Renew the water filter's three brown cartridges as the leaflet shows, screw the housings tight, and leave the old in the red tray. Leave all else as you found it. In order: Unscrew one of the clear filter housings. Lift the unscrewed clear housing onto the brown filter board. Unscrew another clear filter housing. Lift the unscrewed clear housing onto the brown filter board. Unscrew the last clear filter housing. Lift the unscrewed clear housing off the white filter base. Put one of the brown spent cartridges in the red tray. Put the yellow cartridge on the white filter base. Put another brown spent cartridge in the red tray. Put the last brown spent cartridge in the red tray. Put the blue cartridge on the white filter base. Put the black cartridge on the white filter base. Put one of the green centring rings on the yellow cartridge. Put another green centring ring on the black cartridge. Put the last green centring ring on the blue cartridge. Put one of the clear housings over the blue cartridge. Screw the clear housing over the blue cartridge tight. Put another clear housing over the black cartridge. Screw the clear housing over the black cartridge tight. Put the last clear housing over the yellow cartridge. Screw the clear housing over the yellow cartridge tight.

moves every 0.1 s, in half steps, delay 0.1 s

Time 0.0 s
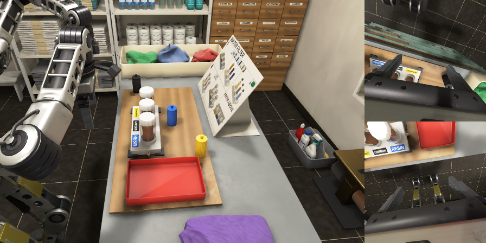C537 R438616408500600500519500402110e432588341 L415626487500600500481500598110e353559521

hold
B505500500
B518500500
B533500500
B542500500
B541500500
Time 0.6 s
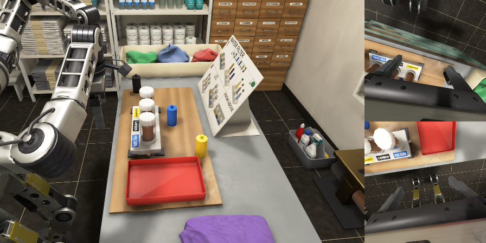C537 R448616410500600500519500402110e440588343 L425626489500600500481500598110e360559522

B531500501
B514500501
hold
hold
hold
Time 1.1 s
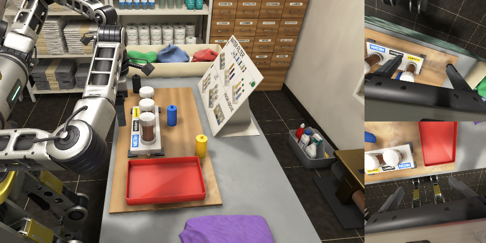C537 R458616412500600500519500402110e453588346 L435626491500600500481500598110e373559525

hold
hold
hold
hold
hold
hold
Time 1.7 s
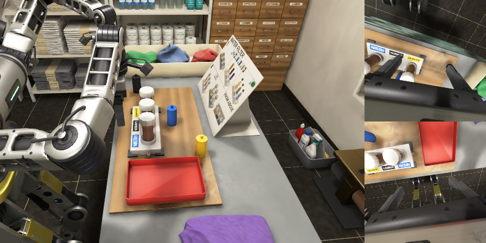C537 R458616412500600500519500402110e453588345 L435626491500600500481500598110e373559525

L501498504
L501496509499498497500
L501494515499494496500
L500492523499492496500e479502505
L500488530498492493500e472504507
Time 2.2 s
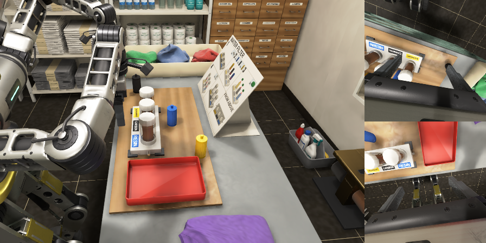C537 R458616412500600500519500402110e453589345 L436625495503600499477501597110e370560526

L498486535496490492500e466510512
L497488539496488492500e463516515
L498488544495486490500e461520516
L496488547493486489500e458524517
L494490549493486489500e458528517
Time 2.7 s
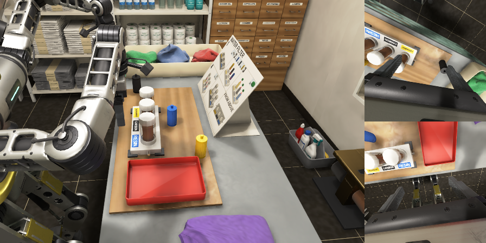C537 R458616412500600500519500402110e453588345 L435621506512599495467509594110e359565530

L494494549491486489500e458534517
L494496547489486488500e458542517
L494502542487488487500e462548519
L496506537487490487500e468554519
L500510532486492487500e475558517
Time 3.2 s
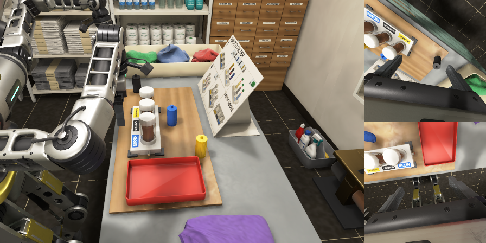C537 R458615412500600500519500402110e453588345 L433621518526596487458524587110e348578535

L505516523485494488500e484562516
L512520515485498488500e495566515
L519522507485500488500e506568513
L525522496484504490500e515566512
L531522483484508490500e526564509
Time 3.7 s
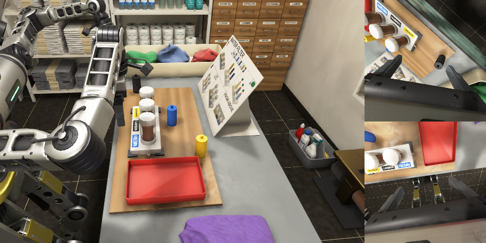C537 R458616412500600500519500402110e453589345 L436626522536590474459540582110e346592539

L539520473487510489500e537560509
Re499496497 L544516464490514492500e547552504
L549510456492516493500e557542501
L553506444493520495500e573538498
L549506443496518501500e574526494
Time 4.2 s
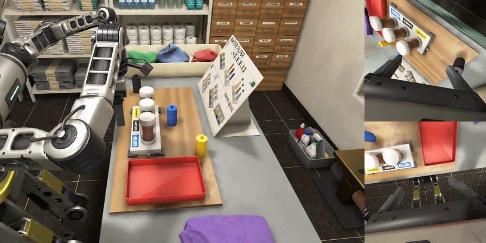C537 R458616412500600500519500402110e453588345 L449630511537583458475552582110e362610540

L542504445501516504500e573514491
L536500445504516508500e574504487
L531498447506514513500e575494484
L528496450510512514500e574482481
L522492455514512515500e571476478
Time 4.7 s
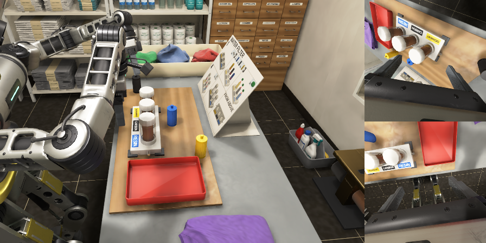C537 R458616412500600500519500402110e453588345 L460631496523588458483546587110e383610536

L517488462518510517500e566474474
L516486467520506515500e560464474
L514484473521506514500e551460475
Re500500500 L509480480521504512500e545460473
L508478484525502508500e539458473
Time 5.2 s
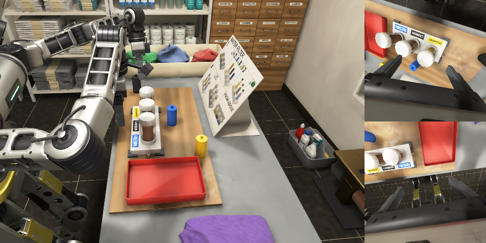C537 R458615412500600500519500402110e453588345 L464627488508596472484529594110e397603531

L506480487523500508500e532462475
L507478492521500507500e527462476
L506480496520500505500e522466478
L503480497516498501500e515472482
L503484499514498503500e512476485
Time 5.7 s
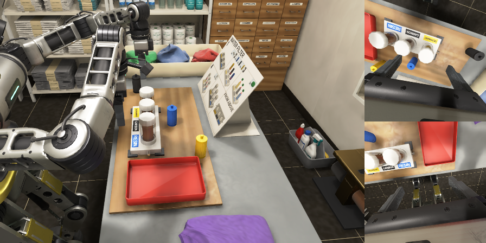C537 R458616412500600500519500402110e453588345 L465620485501600494482506598110e406590523

L503486499510498501500e511480487
L501490498508500501500
L498496499504500501500
hold
hold
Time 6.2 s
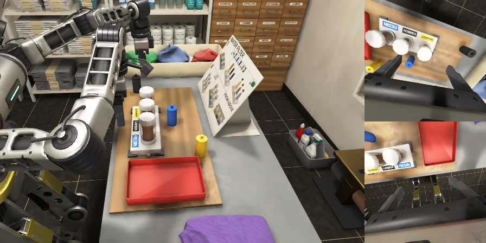C537 R458616412500600500519500402110e453588345 L465618485500600500481500598110e408587521

hold
L503512499500500500465
L504526499e495500502
L506540502e492498506
L509546505
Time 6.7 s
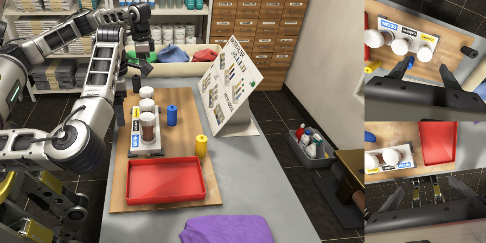C537 R458616412500600500519500402110e453588345 L466622485500600500481500598075e407588521

L509550505
L509552503
L508552503
L506552502
L504554499
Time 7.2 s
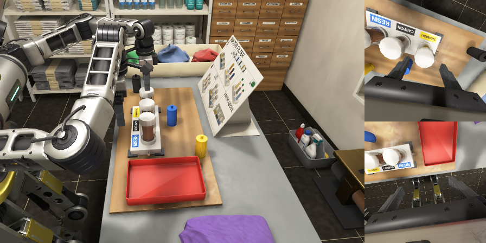C537 R458616412500600500519500402110e453588345 L468636486500600500481500598075e407592522

L503552499
L501544498
L498536499
L498526499
L500516500
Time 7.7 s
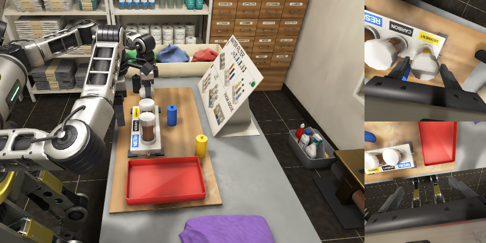C537 R458616412500600500519500402110e453588345 L469649486500600500481500598075e407599523

L500508500
hold
hold
L500500500500500500494
hold
L500500500500500500494
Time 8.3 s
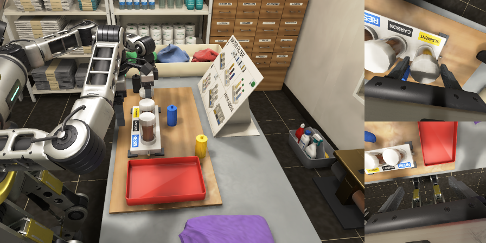C537 R458616412500600500519500402110e453588345 L469650486500600500481500598070e407599523

hold
L500500500500500500494
hold
L499500502500500500494
hold
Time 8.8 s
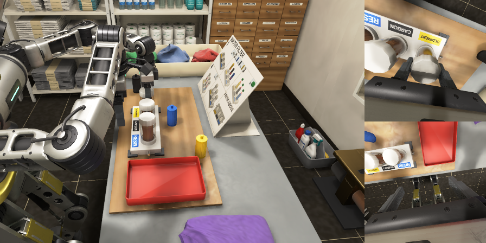C537 R458616412500600500519500402110e453588345 L469650486500600500481500598059e407599523

L500500500500500500494
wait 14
L500500500500494500500
L500500500500480500500
L500500500500470500500
L500500500500468500500
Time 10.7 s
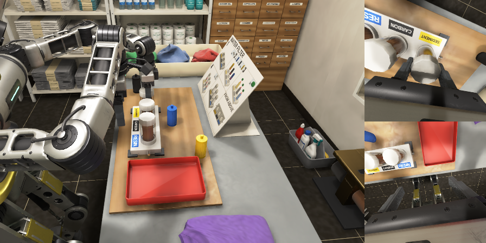C537 R458616412500600500519500402110e453588345 L469650486500600500473500596059e407599523

L500500500500466500500
L500500500500466500500
L500500500500468500500
L500500500500470500500
L500500500500470500500
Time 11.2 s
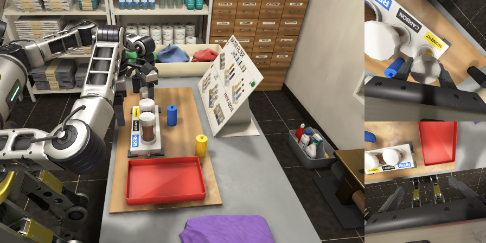C537 R458616412500600500519500402110e453588345 L469650486500600500448500585059e407599523

L500500500500470500500
L501500498500470500500
L501500498500470500500
L501500498500470500500
L500500500500470500500
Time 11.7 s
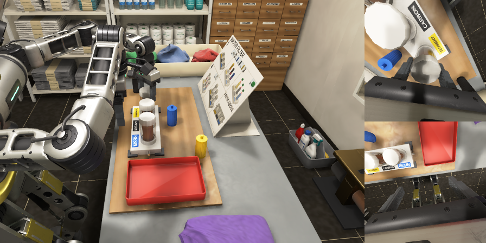C537 R458616412500600500519500402110e453588345 L468650486500600500424500565059e407599523

L500500500500470500500
L501500498500470500500
L500500500500470500500
L500500500500470500500
L500500500500478500500
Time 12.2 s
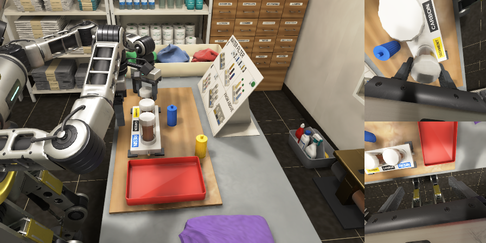C537 R458616412500600500519500402110e453588345 L468650486500600500409500542059e407599523

L500500500500490500500
hold
hold
L500500500500484500500
L498500499500452500500
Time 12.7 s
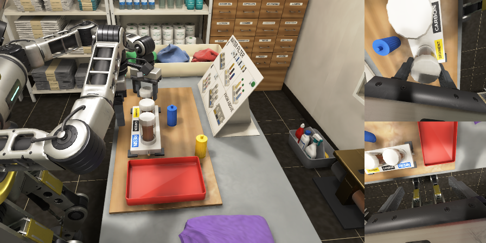C537 R458616412500600500519500402110e453588345 L468650486500600500406500533059e407599524

L498500499500432500500
L498500499500428500500
L498500499500426500500
L498500499500426500500
L498500499500426500500
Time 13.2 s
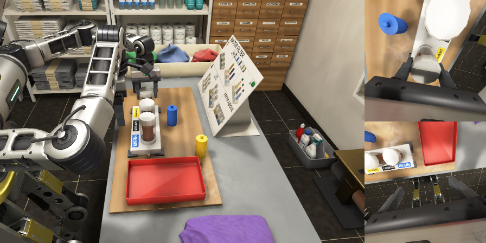C537 R458616412500600500519500402110e453588345 L468650486500600500403500474059e406600524

L500500500500426500500
L500500500500428500500
L500500500500426500500
L500500500500426500500
L500500500500426500500
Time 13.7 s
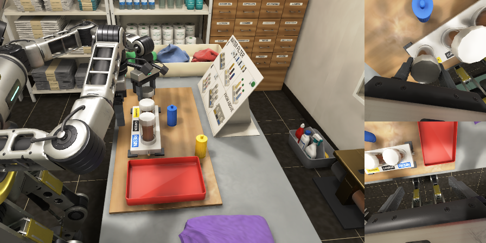C537 R458616412500600500519500402110e453588345 L468650486500600500450500414059e406600524

L500500500500426500500
L500500500500426500500
L500500500500426500500
L500500500500426500500
L501500498500426500500
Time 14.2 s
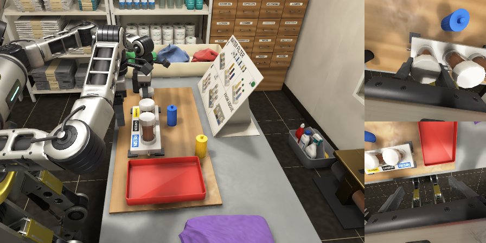C537 R458616412500600500519500402110e453588345 L468650486500600500518500402059e406600524

L501500498500426500500
L500500500500426500500
L500500500500426500500
L502500501500428500500
L502500501500428500500
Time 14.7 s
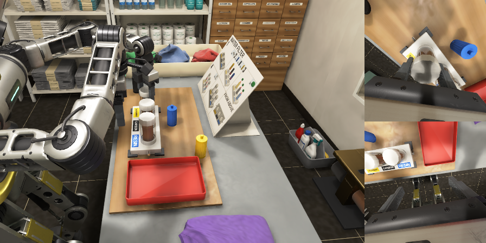C537 R458616412500600500519500402110e453588345 L468650485500600500578500437059e407600523

L502500501500426500500
L502500501500426500500
L502500501500426500500
L502500501500426500500
L500500500500426500500
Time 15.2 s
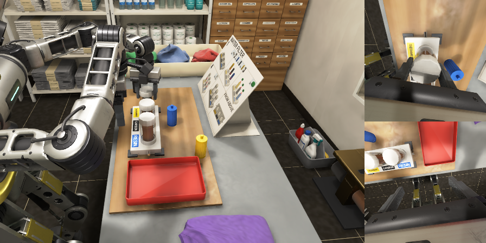C537 R458616412500600500519500402110e453588345 L468650485500600500600500496059e407601523

L500500500500442500500
L500500500500474500500
hold
hold
hold
L500498500
hold
hold
L500496500
hold
L500500500
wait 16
L500500500500500500515
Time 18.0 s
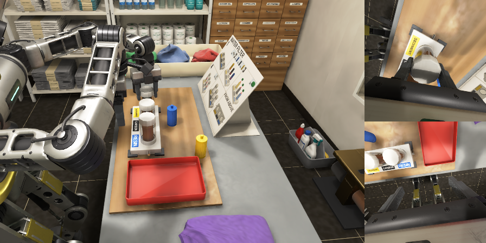C537 R458616412500600500519500402110e453588345 L468650485500600500594500535059e407601523

hold
hold
hold
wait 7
L500500500500508500500
L500500500500530500500
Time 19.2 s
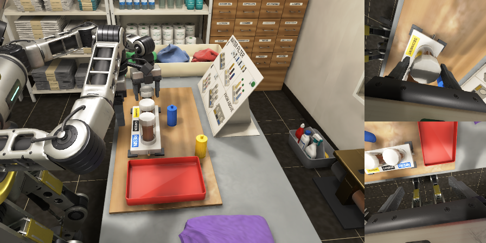C537 R458616412500600500519500402110e453588345 L468650485500600500594500535074e407601523

L499500502500552500500
L499500502500560500500
L499500502500560500500
L499500502500560500500
L500500500500560500500
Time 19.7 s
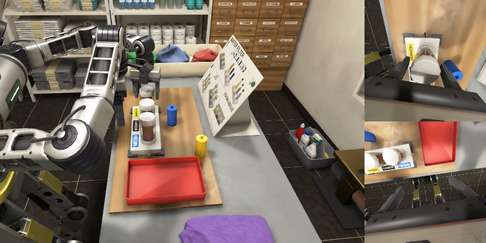C537 R458616412500600500519500402110e453588345 L468650486500600500599500485074e407601523

L500500500500560500500
L502500501500560500500
L502500501500560500500
L500500500500560500500
L498500499500558500500
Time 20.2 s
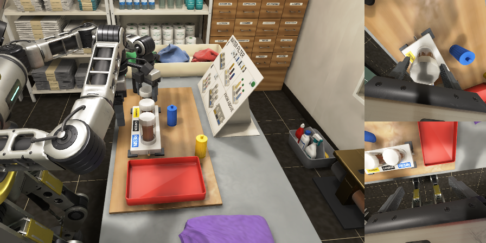C537 R458616412500600500519500402110e453588345 L468650486500600500574500433074e407601523

L498500499500558500500
L500500500500560500500
L500500500500560500500
L500500500500560500500
L500500500500560500500
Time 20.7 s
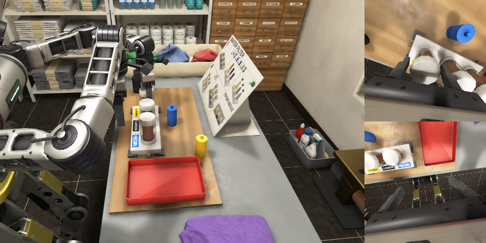C537 R458616412500600500519500402110e453588345 L468650486500600500526500403074e407602523

L500500500500560500500
L500500500500560500500
L500500500500560500500
L499500502500560500500
L500500500500560500500
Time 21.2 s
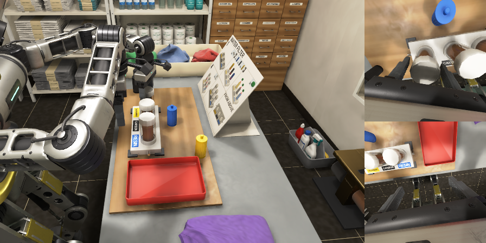C537 R458616412500600500519500402110e453588345 L468650486500600500463500407074e407602523

L500500500500560500500
L500500500500560500500
L500500500500560500500
L500500500500560500500
L501500498500560500500
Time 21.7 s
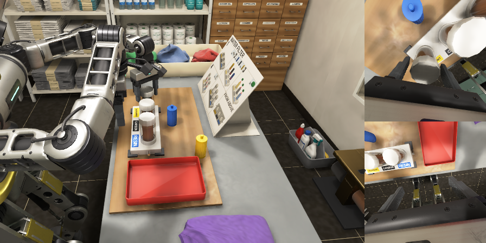C537 R458616412500600500519500402110e453588345 L468650486500600500418500443074e407603523

L501500498500552500500
L500500500500528500500
hold
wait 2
L502500501
hold
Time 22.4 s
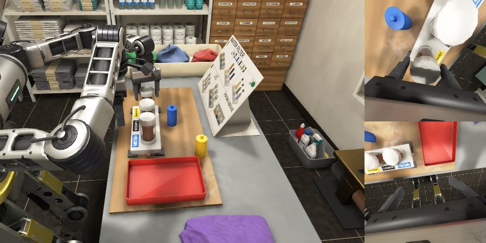C537 R458616412500600500519500402110e453588345 L468650486500600500407500464074e407603523

hold
L500500500500500500494
hold
L500500500500500500494
hold
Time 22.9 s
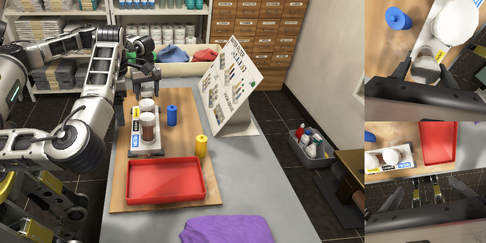C537 R458616412500600500519500402110e453588345 L468650486500600500407500464061e407603523

L500500500500500500494
hold
L500500500500500500494
hold
L500500500500500500494
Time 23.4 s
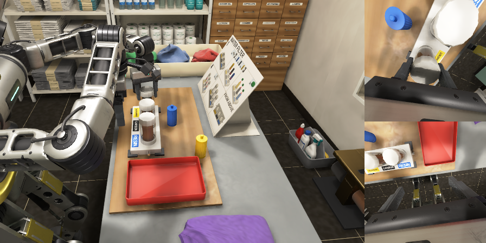C537 R458616412500600500519500402110e453588345 L468650486500600500407500464058e407603523

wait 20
L500500500500490500500
L500500500500462500500
L500500500500434500500
L502500501500424500500
L502500501500422500500
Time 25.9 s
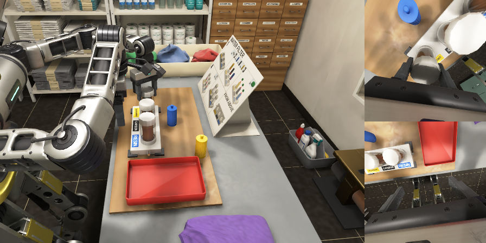C537 R458616412500600500519500402110e453588345 L468650486500600500430500429058e407603523

L500500500500422500500
L500500500500422500500
L500500500500422500500
L500500500500422500500
L500500500500424500500
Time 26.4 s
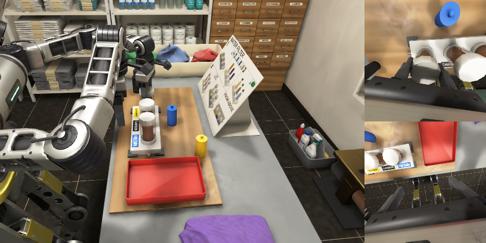C537 R458616412500600500519500402110e453588345 L468650486500600500490500401058e407603523

L500500500500424500500
L500500500500422500500
L500500500500422500500
L500500500500422500500
L500500500500422500500
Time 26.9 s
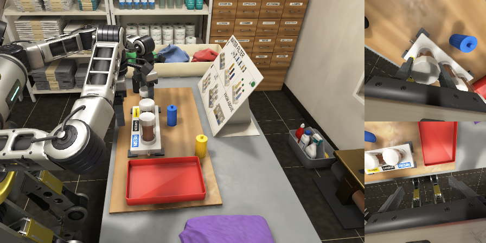C537 R458616412500600500519500402110e453588345 L468650486500600500560500420058e407604523

L500500500500422500500
L500500500500422500500
L500500500500422500500
L500500500500424500500
L500500500500424500500
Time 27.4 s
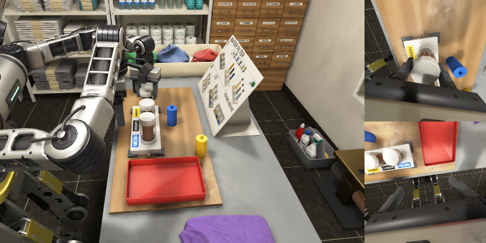C537 R458616412500600500519500402110e453588345 L468649486500600500599500489058e407604523

L500500500500422500500
L500500500500432500500
L500500500500462500500
hold
hold
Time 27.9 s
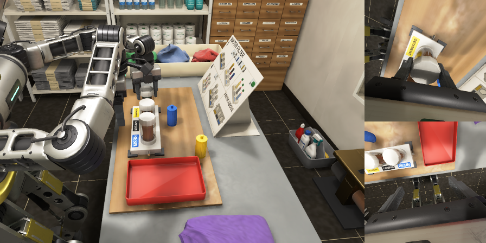C537 R458616412500600500519500402110e453588345 L468649486500600500594500535058e407605523

hold
hold
L500498500
hold
L500496500
hold
L500500500
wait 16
L500500500500500500515
hold
hold
hold
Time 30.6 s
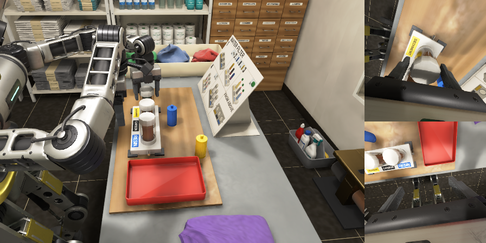C537 R458616412500600500519500402110e453588345 L468649486500600500594500535073e407605523

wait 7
L500500500500510500500
L500500500500534500500
L500500500500552500500
L500500500500558500500
L500500500500560500500
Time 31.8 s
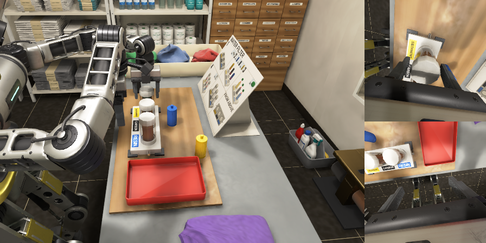C537 R458616412500600500519500402110e453588345 L468649486500600500600500507073e407605523

L500500500500560500500
L500500500500560500500
L500500500500560500500
L500500500500560500500
L500500500500560500500
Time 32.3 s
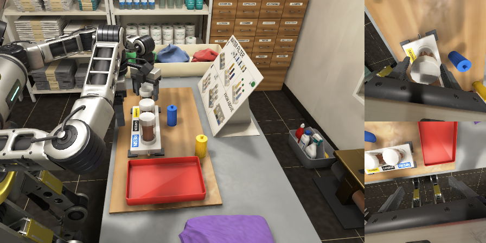C537 R458616412500600500519500402110e453588345 L468649486500600500587500451073e407605523

L500500500500560500500
L500500500500560500500
L500500500500560500500
L500500500500560500500
L500500500500560500500
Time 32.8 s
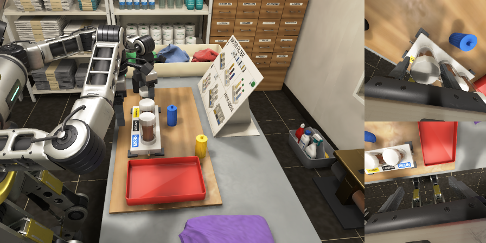C537 R458616412500600500519500402110e453588345 L468649486499600500540500409073e407605523

L500500500500560500500
L500500500500560500500
L500500500500560500500
L500500500500560500500
L500500500500560500500
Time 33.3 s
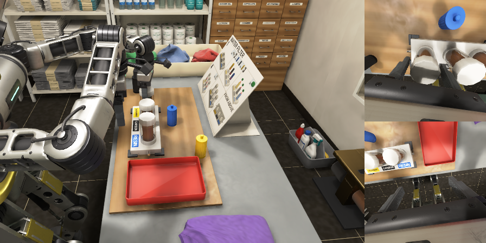C537 R458616412500600500519500402110e453588345 L468649486500600500483500401073e407605523

L500500500500560500500
L500500500500560500500
L500500500500558500500
L500500500500558500500
L499500502500560500500
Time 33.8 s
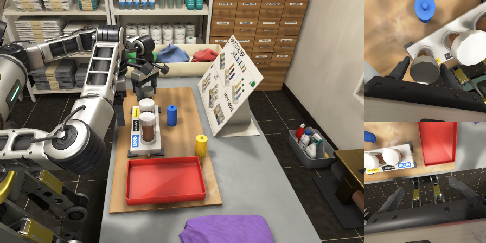C537 R458616412500600500519500402110e453588345 L468649486500600501437500423073e407605523

L499500502500560500500
L500500500500560500500
L502500501500550500500
L502500501500526500500
hold
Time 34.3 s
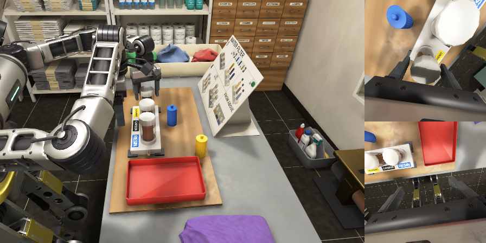C537 R458616412500600500519500402110e453588345 L468649486500600501407501464073e407605523

hold
L499500497500500500500
hold
hold
hold
L500500500500500500494
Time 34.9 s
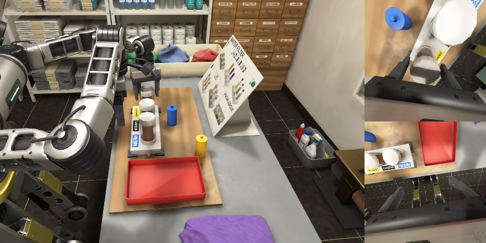C537 R458616412500600500519500402110e453588345 L468649486500600501406501465073e407605523

hold
L500500500500500500494
hold
L500500500500500500494
hold
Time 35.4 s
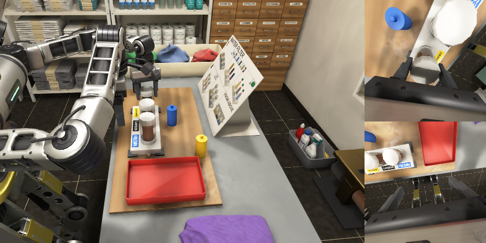C537 R458616412500600500519500402110e453588345 L468649486500600501406501465058e407605523

L500500500500500500494
hold
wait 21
L500500500500488500500
L500500500500458500500
L500500500500432500500
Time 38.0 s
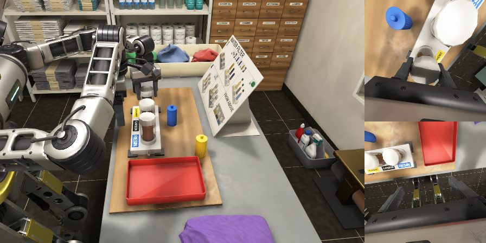C537 R458616412500600500519500402110e453588345 L468649486500600501410500457058e407605523

L500500500500422500500
L500500500500422500500
L500500500500422500500
L500500500500422500500
L500500500500424500500
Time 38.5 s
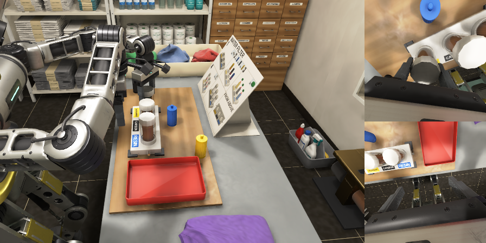C537 R458616412500600500519500402110e453588345 L468649486500600501462500408058e408606523

L500500500500424500500
L500500500500422500500
L500500500500422500500
L500500500500422500500
L500500500500422500500
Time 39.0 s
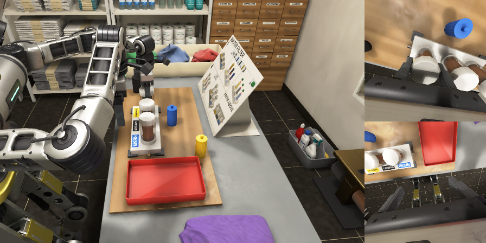C537 R458616412500600500519500402110e453588345 L468649486499600500535500406058e408606523

L500500500500422500500
L500500500500422500500
L500500500500422500500
L500500500500424500500
L500500500500424500500
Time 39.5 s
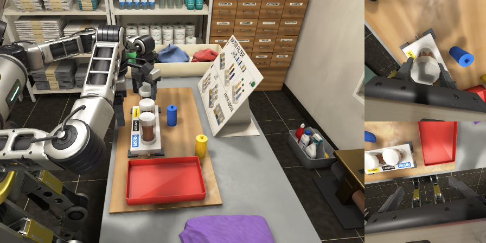C537 R458616412500600500519500402110e453588345 L468649486499600500589500455058e408607523

L500500500500422500500
L500500500500422500500
L500500500500422500500
L500500500500434500500
L500500500500466500500
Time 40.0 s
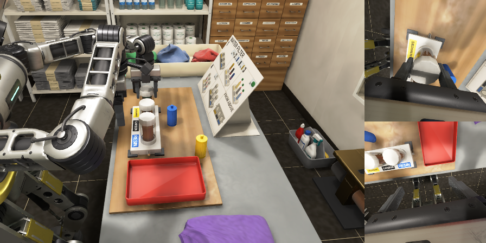C537 R458616412500600500519500402110e453588345 L468649486500600499596500526058e408608523

hold
L500500500500498500500
hold
hold
hold
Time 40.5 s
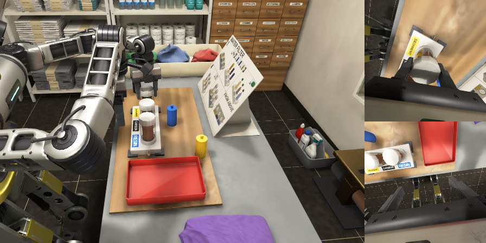C537 R458616412500600500519500402110e453588345 L468649486500600499594500535058e408608523

hold
L500498500
hold
L500496500
hold
L500500500
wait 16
L500500500500500500515
hold
hold
hold
hold
hold
hold
hold
hold
hold
hold
L500500500500508500500
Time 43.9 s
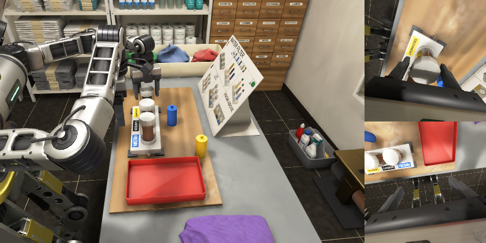C537 R458616412500600500519500402110e453588345 L468649486500600499594500535073e408608523

L500500500500530500500
L500500500500552500500
L500500500500560500500
L500500500500560500500
L500500500500560500500
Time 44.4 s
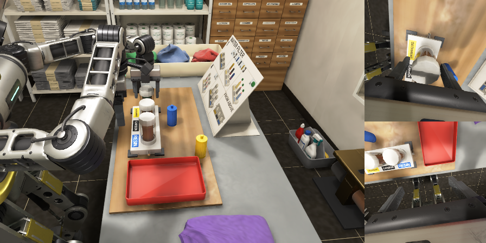C537 R458616412500600500519500402110e453588345 L468649486499600499600501497073e408608523

L501500498500560500500
L501500498500560500500
L500500500500560500500
L500500500500560500500
L500498500500560500500
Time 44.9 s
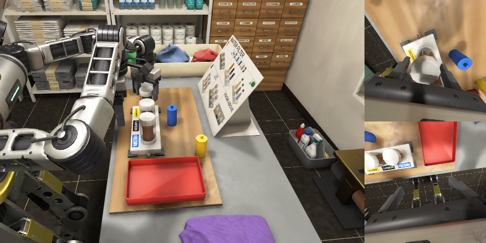C537 R458616412500600500519500402110e453588345 L468649486499600500581501442073e408607522

L500498500500560500500
L500500500500560500500
L500502500500560500500
L502500501500558500500
L502500501500558500500
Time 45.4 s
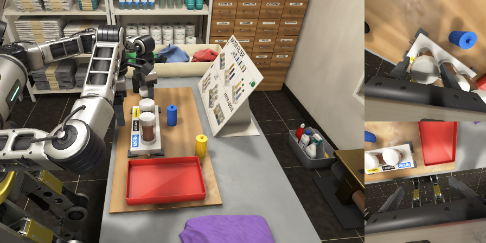C537 R458616412500600500519500402110e453588345 L468649486499600500536501407073e408607522

L500500500500560500500
L498500499500560500500
L499500502500560500500
L499500502498560499500
L499500502498560499500
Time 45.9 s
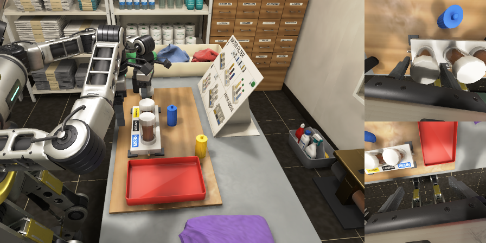C537 R458616412500600500519500402110e453588345 L468649486499600501485501401073e408607522

L500500500500560500500
L500500500500560500500
L500500500500560500500
L500500500500560500500
L500500500500560500500
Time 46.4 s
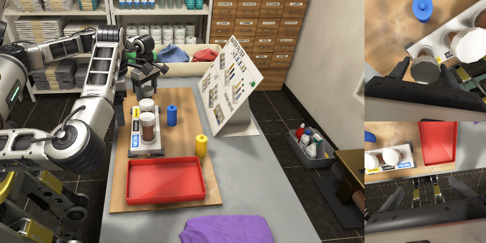C537 R458616412500600500519500402110e453588345 L468649486500600500433500426073e408607523

L501500498500560500500
L500500500500552500500
L500500500500528500500
hold
hold
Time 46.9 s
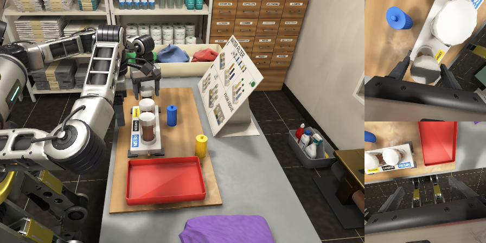C537 R458616412500600500519500402110e453588345 L468649486500600500406500465073e408607523

L500500500500500500500
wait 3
L500500500500500500494
hold
L500500500500500500494
hold
L500500500500500500494
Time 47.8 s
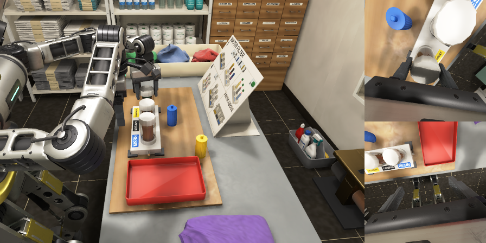C537 R458616412500600500519500402110e453588345 L468649486500600500406500465063e408607523

hold
L500500500500500500494
hold
L500500500500500500494
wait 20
L500500500500490500500
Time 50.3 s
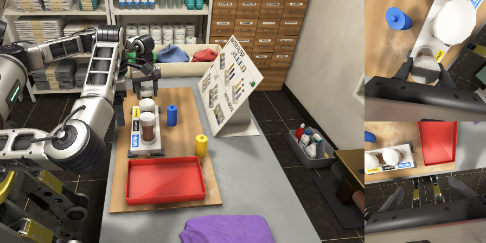C537 R458616412500600500519500402110e453588345 L468649486500600500406500465058e408607523

L500500500500460500500
L500500500500434500500
L500500500500424500500
L500500500500422500500
L500500500500422500500
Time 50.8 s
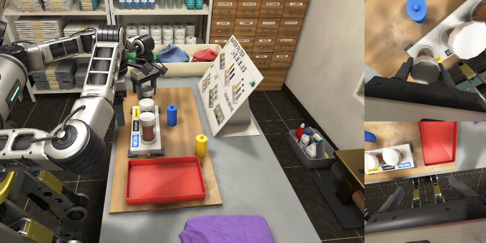C537 R458616412500600500519500402110e453588345 L468649486500600501435500424058e408607523

L500500500500422500500
L500500500500422500500
L500500500500422500500
L500500500500422500500
L500500500500424500500
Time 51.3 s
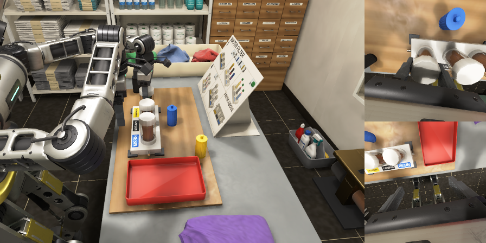C537 R458616412500600500519500402110e453588345 L468649486500600500512500401058e408608522

L500500500500424500500
L500500500500422500500
L500500500500422500500
L500500500500422500500
L500500500500422500500
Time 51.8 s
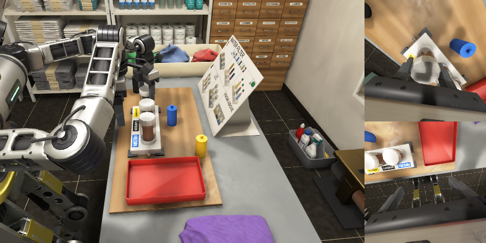C537 R458616412500600500519500402110e453588345 L468649486500600500576500435058e408609522

L500500500500422500500
L500500500500422500500
L500500500500422500500
L500500500500424500500
L500500500500424500500
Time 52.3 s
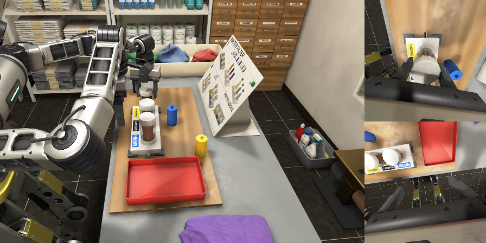C537 R458616412500600500519500402110e453588345 L468649486500600500600500504058e408610522

L500500500500432500500
L500500500500462500500
L500500500500488500500
hold
hold
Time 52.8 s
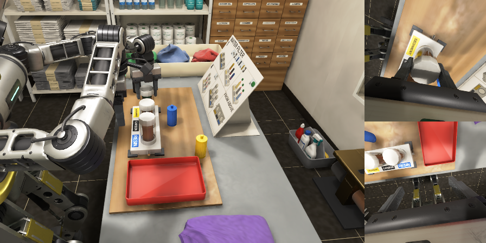C537 R458616412500600500519500402110e453588345 L468648486500600500593500536058e408610522

hold
hold
L500498500
hold
hold
L500496500
hold
L500500500
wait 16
L500500500500500500515
hold
hold
hold
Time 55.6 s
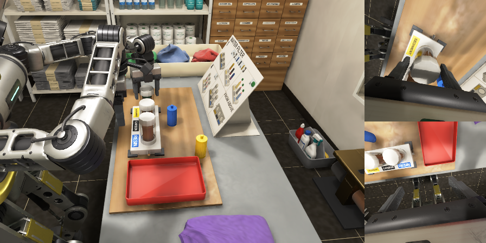C537 R458616412500600500519500402110e453588345 L468648486500600500593500536073e408610522

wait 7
L500500500500510500500
L500500500500534500500
L500500500500552500500
L500500500500558500500
L500500500500560500500
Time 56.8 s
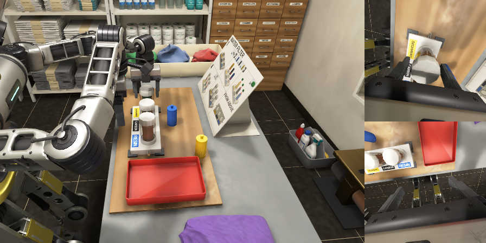C537 R458616412500600500519500402110e453588345 L468648486500600500600500502073e408610522

L500500500500560500500
L500500500500560500500
L500500500500560500500
L500500500500560500500
L502500501500560500500
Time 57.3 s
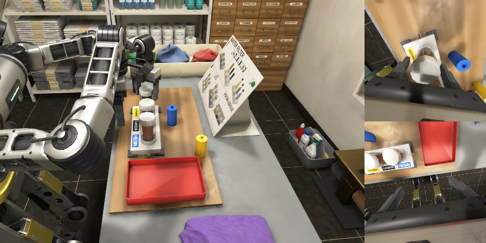C537 R458616412500600500519500402110e453588345 L468649486499600500584501446073e408609522

L502500501500560500500
L500500500500560500500
L500500500500560500500
L500500500500560500500
L500500500500560500500
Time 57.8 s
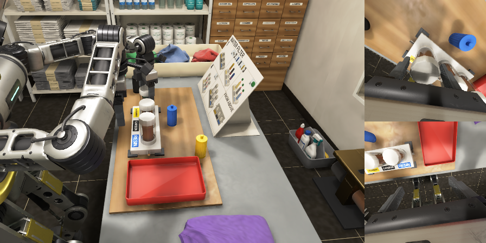C537 R458616412500600500519500402110e453588345 L468649486499600500541501409073e408609522

L500500500500560500500
L499500502500560500500
L499500502498560499500
L500500500498560499500
L498500499500560500500
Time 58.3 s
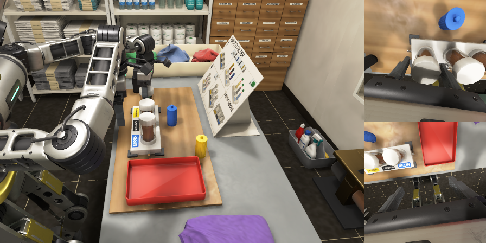C537 R458616412500600500519500402110e453588345 L468649486500600500484500401073e408609522

L498500499500560500500
L500500500500558500500
L500500500500558500500
L501500498500560500500
L500500500500560500500
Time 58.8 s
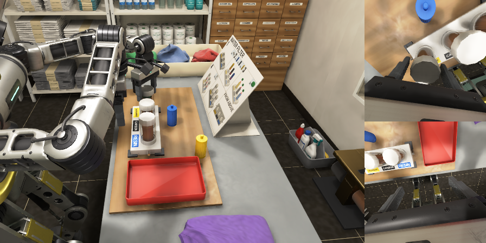C537 R458616412500600500519500402110e453588345 L468649486500600500433500426073e408608522

L500500500500560500500
L500500500500560500500
L502500501500550500500
L502500501500526500500
L500500500
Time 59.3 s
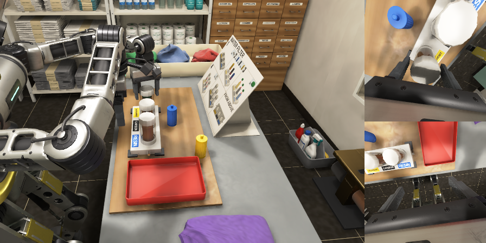C537 R458616412500600500519500402110e453588345 L468649486500600500407500463073e408608523

hold
L500500500500500500500
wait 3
L500500500500500500494
hold
L500500500500500500494
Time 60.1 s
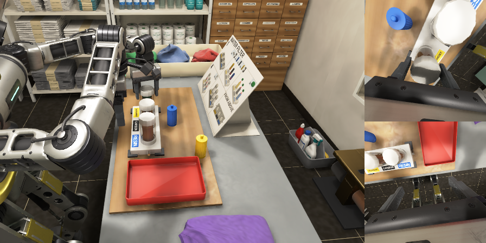C537 R458616412500600500519500402110e453588345 L468649486500600500406500465067e408608522

hold
L500500500500500500494
hold
L500500500500500500494
hold
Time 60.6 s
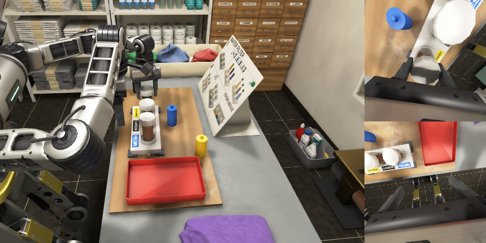C537 R458616412500600500519500402110e453588345 L468649486500600500406500465058e408608523

L500500500500500500494
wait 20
L500500500500490500500
L500500500500466500500
L500500500500448500500
L500500500500442500500
L500500500500440500500
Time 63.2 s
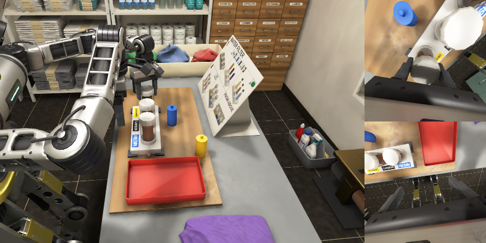C537 R458616412500600500519500402110e453588345 L468649486500600500420500440058e408608522

L500500500500440500500
L500500500500450500500
L500500500500474500500
hold
hold
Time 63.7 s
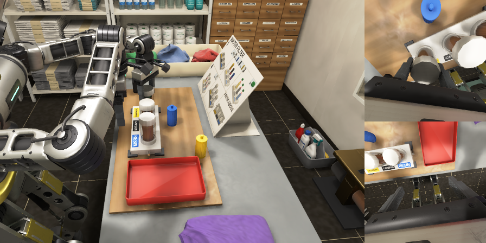C537 R458616412500600500519500402110e453588345 L468648486500600500450500413058e408609522

hold
hold
L500498500
hold
L500496500
hold
L500500500
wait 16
L500500500500500500515
hold
hold
hold
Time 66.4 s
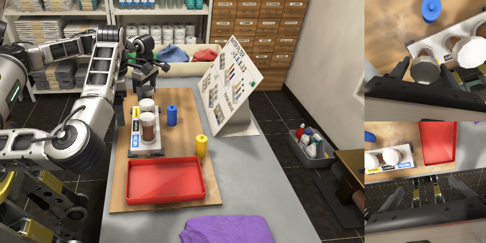C537 R458616412500600500519500402110e453588345 L468648486500600500450500413073e408609522

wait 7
L500500500500500500494
hold
L500500500500500500494
hold
L500500500500500500494
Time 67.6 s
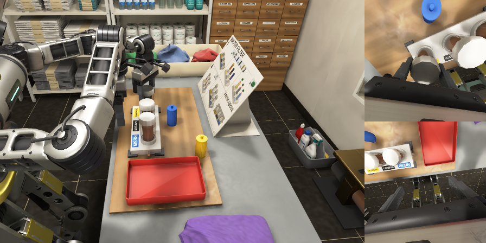C537 R458616412500600500519500402110e453588345 L468648486500600500450500413061e408609522

hold
L500500500500500500494
hold
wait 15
L500500500500496500500
L500500500500484500500
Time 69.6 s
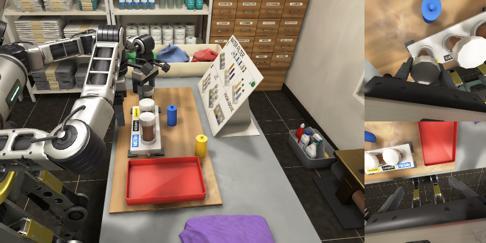C537 R458616412500600500519500402110e453588345 L468648486500600500451500413058e408609522

L500500500500474500500
L500500500500470500500
L500500500500470500500
L500500500500470500500
L500500500500470500500
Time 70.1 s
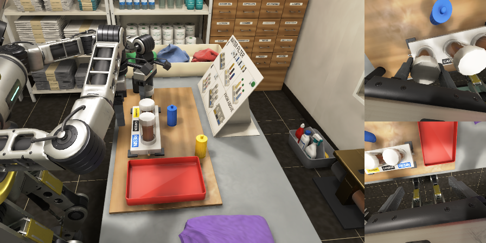C537 R458616412500600500519500402110e453588345 L468648486500600500474500403058e408609522

L500500500500470500500
L500500500500470500500
L500500500500470500500
L500500500500470500500
L500500500500470500500
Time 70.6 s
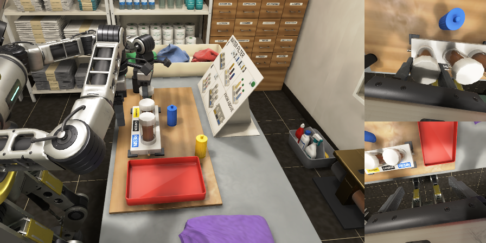C537 R458616412500600500519500402110e453588345 L468648486500600500500500400058e408609522

L500500500500470500500
L500500500500470500500
L500500500500470500500
L500500500500470500500
L500500500500470500500
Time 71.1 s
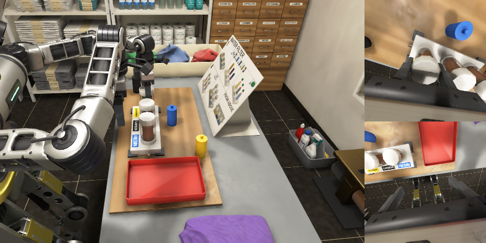C537 R458616412500600500519500402110e453588345 L468648486500600500532500405058e408610522

L500500500500470500500
L500500500500474500500
hold
hold
L500500500500498500500
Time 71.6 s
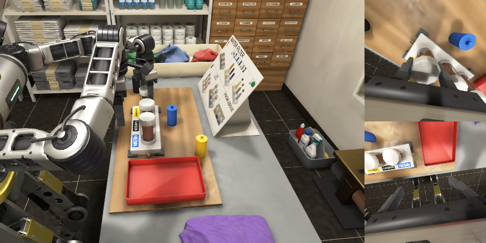C537 R458616412500600500519500402110e453588345 L468648486500600500550500414058e408610522

L500500500500478500500
L500500500501452498500
L500500500501436498500
L500500500500432500500
L500500500500432500500
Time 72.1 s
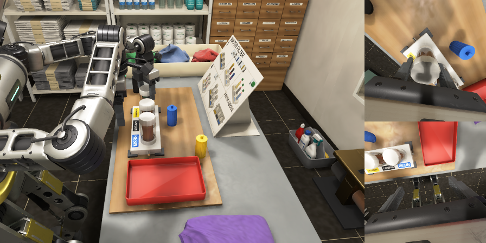C537 R458616412500600500519500402110e453588345 L468648486500600500575500433058e408610522

L500500500500434500500
L500500500500434500500
L500500500500432500500
L500500500500432500500
L500500500500432500500
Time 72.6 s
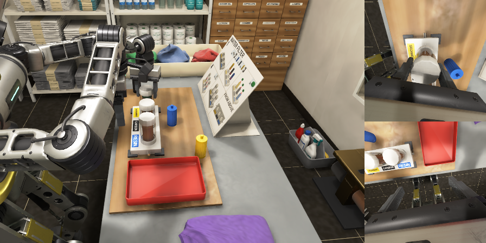C537 R458616412500600500519500402110e453588345 L468648486500600500600500499058e408611522

L500500500500432500500
L500500500500432500500
L500500500500452500500
hold
hold
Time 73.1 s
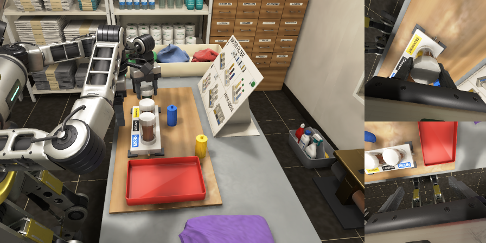C537 R458616412500600500519500402110e453588345 L468648486500600500587500549058e408612521

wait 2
L500498500
Le499490502
hold
L500500500
hold
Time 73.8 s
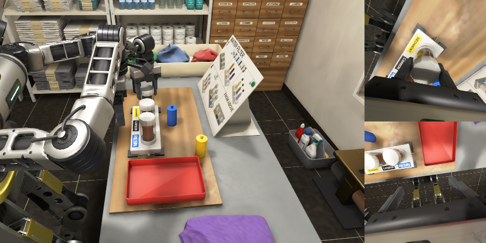C537 R458616412500600500519500402110e453588345 L468648486500600500587500550058e408611522

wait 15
L500500500500500500515
hold
hold
hold
hold
hold
hold
hold
hold
hold
hold
hold
hold
hold
L500500500500512500500
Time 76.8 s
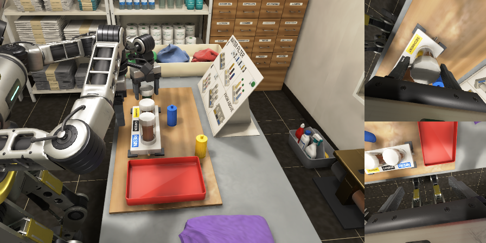C537 R458616412500600500519500402110e453588345 L468648486500600500587500550073e408611522

L500500500500536500500
L500500500500554500500
L500500500500560500500
L500500500500560500500
L500500500500560500500
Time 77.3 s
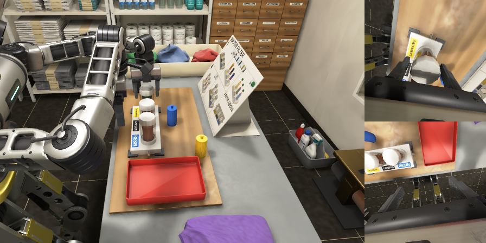C537 R458616412500600500519500402110e453588345 L468648486500600500599500516073e408611522

L500500500500560500500
L500500500500560500500
L500500500500560500500
L500500500500560500500
L500500500500560500500
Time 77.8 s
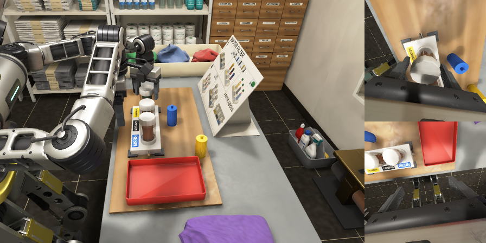C537 R458616412500600500519500402110e453588345 L468648486500600500591500459073e408610522

L500500500500560500500
L500500500500560500500
L500500500500558500500
L500500500500558500500
L500500500500560500500
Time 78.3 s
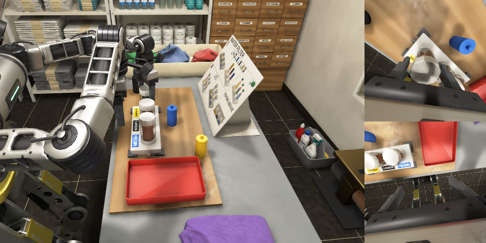C537 R458616412500600500519500402110e453588345 L468648486500600501554500416073e408609522

L500500500500560500500
L500500500500560500500
L500500500500560500500
L500498500500560500500
L502498501500560500500
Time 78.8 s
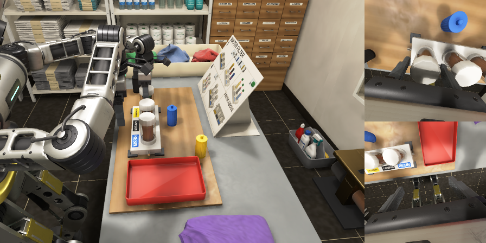C537 R458616412500600500519500402110e453588345 L468648486500600501493501400073e408609522

L502500501500560500500
L500502500500560500500
L498500499502560501500
L500500500502560501500
L500500500500560500500
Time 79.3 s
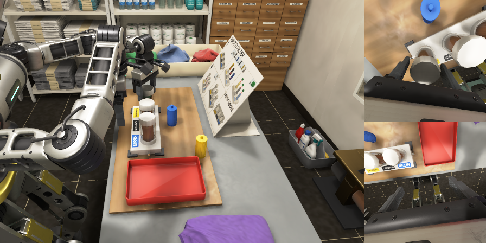C537 R458616412500600500519500402110e453588345 L468648486500600501439501421073e408608522

L500500500500560500500
L499500502500548500500
L500500500499524502500
L500500500
hold
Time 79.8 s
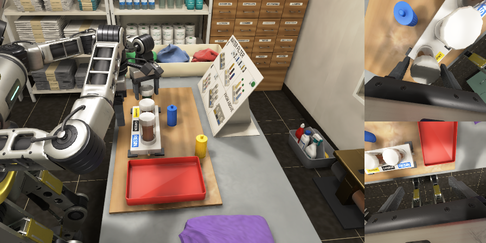C537 R458616412500600500519500402110e453588345 L468648486500600501413500450073e408608522

hold
hold
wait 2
L500500500500500500494
hold
L500500500500500500494
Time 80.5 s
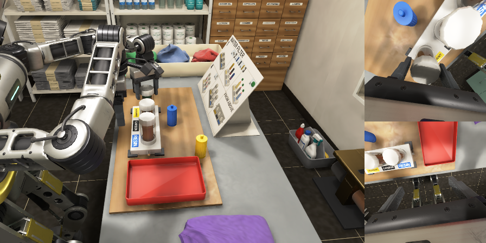C537 R458616412500600500519500402110e453588345 L468648486500600501413500450067e408608522

hold
L500500500500500500494
hold
L500500500500500500494
hold
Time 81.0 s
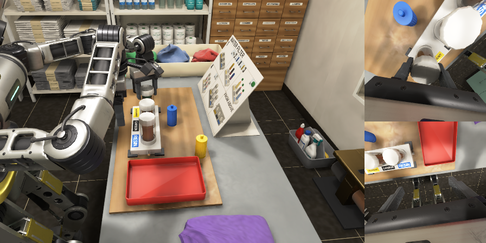C537 R458616412500600500519500402110e453588345 L468648486500600501413500450058e408608522

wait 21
L500500500500484500500
L500500500501454498500
L500500500501430498500
L500500500501422498500
L500500500501422498500
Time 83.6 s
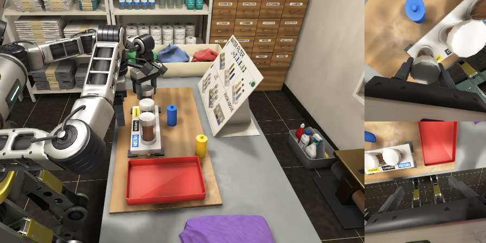C537 R458616412500600500519500402110e453588345 L468648486500600501439500421058e408609522

L502500501501424498500
L502500501501424498500
L500500500501422498500
L500500500501422498500
L500500500502422501500
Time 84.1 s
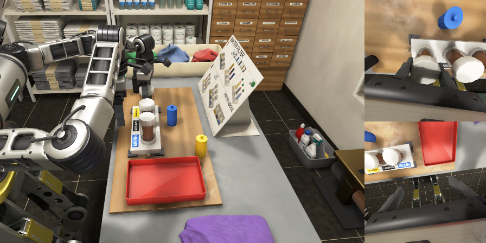C537 R458616412500600500519500402110e453588345 L468648486500600500509500400058e408610522

L500500500502422501500
L500500500500422500500
L500500500500422500500
L500500500500424500500
L500500500500424500500
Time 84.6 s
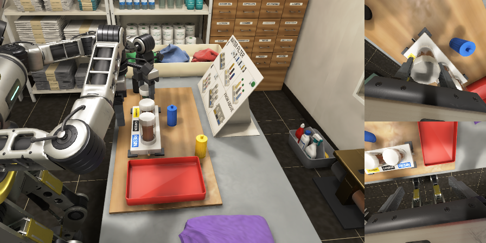C537 R458616412500600500519500402110e453588345 L468648486499600500569501428058e408610522

L500500500501422498500
L500500500500422500500
L500500500500422500500
L502498501500424500500
L500498500500424500500
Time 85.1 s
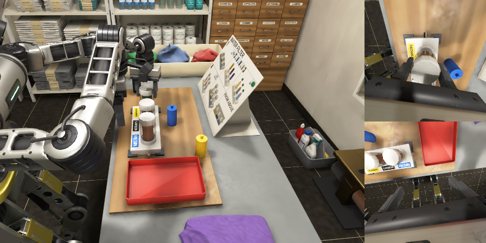C537 R458616412500600500519500402110e453588345 L468648486500600500600500501058e408612521

L500500500500422500500
L500500500500438500500
L500498500500470500500
L500498500500492500500
L500500500
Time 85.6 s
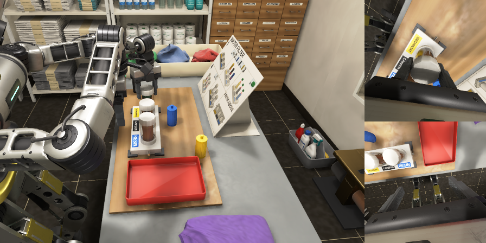C537 R458616412500600500519500402110e453588345 L468648486500600500587500550058e409612521

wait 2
L500498500
hold
L500496500e499488502
Le499484504
L500498500
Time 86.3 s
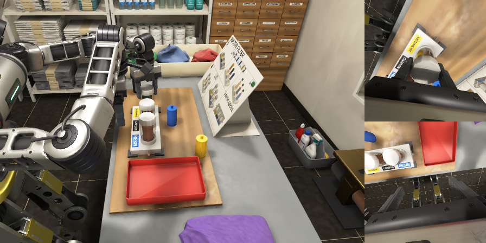C537 R458616412500600500519500402110e453588345 L468647486500600500587500550058e408610522

hold
L500496500
hold
hold
L500498500
hold
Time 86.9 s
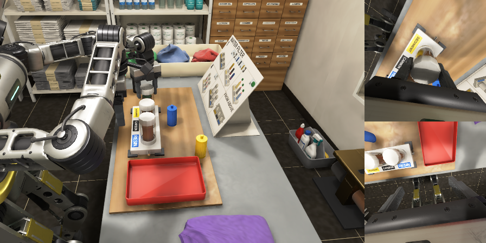C537 R458616412500600500519500402110e453588345 L468647486500600500587500550058e408610522

L501498498
L501498498
hold
hold
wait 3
L499486502500500500490e499480504
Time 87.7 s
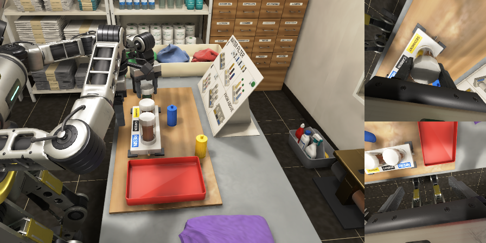C537 R458616412500600500519500402110e453588345 L468647486500600500587500550058e409610522

L499470502e498462506
L500452500e501452504
Re500496500 L498442499e500444500
L500436500500504500500e499440497
L501438503500508500500e498442495
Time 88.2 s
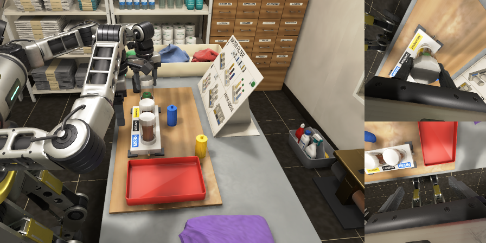C537 R458616412500600500519500402110e453588345 L468635486500600500587500550058e408600522

L502436501500512500500e496440492
L500438500500514500500e497442490
L499444502500516500500e495450490
L501454509500518500500e493460491
L504472520500522500500e492474497
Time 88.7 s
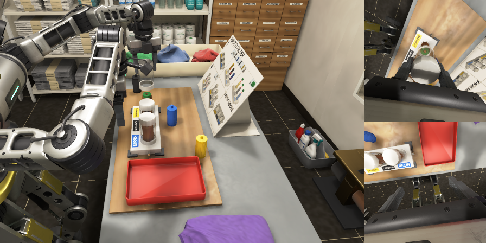C537 R458616412500600500519500402110e453588345 L468619486500600500593500538058e407584520

L507490530501528498500e493488502
L508500537501530498500
L508506539500530500500
L508506539500530500500
L509508541502532501500
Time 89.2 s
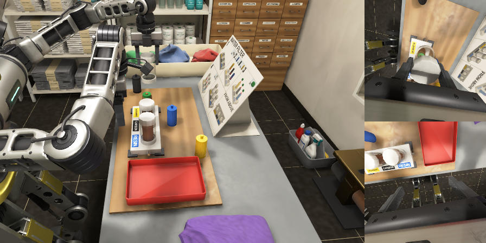C537 R458616412500600500519500402110e453588345 L470617495500600500599500511058e405581521

L512506540502532501500
L512506540500530500500
L510508539501530498500
L510508539501532498500
L512508540500532500500
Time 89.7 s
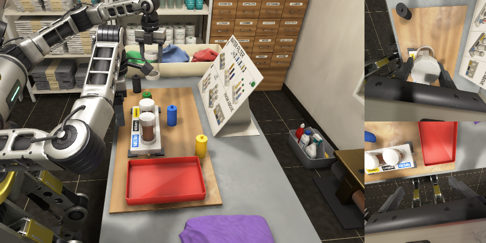C537 R458616412500600500519500402110e453588345 L473620508500600500598500478058e405584522

L512508540500532500500
L507508541500532500500
L505506540500530500500
L505506540500530500500
L508506539503532499500
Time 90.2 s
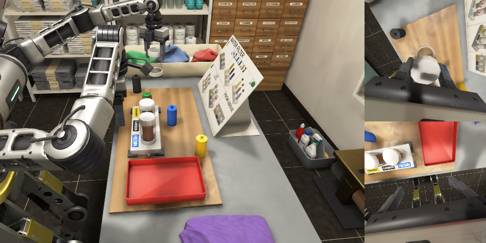C537 R458616412500600500519500402110e453588345 L475621518500600499588500452058e405585522

L510506539503532499500
L511506542500532500500
L512506540500532500500
L510508537500530500500
L508512537500530500500
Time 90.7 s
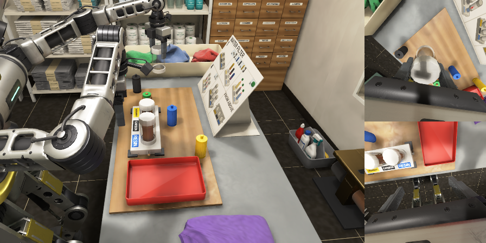C537 R458616412500600500519500402110e453588345 L478624530500600500567500426058e409586519

L508520532500530500500
L505536521503530499500
L503550510503528499500
L499558504500526500500
L499562504500526500500
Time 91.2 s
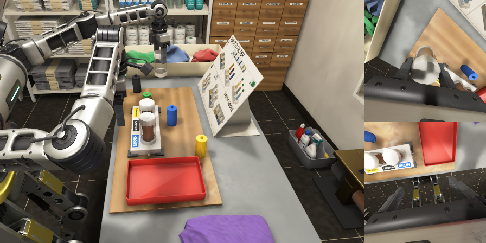C537 R458616412500600500519500402110e453588345 L479635535500600500544500410058e409591520

L499562502500526500500
L499560502500524500500
L500550500500522500500
L501540498500518500500
L501528498500512500500
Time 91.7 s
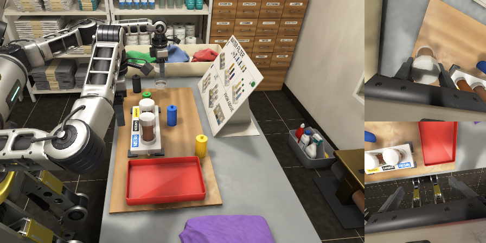C537 R458616412500600500519500402110e453588345 L479650536500600500523500403058e408598522

L500520500498508499500
L498510499
hold
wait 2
L502500501
L502504501
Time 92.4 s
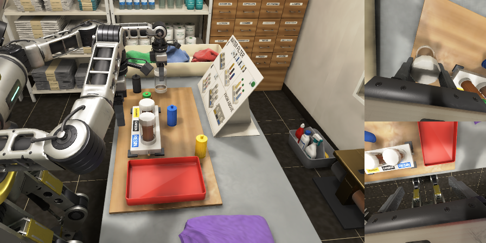C537 R458616412500600500519500402110e453588345 L479653536500600500520500402058e408599523

L500508500
L500508500
L500506500
L500506500
L500506500
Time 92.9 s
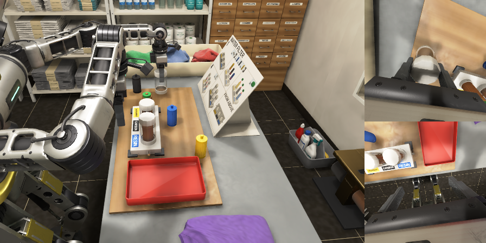C537 R458616412500600500519500402110e453588345 L479655536500600500520500402058e408600523

L499506502
L499506502
L500506500
L500506500
L500508500
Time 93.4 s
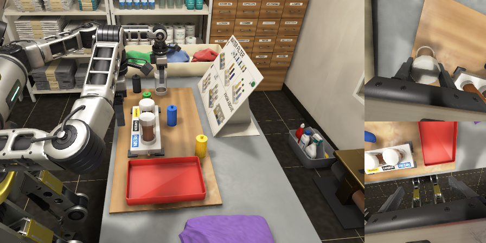C537 R458616412500600500519500402110e453588345 L479657536500600500520500402058e408601523

L500508500
L500500500
hold
hold
hold
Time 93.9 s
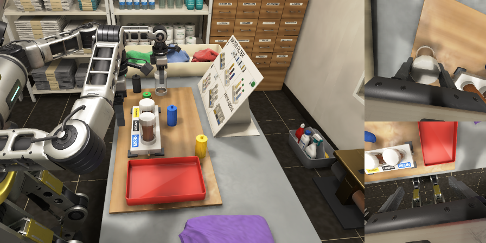C537 R458616412500600500519500402110e453588345 L479657536500600500520500402058e408601523

hold
hold
L500500500500500500518
hold
hold
hold
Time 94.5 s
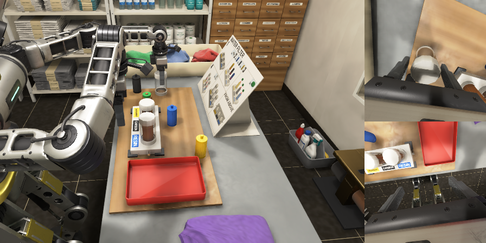C537 R458616412500600500519500402110e453588345 L479657536500600500520500402076e408601523

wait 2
L500484500
L500464500
L498442499
L499430497502502501500
L500430494
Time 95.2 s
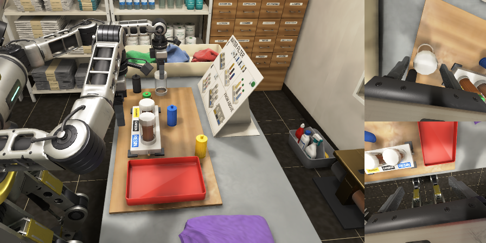C537 R458616412500600500519500402110e453588345 L479645536500600500519500402076e408596522

L498440487500506500500
L495458466500514500500
L492474449499520502500
L492486436499524502500
L491492429500528500500
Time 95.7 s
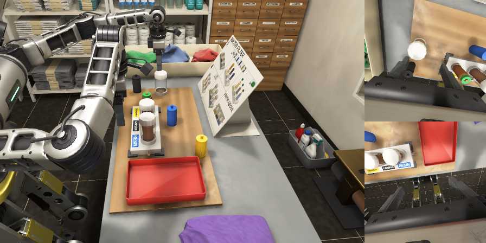C537 R458616412500600500519500402110e453588345 L478634525500600500505500400076e407592523

L492494425500528500500
L493496423498528499500
L491496423498528499500
L489496427499528502500
L491494427499528502500
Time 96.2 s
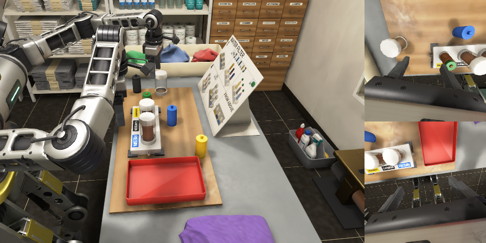C537 R458616412500600500519500402110e453588345 L475633504500600501478501403076e407591522

L494494426500528500500
L492496425500528500500
L488496424498528499500
L489496422497528501500e518490479
L491496423499530502500
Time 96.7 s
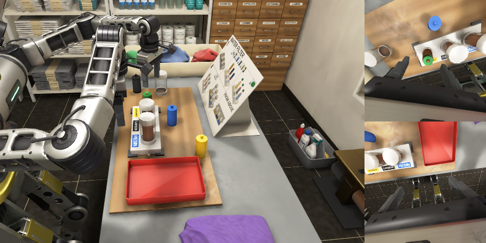C537 R458616412500600500519500402110e453588345 L473632483500600500452500412076e411590518

L492496425500528500500
L491498429500526500500
L491512440500524500500
L495526454500518500500
L498546474500510500500
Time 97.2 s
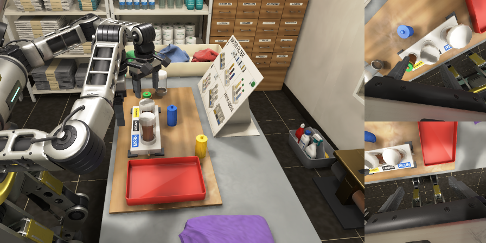C537 R458616412500600500519500402110e453588345 L471634465500600501433501426076e417590511

L501560492
L501560498
L498552499498500499500
L498538499
L499526502
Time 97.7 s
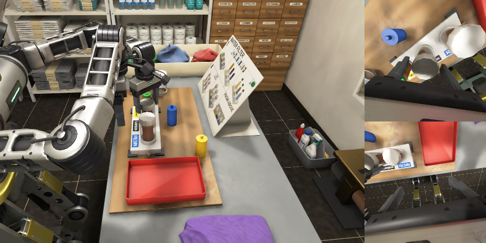C537 R458616412500600500519500402110e453588345 L471648463500600500431500427076e418596512

hold
L500504500
L500500500
hold
L500500500500500500494
hold
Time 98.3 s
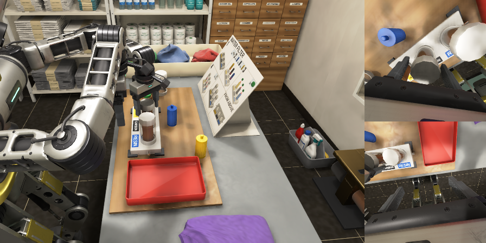C537 R458616412500600500519500402110e453588345 L471650463500600500431500427070e418598512

L500500500500500500494
hold
L500500500500500500494
hold
L500500500500500500494
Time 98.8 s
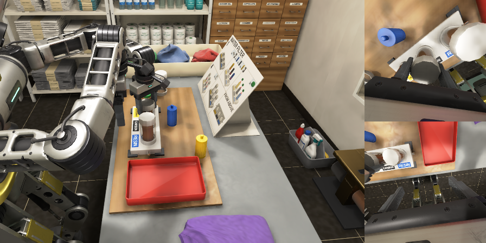C537 R458616412500600500519500402110e453588345 L471650463500600500431500427059e418598512

hold
L500500500500500500494
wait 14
L500500500500494500500
L500500500500482500500
L500498500500470500500
L500498500500466500500
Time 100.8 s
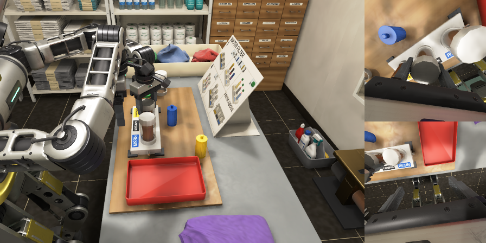C537 R458616412500600500519500402110e453588345 L471650463500600500437500422059e418598512

L500498500500466500500
L500498500500468500500
L500498500500468500500
L500498500500468500500
L500498500500470500500
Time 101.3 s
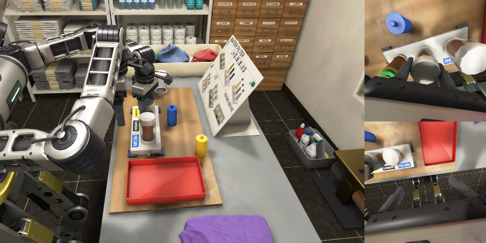C537 R458616412500600500519500402110e453588345 L471650463500600500464500407059e418598512

L500498500500470500500
L500498500500470500500
L500498500500470500500
L500498500500470500500
L500498500500470500500
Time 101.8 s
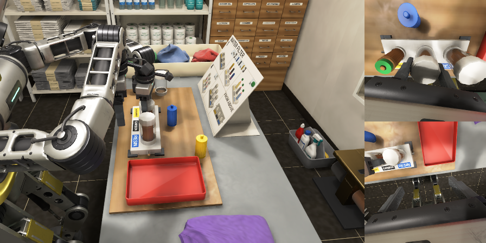C537 R458616412500600500519500402110e453588345 L471650463500600500492500400059e418597512

L500498500500470500500
L500498500500470500500
L500498500500470500500
L500498500500470500500
L500500500500478500500
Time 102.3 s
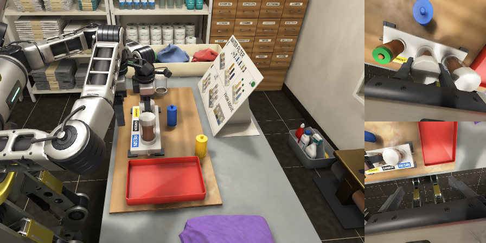C537 R458616412500600500519500402110e453588345 L471650463500600500524500403059e418597512

L500500500500490500500
hold
hold
L500500500500484500500
L500498500500456500500
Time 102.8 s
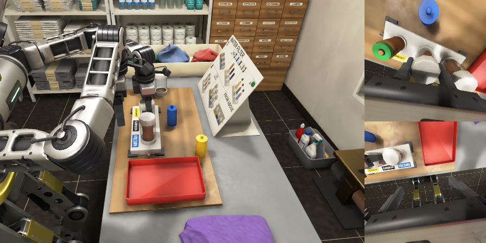C537 R458616412500600500519500402110e453588345 L471650463500600500530500405059e418597512

L500498500500438500500
L500498500500434500500
L500498500500434500500
L500498500500432500500
L500498500500432500500
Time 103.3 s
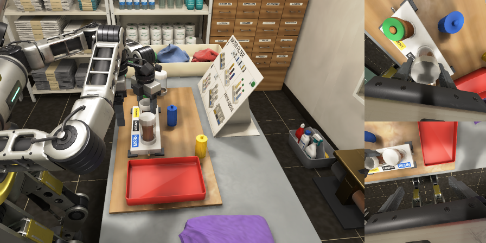C537 R458616412500600500519500402110e453588345 L471650463500600500578500438059e418597512

L500498500500432500500
L500498500500432500500
L500498500500432500500
L500498500500432500500
L500498500500432500500
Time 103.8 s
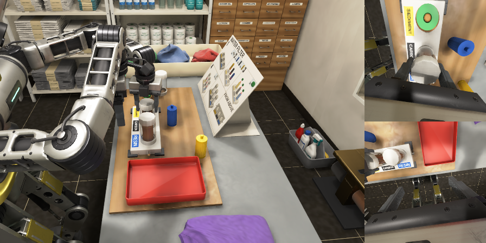C537 R458616412500600500519500402110e453588345 L471650463500600500600500505059e418597512

L500498500500448500500
L500500500500476500500
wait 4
L500498500
hold
L500496500
hold
L500500500
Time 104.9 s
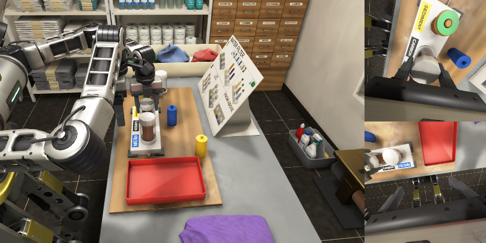C537 R458616412500600500519500402110e453588345 L471650463500600500596500529059e418597512

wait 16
L500500500500500500515
hold
hold
hold
hold
hold
hold
hold
hold
hold
hold
L500500500500508500500
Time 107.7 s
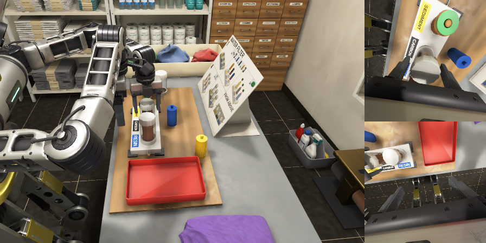C537 R458616412500600500519500402110e453588345 L471650463500600500596500528074e418597512

L500500500500530500500
L500500500500552500500
L500500500500560500500
L500500500500560500500
L500500500500560500500
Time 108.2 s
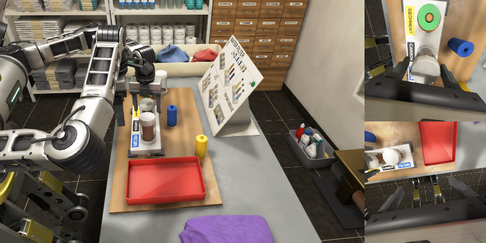C537 R458616412500600500519500402110e453588345 L471650463500600500599500489074e418597512

L499500502500560500500
L499500502500560500500
L500500500500560500500
L500500500500560500500
L500500500500560500500
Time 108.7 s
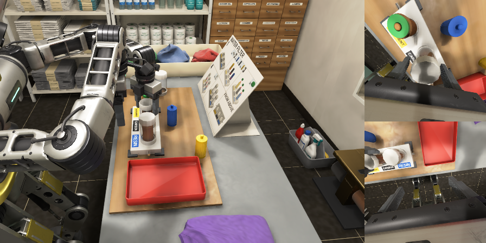C537 R458616412500600500519500402110e453588345 L471650464500600500573500432074e418598512

L500500500500560500500
L500500500500560500500
L500500500500558500500
L500500500500558500500
L500500500500560500500
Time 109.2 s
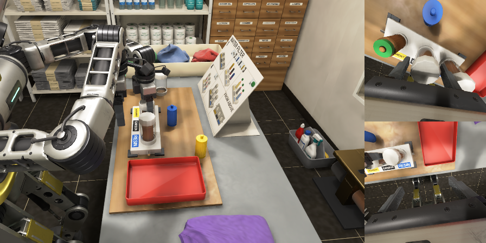C537 R458616412500600500519500402110e453588345 L471650464500600500524500403074e418599512

L500500500500560500500
L501500498500560500500
L500500500500560500500
L500500500500560500500
L500500500500560500500
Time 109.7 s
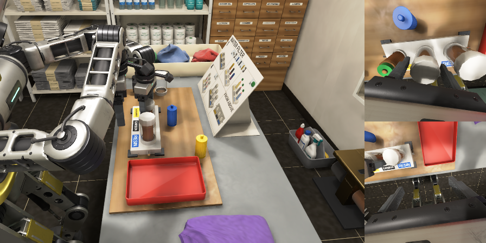C537 R458616412500600500519500402110e453588345 L471650463500600500467500406074e418599512

L500500500500560500500
L500500500500560500500
L499500502500560500500
L501500503500560500500
L502500501500560500500
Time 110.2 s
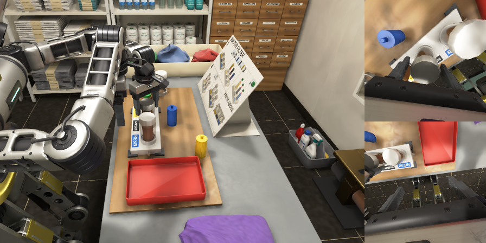C537 R458616412500600500519500402110e453588345 L471650464500600501424500435074e418600512

L501500498500560500500
L501500498500552500500
L500500500500528500500
L500500500
hold
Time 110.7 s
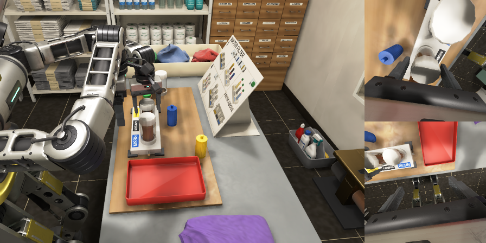C537 R458616412500600500519500402110e453588345 L471650463500600501404501471074e418600512

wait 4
L500500500500500500494
hold
L500500500500500500494
hold
L500500500500500500494
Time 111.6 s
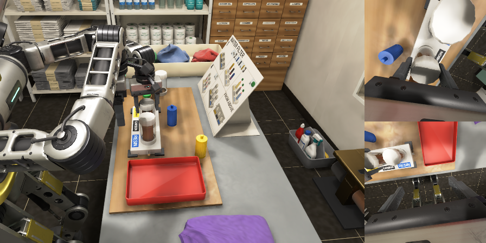C537 R458616412500600500519500402110e453588345 L471650463500600501404501471063e418600512

hold
L500500500500500500494
hold
L500500500500500500494
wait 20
L500500500500490500500
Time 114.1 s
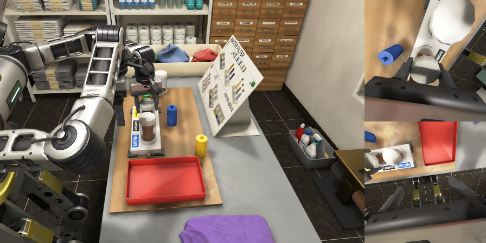C537 R458616412500600500519500402110e453588345 L471650463500600501404500471058e418600512

L500500500500462500500
L500500500500434500500
L500500500500424500500
L500500500500422500500
L500500500500422500500
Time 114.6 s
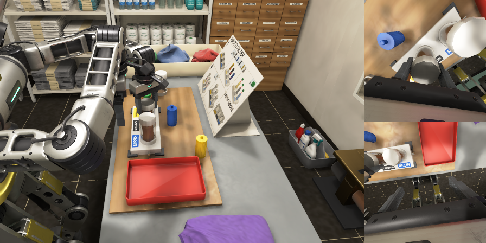C537 R458616412500600500519500402110e453588345 L471650463500600501430500429059e418600512

L500500500500422500500
L500500500500422500500
L500500500500424500500
L500500500500424500500
L500500500500422500500
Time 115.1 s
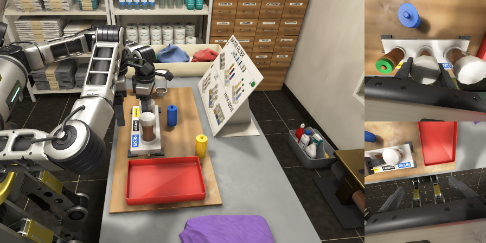C537 R458616412500600500519500402110e453588345 L471650463500600500497500400059e418600512

L500500500500422500500
L500500500500422500500
L500500500500422500500
L500500500500422500500
L500500500500422500500
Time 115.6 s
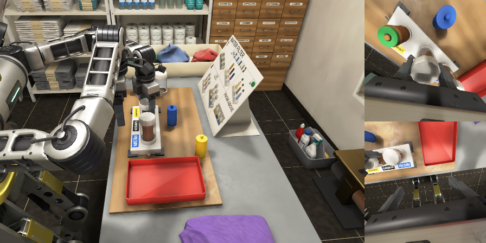C537 R458616412500600500519500402110e453588345 L471650463499600500566500425059e418600512

L500500500500422500500
L500500500500424500500
L500500500500424500500
L500500500500422500500
L500500500500422500500
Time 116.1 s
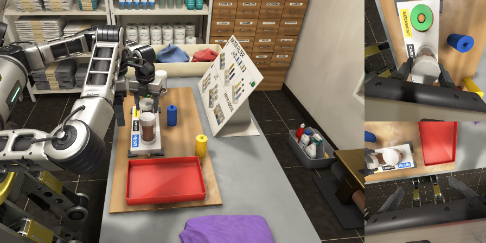C537 R458616412500600500519500402110e453588345 L471650463500600500600500497059e418600512

L500500500500432500500
L500500500500462500500
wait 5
L500498500
hold
L500496500
hold
L500500500
hold
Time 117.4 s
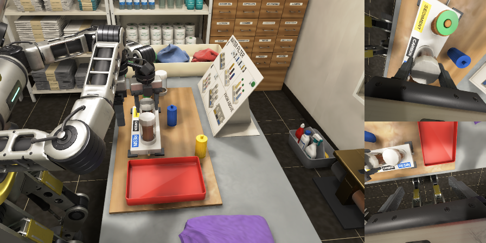C537 R458616412500600500519500402110e453588345 L471649463500600499596500528058e418600512

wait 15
L500500500500500500515
hold
hold
hold
hold
hold
hold
hold
hold
hold
hold
L500500500500512500500
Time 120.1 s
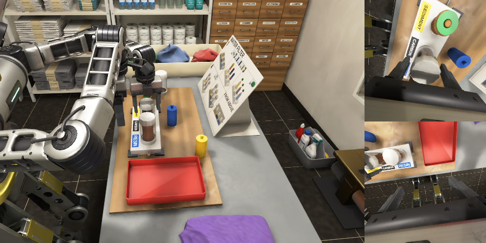C537 R458616412500600500519500402110e453588345 L471649463500600499596500528073e418600512

L500500500500536500500
L500500500500554500500
L500500500500560500500
L500500500500560500500
L500500500500560500500
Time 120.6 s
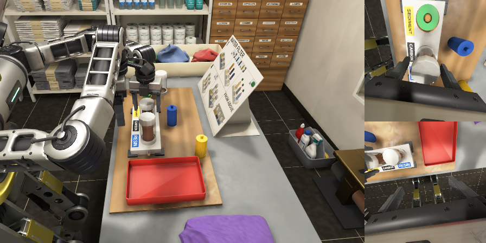C537 R458616412500600500519500402110e453588345 L471649463499600500598500481073e418601512

L500500500500560500500
L500500500500560500500
L500500500500560500500
L500500500500560500500
L500500500500560500500
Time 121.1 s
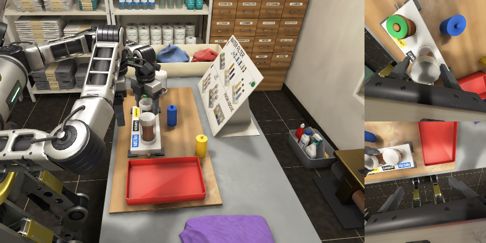C537 R458616412500600500519500402110e453588345 L471650463499600500571501430073e418601512

L500500500500560500500
L500500500500560500500
L500500500500558500500
L500500500500558500500
L500500500500560500500
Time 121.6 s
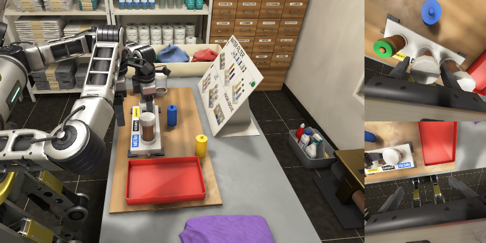C537 R458616412500600500519500402110e453588345 L471650463499600500528501404073e418602512

L500500500500560500500
L500500500500560500500
L500500500500560500500
L500500500500560500500
L500500500500560500500
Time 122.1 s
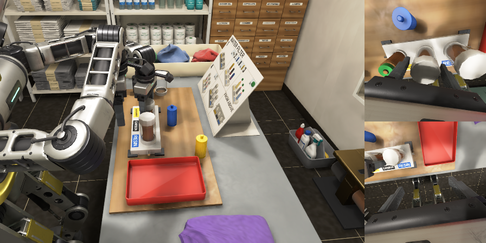C537 R458616412500600500519500402110e453588345 L471650463499600501465501407073e418602512

L500500500500560500500
L500500500500560500500
L500500500500560500500
L500500500500560500500
L500500500500560500500
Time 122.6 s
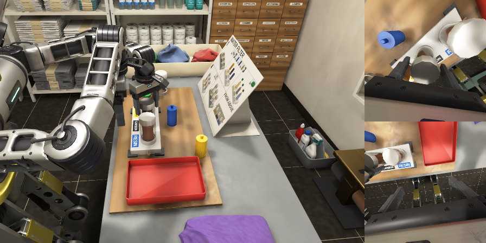C537 R458616412500600500519500402110e453588345 L471649463500600501419501442073e418602512

L500500500500560500500
L500500500500548500500
L502500501500524500500
hold
L500500500
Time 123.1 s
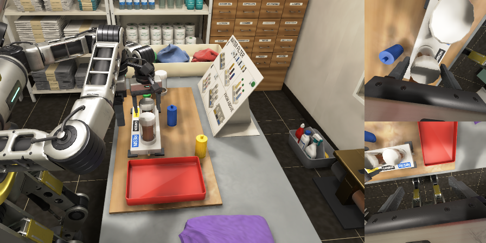C537 R458616412500600500519500402110e453588345 L471649463501600501404501472073e418602512

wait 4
L500500500500500500494
hold
L500500500500500500494
L500500500500500500494
hold
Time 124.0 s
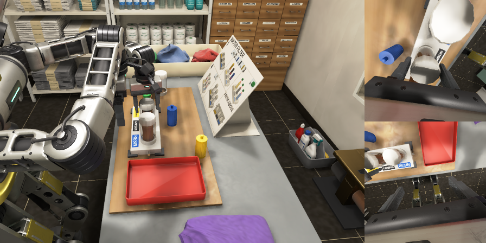C537 R458616412500600500519500402110e453588345 L471649463500600501404501472067e418602512

L500500500500500500494
hold
L500500500500500500494
hold
hold
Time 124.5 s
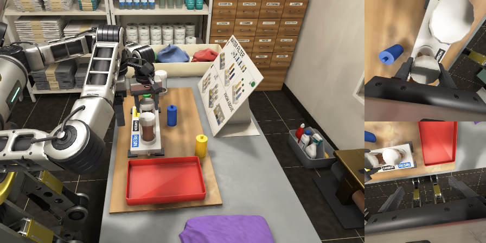C537 R458616412500600500519500402110e453588345 L471649463500600501404501472059e418602512

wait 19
L500500500500484500500
L500500500500454500500
L500500500500430500500
L500500500500422500500
L500500500500422500500
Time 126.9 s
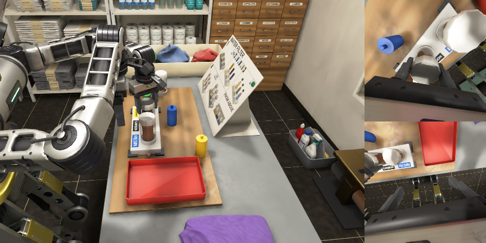C537 R458616412500600500519500402110e453588345 L471649463500600501422501438059e418602512

L500500500500424500500
L500500500500424500500
L500500500500422500500
L500500500500422500500
L500500500500422500500
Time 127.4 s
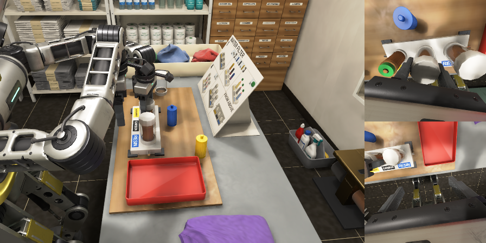C537 R458616412500600500519500402110e453588345 L471649463499600501492501400059e418603512

L500500500500422500500
L500500500500422500500
L500500500500422500500
L500500500501422498500
L500500500501424498500
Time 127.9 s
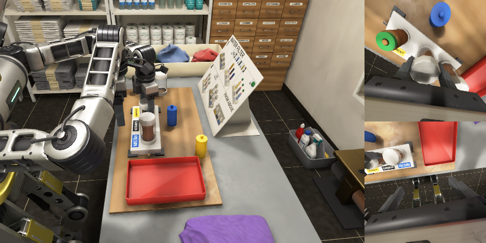C537 R458616412500600500519500402110e453588345 L471649463499600500556501417059e418603512

L500500500500424500500
L500500500500422500500
L500500500500422500500
L500500500500422500500
L500500500500422500500
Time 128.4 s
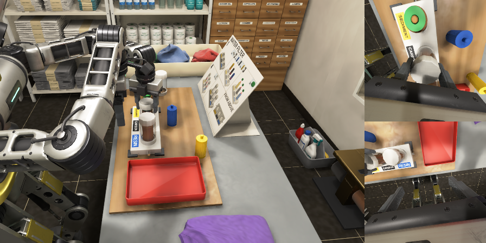C537 R458616412500600500519500402110e453588345 L471649463499600500599501485059e418603512

L500500500500422500500
L500500500500438500500
L500500500500470500500
L500500500500492500500
hold
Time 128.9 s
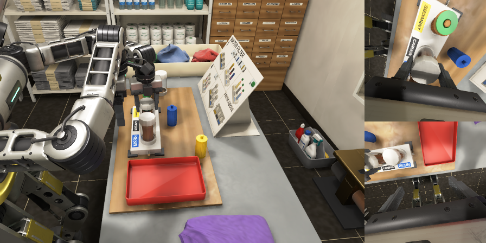C537 R458616412500600500519500402110e453588345 L471649463499600499596501528059e418603512

hold
hold
L500498500
hold
hold
L500496500
hold
L500500500
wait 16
L500500500500500500515
hold
hold
hold
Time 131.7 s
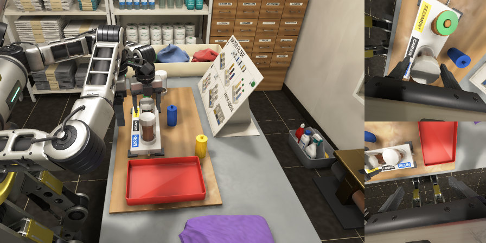C537 R458616412500600500519500402110e453588345 L471649463499600499596501528073e418603512

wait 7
L500500500500512500500
L500500500500536500500
L500500500500554500500
L500500500500560500500
L500500500500560500500
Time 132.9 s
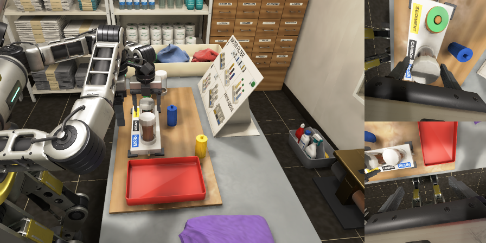C537 R458616412500600500519500402110e453588345 L471649463499600500600501498074e418603512

L500500500500560500500
L500500500500560500500
L500500500500560500500
L500500500500560500500
L500500500500560500500
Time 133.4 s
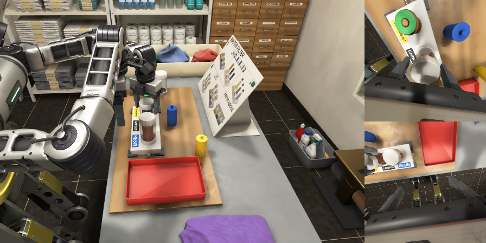C537 R458616412500600500519500402110e453588345 L471649464499600500586501449074e418604512

L500500500500560500500
L500500500500560500500
L500500500500560500500
L500500500500560500500
L500500500500558500500
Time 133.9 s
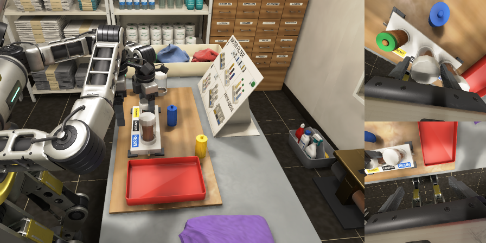C537 R458616412500600500519500402110e453588345 L471649464499600501543501410074e418604512

L500500500500558500500
L500500500500560500500
L500500500500560500500
L502500501500560500500
L502500501500560500500
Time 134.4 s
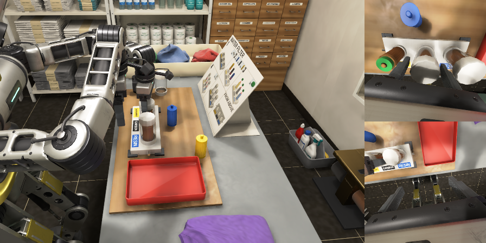C537 R458616412500600500519500402110e453588345 L471649463499600501481501402074e418604512

L500500500500560500500
L501500498500560500500
L500500500500560500500
L500500500500560500500
L500500500500560500500
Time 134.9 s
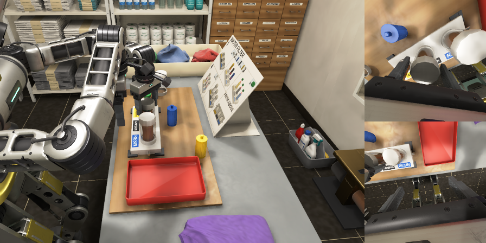C537 R458616412500600500519500402110e453588345 L471649463500600502430501428074e418604512

L500500500500560500500
L500500500500560500500
L500500500499548502500
L500500500499524502500
L500500500
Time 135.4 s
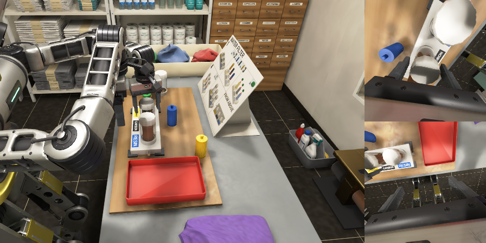C537 R458616412500600500519500402110e453588345 L471649463500600501404500471073e418604512

hold
hold
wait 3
L500500500500500500494
hold
L500500500500500500494
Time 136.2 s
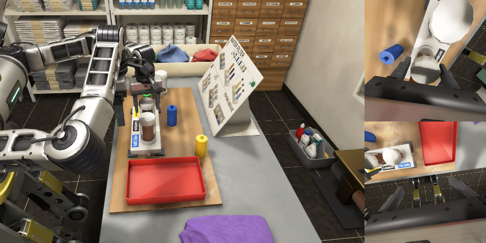C537 R458616412500600500519500402110e453588345 L471649463500600501404500472068e418604512

hold
L500500500500500500494
hold
L500500500501500498494
hold
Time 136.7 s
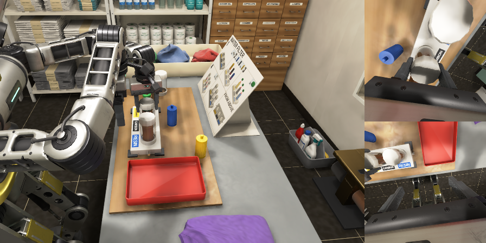C537 R458616412500600500519500402110e453588345 L471649463500600501404501472059e418604512

hold
L500500500500500500500
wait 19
L500500500500484500500
L500500500500454500500
L500500500500430500500
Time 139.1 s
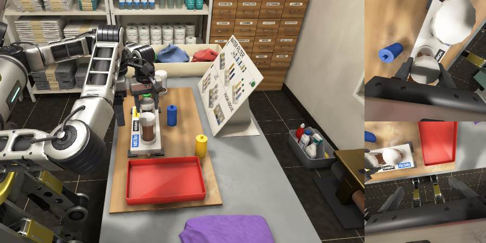C537 R458616412500600500519500402110e453588345 L471649463500600501410500457059e418604512

L500500500500422500500
L500500500500422500500
L500500500500424500500
L500500500500424500500
L500500500500422500500
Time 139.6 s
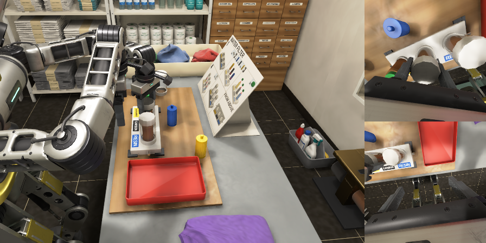C537 R458616412500600500519500402110e453588345 L471649463499600501463500407059e418604512

L500500500500422500500
L500500500500422500500
L500500500500422500500
L500500500500422500500
L500500500501422498500
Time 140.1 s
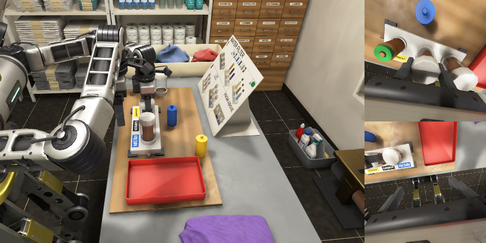C537 R458616412500600500519500402110e453588345 L471649463499600500537500407059e418605512

L500500500501422498500
L500500500500424500500
L500500500500424500500
L500500500500422500500
L500500500500422500500
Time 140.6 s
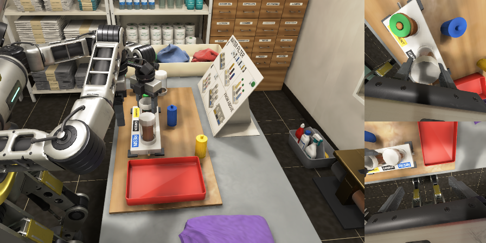C537 R458616412500600500519500402110e453588345 L471649463500600500590500456059e418605512

L500500500500422500500
L500500500500422500500
L500500500500422500500
L500500500500438500500
L500500500500470500500
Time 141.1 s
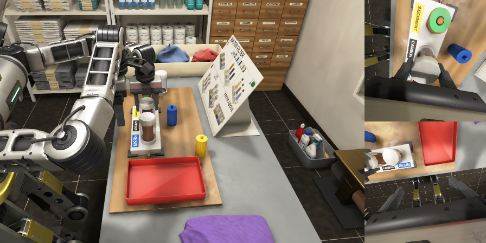C537 R458616412500600500519500402110e453588345 L471649463500600499598500521059e418605512

L500500500500492500500
hold
hold
hold
L500498500
hold
hold
L500496500
hold
L500500500
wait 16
L500500500500500500515
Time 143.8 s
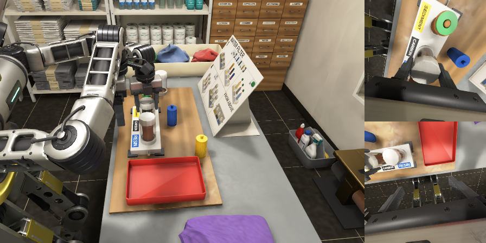C537 R458616412500600500519500402110e453588345 L471649463500600499596500528059e418606512

hold
hold
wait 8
L500500500500512500500
L500500500500536500500
L500500500500554500500
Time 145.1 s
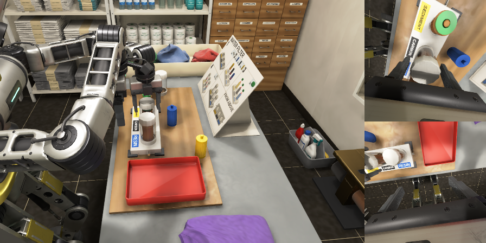C537 R458616412500600500519500402110e453588345 L471649463500600499598500521074e418606512

L500500500500560500500
L500500500500560500500
L500500500500560500500
L500500500500560500500
L500500500500560500500
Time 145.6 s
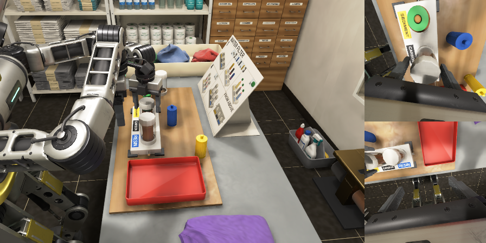C537 R458616412500600500519500402110e453588345 L471649464500600500595500470074e418605512

L500500500500560500500
L500500500500560500500
L500500500500560500500
L500500500500560500500
L500500500500560500500
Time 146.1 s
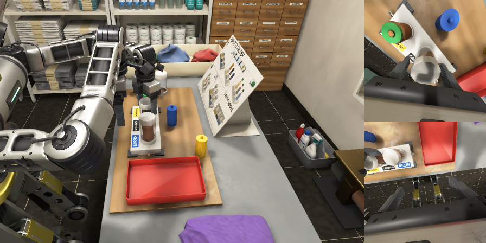C537 R458616412500600500519500402110e453588345 L471649464499600500558500419074e418605512

L500500500500558500500
L500500500500558500500
L500500500500560500500
L500500500500560500500
L500500500500560500500
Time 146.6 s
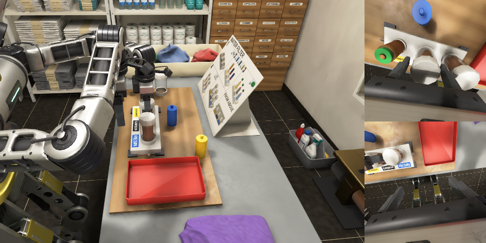C537 R458616412500600500519500402110e453588345 L471649464499600500505501400074e418605511

L501500498500560500500
L501500498500560500500
L500500500500560500500
L499500502500560500500
L499500502500560500500
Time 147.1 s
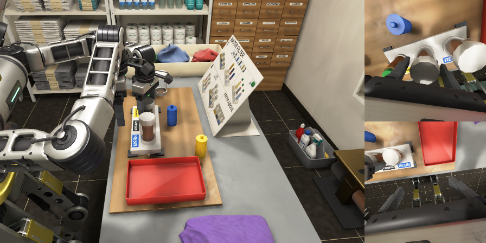C537 R458616412500600500519500402110e453588345 L471649463500600501449501414074e419605511

L500500500500560500500
L500500500500560500500
L500500500500560500500
L502500501500560500500
L502500501500548500500
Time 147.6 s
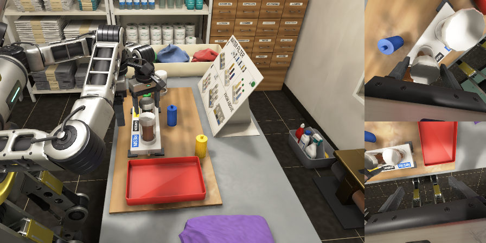C537 R458616412500600500519500402110e453588345 L471649463500600501413501451074e418605512

L500500500500524500500
hold
hold
hold
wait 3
L500500500500500500494
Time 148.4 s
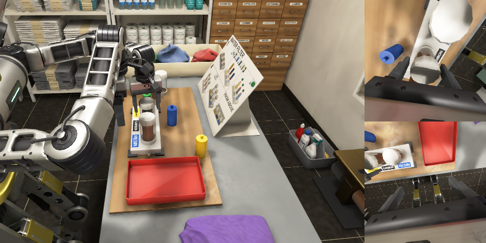C537 R458616412500600500519500402110e453588345 L471649463500600501404501472074e418605512

hold
L500500500500500500494
hold
L500500500500500500494
hold
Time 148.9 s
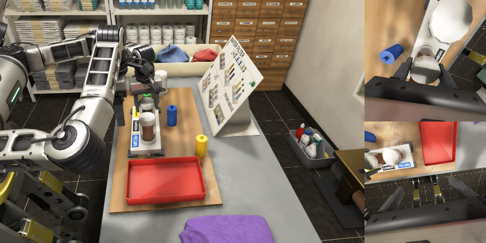C537 R458616412500600500519500402110e453588345 L471649463500600501404501472058e418605512

L500500500500500500494
hold
hold
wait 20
L500500500500484500500
L500500500500454500500
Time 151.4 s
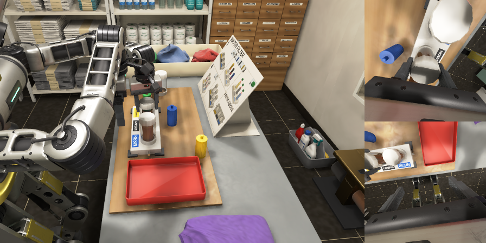C537 R458616412500600500519500402110e453588345 L471649463500600501405501470059e418605512

L500500500500430500500
L500500500500422500500
L500500500500422500500
L500500500500424500500
L500500500500424500500
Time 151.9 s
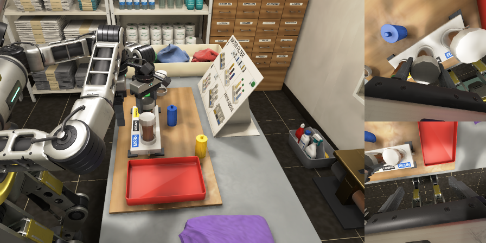C537 R458616412500600500519500402110e453588345 L471649463500600501450501414059e419605511

L500500500500422500500
L500500500500422500500
L500500500500422500500
L500500500500422500500
L500500500500422500500
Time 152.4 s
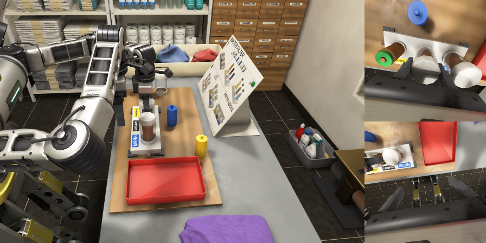C537 R458616412500600500519500402110e453588345 L471649463499600500522501403059e419606511

L500500500500422500500
L500500500500422500500
L500500500501424498500
L500500500501424498500
L500500500500422500500
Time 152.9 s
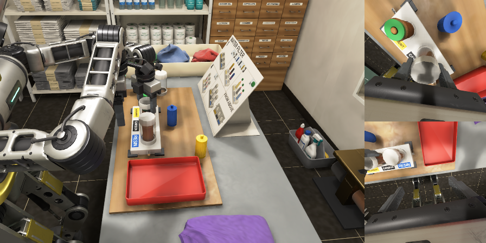C537 R458616412500600500519500402110e453588345 L471649463499600500582501443059e419606511

L500500500500422500500
L500500500500422500500
L500500500500422500500
L500500500500422500500
L500500500500438500500
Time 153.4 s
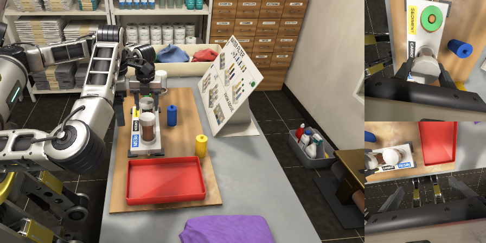C537 R458616412500600500519500402110e453588345 L471648463499600500599501515059e419607511

L500500500500470500500
L500500500500492500500
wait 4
L500498500
hold
L500496500
hold
L500500500
hold
hold
hold
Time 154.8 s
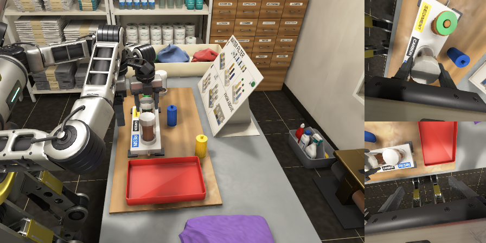C537 R458616412500600500519500402110e453588345 L471648463499600500596501528059e419607511

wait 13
L500500500500500500515
hold
hold
hold
hold
hold
hold
hold
hold
hold
hold
L500500500500510500500
L500500500500534500500
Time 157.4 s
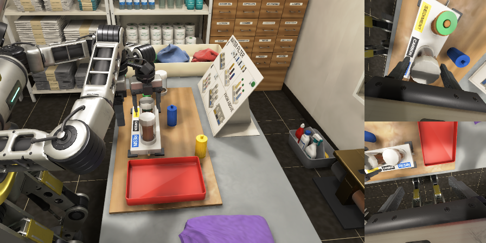C537 R458616412500600500519500402110e453588345 L471648463499600500596501527074e419607511

L500500500500552500500
L500500500500558500500
L500500500500560500500
L500500500500560500500
L500500500500560500500
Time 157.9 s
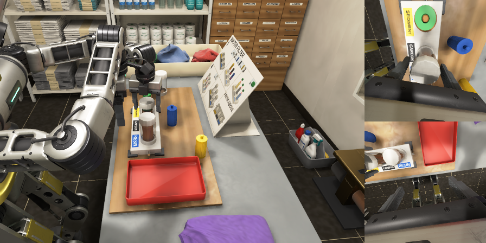C537 R458616412500600500519500402110e453588345 L471648463499600500597501477074e419607511

L500500500500560500500
L500500500500560500500
L500500500500560500500
L500500500500560500500
L500500500500560500500
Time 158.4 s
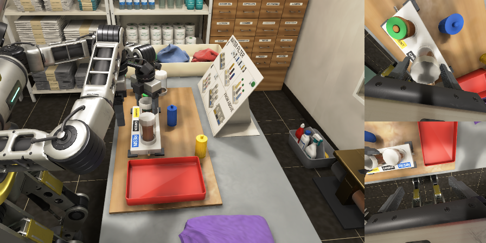C537 R458616412500600500519500402110e453588345 L471648463499600500573501431074e419607511

L500500500500560500500
L500500500500560500500
L500500500500560500500
L499500502500560500500
L499500502500560500500
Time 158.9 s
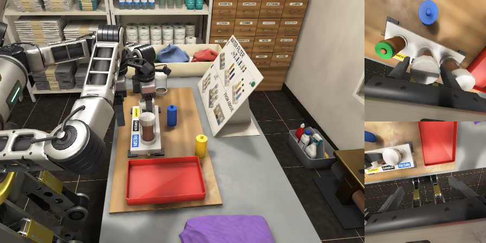C537 R458616412500600500519500402110e453588345 L471648463499600501517501401074e419606511

L500500500500560500500
L500500500500560500500
L500500500500560500500
L500500500500560500500
L500500500500560500500
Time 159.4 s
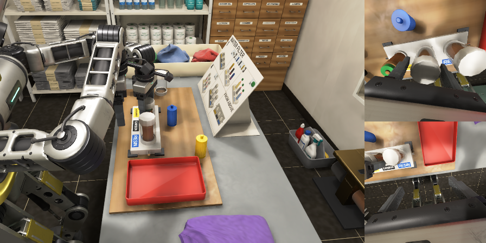C537 R458616412500600500519500402110e453588345 L471648464500600501460501408074e418606511

L500500500500558500500
L500500500500558500500
L500500500500560500500
L502500501500560500500
L502500501500560500500
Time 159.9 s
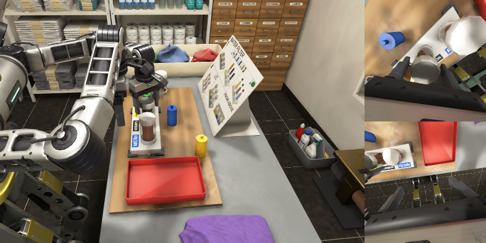C537 R458616412500600500519500402110e453588345 L471648463500600501416501445074e418606512

L500500500500550500500
L501500498500526500500
hold
L500500500
L498500499500500500500
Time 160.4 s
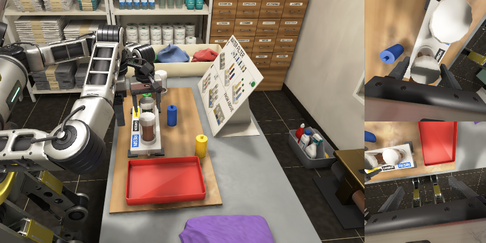C537 R458616412500600500519500402110e453588345 L471648463501600501404501471074e418606512

hold
L500500500
hold
hold
L500500500500500500494
hold
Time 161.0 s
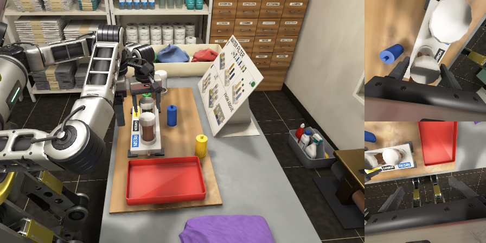C537 R458616412500600500519500402110e453588345 L471648463501600501404501472072e418606512

hold
L500500500500500500494
hold
L500500500500500500494
hold
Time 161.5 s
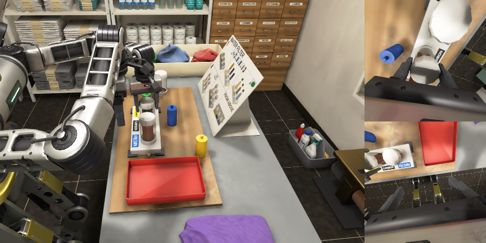C537 R458616412500600500519500402110e453588345 L471648463500600501404501472058e418606512

L500500500500500500494
hold
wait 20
L500500500500488500500
L500500500500458500500
L500500500500432500500
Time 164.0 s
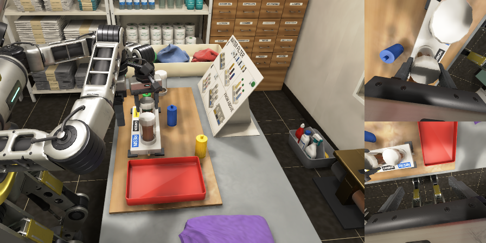C537 R458616412500600500519500402110e453588345 L471648463500600501407501464059e418606511

L500500500500422500500
L500500500500422500500
L500500500500424500500
L500500500500422500500
L500500500500422500500
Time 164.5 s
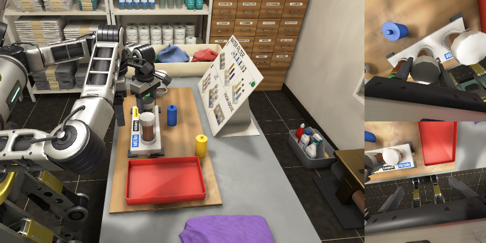C537 R458616412500600500519500402110e453588345 L471648463500600501448501414059e419606511

L500500500500422500500
L500500500500422500500
L500500500500424500500
L500500500500424500500
L500500500500422500500
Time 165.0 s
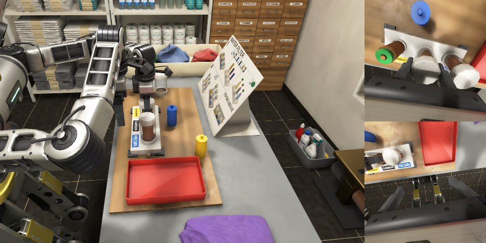C537 R458616412500600500519500402110e453588345 L471648463499600501521501402059e419607511

L500500500500422500500
L500500500500422500500
L500500500500422500500
L500500500500422500500
L500500500500422500500
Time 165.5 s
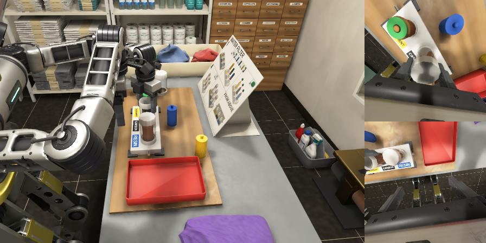C537 R458616412500600500519500402110e453588345 L471648464499600500586501449059e419608511

L500500500500422500500
L500500500500422500500
L500500500500424500500
L500500500500436500500
L500500500500466500500
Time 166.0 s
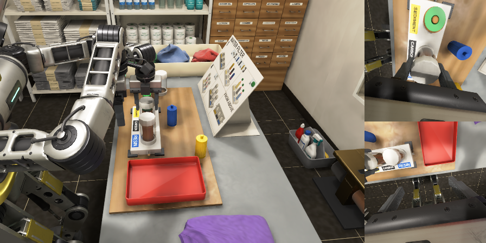C537 R458616412500600500519500402110e453588345 L471648463499600499599501513059e419608511

L500500500500490500500
hold
hold
hold
hold
L500498500
hold
L500496500
hold
L500500500
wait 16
L500500500500500500515
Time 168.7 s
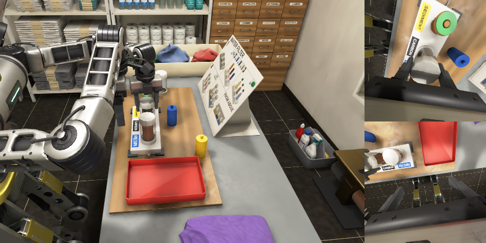C537 R458616412500600500519500402110e453588345 L471648463500600499596501528059e419608511

hold
hold
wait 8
L500500500500500500494
hold
L500500500500500500494
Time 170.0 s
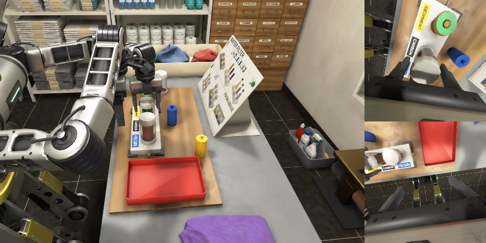C537 R458616412500600500519500402110e453588345 L471648463500600499596501528068e419608511

hold
L500500500500500500494
hold
L500500500500500500494
hold
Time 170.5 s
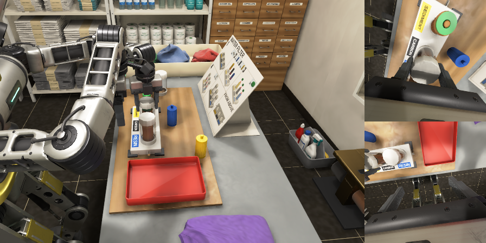C537 R458616412500600500519500402110e453588345 L471648463500600499596501528059e419608511

L500500500500500500494
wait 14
L500500500500500500515
hold
hold
hold
hold
hold
hold
hold
hold
hold
hold
L500500500500508500500
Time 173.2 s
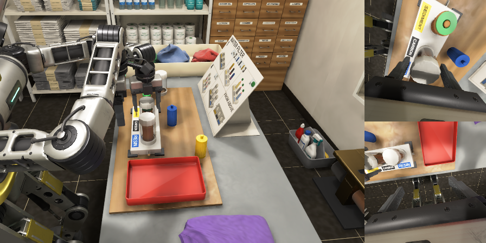C537 R458616412500600500519500402110e453588345 L471648463500600499596501528074e419608511

L500500500500530500500
L500500500500552500500
L500500500500560500500
L500500500500560500500
L500500500498560499500
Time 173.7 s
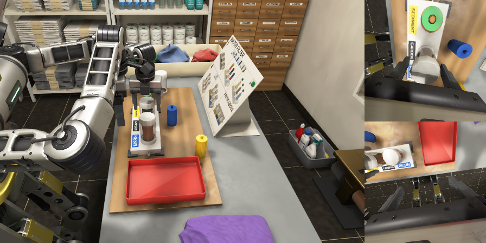C537 R458616412500600500519500402110e453588345 L471648463499600499600501495074e419608511

L500500500498560499500
L500500500501560498500
L500500500501560498500
L500500500500560500500
L500500500500560500500
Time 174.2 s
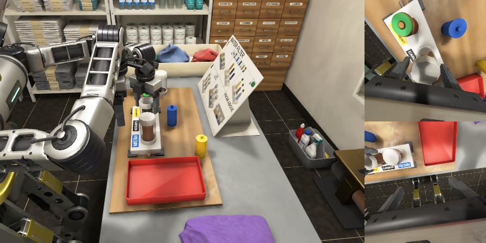C537 R458616412500600500519500402110e453588345 L471648463500600499581500441074e418608511

L501500498500560500500
L501500498498560499500
L500500500498560499500
L499500502500558500500
L500500500501558498500
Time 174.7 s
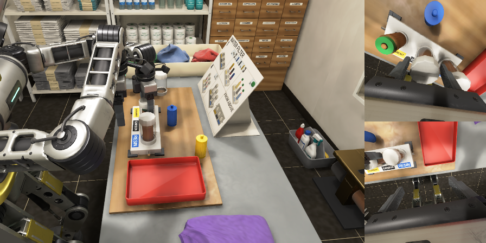C537 R458616412500600500519500402110e453588345 L471648463499600499529499404074e419607511

L500500500501560498500
L500500500500560500500
L500500500500560500500
L500500500498560499500
L500500500498560499500
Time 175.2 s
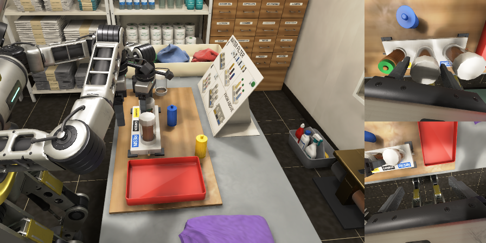C537 R458616412500600500519500402110e453588345 L471648463500600500472499404074e418607512

L500500500500560500500
L500500500500560500500
L500498500500560500500
L499500502500560500500
L500500500500560500500
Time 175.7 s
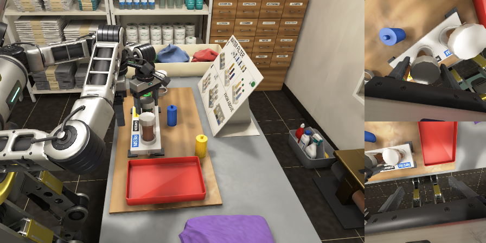C537 R458616412500600500519500402110e453588345 L471648463499600499424499435074e418607511

L500500500498560499500
L500500500499552497500
L500500500501528498500
hold
hold
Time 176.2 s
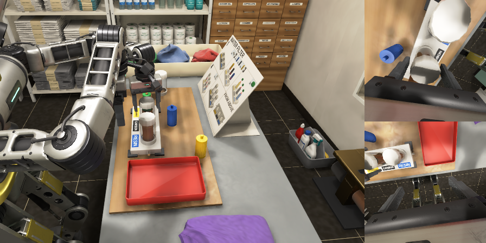C537 R458616412500600500519500402110e453588345 L471648463500600499404500471074e418607512

hold
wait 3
L500500500500500500494
hold
hold
L500500500500500500494
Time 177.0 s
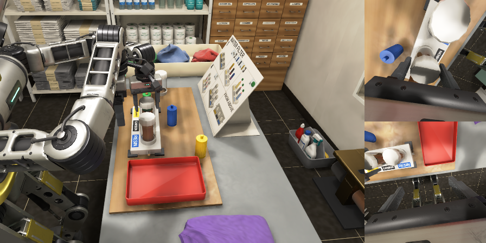C537 R458616412500600500519500402110e453588345 L471648463500600499404500471068e418606512

hold
L500500500500500500494
hold
L500500500500500500494
hold
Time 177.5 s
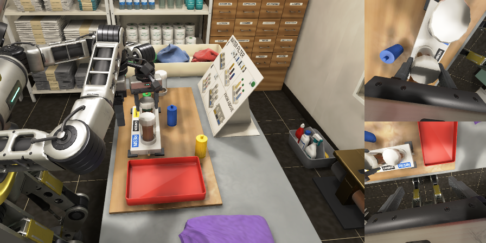C537 R458616412500600500519500402110e453588345 L471648463500600499404500471059e418606512

L500500500500500500494
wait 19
L500500500499498502500
L500500500499486502500
L500500500500474500500
L500500500499470502500
L500500500499470502500
L500500500499470502500
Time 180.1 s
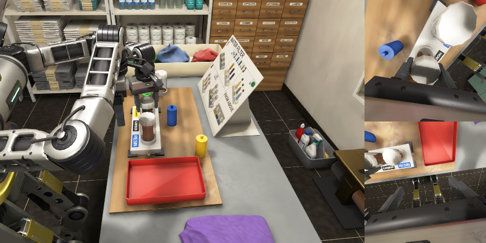C537 R458616412500600500519500402110e453588345 L471648463500600499411500454058e418607512

L500500500499468502500
L500500500499470502500
L500500500499470502500
L500500500499470502500
L500500500499470502500
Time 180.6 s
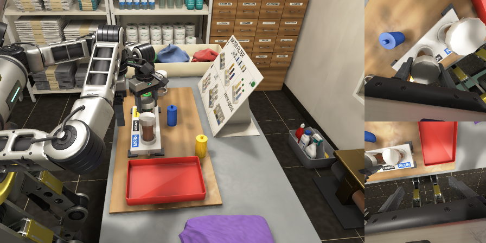C537 R458616412500600500519500402110e453588345 L471648463500600499429500430058e418607512

L500500500499470502500
L500500500499470502500
L500500500500470500500
L500502500500472500500
L500500500500472500500
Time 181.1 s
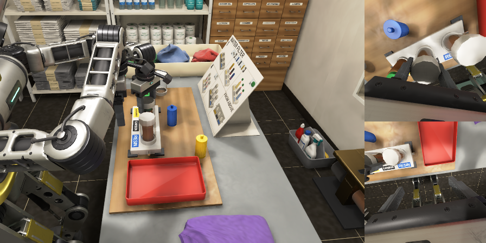C537 R458616412500600500519500402110e453588345 L471648463500600499452499412058e418607512

L500500500502470501500
L500500500502470501500
L500500500500474500500
L500500500500486500500
hold
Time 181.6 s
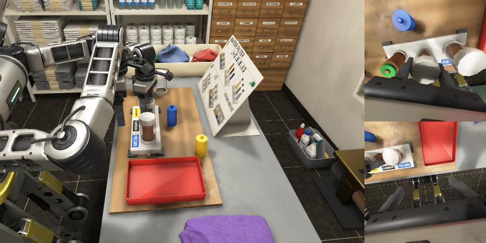C537 R458616412500600500519500402110e453588345 L471648463500600499476499403058e418607511

hold
L500500500500492500500
L500500500499462502500
L500500500499438502500
L500500500500430500500
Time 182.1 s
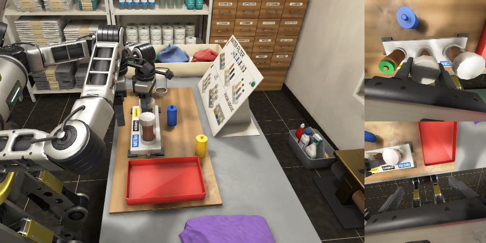C537 R458616412500600500519500402110e453588345 L471648463499600499496499400058e419607511

L499500502500428500500
L499500502500428500500
L500500500500428500500
L500500500501428503500
L500500500501428503500
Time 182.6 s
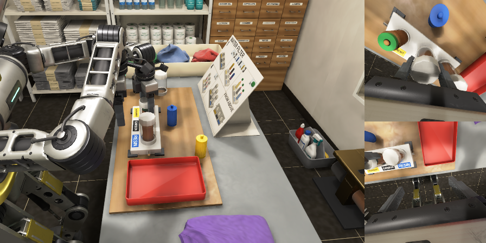C537 R458616412500600500519500402110e453588345 L471648464500600499555499417058e418608512

L500500500500428500500
L500500500500428500500
L499500502500428500500
L498500499500428500500
L498500499499428502500
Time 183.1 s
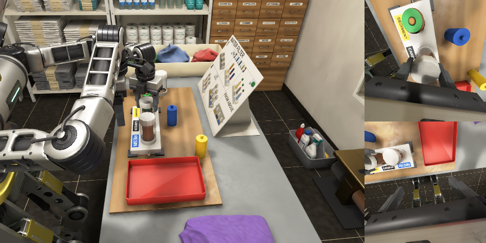C537 R458616412500600500519500402110e453588345 L471648464500600499598500478058e418609511

L500498500501428503500
L500500500501438503500
L500500500500466500500
L500498500500490500500
hold
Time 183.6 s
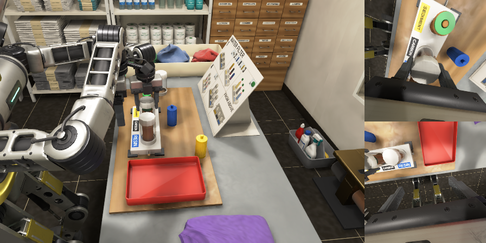C537 R458616412500600500519500402110e453588345 L471648464500600499596500528058e419609511

L500500500
L500500500
L500498500
hold
Le499488502
L500498500
hold
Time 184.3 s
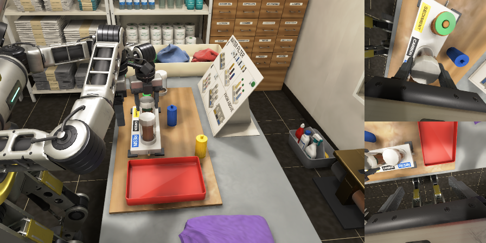C537 R458616412500600500519500402110e453588345 L471647464500600499596501528058e419607511

L500498500e499490502
L500496500
hold
L500498500
L500498500
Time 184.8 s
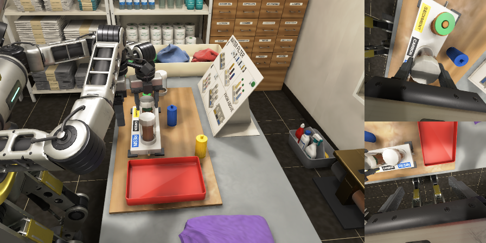C537 R458616412500600500519500402110e453588345 L471647464499600499596501528058e418606511

hold
L500498500
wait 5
L500484500500500500490
Re500502500 L500466500e500472500
L498450499e501450498
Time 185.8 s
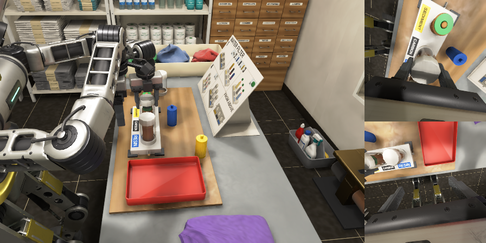C537 R458616412500600500519500402110e453588345 L471644464500600499596501528058e419605511

L498442499e496440499
L500436500501504498500e498442495
L503434499501510498500e497442490
L501434498500514500500e493438489
L499436502500514500500e489438488
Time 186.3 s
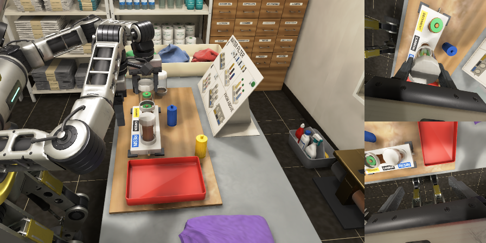C537 R458616412500600500519500402110e453589345 L471626463500600500598500522058e417587510

L500442506500516500500e489448490
L504454512500520500500e494468494
L508472526500524500500
L512490538500528500500
L515500543500532500500
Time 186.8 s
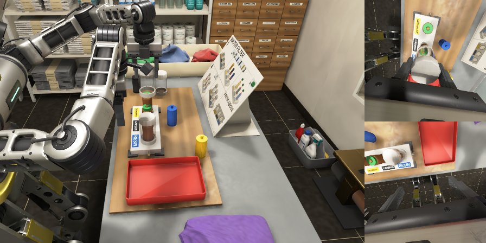C537 R458616412500600500519500402110e453588345 L472615468500600500600500504058e416579509

L515502543502532501500
L515504543502532501500
L515506543500532500500
L514504545501532498500
L514502545501532498500
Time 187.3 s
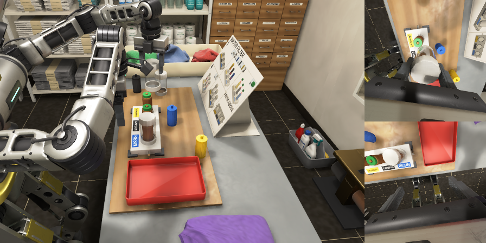C537 R458616412500600500519500402110e453588345 L476616480500600500596500473058e414581511

L516502546500532500500
L517502544500532500500
L515502541500532500500
L515500541500532500500
L515502543500532500500
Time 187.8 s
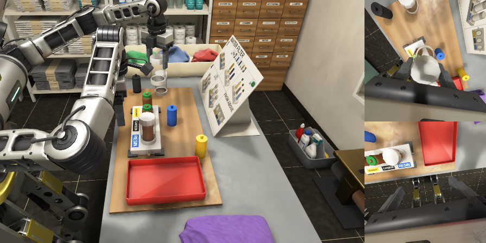C537 R458616412500600500519500402110e453588345 L480617492500600500583500444058e414583513

L515504543501532498500
L514504545501532498500
L514502545500532500500
L513506541502532501500
L511516536503530499500
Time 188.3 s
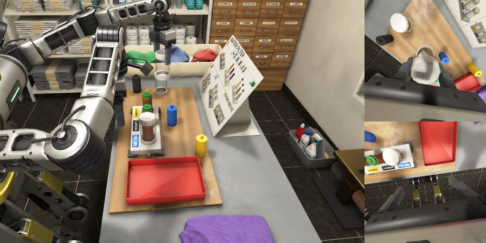C537 R458616412500600500519500402110e453588345 L484618505500600499562500422058e415584512

L507532523500526500500
L502550513500522500500
L500560506501520498500
L499562502500520500500
L500562500500518500500
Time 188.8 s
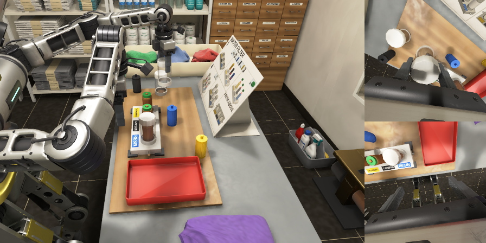C537 R458616412500600500519500402110e453588345 L485630510500600500542500409058e414589514

L500564500500518500500
L500564500500518500500
L502562501500518500500
L502554501500516500500
L499544502500514500500
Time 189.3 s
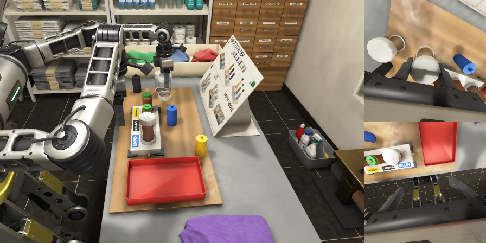C537 R458616412500600500519500402110e453588345 L485649510500600500524500403058e414598517

L497532501500510500500
L498522499498506499500
L501512498
hold
hold
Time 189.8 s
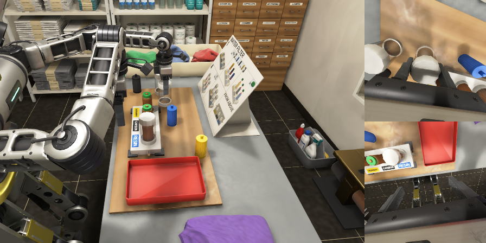C537 R458616412500600500519500402110e453588345 L485655510500600500519500402058e413601517

hold
L500500500
L500502500
L500506500
L500508500
L500506500
L500506500
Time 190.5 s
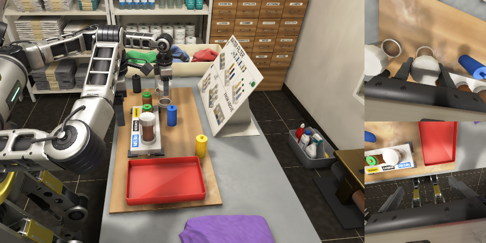C537 R458616412500600500519500402110e453588345 L485656510500600500519500402058e413602517

L500506500
L498506499
L500500500
hold
hold
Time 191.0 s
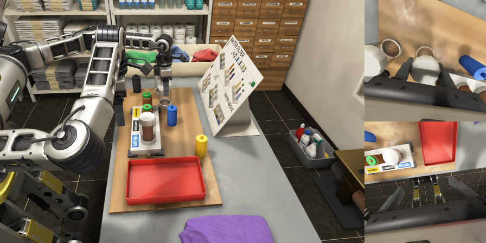C537 R458616412500600500519500402110e453588345 L485657510500600500519500402058e413602517

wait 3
L500500500500500500518
hold
hold
L498500499
hold
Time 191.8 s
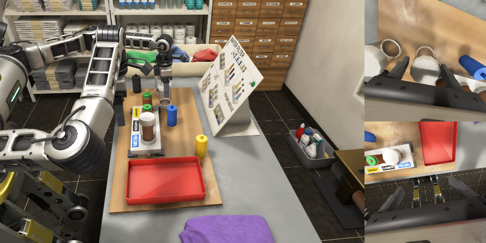C537 R458616412500600500519500402110e453588345 L485657510500600500519500402076e413602518

L500500500
hold
hold
L500488500
L500472500
L500456500
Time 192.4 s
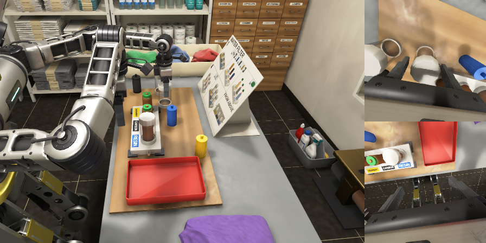C537 R458616412500600500519500402110e453588345 L485656510500600500519500402076e413601518

L498448499
L497444497500504500500
L494448494502508501500
L491452490502514501500
L487456489500518500500
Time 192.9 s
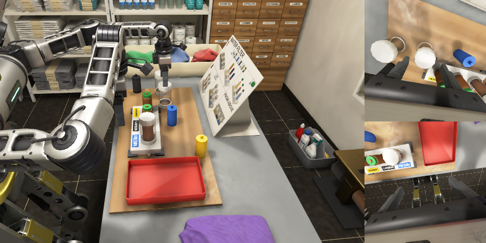C537 R458616412500600500519500402110e453588345 L484641508500600500515500401076e413594517

L486462491500518500500
L487470494500516500500
L489480494500512500500
L493486495500508500500
L497492497
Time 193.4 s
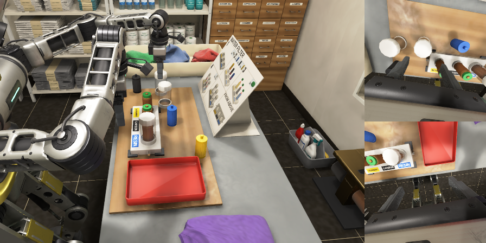C537 R458616412500600500519500402110e453588345 L481632506500600501500501400076e411591519

L499498497499502502500
hold
hold
R502502505500506500466
R503506510500514500500e497488503
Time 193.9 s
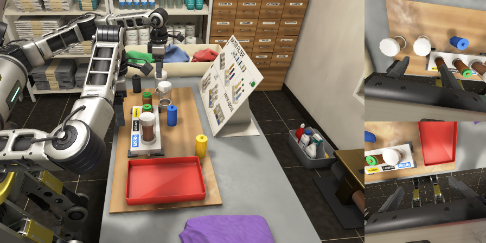C537 R458616412500600500518500402105e453588346 L480631506500600500499500400076e411591518

R506508515500522500500e495476502
R509508516500530500500e494472504
R511510518500532500500e495472509
R510510520500532500500e494474511
R510508520500530500500e494474513
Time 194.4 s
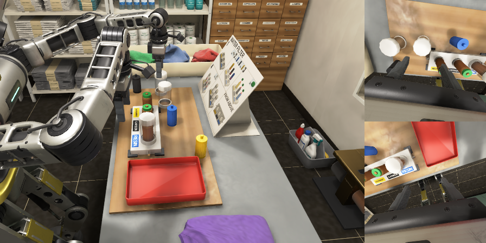C537 R461618416500600500493500400076e451581348 L480631506500600500499500400076e411591518

R511508518500530500500e495484513
R509508518501532498500
R509510518501532498500
R511510518500530500500
R511510518500530500500
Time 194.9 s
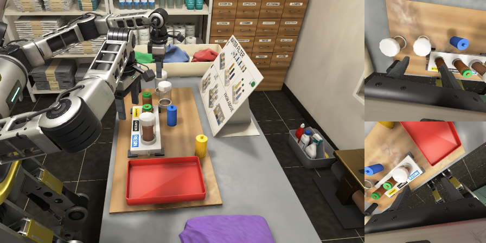C537 R463621421500600500464500407076e451579353 L480632506500600500499500400076e411591518

R508510520500532500500
R508508520502532501500
R509508518500530500500
R509510518500530500500
R508510520501532498500
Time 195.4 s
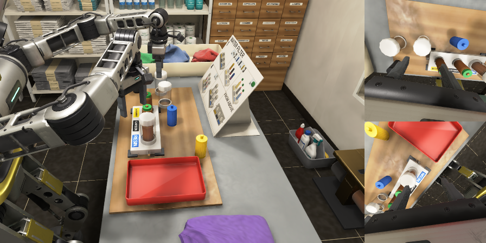C537 R466623427500600499437499422076e451579358 L480632506500600500499500400076e411591518

R509510518501532498500
R509510518500530500500
R511510518500530500500
R511510518500530500500
R511510518500532500500
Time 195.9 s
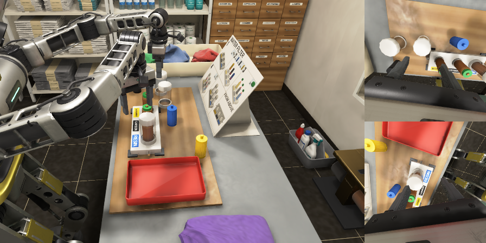C537 R468626432500600500417500445076e451580363 L480632506500600500499500400076e411591518

R511510518500532500500
R511510518500530500500
R509508518500530500500
R509508518501530498500
R509510518501530498500
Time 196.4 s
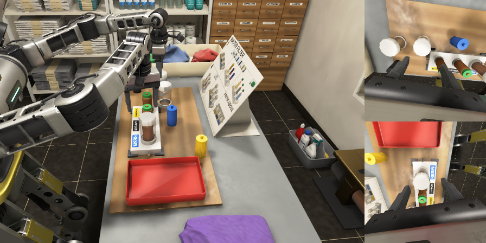C537 R471628437499600499405499469076e450581368 L480632506500600500499500400076e411591518

R509514518500530500500
R507526515500524500500
R505540510500516500500
R502554505
R501562503
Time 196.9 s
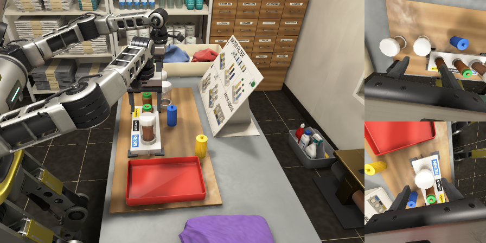C537 R473635441500600499400500493076e450583373 L480632506500600500499500400076e411591518

R500558500e506520496
R500548500
R498534499
R500522500
R500510500
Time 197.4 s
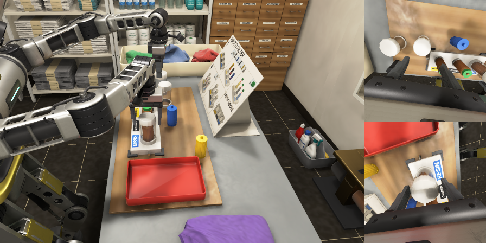C537 R473649441500600499400500493076e452589373 L480632506500600500499500400076e411591519

hold
hold
hold
R500500500500502500494
hold
hold
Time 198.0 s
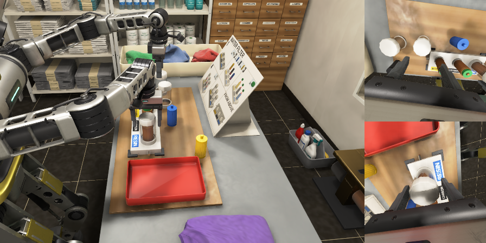C537 R473650441500600499400500494070e452590373 L480632506500600500499500400076e411591519

R500500500500500500494
hold
R500500500500500500494
hold
R498500499500498500494
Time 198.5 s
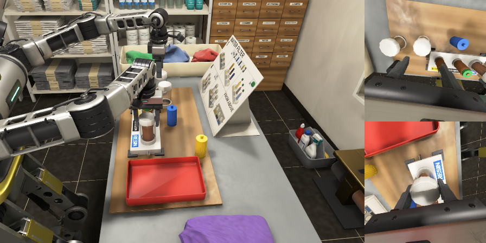C537 R473650441500600499400500494059e452590373 L480632506500600500499500400076e411591519

hold
R500500500500500500494 L500500500
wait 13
R500500500500494500500
R500500500500480500500
R500500500500470500500
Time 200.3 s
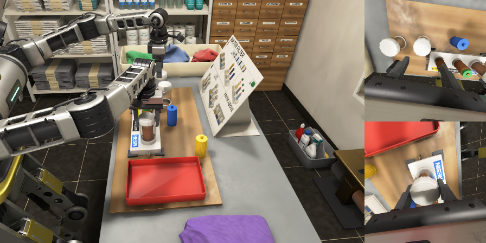C537 R473650441500600499400500493059e452590373 L480632506500600500499500400076e411591518

R500500500500468500500
R500500500500468500500
R500500500500468500500
R500500500500468500500
R500500500500468500500
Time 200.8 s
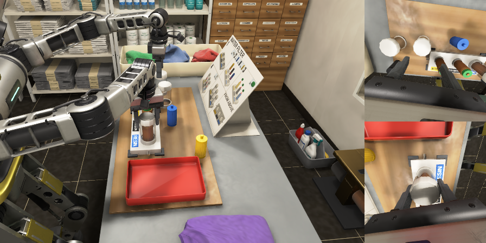C537 R473650441500600499406500466059e452591373 L480632506500600500499500400076e411591518

R500500500500468500500
R500500500500468500500
R500500500500470500500
R500500500500470500500
R500500500500470500500
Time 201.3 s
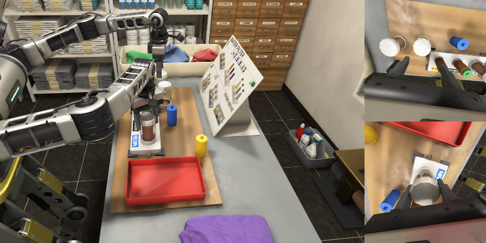C537 R473650441500600499422500437059e452592372 L480632506500600500499500400076e411591518

R500500500500470500500
R500500500500470500500
R500500500500472500500
R500500500500472500500
R500500500500470500500
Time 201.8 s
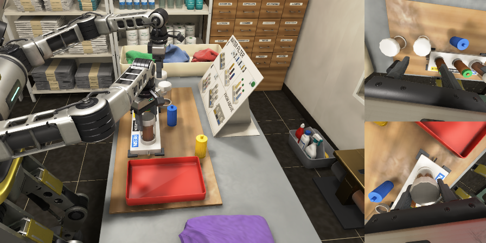C537 R473650441500600500441500419059e453592372 L480632506500600500499500400076e411591518

R500500500500476500500
hold
hold
R500500500500494500500
R500500500500470500500
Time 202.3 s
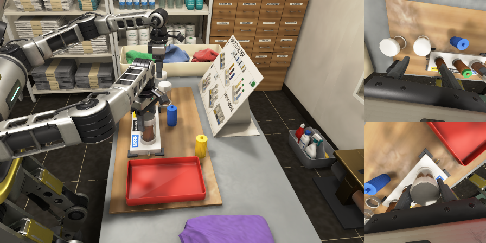C537 R473650441500600500455500411059e453593372 L480632506500600500499500400076e411591518

R500500500499444502500
R500500500499432502500
R500500500500430500500
R500500500500430500500
R500500500500430500500
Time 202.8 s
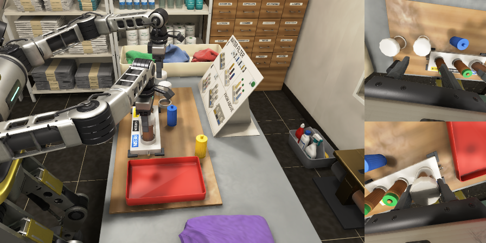C537 R473650441500600500510500400059e453594372 L480632506500600500499500400076e411591518

R500500500500430500500
R500500500500430500500
R502500501500434500500
R502500501500458500500
hold
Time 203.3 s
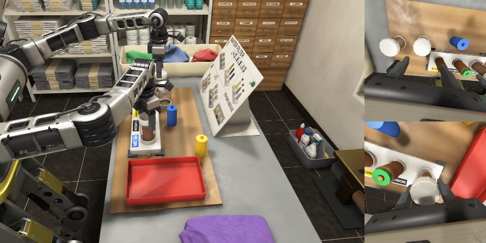C537 R473650441500600500564500423059e453595371 L480632506500600500499500400076e411591518

hold
R500500500
hold
R500500500500500500500
hold
R500498500
hold
R500496500
hold
R500500500
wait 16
R500500500500500500515
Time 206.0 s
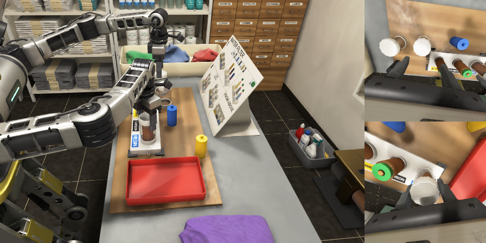C537 R473650441500600500569500427059e453595371 L480632506500600500499500400076e411591518

hold
hold
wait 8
R500500500500510500500
R500500500500534500500
R500500500500552500500
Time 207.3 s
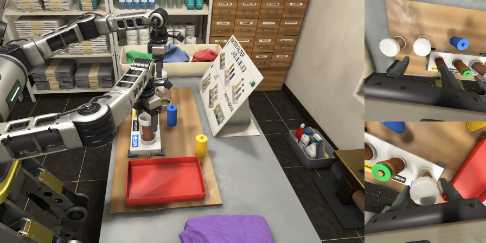C537 R473650441500600500564500423074e453595371 L480632506500600500499500400076e411591518

R502500501500558500500
R502500501500560500500
R500500500500560500500
R500500500500560500500
R499500502500560500500
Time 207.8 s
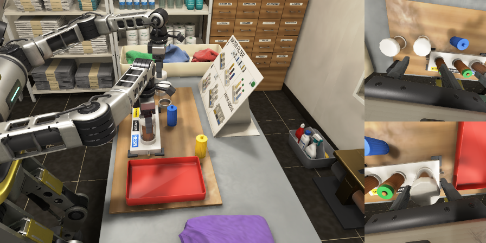C537 R473650441500600500518500402074e453594372 L480632506500600500499500400076e411591518

R499500502500560500500
R500500500500560500500
R501500498500560500500
R500500500500560500500
R500500500500560500500
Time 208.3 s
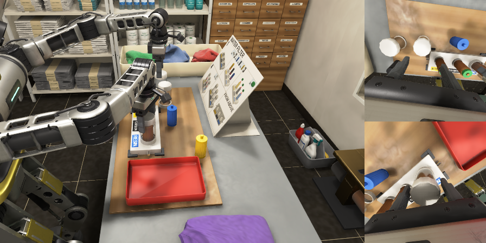C537 R473650441500600499455499411074e453593372 L480632506500600500499500400076e411591518

R500500500500560500500
R501500498500560500500
R501500498500560500500
R500500500500560500500
R500500500501560498500
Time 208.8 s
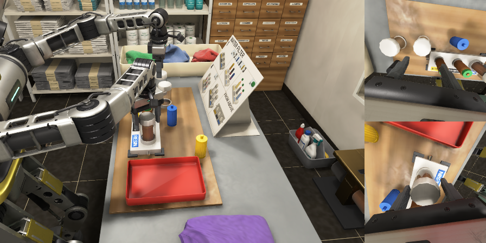C537 R473650441500600500413499450074e453593372 L480632506500600500499500400076e411591518

R500500500499560497500
R500500500500560500500
R499500502500558500500
R502500501500558500500
R500500500500560500500
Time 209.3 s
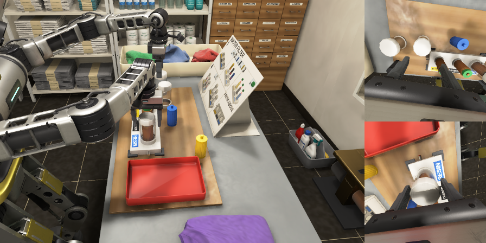C537 R473650441500600499400500505074e452592372 L480632506500600500499500400076e411591518

R500500500500560500500
R500500500500560500500
R500500500500560500500
R500500500500560500500
R500500500500550500500
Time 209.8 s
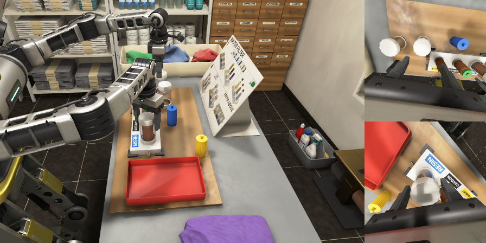C537 R473650441500600499420500560074e452591372 L480632506500600500499500400076e411591518

R500500500500526500500
hold
hold
R498500499500500500500
hold
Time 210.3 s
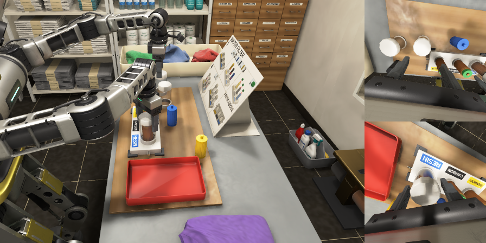C537 R473650441500600499431500573074e452591372 L480632506500600500499500400076e411591518

hold
hold
R500500500500500500494
hold
R500500500500500500494
hold
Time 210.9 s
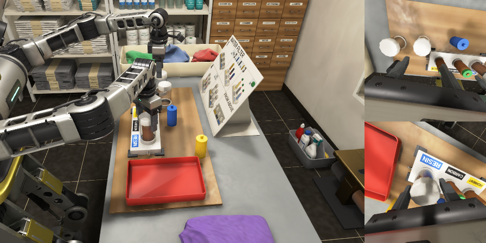C537 R473650441500600500431500573068e452591372 L480632506500600500499500400076e411591518

R500500500500500500494
hold
R499500502500500500494
hold
hold
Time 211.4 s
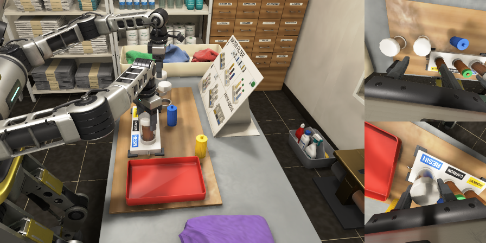C537 R473650441500600500431500573059e452591372 L480632506500600500499500400076e411591518

hold
hold
R500500500
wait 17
R500500500500488500500
R500500500500456500500
R500500500500432500500
R500500500500424500500
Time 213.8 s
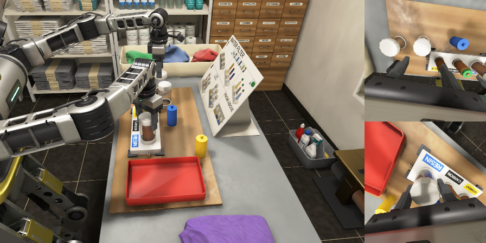C537 R473650441500600499417500556059e452591372 L480632506500600500499500400076e411591518

R500500500500422500500
R500500500500422500500
R500500500500422500500
R500500500500422500500
R500500500500422500500
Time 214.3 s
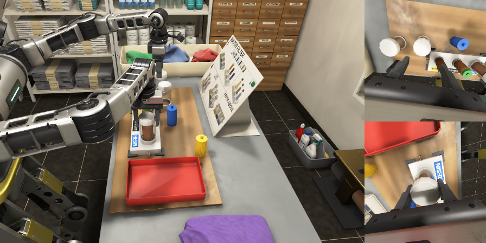C537 R473650441500600499401500484059e453593372 L480632506500600500499500400076e411591518

R500500500500422500500
R500500500500424500500
R500500500500424500500
R500500500500422500500
R500500500500422500500
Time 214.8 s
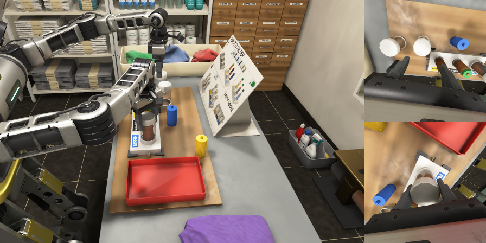C537 R473650441501600500444500417059e453594372 L480632506500600500499500400076e411591518

R500500500500422500500
R500500500500422500500
R500500500500422500500
R500500500500422500500
R500500500500424500500
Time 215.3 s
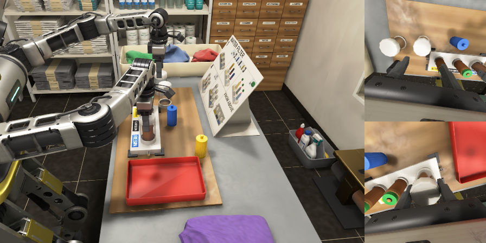C537 R473650441501600500516500401059e453595371 L480632506500600500499500400076e411591518

R500500500500424500500
R500500500500422500500
R500500500500434500500
R500500500500466500500
hold
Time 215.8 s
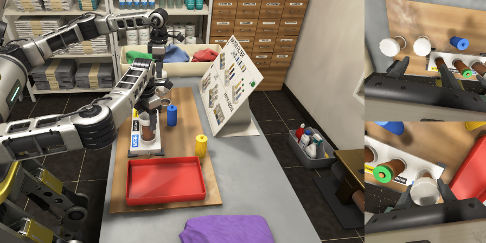C537 R473650441500600500568500427059e453596371 L480632506500600500499500400076e411591518

hold
hold
hold
R500498500
hold
R500496500
hold
R500500500
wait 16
R500500500500500500515
hold
hold
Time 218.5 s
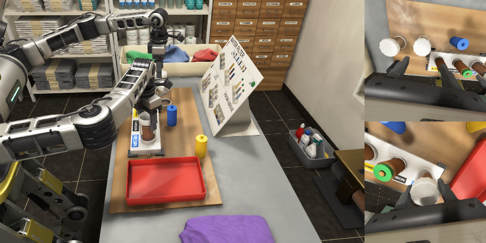C537 R473650441500600500568500427074e453596371 L480632506500600500499500400076e411591518

hold
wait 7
R500500500500508500500
R500500500500530500500
R500500500500552500500
R500500500500560500500
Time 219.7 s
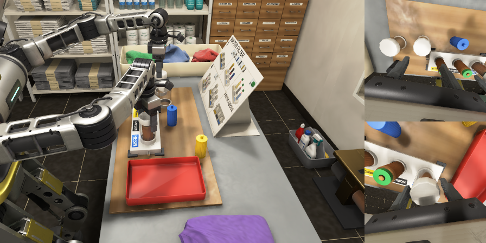C537 R473650441501600500556500417074e453596371 L480632506500600500499500400076e411591518

R500500500500560500500
R500500500500560500500
R500500500500560500500
R500500500500560500500
R500500500500560500500
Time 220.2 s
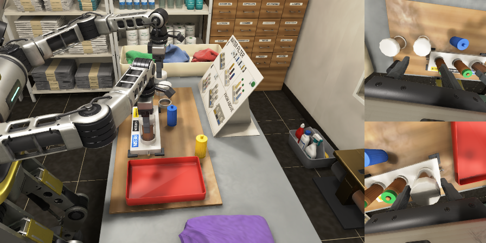C537 R473650441501600500495500400074e453596372 L480632506500600500499500400076e411591518

R498500499500560500500
R499500497500560500500
R501500498500558500500
R500500500500558500500
R500500500500560500500
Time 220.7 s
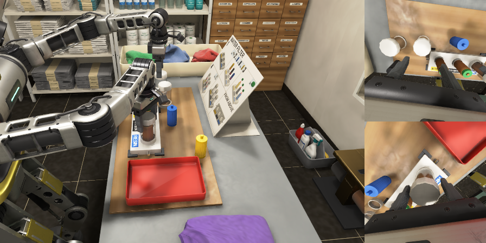C537 R473650441500600500441500419074e453595372 L480632506500600500499500400076e411591518

R500500500500560500500
R500500500500560500500
R500500500500560500500
R500500500500560500500
R500500500500560500500
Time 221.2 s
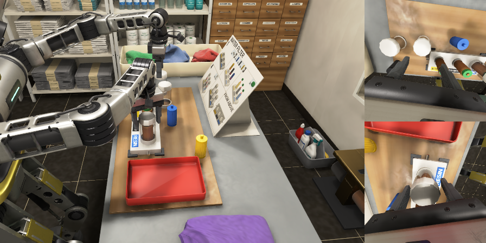C537 R473650441500600499406500465074e453594372 L480632506500600500499500400076e411591518

R500500500500560500500
R500500500498560499500
R500500500498560499500
R500500500500560500500
R502500501501560498500
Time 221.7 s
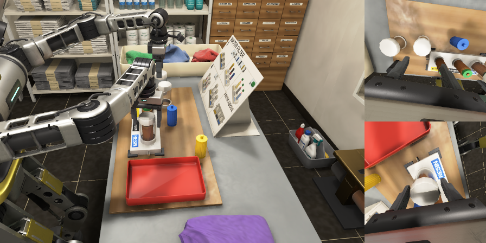C537 R473650441500600499401500517074e453594372 L480632506500600500499500400076e411591518

R503500499501560498500
R500500500500560500500
R498500499500560500500
R498500499500552500500
R500500500500528500500
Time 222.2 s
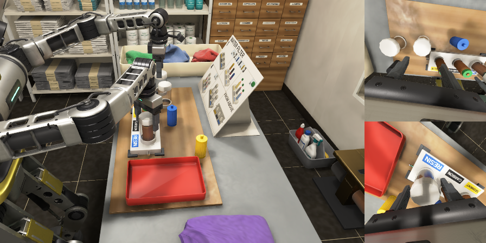C537 R473650441500600499429501571074e453593372 L480632506500600500499500400076e411591518

R502500501500508500500
hold
hold
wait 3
R500500500500500500494
hold
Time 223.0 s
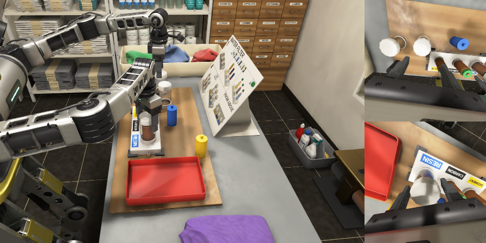C537 R473650441500600499432501573067e453593372 L480632506500600500499500400076e411591518

R500500500500500500494
hold
R500500500500500500494
hold
R500500500500500500494
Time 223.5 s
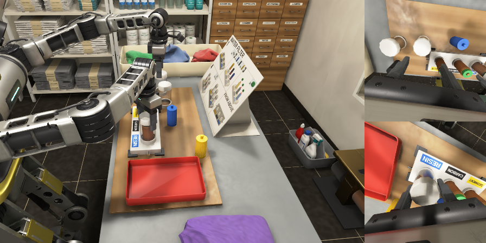C537 R473650441500600499432501573059e453593372 L480632506500600500499500400076e411591518

hold
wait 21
R500500500500490500500
R500500500500460500500
R500500500500434500500
R500498500500424500500
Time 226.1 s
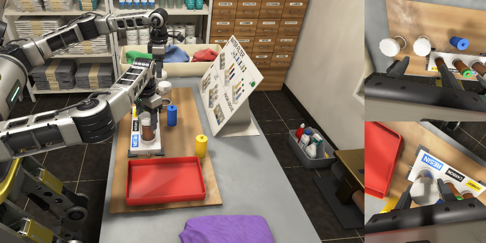C537 R473650441500600499422501563059e453593372 L480632506500600500499500400076e411591518

R500498500500422500500
R500498500500422500500
R500498500500422500500
R500498500500422500500
R500498500499422502500
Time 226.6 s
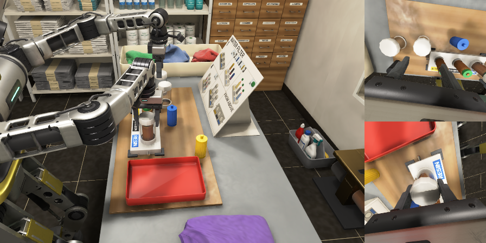C537 R473650441501600499400501494059e453594372 L480632506500600500499500400076e411591518

R500498500499424502500
R500500500500424500500
R500498500499422502500
R500498500499422502500
R500500500500422500500
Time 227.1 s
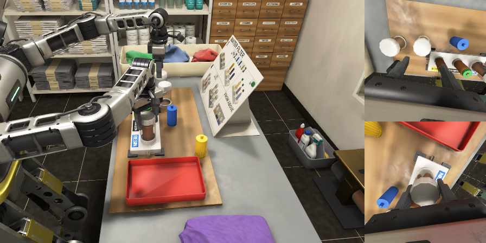C537 R473650441501600500437500423059e453596372 L480632506500600500499500400076e411591518

R500500500500422500500
R500498500499422502500
R500498500499422502500
R500500500498424499500
R500500500498424499500
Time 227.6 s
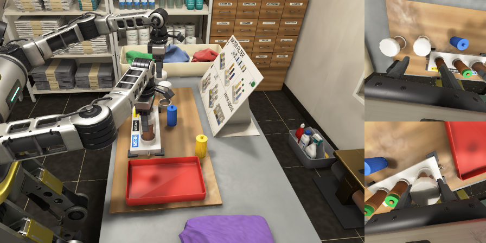C537 R473649441501600501499501400059e453596371 L480632506500600500499500400076e411591518

R500498500498422499500
R500498500498422499500
R500500500498432499500
R500500500500462500500
hold
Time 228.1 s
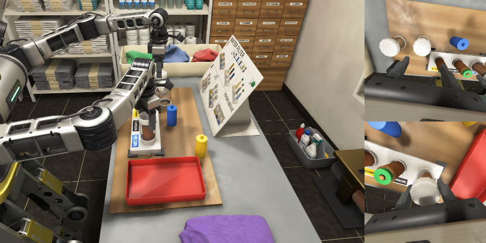C537 R473649441500600501565500424059e453597371 L480632506500600500499500400076e411591518

hold
hold
hold
R500498500
hold
hold
R500496500
R500500500
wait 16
R500500500500500500515
hold
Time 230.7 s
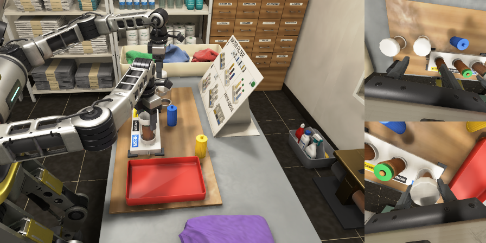C537 R473649441500600501568501427073e453597371 L480632506500600500499500400076e411591518

hold
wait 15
R500498500500514500500
R500498500500538500500
R500500500500554500500
R500500500500560500500
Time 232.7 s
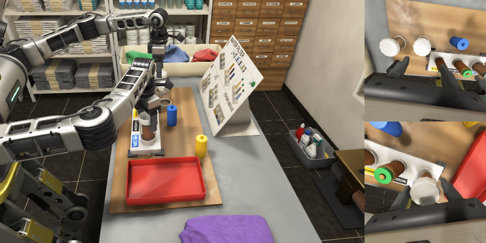C537 R473649441500600501553501415074e453597371 L480632506500600500499500400076e411591518

R502500501500560500500
R502500501500560500500
R500500500500560500500
R498500499500560500500
R498500499500560500500
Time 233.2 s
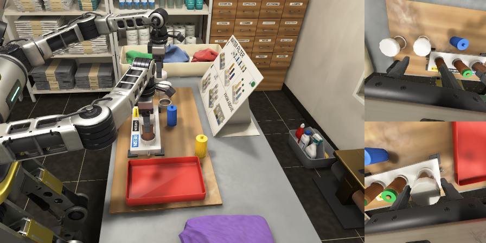C537 R473649441501600500497500400074e453596371 L480632506500600500499500400076e411591518

R500500500500560500500
R500500500500560500500
R500500500500560500500
R500500500500560500500
R500500500500560500500
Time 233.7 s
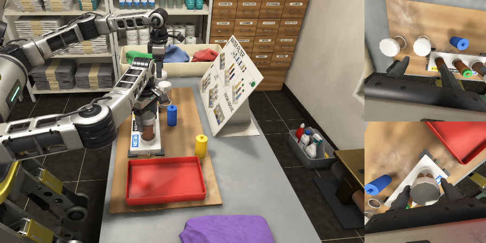C537 R473649441501600500447500415074e453596371 L480632506500600500499500400076e411591518

R500500500500560500500
R500500500500560500500
R500500500500560500500
R500500500500560500500
R500500500500560500500
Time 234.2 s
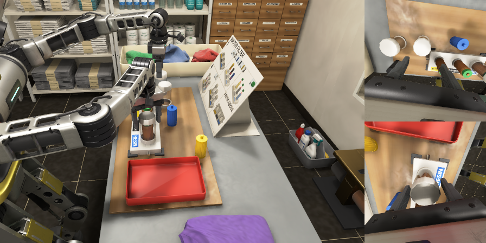C537 R473649441501600499409500458074e453595372 L480632506500600500499500400076e411591518

R500500500500560500500
R500500500500558500500
R501500498500558500500
R501500498498560499500
R500500500498560499500
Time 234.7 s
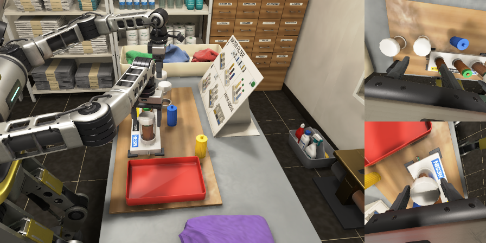C537 R473649441500600499402500520074e453595372 L480632506500600500499500400076e411591518

R500500500501560498500
R500500500501560498500
R500500500500560500500
R500500500500546500500
R500500500500522500500
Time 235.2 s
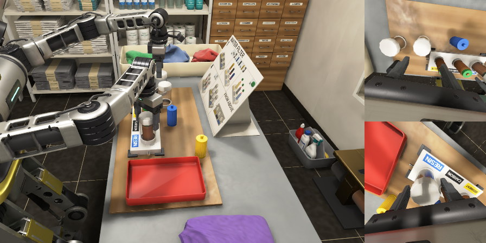C537 R473649441500600498425501566074e453594372 L480632506500600500499500400076e411591518

hold
hold
hold
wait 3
R500500500500500500494
hold
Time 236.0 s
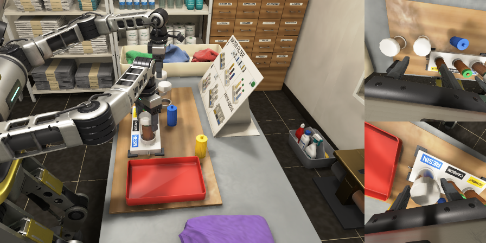C537 R473649441500600498432501573067e453594372 L480632506500600500499500400076e411591518

R500500500500500500494
hold
R500500500500500500494
hold
R501500498500500500494
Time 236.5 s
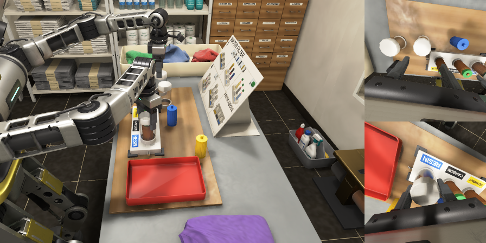C537 R473649441500600498432501573059e453594372 L480632506500600500499500400076e411591518

hold
hold
hold
hold
R500500500
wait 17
R500500500500482500500
R500500500500450500500
R500500500500428500500
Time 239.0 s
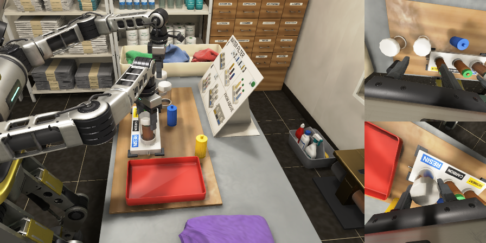C537 R473649441500600498424501565059e453594372 L480632506500600500499500400076e411591518

R500500500500424500500
R500500500500424500500
R500500500500422500500
R500500500500422500500
R500500500499422502500
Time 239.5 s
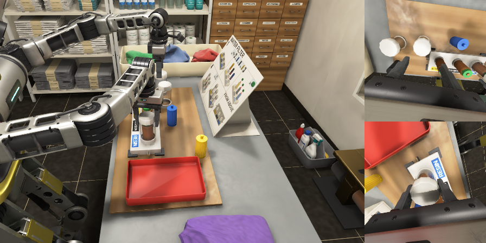C537 R473649441501600499400501497059e453595372 L480632506500600500499500400076e411591518

R500500500499422502500
R500500500500422500500
R500500500499422502500
R500500500499422502500
R500500500499422502500
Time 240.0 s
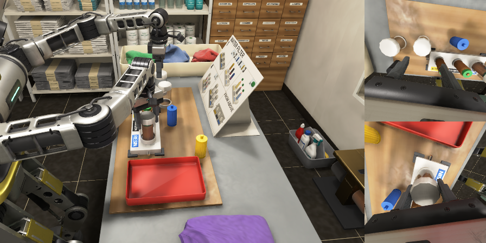C537 R473649441502600500429501430059e453596371 L480632506500600500499500400076e411591518

R500500500499424502500
R500500500500424500500
R500500500500422500500
R500500500498422499500
R500500500498422499500
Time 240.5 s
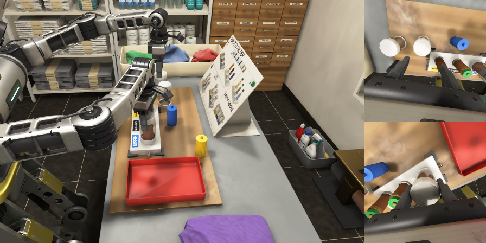C537 R473649441501600501495501400059e453597371 L480632506500600500499500400076e411591518

R500500500498422499500
R500500500498422499500
R500500500498422499500
R500500500498440499500
R500500500498472499500
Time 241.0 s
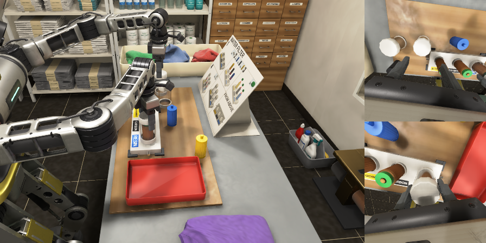C537 R473649441500600501563501423059e453598371 L480632506500600500499500400076e411591518

hold
hold
R500500500500500500500
hold
R500498500
hold
hold
R500496500
hold
R500500500
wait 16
R500500500500500500515
hold
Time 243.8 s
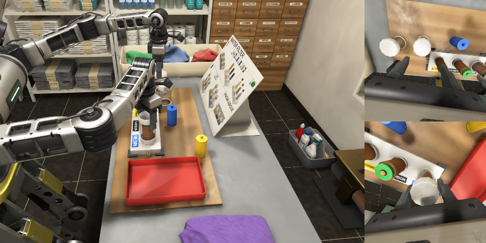C537 R473649441500600501568501427059e453598371 L480632506500600500499500400076e411591518

hold
hold
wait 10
R500500500500514500500
R500500500500538500500
R500500500500554500500
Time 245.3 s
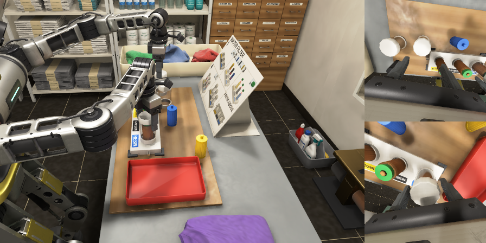C537 R473649441500600501565501424074e453598371 L480632506500600500499500400076e411591518

R500500500500560500500
R500500500500560500500
R500500500500560500500
R500500500500560500500
R500500500500560500500
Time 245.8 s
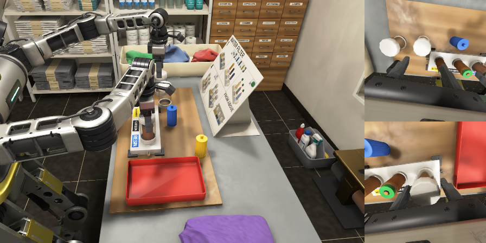C537 R473649441501600501509501400074e453597371 L480632506500600500499500400076e411591518

R500500500500560500500
R500498500500560500500
R500498500500560500500
R501500498500560500500
R501500498500560500500
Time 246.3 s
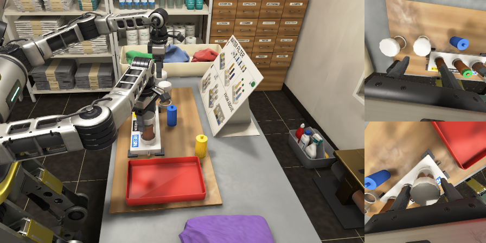C537 R473649441501600500458501409074e453597371 L480632506500600500499500400076e411591518

R500500500500560500500
R500500500500560500500
R500500500500560500500
R500500500500560500500
R500502500500560500500
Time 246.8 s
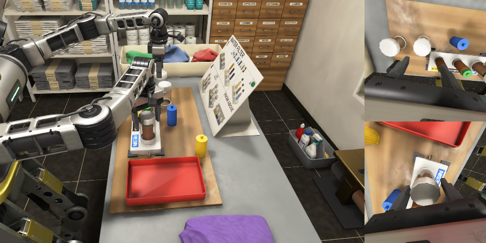C537 R473649441501600500412501452074e453596372 L480632506500600500499500400076e411591518

R500500500498560499500
R500500500500560500500
R500500500501558498500
R500500500500558500500
R500500500500560500500
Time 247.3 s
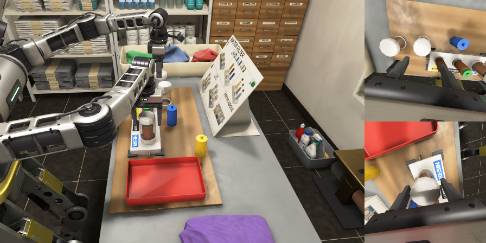C537 R473649441501600499400501502074e453596372 L480632506500600500499500400076e411591518

R500500500500560500500
R500500500500560500500
R498500499500560500500
R498500499500560500500
R500500500500546500500
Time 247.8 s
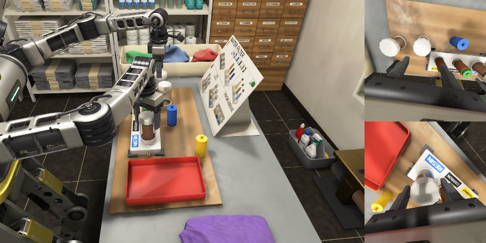C537 R473649441500600498421501562074e453595372 L480632506500600500499500400076e411591518

R502500501500522500500
hold
hold
hold
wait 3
R500500500500500500494
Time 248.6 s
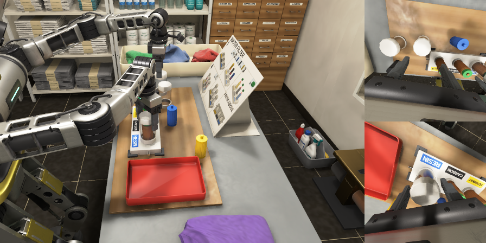C537 R473649441500600498432501573074e453595373 L480632506500600500499500400076e411591518

hold
R500500500500500500494
hold
R500500500500500500494
hold
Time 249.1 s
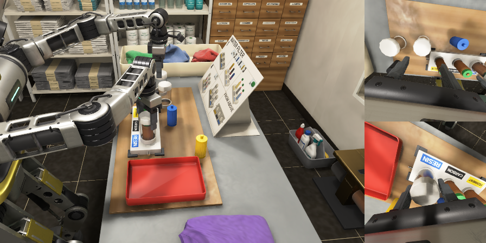C537 R473649441500600498432501573062e453595373 L480632506500600500499500400076e411591518

R500500500500500500494
hold
R500500500500500500494
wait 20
R500500500500482500500
R500500500500450500500
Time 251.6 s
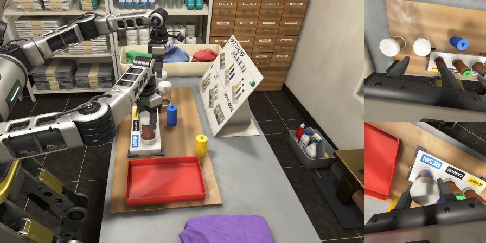C537 R473649441500600498430501572059e453595373 L480632506500600500499500400076e411591518

R500500500500428500500
R500500500500424500500
R500500500500424500500
R500500500500422500500
R500500500500422500500
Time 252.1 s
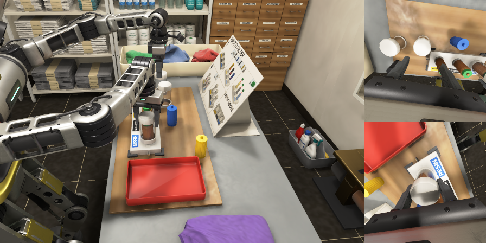C537 R473649441501600499400501504059e453596372 L480632506500600500499500400076e411591518

R500500500500422500500
R500500500500422500500
R500500500500422500500
R498500499500422500500
R498500499500424500500
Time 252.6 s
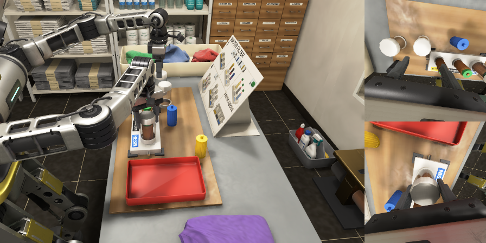C537 R473649441502600500419501441059e453596372 L480632506500600500499500400076e411591518

R500500500500424500500
R500500500500422500500
R500500500500422500500
R500500500500422500500
R500500500500422500500
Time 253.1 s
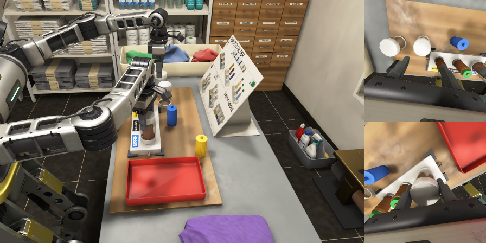C537 R473649441501600501488501401059e453597371 L480632506500600500499500400076e411591518

R500500500500422500500
R500500500500422500500
R500500500500422500500
R500500500500424500500
R500500500500442500500
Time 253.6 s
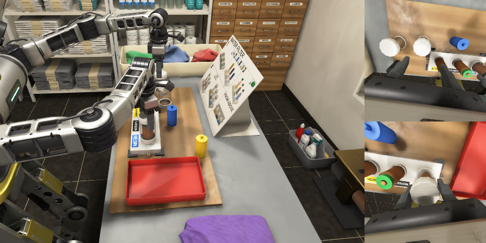C537 R473649441500600502559501419059e453598371 L480632506500600500499500400076e411591518

R500500500500472500500
hold
hold
hold
hold
R500498500
hold
R500496500
hold
R500500500
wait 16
R500500500500500500515
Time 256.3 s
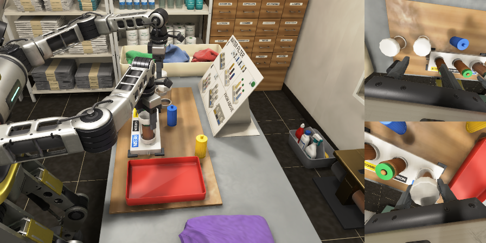C537 R473648441500600502568501427059e454598371 L480632506500600500499500400076e411591518

hold
hold
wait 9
R500500500498500499500
hold
R500500500497500501500
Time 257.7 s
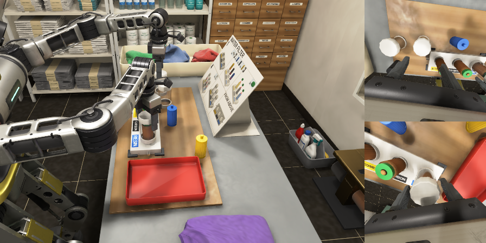C537 R473648441501600501568500427074e453598371 L480632506500600500499500400076e411591518

hold
hold
R501500498
hold
hold
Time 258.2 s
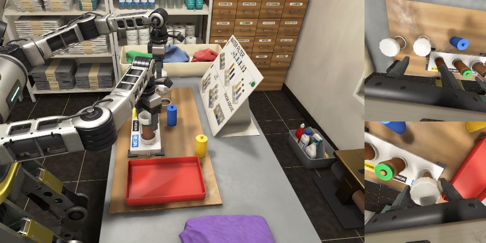C537 R473648441500600500568500427074e453598372 L480632506500600500499500400076e411591518

hold
R500500500500514500500
R500500500500538500500
R499500502500554500500
R499500502500560500500
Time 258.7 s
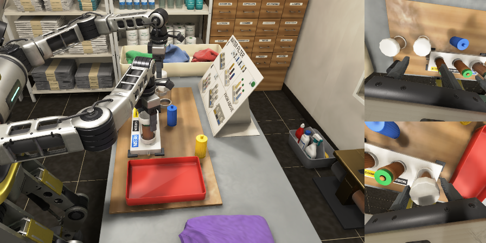C537 R473648441500600500548500412074e453598372 L480632506500600500499500400076e411591518

R500500500500560500500
R500500500500560500500
R500500500500560500500
R500500500500560500500
R500500500500560500500
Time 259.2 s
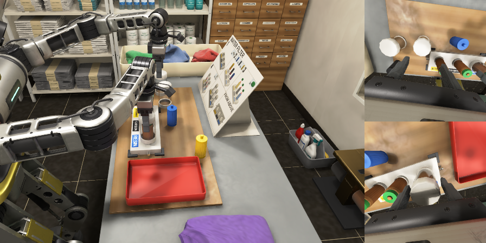C537 R473649441500600500492500400074e453597372 L480632506500600500499500400076e411591518

R500500500500560500500
R500500500500560500500
R500500500500560500500
R500500500500560500500
R500500500500560500500
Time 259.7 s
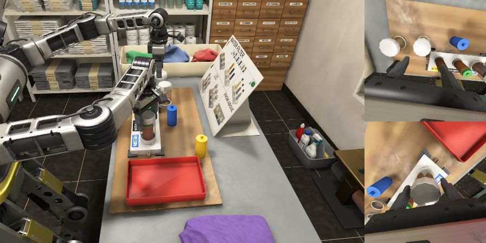C537 R473649441500600500443500418074e453597372 L480632506500600500499500400076e411591518

R500500500500560500500
R500498500500560500500
R500498500500560500500
R500500500500560500500
R500500500500560500500
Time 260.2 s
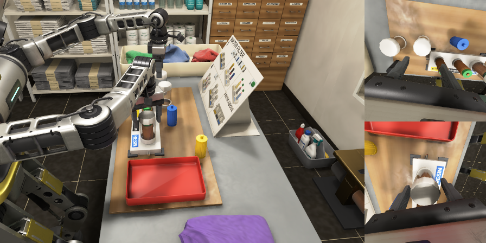C537 R473648441500600500407500463074e453597372 L480632506500600500499500400076e411591518

R500500500500560500500
R500500500500560500500
R500500500500560500500
R500500500500560500500
R500502500500558500500
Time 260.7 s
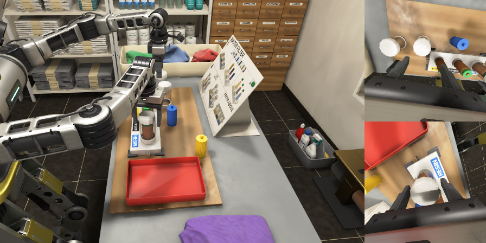C537 R473648441500600500402500520074e453596372 L480632506500600500499500400076e411591518

R500502500498558499500
R500500500498560499500
R500498500500560500500
R500500500500546500500
R500500500500522500500
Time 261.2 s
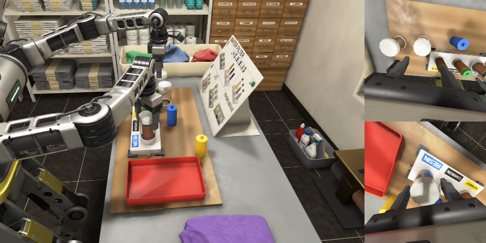C537 R473648441500600500428500569074e453596372 L480632506500600500499500400076e411591518

hold
R498500499
hold
hold
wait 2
R500500500500500500494
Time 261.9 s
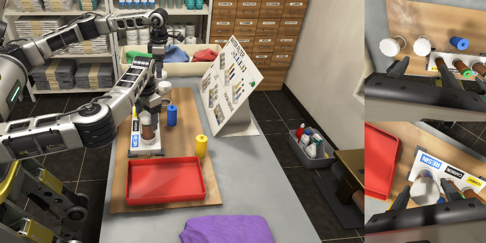C537 R473648441500600500432500573074e453596372 L480632506500600500499500400076e411591518

hold
R500500500500500500494
hold
R500500500500500500494
hold
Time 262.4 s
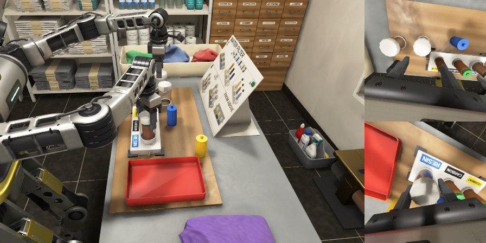C537 R473648441500600500432500573059e453596372 L480632506500600500499500400076e411591518

R500500500500500500494
hold
R500500500500500500494
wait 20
R500500500500482500500
R500500500500450500500
R500500500500428500500
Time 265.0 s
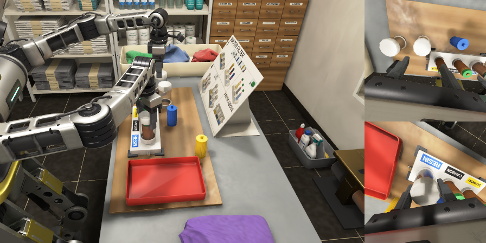C537 R473648441500600500424500565059e453596372 L480632506500600500499500400076e411591518

R500500500500422500500
R500500500500424500500
R500500500500424500500
R500500500500422500500
R500500500500422500500
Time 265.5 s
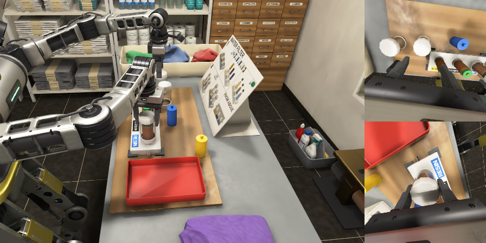C537 R473648441500600500400500497059e453596372 L480632506500600500499500400076e411591518

R500500500500422500500
R500500500500422500500
R500500500500422500500
R500500500500422500500
R500500500500422500500
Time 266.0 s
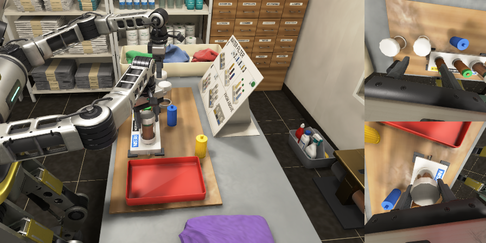C537 R473648441500600500429500430059e453597372 L480632506500600500499500400076e411591518

R500500500499422502500
R500500500499424502500
R500500500500424500500
R500500500500422500500
R500500500500422500500
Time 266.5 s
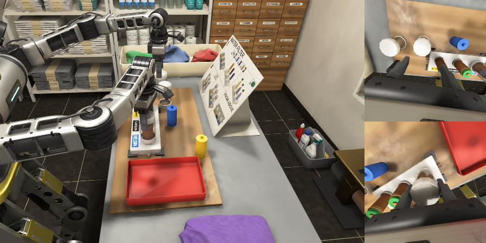C537 R473648441500600500495500400059e453598372 L480632506500600500499500400076e411591518

R500500500500422500500
R500500500500422500500
R500500500500422500500
R500500500500440500500
R500500500500472500500
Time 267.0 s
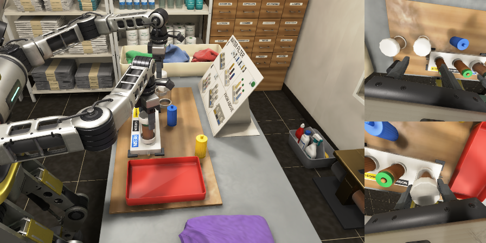C537 R473648441500600500563500423059e453598372 L480632506500600500499500400076e411591518

hold
hold
hold
hold
R500498500
hold
hold
R500496500
hold
R500500500
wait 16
R500500500500500500515
hold
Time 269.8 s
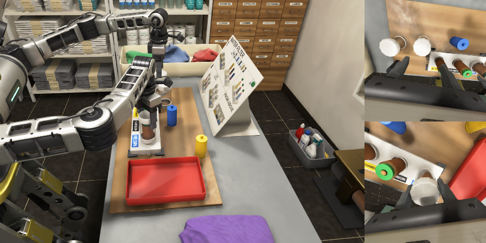C537 R473648441500600500568500427059e453598372 L480632506500600500499500400076e411591518

hold
hold
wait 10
R500500500500500500494
hold
hold
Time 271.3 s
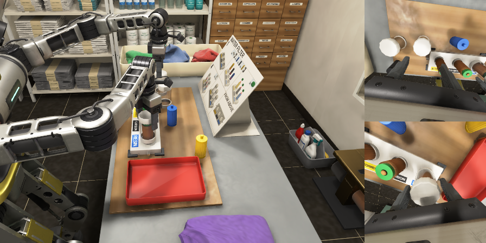C537 R473648441500600500568500427068e453598372 L480632506500600500499500400076e411591518

R500500500500500500494
hold
R500500500500500500494
hold
R500500500500500500494
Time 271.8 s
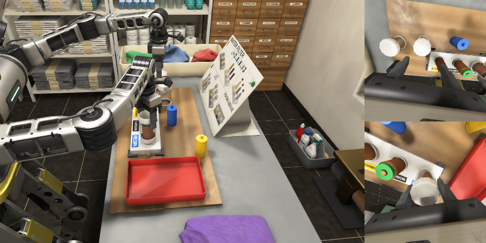C537 R473648441500600500568500427059e453598372 L480632506500600500499500400076e411591518

hold
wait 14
R500500500500500500515
hold
hold
hold
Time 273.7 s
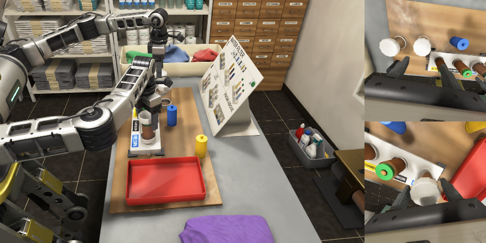C537 R473648441500600500568500427074e453598372 L480632506500600500499500400076e411591518

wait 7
R500500500500512500500
R500500500500536500500
R500500500500554500500
R500500500500560500500
R500500500500560500500
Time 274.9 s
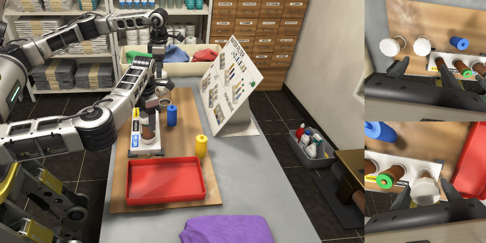C537 R473648441500600500538500408074e453598372 L480632506500600500499500400076e411591518

R500500500500560500500
R500500500500560500500
R500500500500560500500
R500500500500560500500
R500500500500560500500
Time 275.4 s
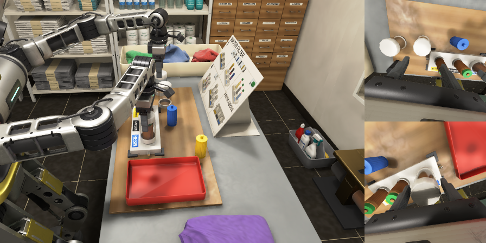C537 R473648441500600500481500402074e453598372 L480632506500600500499500400076e411591518

R500500500500560500500
R500500500500560500500
R500500500502558501500
R500500500502558501500
R500500500500560500500
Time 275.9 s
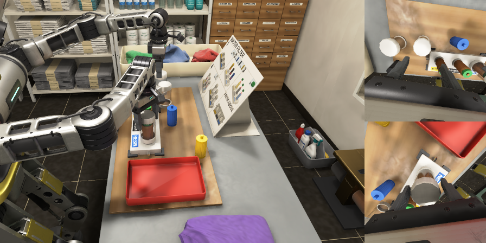C537 R473648441500600501431500428074e453597372 L480632506500600500499500400076e411591518

R500500500500560500500
R500500500500560500500
R500500500500560500500
R500500500500560500500
R500500500500560500500
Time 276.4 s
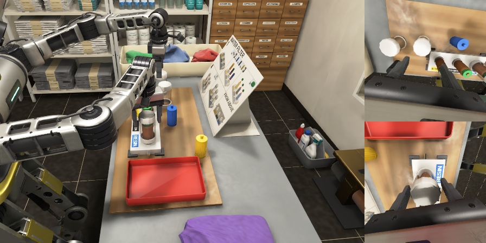C537 R473648441500600500402500478074e453597372 L480632506500600500499500400076e411591518

R500500500500560500500
R500500500500560500500
R500500500500560500500
R500500500500560500500
R500500500500560500500
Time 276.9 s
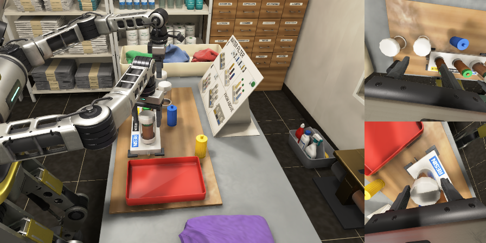C537 R473648441500600500407500536074e453597372 L480632506500600500499500400076e411591518

R500500500500560500500
R500500500500560500500
R500500500500548500500
R500500500500524500500
hold
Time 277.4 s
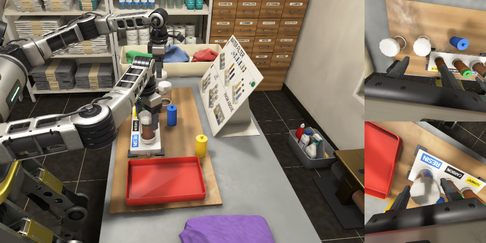C537 R473648441500600500431500573074e453596372 L480632506500600500499500400076e411591518

hold
hold
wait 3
R500500500500500500494
hold
R500500500500500500494
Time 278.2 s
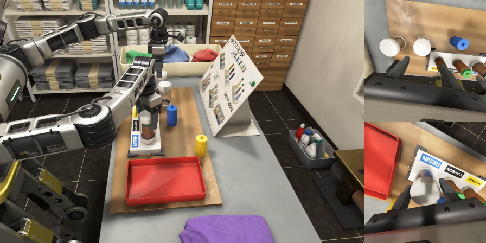C537 R473648441500600500432500573068e453596372 L480632506500600500499500400076e411591518

hold
R500500500500500500494
hold
R500500500500500500494
hold
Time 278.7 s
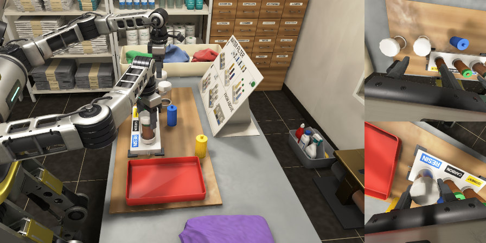C537 R473648441500600500432500573059e453596372 L480632506500600500499500400076e411591518

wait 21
R500500500500494500500
R500500500500482500500
R500500500500472500500
R500500500500470500500
R500500500500470500500
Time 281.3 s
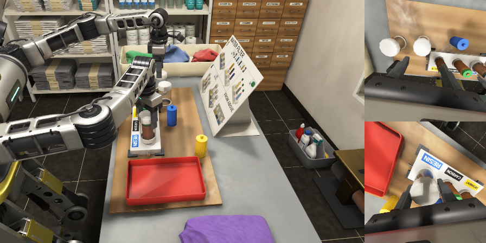C537 R473648441500600500422500562059e453596372 L480632506500600500499500400076e411591518

R500500500500470500500
R500500500500470500500
R500500500500470500500
R500500500500470500500
R500500500500470500500
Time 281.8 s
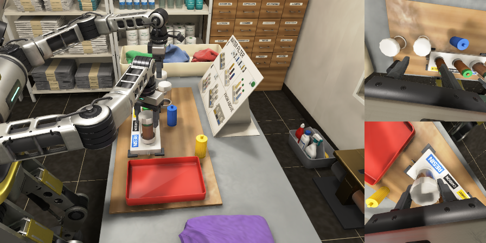C537 R473648441500600500408500540059e453597372 L480632506500600500499500400076e411591518

R500500500500470500500
R500500500500470500500
R500500500500470500500
R500500500500470500500
R500500500500470500500
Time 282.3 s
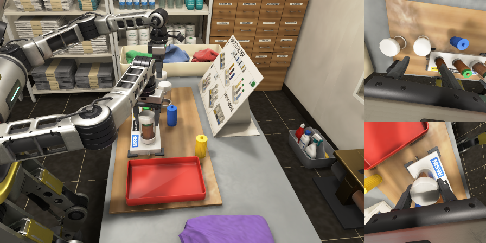C537 R473648441500600500400500509059e453597372 L480632506500600500499500400076e411591518

R500500500500470500500
R500500500500470500500
R500500500500470500500
R500500500500476500500
hold
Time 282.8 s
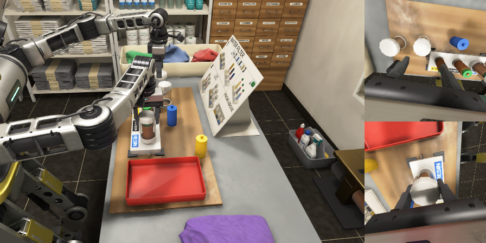C537 R473648441500600500402500482059e453597372 L480632506500600500499500400076e411591518

hold
R500500500500496500500
R500500500500472500500
R500500500500444500500
R500498500500430500500
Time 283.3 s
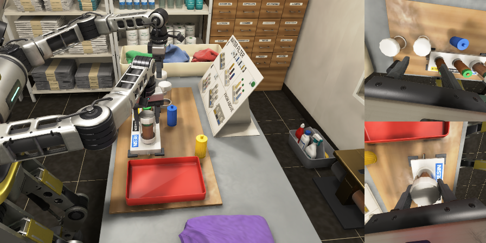C537 R473648441500600500405500468059e453597372 L480632506500600500499500400076e411591518

R500498500500428500500
R500500500500428500500
R500500500500428500500
R500500500500428500500
R500498500501428498500
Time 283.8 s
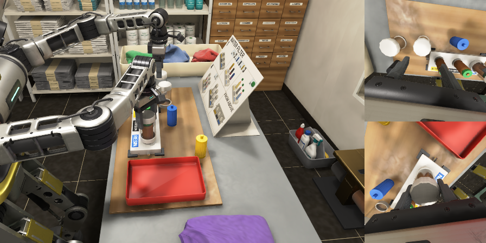C537 R473648441500600500453500412059e453598372 L480632506500600500499500400076e411591518

R500498500501428498500
R500500500500428500500
R500500500500428500500
R500500500500428500500
R500498500500428500500
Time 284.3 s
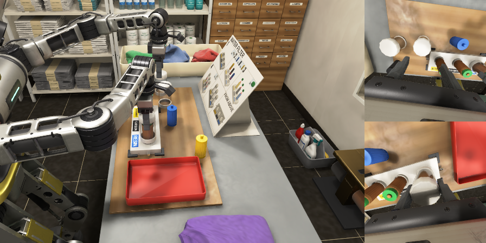C537 R473648441500600500521500402059e453598372 L480632506500600500499500400076e411591518

R500498500500428500500
R500500500500432500500
R500500500500456500500
hold
hold
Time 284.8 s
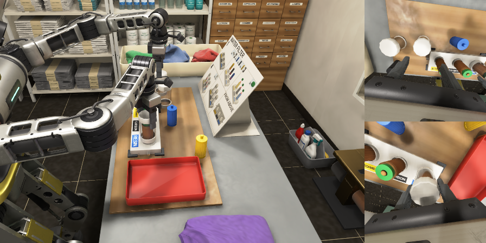C537 R473648441500600500568500427059e453598372 L480632506500600500499500400076e411591518

R500500500500500500500
hold
R500498500
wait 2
R500498500
hold
R498498499
R498498499
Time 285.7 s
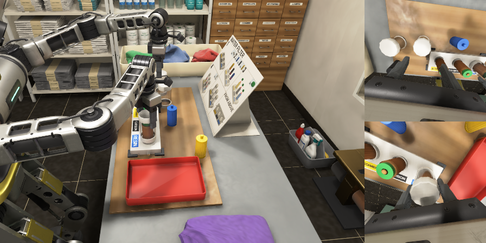C537 R473647441500600500569500427059e453598372 L480632506500600500499500400076e411591518

R500496500
hold
R500498500
hold
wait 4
R500484500500500500490
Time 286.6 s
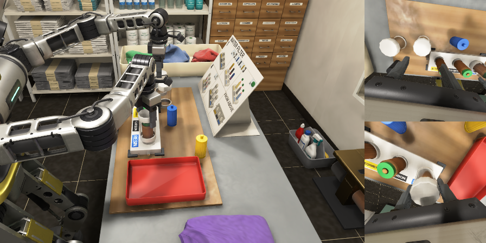C537 R473647441500600500569500427059e453598372 L480632506500600500499500400076e411591518

R501464503
R501444503
R502432501
R503428499500502500500
R501430498500504500500
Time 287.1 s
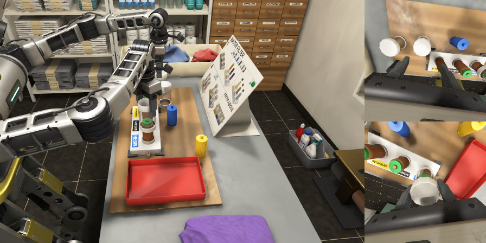C537 R473634441500600500568500427058e452592373 L480632506500600500499500400076e411591518

R498430499500506500500
R497434497500506500500
R498448482500506500500e493464489
R497464465500508500500e497466467
R497484446500510500500e504482444
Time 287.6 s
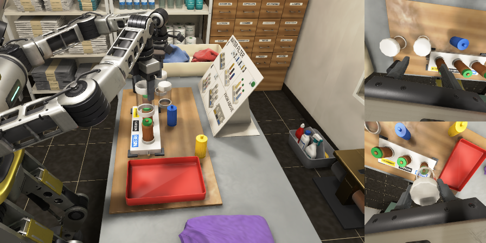C537 R473616437500600500563500423058e450580371 L480632506500600500499500400076e411591518

R495498435500510500500e505488430
R495502428500510500500e501484424
R493500428499510502500e498490427
R493502428499510502500e496500431
R495504428500508500500
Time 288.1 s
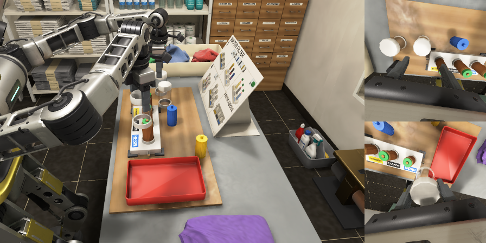C537 R471616418500600500556500417058e450578350 L480632506500600500499500400076e411591518

R493502428500508500500
R493500428497510501500
R495502428497510501500
R495502428500510500500
R495502428500510500500
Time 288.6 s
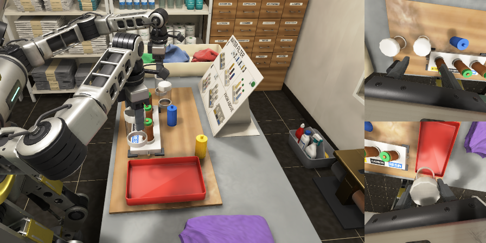C537 R470617397501600500548500412058e447580331 L480632506500600500499500400076e411591518

R495502428499510502500
R495504428499510502500e472506442
R493504428500510500500
R493500428500510500500
R495500428500510500500
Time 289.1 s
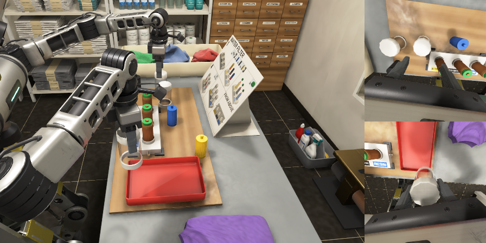C537 R468618377500600500539500408058e439584315 L480632506500600500499500400076e411591518

R496500431498510499500
R494500430498508499500
R495500428500508500500
R496502427499510502500
R496504431499510502500
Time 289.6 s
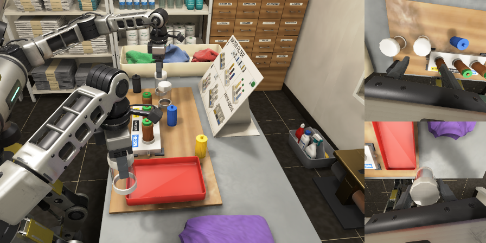C537 R467618357500600500530500405058e429588302 L480632506500600500499500400076e411591518

R496504433500510500500
R494504430498510499500e457510466
R494504430498510499500
R496504439500508500500
R496502450500506500500
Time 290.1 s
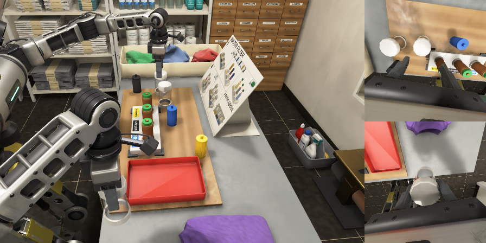C537 R466619338500600500522500402058e418592293 L480632506500600500499500400076e411591519

R496500463500506500500
R498500476
R499500489
hold
R500500500
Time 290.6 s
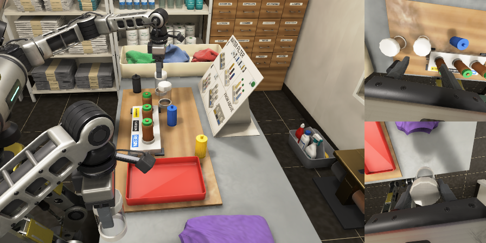C537 R466619332500600500519500402058e414594291 L480632506500600500499500400076e411591519

hold
L499500497500500500484
L493502489500504500500
L486502478500506500500
L478504465500510500500
L473504455500514500500
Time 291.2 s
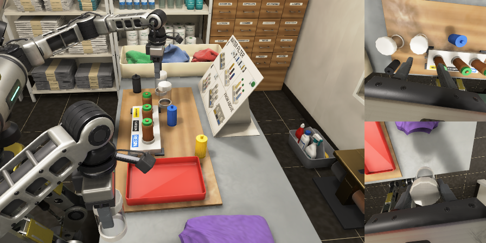C537 R466619332500600500519500402058e414594291 L478632502500600500495500400060e410591519

L470506452500514500500
L469506454500514500500
L469508455499514502500
L473514457499512502500
L480524466500508500500
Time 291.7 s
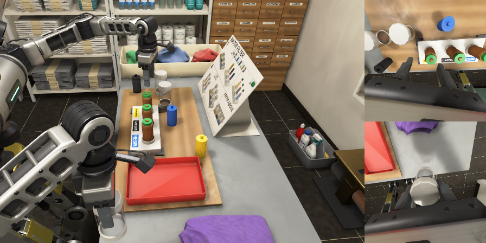C537 R466619332500600500519500402058e414594291 L470635488500600501481501402060e407593522

L486534478498506499500
L491546490
L496554499
L500558500
L503556499
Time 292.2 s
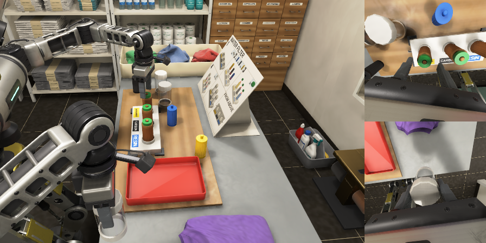C537 R466619332500600500519500402058e414594291 L468648485500600500478500402060e407598523

L501548498
L501540498
L500530500
L500518500
L498508499
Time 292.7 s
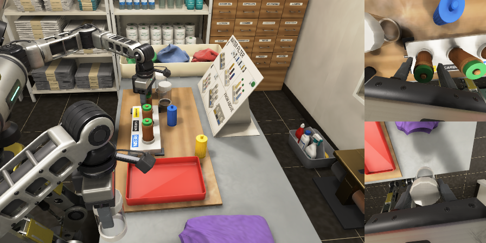C537 R466619332500600500519500402058e414594291 L468657485500600500478500402060e407603524

hold
hold
hold
L501502504500500500495
L502504507
L500502506500500500495
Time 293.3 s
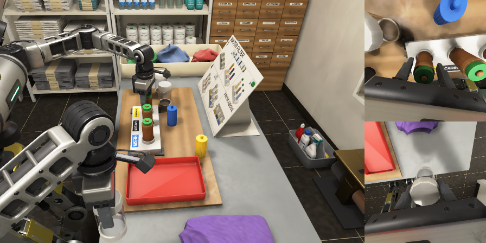C537 R466619332500600500519500402058e414594291 L468658486500600500478500402055e406603524

hold
L500500500500500500495
hold
L500500500500500500495
L500500500
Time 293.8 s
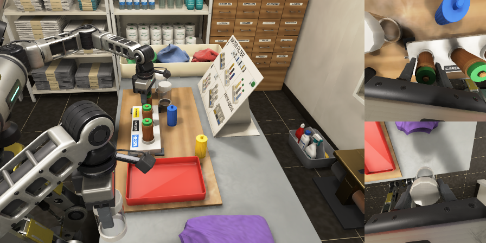C537 R466619332500600500519500402058e414594291 L468658486500600500478500402041e406603524

L500500500500500500495
hold
hold
L500498500
L502494501500500500495
L502490501
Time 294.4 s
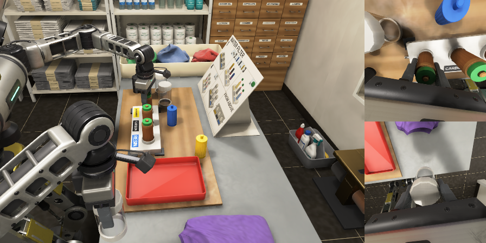C537 R466619332500600500519500402058e414594291 L468658486500600500478500402040e406603524

L500490500
L499490502
L499490502
L502492501
L502492501
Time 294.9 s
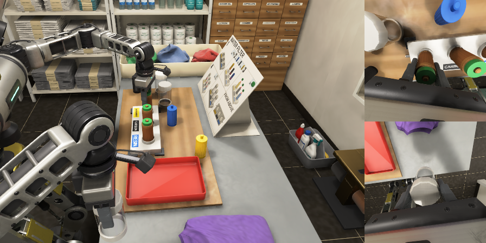C537 R466619332500600500519500402058e414594291 L468656486500600500478500402040e406602524

L502492501
hold
L499498502
hold
hold
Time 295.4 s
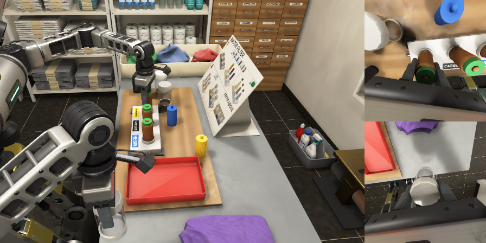C537 R466619332500600500519500402058e414594291 L468655486500600500478500402040e406601524

L500482500
L500464500
L500446500
L500432500
L499426502502502501500
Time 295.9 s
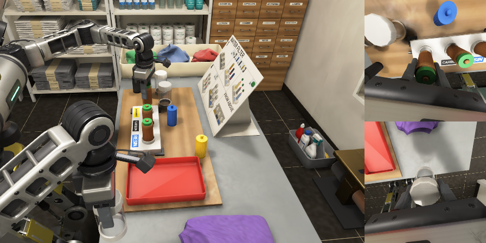C537 R466619333500600500519500402058e414594291 L468643486500600500478500402040e406597524

L498428499e503464492
L501438492500500500500e506466489
L501448484
L507464467
L511478449
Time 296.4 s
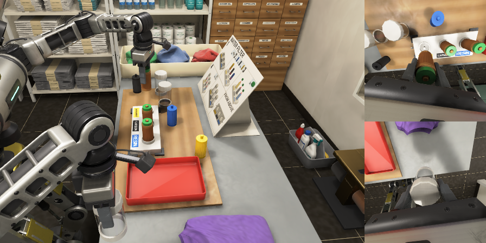C537 R466619333500600500519500402058e414594291 L468628484500600500478500403040e408590521

L513488437
L514494429
L517496427
L517498427
L517500427
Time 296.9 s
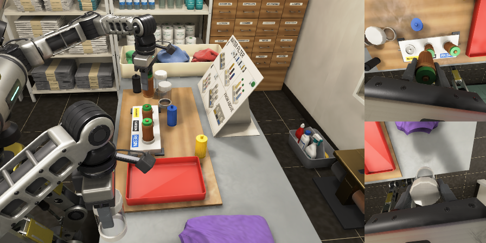C537 R466619332500600500519500402058e414594291 L473625463500600501478501403040e419587508

L517500427
L517500427
L516498429
L515498431
L516498429
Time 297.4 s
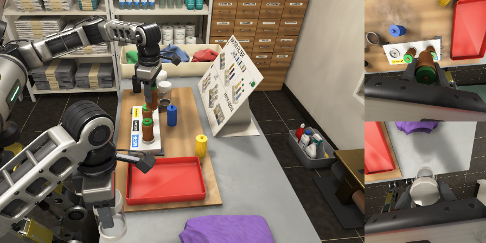C537 R466619332500600500519500402058e414594291 L477625445500600501478501403040e426586495

L517500427
L515500427
L515500427
L515500427
L516500429
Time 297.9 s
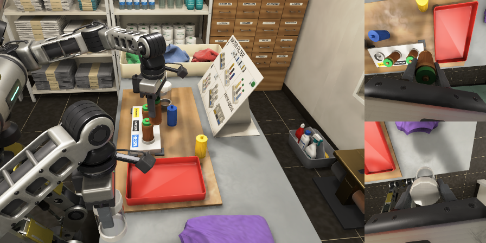C537 R466619333500600500519500402058e414594291 L482626423500600501478501403040e432585472

L517502434
L514512441
L512526453
L513544469
L512560483
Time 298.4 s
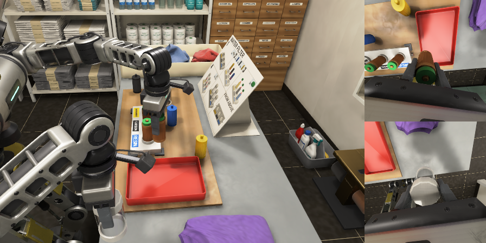C537 R466619332500600500519500402058e414594291 L486630409500600501478501403040e432586456

L510568491
L508570494
L506572496
L505572498
L503562499
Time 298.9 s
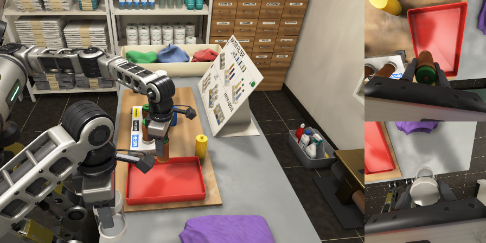C537 R466619332500600500519500402058e414594291 L488649407500600501478501403040e433596452

L501548498
L501534498
L501524498
hold
L498502499
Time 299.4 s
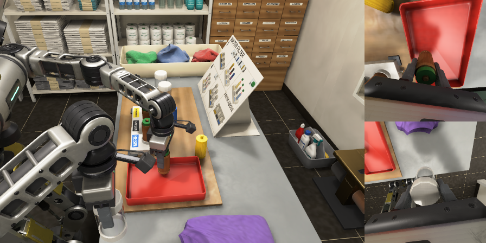C537 R466619332500600500519500402058e414594291 L489660406500600501478501403040e433603452

hold
hold
L500500500
L500504500
L500508500
L500508500
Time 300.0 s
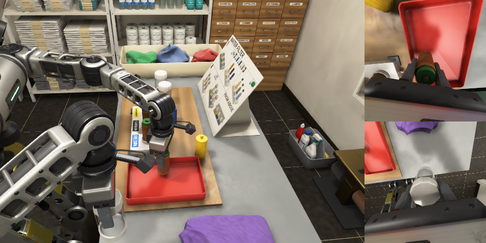C537 R466619332500600500519500402058e414594291 L488661406500600501478501403040e433604452

L500506500
L500506500
L500506500
L500506500
L500506500
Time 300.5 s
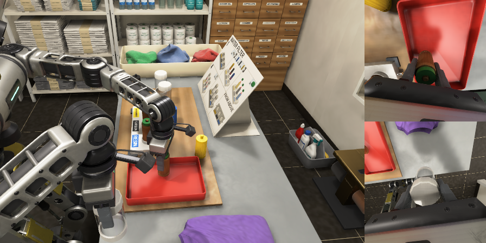C537 R466619332500600500519500402058e414594291 L489663406500600501478501403040e433604452

L500508500
L500508500
L500500500
hold
hold
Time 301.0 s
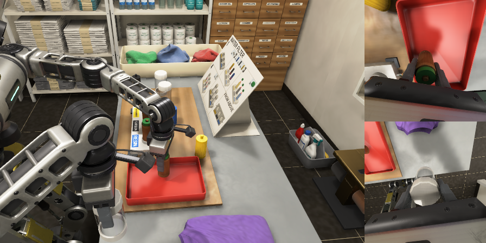C537 R466619333500600500519500402058e414594291 L489664406500600500478500403040e433605452

hold
hold
hold
L500500500500500500518
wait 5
L500486500
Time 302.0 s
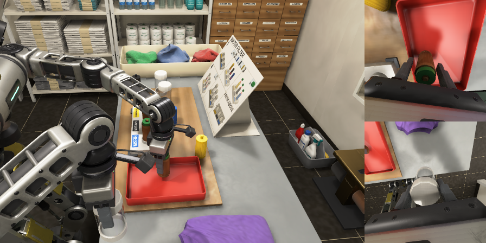C537 R466619332500600500519500402058e414594291 L489664406500600501478501403058e433605452

L498470499
L500454500
L499442502
L501440503
L505444504501500498500
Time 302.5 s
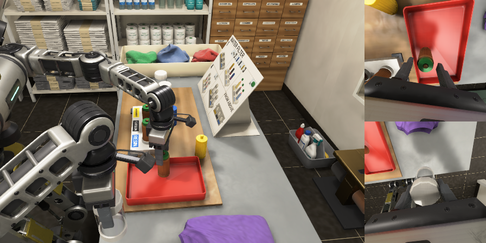C537 R466619332500600500519500402058e414594291 L489651407500600501478501403058e433598452

L516456510498500493500
L525468519496500486500
L537484534496500482500
L547494542495500479500
L553498544493500477500
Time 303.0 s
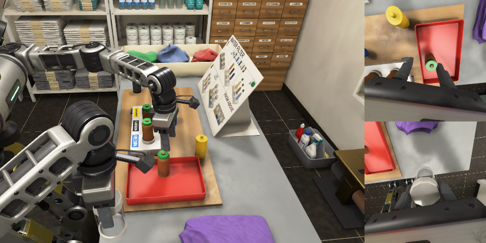C537 R466619333500600500519500402058e414594291 L497643413514599498478501403058e433594460

L553498542494500475500
L551498543494500475500
L551500543494500475500
L549502542493500477500
L546504537493500478500
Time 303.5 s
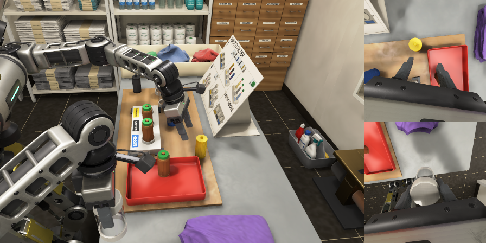C537 R466619333500600500519500402058e414594291 L510643424535593493478501403058e433595471

L543514528496500482500
L536524519498500487500
L526530509498500493500
L518532502
L511528498
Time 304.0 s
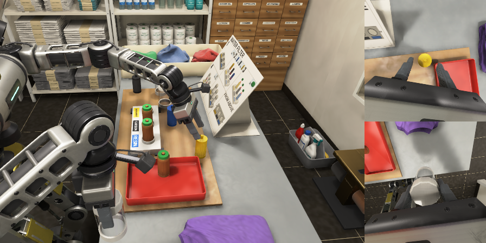C537 R466619333500600500519500402058e414594291 L520650430546588490478500403058e434600475

L506522496
L503510499
hold
L500500500
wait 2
L503506499
L504512499
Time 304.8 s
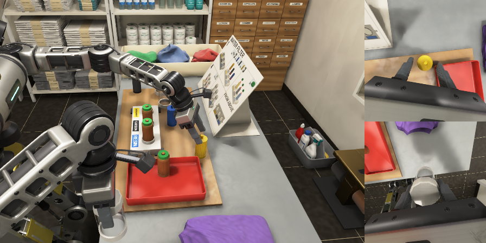C537 R466619332500600500519500402058e414594291 L521653430546588490478500403058e434602473

L505522498
L507528498499498497500
L509530499
L509528499
L507524498
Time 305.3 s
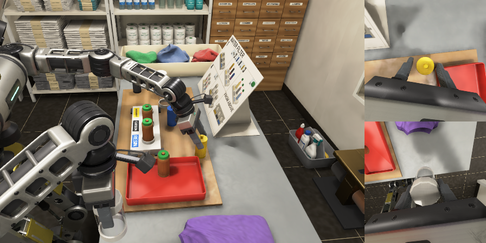C537 R466619333500600500519500402058e414594291 L523659429547588489479500402058e434606471

L507520498
L504516499
L503510499
hold
hold
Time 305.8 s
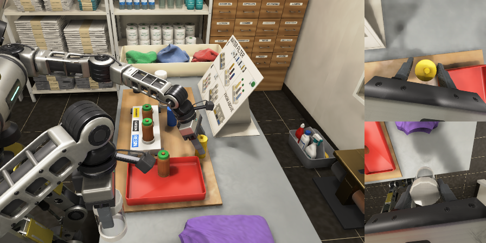C537 R466619332500600500519500402058e414594291 L524664429547588489478500402058e434609467

hold
L502500501500500500494
hold
L498500499500500500494
L498500499500500500494
hold
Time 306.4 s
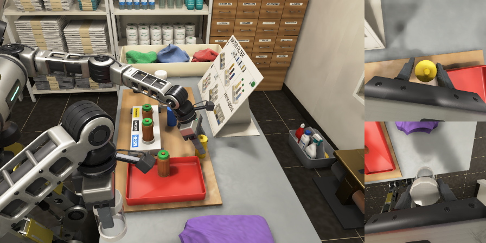C537 R466619332500600500519500402058e414594291 L524664429547588489478500402045e434609467

L500500500500500500494
L500500500
L500500500500500500494
hold
L500500500500500500494
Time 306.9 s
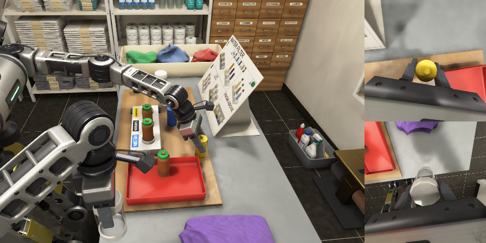C537 R466619332500600500519500402058e414594291 L524664429547588489478500402039e434609467

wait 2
L500486500
L499468502
L497450503
L494440504
L490436509
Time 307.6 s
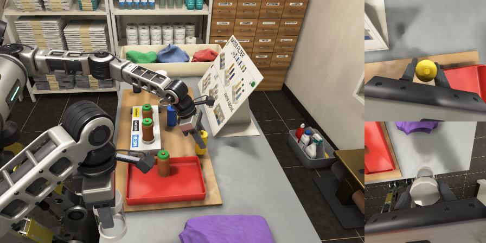C537 R466619332500600500519500402058e414594291 L524656429547587490478500402039e434603470

L487440514
L480446523
L473450529
L470450532
L467450533
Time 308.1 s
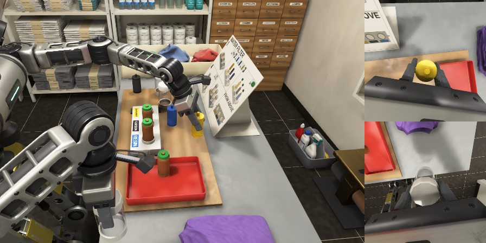C537 R466619333500600500519500402058e414594291 L518640435547587490479500402039e432595483

L468456538
L469464540499496502500
L467476546499492502500
L464486549500490500500
L461494552500488500500
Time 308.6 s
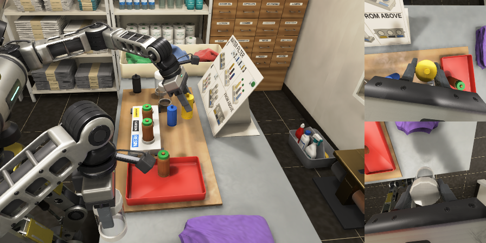C537 R466620332500600500519500402058e414594291 L509630446548588491483500402039e426590498

L460498554500486500500
L458500555500484500500
L456502555501484503500
L458502553501486503500
L459502551500486500500
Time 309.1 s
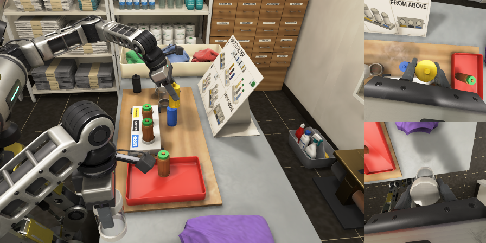C537 R466619332500600500519500402058e414594291 L497630461548588498497500400039e416589512

L459500551500486500500
L458498553499486502500
L458500555499484502500
L458502553500484500500
L459506551502488501500e457498534
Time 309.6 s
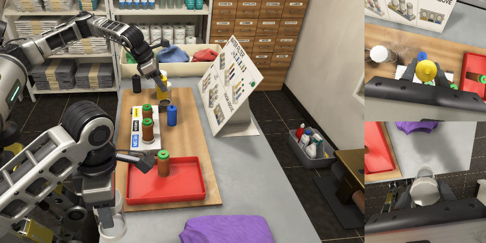C537 R466619332500600500519500402058e414594291 L485630476548587505511499401039e405590524

L459510545502490501500
L459520534500492500500
L460534524
L466546514499498502500
L475554506
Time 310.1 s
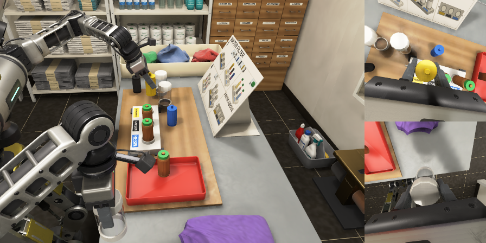C537 R466619333500600500519500402058e414594291 L474636486548587509518500402039e394593531

L487552502
L494544500
L497532501
L500522500
L500512500
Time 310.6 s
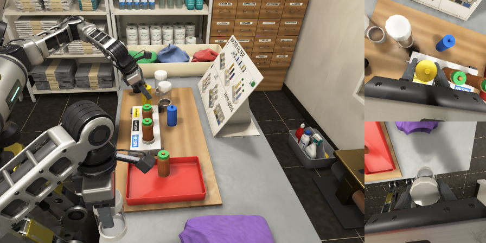C537 R466619332500600500519500402058e414594291 L471648486547588509519500402039e393597532

hold
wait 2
L500500500
L503504499
L503508499
L500510500
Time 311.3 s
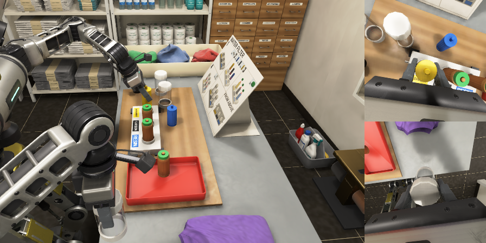C537 R466619332500600500519500402058e414594291 L471650486547588509518500402039e394598532

L500508500
L500508500
L500508500
L500508500
L500508500
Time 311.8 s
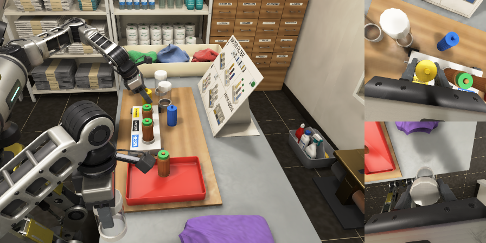C537 R466619332500600500519500402058e414594291 L471652486547588509518500402039e394599532

L500508500
L499508502
L499508502
L500508500e500496500
L500510500
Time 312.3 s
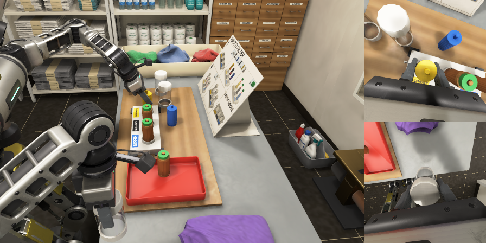C537 R466619332500600500519500402058e414594291 L471655486547588509518500402039e394599532

L500508500
L498510499
L500508500
L500508500
L500508500
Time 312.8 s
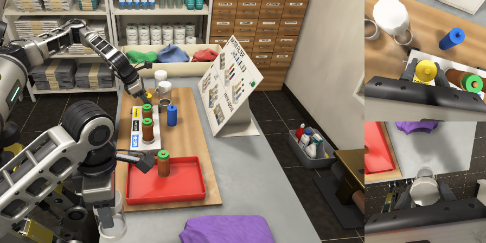C537 R466619332500600500519500402058e414594291 L471657486547588509518500402039e394600532

L500510500
L500512500
L500500500500500500500
hold
hold
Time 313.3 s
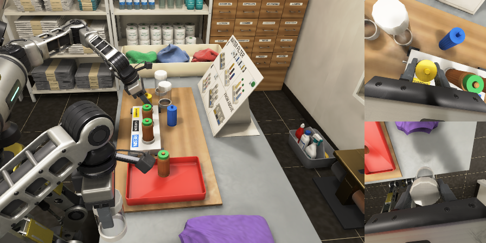C537 R466620332500600500519500402058e414594291 L471657486548588509518500402039e394600532

hold
hold
hold
L498500499500500500521
hold
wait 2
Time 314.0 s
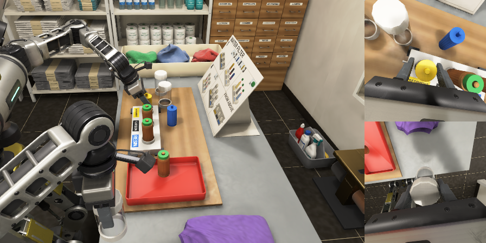C537 R466619332500600500519500402058e414594291 L471657486548588509518500402060e394600532

hold
hold
L498486499
L496470499
L492452497
L490440499
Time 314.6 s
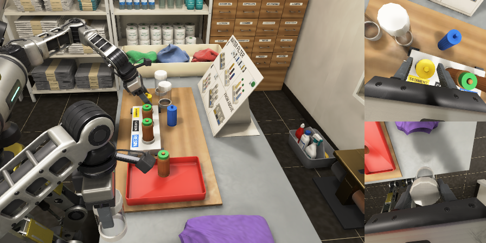C537 R466619332500600500519500402058e414594291 L470651486548588509518500402060e393598532

L490436499
L492442497501502503500
L496456494503510503500
L498472489502516505500
L498486487504522506500
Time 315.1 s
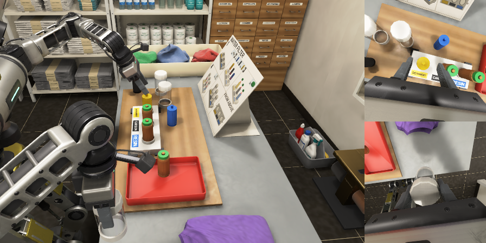C537 R466619332500600500519500402058e414594291 L468638484546589507512501401060e392593532

L501496485506528506500
L503500484506530508500e509490493
L503502484506530508500
L503500486507530509500
L501502484507530509500
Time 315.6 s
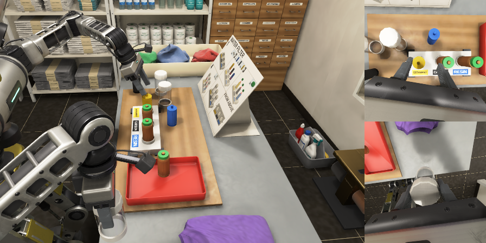C537 R466619332500600500519500402058e415594291 L469637480540592500483508402060e395592530

L501502484506528508500
L503500484506528508500
L501500484506530508500
L501500485506530508500
L501500485506530508500
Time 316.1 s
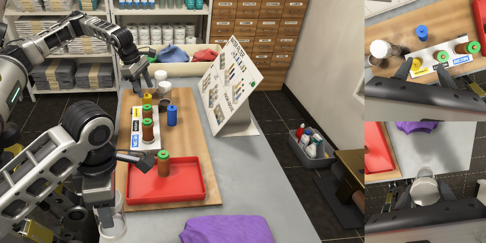C537 R466619332500600500519500402058e415594291 L469637476533594495458510410060e398591528

L503500486506530508500
L503500486507530509500
L501500485507528509500
L501500485506528508500
L500500487506530508500
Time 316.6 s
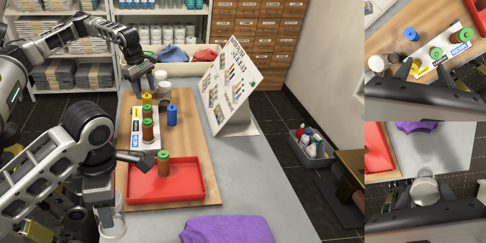C537 R466619332500600500519500402058e415594291 L470637472523597494433511426060e404591525

L500500487506530506500
L501500485506530506500e519490483
L501500485506530508500
L500500487507528509500
L500502487507528509500
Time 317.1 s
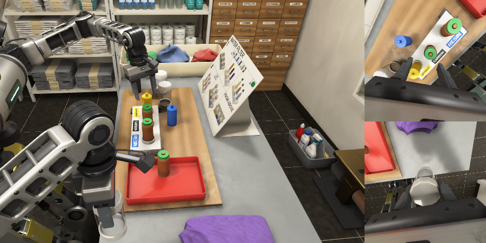C537 R466619332500600500519500402058e414594291 L470637468513599494414508449060e409589520

L502500488506530508500
L502500488506530508500
L503502486506528508500
L502504488506526508500
L501510490506524506500
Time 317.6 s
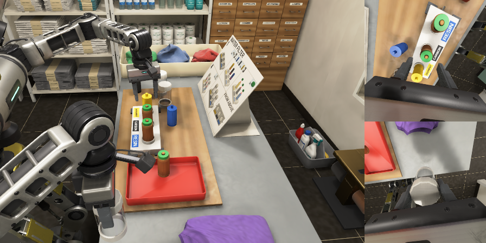C537 R466619332500600500519500402058e414594291 L470638464503600498402502478060e415589513

L500526494505518504500
L499542496501512503500
L499556497
L498564499
L500558500
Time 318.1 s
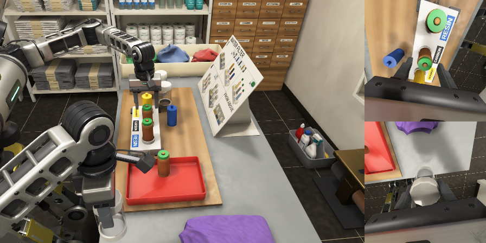C537 R466619333500600500519500402058e414594291 L470648463500600500401500488060e417593512

L499546502
L499534502
L502522501
L502510501
L500504500
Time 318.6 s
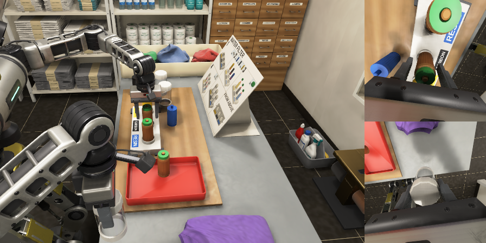C537 R466619332500600500519500402058e414594291 L471659463500600500401500488060e417599513

hold
hold
L500500500502500501495
hold
L500498500500500500495
hold
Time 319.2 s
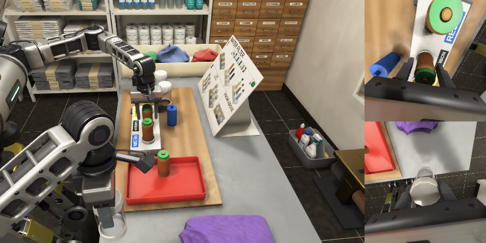C537 R466619332500600500519500402058e414594291 L470659463500600500401500488051e418599512

L500500500500500500495
hold
L500500500500500500495
hold
L500500500500500500495
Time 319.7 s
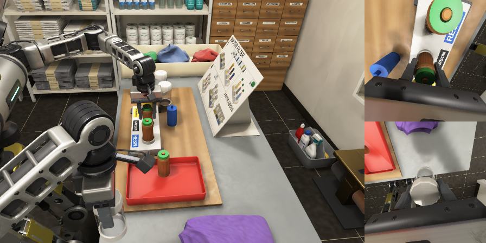C537 R466619332500600500519500402058e414594291 L470659463500600500401500488041e418599512

hold
hold
hold
L500484500500500500495
L501466498
L500446500
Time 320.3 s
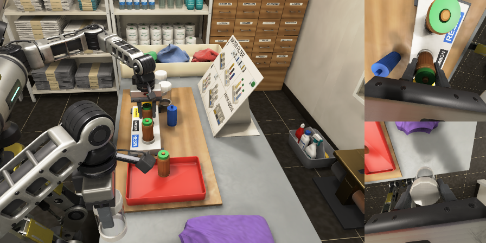C537 R466619333500600500519500402058e414594291 L470656463500600500401500488040e418598512

L498434499e496464499
L498428499e495460496
L500430500
L501432498
L502434494
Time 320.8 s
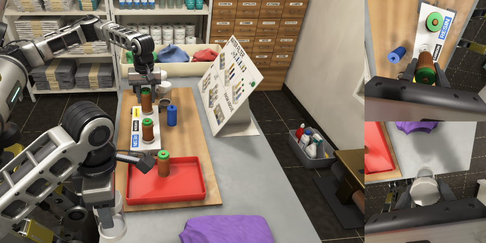C537 R466620332500600500519500402058e415594291 L470638463500600500401500488040e417589512

L501446485
L500458475
L498474457
L499486442
L499494434
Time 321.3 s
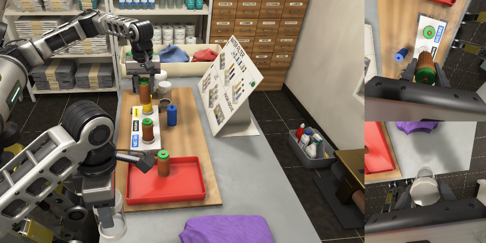C537 R466619333500600500519500402058e415594291 L470626454500600500401500488040e420583504

L501498430
L501500430
L499500430
L499500430
L501498429498502499500
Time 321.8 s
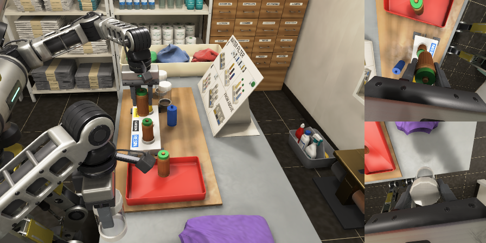C537 R466619332500600500519500402058e415594291 L470626434500600501401500488040e426582490

L503500431
L500502432
L501500430
L503500429
L501500430
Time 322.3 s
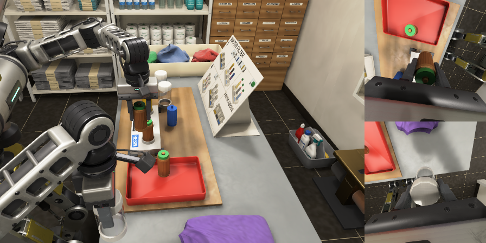C537 R466619332500600500519500402058e415594291 L471626415500600500401500489040e430581473

L498500432
L499502434
L501508437
L501522449
L500536462
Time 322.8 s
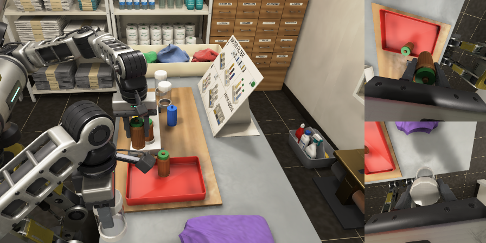C537 R466619332500600500519500402058e415594291 L471629397500600500401500489040e430583456

L502550475
L501560484
L502566488
L503568492
L502568494
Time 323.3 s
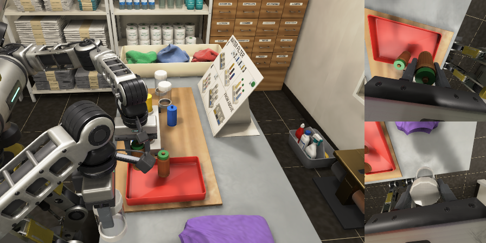C537 R466619332500600500519500402058e415594291 L472645392500600500401500489040e432592453

L501566496
L499556497
L498546499
L500534500
L502524501
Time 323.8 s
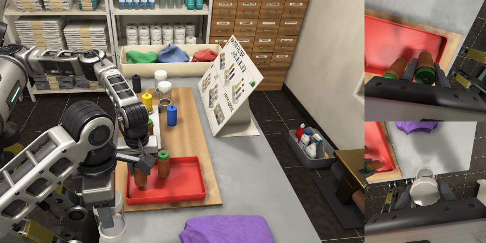C537 R466619332500600500519500402058e415594291 L472660392500600500401500489040e433599452

hold
L500502500
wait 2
L500500500
L498504499
L498506499
L500506500
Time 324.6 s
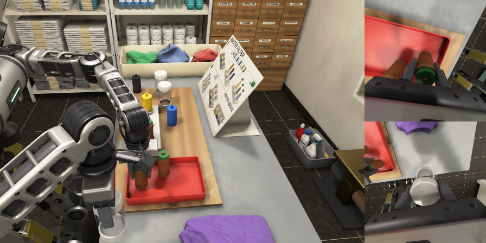C537 R466619332500600500519500402058e415594291 L472662392500600500401500489040e433601452

L502506501
L499506502
L500506500
L500508500
L500508500
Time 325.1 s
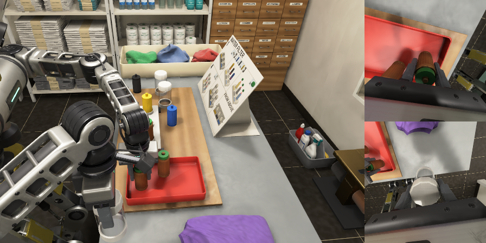C537 R466619332500600500519500402058e415594291 L472664392500600500401500489040e433601452

L500500500
hold
hold
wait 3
L500500500500500500516
hold
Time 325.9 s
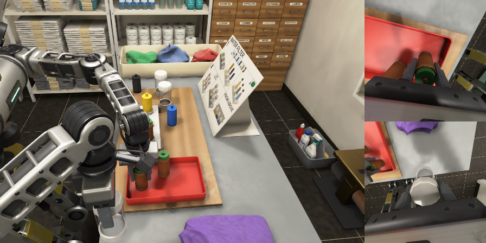C537 R466619332500600500519500402058e415594291 L472664392500600500401500489054e433601452

hold
hold
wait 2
L500484500
L500468500
L500450500
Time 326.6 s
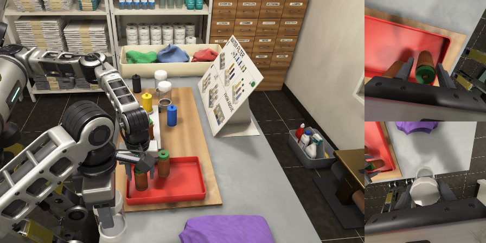C537 R466619332500600500519500402058e415594291 L472661392500600500401500489056e433600452

L499438502
L499432502
L501432503
L501444515
L500458530
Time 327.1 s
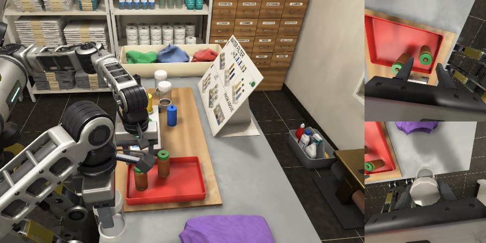C537 R466619332500600500519500402058e415594291 L472644392500600500401500489056e432592452

L503472547
L503484560
L502490568
L501492570
L501492570
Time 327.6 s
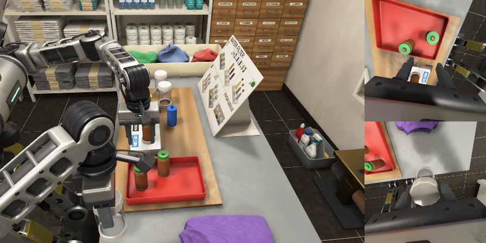C537 R466619332500600500519500402058e415594291 L473639408500600500401500489056e432588466

L501492570
L501492570
L501492570502500501500
L502490568
L500492568
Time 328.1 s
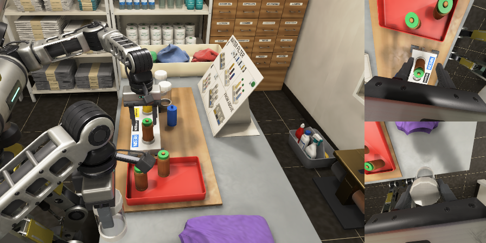C537 R466619332500600500519500402058e415594291 L473636427500600500401500489056e430587484

L500500561
L501512553
L500534536
L500552519
L501562504
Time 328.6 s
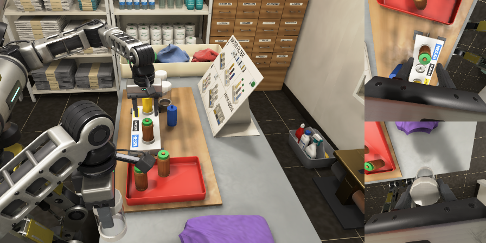C537 R466619333500600500519500402058e415594291 L473642441500600500401500489056e426590497

L502566501
L503560499
L501546498
L499534497
L501524498
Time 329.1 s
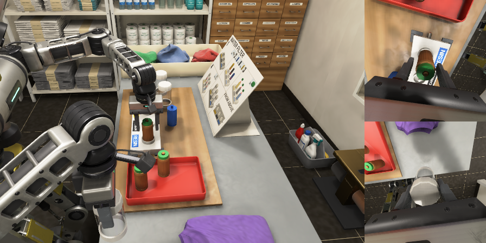C537 R466619332500600500519500402058e415594291 L473656441500600500401500489056e427596497

L500512500
hold
hold
hold
L500500500500498500495
hold
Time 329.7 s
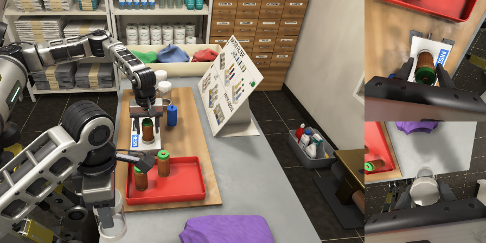C537 R466619332500600500519500402058e415594291 L473658441500600500401500489056e427598497

L500500500500500500495
hold
L500500500500500500495
hold
L500500500500500500495
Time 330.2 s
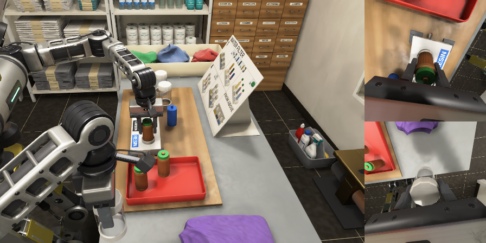C537 R466619332500600500519500402058e415594291 L473658441500600500401500488040e427598497

hold
L500500500500500500495
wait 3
L500486500
L500472500
L498456499
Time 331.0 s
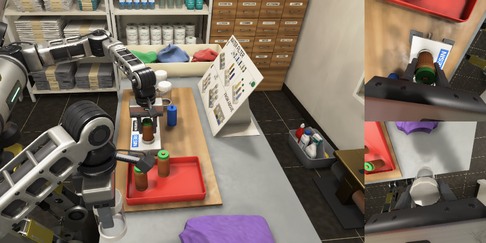C537 R466619332500600500519500402058e415594291 L473656441500600500401500488040e427597497

L498448499
L497446497
L497450490
L497462478e502474482
L496478463
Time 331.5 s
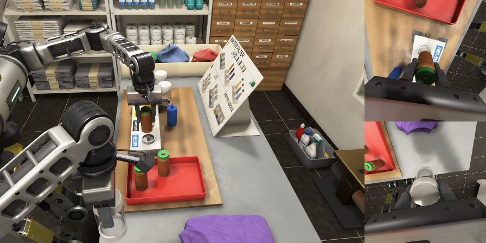C537 R466619333500600500519500402058e415594291 L472644440500600500401500488040e427591496

L495490452
L494496445
L495498441
L497498440498502499500
L497498442
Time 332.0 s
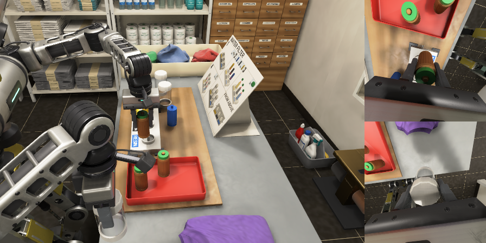C537 R466619332500600500519500402058e415595291 L471641425500600501401500488040e430589483

L494498443
L492498442
L494500445
L495508452
L497518461
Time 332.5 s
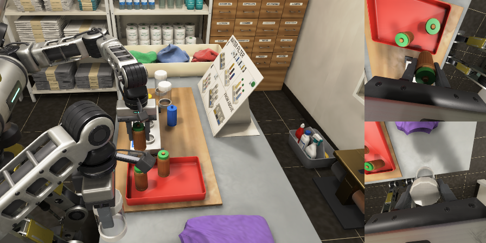C537 R466619332500600500519500402058e415595291 L470641411500600500401500489040e432589472

L498532476
L499546489
L501554496
L503556499
L500550500
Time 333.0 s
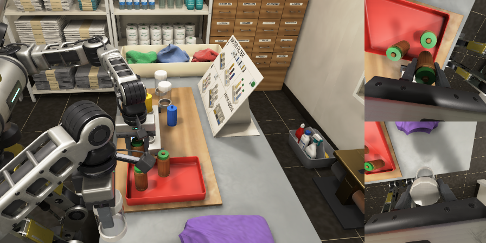C537 R466619333500600500519500402058e415595291 L470651405500600500401500489040e433594467

L498542499
L499528502
L499518502
L499510502
hold
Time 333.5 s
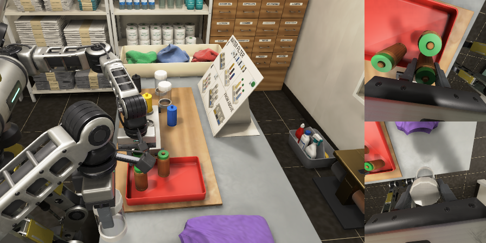C537 R466619332500600500519500402058e415595291 L470661405500600500401500489040e434599467

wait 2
L500500500
L500502500
L500506500
L500506500
L500506500
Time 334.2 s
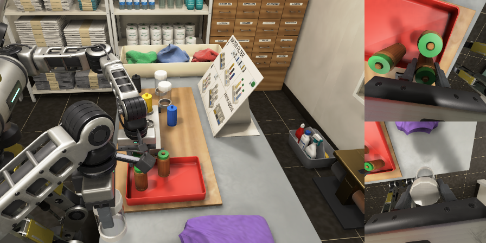C537 R466619332500600500519500402058e415595291 L470662405500600500401500489040e434600467

L500506500
L500506500
L500506500
L500506500
L500500500
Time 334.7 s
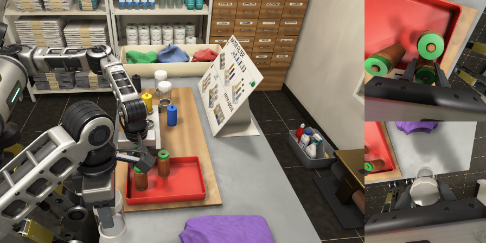C537 R466619332500600500519500402058e415595291 L470664405500600500401500489040e434601467

hold
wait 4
L500500500500500500514
hold
hold
hold
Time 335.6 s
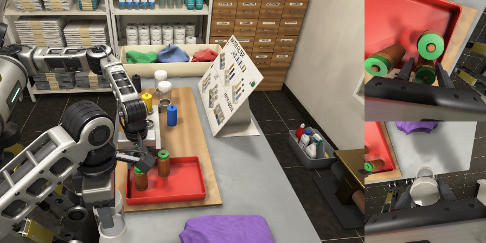C537 R466619332500600500519500402058e415595291 L470664405500600500401500489054e434601467

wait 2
L500484500
L500466500
L500448500
L499436502
L499430502
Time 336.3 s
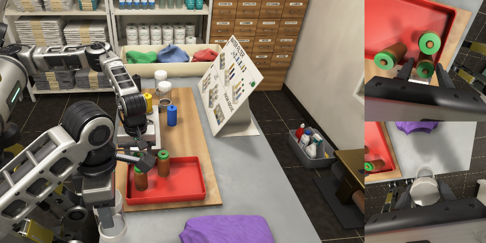C537 R466619332500600500519500402058e415595291 L470657405500600500401500489054e434597468

L502434505
L507446517
L513460530
L518478546
L522492560
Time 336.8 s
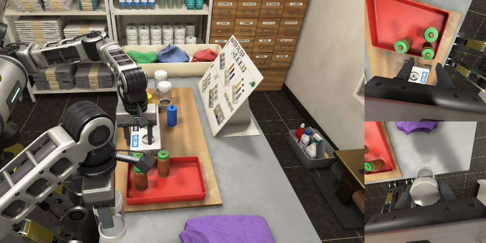C537 R466619332500600500519500402058e415595291 L472640410500600500401500489054e432589472

L523498567
L523500567
L524502565
L526502566
L526500566
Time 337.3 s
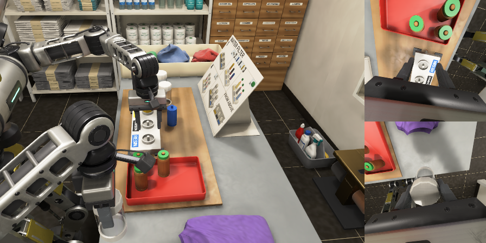C537 R466619332500600500519500402058e415595291 L477640426500600500401500489054e431589482

L524498565
L524496565
L524496565
L523500567
L523502567
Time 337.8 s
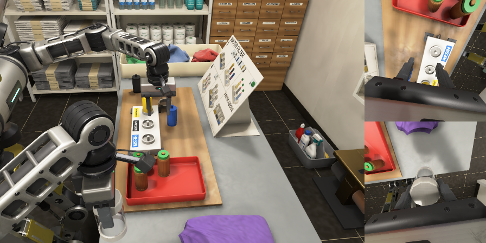C537 R466619332500600500519500402058e415595291 L485639447500600500401500489054e428590492

L523502567
L523502567
L523500567
L525500564
L521508556
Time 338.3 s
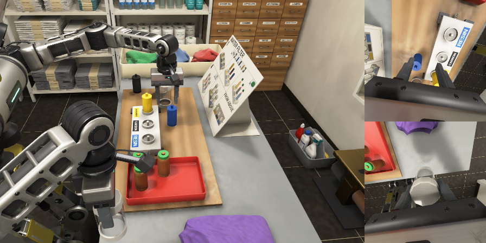C537 R466619332500600500519500402058e415595291 L491640466500600500401500489054e426592497

L516520546
L511540529
L504558514
L500566506
L499568504
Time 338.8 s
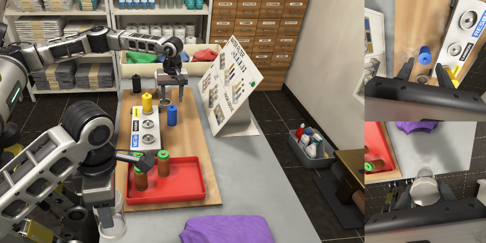C537 R466619332500600500519500402058e415595291 L494650475500600500401500489054e426598499

L500560500
L498550499
L498536499
L500524500
L501512498
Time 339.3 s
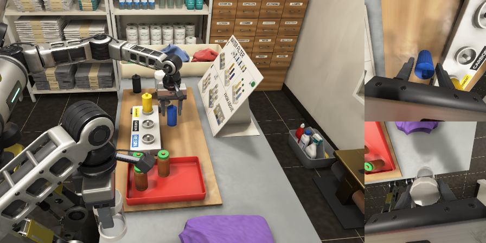C537 R466619332500600500519500402058e415595291 L494664475500600500401500489054e426604500

hold
hold
hold
L500500500500498500494
hold
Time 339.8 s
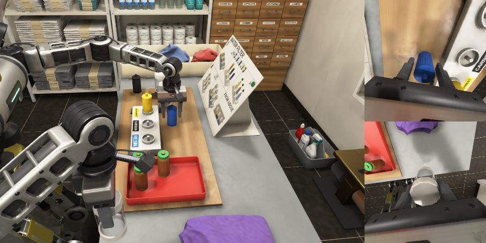C537 R466619332500600500519500402058e415595291 L494665475500600500401500488048e426604500

L500500500500500500494
hold
L500500500500500500494
hold
L500500500500500500494
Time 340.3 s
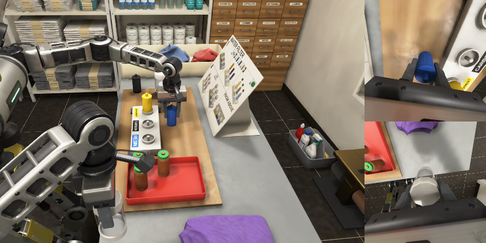C537 R466619332500600500519500402058e415595291 L494665475500600500401500488039e426604500

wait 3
L500486500
L500472500
L499456502
L497446501
L498440499
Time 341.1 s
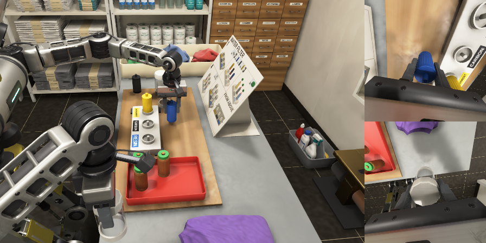C537 R466619332500600500519500402058e415595291 L493656475500600500401500488039e426600500

L499442496
L493450489
L488460481
L481474470
L475488462
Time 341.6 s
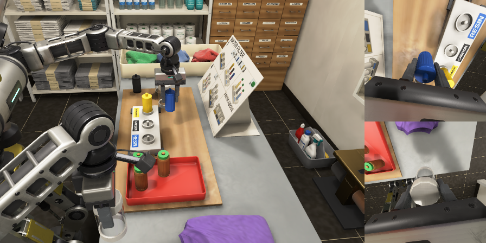C537 R466619332500600500519500402058e415595291 L491644470500600500401500488039e425594500

L471494454e497488501
L471496450
L467500448
L466500450
L468498453
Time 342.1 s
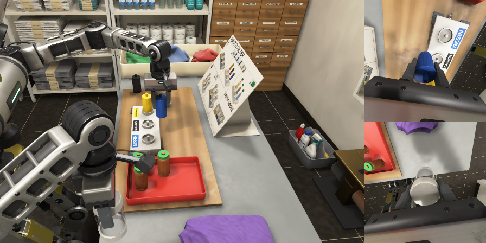C537 R466619332500600500519500402058e415595291 L482643457500600500401500488039e425592500

L468496451
L468496451
L470500452
L476508460
L481520470
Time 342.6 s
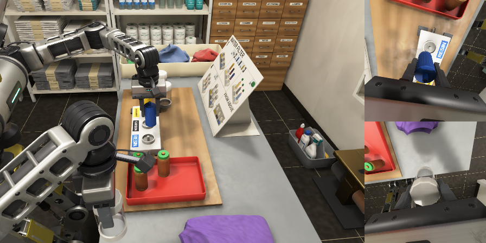C537 R466619332500600500519500402058e415595291 L474643444500600500401500488039e426591497

L489528483
L496532494500502500500
L498528499
L499520502
hold
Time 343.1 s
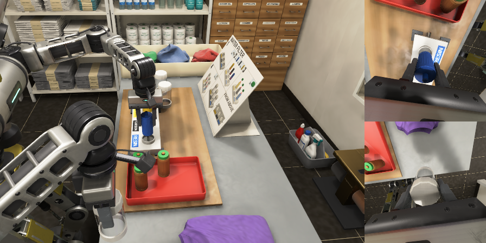C537 R466619332500600500519500402058e415595291 L473651442500600500401500489039e426595497

L500502500
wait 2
L501502498
L499504496
L499508496
L499508497
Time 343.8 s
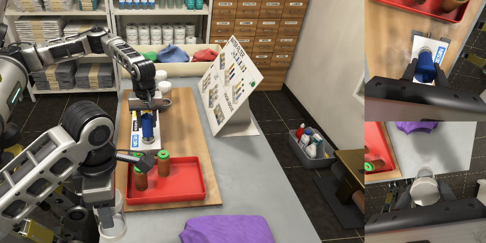C537 R466619332500600500519500402058e415595291 L473652441500600500401500489039e427595497

L500508500
L500508500
L502508501
L500508500
L500510500
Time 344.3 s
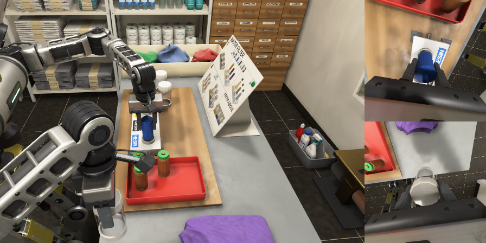C537 R466619332500600500519500402058e415595291 L473654441500600500401500489039e427596497

L499510502
L499508502
L499508502
L499510502
L499510502
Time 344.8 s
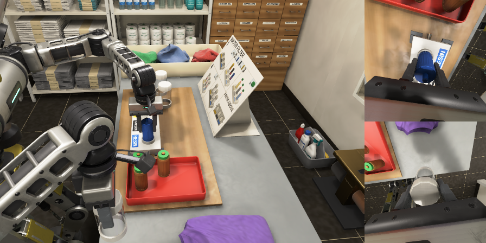C537 R466619332500600500519500402058e415595291 L473657441500600500401500489039e427598497

L499510502
L499508502
L500508500
L500510500
L500500500
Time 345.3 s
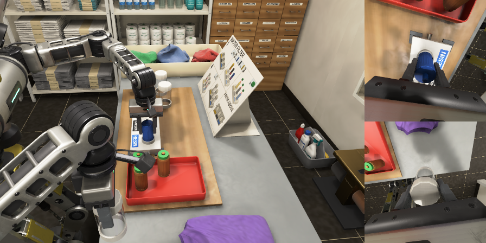C537 R466619332500600500519500402058e415595291 L473658441500600500401500489039e427599497

hold
hold
hold
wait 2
L499500502500500500521
hold
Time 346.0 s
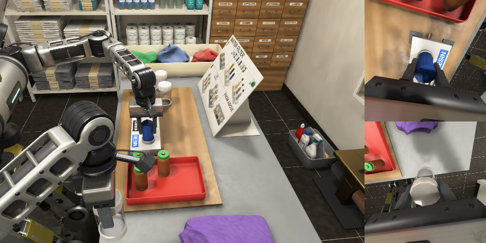C537 R466619332500600500519500402058e415595291 L473658441500600500401500489040e427599497

L500500500
hold
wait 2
L500484500
L500466500
L500444500
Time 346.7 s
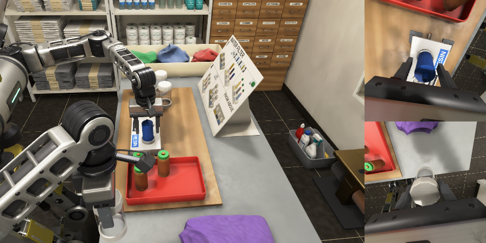C537 R466619333500600500519500402058e415595291 L473656441500600500401500489060e427597497

L502430501
L499428502
L497436509
L495454528
L491474545
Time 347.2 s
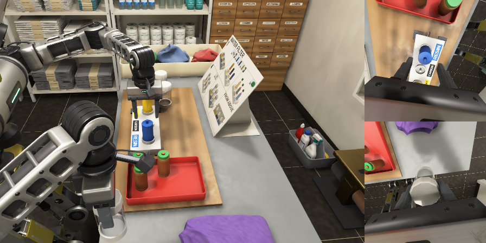C537 R466619332500600500519500402058e415595291 L473638443500600500401500489060e425589498

L485488561
L484496571
L485500575
L485502575
L485502575
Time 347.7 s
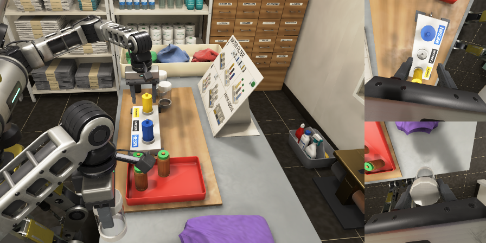C537 R466619332500600500519500402058e415595291 L468636461500600500401500489060e416590513

L485500575
L484502577
L484504577e457502540
L483504574
L483500574
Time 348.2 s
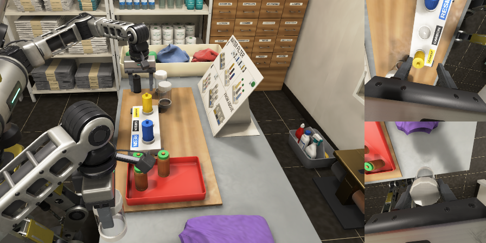C537 R466620332500600500519500402058e415595291 L464636480500600500401500489060e406591522

L481500574
L482502572
L481502574
L482502576
L484502577
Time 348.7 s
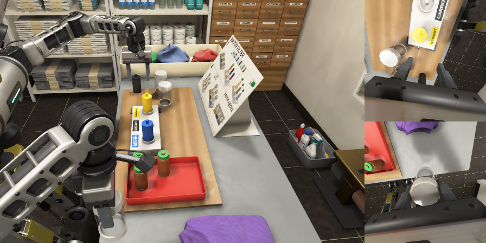C537 R466619332500600500519500402058e415595291 L459637501500600500401500489060e394594531

L485502575
L483502573
L483502573
L483502573e473498510
L484504571
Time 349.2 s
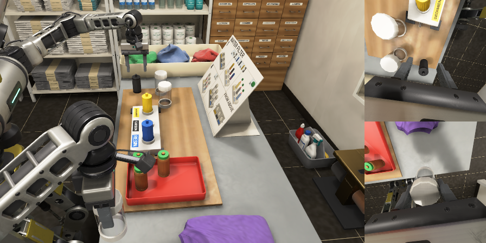C537 R466619332500600500519500402058e415595291 L454637522500600500401500489060e384596536

L487510563
L489524551
L493542532
L497558514
L501570504
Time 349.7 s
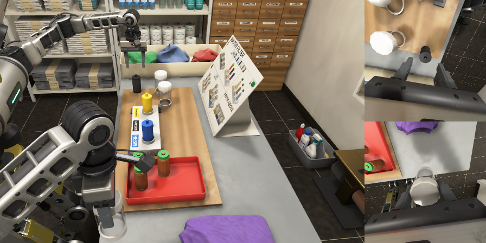C537 R466619332500600500519500402058e415595291 L450645537500600500401500489060e378599538

L499574502
L497566501
L497552501
L497538501500498500500
L500526500
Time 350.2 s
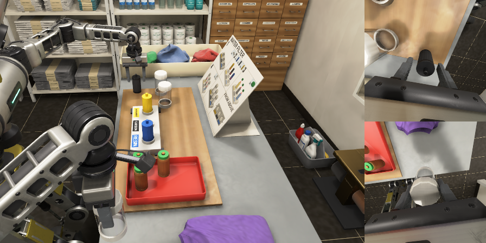C537 R466619332500600500519500402058e415595291 L450662538500600500401500489060e378604538

L500512500
hold
hold
L500500500500500500494
hold
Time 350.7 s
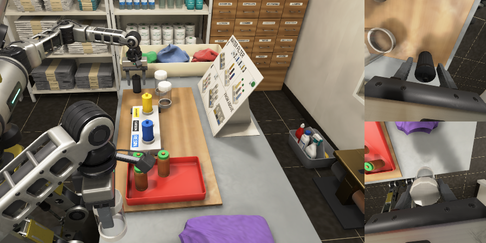C537 R466619332500600500519500402058e415595291 L450664538500600500401500488060e378604538

L500500500500500500494
hold
L500500500500500500494
hold
L500500500500500500494
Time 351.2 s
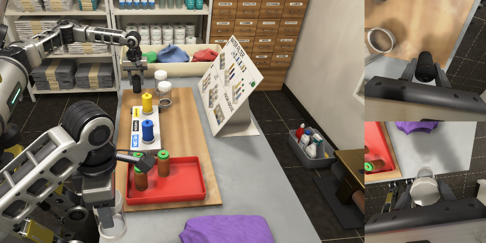C537 R466619332500600500519500402058e415595291 L450664538500600500401500488042e378604538

hold
L500500500500500500494
hold
hold
hold
L500486500
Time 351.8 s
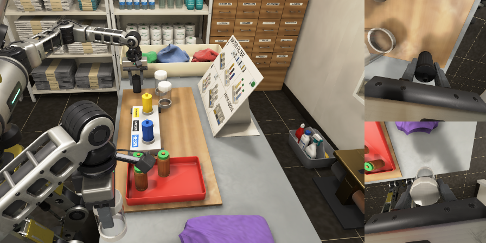C537 R466619332500600500519500402058e415595291 L450664538500600500401500488039e378604538

L503470499
L502452494
L504442489
L505442480e510478497
L508446471e512478496
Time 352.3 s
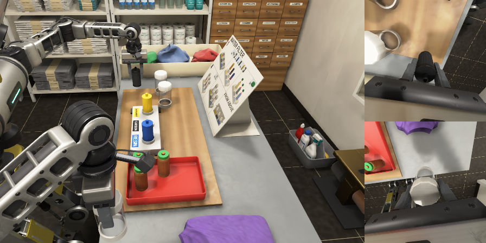C537 R466619333500600500519500402058e415595291 L451652535500600500401500488039e379600538

L511450462500502500500e519482494
L511454455e520484492
L510454453
L509452455
L512452453
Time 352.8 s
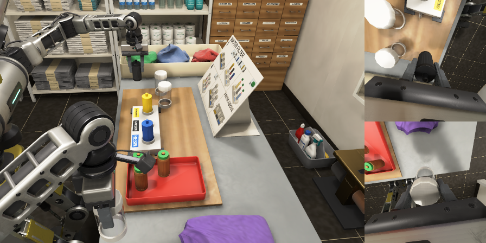C537 R466619332500600500519500402058e415595291 L453640524500600500401500489039e382597536

L514456454
L514458452
L513462450
L514472446
L516484442
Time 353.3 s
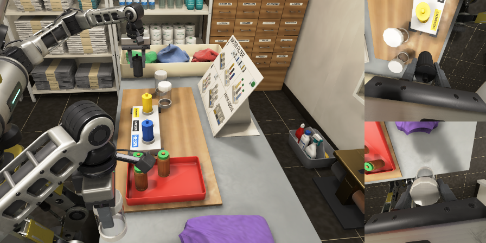C537 R466619333500600500519500402058e415595291 L458628509500600500401500489039e392591532

L517494438
L518502436
L518502436
L516500436
L516502436
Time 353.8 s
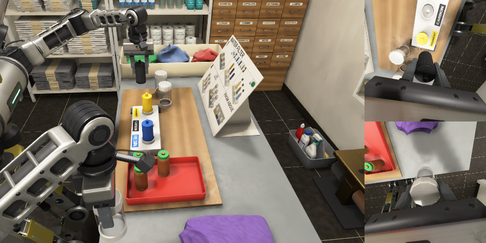C537 R466619332500600500519500402058e415595291 L463627492500600500401500489039e401589526

L516502436e533486471
L518500436
L518496436
L516498436
L515500438
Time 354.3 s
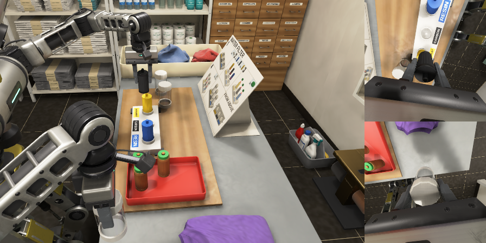C537 R466620332500600500519500402058e415595291 L468627474500600500401500489039e411586516

L513508445
L511520455
L508536471
L505550487
L504560495
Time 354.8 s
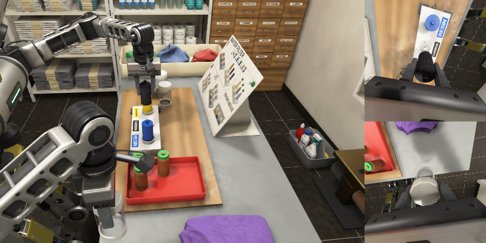C537 R466619332500600500519500402058e415595291 L470635463500600500401500489039e417589511

L504564499
L502558501
L500546500
L498532499
L498520499
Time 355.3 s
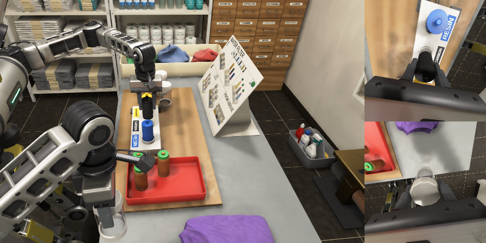C537 R466619332500600500519500402058e415595291 L471648463500600500401500489039e418595512

L498510499
hold
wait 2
L499502502
L499504504
L499508504
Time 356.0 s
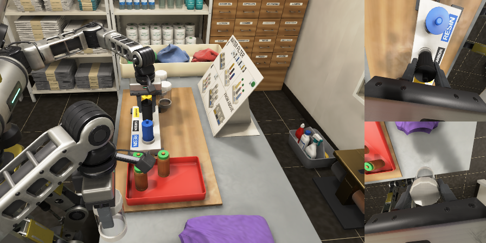C537 R466619332500600500519500402058e415595291 L471650463500600500401500489039e417596512

L501510503
L502510501
L501508498
L501508498
L498508499
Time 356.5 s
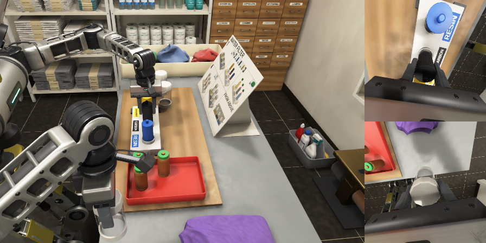C537 R466619332500600500519500402058e415595291 L471653464500600500401500489039e417597512

L498508499
L500510500
L500508500
L500508500
L500508500
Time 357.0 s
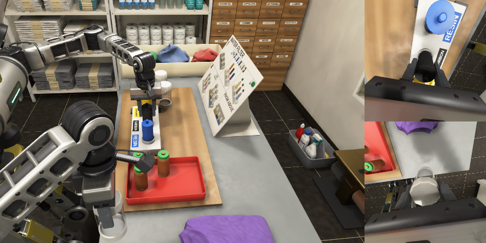C537 R466619332500600500519500402058e415595291 L470656463500600500401500489039e418599512

L500508500
L500508500
L500508500
L500508500
L500510500
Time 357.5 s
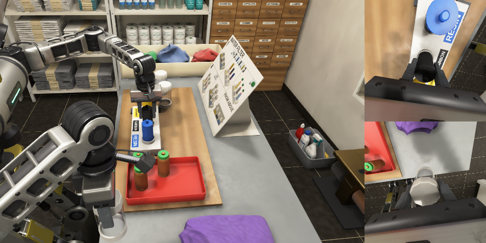C537 R466619332500600500519500402058e415595291 L470658463500600500401500489039e418600512

L500514500
L500500500
hold
hold
L500500500
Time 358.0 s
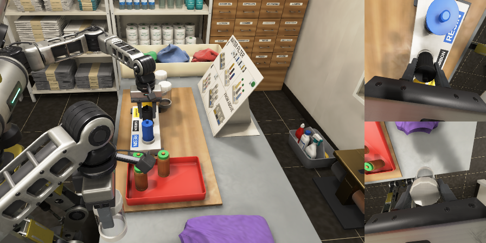C537 R466620332500600500519500402058e415595291 L471658463500600500401500489039e418600512

hold
hold
L500500500500500500515
hold
hold
hold
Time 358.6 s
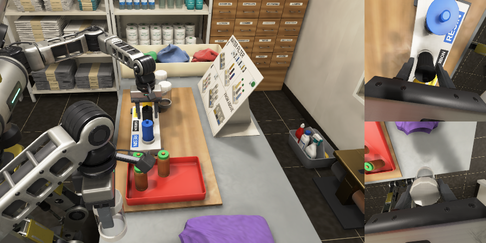C537 R466619332500600500519500402058e415595291 L471658463500600500401500489054e418600512

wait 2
L500486500
L501468498
L501448498
L501436498
L501434498
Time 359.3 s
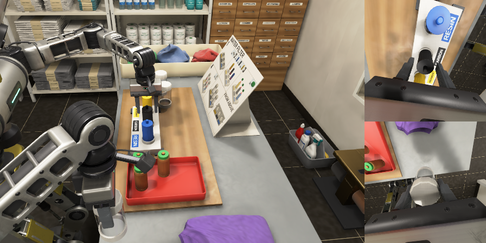C537 R466619332500600500519500402058e415595291 L471649463500600500401500488054e418597512

L503440492
L506454477
L511470462
L516488448
L516498440
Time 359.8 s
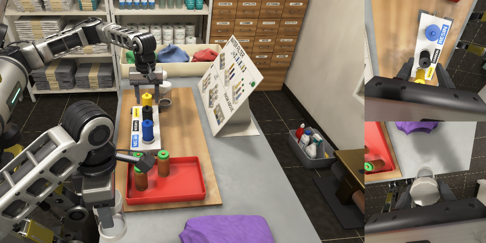C537 R466619332500600500519500402058e415595291 L473637455500600500401500489054e422590505

L518502436
L518502434
L518502434
L518502434
L517500432
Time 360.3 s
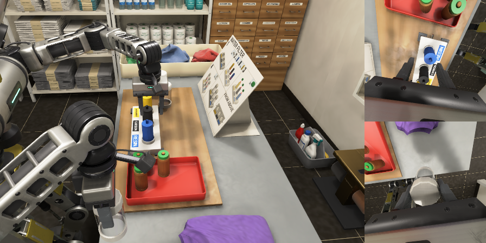C537 R466619332500600500519500402058e415595291 L478637439499600500401499489054e428590492

L517500432
L519500433
L519500433
L518500434
L518502436
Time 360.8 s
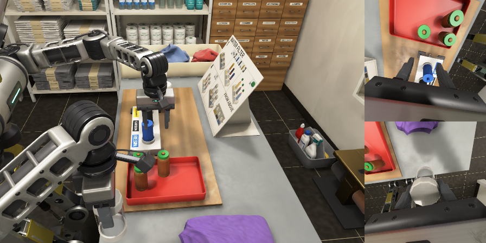C537 R466619332500600500519500402058e415595291 L484637418499600500401499489054e433590468

L516510442
L516520453
L515536469
L510550482
L507554492
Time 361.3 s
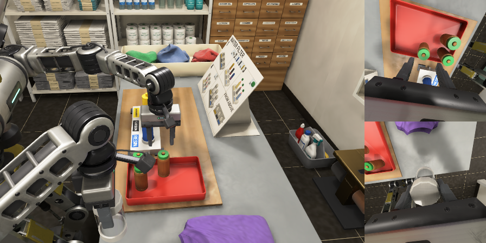C537 R466619332500600500519500402058e415595291 L488645407499600500401499489054e432595453

L505546498
L501534498
L498524499
L500512500
hold
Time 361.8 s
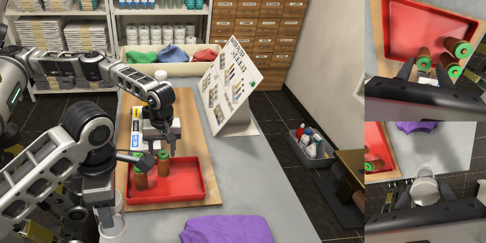C537 R466619332500600500519500402058e415595291 L488653406500600500401500489054e433600453

hold
hold
L502500501500500500496
L506500500
L504500499500500500496
hold
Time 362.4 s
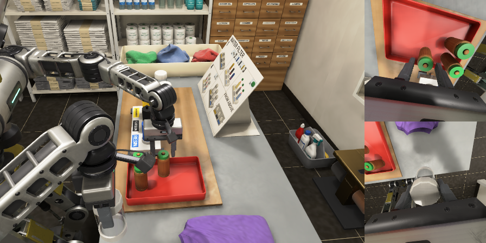C537 R466619332500600500519500402058e415595291 L489653406500600500401500489046e432600451

L499500502500500500496
hold
L500500500500500500496
hold
L500500500500500500496
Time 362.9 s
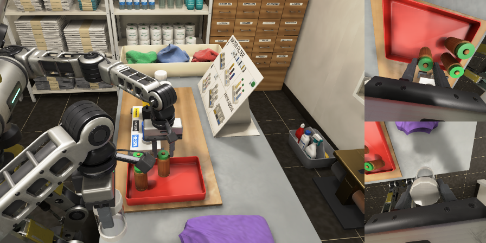C537 R466619332500600500519500402058e415595291 L489653407500600500401500488039e432600451

hold
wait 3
L500500500500500500514
L500500500500500500508
hold
hold
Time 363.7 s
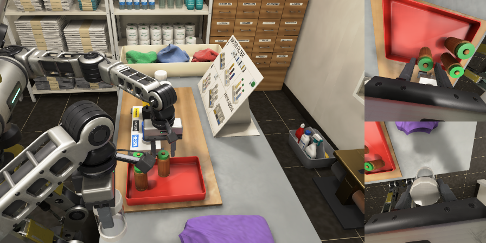C537 R466619332500600500519500402058e415595291 L489653407500600500401500488047e432600451

hold
hold
L501498498
L501494496
L499494496
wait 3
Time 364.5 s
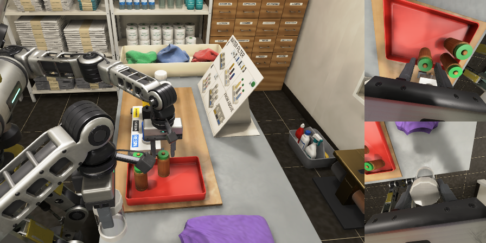C537 R466619332500600500519500402058e415595291 L489653406500600500401500489047e432599450

L500500500500500500496
hold
L500500500500500500496
hold
L500500500500500500496
hold
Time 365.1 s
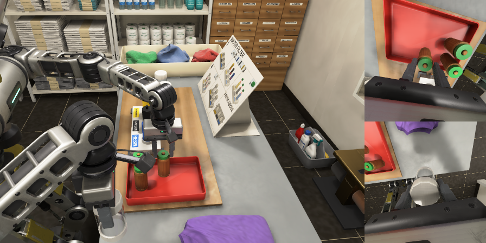C537 R466619332500600500519500402058e415595291 L489653406500600500401500489039e432599450

L500500500500500500496
hold
L500500500500500500496
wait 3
L500496500
L500494500
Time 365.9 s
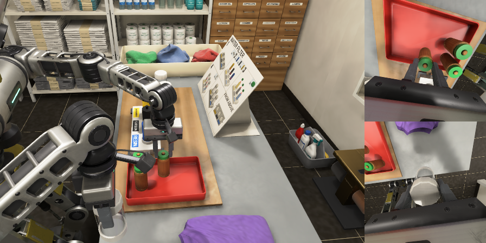C537 R466619332500600500519500402058e415595291 L489653406500600500401500489033e432599450

L500492500
L500490500
L500490500
L500490500
L500488500
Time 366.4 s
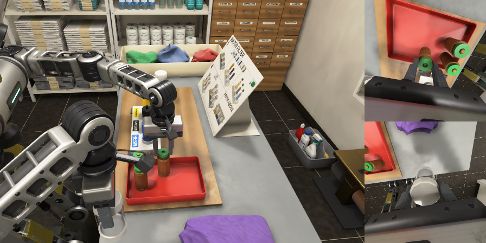C537 R466619332500600500519500402058e415595291 L489650406500600500401500489033e432598450

L500486500
L500486500
L500486500
L500490500
hold
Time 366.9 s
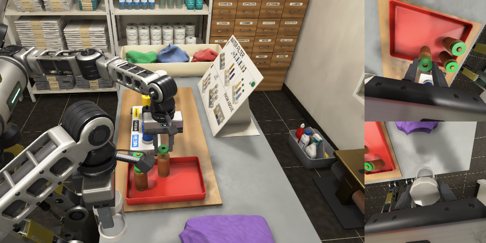C537 R466619332500600500519500402058e415595291 L489646406500600500401500489033e432596449

hold
hold
L500486500
L499470504
L494458511
L490454522
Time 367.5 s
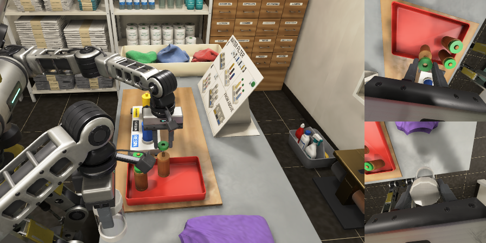C537 R466619332500600500519500402058e415595291 L489640407500600500401500489033e432593451

L486468540
L484486558
L483498568
L482500570
L482502570
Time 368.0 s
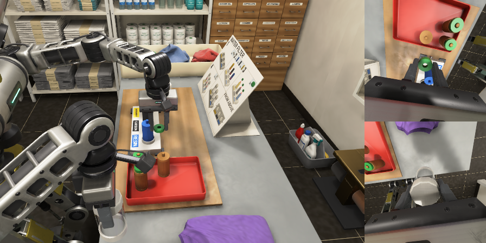C537 R466619333500600500519500402058e415595291 L485636421500600500401500489033e433590467

L482502572
L482500570
L485498569
L484498571e478494562
L482498570
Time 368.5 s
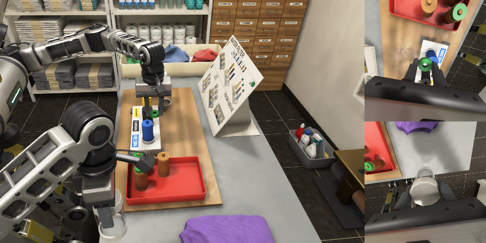C537 R466620332500600500519500402058e415595291 L479636442500600500401500489033e428589492

L483498568
L485498567
L485498569
L485498569
L484498571
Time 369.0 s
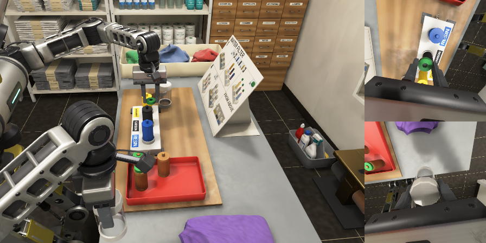C537 R466619333500600500519500402058e415595291 L474636461500600500401500489033e420590507

L482498570
L483498568
L483498566
L485502562
L485508556
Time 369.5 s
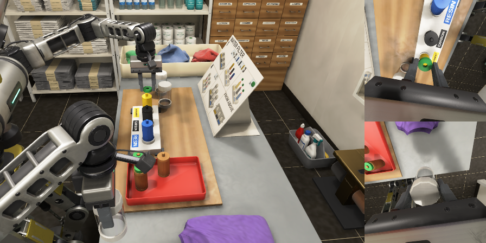C537 R466619332500600500519500402058e415595291 L470635480500600500401500489033e410592519

L489520538
L493530519
L498530506
L499522502
L500512500
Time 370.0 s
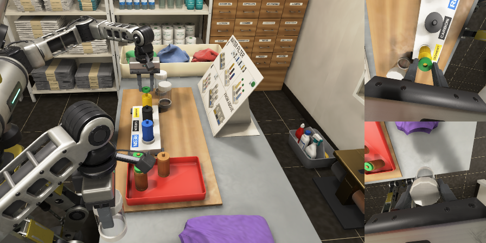C537 R466619332500600500519500402058e415595291 L468642486500600500401500489033e407595523

hold
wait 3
L503502499
L503504497
L503506499
L502508501
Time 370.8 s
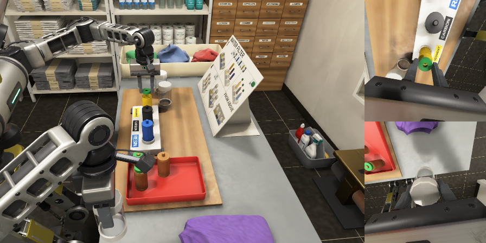C537 R466619332500600500519500402058e415595291 L468643485500600500401500489033e407595523

L500508500e497496501
L500506500
L500506500
L500510500
L500500500
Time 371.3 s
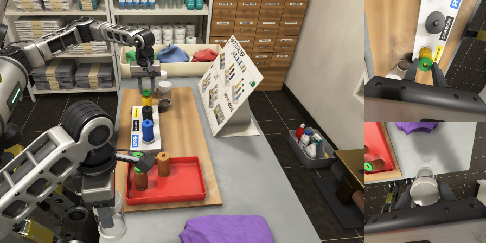C537 R466619332500600500519500402058e415595291 L468644485500600500401500489033e407595523

hold
hold
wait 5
L498502499
L498504499
L500506500
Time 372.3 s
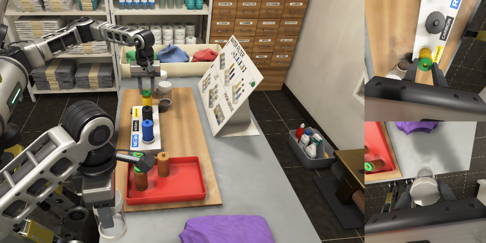C537 R466619332500600500519500402058e415595291 L468645485500600500401500489033e407595523

L500506500
L500506500
L500508500
L500508500
L500506500
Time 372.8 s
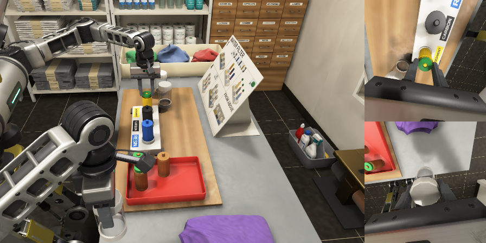C537 R466619332500600500519500402058e415595291 L468646485500600500401500489033e407596523

L500506500
L500508500
L500508500
L500512500
L500500500
hold
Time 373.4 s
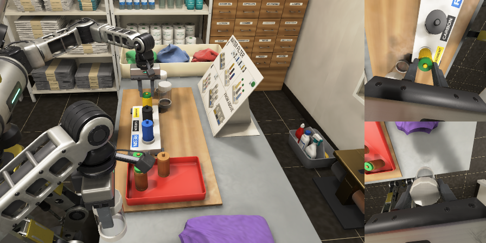C537 R466619332500600500519500402058e415595291 L468647485500600500401500488033e407596523

hold
hold
hold
hold
L500500500500500500517
hold
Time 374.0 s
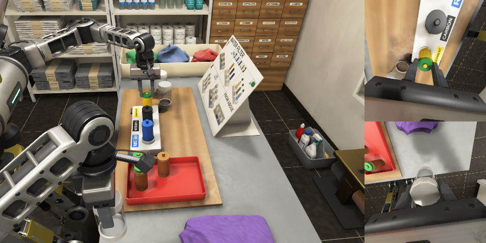C537 R466619332500600500519500402058e415595291 L468647485500600500401500489035e407596523

hold
hold
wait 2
L501484498
L501466496
L503450492
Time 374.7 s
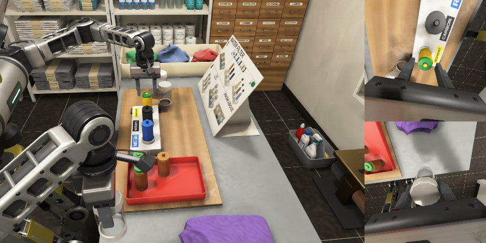C537 R466619333500600500519500402058e415595291 L468643485500600500401500489050e407595522

L501448485
L499462466
L499482447
L501496435
L501502430
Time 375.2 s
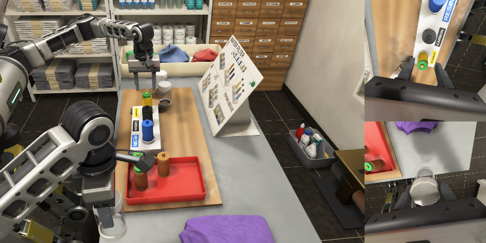C537 R466619332500600500519500402058e415595291 L469635474500600500401500489050e412591517

L502504427
L505502425
L505500425
L502500427
L500502426
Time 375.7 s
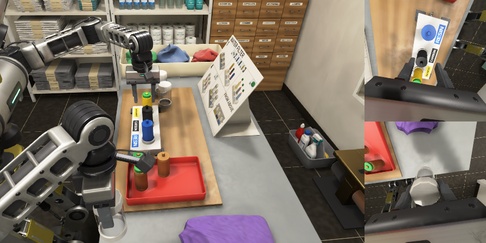C537 R466619332500600500519500402058e415595291 L470636455500600500401500488050e419590508

L503502425e526490450
L505502425
L506502426501498498500
L504502427
L502500427
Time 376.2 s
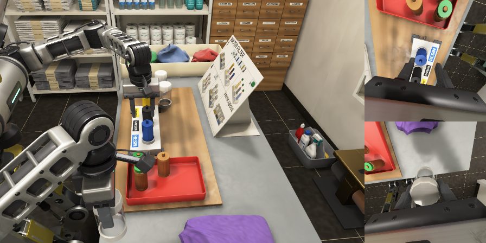C537 R466619332500600500519500402058e415595291 L471636434500600501401500488050e427588493

L503500425
L505500425
L503502425498500499500
L501502424
L500502426
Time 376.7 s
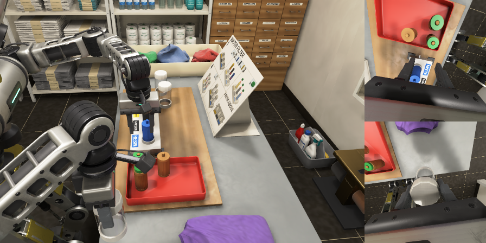C537 R466619333500600500519500402058e415595291 L472636411500600500401500487050e432588471

L501500429
L503504431
L503514437
L503534454
L502550471
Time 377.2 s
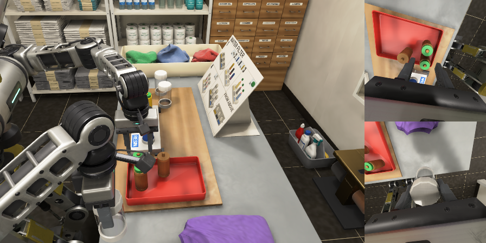C537 R466619332500600500519500402058e415595291 L473640394500600500401500488050e432591453

L500554487
L499548496
L499538497
L499526497
L498512499
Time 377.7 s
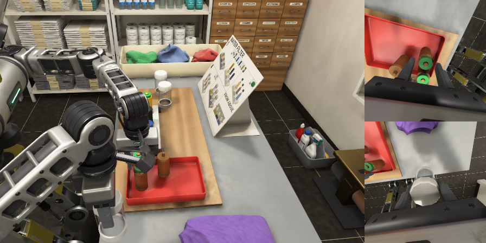C537 R466619333500600500519500402058e415595291 L473652392500600500401500488050e432596452

L500504500
L502500501
hold
hold
hold
L500500500500500500496
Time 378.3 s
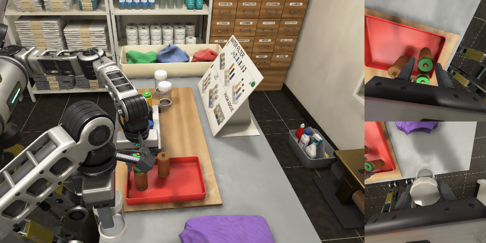C537 R466619332500600500519500402058e415595291 L473652392500600500401500488050e432597452

hold
L500500500500500500496
hold
L500500500500500500496
hold
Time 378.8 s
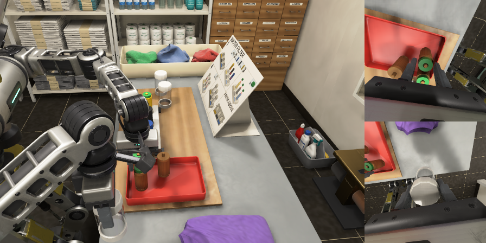C537 R466619332500600500519500402058e415595291 L473652392500600500401500488038e432597452

L500500500500500500496
hold
L500500500500500500496
hold
L500500500500500500496
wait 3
L500496500
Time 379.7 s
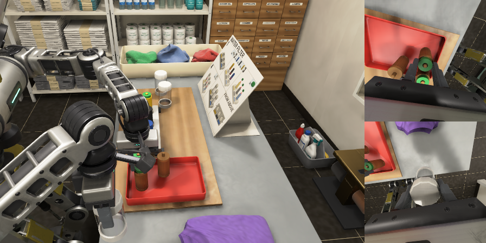C537 R466619332500600500519500402058e415595291 L473652392500600500401500488033e432597452

L500492500
L500488500
L500486500
L500484500
L500482500
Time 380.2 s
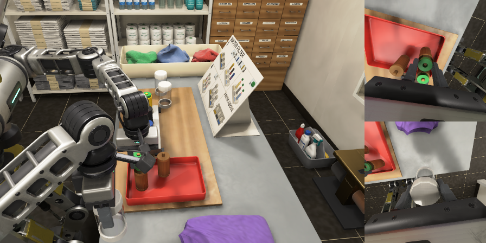C537 R466619332500600500519500402058e415595291 L473649392500600500401500488033e432595452

L500476500
L500466500
L500454506
L499450516
L500464536
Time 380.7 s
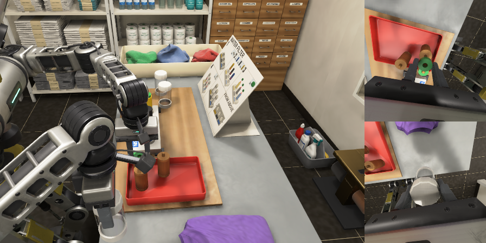C537 R466619332500600500519500402058e415595291 L473640393500600500401500488033e432592451

L501482551
L501494564
L499500570
L497500571
L497498569
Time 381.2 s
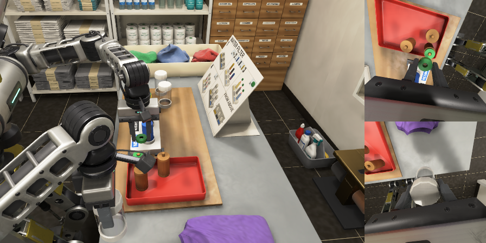C537 R466619332500600500519500402058e415595291 L472636411501600500401501488033e432588471

L497498569
L497498569
L499498570
L501498570
L500498572
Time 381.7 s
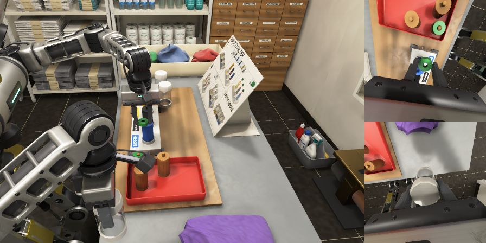C537 R466619332500600500519500402058e415595291 L472636430501600500401500488033e429589488

L499496571
L497496569500502500500
L495496568
L497498571
L501498572
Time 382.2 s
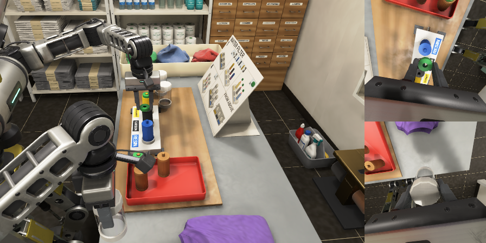C537 R466619332500600500519500402058e415595291 L471635450501600500401501488033e422590503

L502502568
L501510559e478500533
L501520539
L502526520
L500528506
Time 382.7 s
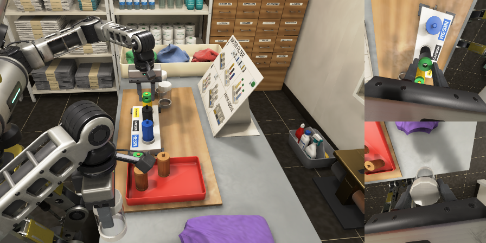C537 R466619332500600500519500402058e415595291 L471639463500600500401500488033e417591511

L499522502
L498512499
hold
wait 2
L500500500
L501504498
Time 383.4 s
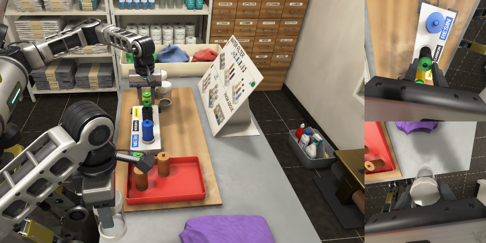C537 R466619332500600500519500402058e415595291 L471642463500600500401500488033e417593512

L499506497
L498508499
L500508500
L500508500
L500508500
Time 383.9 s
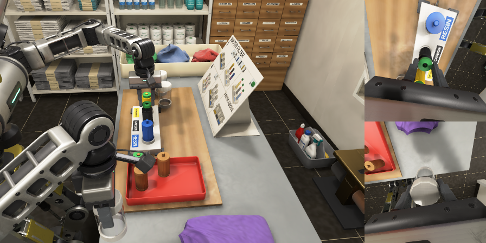C537 R466619332500600500519500402058e415595291 L471644463500600500401500488033e417594512

L500508500
L500508500
L500506500
L500506500
L500506500
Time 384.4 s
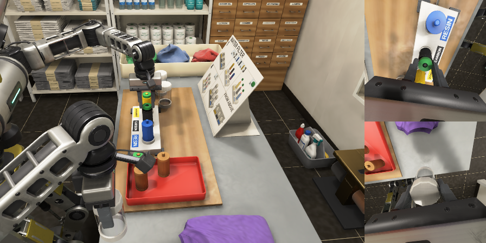C537 R466619332500600500519500402058e415595291 L471646463500600500401500488033e417595512

L500506500
L500506500
L500506500
L499506502
L500508500
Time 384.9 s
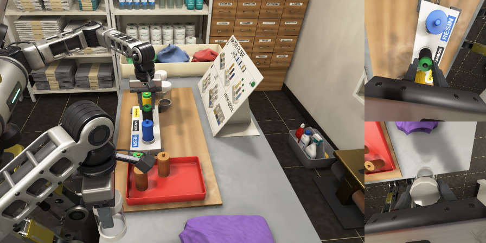C537 R466619332500600500519500402058e415595291 L471647463501600500401501488033e417595512

L500512500
L500514500
L500500500
hold
hold
hold
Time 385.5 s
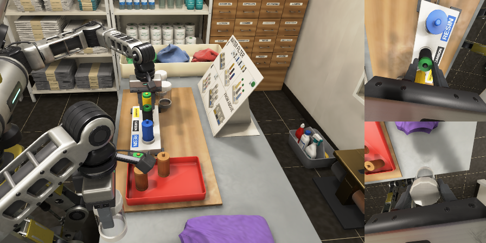C537 R466619332500600500519500402058e415595291 L471647463500600500401500488033e417595512

hold
hold
L500500500500500500517
hold
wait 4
L500484500
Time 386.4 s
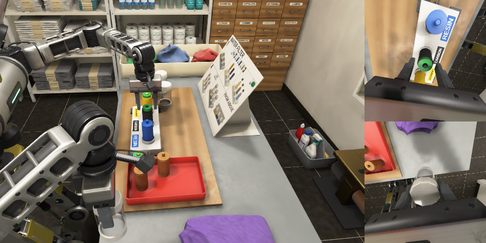C537 R466619332500600500519500402058e415595291 L471647463500600500401500488050e417595512

L501468498
L500454494
L500450487
L498462470
L496482450
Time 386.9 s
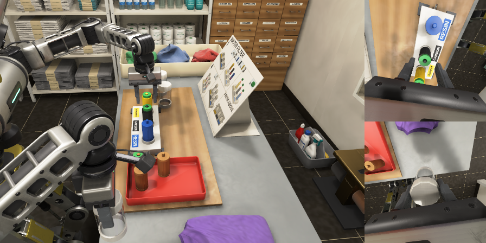C537 R466619333500600500519500402058e415595291 L471638461501600500401501488050e418591510

L497494435
L497500429
L498502427
L498502427
L498502425
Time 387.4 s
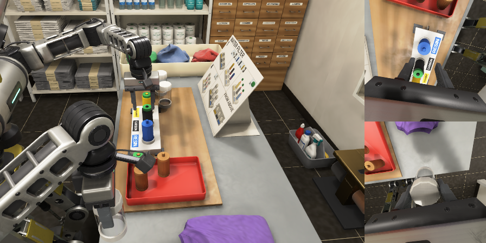C537 R466619332500600500519500402058e415595291 L470636444500600500401500488050e424589499

L500502426
L500504426500500500500
L498504427
L498504427
L498504427500500500500
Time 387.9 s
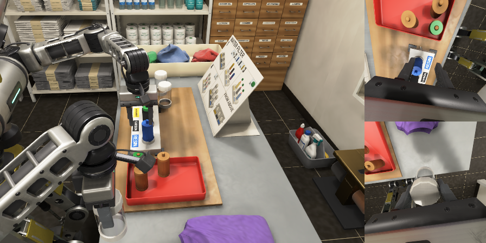C537 R466619332500600500519500402058e415595291 L470637421500600500401500488050e431589480

L498508432
L497516440
L498534457500500500500
L498552474
L500554487
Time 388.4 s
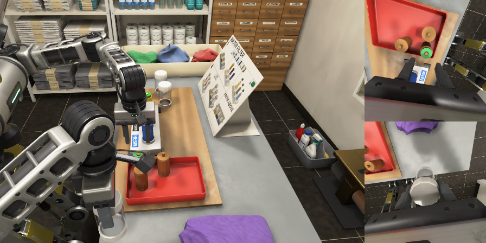C537 R466619332500600500519500402058e415595291 L470641406500600501401500488050e433591468

L499548496
L501536498
L500524500
L500512500
hold
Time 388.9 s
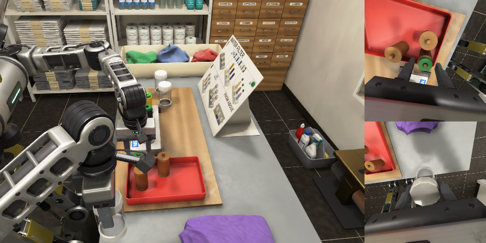C537 R466619332500600500519500402058e415595291 L469653404500600501401500488050e434597467

hold
hold
L500498500500500500496
L500496500
L500496500
hold
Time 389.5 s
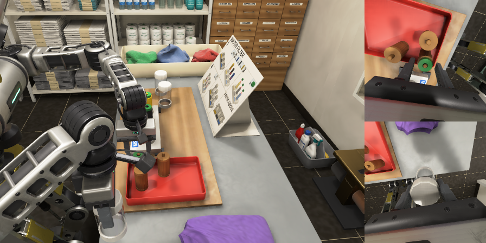C537 R466619332500600500519500402058e415595291 L470653404500600501401500488050e434597467

hold
L500500500500500500496
hold
L500500500500500500496
hold
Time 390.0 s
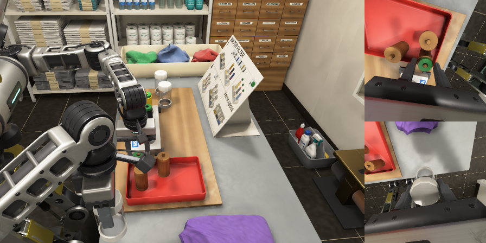C537 R466619332500600500519500402058e415595291 L470652404500600501401500488038e434597467

L500500500500500500496
hold
L500500500500500500496
hold
L500500500500500500496
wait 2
L499496502
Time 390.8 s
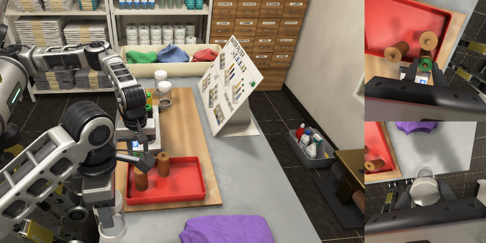C537 R466619332500600500519500402058e415595291 L470652404500600501401500488033e434597467

L499490502
L500488500
L500486500
L500484500
L499482502
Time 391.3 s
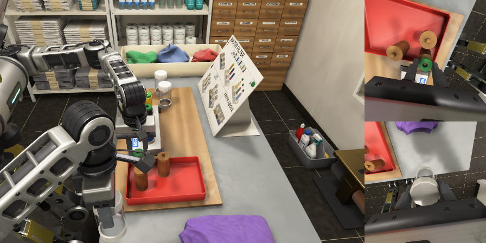C537 R466619332500600500519500402058e415595291 L470649405500600501401500488033e433595467

L499478502
L502472501
L501462503
L499456508
L501462522
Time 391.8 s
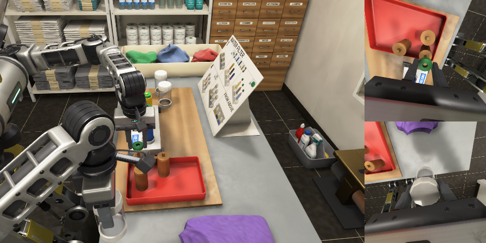C537 R466619332500600500519500402058e415595291 L470640406500600501401500488033e433591467

L502476537
L503488546
L505496553
L506498557
L508498558
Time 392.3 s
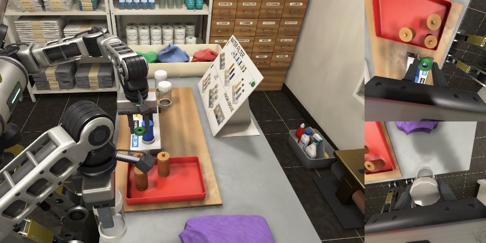C537 R466619332500600500519500402058e415595291 L471636418500600500401500488033e431589478

L506498557e488494547
L506498557
L508498556
L509500554
L506504551500500500500
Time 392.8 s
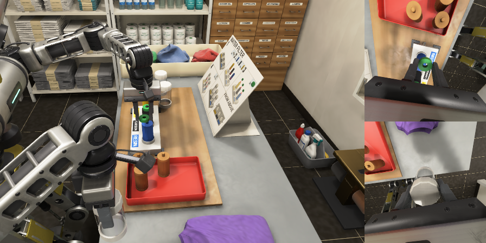C537 R466619332500600500519500402058e415595291 L472636433500600500401500488033e429588488

L501510545
L500518530
L502524513
L502522505
L499516502
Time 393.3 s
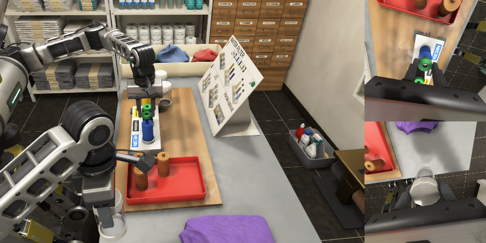C537 R466619332500600500519500402058e415595291 L473641441500600500401500488033e426591496

L500508500
hold
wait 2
L499500497
L499502496
L501504496
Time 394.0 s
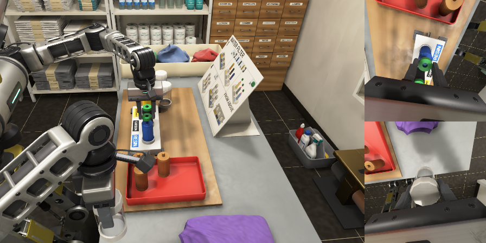C537 R466619332500600500519500402058e415595291 L473642441500600500401500488033e427592496

L501506498
L500508500
L500508500
L500508500
L500508500
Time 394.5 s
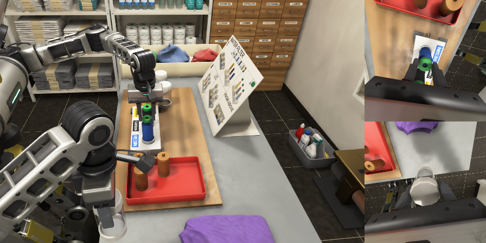C537 R466619332500600500519500402058e415595291 L473644441500600500401500488033e427593496

L500508500
L500508500
L500506500
L500506500
L499506502
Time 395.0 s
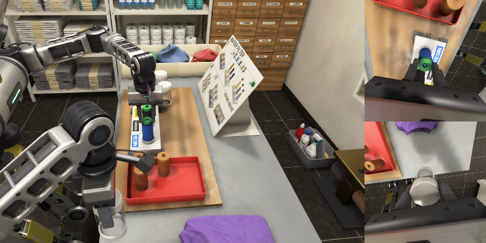C537 R466619332500600500519500402058e415595291 L473646440500600500401500488033e427594496

L499506502
L500506500
L500508500
L500508500
L502510501
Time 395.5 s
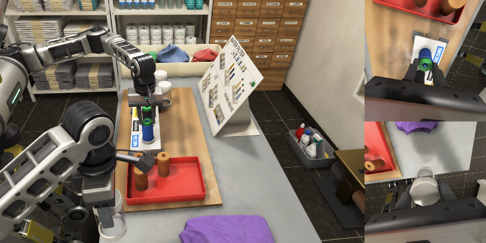C537 R466619332500600500519500402058e415595291 L473647441500600500401500488033e427594496

L500514500
L500500500
hold
hold
L500500500
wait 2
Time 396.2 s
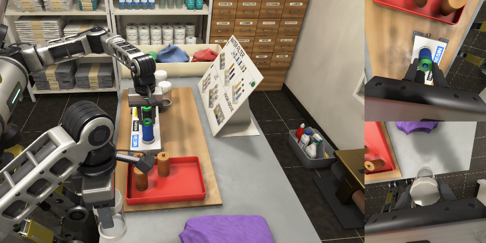C537 R466619332500600500519500402058e415595291 L473647441500600500401500488033e427595496

L500500500500500500517
hold
hold
hold
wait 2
L500484500498500499526
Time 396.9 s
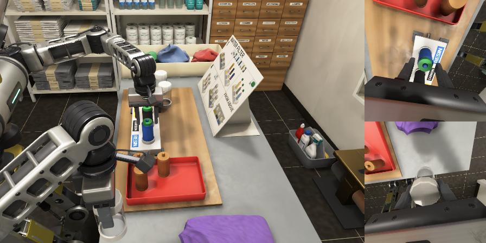C537 R466619332500600500519500402058e415595291 L473647441500600500401500488050e427595496

L499464502
L499450504500498500500
L499448508500494500500
L502462520500486500500
L506480532500478500500
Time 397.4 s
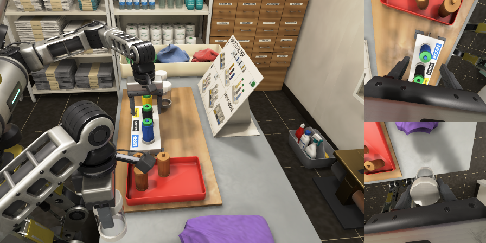C537 R466619332500600500519500402058e415595291 L473636443500600500402500483076e425589497

L510490539500472500500
L510496544500470500500
L507502547500470500500
L507504547500470500500
L508502545500468500500
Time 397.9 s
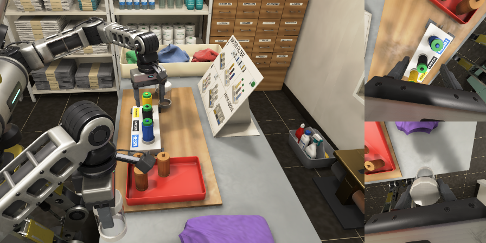C537 R466619332500600500519500402058e415595291 L475635454500600500409500458076e423589502

L508502545500468500500
L508502545500470500500
L510502546500470500500
L509504548502468501500
L509504548502468501500
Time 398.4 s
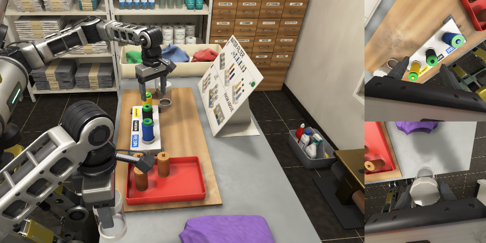C537 R466619332500600500519500402058e415595291 L478635468500600500428500431076e419590509

L510504546500470500500
L510502546500470500500
L510500544500468500500
L508500543500468500500
L508500545500470500500
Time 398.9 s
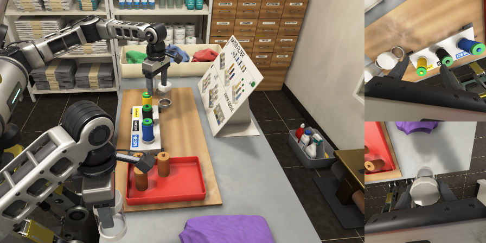C537 R466619332500600500519500402058e415595291 L480636479500600500450500414076e416590512

L509502548500470500500
L508502545500470500500
L508502545500468500500
L507502547500468500500
L507502547502470501500
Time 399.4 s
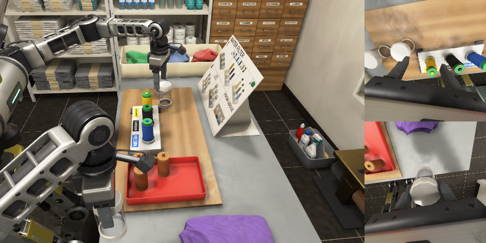C537 R466619332500600500519500402058e415595291 L482636494500600499481499402076e414591515

L510502546502470501500
L510500546501468498500
L508502545501468498500
L507506542500472500500
L507518534500476500500
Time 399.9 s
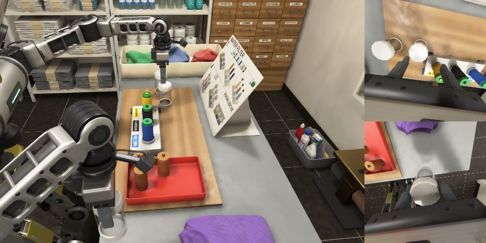C537 R466619333500600500519500402058e415595291 L484637506500600500510500401076e413592516

L509532524500482500500
L504552514
L501566503500498500500
L500562500e498520506
L500550500
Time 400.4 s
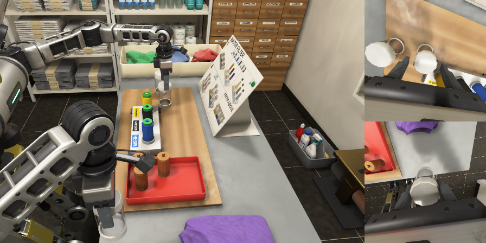C537 R466619333500600500519500402058e415595291 L485650510500600500519500402076e413597517

L500534500
L500524500
L500512500
hold
hold
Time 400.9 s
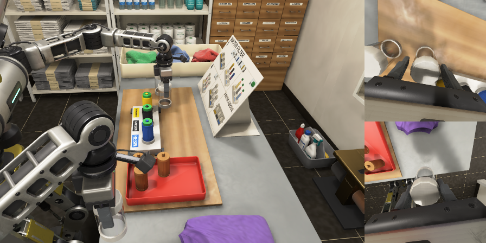C537 R466619332500600500519500402058e415595291 L485657510500600500519500402076e413600517

R501498515500498500500 L500500500
R503498535500494500500
R504500554500492500500
R504500569500490500500
R504498575500488500500
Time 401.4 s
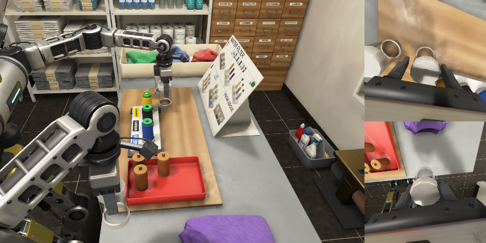C537 R466619342500600500524500403058e419594294 L485657510500600500519500402076e413600517

R504496575500488500500
R504498573500490500500
R507500572502490501500
R509500573502488501500e537480540
R507500570500488500500
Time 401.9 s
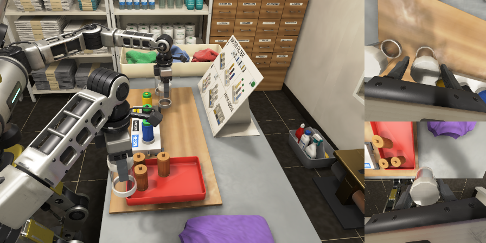C537 R468619364500600500535500406058e433588306 L485657510500600500518500402076e413600517

R506498570501490498500
R505498572500490500500
R505498572500488500500
R504500573500488500500
R506500574502490501500
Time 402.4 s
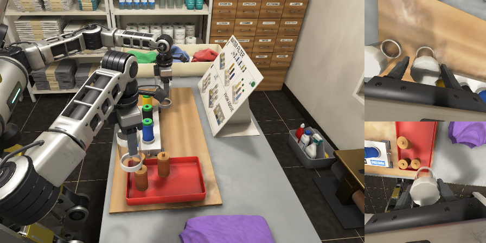C537 R469619384500600499545500411058e443585321 L485657510500600500518500402076e413600517

R506500574502490501500
R506498574501488498500e523484563
R506496574501488498500e518484563
R507498572500488500500e518490565
R509500573500488500500
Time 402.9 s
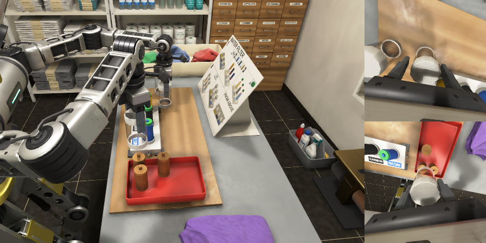C537 R471618405500600500555500416058e449581339 L485657510500600500518500402076e413600517

R508498575501490498500
R506498574501490498500
R502498575500488500500
R502500575502488501500
R503502571503490499500
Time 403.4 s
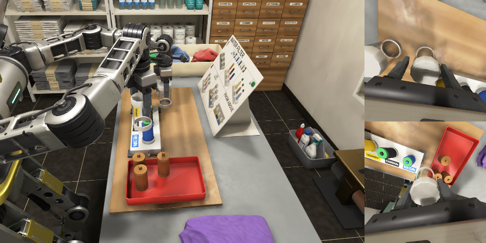C537 R472618426499600500564500423058e451581360 L485657510500600500518500402076e413600517

R503506565501490498500
R503514554500492500500
R503520541500496500500
R504522527501498498500
R502518518501498498500
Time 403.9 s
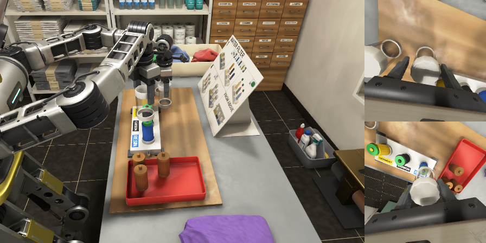C537 R472622439500600500568500427058e450582372 L485657510500600500518500402076e413600517

R501510509
hold
hold
hold
R500510500
R501524498
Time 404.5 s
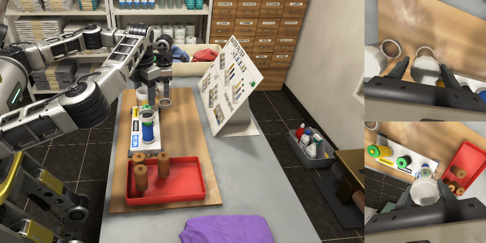C537 R473624441500600500568500427058e450583374 L485657510500600500518500402076e413600517

R501534498
R498536499
R497540501
R501542503
R502540501
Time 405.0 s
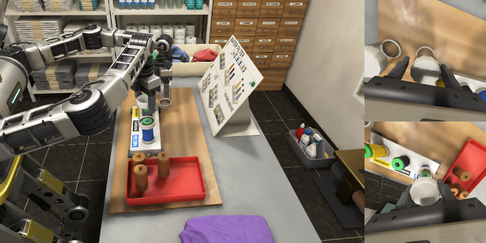C537 R473633441500600500568500427058e451588372 L485657510500600500518500402076e413600517

R500536500
R500532500
R500526500
R500514500
hold
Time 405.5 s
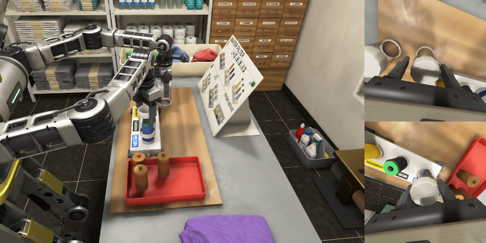C537 R473643441500600500568500427058e452593372 L485657510500600500518500402076e413600517

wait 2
R500502500
R500504500
R500508500
R500508500
R500506500
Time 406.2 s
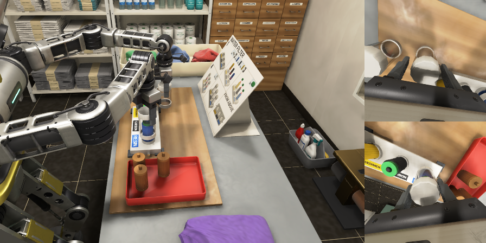C537 R473645441500600500568500427058e453594372 L485657510500600500518500402076e413600517

R500506500
R500506500
R500506500
R500506500
R500506500
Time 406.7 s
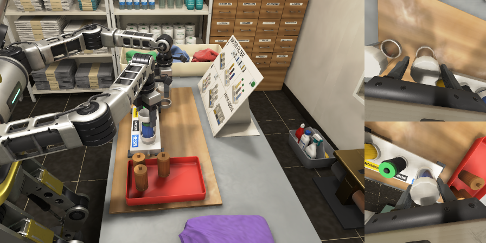C537 R473646441500600500568500427058e453595372 L485657510500600500518500402076e413600517

R500506500
R500506500
R500508500
R500508500
R500508500
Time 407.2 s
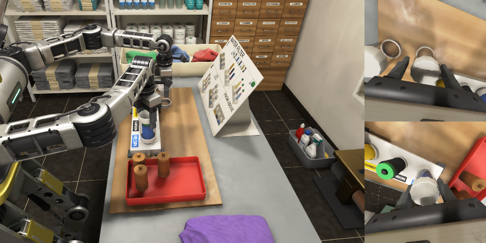C537 R473648441500600500568500427058e453595371 L485657510500600500518500402076e413600517

R500500500
hold
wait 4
R500500500500500500504
hold
hold
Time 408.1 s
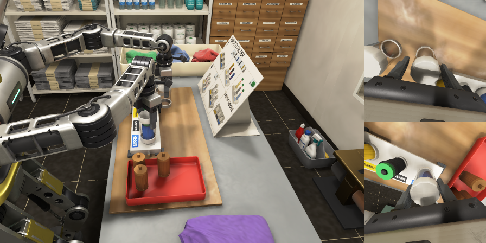C537 R473648441500600500568500427058e453595371 L485657510500600500518500402076e413600517

hold
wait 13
R500500500500506500500
R500500500500518500500
R500500500500526500500
R500500500500530500500
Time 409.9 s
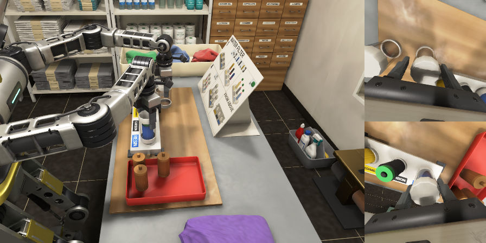C537 R473648441500600500559500420059e453595371 L485657510500600500518500402076e413600517

R500500500500530500500
R500500500500530500500
R500500500500530500500
R500500500500530500500
R500500500500530500500
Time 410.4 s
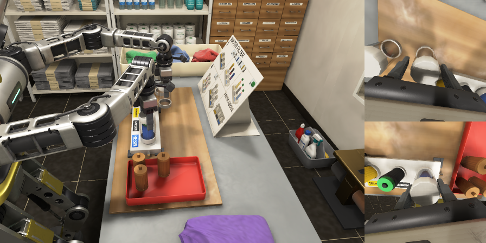C537 R473648441500600500533500406059e453595372 L485657510500600500518500402076e413600517

R500500500500530500500
R500500500500530500500
R500500500500530500500
R500500500500530500500
R500500500500530500500
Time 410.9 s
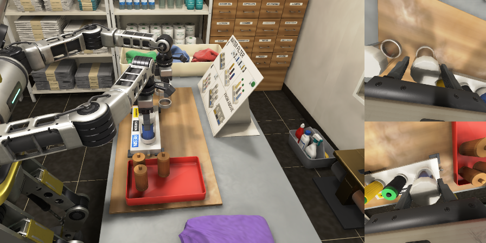C537 R473648441500600500505500400059e453595372 L485657510500600500518500402076e413600517

R500500500500530500500
R500500500500530500500
R500500500500530500500
R500500500500530500500
R500500500500524500500
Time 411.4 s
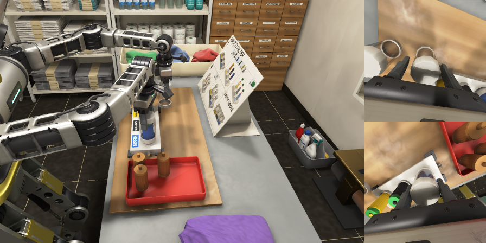C537 R473648441500600500479500402059e453594372 L485657510500600500518500402076e413600517

hold
hold
R500500500500504500500
R500500500500528500500
R500500500500556500500
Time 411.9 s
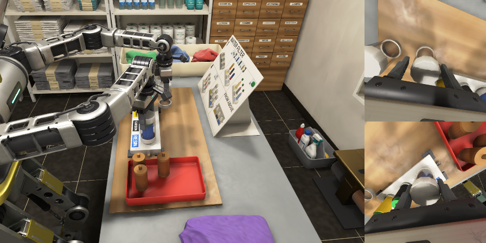C537 R473648441500600500467500406059e453594372 L485657510500600500518500402076e413600517

R500500500500570500500
R500500500500572500500
R500500500500572500500
R500500500500572500500
R500500500500572500500
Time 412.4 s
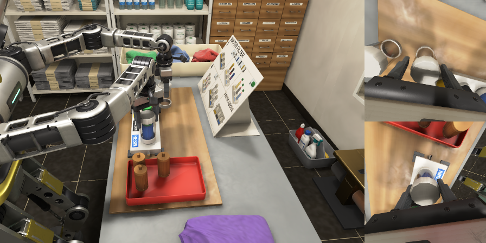C537 R473648441500600500412500452059e452593372 L485657510500600500518500402076e413600517

R500500500500572500500
R500500500500572500500
R500500500500572500500
R500500500500574500500
R500500500500574500500
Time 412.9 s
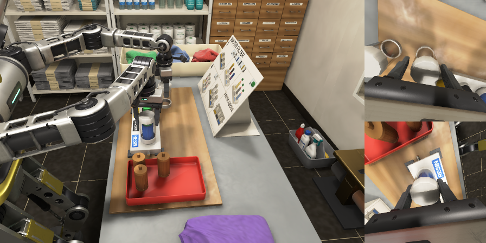C537 R473648441500600500401500513059e452592372 L485657510500600500518500402076e413600517

R500500500500572500500
R500500500500572500500
R500500500500572500500
R500500500500572500500
R500500500500572500500
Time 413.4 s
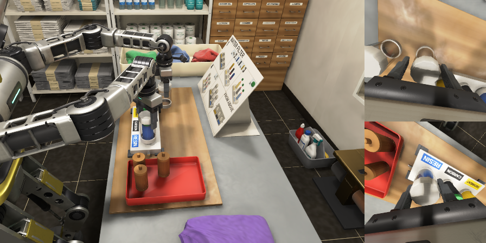C537 R473648441500600500432500574059e452591372 L485657510500600500518500402076e413600517

R500500500500572500500
R500500500500572500500
R500500500500572500500
R500500500500572500500
R500500500500572500500
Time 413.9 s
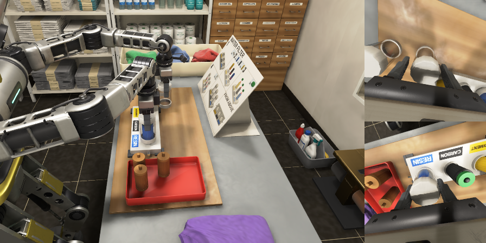C537 R473649441500600500502500600059e452589372 L485657510500600500518500402076e413600517

R500500500500572500500
R500500500500572500500
R500500500500574500500
R500500500500574500500
R500500500500572500500
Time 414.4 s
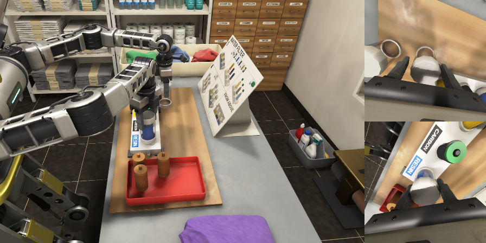C537 R473649441500600500561500579059e451588372 L485657510500600500518500402076e413600517

R500500500500572500500
R500500500500572500500
R500500500500568500500
R500500500500544500500
R500500500500516500500
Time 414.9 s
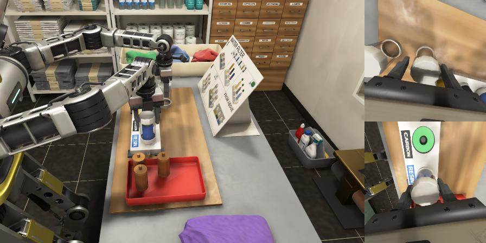C537 R473649441500600500597500524059e451586372 L485657510500600500518500402076e413600517

hold
hold
R500500500500500500515
hold
hold
hold
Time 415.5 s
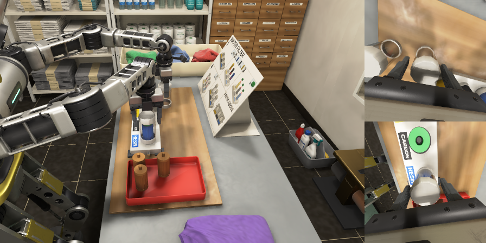C537 R473649441500600500597500523074e451586372 L485657510500600500518500402076e413600517

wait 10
R500500500500488500500
R500500500500464500500
R500500500500446500500
R500500500500440500500
R500500500500440500500
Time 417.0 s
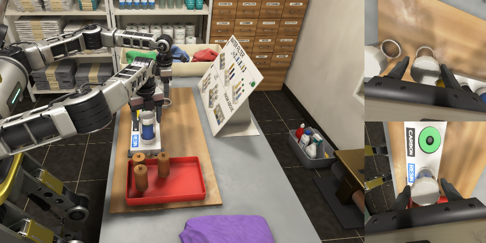C537 R473649441500600500586500551074e451587372 L485657510500600500518500402076e413600517

R500500500500440500500
R500500500500440500500
R500500500500440500500
R500500500500440500500
R500500500500440500500
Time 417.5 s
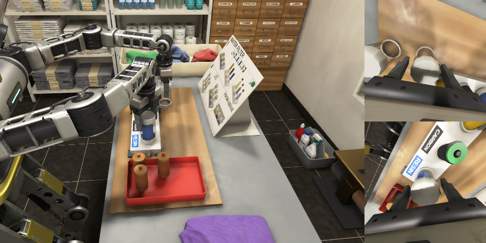C537 R473649441500600500544500590074e452589372 L485657510500600500518500402076e413600517

R502500501500442500500
R502500501500442500500
R499500502500440500500
R497500501500440500500
R500500500500440500500
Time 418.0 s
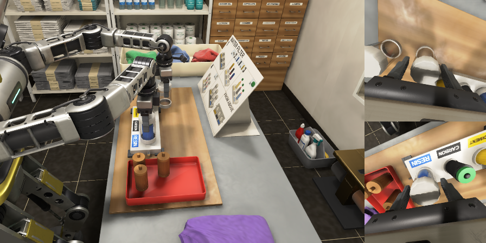C537 R473649441500600500494500600074e452590372 L485657510500600500518500402076e413600517

R500500500500440500500
R500500500500440500500
R500502500500440500500
R501500498500440500500
R501500498500440500500
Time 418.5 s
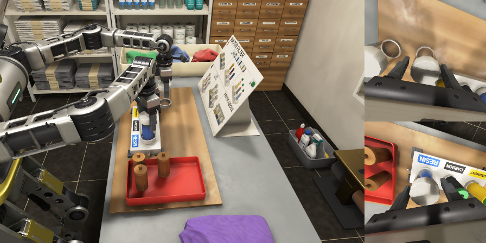C537 R473649441500600500440500580074e452592372 L485657510500600500518500402076e413600517

R500500500500440500500
R500500500500440500500
R500500500502440501500
R500500500502440501500
R500500500500440500500
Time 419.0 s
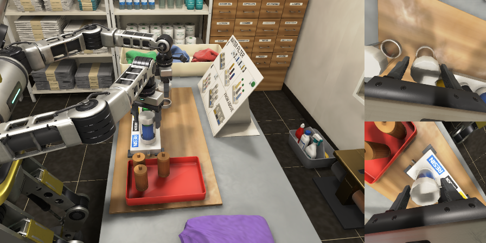C537 R473649441500600500406500533074e453593372 L485657510500600500518500402076e413600517

R500500500500440500500
R500500500500440500500
R500500500500452500500
R499500502500478500500
hold
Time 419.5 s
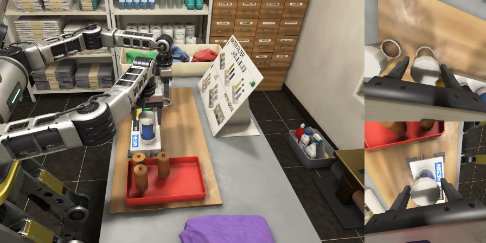C537 R473649441500600500403500478074e453594372 L485657510500600500518500402076e413600517

R500500500500500500500
hold
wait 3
R500500500500500500494
hold
hold
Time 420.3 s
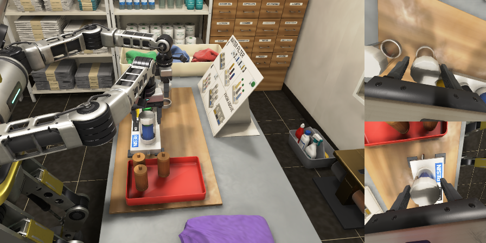C537 R473649441500600500403500477068e453594372 L485657510500600500518500402076e413600517

R500500500500500500494
hold
R500500500500500500494
hold
R500500500500500500494
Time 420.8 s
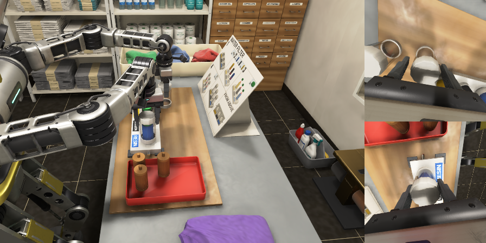C537 R473649441500600500403500477059e453594372 L485657510500600500518500402076e413600517

hold
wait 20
R500500500500516500500
R500500500500546500500
R500500500500568500500
R500500500500576500500
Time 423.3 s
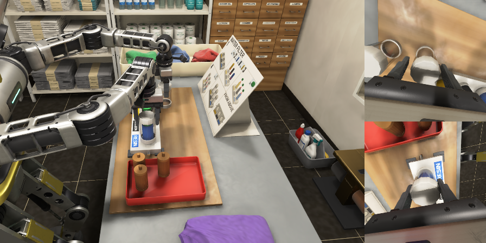C537 R473649441500600500400500493059e453594372 L485657510500600500518500402076e413600517

R500500500500578500500
R500500500500578500500
R500500500500578500500
R500500500500578500500
R500500500500578500500
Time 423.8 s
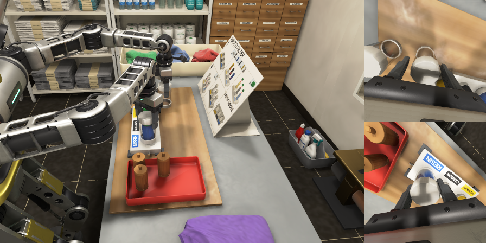C537 R473649441500600500427500568059e452593372 L485657510500600500518500402076e413600517

R500500500500578500500
R500500500500576500500
R500500500500576500500
R500500500500578500500
R498500499500578500500
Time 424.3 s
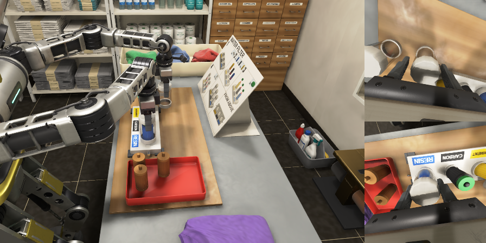C537 R473649441500600500485500599059e452592372 L485657510500600500518500402076e413600517

R498500499500578500500
R500500500500578500500
R500500500500578500500
R500500500500578500500
R500500500500576500500
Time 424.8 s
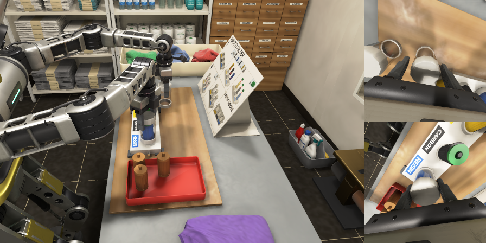C537 R473649441500600500557500582059e452590372 L485657510500600500518500402076e413600517

R500500500500576500500
R500500500500578500500
R500500500500564500500
R500500500500532500500
hold
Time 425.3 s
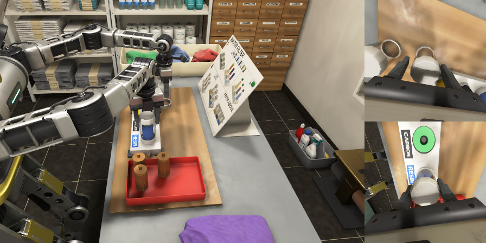C537 R473649441500600500597500526059e452588372 L485657510500600500518500402076e413600517

hold
R500500500500500500515
hold
hold
hold
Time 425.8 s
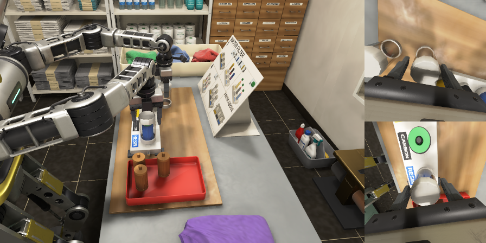C537 R473649441500600500597500522074e451588372 L485657510500600500518500402076e413600517

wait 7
R500500500500488500500
R500500500500464500500
R500500500500446500500
R500500500500440500500
R500500500500440500500
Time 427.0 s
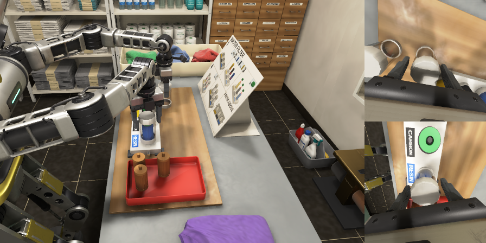C537 R473649441500600500586500551074e452589372 L485657510500600500518500402076e413600517

R500500500500440500500
R500500500500440500500
R500500500500440500500
R500500500500440500500
R500500500500442500500
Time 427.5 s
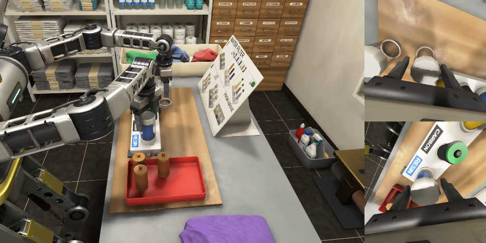C537 R473649441500600500544500590074e452591372 L485657510500600500518500402076e413600517

R500500500500442500500
R500502500500440500500
R502502501500440500500
R502500501500440500500
R499498502500440500500
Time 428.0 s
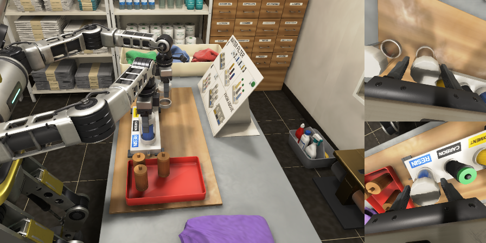C537 R473649441500600500488500599074e452593372 L485657510500600500518500402076e413600517

R500500500500440500500
R500500500500440500500
R500500500500440500500
R498500499500440500500
R498500499500440500500
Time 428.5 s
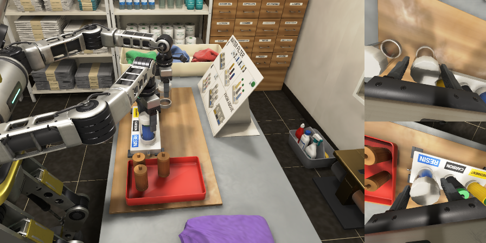C537 R473649441500600500435500576074e453594372 L485657510500600500518500402076e413600517

R501500498500440500500
R501500498500440500500
R500500500500440500500
R499500502500440500500
R499500502500440500500
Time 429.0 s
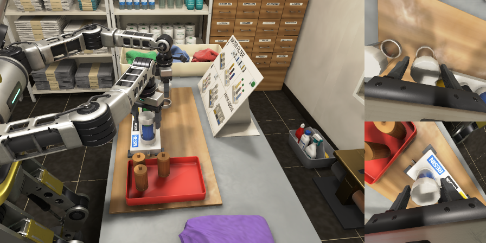C537 R473649441500600500404500528074e453595372 L485657510500600500518500402076e413600517

R500500500500440500500
R500500500502440501500
R500500500502452501500
R500500500500478500500
hold
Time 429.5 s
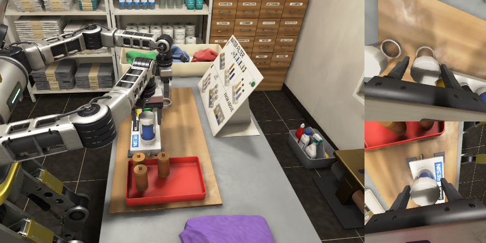C537 R473649441500600501402500478074e453596371 L485657510500600500518500402076e413600517

R500500500500500500500
hold
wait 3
R500500500500500500494
hold
hold
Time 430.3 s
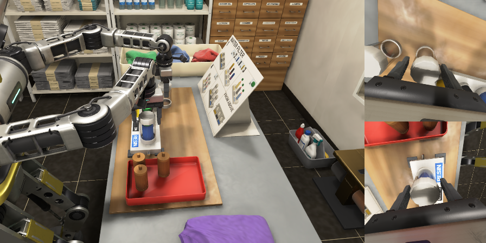C537 R473649441500600500403500478068e453596371 L485657510500600500518500402076e413600517

R500500500500500500494
hold
R500500500500500500494
hold
R500500500500500500494
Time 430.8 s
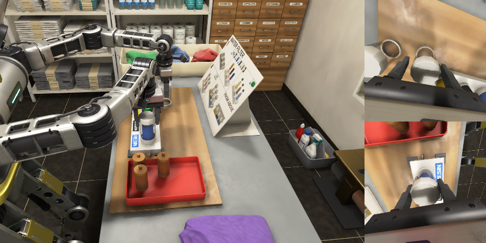C537 R473649441500600500403500478059e453596371 L485657510500600500518500402076e413600517

hold
R500500500500500500494
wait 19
R500500500500514500500
R500502500500546500500
R500502500500570500500
R500502500500576500500
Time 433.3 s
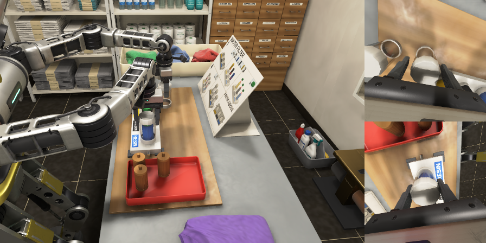C537 R473649441500600501400500501059e453595371 L485657510500600500518500402076e413600517

R500500500500578500500
R500500500500578500500
R500500500500578500500
R500500500500578500500
R500500500500578500500
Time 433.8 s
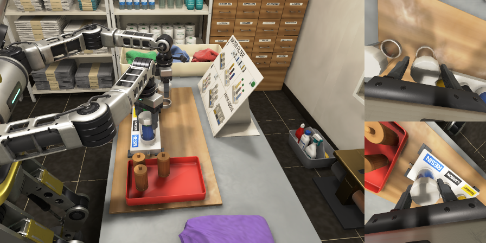C537 R473649441500600501427500569059e453594371 L485657510500600500518500402076e413600517

R500500500500576500500
R500500500500576500500
R500500500500578500500
R500500500500578500500
R500500500500578500500
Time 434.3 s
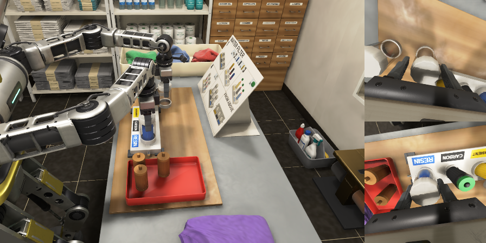C537 R473649441501600500493500600059e453593372 L485657510500600500518500402076e413600517

R500500500500578500500
R500500500500578500500
R500500500500578500500
R500500500500578500500
R500500500500576500500
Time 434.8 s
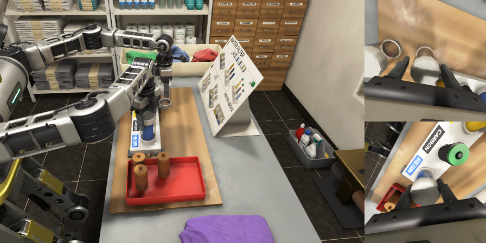C537 R473649441501600500557500582059e452592372 L485657510500600500518500402076e413600517

R500500500500576500500
R500500500500578500500
R500500500500564500500
R500500500500532500500
hold
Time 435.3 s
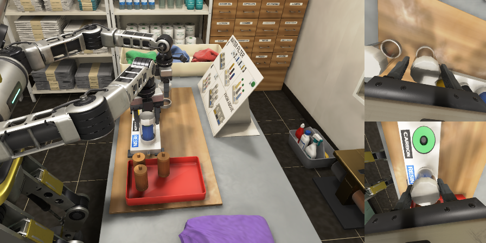C537 R473649441500600500597500523059e452590372 L485657510500600500518500402076e413600517

hold
R500500500500500500515
hold
hold
hold
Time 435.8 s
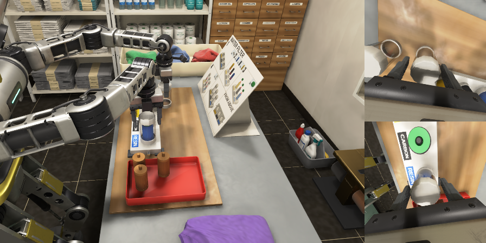C537 R473649441500600500597500522074e452590372 L485657510500600500518500402076e413600517

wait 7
R500500500500488500500
R500500500500464500500
R500500500500446500500
R500500500500440500500
R500500500500440500500
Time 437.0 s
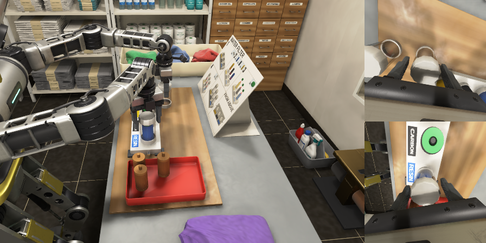C537 R473649441501600500583500555074e452591372 L485657510500600500518500402076e413600517

R500500500500440500500
R500500500500440500500
R500500500500440500500
R500500500500440500500
R500500500500440500500
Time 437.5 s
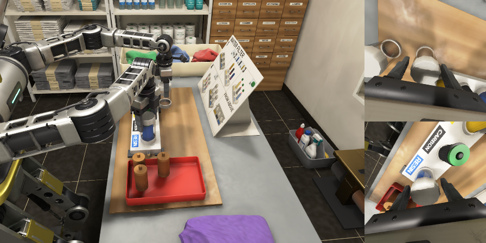C537 R473649441501600500544500590074e452592372 L485657510500600500518500402076e413600517

R500500500500440500500
R500500500500440500500
R500500500500440500500
R500500500500442500500
R500500500500442500500
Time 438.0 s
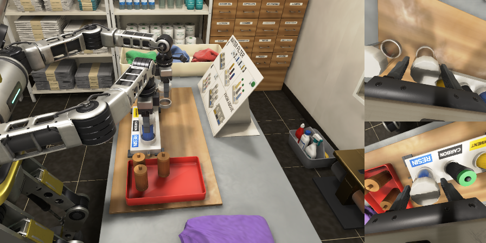C537 R473649441500600500488500599074e453594372 L485657510500600500518500402076e413600517

R500500500500440500500
R500500500500440500500
R500500500500440500500
R500500500500440500500
R500500500500440500500
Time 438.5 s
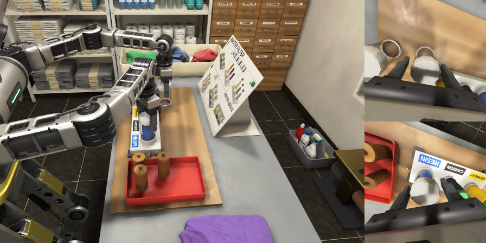C537 R473649441500600500431500573074e453595371 L485657510500600500518500402076e413600517

R500500500500440500500
R500500500500440500500
R500500500500440500500
R500500500500440500500
R500502500500440500500
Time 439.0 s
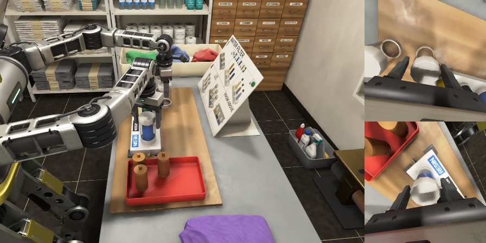C537 R473649441500600500403500523074e453596371 L485657510500600500518500402076e413600517

R500502500500440500500
R500500500500440500500
R500498500500452500500
R500500500500476500500
hold
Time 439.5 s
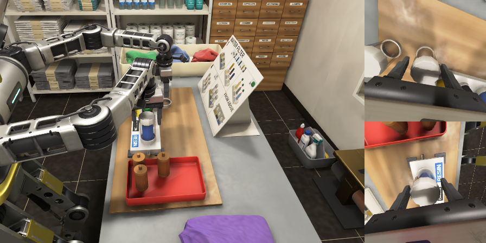C537 R473649441500600500403500477074e453597371 L485657510500600500518500402076e413600517

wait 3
R499498502
hold
R500500500
hold
hold
R500500500500500500494
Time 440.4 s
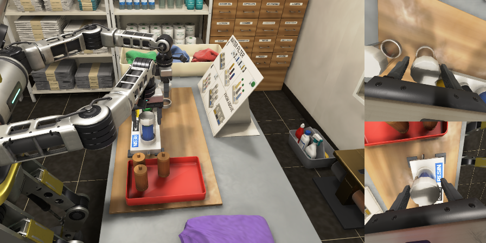C537 R473649441500600500403500477074e453597372 L485657510500600500518500402076e413600517

hold
R500500500500500500494
hold
R500500500500500500494
hold
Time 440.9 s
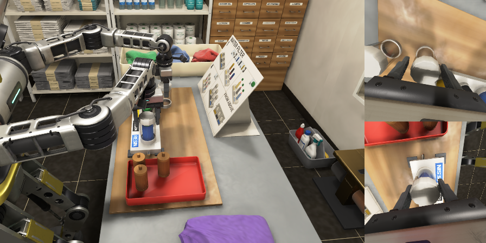C537 R473649441500600500403500477059e453597372 L485657510500600500518500402076e413600517

R500500500500500500494
hold
R500500500500500500494
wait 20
R500500500500516500500
R500500500500546500500
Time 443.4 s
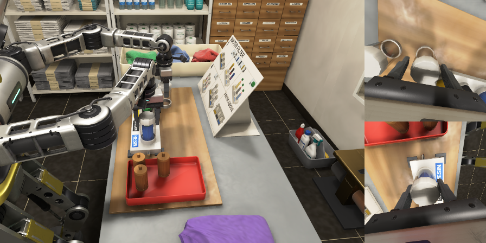C537 R473649441500600500402500482059e453597372 L485657510500600500518500402076e413600517

R500500500500570500500
R500500500500576500500
R500500500500576500500
R500500500500578500500
R500500500500578500500
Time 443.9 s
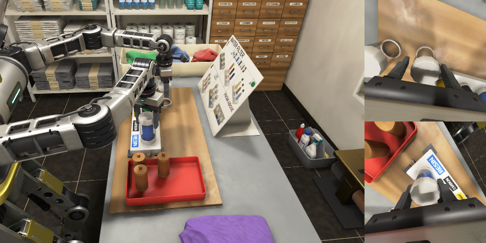C537 R473649441500600500410500544059e453596372 L485657510500600500518500402076e413600517

R500500500500578500500
R500500500500578500500
R500500500500578500500
R500500500500578500500
R500500500500578500500
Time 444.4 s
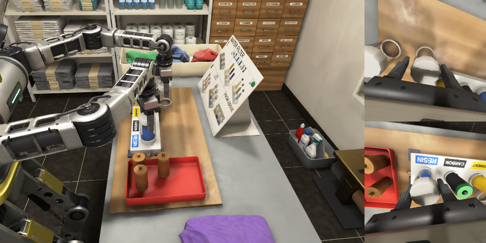C537 R473650441500600500472500596059e453595372 L485657510500600500518500402076e413600517

R500500500500576500500
R500500500500576500500
R500500500500578500500
R500500500500578500500
R500500500500578500500
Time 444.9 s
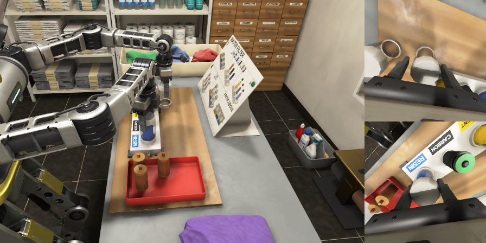C537 R473650441500600500537500593059e453594372 L485657510500600500518500402076e413600517

R500500500500578500500
R500500500500578500500
R500500500500578500500
R500500500500578500500
R500500500500562500500
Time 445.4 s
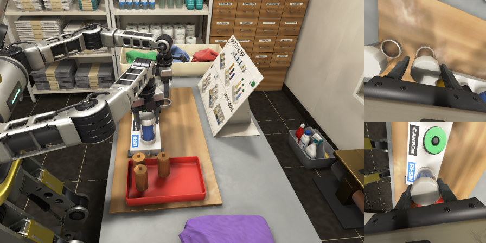C537 R473650441500600500594500535059e452592372 L485657510500600500518500402076e413600517

R500500500500530500500
hold
hold
R500500500500500500515
hold
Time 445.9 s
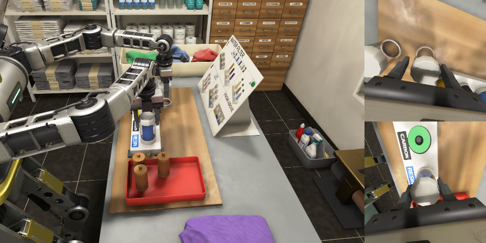C537 R473650441500600500597500523063e452592372 L485657510500600500518500402076e413600517

hold
hold
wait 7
R500500500500488500500
R500500500500464500500
R500500500500446500500
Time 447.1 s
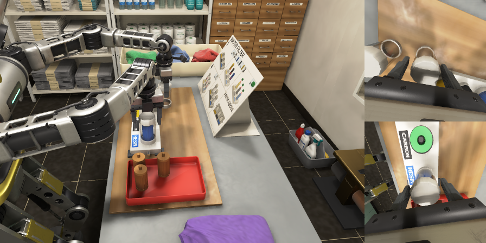C537 R473650441500600500594500535074e452592372 L485657510500600500518500402076e413600517

R500500500500440500500
R500500500500440500500
R500500500500440500500
R500500500500440500500
R500500500500440500500
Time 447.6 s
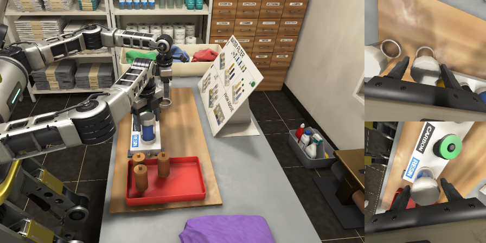C537 R473650441500600500559500581074e453594372 L485657510500600500518500402076e413600517

R500500500500440500500
R500500500500440500500
R499500502500440500500
R499500502500440500500
R500500500500440500500
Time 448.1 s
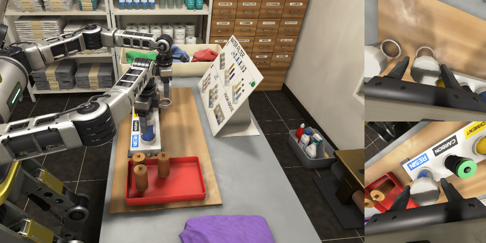C537 R473650441500600500505500600074e453595372 L485657510500600500518500402076e413600517

R501500498500442500500
R500500500500442500500
R500500500500440500500
R500500500500440500500
R500500500500440500500
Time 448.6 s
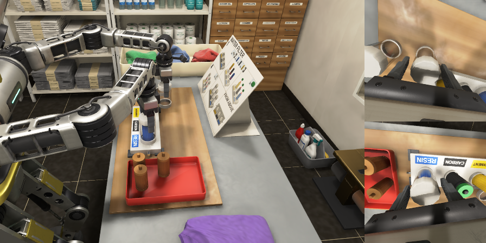C537 R473650441500600500450500586074e453596372 L485657510500600500518500402076e413600517

R498500499500440500500
R498500499500440500500
R500500500500440500500
R502500501500440500500
R502500501500440500500
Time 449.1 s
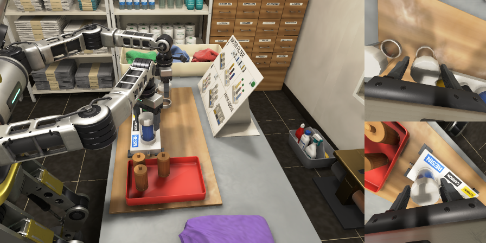C537 R473650441500600500413500550074e453596371 L485657510500600500518500402076e413600517

R500500500500440500500
R500500500500440500500
R500500500500440500500
R500500500500440500500
R500500500500452500500
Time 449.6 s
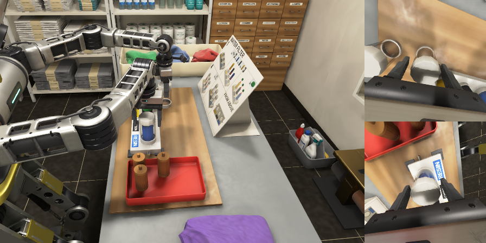C537 R473650441500600500401500488074e453597371 L485657510500600500518500402076e413600517

R500502500500476500500
hold
hold
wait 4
R500500500500500500494
hold
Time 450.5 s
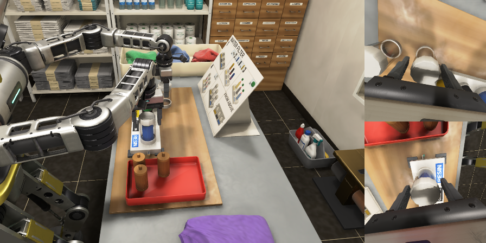C537 R473650441500600500403500477074e453598371 L485657510500600500518500402076e413600517

R499500502500500500494
hold
R498500499500500500494
hold
R501500498500500500494
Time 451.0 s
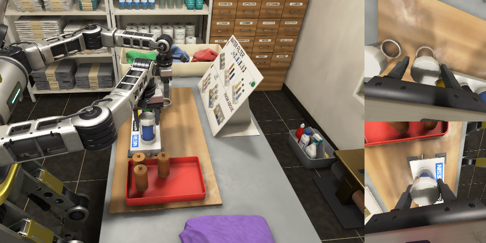C537 R473650441500600500403500477059e453598372 L485657510500600500518500402076e413600517

hold
R500500500500500500494
hold
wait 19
R501500498500516500500
R501500498500546500500
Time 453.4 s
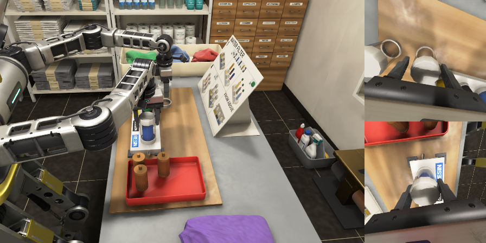C537 R473650441500600500402500479059e453598372 L485657510500600500518500402076e413600517

R501500498500570500500
R500500500500578500500
R500500500500578500500
R500500500500576500500
R500500500500576500500
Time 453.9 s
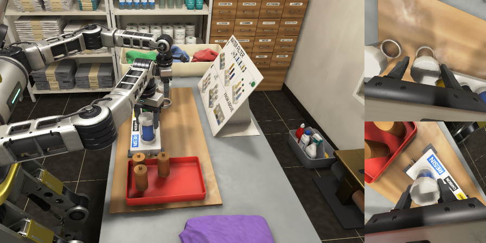C537 R473650441500600500410500544059e453597372 L485657510500600500518500402076e413600517

R500500500500578500500
R500500500500578500500
R500500500500578500500
R500500500500578500500
R500500500500578500500
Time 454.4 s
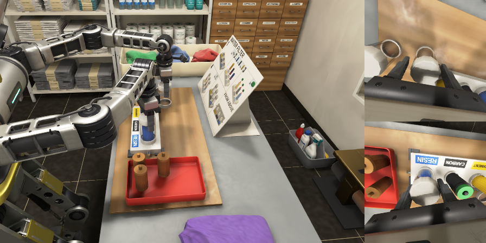C537 R473650441500600500471500596059e453596372 L485657510500600500518500402076e413600517

R500500500500578500500
R500500500500576500500
R500500500500576500500
R500500500500578500500
R500500500500578500500
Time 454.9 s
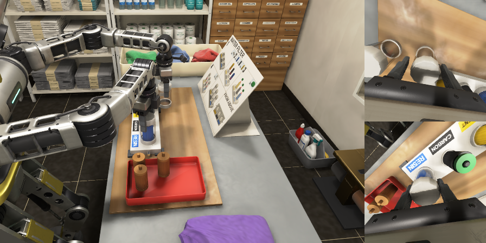C537 R473650441500600500537500593059e453595372 L485657510500600500518500402076e413600517

R500500500500578500500
R500500500500578500500
R500500500500578500500
R500500500500578500500
R500500500500562500500
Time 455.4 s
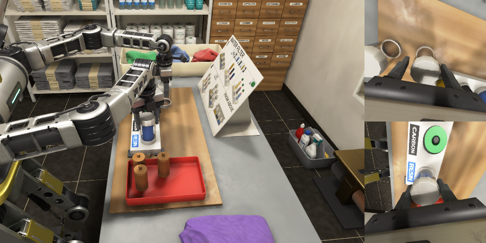C537 R473650441500600500590500543059e453594372 L485657510500600500518500402076e413600517

R500500500500530500500
R500500500500508500500
hold
hold
R500500500500500500515
hold
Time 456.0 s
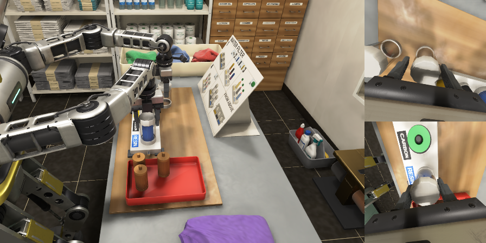C537 R473650441500600500597500523059e453594372 L485657510500600500518500402076e413600517

hold
hold
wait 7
R500500500500488500500
R500500500500464500500
R500500500500446500500
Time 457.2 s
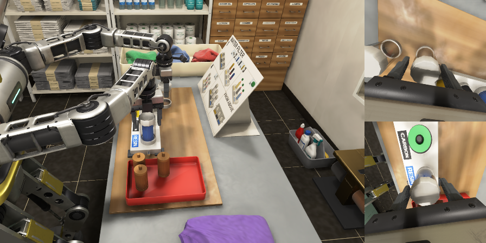C537 R473650441500600500595500530074e453594372 L485657510500600500518500402076e413600517

R500500500500440500500
R499500502500440500500
R499500502500440500500
R499500502500440500500
R500500500500440500500
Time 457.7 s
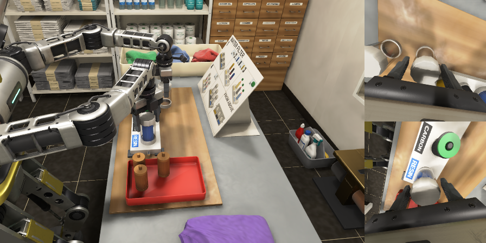C537 R473650441500600500568500573074e453595372 L485657510500600500518500402076e413600517

R500500500500440500500
R501500498500440500500
R501500498500440500500
R500500500500440500500
R499500502500440500500
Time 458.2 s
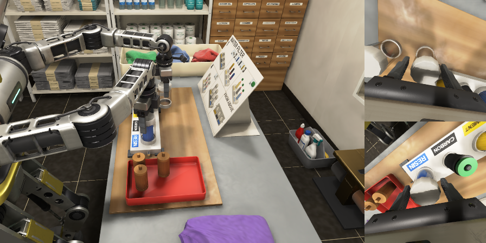C537 R473650441500600500511500599074e453596372 L485657510500600500518500402076e413600517

R500500500500440500500
R500500500500442500500
R500500500500442500500
R500500500500440500500
R500500500500440500500
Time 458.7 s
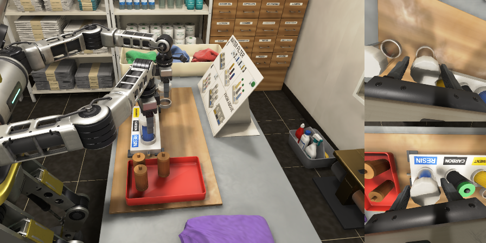C537 R473650441500600500460500592074e453597372 L485657510500600500518500402076e413600517

R502500501500440500500
R502500501500440500500
R499500502500440500500
R498500499500440500500
R498500499500440500500
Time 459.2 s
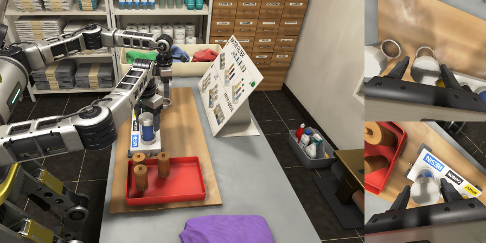C537 R473650441500600500416500555074e453597372 L485657510500600500518500402076e413600517

R500500500500440500500
R500500500500440500500
R500500500500440500500
R501500498500440500500
R501500498500452500500
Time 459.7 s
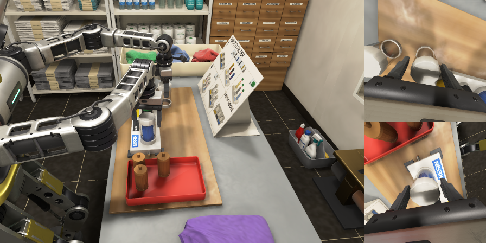C537 R473650441500600500400500493074e453598371 L485657510500600500518500402076e413600517

R500500500500476500500
hold
hold
hold
R502500501
hold
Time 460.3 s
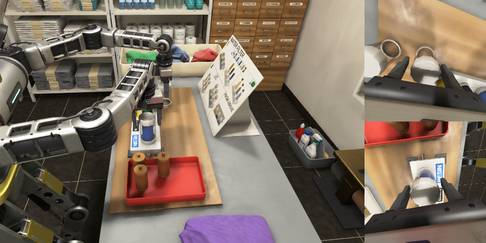C537 R473650441500600500403500477074e453598371 L485657510500600500518500402076e413600517

hold
hold
R499500502500500500494
hold
R500500500500500500494
hold
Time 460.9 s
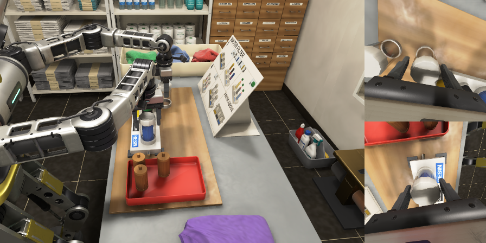C537 R473650441500600500403500477068e453598372 L485657510500600500518500402076e413600517

R501500498500500500494
R500500500
R500500500500500500494
hold
hold
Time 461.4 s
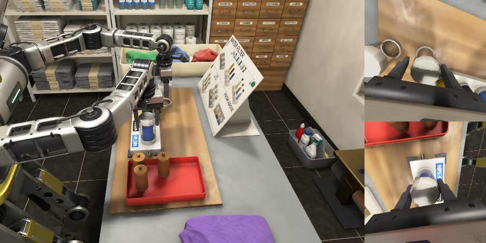C537 R473650441500600500403501477059e453598371 L485657510500600500518500402076e413600517

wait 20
R500500500500516500500
R500500500500546500500
R500500500500570500500
R500500500500578500500
R500500500500578500500
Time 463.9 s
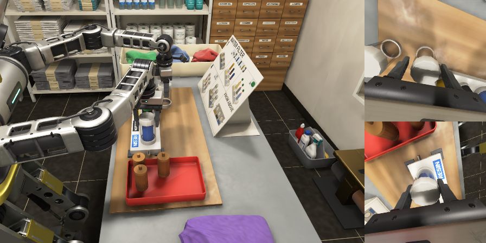C537 R473650441501600500401501516059e453598372 L485657510500600500518500402076e413600517

R500500500500576500500
R500500500500576500500
R500500500500578500500
R502500501500580500500
R502500501500580500500
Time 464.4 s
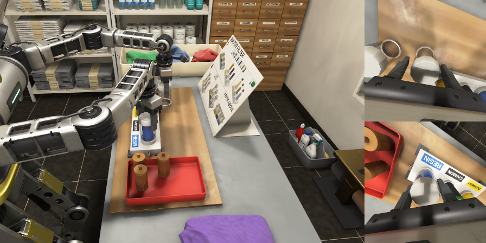C537 R473650441500600500437500578058e453597372 L485657510500600500518500402076e413600517

R500502500500584500500
R501500498500586500500
R500500500501572498500
R500500500501552498500
R500500500500536500500
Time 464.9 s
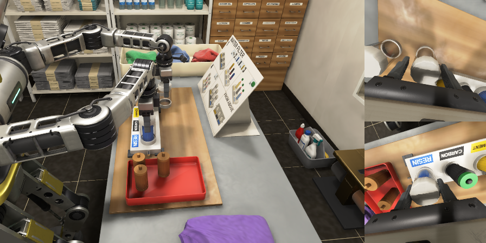C537 R473650441501600500499500600058e453596371 L485657510500600500518500402076e413600517

R500500500499532502500
R503500499500532500500
R501500498500532500500
R501500498500530500500
R501500498500530500500
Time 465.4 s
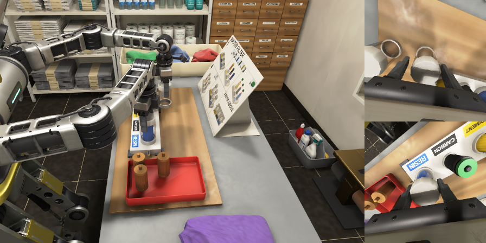C537 R473650441500600500526500597058e453596371 L485657510500600500519500402076e413600517

R501500498500530500500
R503500499500542500500
R501500498500562500500
R500500500500576500500
R499500502498582499500
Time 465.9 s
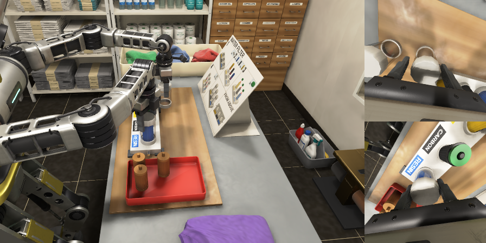C537 R473650441500600500561500579058e453596372 L485657510500600500518500402076e413600517

R499500502500584500500
R499500502502582501500
R498500499500568500500
R499500497500536500500
R498500499500514500500
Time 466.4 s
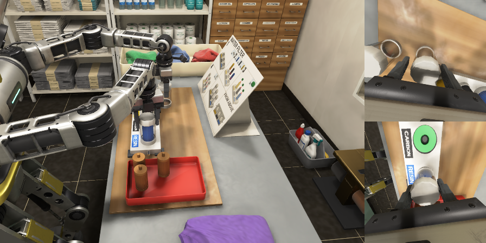C537 R473650441500600499596500526059e453595372 L485657510500600500519500402076e413600517

hold
hold
R500500500500500500515
hold
hold
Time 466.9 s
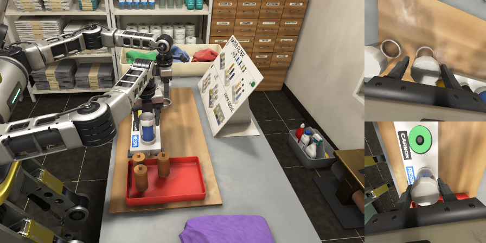C537 R473650441500600500597500525074e453595372 L485657510500600500518500402076e413600517

hold
hold
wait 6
R500500500500488500500
R500500500500464500500
R500500500500446500500
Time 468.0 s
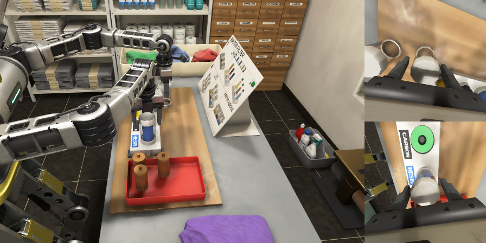C537 R473650441500600500593500536074e453595372 L485657510500600500518500402076e413600517

R500500500500440500500
R500500500500440500500
R500500500500440500500
R500500500500452500500
R500500500500476500500
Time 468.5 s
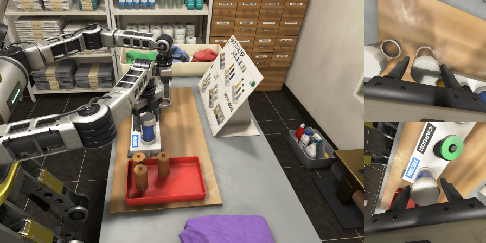C537 R473650441500600500563500577074e453596372 L485657510500600500518500402076e413600517

hold
hold
hold
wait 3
R500500500500500500460
R500500500500500500460
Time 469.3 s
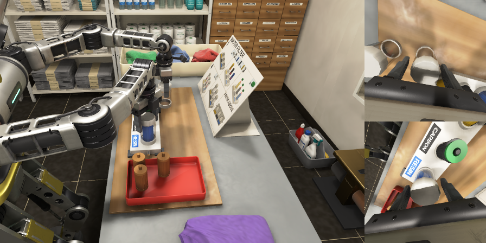C537 R473650441500600500559500581058e453596372 L485657510500600500518500402076e413600517

R500500500500500500460
R500500500500500500490
R500500500500500500490
R500500500500500500490
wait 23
R500500500500504500500
R500500500500512500500
R500500500500520500500
R500500500500500500500
hold
hold
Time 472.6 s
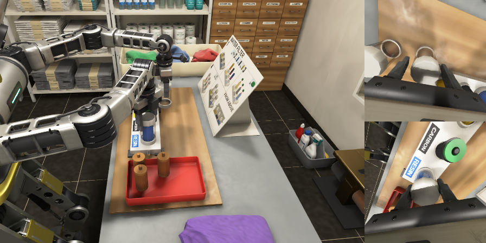C537 R473650441500600500560500580058e453596372 L485657510500600500518500402076e413600517

hold
hold
R500500500500498500516
hold
hold
hold
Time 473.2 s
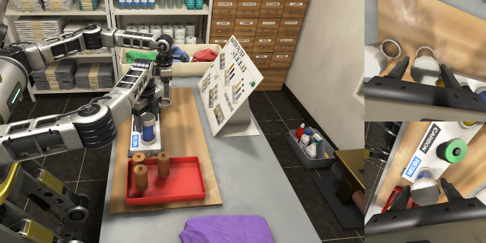C537 R473650441500600500559500581074e453596372 L485657510500600500518500402076e413600517

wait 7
R500500500500500500460
R500500500500500500460
R500500500500500500460
R500500500500500500490
R500500500500500500490
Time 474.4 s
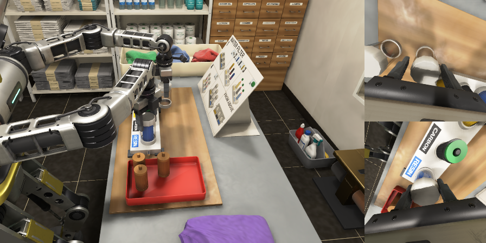C537 R473650441500600500559500581058e453596372 L485657510500600500518500402076e413600517

R500500500500500500490
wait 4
R500500500500502500500
R500500500500504500500
R500500500500506500500
R500500500500508500500
R500500500500508500500
R500500500500508500500
R500500500500510500500
R501500498500512500500
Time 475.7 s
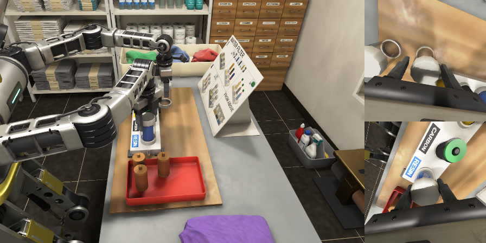C537 R473650441500600500561500579058e453596372 L485657510500600500518500402076e413600517

R501500498500512500500
R503500499500512500500
R503500499500512500500
hold
R501500498500510500500
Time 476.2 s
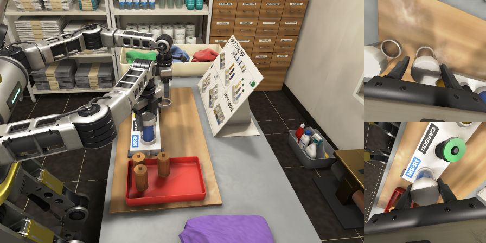C537 R473650441500600500563500578058e453596372 L485657510500600500518500402076e413600517

hold
R500500500500510500500
R500500500500512500500
hold
hold
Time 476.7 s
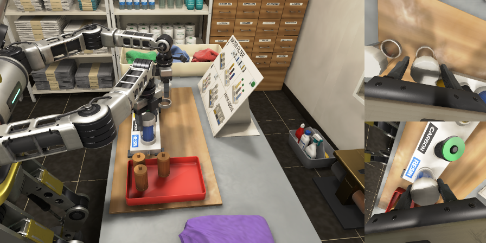C537 R473650441500600500565500576059e453596372 L485657510500600500518500402076e413600517

R500500500500508500500
R500500500500510500500
R500500500500512500500
R500500500500512500500
R500500500500512500500
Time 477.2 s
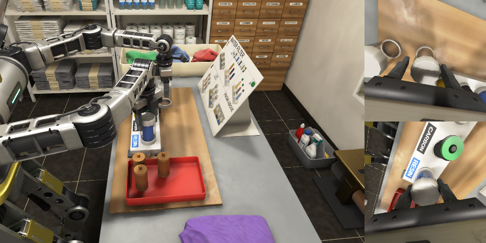C537 R473650441500600500567500574059e453596372 L485657510500600500518500402076e413600517

R501500498500512500500
R501500498500512500500
R500500500500512500500
R500500500500510500500
R500500500500510500500
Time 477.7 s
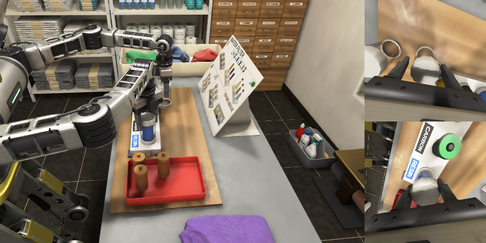C537 R473650441500600500571500570059e453596372 L485657510500600500518500402076e413600517

R500500500500512500500
R500500500500512500500
R501500498500510500500
R501500498500510500500
R501500498500510500500
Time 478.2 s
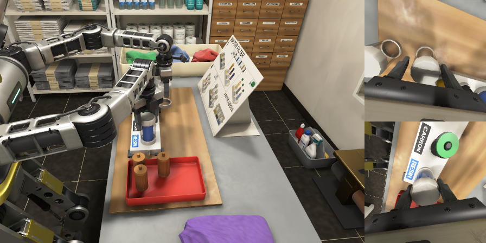C537 R473650441500600500575500566059e453596372 L485657510500600500518500402076e413600517

R500500500500510500500
R500500500500510500500
R500500500500508500500
R500500500500508500500
R500500500500510500500
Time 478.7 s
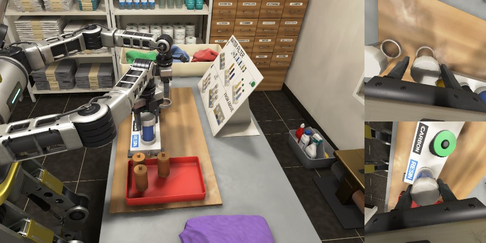C537 R473650441500600500578500562058e453595372 L485657510500600500518500402076e413600517

hold
hold
R500500500500506500520
hold
R500500500500504500500
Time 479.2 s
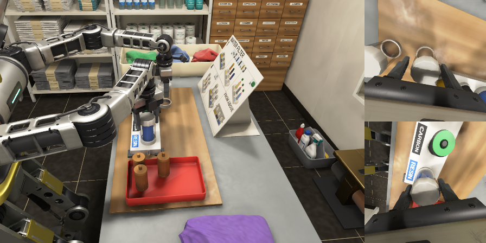C537 R473650441500600500579500561077e453595372 L485657510500600500518500402076e413600517

hold
hold
hold
R500484500
R500466500
R500446500
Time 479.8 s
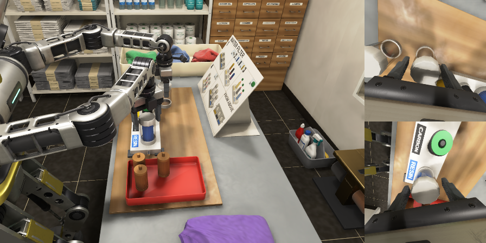C537 R473647441500600500580500560078e453594372 L485657510500600500518500402076e413600517

R499434497
R498436489500496500500
R495444477500490500500
R493462458500484500500
R491478440500478500500
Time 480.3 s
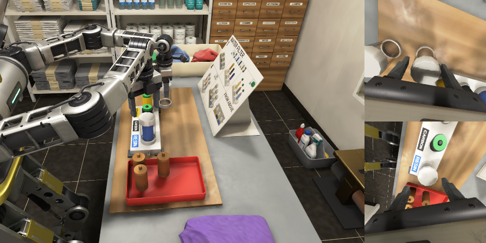C537 R472632437501600500577500564078e452587370 L485657510500600500518500402076e413600517

R491488427499474502500
R490490425499472502500
R489490427500472500500
R487488428500472500500
R487488428498472499500
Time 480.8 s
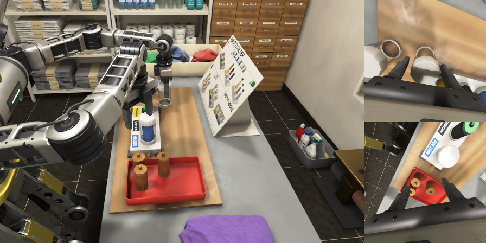C537 R470628417501600500558499581078e452586350 L485657510500600500518500402076e413600517

R489488428498472499500
R491488429499472502500
R489488427499472502500
R489488427499472502500e474500434
R488488424500474500500e466488433
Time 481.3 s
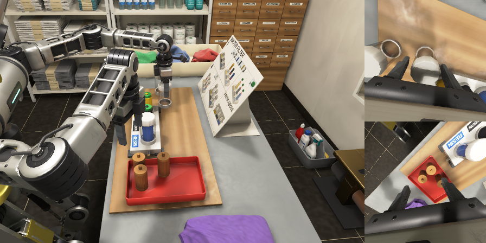C537 R467624395500600500531500595078e447587327 L485657510500600500518500402076e413600517

R487490426500474500500e463492436
R489490428497472501500
R491488429497472501500
R490486431500474500500
R489488439500476500500
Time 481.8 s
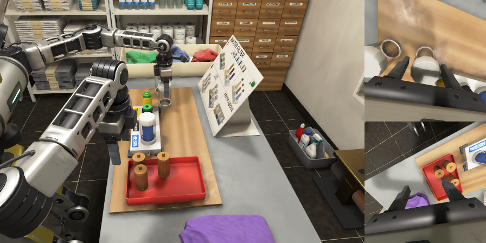C537 R464622376500600500508500600078e439587314 L485657510500600500518500402076e413600517

R492490451500480500500
R495494465500486500500
R498498476497492501500
R500500487497496501500
R501500496
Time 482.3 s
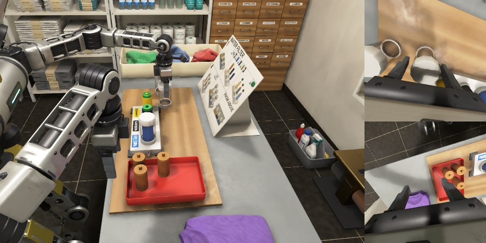C537 R462620365500600500493500600078e432590305 L485657510500600500518500402076e413600517

hold
hold
L500500500500500500460
L500500500500500500460
L500500500500500500460
L500500500500500500490
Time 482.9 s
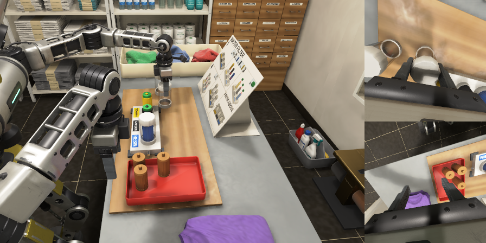C537 R462620365500600500493500600078e432590305 L485657510500600500518500402058e413600517

L500500500500500500490
L500500500500500500490
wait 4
L500486500
L500470500
L500448500
L498436499500498500500
L499428497500492500500
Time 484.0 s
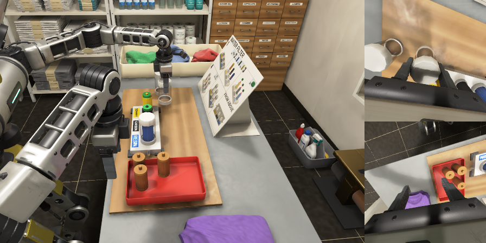C537 R462620365500600500493500600078e432590305 L485649510500600500519500402058e413596517

L498426495500486500500
L498428493500480500500
L498432493502476501500
L498434493501474503500
L499438489499474502500
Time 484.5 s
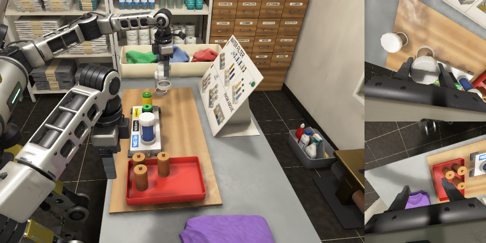C537 R462620365500600500493500600078e432590305 L485631508500600500533500406058e414589515

L495452484500472500500
L491470478500470500500
L489486471500470500500
L490494467500468500500
L489498464500468500500
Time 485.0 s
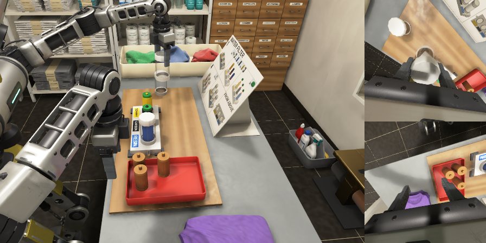C537 R462620365500600500493500600078e432590305 L483620502500600500560500420058e414583512

L489498464500468500500
L489500464500468500500
L490500463500470500500
L489498464500470500500
L489498464498468499500
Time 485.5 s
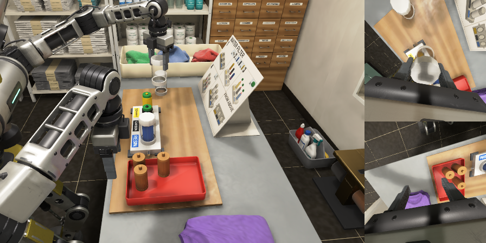C537 R462620365500600500493500600078e432590305 L480619492500600501582500442058e413582513

L489500464497468501500
L489500464499468502500
L490500463500468500500e500488494
L489500464500468500500
L486500466500468500500
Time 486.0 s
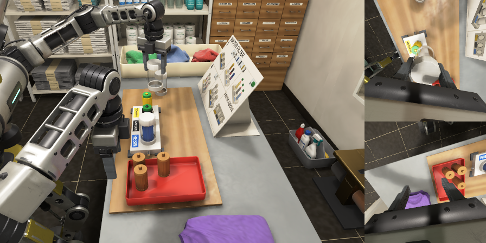C537 R462620365500600500493500600078e432590305 L477619483500600500594500467058e413581512

L489500464500468500500
L489500464500470500500
L489500464500470500500
L488498466500468500500
L488496466499468502500
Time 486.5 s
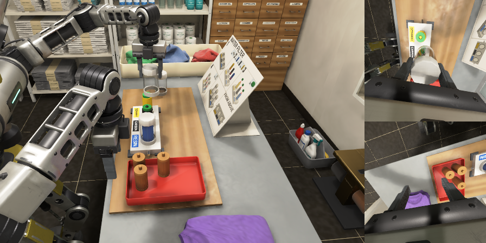C537 R462620365500600500493500600078e432590305 L474619473500600500600500497058e414579510

L488498466497470501500
L488502466500470500500
L492510474500478500500
L495516484500486500500
L498520495500492500500
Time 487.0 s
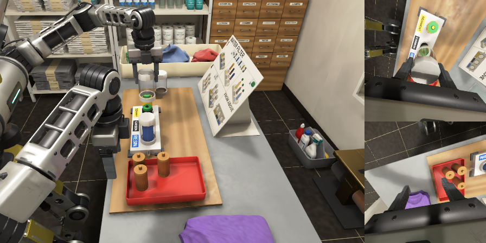C537 R462620365500600500493500600078e432590305 L471620464500600500597500526058e415578507

L500518500
L500510500
hold
hold
L499510502
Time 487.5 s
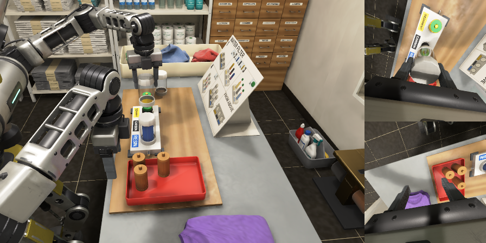C537 R462620365500600500493500600078e432590305 L471624463500600500596500528058e415579508

L497524503
L497534501
L500538500
L500540500
L499542502
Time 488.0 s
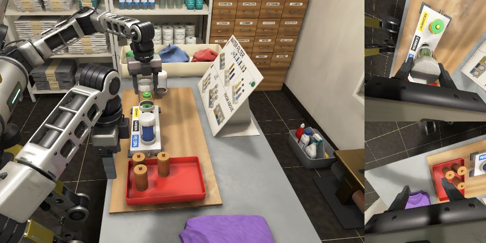C537 R462620365500600500493500600078e432590305 L471632464500600500596500528058e416583510

L497540501
L498534499
L500530500
L500526500
L500516500
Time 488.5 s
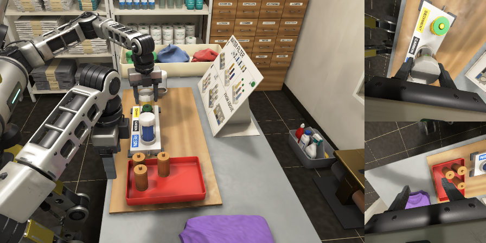C537 R462620365500600500493500600078e432590305 L470642464500600500596500528058e416587511

hold
hold
hold
L500504500
L500508500
L500508500
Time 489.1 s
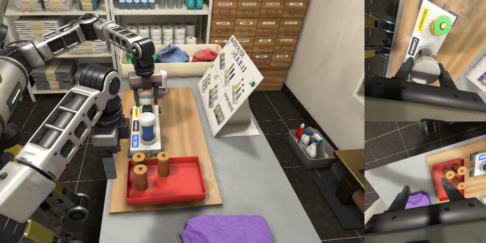C537 R462620365500600500493500600078e432590305 L470644464500600500596500528058e416588511

L500506500
L500506500
L500508500
L500508500
L498506499
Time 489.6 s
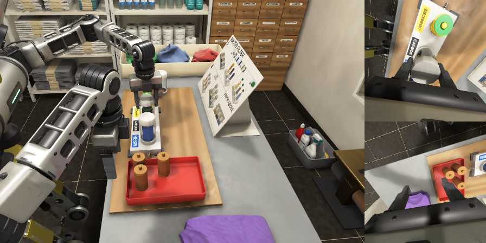C537 R462620365500600500493500600078e432590305 L470646464500600500596500528058e416589511

L500506500
L501506498
L501506498
L502506501
L502506501
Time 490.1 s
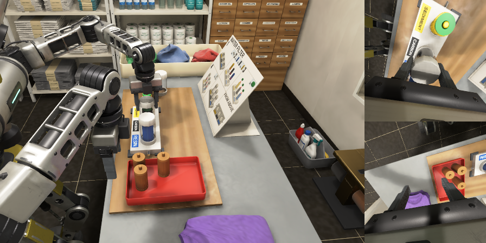C537 R462620365500600500493500600078e432590305 L471648464500600500596500528058e417590511

L499506502
L500500500
hold
hold
L499500502
hold
hold
L499500502500500500504
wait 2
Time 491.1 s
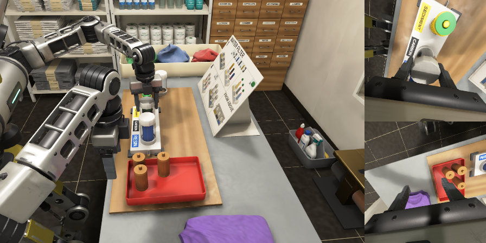C537 R462620365500600500493500600078e432590305 L471648463500600500596500528059e417590511

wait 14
L499500502502506501500
L499500502502518501500
L499500502500528500500
L499500502500530500500
L499500502500530500500
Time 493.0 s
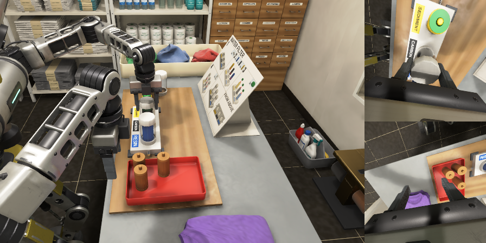C537 R462620365500600500493500600078e432590305 L471648464500600500599500513059e417590511

L499500502500530500500
L499500502500532500500
L499500502500532500500
L499500502500530500500
L499500502500530500500
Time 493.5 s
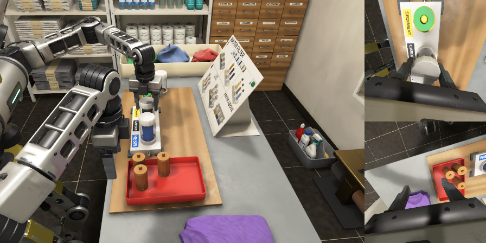C537 R462620365500600500493500600078e432590305 L471648464500600500598500481059e417591512

L499500502500530500500
L499500502500530500500
L499500502500530500500
L499500502500530500500
L499500502500530500500
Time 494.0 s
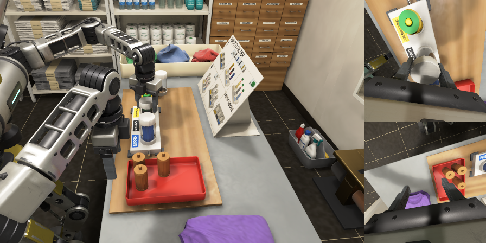C537 R462620365500600500493500600078e432590305 L471648464500600500590500456059e417592512

L499500502500530500500
L499500502500530500500
L499500502500532500500
L499500502500524500500
hold
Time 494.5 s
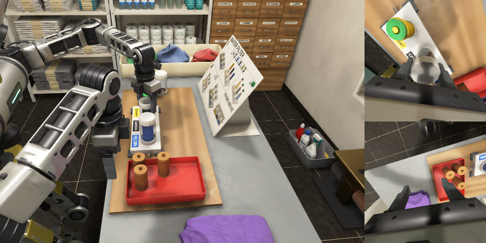C537 R462620365500600500493500600078e432590305 L471648463500600500574500433059e417593512

L499500502500502500500
hold
hold
L499500502500518500500
L499500502500546500500
L499500502500566500500
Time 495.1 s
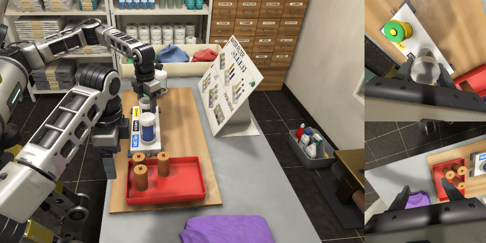C537 R462620365500600500493500600078e432590305 L471648463500600500565500424059e417593512

L499500502500572500500
L499500502500572500500
L499500502500574500500
L499500502500574500500
L499500502500572500500
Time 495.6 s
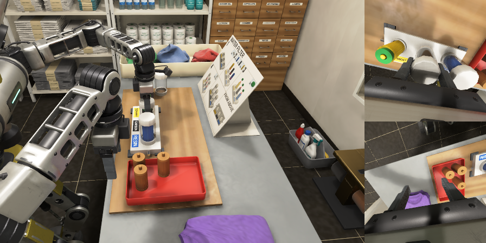C537 R462620365500600500493500600078e432590305 L471648463500600500509500400059e417595512

L499500502500572500500
L499500502500574500500
L499500502500574500500
L499500502500572500500
L499500502500572500500
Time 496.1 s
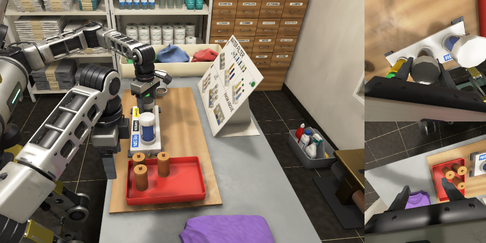C537 R462620365500600500493500600078e432590305 L471648463500600500443500418059e417596512

L497500501500574500500
L497500501500574500500
L499500502500572500500
L499500502500572500500
L499500502500574500500
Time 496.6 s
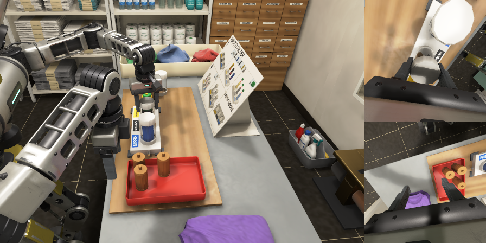C537 R462620365500600500493500600078e432590305 L471649463500600500402500481059e418598512

L499500502500574500500
L499500502500572500500
L499500502500572500500
L499500502500574500500
L499500502500574500500
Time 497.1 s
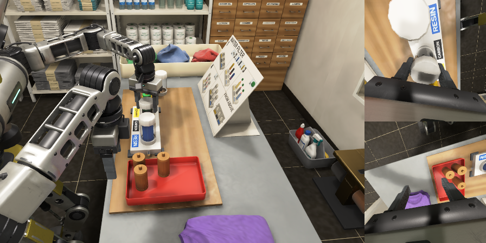C537 R462620365500600500493500600078e432590305 L471649463500600500412500548059e418599512

L499500502500572500500
L499500502500572500500
L499500502500574500500
L499500502500574500500
L499500502500574500500
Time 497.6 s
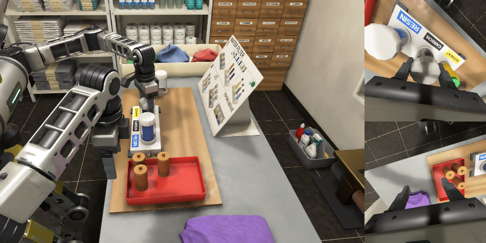C537 R462620365500600500493500600078e432590305 L470649463500600500458500591059e418600512

L499500502500572500500
L499500502500572500500
L499500502500556500500
L499500502500528500500
hold
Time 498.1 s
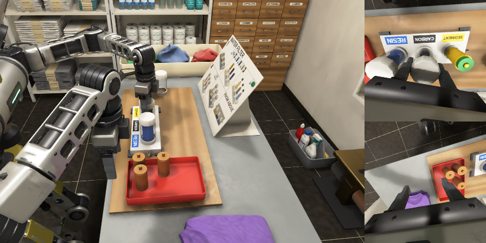C537 R462620365500600500493500600078e432590305 L470649463500600500522500597059e418601512

hold
L500500500500500500515
hold
hold
hold
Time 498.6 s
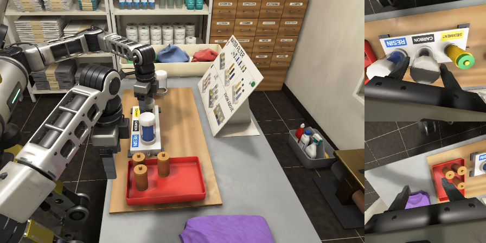C537 R462620365500600500493500600078e432590305 L470649463500600500524500597074e418601512

hold
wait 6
L500500500500486500500
L500500500500462500500
L500500500500446500500
L500500500500440500500
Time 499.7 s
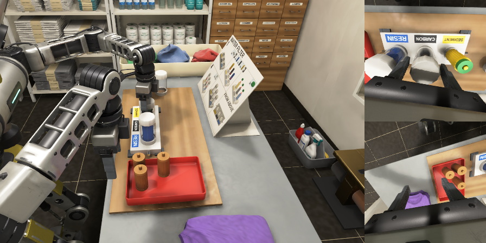C537 R462620365500600500493500600078e432590305 L470649463500600500499500600074e418601512

L500500500500438500500
L500500500500440500500
L500500500500440500500
L500500500500440500500
L502500501500440500500
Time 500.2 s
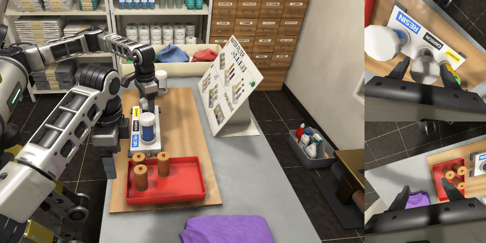C537 R462620365500600500493500600078e432590305 L470649463500600500449500586074e418601512

L502500501500440500500
L500500500500440500500
L498500499500440500500
L498500499500440500500
L500500500500442500500
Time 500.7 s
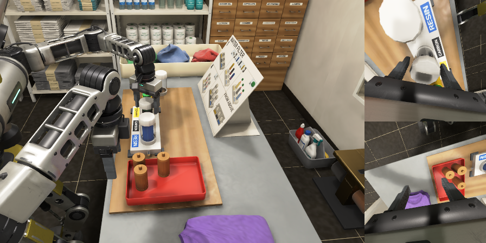C537 R462620365500600500493500600078e432590305 L470649463500600500407500538074e418601512

L501500498500442500500
L501500498500440500500
L500500500500440500500
L501500503500440500500
L502500501500440500500
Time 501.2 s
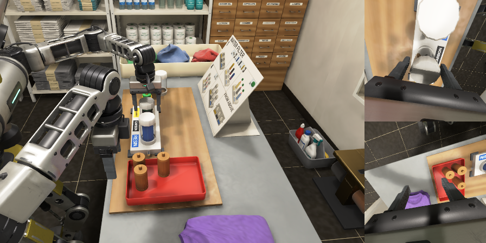C537 R462620365500600500493500600078e432590305 L471649463500600500401500487074e418601512

L500500500500440500500
L498500499500440500500
L500500500500440500500
L500500500500440500500
L500500500500440500500
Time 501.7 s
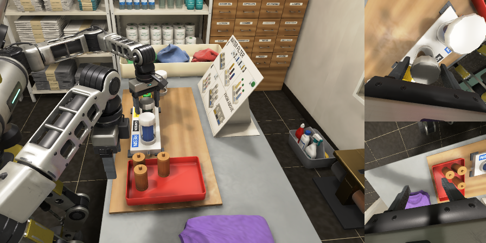C537 R462620365500600500493500600078e432590305 L471649463500600499428500430074e418600512

L500500500500440500500
L501500498500440500500
L501500498500440500500
L500500500502454501500
L500500500502480501500
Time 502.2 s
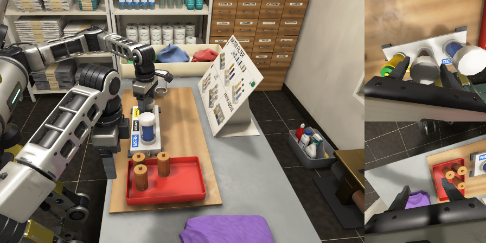C537 R462620365500600500493500600078e432590305 L471649463500600500472500404074e418600512

L500500500500496500500
hold
hold
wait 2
L499500502
hold
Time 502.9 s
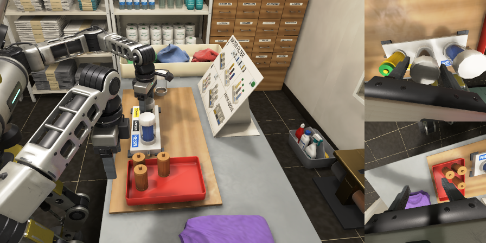C537 R462620365500600500493500600078e432590305 L471649463500600500476500403074e418600512

hold
hold
L500500500500500500494
hold
L500500500500500500494
hold
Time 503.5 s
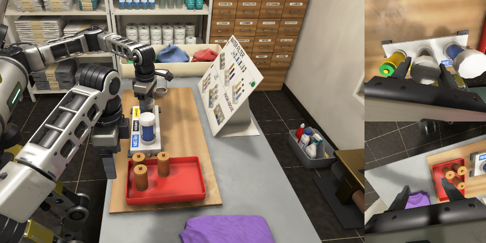C537 R462620365500600500493500600078e432590305 L471649463500600500476500403068e418600512

L500500500500500500494
hold
L500500500500500500494
hold
L500500500500500500494
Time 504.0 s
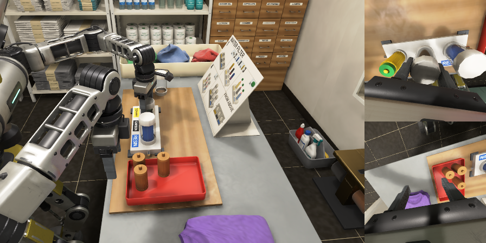C537 R462620365500600500493500600078e432590305 L471649463500600500476500403059e418600512

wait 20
L500500500500518500500
L500500500500550500500
L500500500500570500500
L500500500500576500500
L500500500500578500500
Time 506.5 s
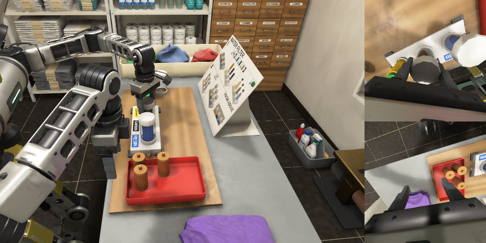C537 R462620365500600500493500600078e432590305 L471649463500600500435500424059e418601512

L500500500500578500500
L500500500500578500500
L500500500500578500500
L500500500500578500500
L500500500500578500500
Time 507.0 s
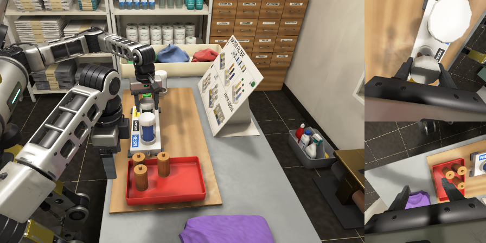C537 R462620365500600500493500600078e432590305 L471649463500600500402500482059e418601512

L500500500500576500500
L500500500500576500500
L500500500500578500500
L500500500500578500500
L500500500500578500500
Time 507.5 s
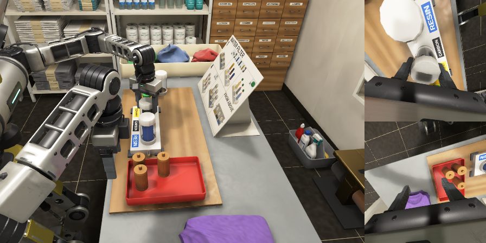C537 R462620365500600500493500600078e432590305 L471649463500600500420500560059e418602512

L500500500500578500500
L500500500500578500500
L500500500500578500500
L500500500500578500500
L500500500500578500500
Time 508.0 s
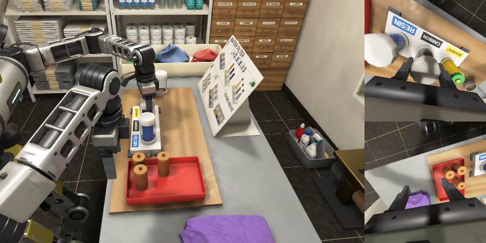C537 R462620365500600500493500600078e432590305 L471649463500600500475500597059e418603512

L500500500500576500500
L500500500500558500500
L500500500500528500500
hold
hold
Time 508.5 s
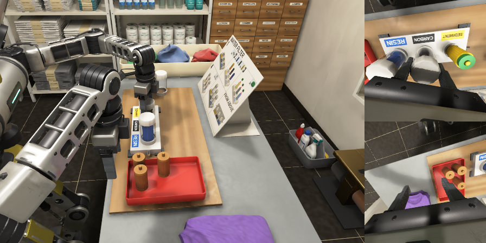C537 R462620365500600500493500600078e432590305 L471649463500600500524500597059e418603512

L500500500500500500515
hold
hold
hold
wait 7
L500500500500486500500
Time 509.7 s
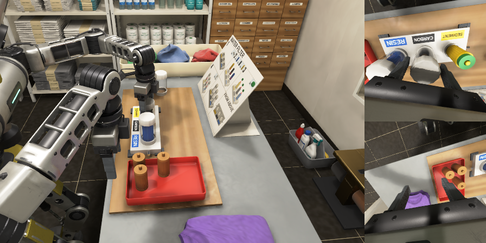C537 R462620365500600500493500600078e432590305 L471649463500600500524500597074e418603512

L500500500500462500500
L500500500500446500500
L500500500500440500500
L500500500500440500500
L500500500500440500500
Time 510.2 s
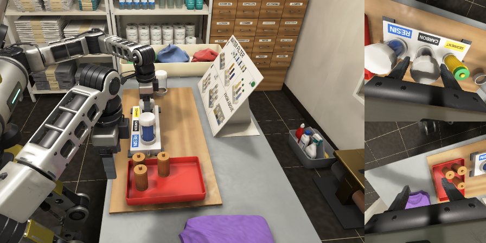C537 R462620365500600500493500600078e432590305 L471649463500600500476500597074e418603512

L500500500500440500500
L500500500500440500500
L500500500500440500500
L498500499500440500500
L498500499500440500500
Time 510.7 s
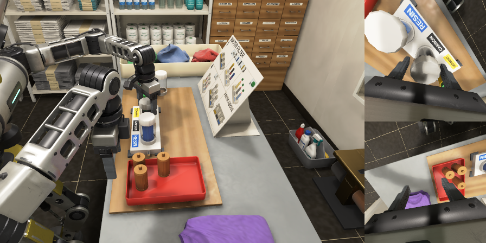C537 R462620365500600500493500600078e432590305 L471649463500600500426500567074e418603512

L500500500500440500500
L500500500500440500500
L500500500500440500500
L500500500500440500500
L500500500500440500500
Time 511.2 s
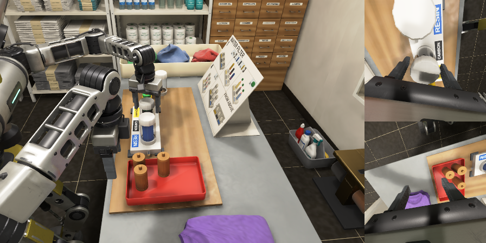C537 R462620365500600500493500600078e432590305 L471649463500600500401500516074e418603512

L500500500500440500500
L500500500500440500500
L500502500500440500500
L500502500500440500500
L500500500500440500500
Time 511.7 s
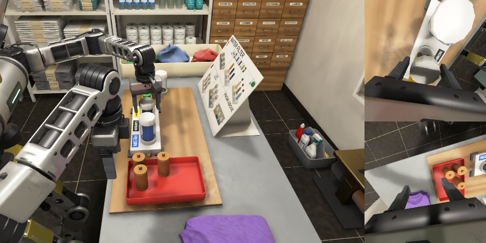C537 R462620365500600500493500600078e432590305 L471649463499600500407500464074e418604512

L500498500500442500500
L500500500500442500500
L500500500500440500500
L500500500500440500500
L500500500500440500500
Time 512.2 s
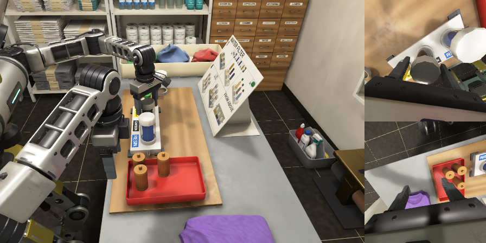C537 R462620365500600500493500600078e432590305 L471649463499600500441499419074e418604512

L500500500500440500500
L500500500500454500500
L500500500500478500500
hold
hold
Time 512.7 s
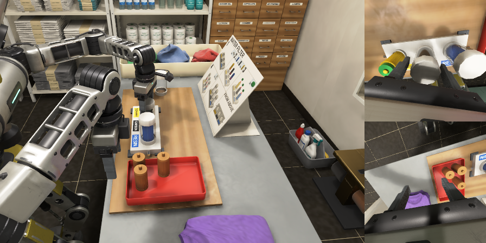C537 R462620365500600500493500600078e432590305 L471649463500600500477499403074e418604512

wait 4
L501500498500500500494
hold
L500500500500500500494
hold
L500500500500500500494
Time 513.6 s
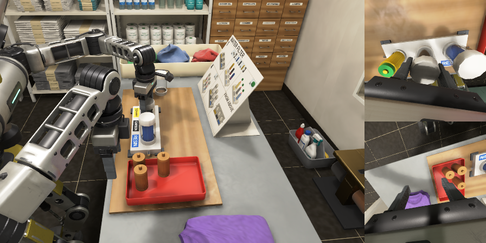C537 R462620365500600500493500600078e432590305 L471649463499600500477499403061e418604512

hold
L500500500500500500494
hold
hold
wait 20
L500500500500518500500
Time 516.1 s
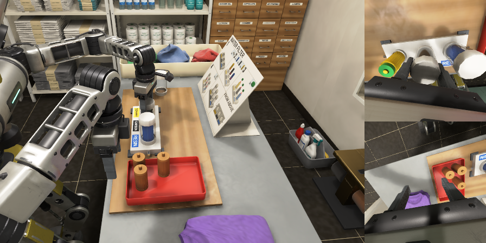C537 R462620365500600500493500600078e432590305 L471649463499600500477499403059e418604512

L500500500500550500500
L500500500500572500500
L500500500501578498500
L500500500501578498500
L500500500500576500500
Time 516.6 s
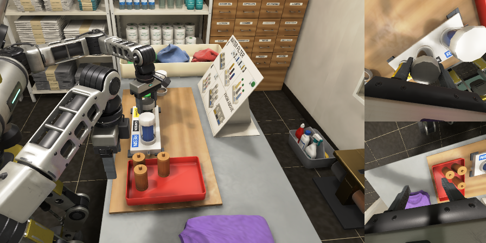C537 R462620365500600500493500600078e432590305 L471649463499600500424499435058e418604512

L500500500500576500500
L500500500500578500500
L500500500500578500500
L500500500500578500500
L500500500500578500500
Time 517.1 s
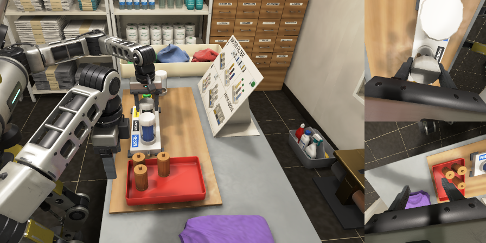C537 R462620365500600500493500600078e432590305 L471649463499600500400499496058e418604512

L500500500500578500500
L500500500500578500500
L500500500500578500500
L500500500500578500500
L500500500500576500500
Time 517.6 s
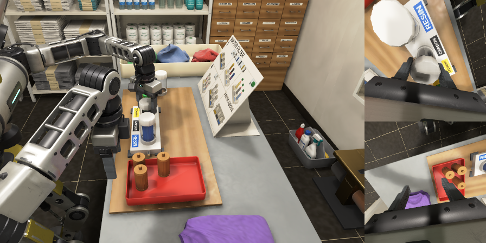C537 R462620365500600500493500600078e432590305 L471649463500600501430499571058e418604512

L500500500498576499500
L500500500498578499500
L500500500500578500500
L500500500500578500500
L500500500500578500500
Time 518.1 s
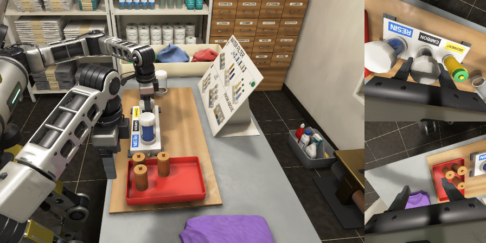C537 R462620365500600500493500600078e432590305 L471649463500600501497499600058e418605512

L500500500500560500500
L500500500500528500500
hold
hold
L500500500500500500515
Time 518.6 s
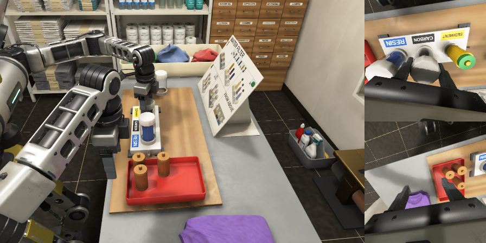C537 R462620365500600500493500600078e432590305 L471649463500600501524499597058e418605512

hold
hold
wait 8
L500500500500486500500
L500500500500462500500
L500500500500446500500
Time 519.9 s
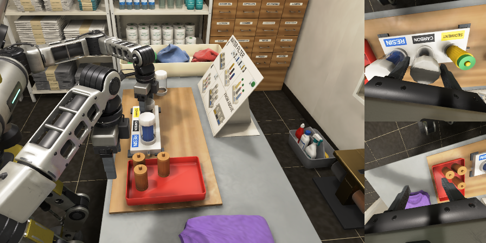C537 R462620365500600500493500600078e432590305 L471649463500600501515499599073e418605512

L500500500500440500500
L500500500500440500500
L500500500500440500500
L500500500500440500500
L500500500500440500500
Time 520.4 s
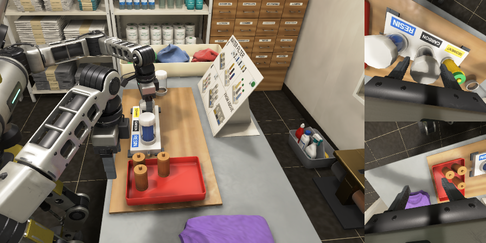C537 R462620365500600500493500600078e432590305 L471649463500600501465499594073e418605512

L500500500500440500500
L498500499500440500500
L498500499500440500500
L500500500500440500500
L500500500500440500500
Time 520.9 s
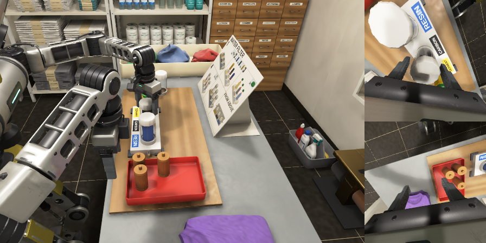C537 R462620365500600500493500600078e432590305 L470649463500600501419499559073e418605512

L500500500500440500500
L500500500500440500500
L500500500500440500500
L500500500500440500500
L500500500500440500500
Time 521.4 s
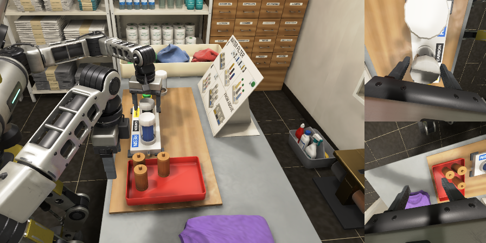C537 R462620365500600500493500600078e432590305 L471649463499600501400499504073e419605511

L500500500500440500500
L500500500500440500500
L500500500500440500500
L500500500500440500500
L500500500500442500500
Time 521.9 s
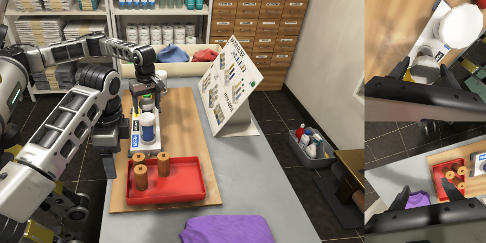C537 R462620365500600500493500600078e432590305 L471649463499600500417499444073e418606512

L500500500500442500500
L500500500500440500500
L500500500500440500500
L500500500501440498500
L501500498501454498500
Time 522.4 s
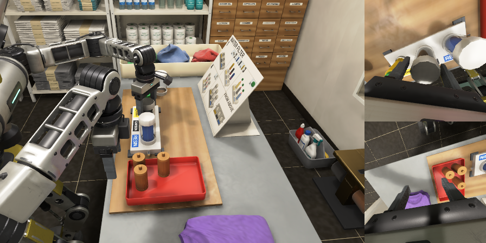C537 R462620365500600500493500600078e432590305 L471649463499600499456499410073e418606512

L501500498500478500500
hold
hold
hold
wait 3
L500500500500500500494
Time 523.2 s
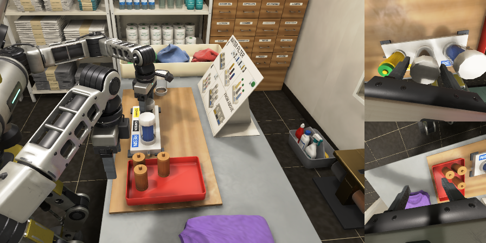C537 R462620365500600500493500600078e432590305 L471649463500600499476499403073e418606512

hold
hold
L500500500500500500494
hold
L500500500500500500494
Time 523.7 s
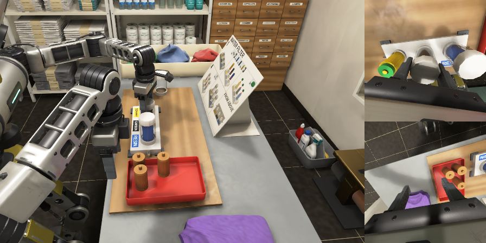C537 R462620365500600500493500600078e432590305 L471649463500600499476499403061e418606512

hold
L500500500500500500494
hold
L500500500500500500494
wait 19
L500500500500518500500
L500500500500550500500
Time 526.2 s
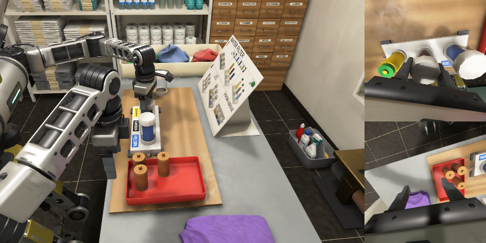C537 R462620365500600500493500600078e432590305 L471649463500600500475499403058e418606512

L500500500500572500500
L500500500500578500500
L500500500500578500500
L500500500500576500500
L500500500500576500500
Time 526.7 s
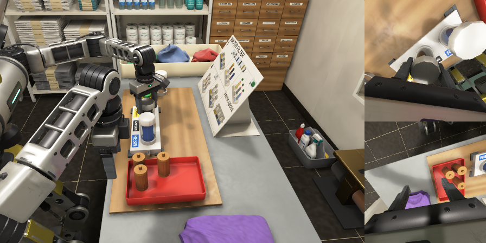C537 R462620365500600500493500600078e432590305 L471649463499600500424499435058e418606512

L500500500500578500500
L500500500500578500500
L500500500500578500500
L500500500500578500500
L500500500500578500500
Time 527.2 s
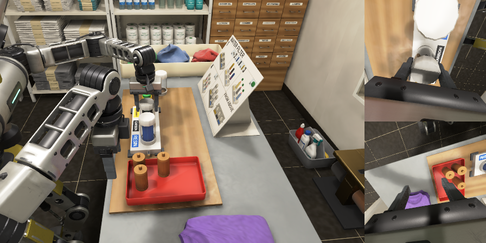C537 R462620365500600500493500600078e432590305 L471650463499600500400499504058e419606511

L500500500500578500500
L500500500500578500500
L500500500500578500500
L500500500500576500500
L500500500500576500500
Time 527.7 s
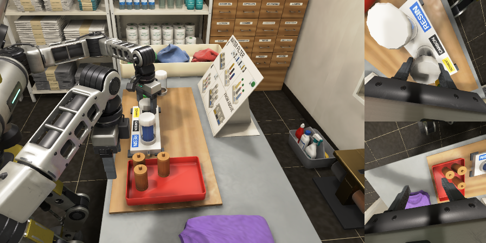C537 R462620365500600500493500600078e432590305 L471650463500600501430499571058e418606511

L500500500500578500500
L500500500500578500500
L500500500500578500500
L500500500500578500500
L500500500500560500500
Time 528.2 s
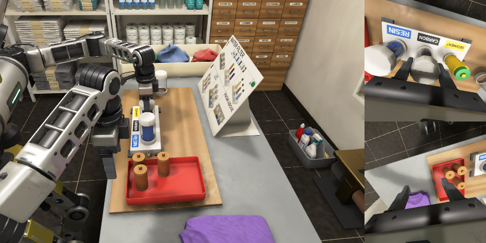C537 R462620365500600500493500600078e432590305 L471650463500600501504499600058e418606512

L500500500500528500500
hold
hold
L500500500500500500515
hold
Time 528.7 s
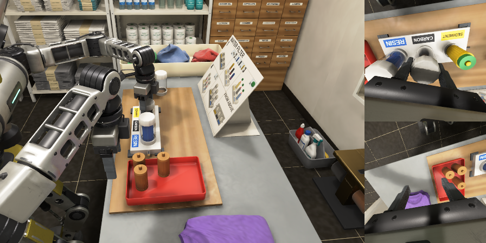C537 R462620365500600500493500600078e432590305 L471650463500600500524499597059e418606512

hold
hold
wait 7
L500500500500486500500
L500500500500462500500
L500500500500446500500
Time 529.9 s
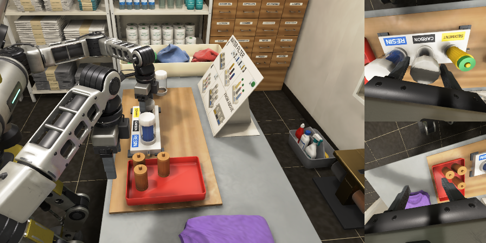C537 R462620365500600500493500600078e432590305 L471650463500600501516499599073e418606512

L500500500500440500500
L500500500500440500500
L500500500500440500500
L500500500500440500500
L500500500500440500500
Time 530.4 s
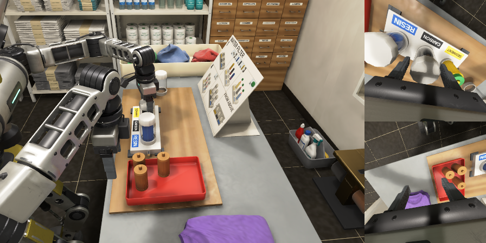C537 R462620365500600500493500600078e432590305 L471650463500600501454499589073e418606511

L500500500500440500500
L500500500500440500500
L500500500500440500500
L500500500500440500500
L501500498500440500500
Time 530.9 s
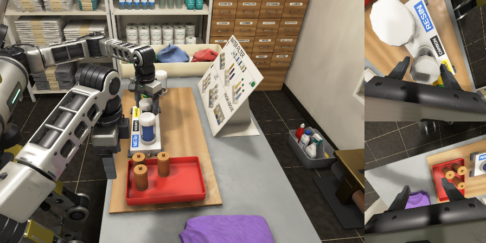C537 R462620365500600500493500600078e432590305 L471650463499600501416499554073e419607511

L501500498500440500500
L500500500500440500500
L499500502500440500500
L499500502500440500500
L500500500500440500500
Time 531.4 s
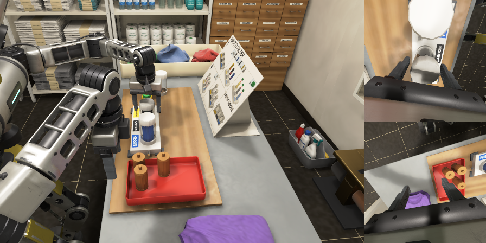C537 R462620365500600500493500600078e432590305 L471650463499600500400499493073e419607511

L500500500500440500500
L500500500500440500500
L500500500500440500500
L500500500500440500500
L500500500500442500500
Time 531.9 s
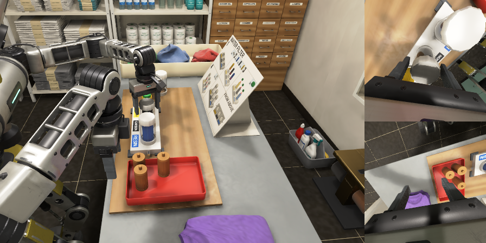C537 R462620365500600500493500600078e432590305 L471650463499600500417499444073e419607511

L500500500500442500500
L500500500500440500500
L500500500502440501500
L498500499502440501500
L500500500500454500500
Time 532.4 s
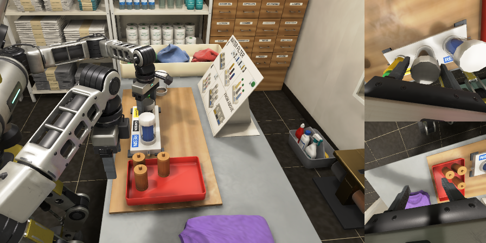C537 R462620365500600500493500600078e432590305 L471650463499600500467500406073e419608511

L500500500500478500500
hold
hold
L500500500
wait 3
L502500501500500500494
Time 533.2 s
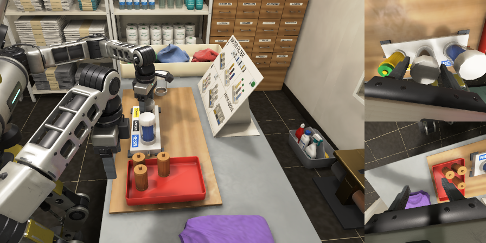C537 R462620365500600500493500600078e432590305 L471650463499600500476500403073e419608511

hold
L500500500500500500494
hold
L500500500500500500494
hold
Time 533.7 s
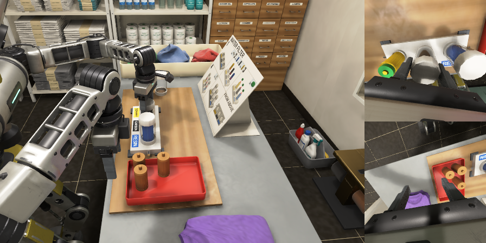C537 R462620365500600500493500600078e432590305 L471650463499600500476500403058e419608511

L500500500500500500494
hold
hold
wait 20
L500500500500518500500
L500500500500550500500
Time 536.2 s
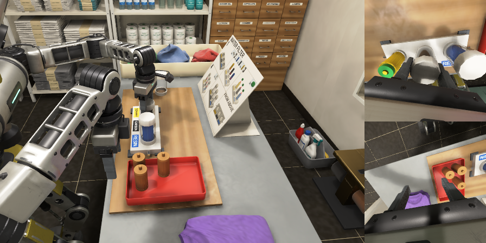C537 R462620365500600500493500600078e432590305 L471650463499600500471500404058e419608511

L500500500500572500500
L500500500500576500500
L500500500500576500500
L500500500500578500500
L500500500500578500500
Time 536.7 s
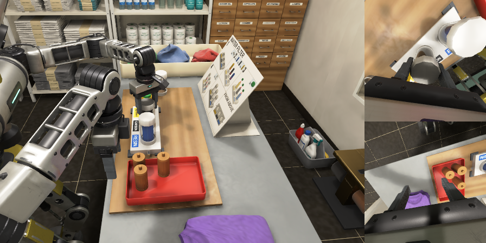C537 R462620365500600500493500600078e432590305 L471650463499600500415500447058e419608511

L500500500500578500500
L500500500500578500500
L500500500500578500500
L500500500500578500500
L500500500500578500500
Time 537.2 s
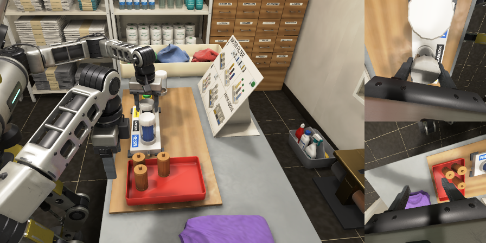C537 R462620365500600500493500600078e432590305 L471650463500600501402500520058e419607511

L500500500500576500500
L500500500499576502500
L500500500499578502500
L500500500500578500500
L500500500500578500500
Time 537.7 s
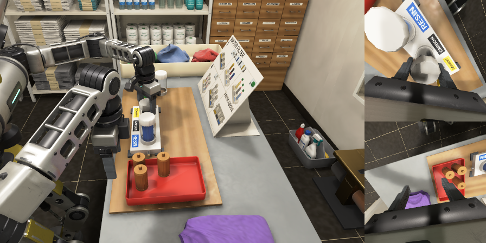C537 R462620365500600500493500600078e432590305 L470650463500600501441500581058e418607511

L500500500500578500500
L500500500500578500500
L500500500500578500500
L500500500500578500500
L500500500500560500500
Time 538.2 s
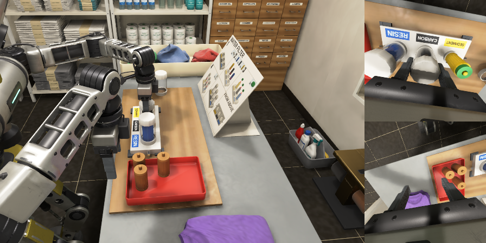C537 R462620365500600500493500600078e432590305 L470650463500600500512500599058e418607512

L500500500500528500500
hold
hold
L500500500500500500515
hold
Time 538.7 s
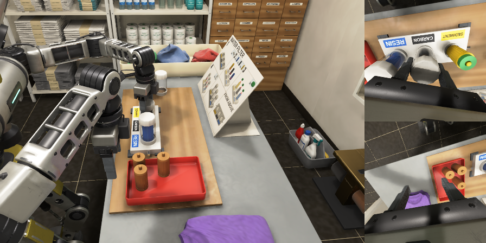C537 R462620365500600500493500600078e432590305 L470650463500600500524500597063e418607512

hold
hold
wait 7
L500500500500486500500
L500500500500462500500
L500500500500446500500
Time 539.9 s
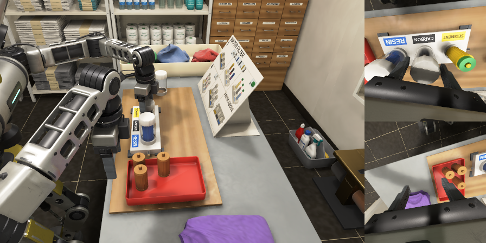C537 R462620365500600500493500600078e432590305 L470650463500600500511500599073e418607512

L500500500500440500500
L500500500500440500500
L500500500500440500500
L500500500500440500500
L500500500500440500500
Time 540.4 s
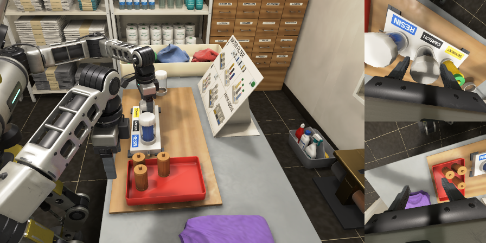C537 R462620365500600500493500600078e432590305 L471650463500600501460499592073e418607512

L500500500500440500500
L501500498500440500500
L501500498500440500500
L500500500500440500500
L499500502500440500500
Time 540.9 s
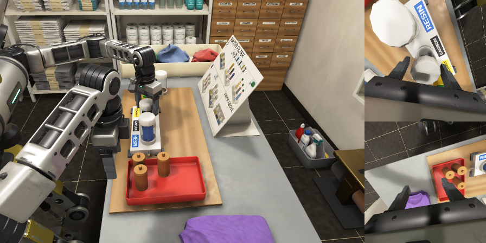C537 R462620365500600500493500600078e432590305 L471650463500600501416499554073e419607511

L499500502500440500500
L500500500500440500500
L500500500500440500500
L498500499500440500500
L498500499500440500500
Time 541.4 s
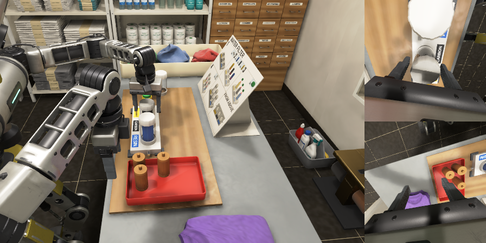C537 R462620365500600500493500600078e432590305 L471650463499600500400499493073e419608511

L500500500500440500500
L502500501500440500500
L500500500500440500500
L500500500500442500500
L500500500500442500500
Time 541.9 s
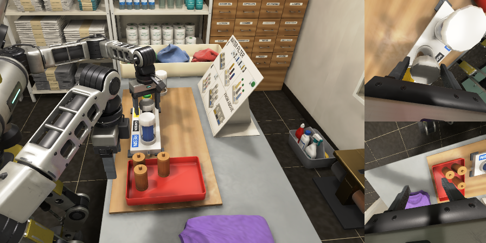C537 R462620365500600500493500600078e432590305 L471650463499600500420499440073e419609511

L500500500500440500500
L500500500500440500500
L500500500500440500500
L500500500500440500500
L500500500500454500500
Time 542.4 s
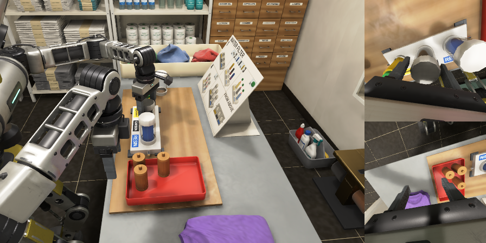C537 R462620365500600500493500600078e432590305 L471650463499600499466499406073e419609511

L501500498500478500500
hold
hold
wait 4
L499500502500500500494
hold
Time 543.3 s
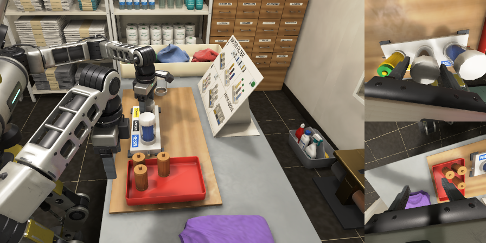C537 R462620365500600500493500600078e432590305 L471650463499600499476499403073e419609511

L500500500500500500494
hold
L500500500500500500494
hold
L500500500500500500494
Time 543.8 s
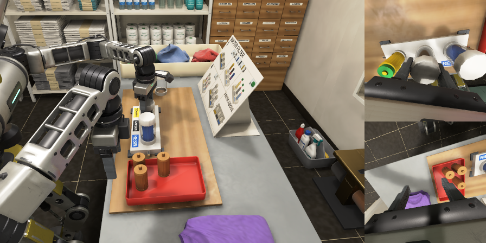C537 R462620365500600500493500600078e432590305 L471650463499600499476499403059e419609511

hold
L500500500500500500494
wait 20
L500500500500518500500
L500500500500550500500
L500500500500572500500
L500500500501576498500
L500500500501576498500
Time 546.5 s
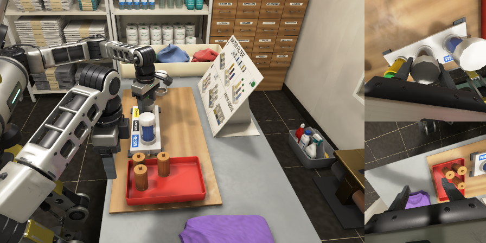C537 R462620365500600500493500600078e432590305 L471650463499600499446499416058e419609511

L500500500500578500500
L500500500500578500500
L500500500501578498500
L500500500500580500500
L500500500500582500500
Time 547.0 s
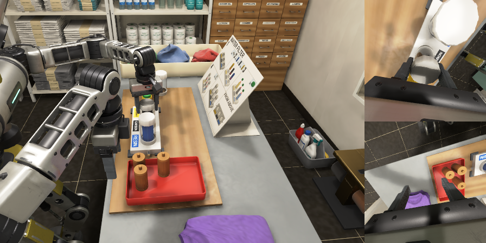C537 R462620365500600500493500600078e432590305 L471650463499600500404499473059e419608511

L500502500500582500500
L499502502500582500500
L500502500500572500500
L500502500499552502500
L501500498499536502500
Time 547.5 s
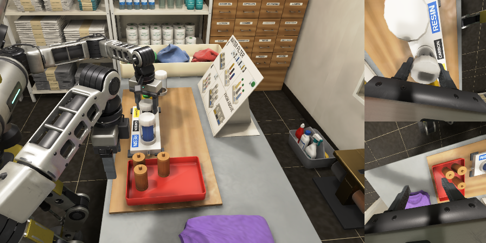C537 R462620365500600500493500600078e432590305 L471650463500600501411500546059e419608511

L500500500500530500500
L502500501500528500500
L498500499499530502500
L498500499500532500500
L498500499502532501500
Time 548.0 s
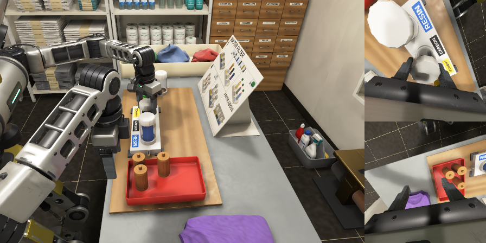C537 R462620365500600500493500600078e432590305 L470650463500600500426500567059e418608511

L500500500502530501500
L500500500500542500500
L500500500499562502500
L498502499499578502500
L498502499500570500500
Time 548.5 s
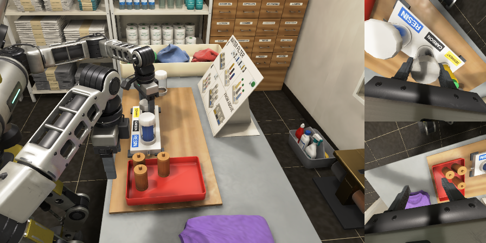C537 R462620365500600500493500600078e432590305 L471650463500600500459500591059e418608512

L500502500502548501500
L500500500502536501500
L500500500500532500500
L500500500500530500500
L500500500502528501500
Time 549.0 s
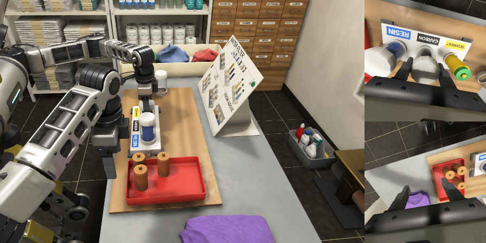C537 R462620365500600500493500600078e432590305 L470650463501600500494500600058e418607512

L500500500500530500500
L500500500500532500500
L500500500502532501500
L500500500500524500500
hold
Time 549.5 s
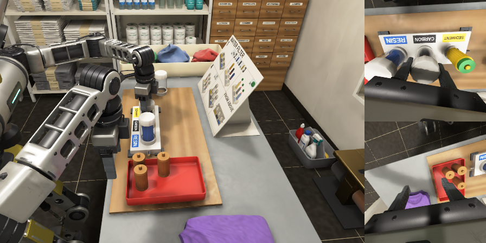C537 R462620365500600500493500600078e432590305 L470650463501600500519500598059e418607512

L500500500502506501500
hold
hold
L500500500500502500516
hold
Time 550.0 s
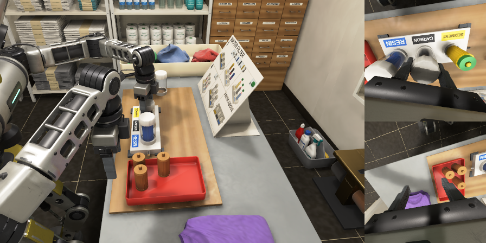C537 R462620365500600500493500600078e432590305 L470650463500600500524500597058e418607512

hold
hold
hold
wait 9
L500500500500500500494
hold
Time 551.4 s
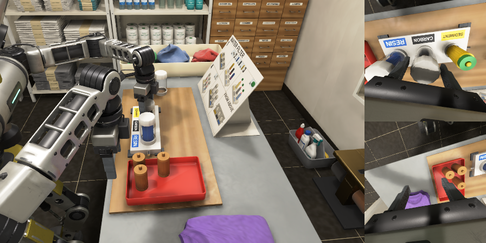C537 R462620365500600500493500600078e432590305 L470650463500600500524500597074e418607512

L500500500500500500494
hold
L500500500500500500494
hold
L500500500500500500494
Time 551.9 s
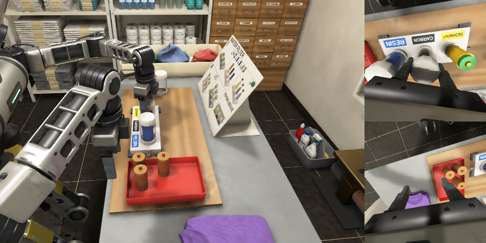C537 R462620365500600500493500600078e432590305 L470650463500600500525500597058e418607512

hold
L500500500500500500494
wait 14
L500500500500500500515
hold
hold
hold
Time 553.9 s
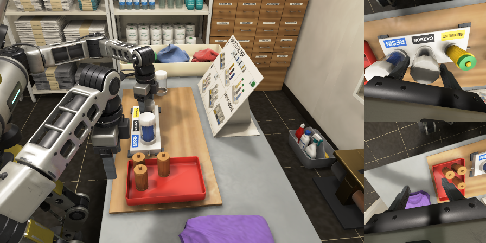C537 R462620365500600500493500600078e432590305 L470650463500600500525500597073e418607512

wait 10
L500500500500488500500
L500500500500466500500
L500500500500450500500
L500500500500446500500
L500500500500446500500
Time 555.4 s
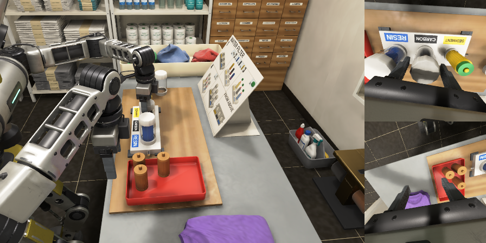C537 R462620365500600500493500600078e432590305 L470650463500600500497500600073e418607512

L500500500500446500500
L500500500500446500500
L500500500500446500500
L500500500500446500500
L500500500500446500500
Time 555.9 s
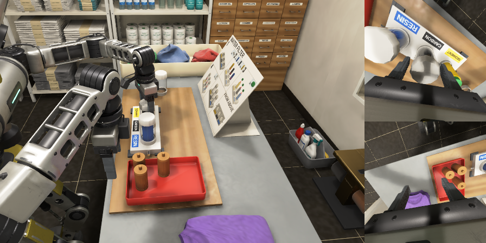C537 R462620365500600500493500600078e432590305 L471650463500600500447500585073e418608511

L500500500498446499500
L498500499498446499500
L498500499500446500500
L500500500500446500500
L502500501500446500500
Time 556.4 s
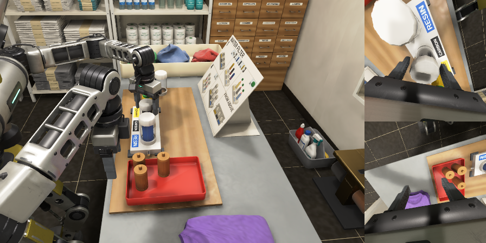C537 R462620365500600500493500600078e432590305 L470650463500600500412500547073e418608512

L502500501500446500500
L500500500500446500500
L500500500501446498500
L500500500501446498500
L500500500500446500500
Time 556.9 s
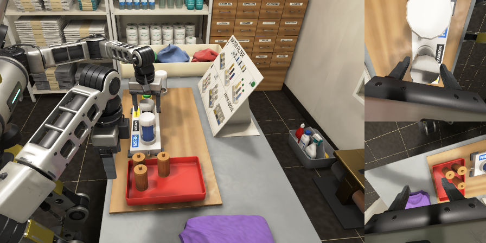C537 R462620365500600500493500600078e432590305 L471650463501600500400501496073e418609512

L500500500500446500500
L500500500500446500500
L500500500500446500500
L500500500500446500500
L500500500500448500500
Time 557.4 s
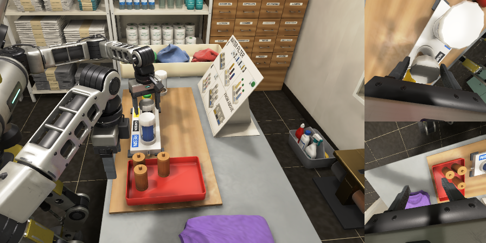C537 R462620365500600500493500600078e432590305 L471650463501600501416501446073e419609511

L500500500500448500500
L500500500500446500500
L500500500498446499500
L500500500498446499500
L500500500500446500500
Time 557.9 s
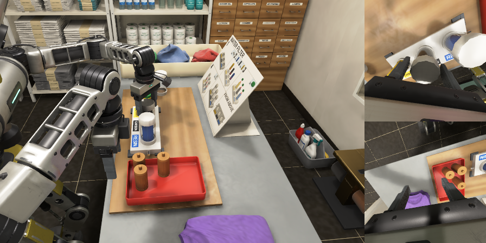C537 R462620365500600500493500600078e432590305 L471650463500600500454500411073e418610511

L498500499500458500500
L498500499500480500500
hold
hold
hold
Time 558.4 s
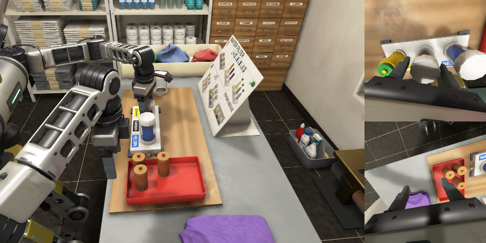C537 R462620365500600500493500600078e432590305 L470650463500600500477500403073e418610511

L502500501
hold
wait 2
L500500500500500500494
hold
L500500500500500500494
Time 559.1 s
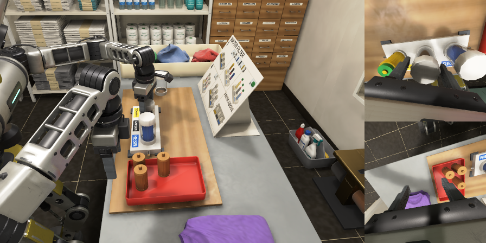C537 R462620365500600500493500600078e432590305 L471650463500600500477500403067e419610511

hold
L500500500500500500494
hold
L499500502500500500494
hold
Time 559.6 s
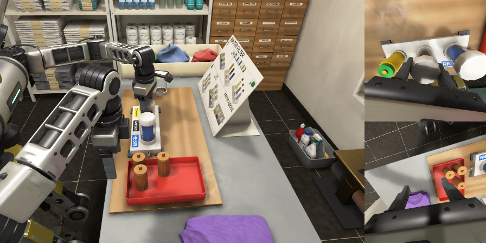C537 R462620365500600500493500600078e432590305 L471650463500600500477500403058e419610511

L499500502500500500494
hold
L500500500
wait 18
L500500500500508500500
L500500500500520500500
L500500500500530500500
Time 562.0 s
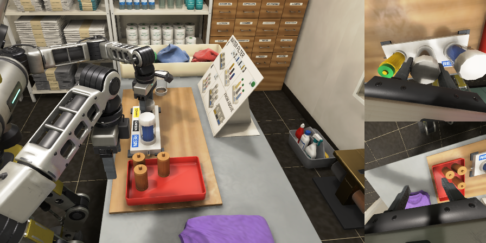C537 R462620365500600500493500600078e432590305 L471650463500600500471500404058e418610511

L500500500502534501500
L500500500502536501500
L500500500501536498500
L500500500500532500500
L500500500502522501500
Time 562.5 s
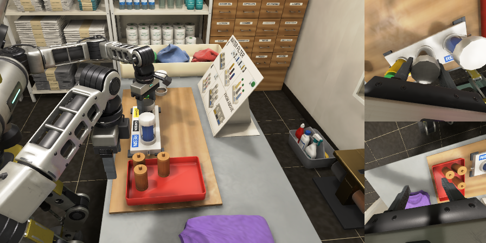C537 R462620365500600500493500600078e432590305 L471650463501600500448500415059e418610511

L500500500502514501500
L498500499502516501500
L498500499502516501500
L498500499501516498500
L501500498501514498500
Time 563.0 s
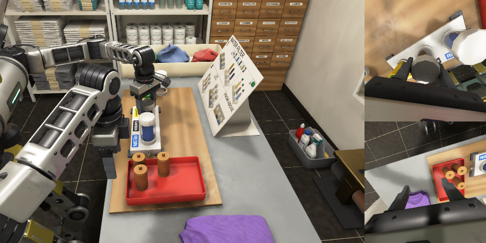C537 R462620365500600500493500600078e432590305 L470650463500600500438500422059e418610511

L501500498500514500500
L501500498500516500500
L500500500502520501500
L498500499502528501500
L500500500501532498500
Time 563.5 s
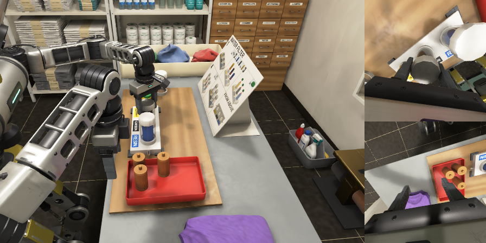C537 R462620365500600500493500600078e432590305 L471650463500600500427500432059e419609511

L500500500501534498500
L500500500502534501500
L500500500502534501500
L500500500501532498500
L500500500501524498500
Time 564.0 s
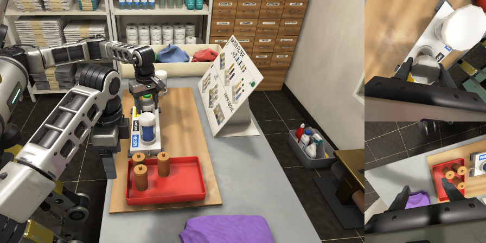C537 R462620365500600500493500600078e432590305 L471650463500600500412500452059e418609511

L500500500502516501500
L501500503502512501500
L501500503501512498500
L501500503501512498500
L501500503500512500500
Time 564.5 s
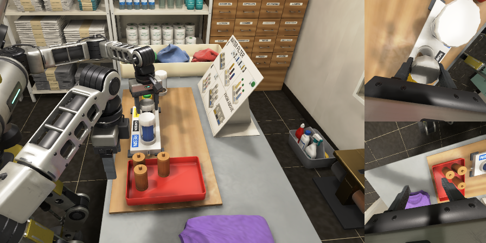C537 R462620365500600500493500600078e432590305 L471650463500600500407500464058e418609511

L500500500500512500500
L500500500501514498500
L501500498501512498500
L501500498
hold
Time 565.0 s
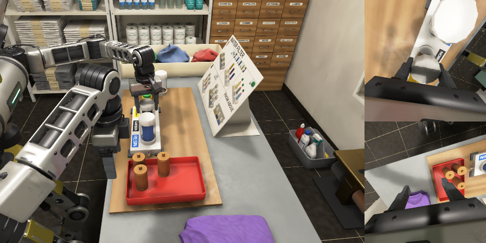C537 R462620365500600500493500600078e432590305 L471650464500600500405500469058e418609512

hold
L501500498500524500500
L501500498500552500500
L502500501502572501500
L501500503500578500500
L501500503501576498500
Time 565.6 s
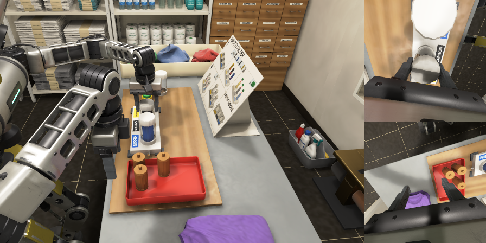C537 R462620365500600500493500600078e432590305 L471650463500600500401500514059e418609511

L499500502501576498500
L499502502500578500500
L498500499502580501500
L498500499502578501500
L499498497501578503500
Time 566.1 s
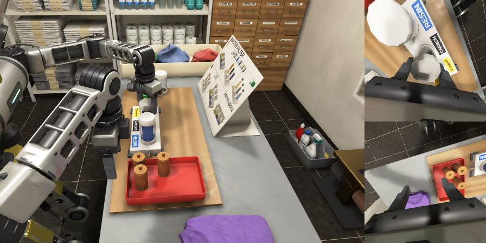C537 R462620365500600500493500600078e432590305 L471650464501600500433500574059e418608512

L501498498500578500500
L499500497500580500500
L499500497500578500500
L500500500500578500500
L500500500500578500500
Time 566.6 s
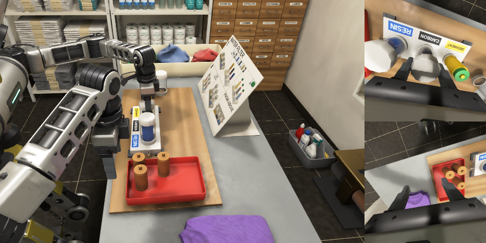C537 R462620365500600500493500600078e432590305 L471650463501600500498500600058e419607511

L500502500500560500500
L500502500502532501500
hold
hold
L500500500500500500515
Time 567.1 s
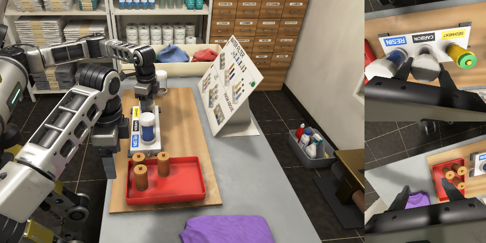C537 R462620365500600500493500600078e432590305 L471650463501600500524500597058e419607511

hold
hold
hold
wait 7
L500500500500488500500
L500500500500466500500
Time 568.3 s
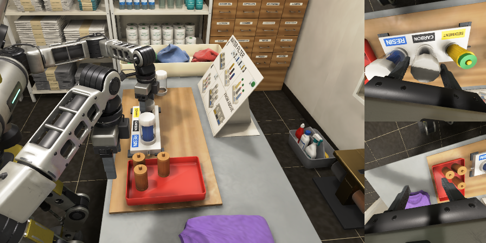C537 R462620365500600500493500600078e432590305 L471650463501600500522500597073e419607511

L498500499500450500500
L497500501500446500500
L499500502500446500500
L500500500500446500500
L498502499500446500500
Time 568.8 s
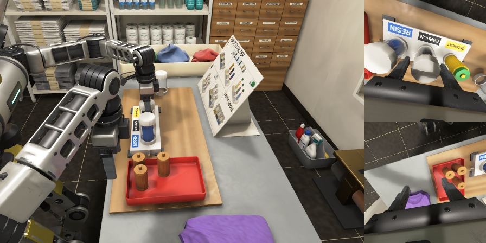C537 R462620365500600500493500600078e432590305 L471650463501600500475500597073e419608511

L498502499500446500500
L500500500500446500500
L500498500498446499500
L499500502498446499500
L499500502500446500500
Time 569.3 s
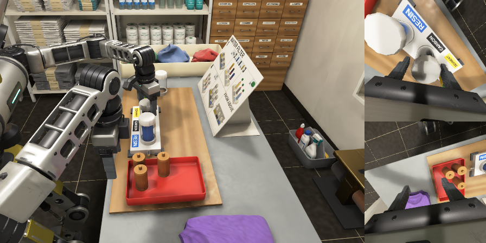C537 R462620365500600500493500600078e432590305 L471650463501600500430500571073e418608511

L500500500500446500500
L501500498501446498500
L498500499501446498500
L500500500500446500500
L502500501500446500500
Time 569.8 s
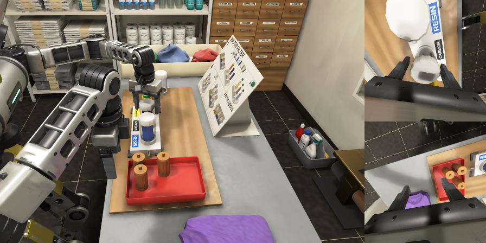C537 R462620365500600500493500600078e432590305 L471650463501600501404501526073e419609511

L501500498500446500500
L500500500500446500500
L500500500500446500500
L500500500498446499500
L500500500498446499500
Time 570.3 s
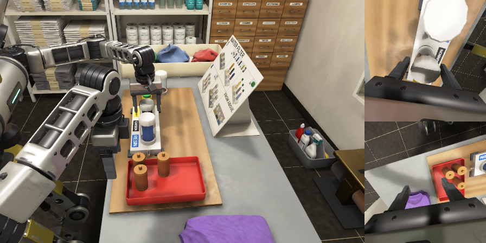C537 R462620365500600500493500600078e432590305 L471650463501600501403501474073e419609511

L499500502500446500500
L500500500500446500500
L500500500500446500500
L500500500500446500500
L500500500500446500500
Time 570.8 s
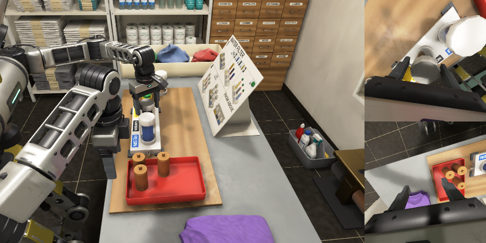C537 R462620365500600500493500600078e432590305 L471650463500600501426501433073e419610511

L500500500500448500500
L500500500500448500500
L500500500500446500500
L500500500500458500500
L500500500500480500500
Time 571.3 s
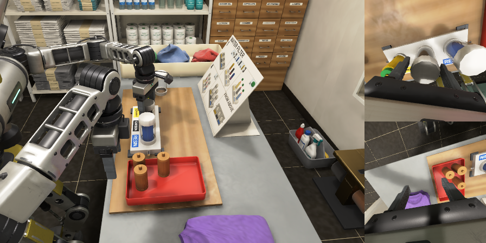C537 R462620365500600500493500600078e432590305 L471650463500600501473501404073e419610511

hold
hold
hold
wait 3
L500500500500500500494
hold
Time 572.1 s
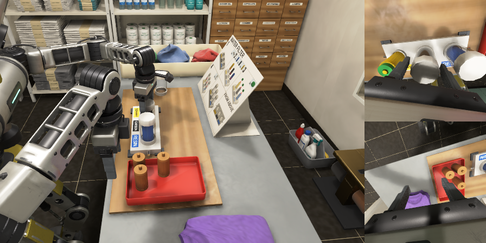C537 R462620365500600500493500600078e432590305 L471650463500600501477501403071e419610511

L500500500500500500494
hold
L500500500500500500494
hold
L498500499500500500494
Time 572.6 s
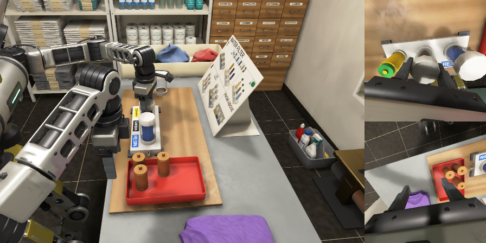C537 R462620365500600500493500600078e432590305 L471650463500600501477501403058e419610511

hold
hold
L500500500
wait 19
L500500500500516500500
L500500500500542500500
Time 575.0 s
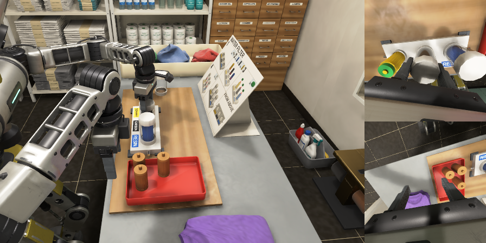C537 R462620365500600500493500600078e432590305 L471650463500600501476501403058e419610511

L500500500500560500500
L500500500500568500500
L499500502502570501500
L497500501502570501500
L500500500500560500500
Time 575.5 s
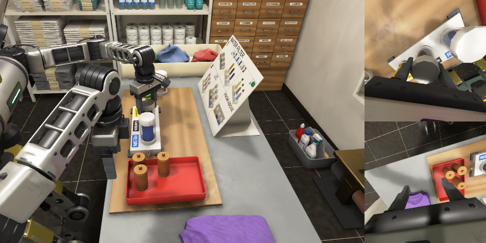C537 R462620365500600500493500600078e432590305 L471650463500600501425501434059e419610511

L500500500500540500500
L500500500500530500500
L500500500503528499500
L500500500503526499500
L500500500500526500500
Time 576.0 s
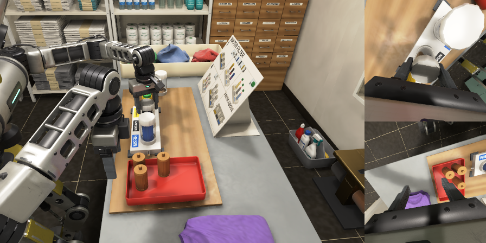C537 R462620365500600500493500600078e432590305 L471650463500600500410500457059e419609511

L500500500500526500500
L500500500501524498500
L501500498501526498500
L501500498500538500500
L501500498503554499500
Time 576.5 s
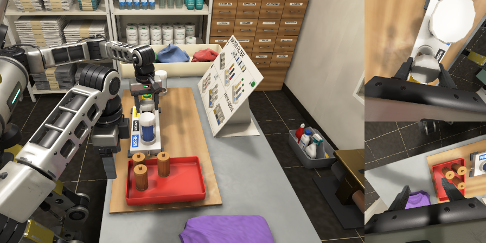C537 R462620365500600500493500600078e432590305 L471650463500600500402500478059e419609511

L500500500503566499500
L499500502500558500500
L500500500500542500500
L500500500500530500504
L501500498501526498500
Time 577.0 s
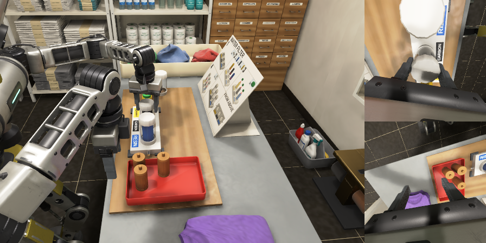C537 R462620365500600500493500600078e432590305 L471650463500600501402500519059e419609511

L500500500500526500500
L500500500500524500504
L500500500500524500500
L500500500500526500500
L501500498501528498500
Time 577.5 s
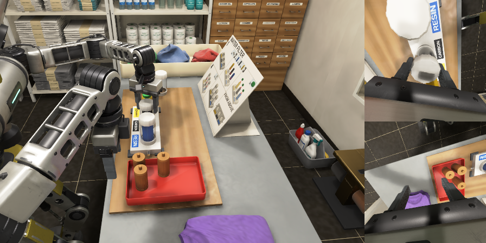C537 R462620365500600500493500600078e432590305 L471650463500600500408500540059e419609511

L500500500500522500500
hold
hold
L500500500501504498515
hold
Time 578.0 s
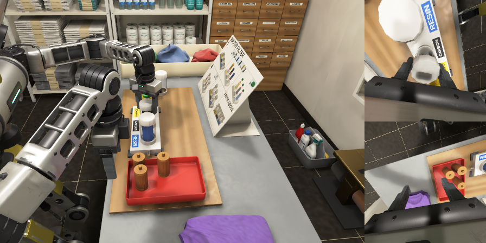C537 R462620365500600500493500600078e432590305 L471650463501600501412500548074e419608511

L499500502500502500500
hold
hold
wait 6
L501500498500500500460
L501500498500500500460
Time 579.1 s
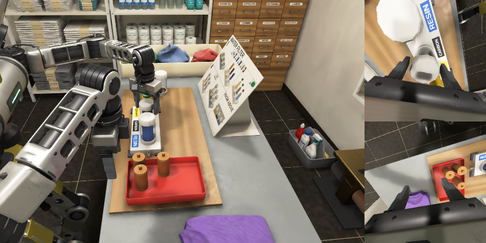C537 R462620365500600500493500600078e432590305 L471650463501600501413500549074e418608512

L500500500500500500460
L500500500500500500490
L500500500500500500490
L500500500500500500490
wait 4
L499500502500502500500
L499500502500504500500
L500500500500506500500
L500500500500508500500
L500500500500510500500
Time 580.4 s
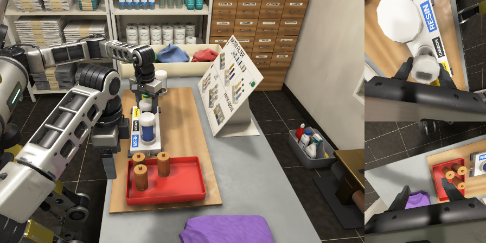C537 R462620365500600500493500600078e432590305 L471650463501600500413500550058e418608511

L500500500500510500500
L500500500500508500500
L500500500500508500500
hold
hold
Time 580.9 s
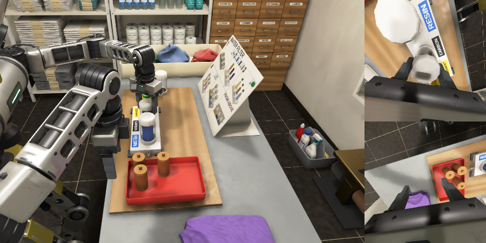C537 R462620365500600500493500600078e432590305 L471650463501600500415500553058e418608511

L498500499500506500500
hold
L498500499500508500500
L498500499500510500500
L498500499500512500500
hold
hold
L499500497500508500500
L499500497500510500500
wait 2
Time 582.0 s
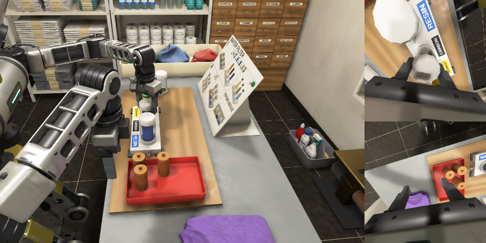C537 R462620365500600500493500600078e432590305 L471650464501600500417500555058e418608511

L498500499500512500500
hold
L500500500500500500500
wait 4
L500500500500500500520
hold
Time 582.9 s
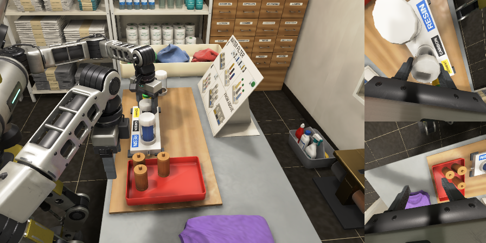C537 R462620365500600500493500600078e432590305 L471650464500600500417500556078e419608511

hold
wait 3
L500484500
L500468500e502472501
L498450499e500456500
L497438501e498448499
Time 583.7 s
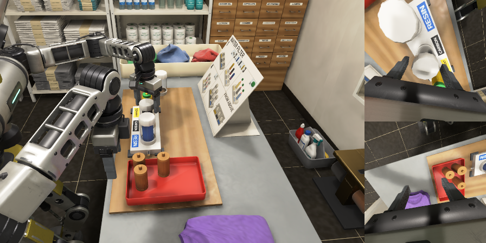C537 R462620365500600500493500600078e432589305 L471645463501600501417500556078e419603511

L499440502499496502500e497448497
L500448506499492502500e494452498
L503464516500484500500e490462505
L503484528500476500500e487480513
L503498533500472500500
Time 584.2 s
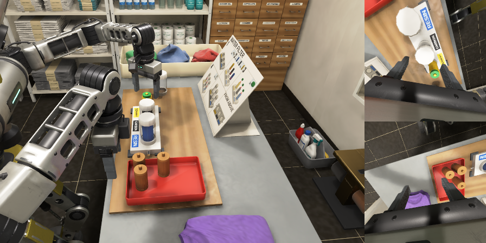C537 R462620365500600500493500600078e432589305 L471631466500600500412500548078e417592512

L505502534500470500500
L505504534500468500500
L505504534500468500500
L505502534500468500500
L503500533500470500500
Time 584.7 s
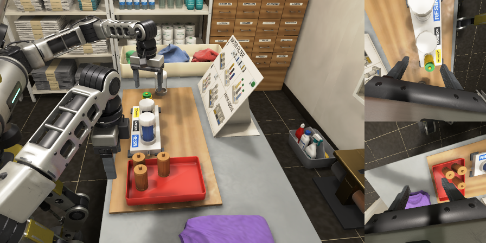C537 R462620365500600500493500600078e432589305 L472632476500600500402500519078e414592516

L503502533500470500500
L505502534500468500500
L505502534500468500500
L503502533500468500500
L503502533500470500500
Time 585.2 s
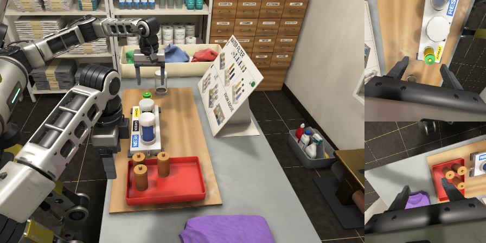C537 R462620365500600500493500600078e432589305 L473632485500600500401500489078e411593519

L503502533500470500500
L505502534500468500500
L506502532500468500500
L506502532502470501500
L505502534502470501500
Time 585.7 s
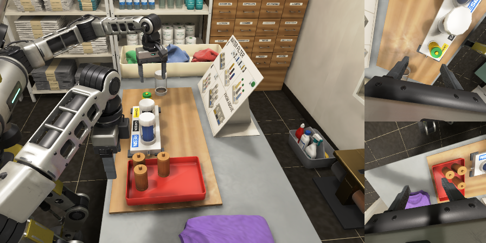C537 R462620365500600500493500600078e432589305 L474633493500600499407500462078e409593520

L505500535500468500500
L503502535500468500500
L503504535501470498500
L505506534501470498500
L505504534500468500500
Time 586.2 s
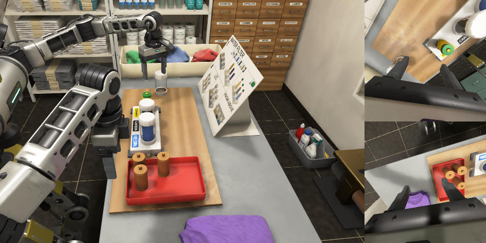C537 R462620365500600500493500600078e432589305 L475634504500600500425500434078e407594522

L503502533500468500500
L503500533500470500500
L503502533500470500500
L503504533500468500500
L503504535500468500500
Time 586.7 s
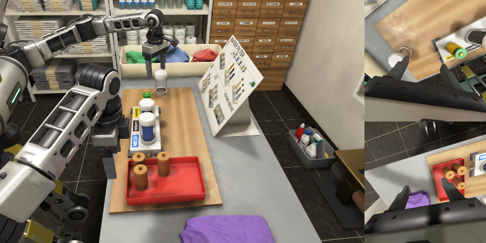C537 R462620365500600500493500600078e432589305 L476634512500600500445500416078e406594523

L503502533500470500500
L503502533500470500500
L503502533502468501500
L503502533502468501500
L504502531500470500500
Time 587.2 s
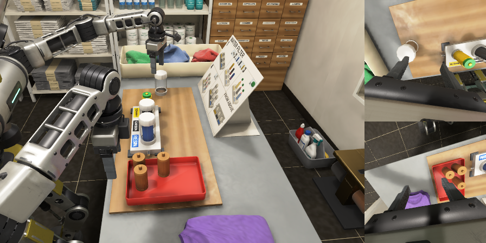C537 R462620365500600500493500600078e432589305 L477635523500600500477500403078e407594523

L505502534501470498500
L505502534501468498500
L504502531500468500500
L504504531500470500500
L505510529500474500500
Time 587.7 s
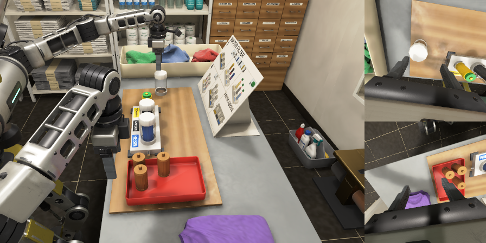C537 R462620365500600500493500600078e432589305 L478636532500600500507500400078e408594521

L503526522500480500500
L502542513502488501500
L502556507502494501500
L499562502
L500556500
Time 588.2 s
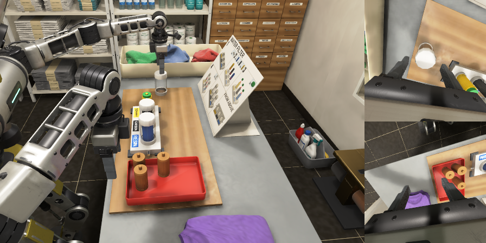C537 R462620365500600500493500600078e432589305 L479646536500600500521500402078e408600522

L501546498
L500534500
L497524501
L499514502
L500504500
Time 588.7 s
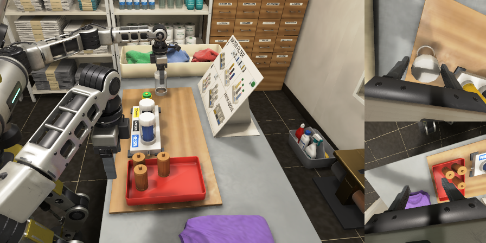C537 R462620365500600500493500600078e432589305 L479657536500600500521500402078e408604523

hold
hold
L501500498500500500460
L501500496500500500460
L501500496500500500460
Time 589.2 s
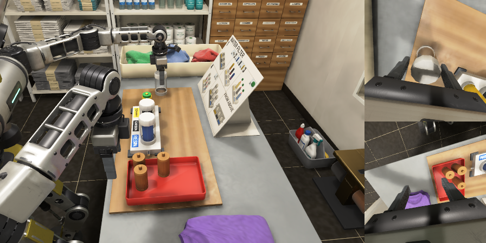C537 R462620365500600500493500600078e432589305 L479657536500600500521500402058e408604523

L500500500500500500490
L500500500498500499490
L500500500498500499490
hold
hold
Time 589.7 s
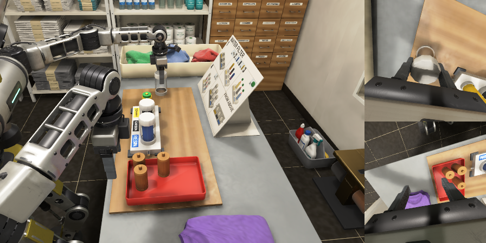C537 R462620365500600500493500600078e432589305 L479657536500600500521500402058e408604523

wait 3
L501488498
L499470497
L499450497
L498436499500496500500
L498434493500486500500e502462494
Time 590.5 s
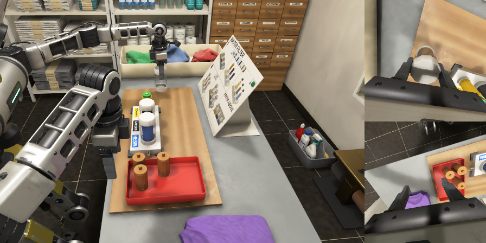C537 R462620365500600500493500600078e432589305 L479647535500600500522500402058e408599522

L498436489502478501500
L496438486502472501500
L496440482499470502500
L496442482499470502500
L496446482500468500500
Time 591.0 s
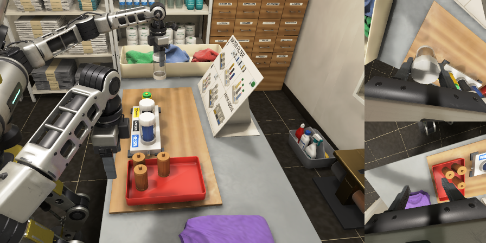C537 R462620365500600500493500600078e432590305 L478630531500600500546500411058e408591520

L494454481500468500500
L495466477500468500500
L497480472500468500500
L496490469500470500500
L494496468500470500500
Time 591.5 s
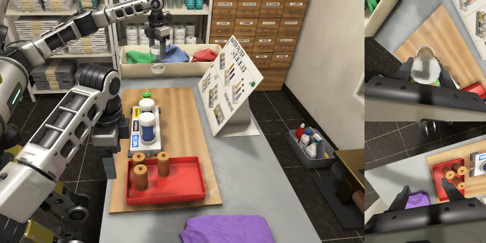C537 R462620365500600500493500600078e432590305 L477622524500600501571501430058e408587520

L492498468498468499500
L492498468498468499500
L492498468499468502500
L492496468499468502500
L492496468500468500500
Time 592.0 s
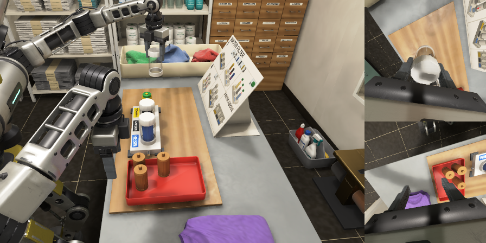C537 R462620365500600500493500600078e432590305 L475621515499600500589500455058e406587521

L492498468500468500500
L494498468500468500500
L495498466500468500500
L493498464500470500500
L493498466500470500500
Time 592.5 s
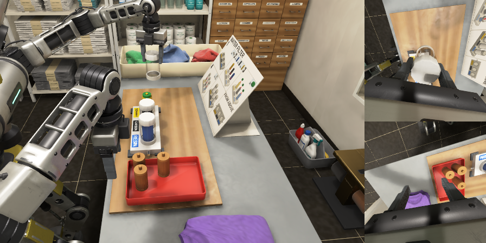C537 R462620365500600500493500600078e432590305 L473621506500600500599500484058e406587521

L494498468498468499500
L494500468498468499500
L492500468499468502500
L490498467499468502500
L490498467500468500500
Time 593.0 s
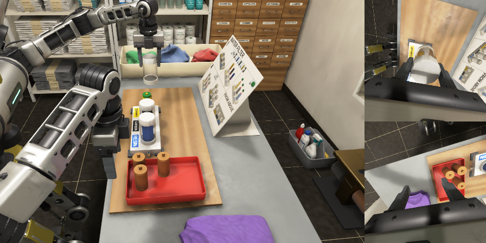C537 R462620365500600500493500600078e432590305 L471620496500600500599501515058e406586521

L492498468500470500500
L493498466500470500500e502484494
L493498466500468500500e498476495
L491500470500470500500e499484496
L493508478500478500500e501496496
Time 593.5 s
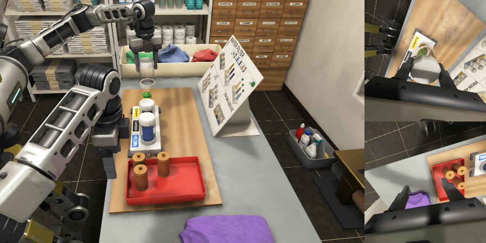C537 R462620365500600500493500600078e432589305 L468620487500600500590500544058e407583520

L496512486500486500500
L498516493
L501518498500498500500
L502512501
L500504500
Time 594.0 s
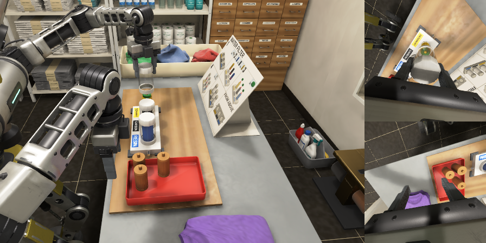C537 R462620365500600500493500600078e432590305 L468624485500600500587500550058e407584520

hold
hold
L499510502
L499524502
L499534502
L500538500
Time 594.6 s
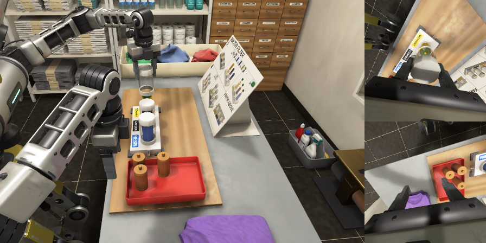C537 R462620365500600500493500600078e432590305 L468628485500600500587500550058e406586521

L500540500
L500542500
L499538502
L502534501
L502530501
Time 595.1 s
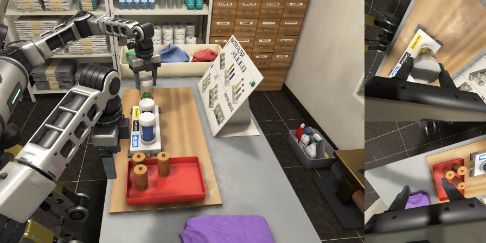C537 R462620365500600500493500600078e432590305 L468639486500600500587500550058e406591522

L500526500
L500514500
L500504500
hold
hold
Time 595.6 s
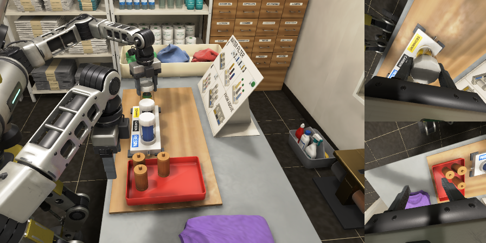C537 R462620365500600500493500600078e432590305 L468643486500600500587500550058e406592522

L500502500
L500506500
L500508500
L500508500
L500506500
L500506500
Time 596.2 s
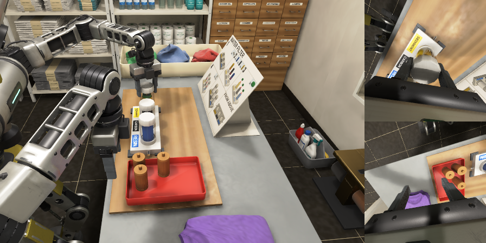C537 R462620365500600500493500600078e432590305 L468645486500600500587500550058e406593523

L500506500
L500506500
L500506500
L498506499
L498506499
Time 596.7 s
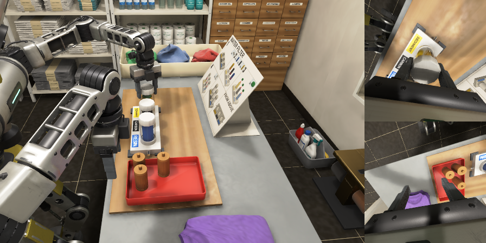C537 R462620365500600500493500600078e432590305 L468647486500600500587500550058e406594523

L500506500
L500508500
L500508500
L500500500500500500500
hold
hold
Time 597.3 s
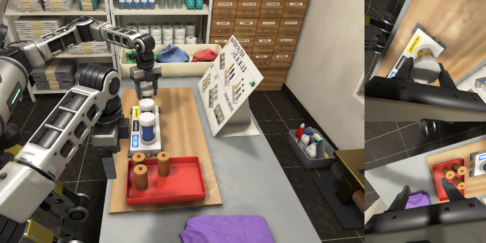C537 R462620365500600500493500600078e432590305 L468648486500600500587500550058e407594523

hold
hold
hold
L497500501500500500504
hold
hold
hold
L500500500
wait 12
L500500500500502500500
L500500500500514500500
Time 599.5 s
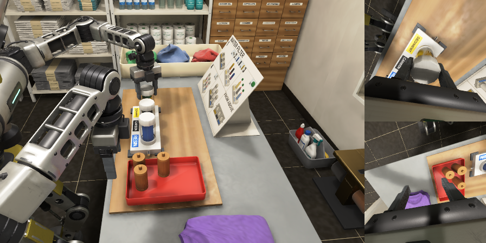C537 R462620365500600500493500600078e432590305 L468648486500600500587500550058e407594523

L500500500500526500500
L500500500500530500500
L500500500500530500500
L500500500500530500500
L500500500500530500500
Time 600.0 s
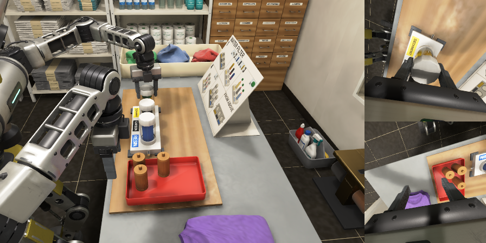C537 R462620365500600500493500600078e432590305 L468648486500600500597500524058e407595523

L500500500500530500500
L500500500500530500500
L500500500498530499500
L500500500498530499500
L500500500500530500500
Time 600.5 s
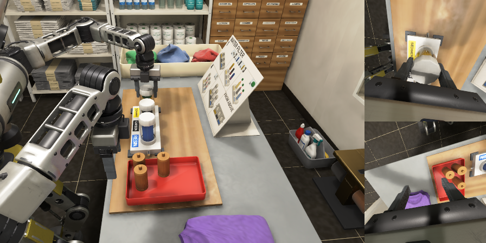C537 R462620365500600500493500600078e432590305 L468648486499600500600500498058e407595523

L500500500501530498500
L500500500501530498500
L500500500500530500500
L500500500500530500500
L500500500500530500500
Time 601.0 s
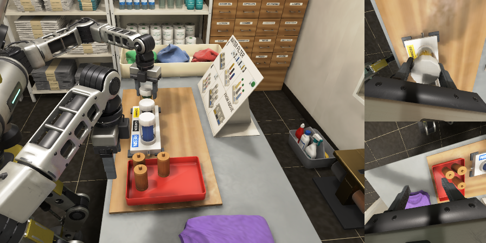C537 R462620365500600500493500600078e432590305 L468648486499600500594500466058e407596523

L500500500500530500500
L500500500500526500500
L500500500500514500500
hold
hold
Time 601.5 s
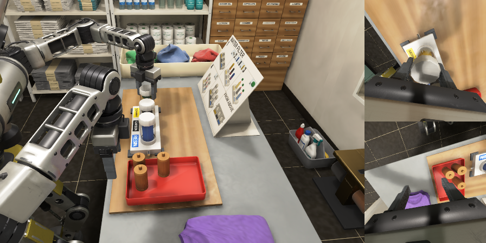C537 R462620365500600500493500600078e432590305 L468648486499600500587500450058e407596523

L500500500500508500500
L500500500498534499500
L500500500498560499500
L500500500500570500500
L500500500498572499500
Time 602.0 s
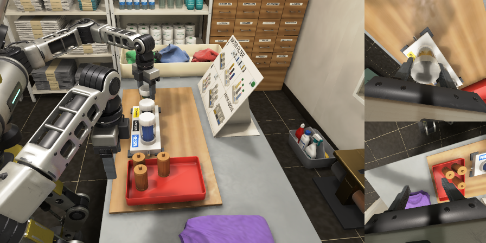C537 R462620365500600500493500600078e432590305 L468648486499600500567500425058e407597523

L500500500498574499500
L500500500498574499500
L502500501498572499500
L502500501498572499500
L500500500498572499500
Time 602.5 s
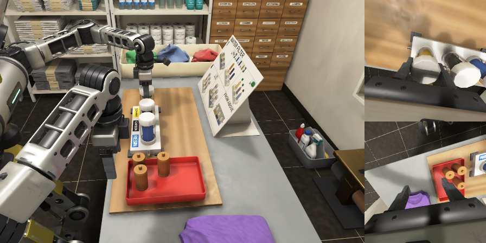C537 R462620365500600500493500600078e432590305 L468648486499600500503500400058e407598523

L500500500498572499500
L500500500498572499500
L500500500498572499500
L500500500498572499500
L500500500497572501500
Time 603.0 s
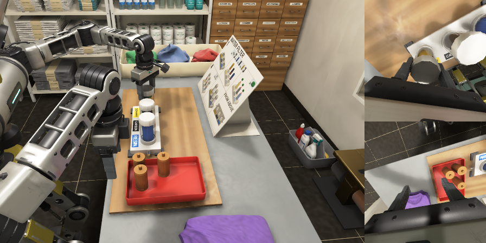C537 R462620365500600500493500600078e432590305 L468648486500600500433500426058e407599523

L500500500499572502500
L500500500499572502500
L500500500499572502500
L500500500499572502500
L500500500499574502500
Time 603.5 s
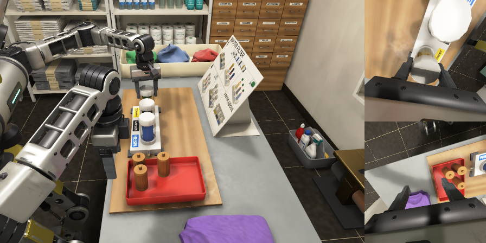C537 R462620365500600500493500600078e432590305 L468648486500600500401500486058e407600523

L500500500500574500500
L500500500500572500500
L500500500500572500500
L500500500500572500500
L500500500500572500500
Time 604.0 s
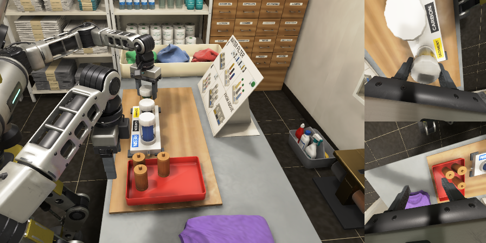C537 R462620365500600500493500600078e432590305 L468648486500600500412500548058e407601523

L500500500500572500500
L500500500500572500500
L500500500500572500500
L500500500500572500500
L500500500500572500500
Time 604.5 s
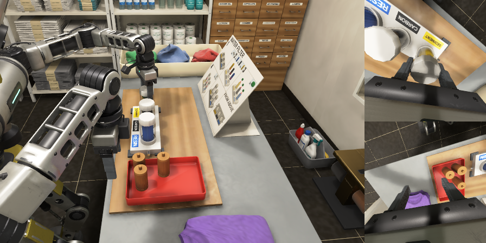C537 R462620365500600500493500600078e432590305 L468649486500600500469500595058e407602523

L500500500500566500500
L500500500500540500500
hold
hold
L500500500500500500515
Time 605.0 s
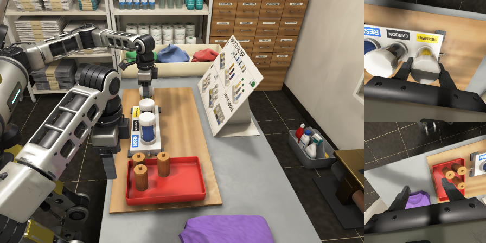C537 R462620365500600500493500600078e432590305 L468649486500600500500500600058e407602523

hold
hold
hold
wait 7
L500500500500494500500
L500500500500472500500
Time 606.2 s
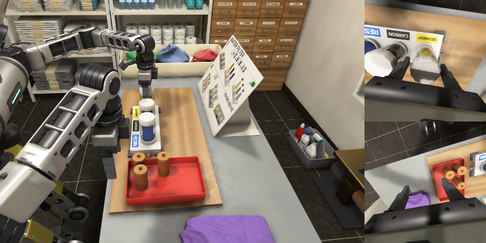C537 R462620365500600500493500600078e432590305 L468649486500600500500500600073e407602523

L500500500500450500500
L498500499500440500500
L498500499500440500500
L500500500500440500500
L500500500500440500500
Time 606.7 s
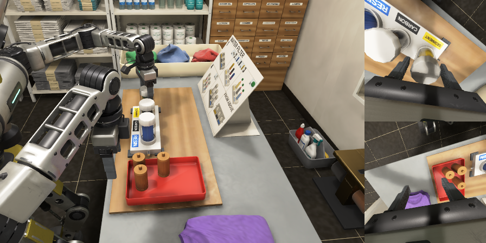C537 R462620365500600500493500600078e432590305 L468649485500600500447500585073e407602523

L500500500500440500500
L499500502500440500500
L499500502500440500500
L500500500500440500500
L500500500500440500500
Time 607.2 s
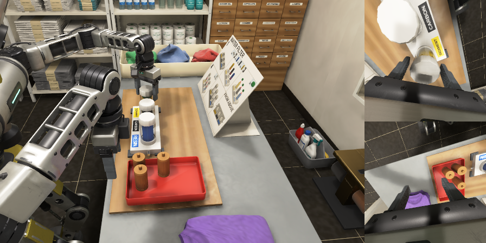C537 R462620365500600500493500600078e432590305 L468649486500600500412500547073e407603523

L500500500500440500500
L500500500500440500500
L501500498500440500500
L501500498500442500500
L500500500500442500500
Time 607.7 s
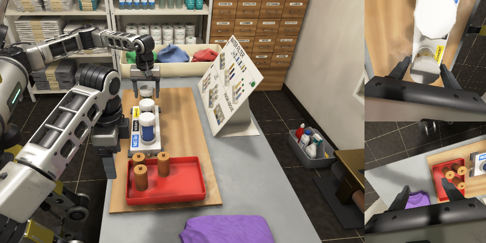C537 R462620365500600500493500600078e432590305 L468649485500600500401500486073e407603523

L501500503500440500500
L501500503500440500500
L500500500500440500500
L499500497500440500500
L498500499500440500500
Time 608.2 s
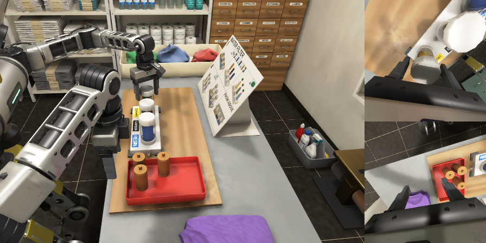C537 R462620365500600500493500600078e432590305 L468649486500600500425500434073e407603523

L500500500500440500500
L500500500500440500500
L500500500500440500500
L500500500500440500500
L500500500500440500500
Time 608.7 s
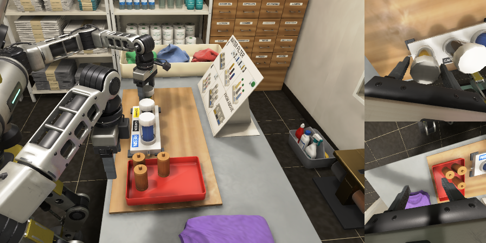C537 R462620365500600500493500600078e432590305 L468649486500600500469500405073e407603523

L500500500500446500500
L500500500500468500500
hold
hold
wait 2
L502500501
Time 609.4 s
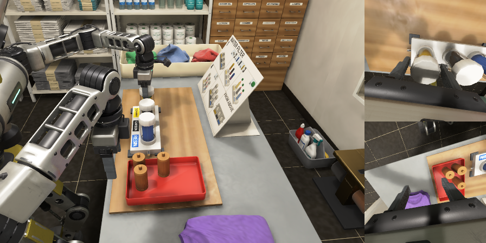C537 R462620365500600500493500600078e432590305 L468649486500600500500500400073e407604523

hold
L500500500
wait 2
L500500500500500500494
hold
L500500500500500500494
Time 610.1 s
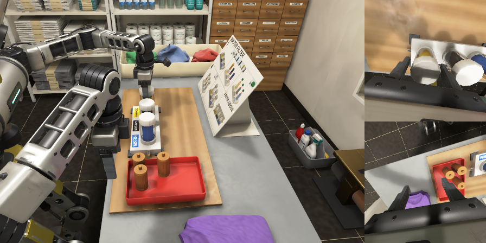C537 R462620365500600500493500600078e432590305 L468649486500600500500500400067e407604523

hold
L500500500500500500494
hold
L500500500500500500494
hold
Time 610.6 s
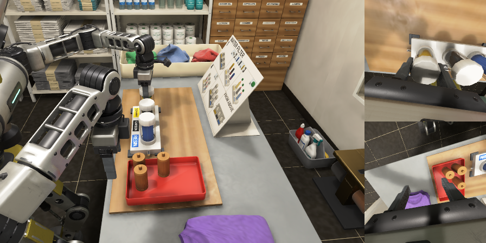C537 R462620365500600500493500600078e432590305 L468649486500600500500500400058e407604523

hold
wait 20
L500500500500508500500
L500500500500536500500
L500500500500564500500
L500500500500576500500
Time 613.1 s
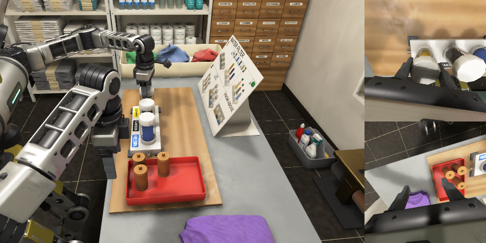C537 R462620365500600500493500600078e432590305 L468649486500600500473500404058e407604523

L500500500500578500500
L500500500500578500500
L500500500500578500500
L500500500500578500500
L500500500500578500500
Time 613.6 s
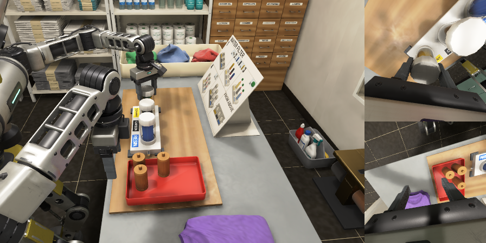C537 R462620365500600500493500600078e432590305 L468649486500600500415500448058e407604523

L500500500500576500500
L500500500500576500500
L500500500500578500500
L500500500500578500500
L500500500500578500500
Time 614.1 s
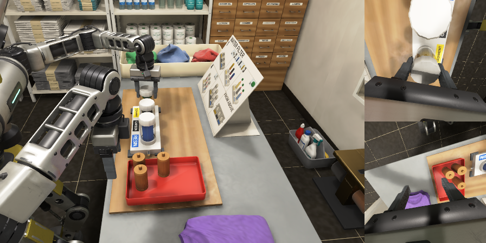C537 R462620365500600500493500600078e432590305 L468649486500600500402500519058e407605523

L500500500500578500500
L500500500500578500500
L500500500500578500500
L500500500500578500500
L500500500500576500500
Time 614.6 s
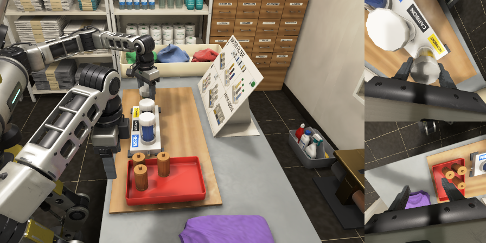C537 R462620365500600500493500600078e432590305 L468649486500600500442500581058e407605523

L500500500500576500500
L500500500498578499500
L500500500498570499500
L500500500500542500500
hold
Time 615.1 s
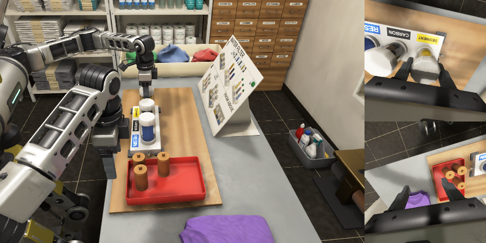C537 R462620365500600500493500600078e432590305 L468649486500600500498500600058e407605523

hold
L500500500500500500515
hold
hold
hold
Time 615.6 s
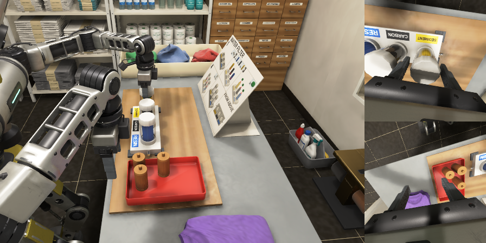C537 R462620365500600500493500600078e432590305 L468649486500600500501500600073e407605523

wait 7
L500500500500494500500
L500500500500472500500
L500500500500450500500
L500500500500440500500
L500500500500440500500
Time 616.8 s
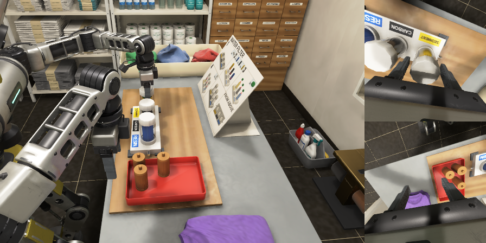C537 R462620365500600500493500600078e432590305 L468649486500600500474500597073e407605523

L500500500500440500500
L500500500500440500500
L500500500500440500500
L500500500500440500500
L501500498500440500500
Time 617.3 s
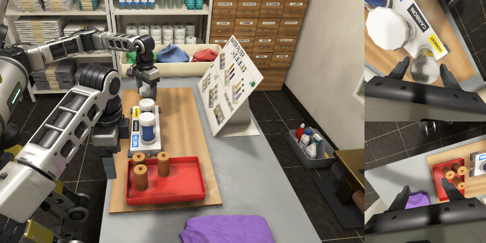C537 R462620365500600500493500600078e432590305 L468649486500600500421500562073e408606523

L501500498500440500500
L500500500500440500500
L500500500500442500500
L500500500500442500500
L500500500500440500500
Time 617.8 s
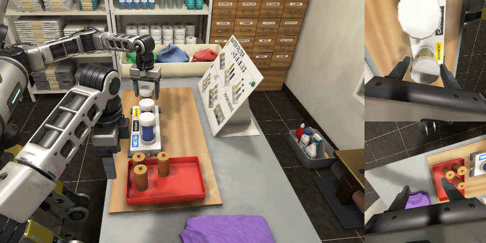C537 R462620365500600500493500600078e432590305 L468649485500600500400500509073e408606523

L500500500500440500500
L500500500500440500500
L500500500500440500500
L500500500500440500500
L500500500500440500500
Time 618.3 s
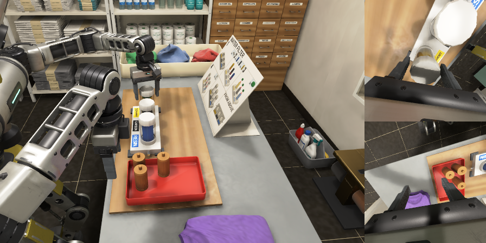C537 R462620365500600500493500600078e432590305 L468649486500600500412500453073e408607523

L500500500500440500500
L499500502500440500500
L499500502500440500500
L500500500500440500500
L500500500500440500500
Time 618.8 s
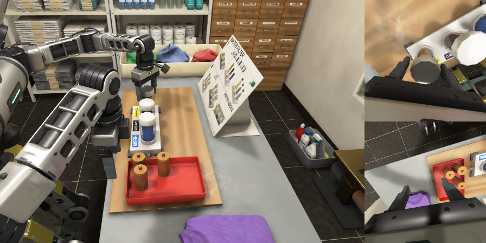C537 R462620365500600500493500600078e432590305 L468649486500600499453499412073e408607523

L500500500500440500500
L500500500500440500500
L500500500500446500500
L500500500500470500500
hold
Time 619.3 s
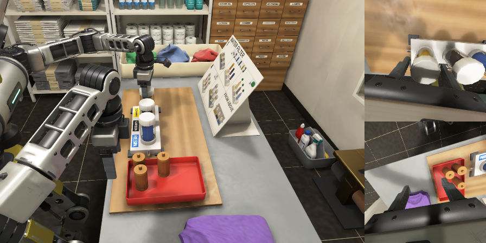C537 R462620365500600500493500600078e432590305 L468649486500600499499499400073e407607523

L500500500500498500500
hold
hold
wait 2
L500500500500502500494
hold
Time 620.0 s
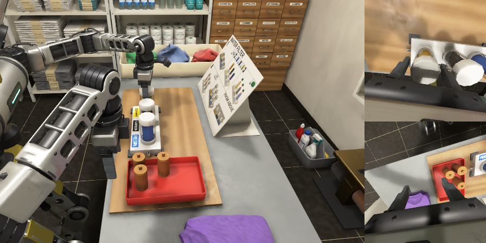C537 R462620365500600500493500600078e432590305 L468649486500600499499499400072e407607523

hold
L500500500500500500494
hold
L500500500500500500494
hold
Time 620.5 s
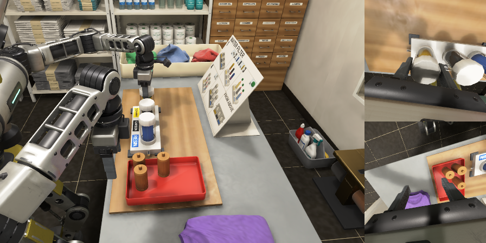C537 R462620365500600500493500600078e432590305 L468649486500600499499499400059e407607523

L500500500500500500494
hold
L500500500500500500494
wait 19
L500500500500506500500
L500500500500536500500
L500500500500564500500
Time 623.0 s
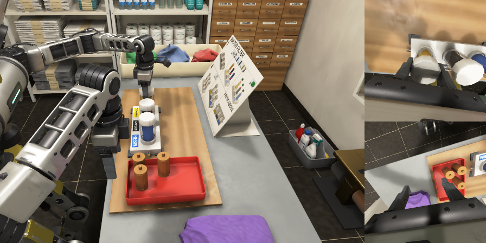C537 R462620365500600500493500600078e432590305 L468649486500600499497499400058e407607523

L500500500500576500500
L500500500500578500500
L500500500500578500500
L500500500500578500500
L500500500500578500500
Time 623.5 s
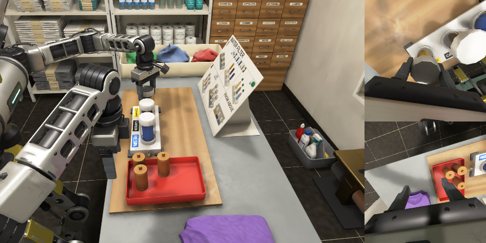C537 R462620365500600500493500600078e432590305 L468649486500600499434499425058e408607523

L500500500500578500500
L500500500500576500500
L500500500500576500500
L500500500500578500500
L500500500500578500500
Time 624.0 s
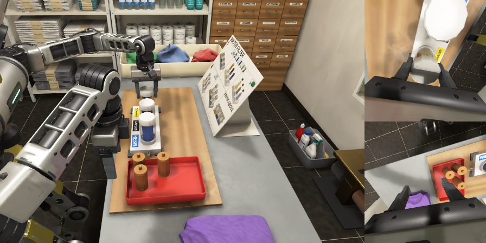C537 R462620365500600500493500600078e432590305 L468649486499600500400499497058e408607523

L500500500500578500500
L500500500500578500500
L500500500498578499500
L500500500498578499500
L500500500498578499500
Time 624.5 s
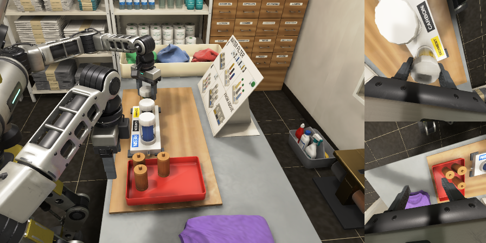C537 R462620365500600500493500600078e432590305 L468649486499600500420499560058e408607523

L500500500498576499500
L500500500498576499500
L500500500498578499500
L500500500498570499500
L500500500498542499500
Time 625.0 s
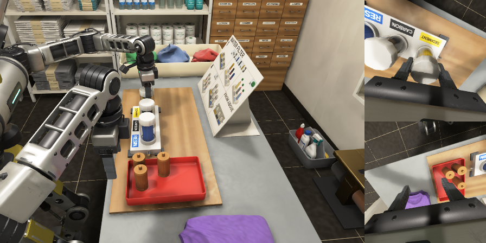C537 R462620365500600500493500600078e432590305 L468649486500600501482499598058e408607523

hold
hold
L500500500500500500515
hold
hold
hold
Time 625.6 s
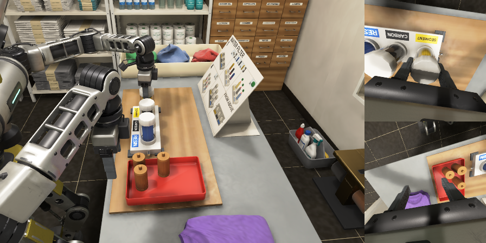C537 R462620365500600500493500600078e432590305 L468649486500600501501499600060e408607523

hold
hold
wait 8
L500500500500494500500
L500500500500472500500
L500500500500450500500
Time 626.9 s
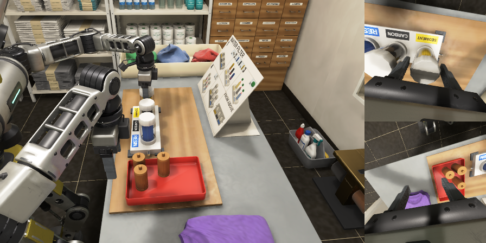C537 R462620365500600500493500600078e432590305 L468649486500600501496499600073e408607523

L500500500500442500500
L500500500500440500500
L500500500500440500500
L500500500500440500500
L501500498500440500500
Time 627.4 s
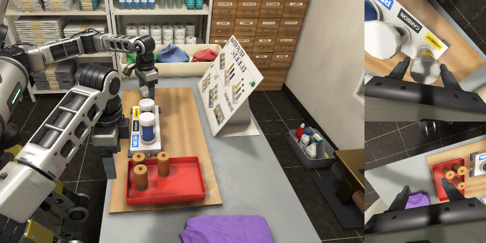C537 R462620365500600500493500600078e432590305 L468649486499600500438499579073e408608522

L501500498500440500500
L500500500500440500500
L498500499500440500500
L498500499500440500500
L500500500500440500500
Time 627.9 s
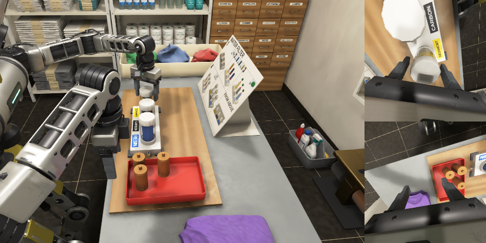C537 R462620365500600500493500600078e432590305 L468649485499600500405499532073e408608522

L500500500500440500500
L500500500500440500500
L500500500500440500500
L500500500500440500500
L500500500500440500500
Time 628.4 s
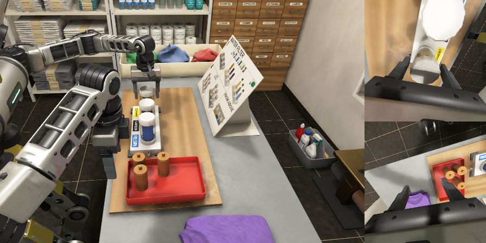C537 R462620365500600500493500600078e432590305 L468649486499600499403499474073e408609522

L500500500500440500500
L500500500500440500500
L500500500500442500500
L499500502500442500500
L499500502500440500500
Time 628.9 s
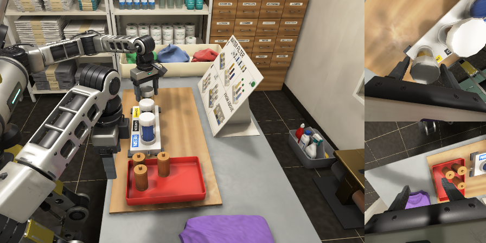C537 R462620365500600500493500600078e432590305 L468649486500600499433499426073e408609523

L500500500500440500500
L500500500500440500500
L502500501500440500500
L502500501500440500500
L500500500500446500500
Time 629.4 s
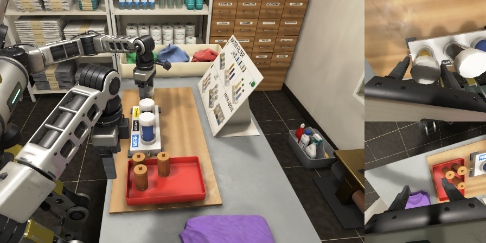C537 R462620365500600500493500600078e432590305 L468649486500600499479499402073e408610523

L500500500500468500500
L500500500
hold
hold
hold
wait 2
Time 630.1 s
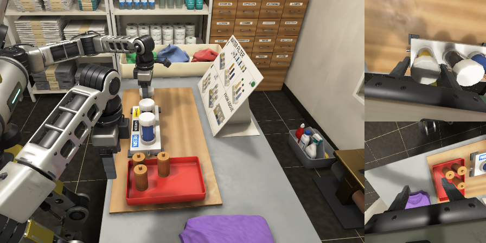C537 R462620365500600500493500600078e432590305 L468649486500600499499499400073e408610523

L500500500500500500494
hold
L500500500500500500494
hold
L500500500500500500494
hold
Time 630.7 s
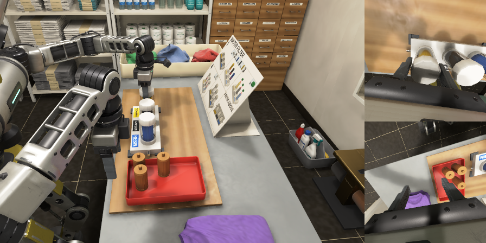C537 R462620365500600500493500600078e432590305 L468649486500600499499499400063e408610523

L500500500500500500494
hold
L500500500500500500494
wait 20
L500500500500508500500
L500500500500536500500
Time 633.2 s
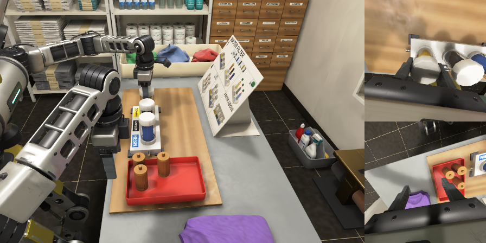C537 R462620365500600500493500600078e432590305 L468649486500600499498499400058e408610523

L500500500500564500500
L500500500500576500500
L500500500500578500500
L500500500500578500500
L500500500500576500500
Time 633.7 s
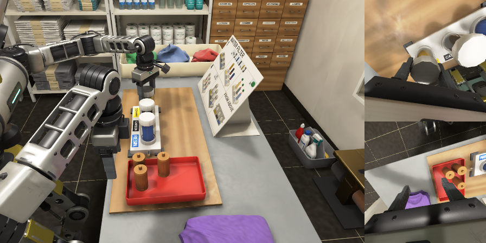C537 R462620365500600500493500600078e432590305 L468649486499600499434499425058e408610522

L500500500500576500500
L500500500500578500500
L500500500500578500500
L500500500500578500500
L500500500500578500500
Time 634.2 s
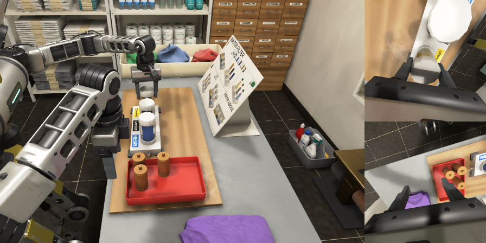C537 R462620365500600500493500600078e432590305 L468649486499600499401499490058e408609522

L500500500500578500500
L500500500500578500500
L500500500500578500500
L500500500498578499500
L500500500498578499500
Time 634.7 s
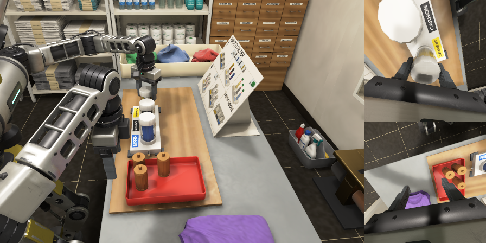C537 R462620365500600500493500600078e432590305 L468650486499600500416499554058e408609522

L501500498498576499500
L501500498498576499500
L501500498498578499500
L501500498498578499500
L500500500498570499500
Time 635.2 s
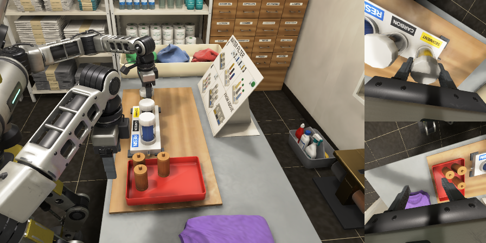C537 R462620365500600500493500600078e432590305 L468650486499600501482499598058e408609522

L500500500498542499500
hold
hold
L500500500500500500515
hold
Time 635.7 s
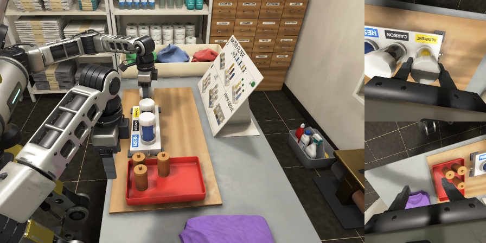C537 R462620365500600500493500600078e432590305 L468650486500600501501499600067e408609522

hold
hold
hold
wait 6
L500500500500494500500
L500500500500472500500
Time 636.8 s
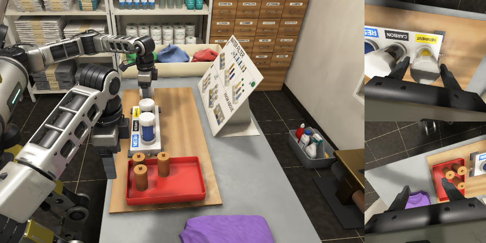C537 R462620365500600500493500600078e432590305 L468650486500600501499499600073e408609522

L500500500500450500500
L500500500500442500500
L500500500500440500500
L500500500500440500500
L500500500500440500500
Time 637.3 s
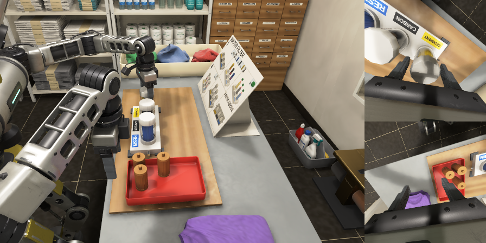C537 R462620365500600500493500600078e432590305 L468650486499600501448499585073e408609522

L501500498500440500500
L499500497500440500500
L498500499500440500500
L500500500500440500500
L502500501500440500500
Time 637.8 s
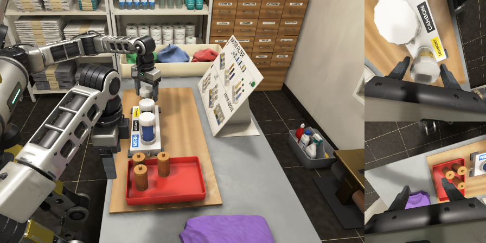C537 R462620365500600500493500600078e432590305 L468650486498600500410499543073e408610522

L502500501500440500500
L500500500500440500500
L498500499500440500500
L500500500500440500500
L500500500500440500500
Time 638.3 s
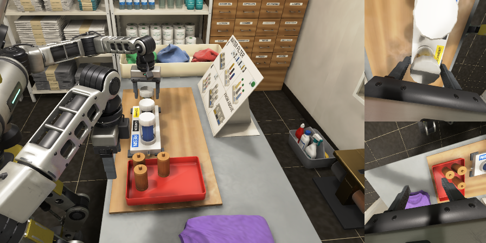C537 R462620365500600500493500600078e432590305 L468650486499600499401498486073e408610522

L501500498500440500500
L500500500500442500500
L500500500500442500500
L500500500500440500500
L500500500500440500500
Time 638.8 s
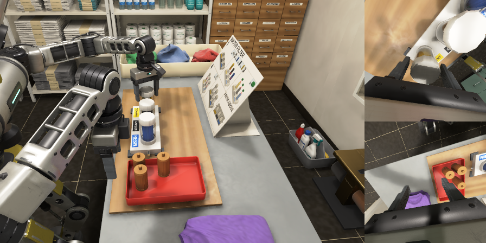C537 R462620365500600500493500600078e432590305 L468650486499600499425498434073e408611522

L500500500500440500500
L500500500500440500500
L500500500500440500500
L500500500500440500500
L500500500500440500500
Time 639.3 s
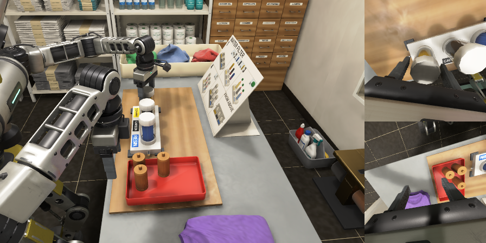C537 R462620365500600500493500600078e432590305 L468650486500600498474498404073e408612522

L500500500500446500500
L500500500500468500500
hold
hold
hold
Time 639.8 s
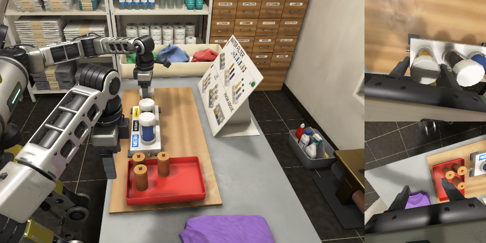C537 R462620365500600500493500600078e432590305 L468650486500600498499498400073e408612522

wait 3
L500500500500500500494
hold
hold
L500500500500500500494
hold
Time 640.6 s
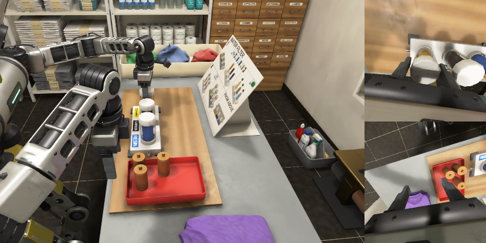C537 R462620365500600500493500600078e432590305 L468650486500600498499498400061e408612522

L500500500500500500494
hold
L500500500500500500494
hold
L500500500500500500494
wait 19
L500500500500508500500
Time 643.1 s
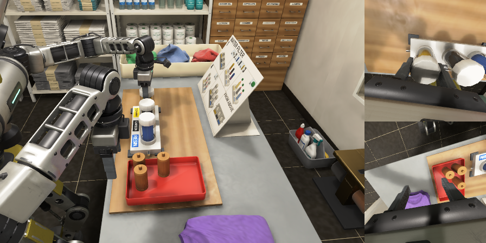C537 R462620365500600500493500600078e432590305 L468650486500600498499498400058e408612522

L500500500500536500500
L500500500500564500500
L500500500500576500500
L500500500500578500500
L500500500500578500500
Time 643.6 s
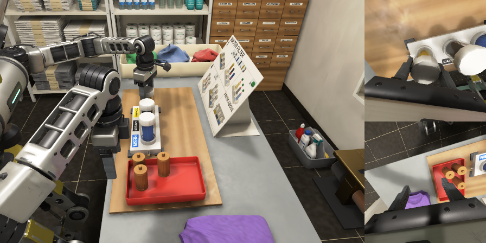C537 R462620365500600500493500600078e432590305 L468650486500600498459498409058e408612522

L500500500500578500500
L500500500500578500500
L502500501500578500500
L502500501500578500500
L500500500500576500500
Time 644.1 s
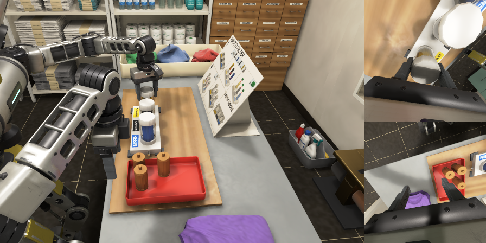C537 R462620365500600500493500600078e432590305 L468650486498600499408498462058e408611522

L500500500500576500500
L500500500500578500500
L500500500500578500500
L500500500500578500500
L500500500500578500500
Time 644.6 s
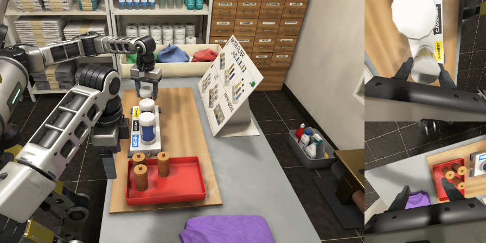C537 R462620365500600500493500600078e432590305 L468650486498600500409498541058e409610522

L500500500500578500500
L501500498498578499500
L501500498498578499500
L501500498498578499500
L501500498498576499500
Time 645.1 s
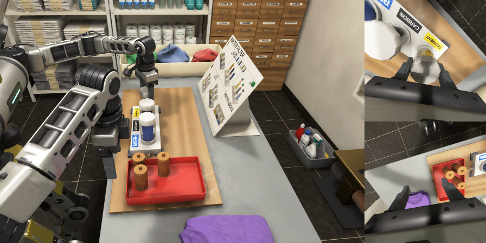C537 R462620365500600500493500600078e432590305 L468650486499600501455498589058e409610522

L500500500498570499500
L500500500498542499500
hold
hold
L500500500500500500515
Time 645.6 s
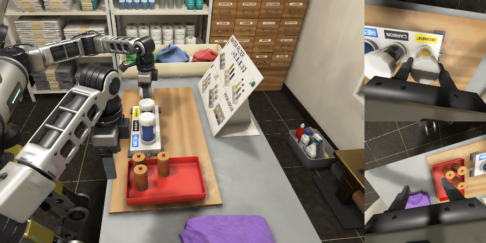C537 R462620365500600500493500600078e432590305 L468650486500600502501498600058e408610522

hold
hold
hold
hold
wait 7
L500500500498500499500
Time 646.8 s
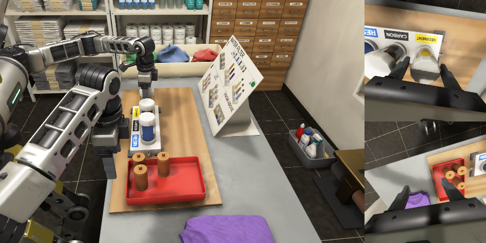C537 R462620365500600500493500600078e432590305 L468650486500600502501498600073e408610522

hold
hold
L501500498498500499500
hold
hold
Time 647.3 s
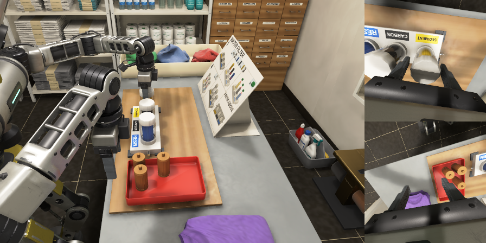C537 R462620365500600500493500600078e432590305 L468650486500600500501500600073e408610522

L500500500500496500500
L500500500500474500500
L499500502500452500500
L499500502500442500500
L500500500500440500500
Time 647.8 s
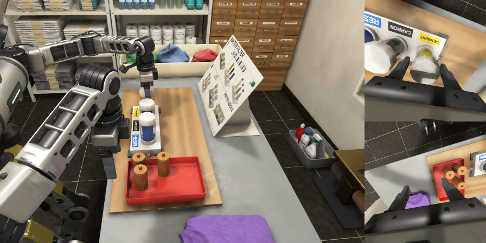C537 R462620365500600500493500600078e432590305 L468650486500600500470500596073e408610522

L501500498500440500500
L500500500500440500500
L500500500500440500500
L500500500500440500500
L500500500500440500500
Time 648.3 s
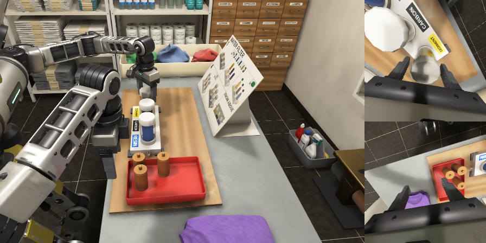C537 R462620365500600500493500600078e432590305 L468650486500600500427500568073e408610522

L500500500500440500500
L500500500500440500500
L500500500500440500500
L500500500500440500500
L500500500500440500500
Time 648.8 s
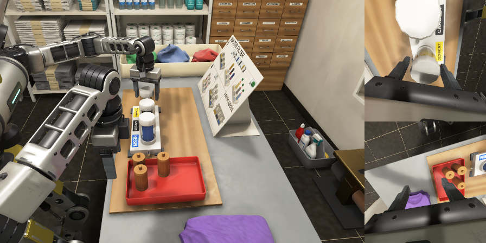C537 R462620365500600500493500600078e432590305 L468650486500600500401500510073e408611522

L500500500500440500500
L500500500500440500500
L500500500500440500500
L500500500500440500500
L499500497500440500500
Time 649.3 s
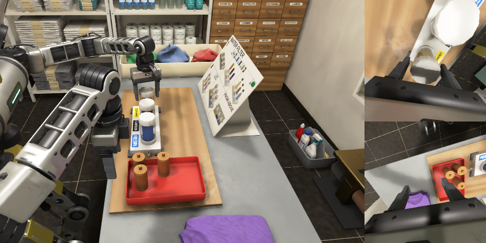C537 R462620365500600500493500600078e432590305 L468650486500600500411500454073e408612522

L499500497500440500500
L500500500500442500500
L500500500500442500500
L500500500500440500500
L500500500500440500500
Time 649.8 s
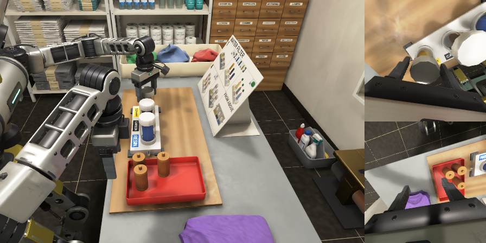C537 R462620365500600500493500600078e432590305 L468650486500600500451500413073e408613522

L500500500500440500500
L500500500500440500500
L500500500500444500500
L500500500500466500500
hold
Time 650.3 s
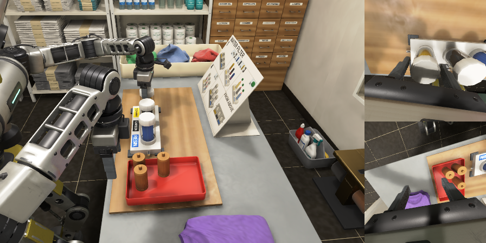C537 R462620365500600500493500600078e432590305 L468650486500600500498500400073e408613522

hold
L502500501500500500500
hold
hold
hold
L499500502500500500494
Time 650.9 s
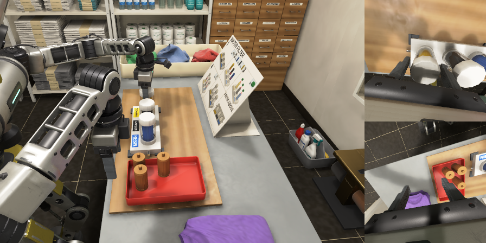C537 R462620365500600500493500600078e432590305 L468650486500600500499500400073e408613522

hold
L500500500
L500500500500500500494
hold
L500500500500500500494
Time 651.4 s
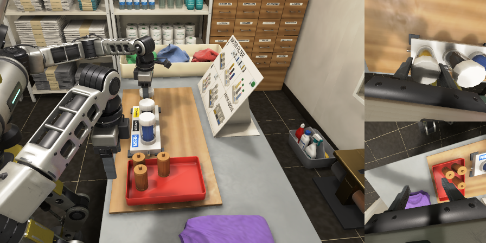C537 R462620365500600500493500600078e432590305 L468650486500600500499500400061e408613522

hold
L500500500500500500494
hold
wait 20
L500500500500518500500
L500500500500550500500
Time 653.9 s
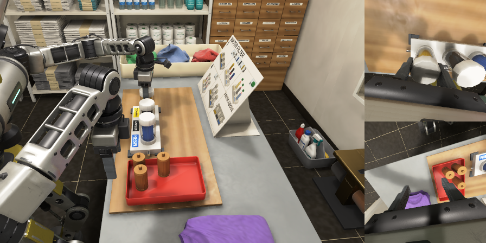C537 R462620365500600500493500600078e432590305 L468650486500600499497499400058e408613522

L500500500500570500500
L500500500500576500500
L500500500501578498500
L500500500501578498500
L500500500500578500500
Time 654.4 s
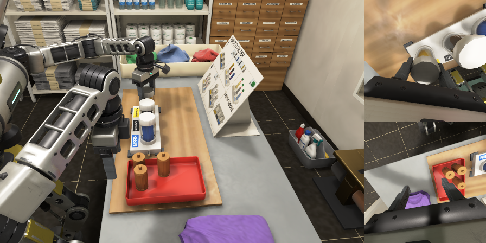C537 R462620365500600500493500600078e432590305 L468650486500600500435499424058e408613522

L500500500500578500500
L500500500500580500500
L500500500500568500500
L499500502500548500500
L500500500500536500500
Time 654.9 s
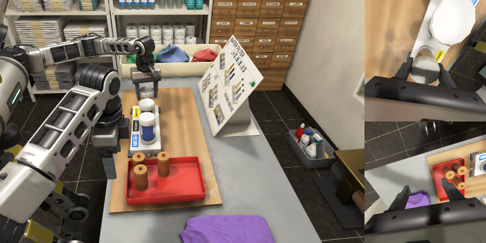C537 R462620365500600500493500600078e432590305 L468650486500600500403500476058e408612522

L500500500500494500500
hold
hold
hold
hold
L500500500500500500515
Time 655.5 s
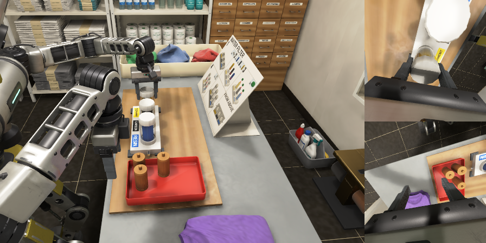C537 R462620365500600500493500600078e432590305 L468650486500600500402500480059e408612522

hold
hold
hold
hold
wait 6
L500500500500494500500
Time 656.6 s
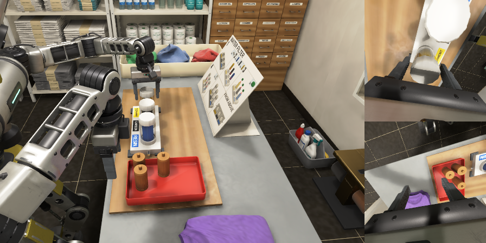C537 R462620365500600500493500600078e432590305 L468650486500600500402500480074e408612522

L500500500500472500500
L500500500500450500500
L500500500500442500500
L500500500500440500500
L500500500500440500500
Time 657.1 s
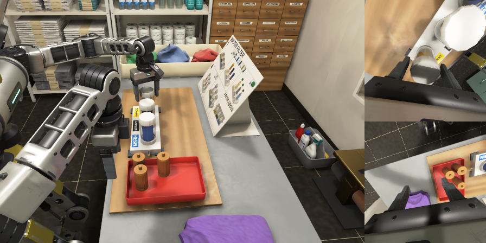C537 R462620365500600500493500600078e432590305 L468650486500600500420500440074e408612522

L500500500500440500500
L500500500500440500500
L500500500500440500500
L500500500500446500500
L500500500500468500500
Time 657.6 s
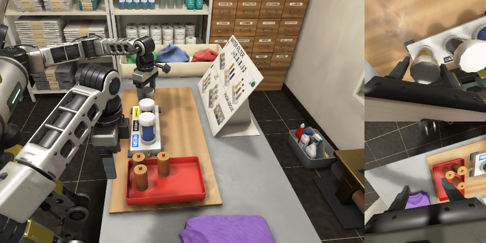C537 R462620365500600500493500600078e432590305 L468650486500600500460500408074e408613522

hold
hold
hold
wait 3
L499500502500500500494
hold
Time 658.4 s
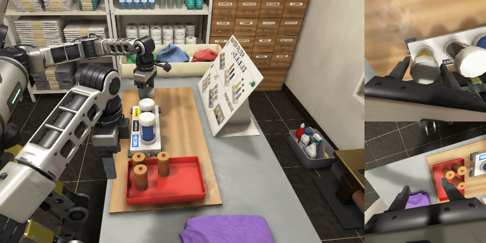C537 R462620365500600500493500600078e432590305 L468650486500600500468500405074e408613522

L500500500500500500494
hold
L500500500500500500494
hold
L500500500500500500494
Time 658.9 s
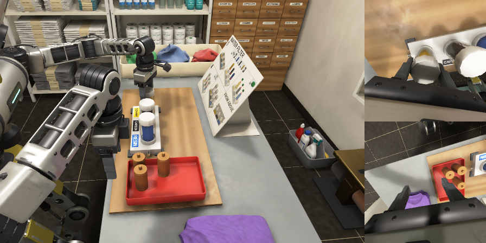C537 R462620365500600500493500600078e432590305 L468650486500600500468500405058e408613522

hold
L500500500500500500494
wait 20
L500500500500502500500
L500500500500510500500
L500500500500518500500
L500500500500522500500
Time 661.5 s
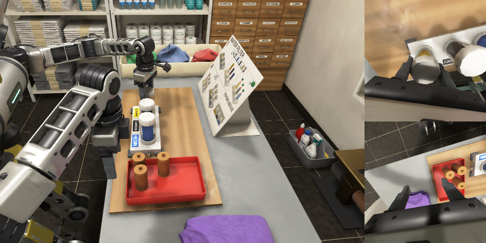C537 R462620365500600500493500600078e432590305 L468650486500600500463500407058e408613522

L500500500500518500500
L500500500500514500500
L500500500500498500500
hold
hold
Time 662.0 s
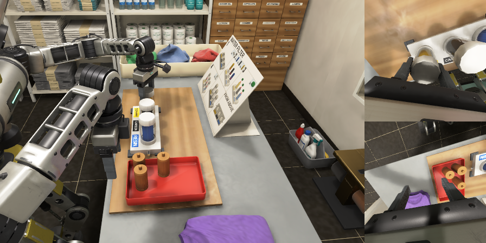C537 R462620365500600500493500600078e432590305 L468650486500600500458500409058e408613522

hold
hold
L500500500500498500515
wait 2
L500500500500498500500
hold
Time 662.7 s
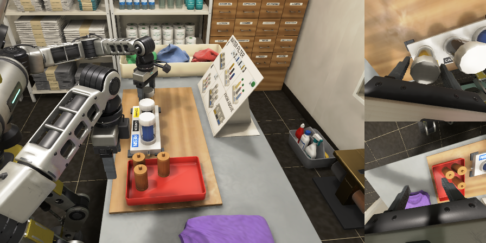C537 R462620365500600500493500600078e432590305 L468650486500600500459500409073e408613522

hold
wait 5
L500500500500500500460
L500500500500500500460
L500500500500500500490
L500500500500500500490
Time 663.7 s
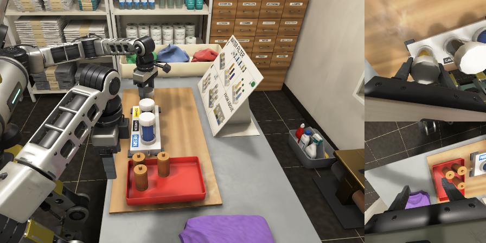C537 R462620365500600500493500600078e432590305 L468650486500600500459500409058e408613522

L500500500500500500490
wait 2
L500500500500502500500
L500500500500506500500e499490502
L500500500500508500500e496486505
L500500500500510500500e496488505
L500500500500512500500
L500500500500514500500
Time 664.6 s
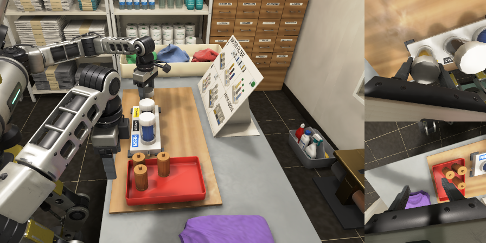C537 R462620365500600500493500600078e432590305 L468650486500600500458500409058e408611522

L500500500500500500500
hold
hold
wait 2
L500500500500498500524
hold
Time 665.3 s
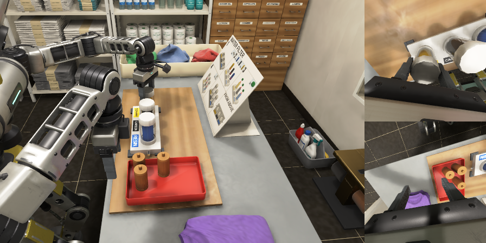C537 R462620365500600500493500600078e432590305 L468650486500600500457500410079e408611522

hold
hold
L500486500
L500470500e502474501
Re500500500 L502452501e502456501
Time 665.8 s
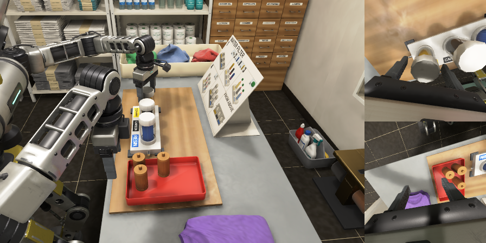C537 R462620365500600500493500600078e432590305 L468648486500600500458500409082e408610522

L502440501e501448498
L498434499500502500500e501448496
L495436502500504500500e497448497
L491448507500510500500e489452501
L487462514500516500500e483464507
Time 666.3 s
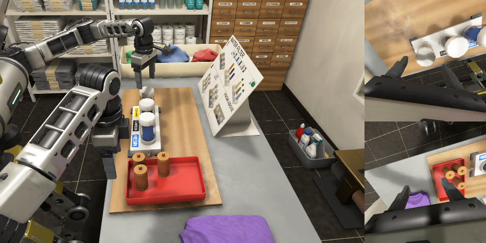C537 R462620365500600500493500600078e432590305 L468632486500600500456500410082e408597522

L478474520500522500500e478480514
L473484522500528500500e472486520
L471488524500530500500e469486521
L469488523500530500500e468490521
L469488523500530500500
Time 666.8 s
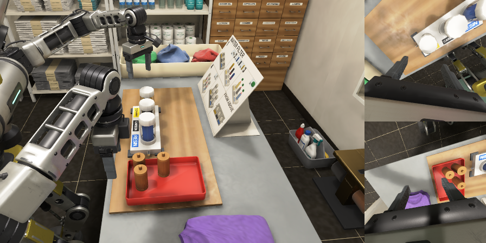C537 R462620365500600500493500600078e432590305 L461626492500600500435500424082e401590526

L468488525499530502500
L470488526499530502500
L471488524500530500500
L469488523500530500500
L469490523500530500500e467496516
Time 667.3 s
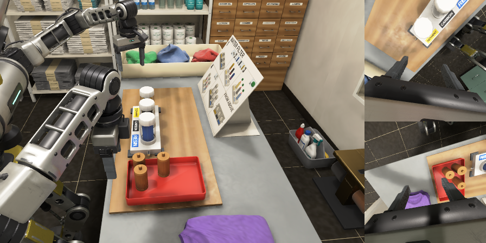C537 R462620365500600500493500600078e432590305 L451622499500600500414500449082e391591532

L471488524500530500500e466490514
L471486524500530500500e468494512
L471486524500530500500
L473488524500528500500
L476490521499524502500
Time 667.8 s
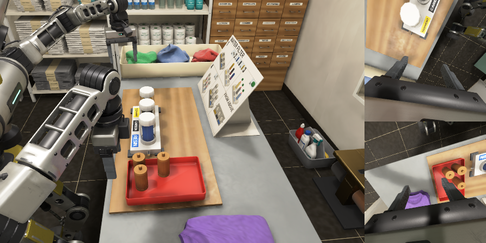C537 R462620365500600500493500600078e432590305 L444619505501600500404501473082e384590535

L480492516499520502500
L485494512502516501500
L490496509502510501500
L496498505500504500500
hold
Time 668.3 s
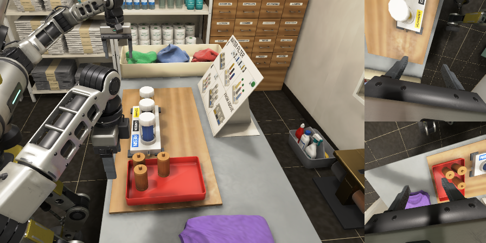C537 R462620365500600500493500600078e432590305 L439617509500600500401500488082e379591536

hold
hold
hold
hold
hold
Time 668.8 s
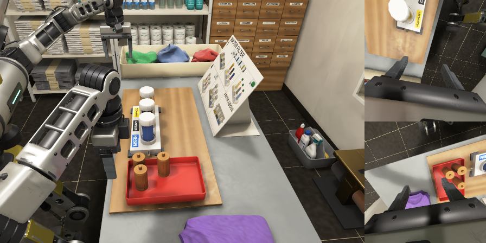C537 R462620365500600500493500600078e432590305 L439617509500600500401500488082e379591536

hold
hold
hold
hold
hold
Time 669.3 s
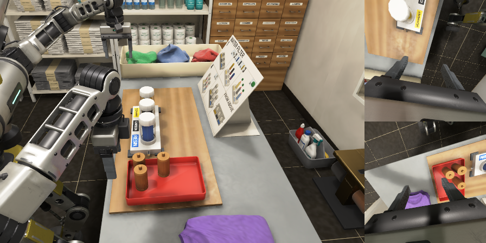C537 R462620365500600500493500600078e432590305 L439617509500600500401500488082e379591536

done
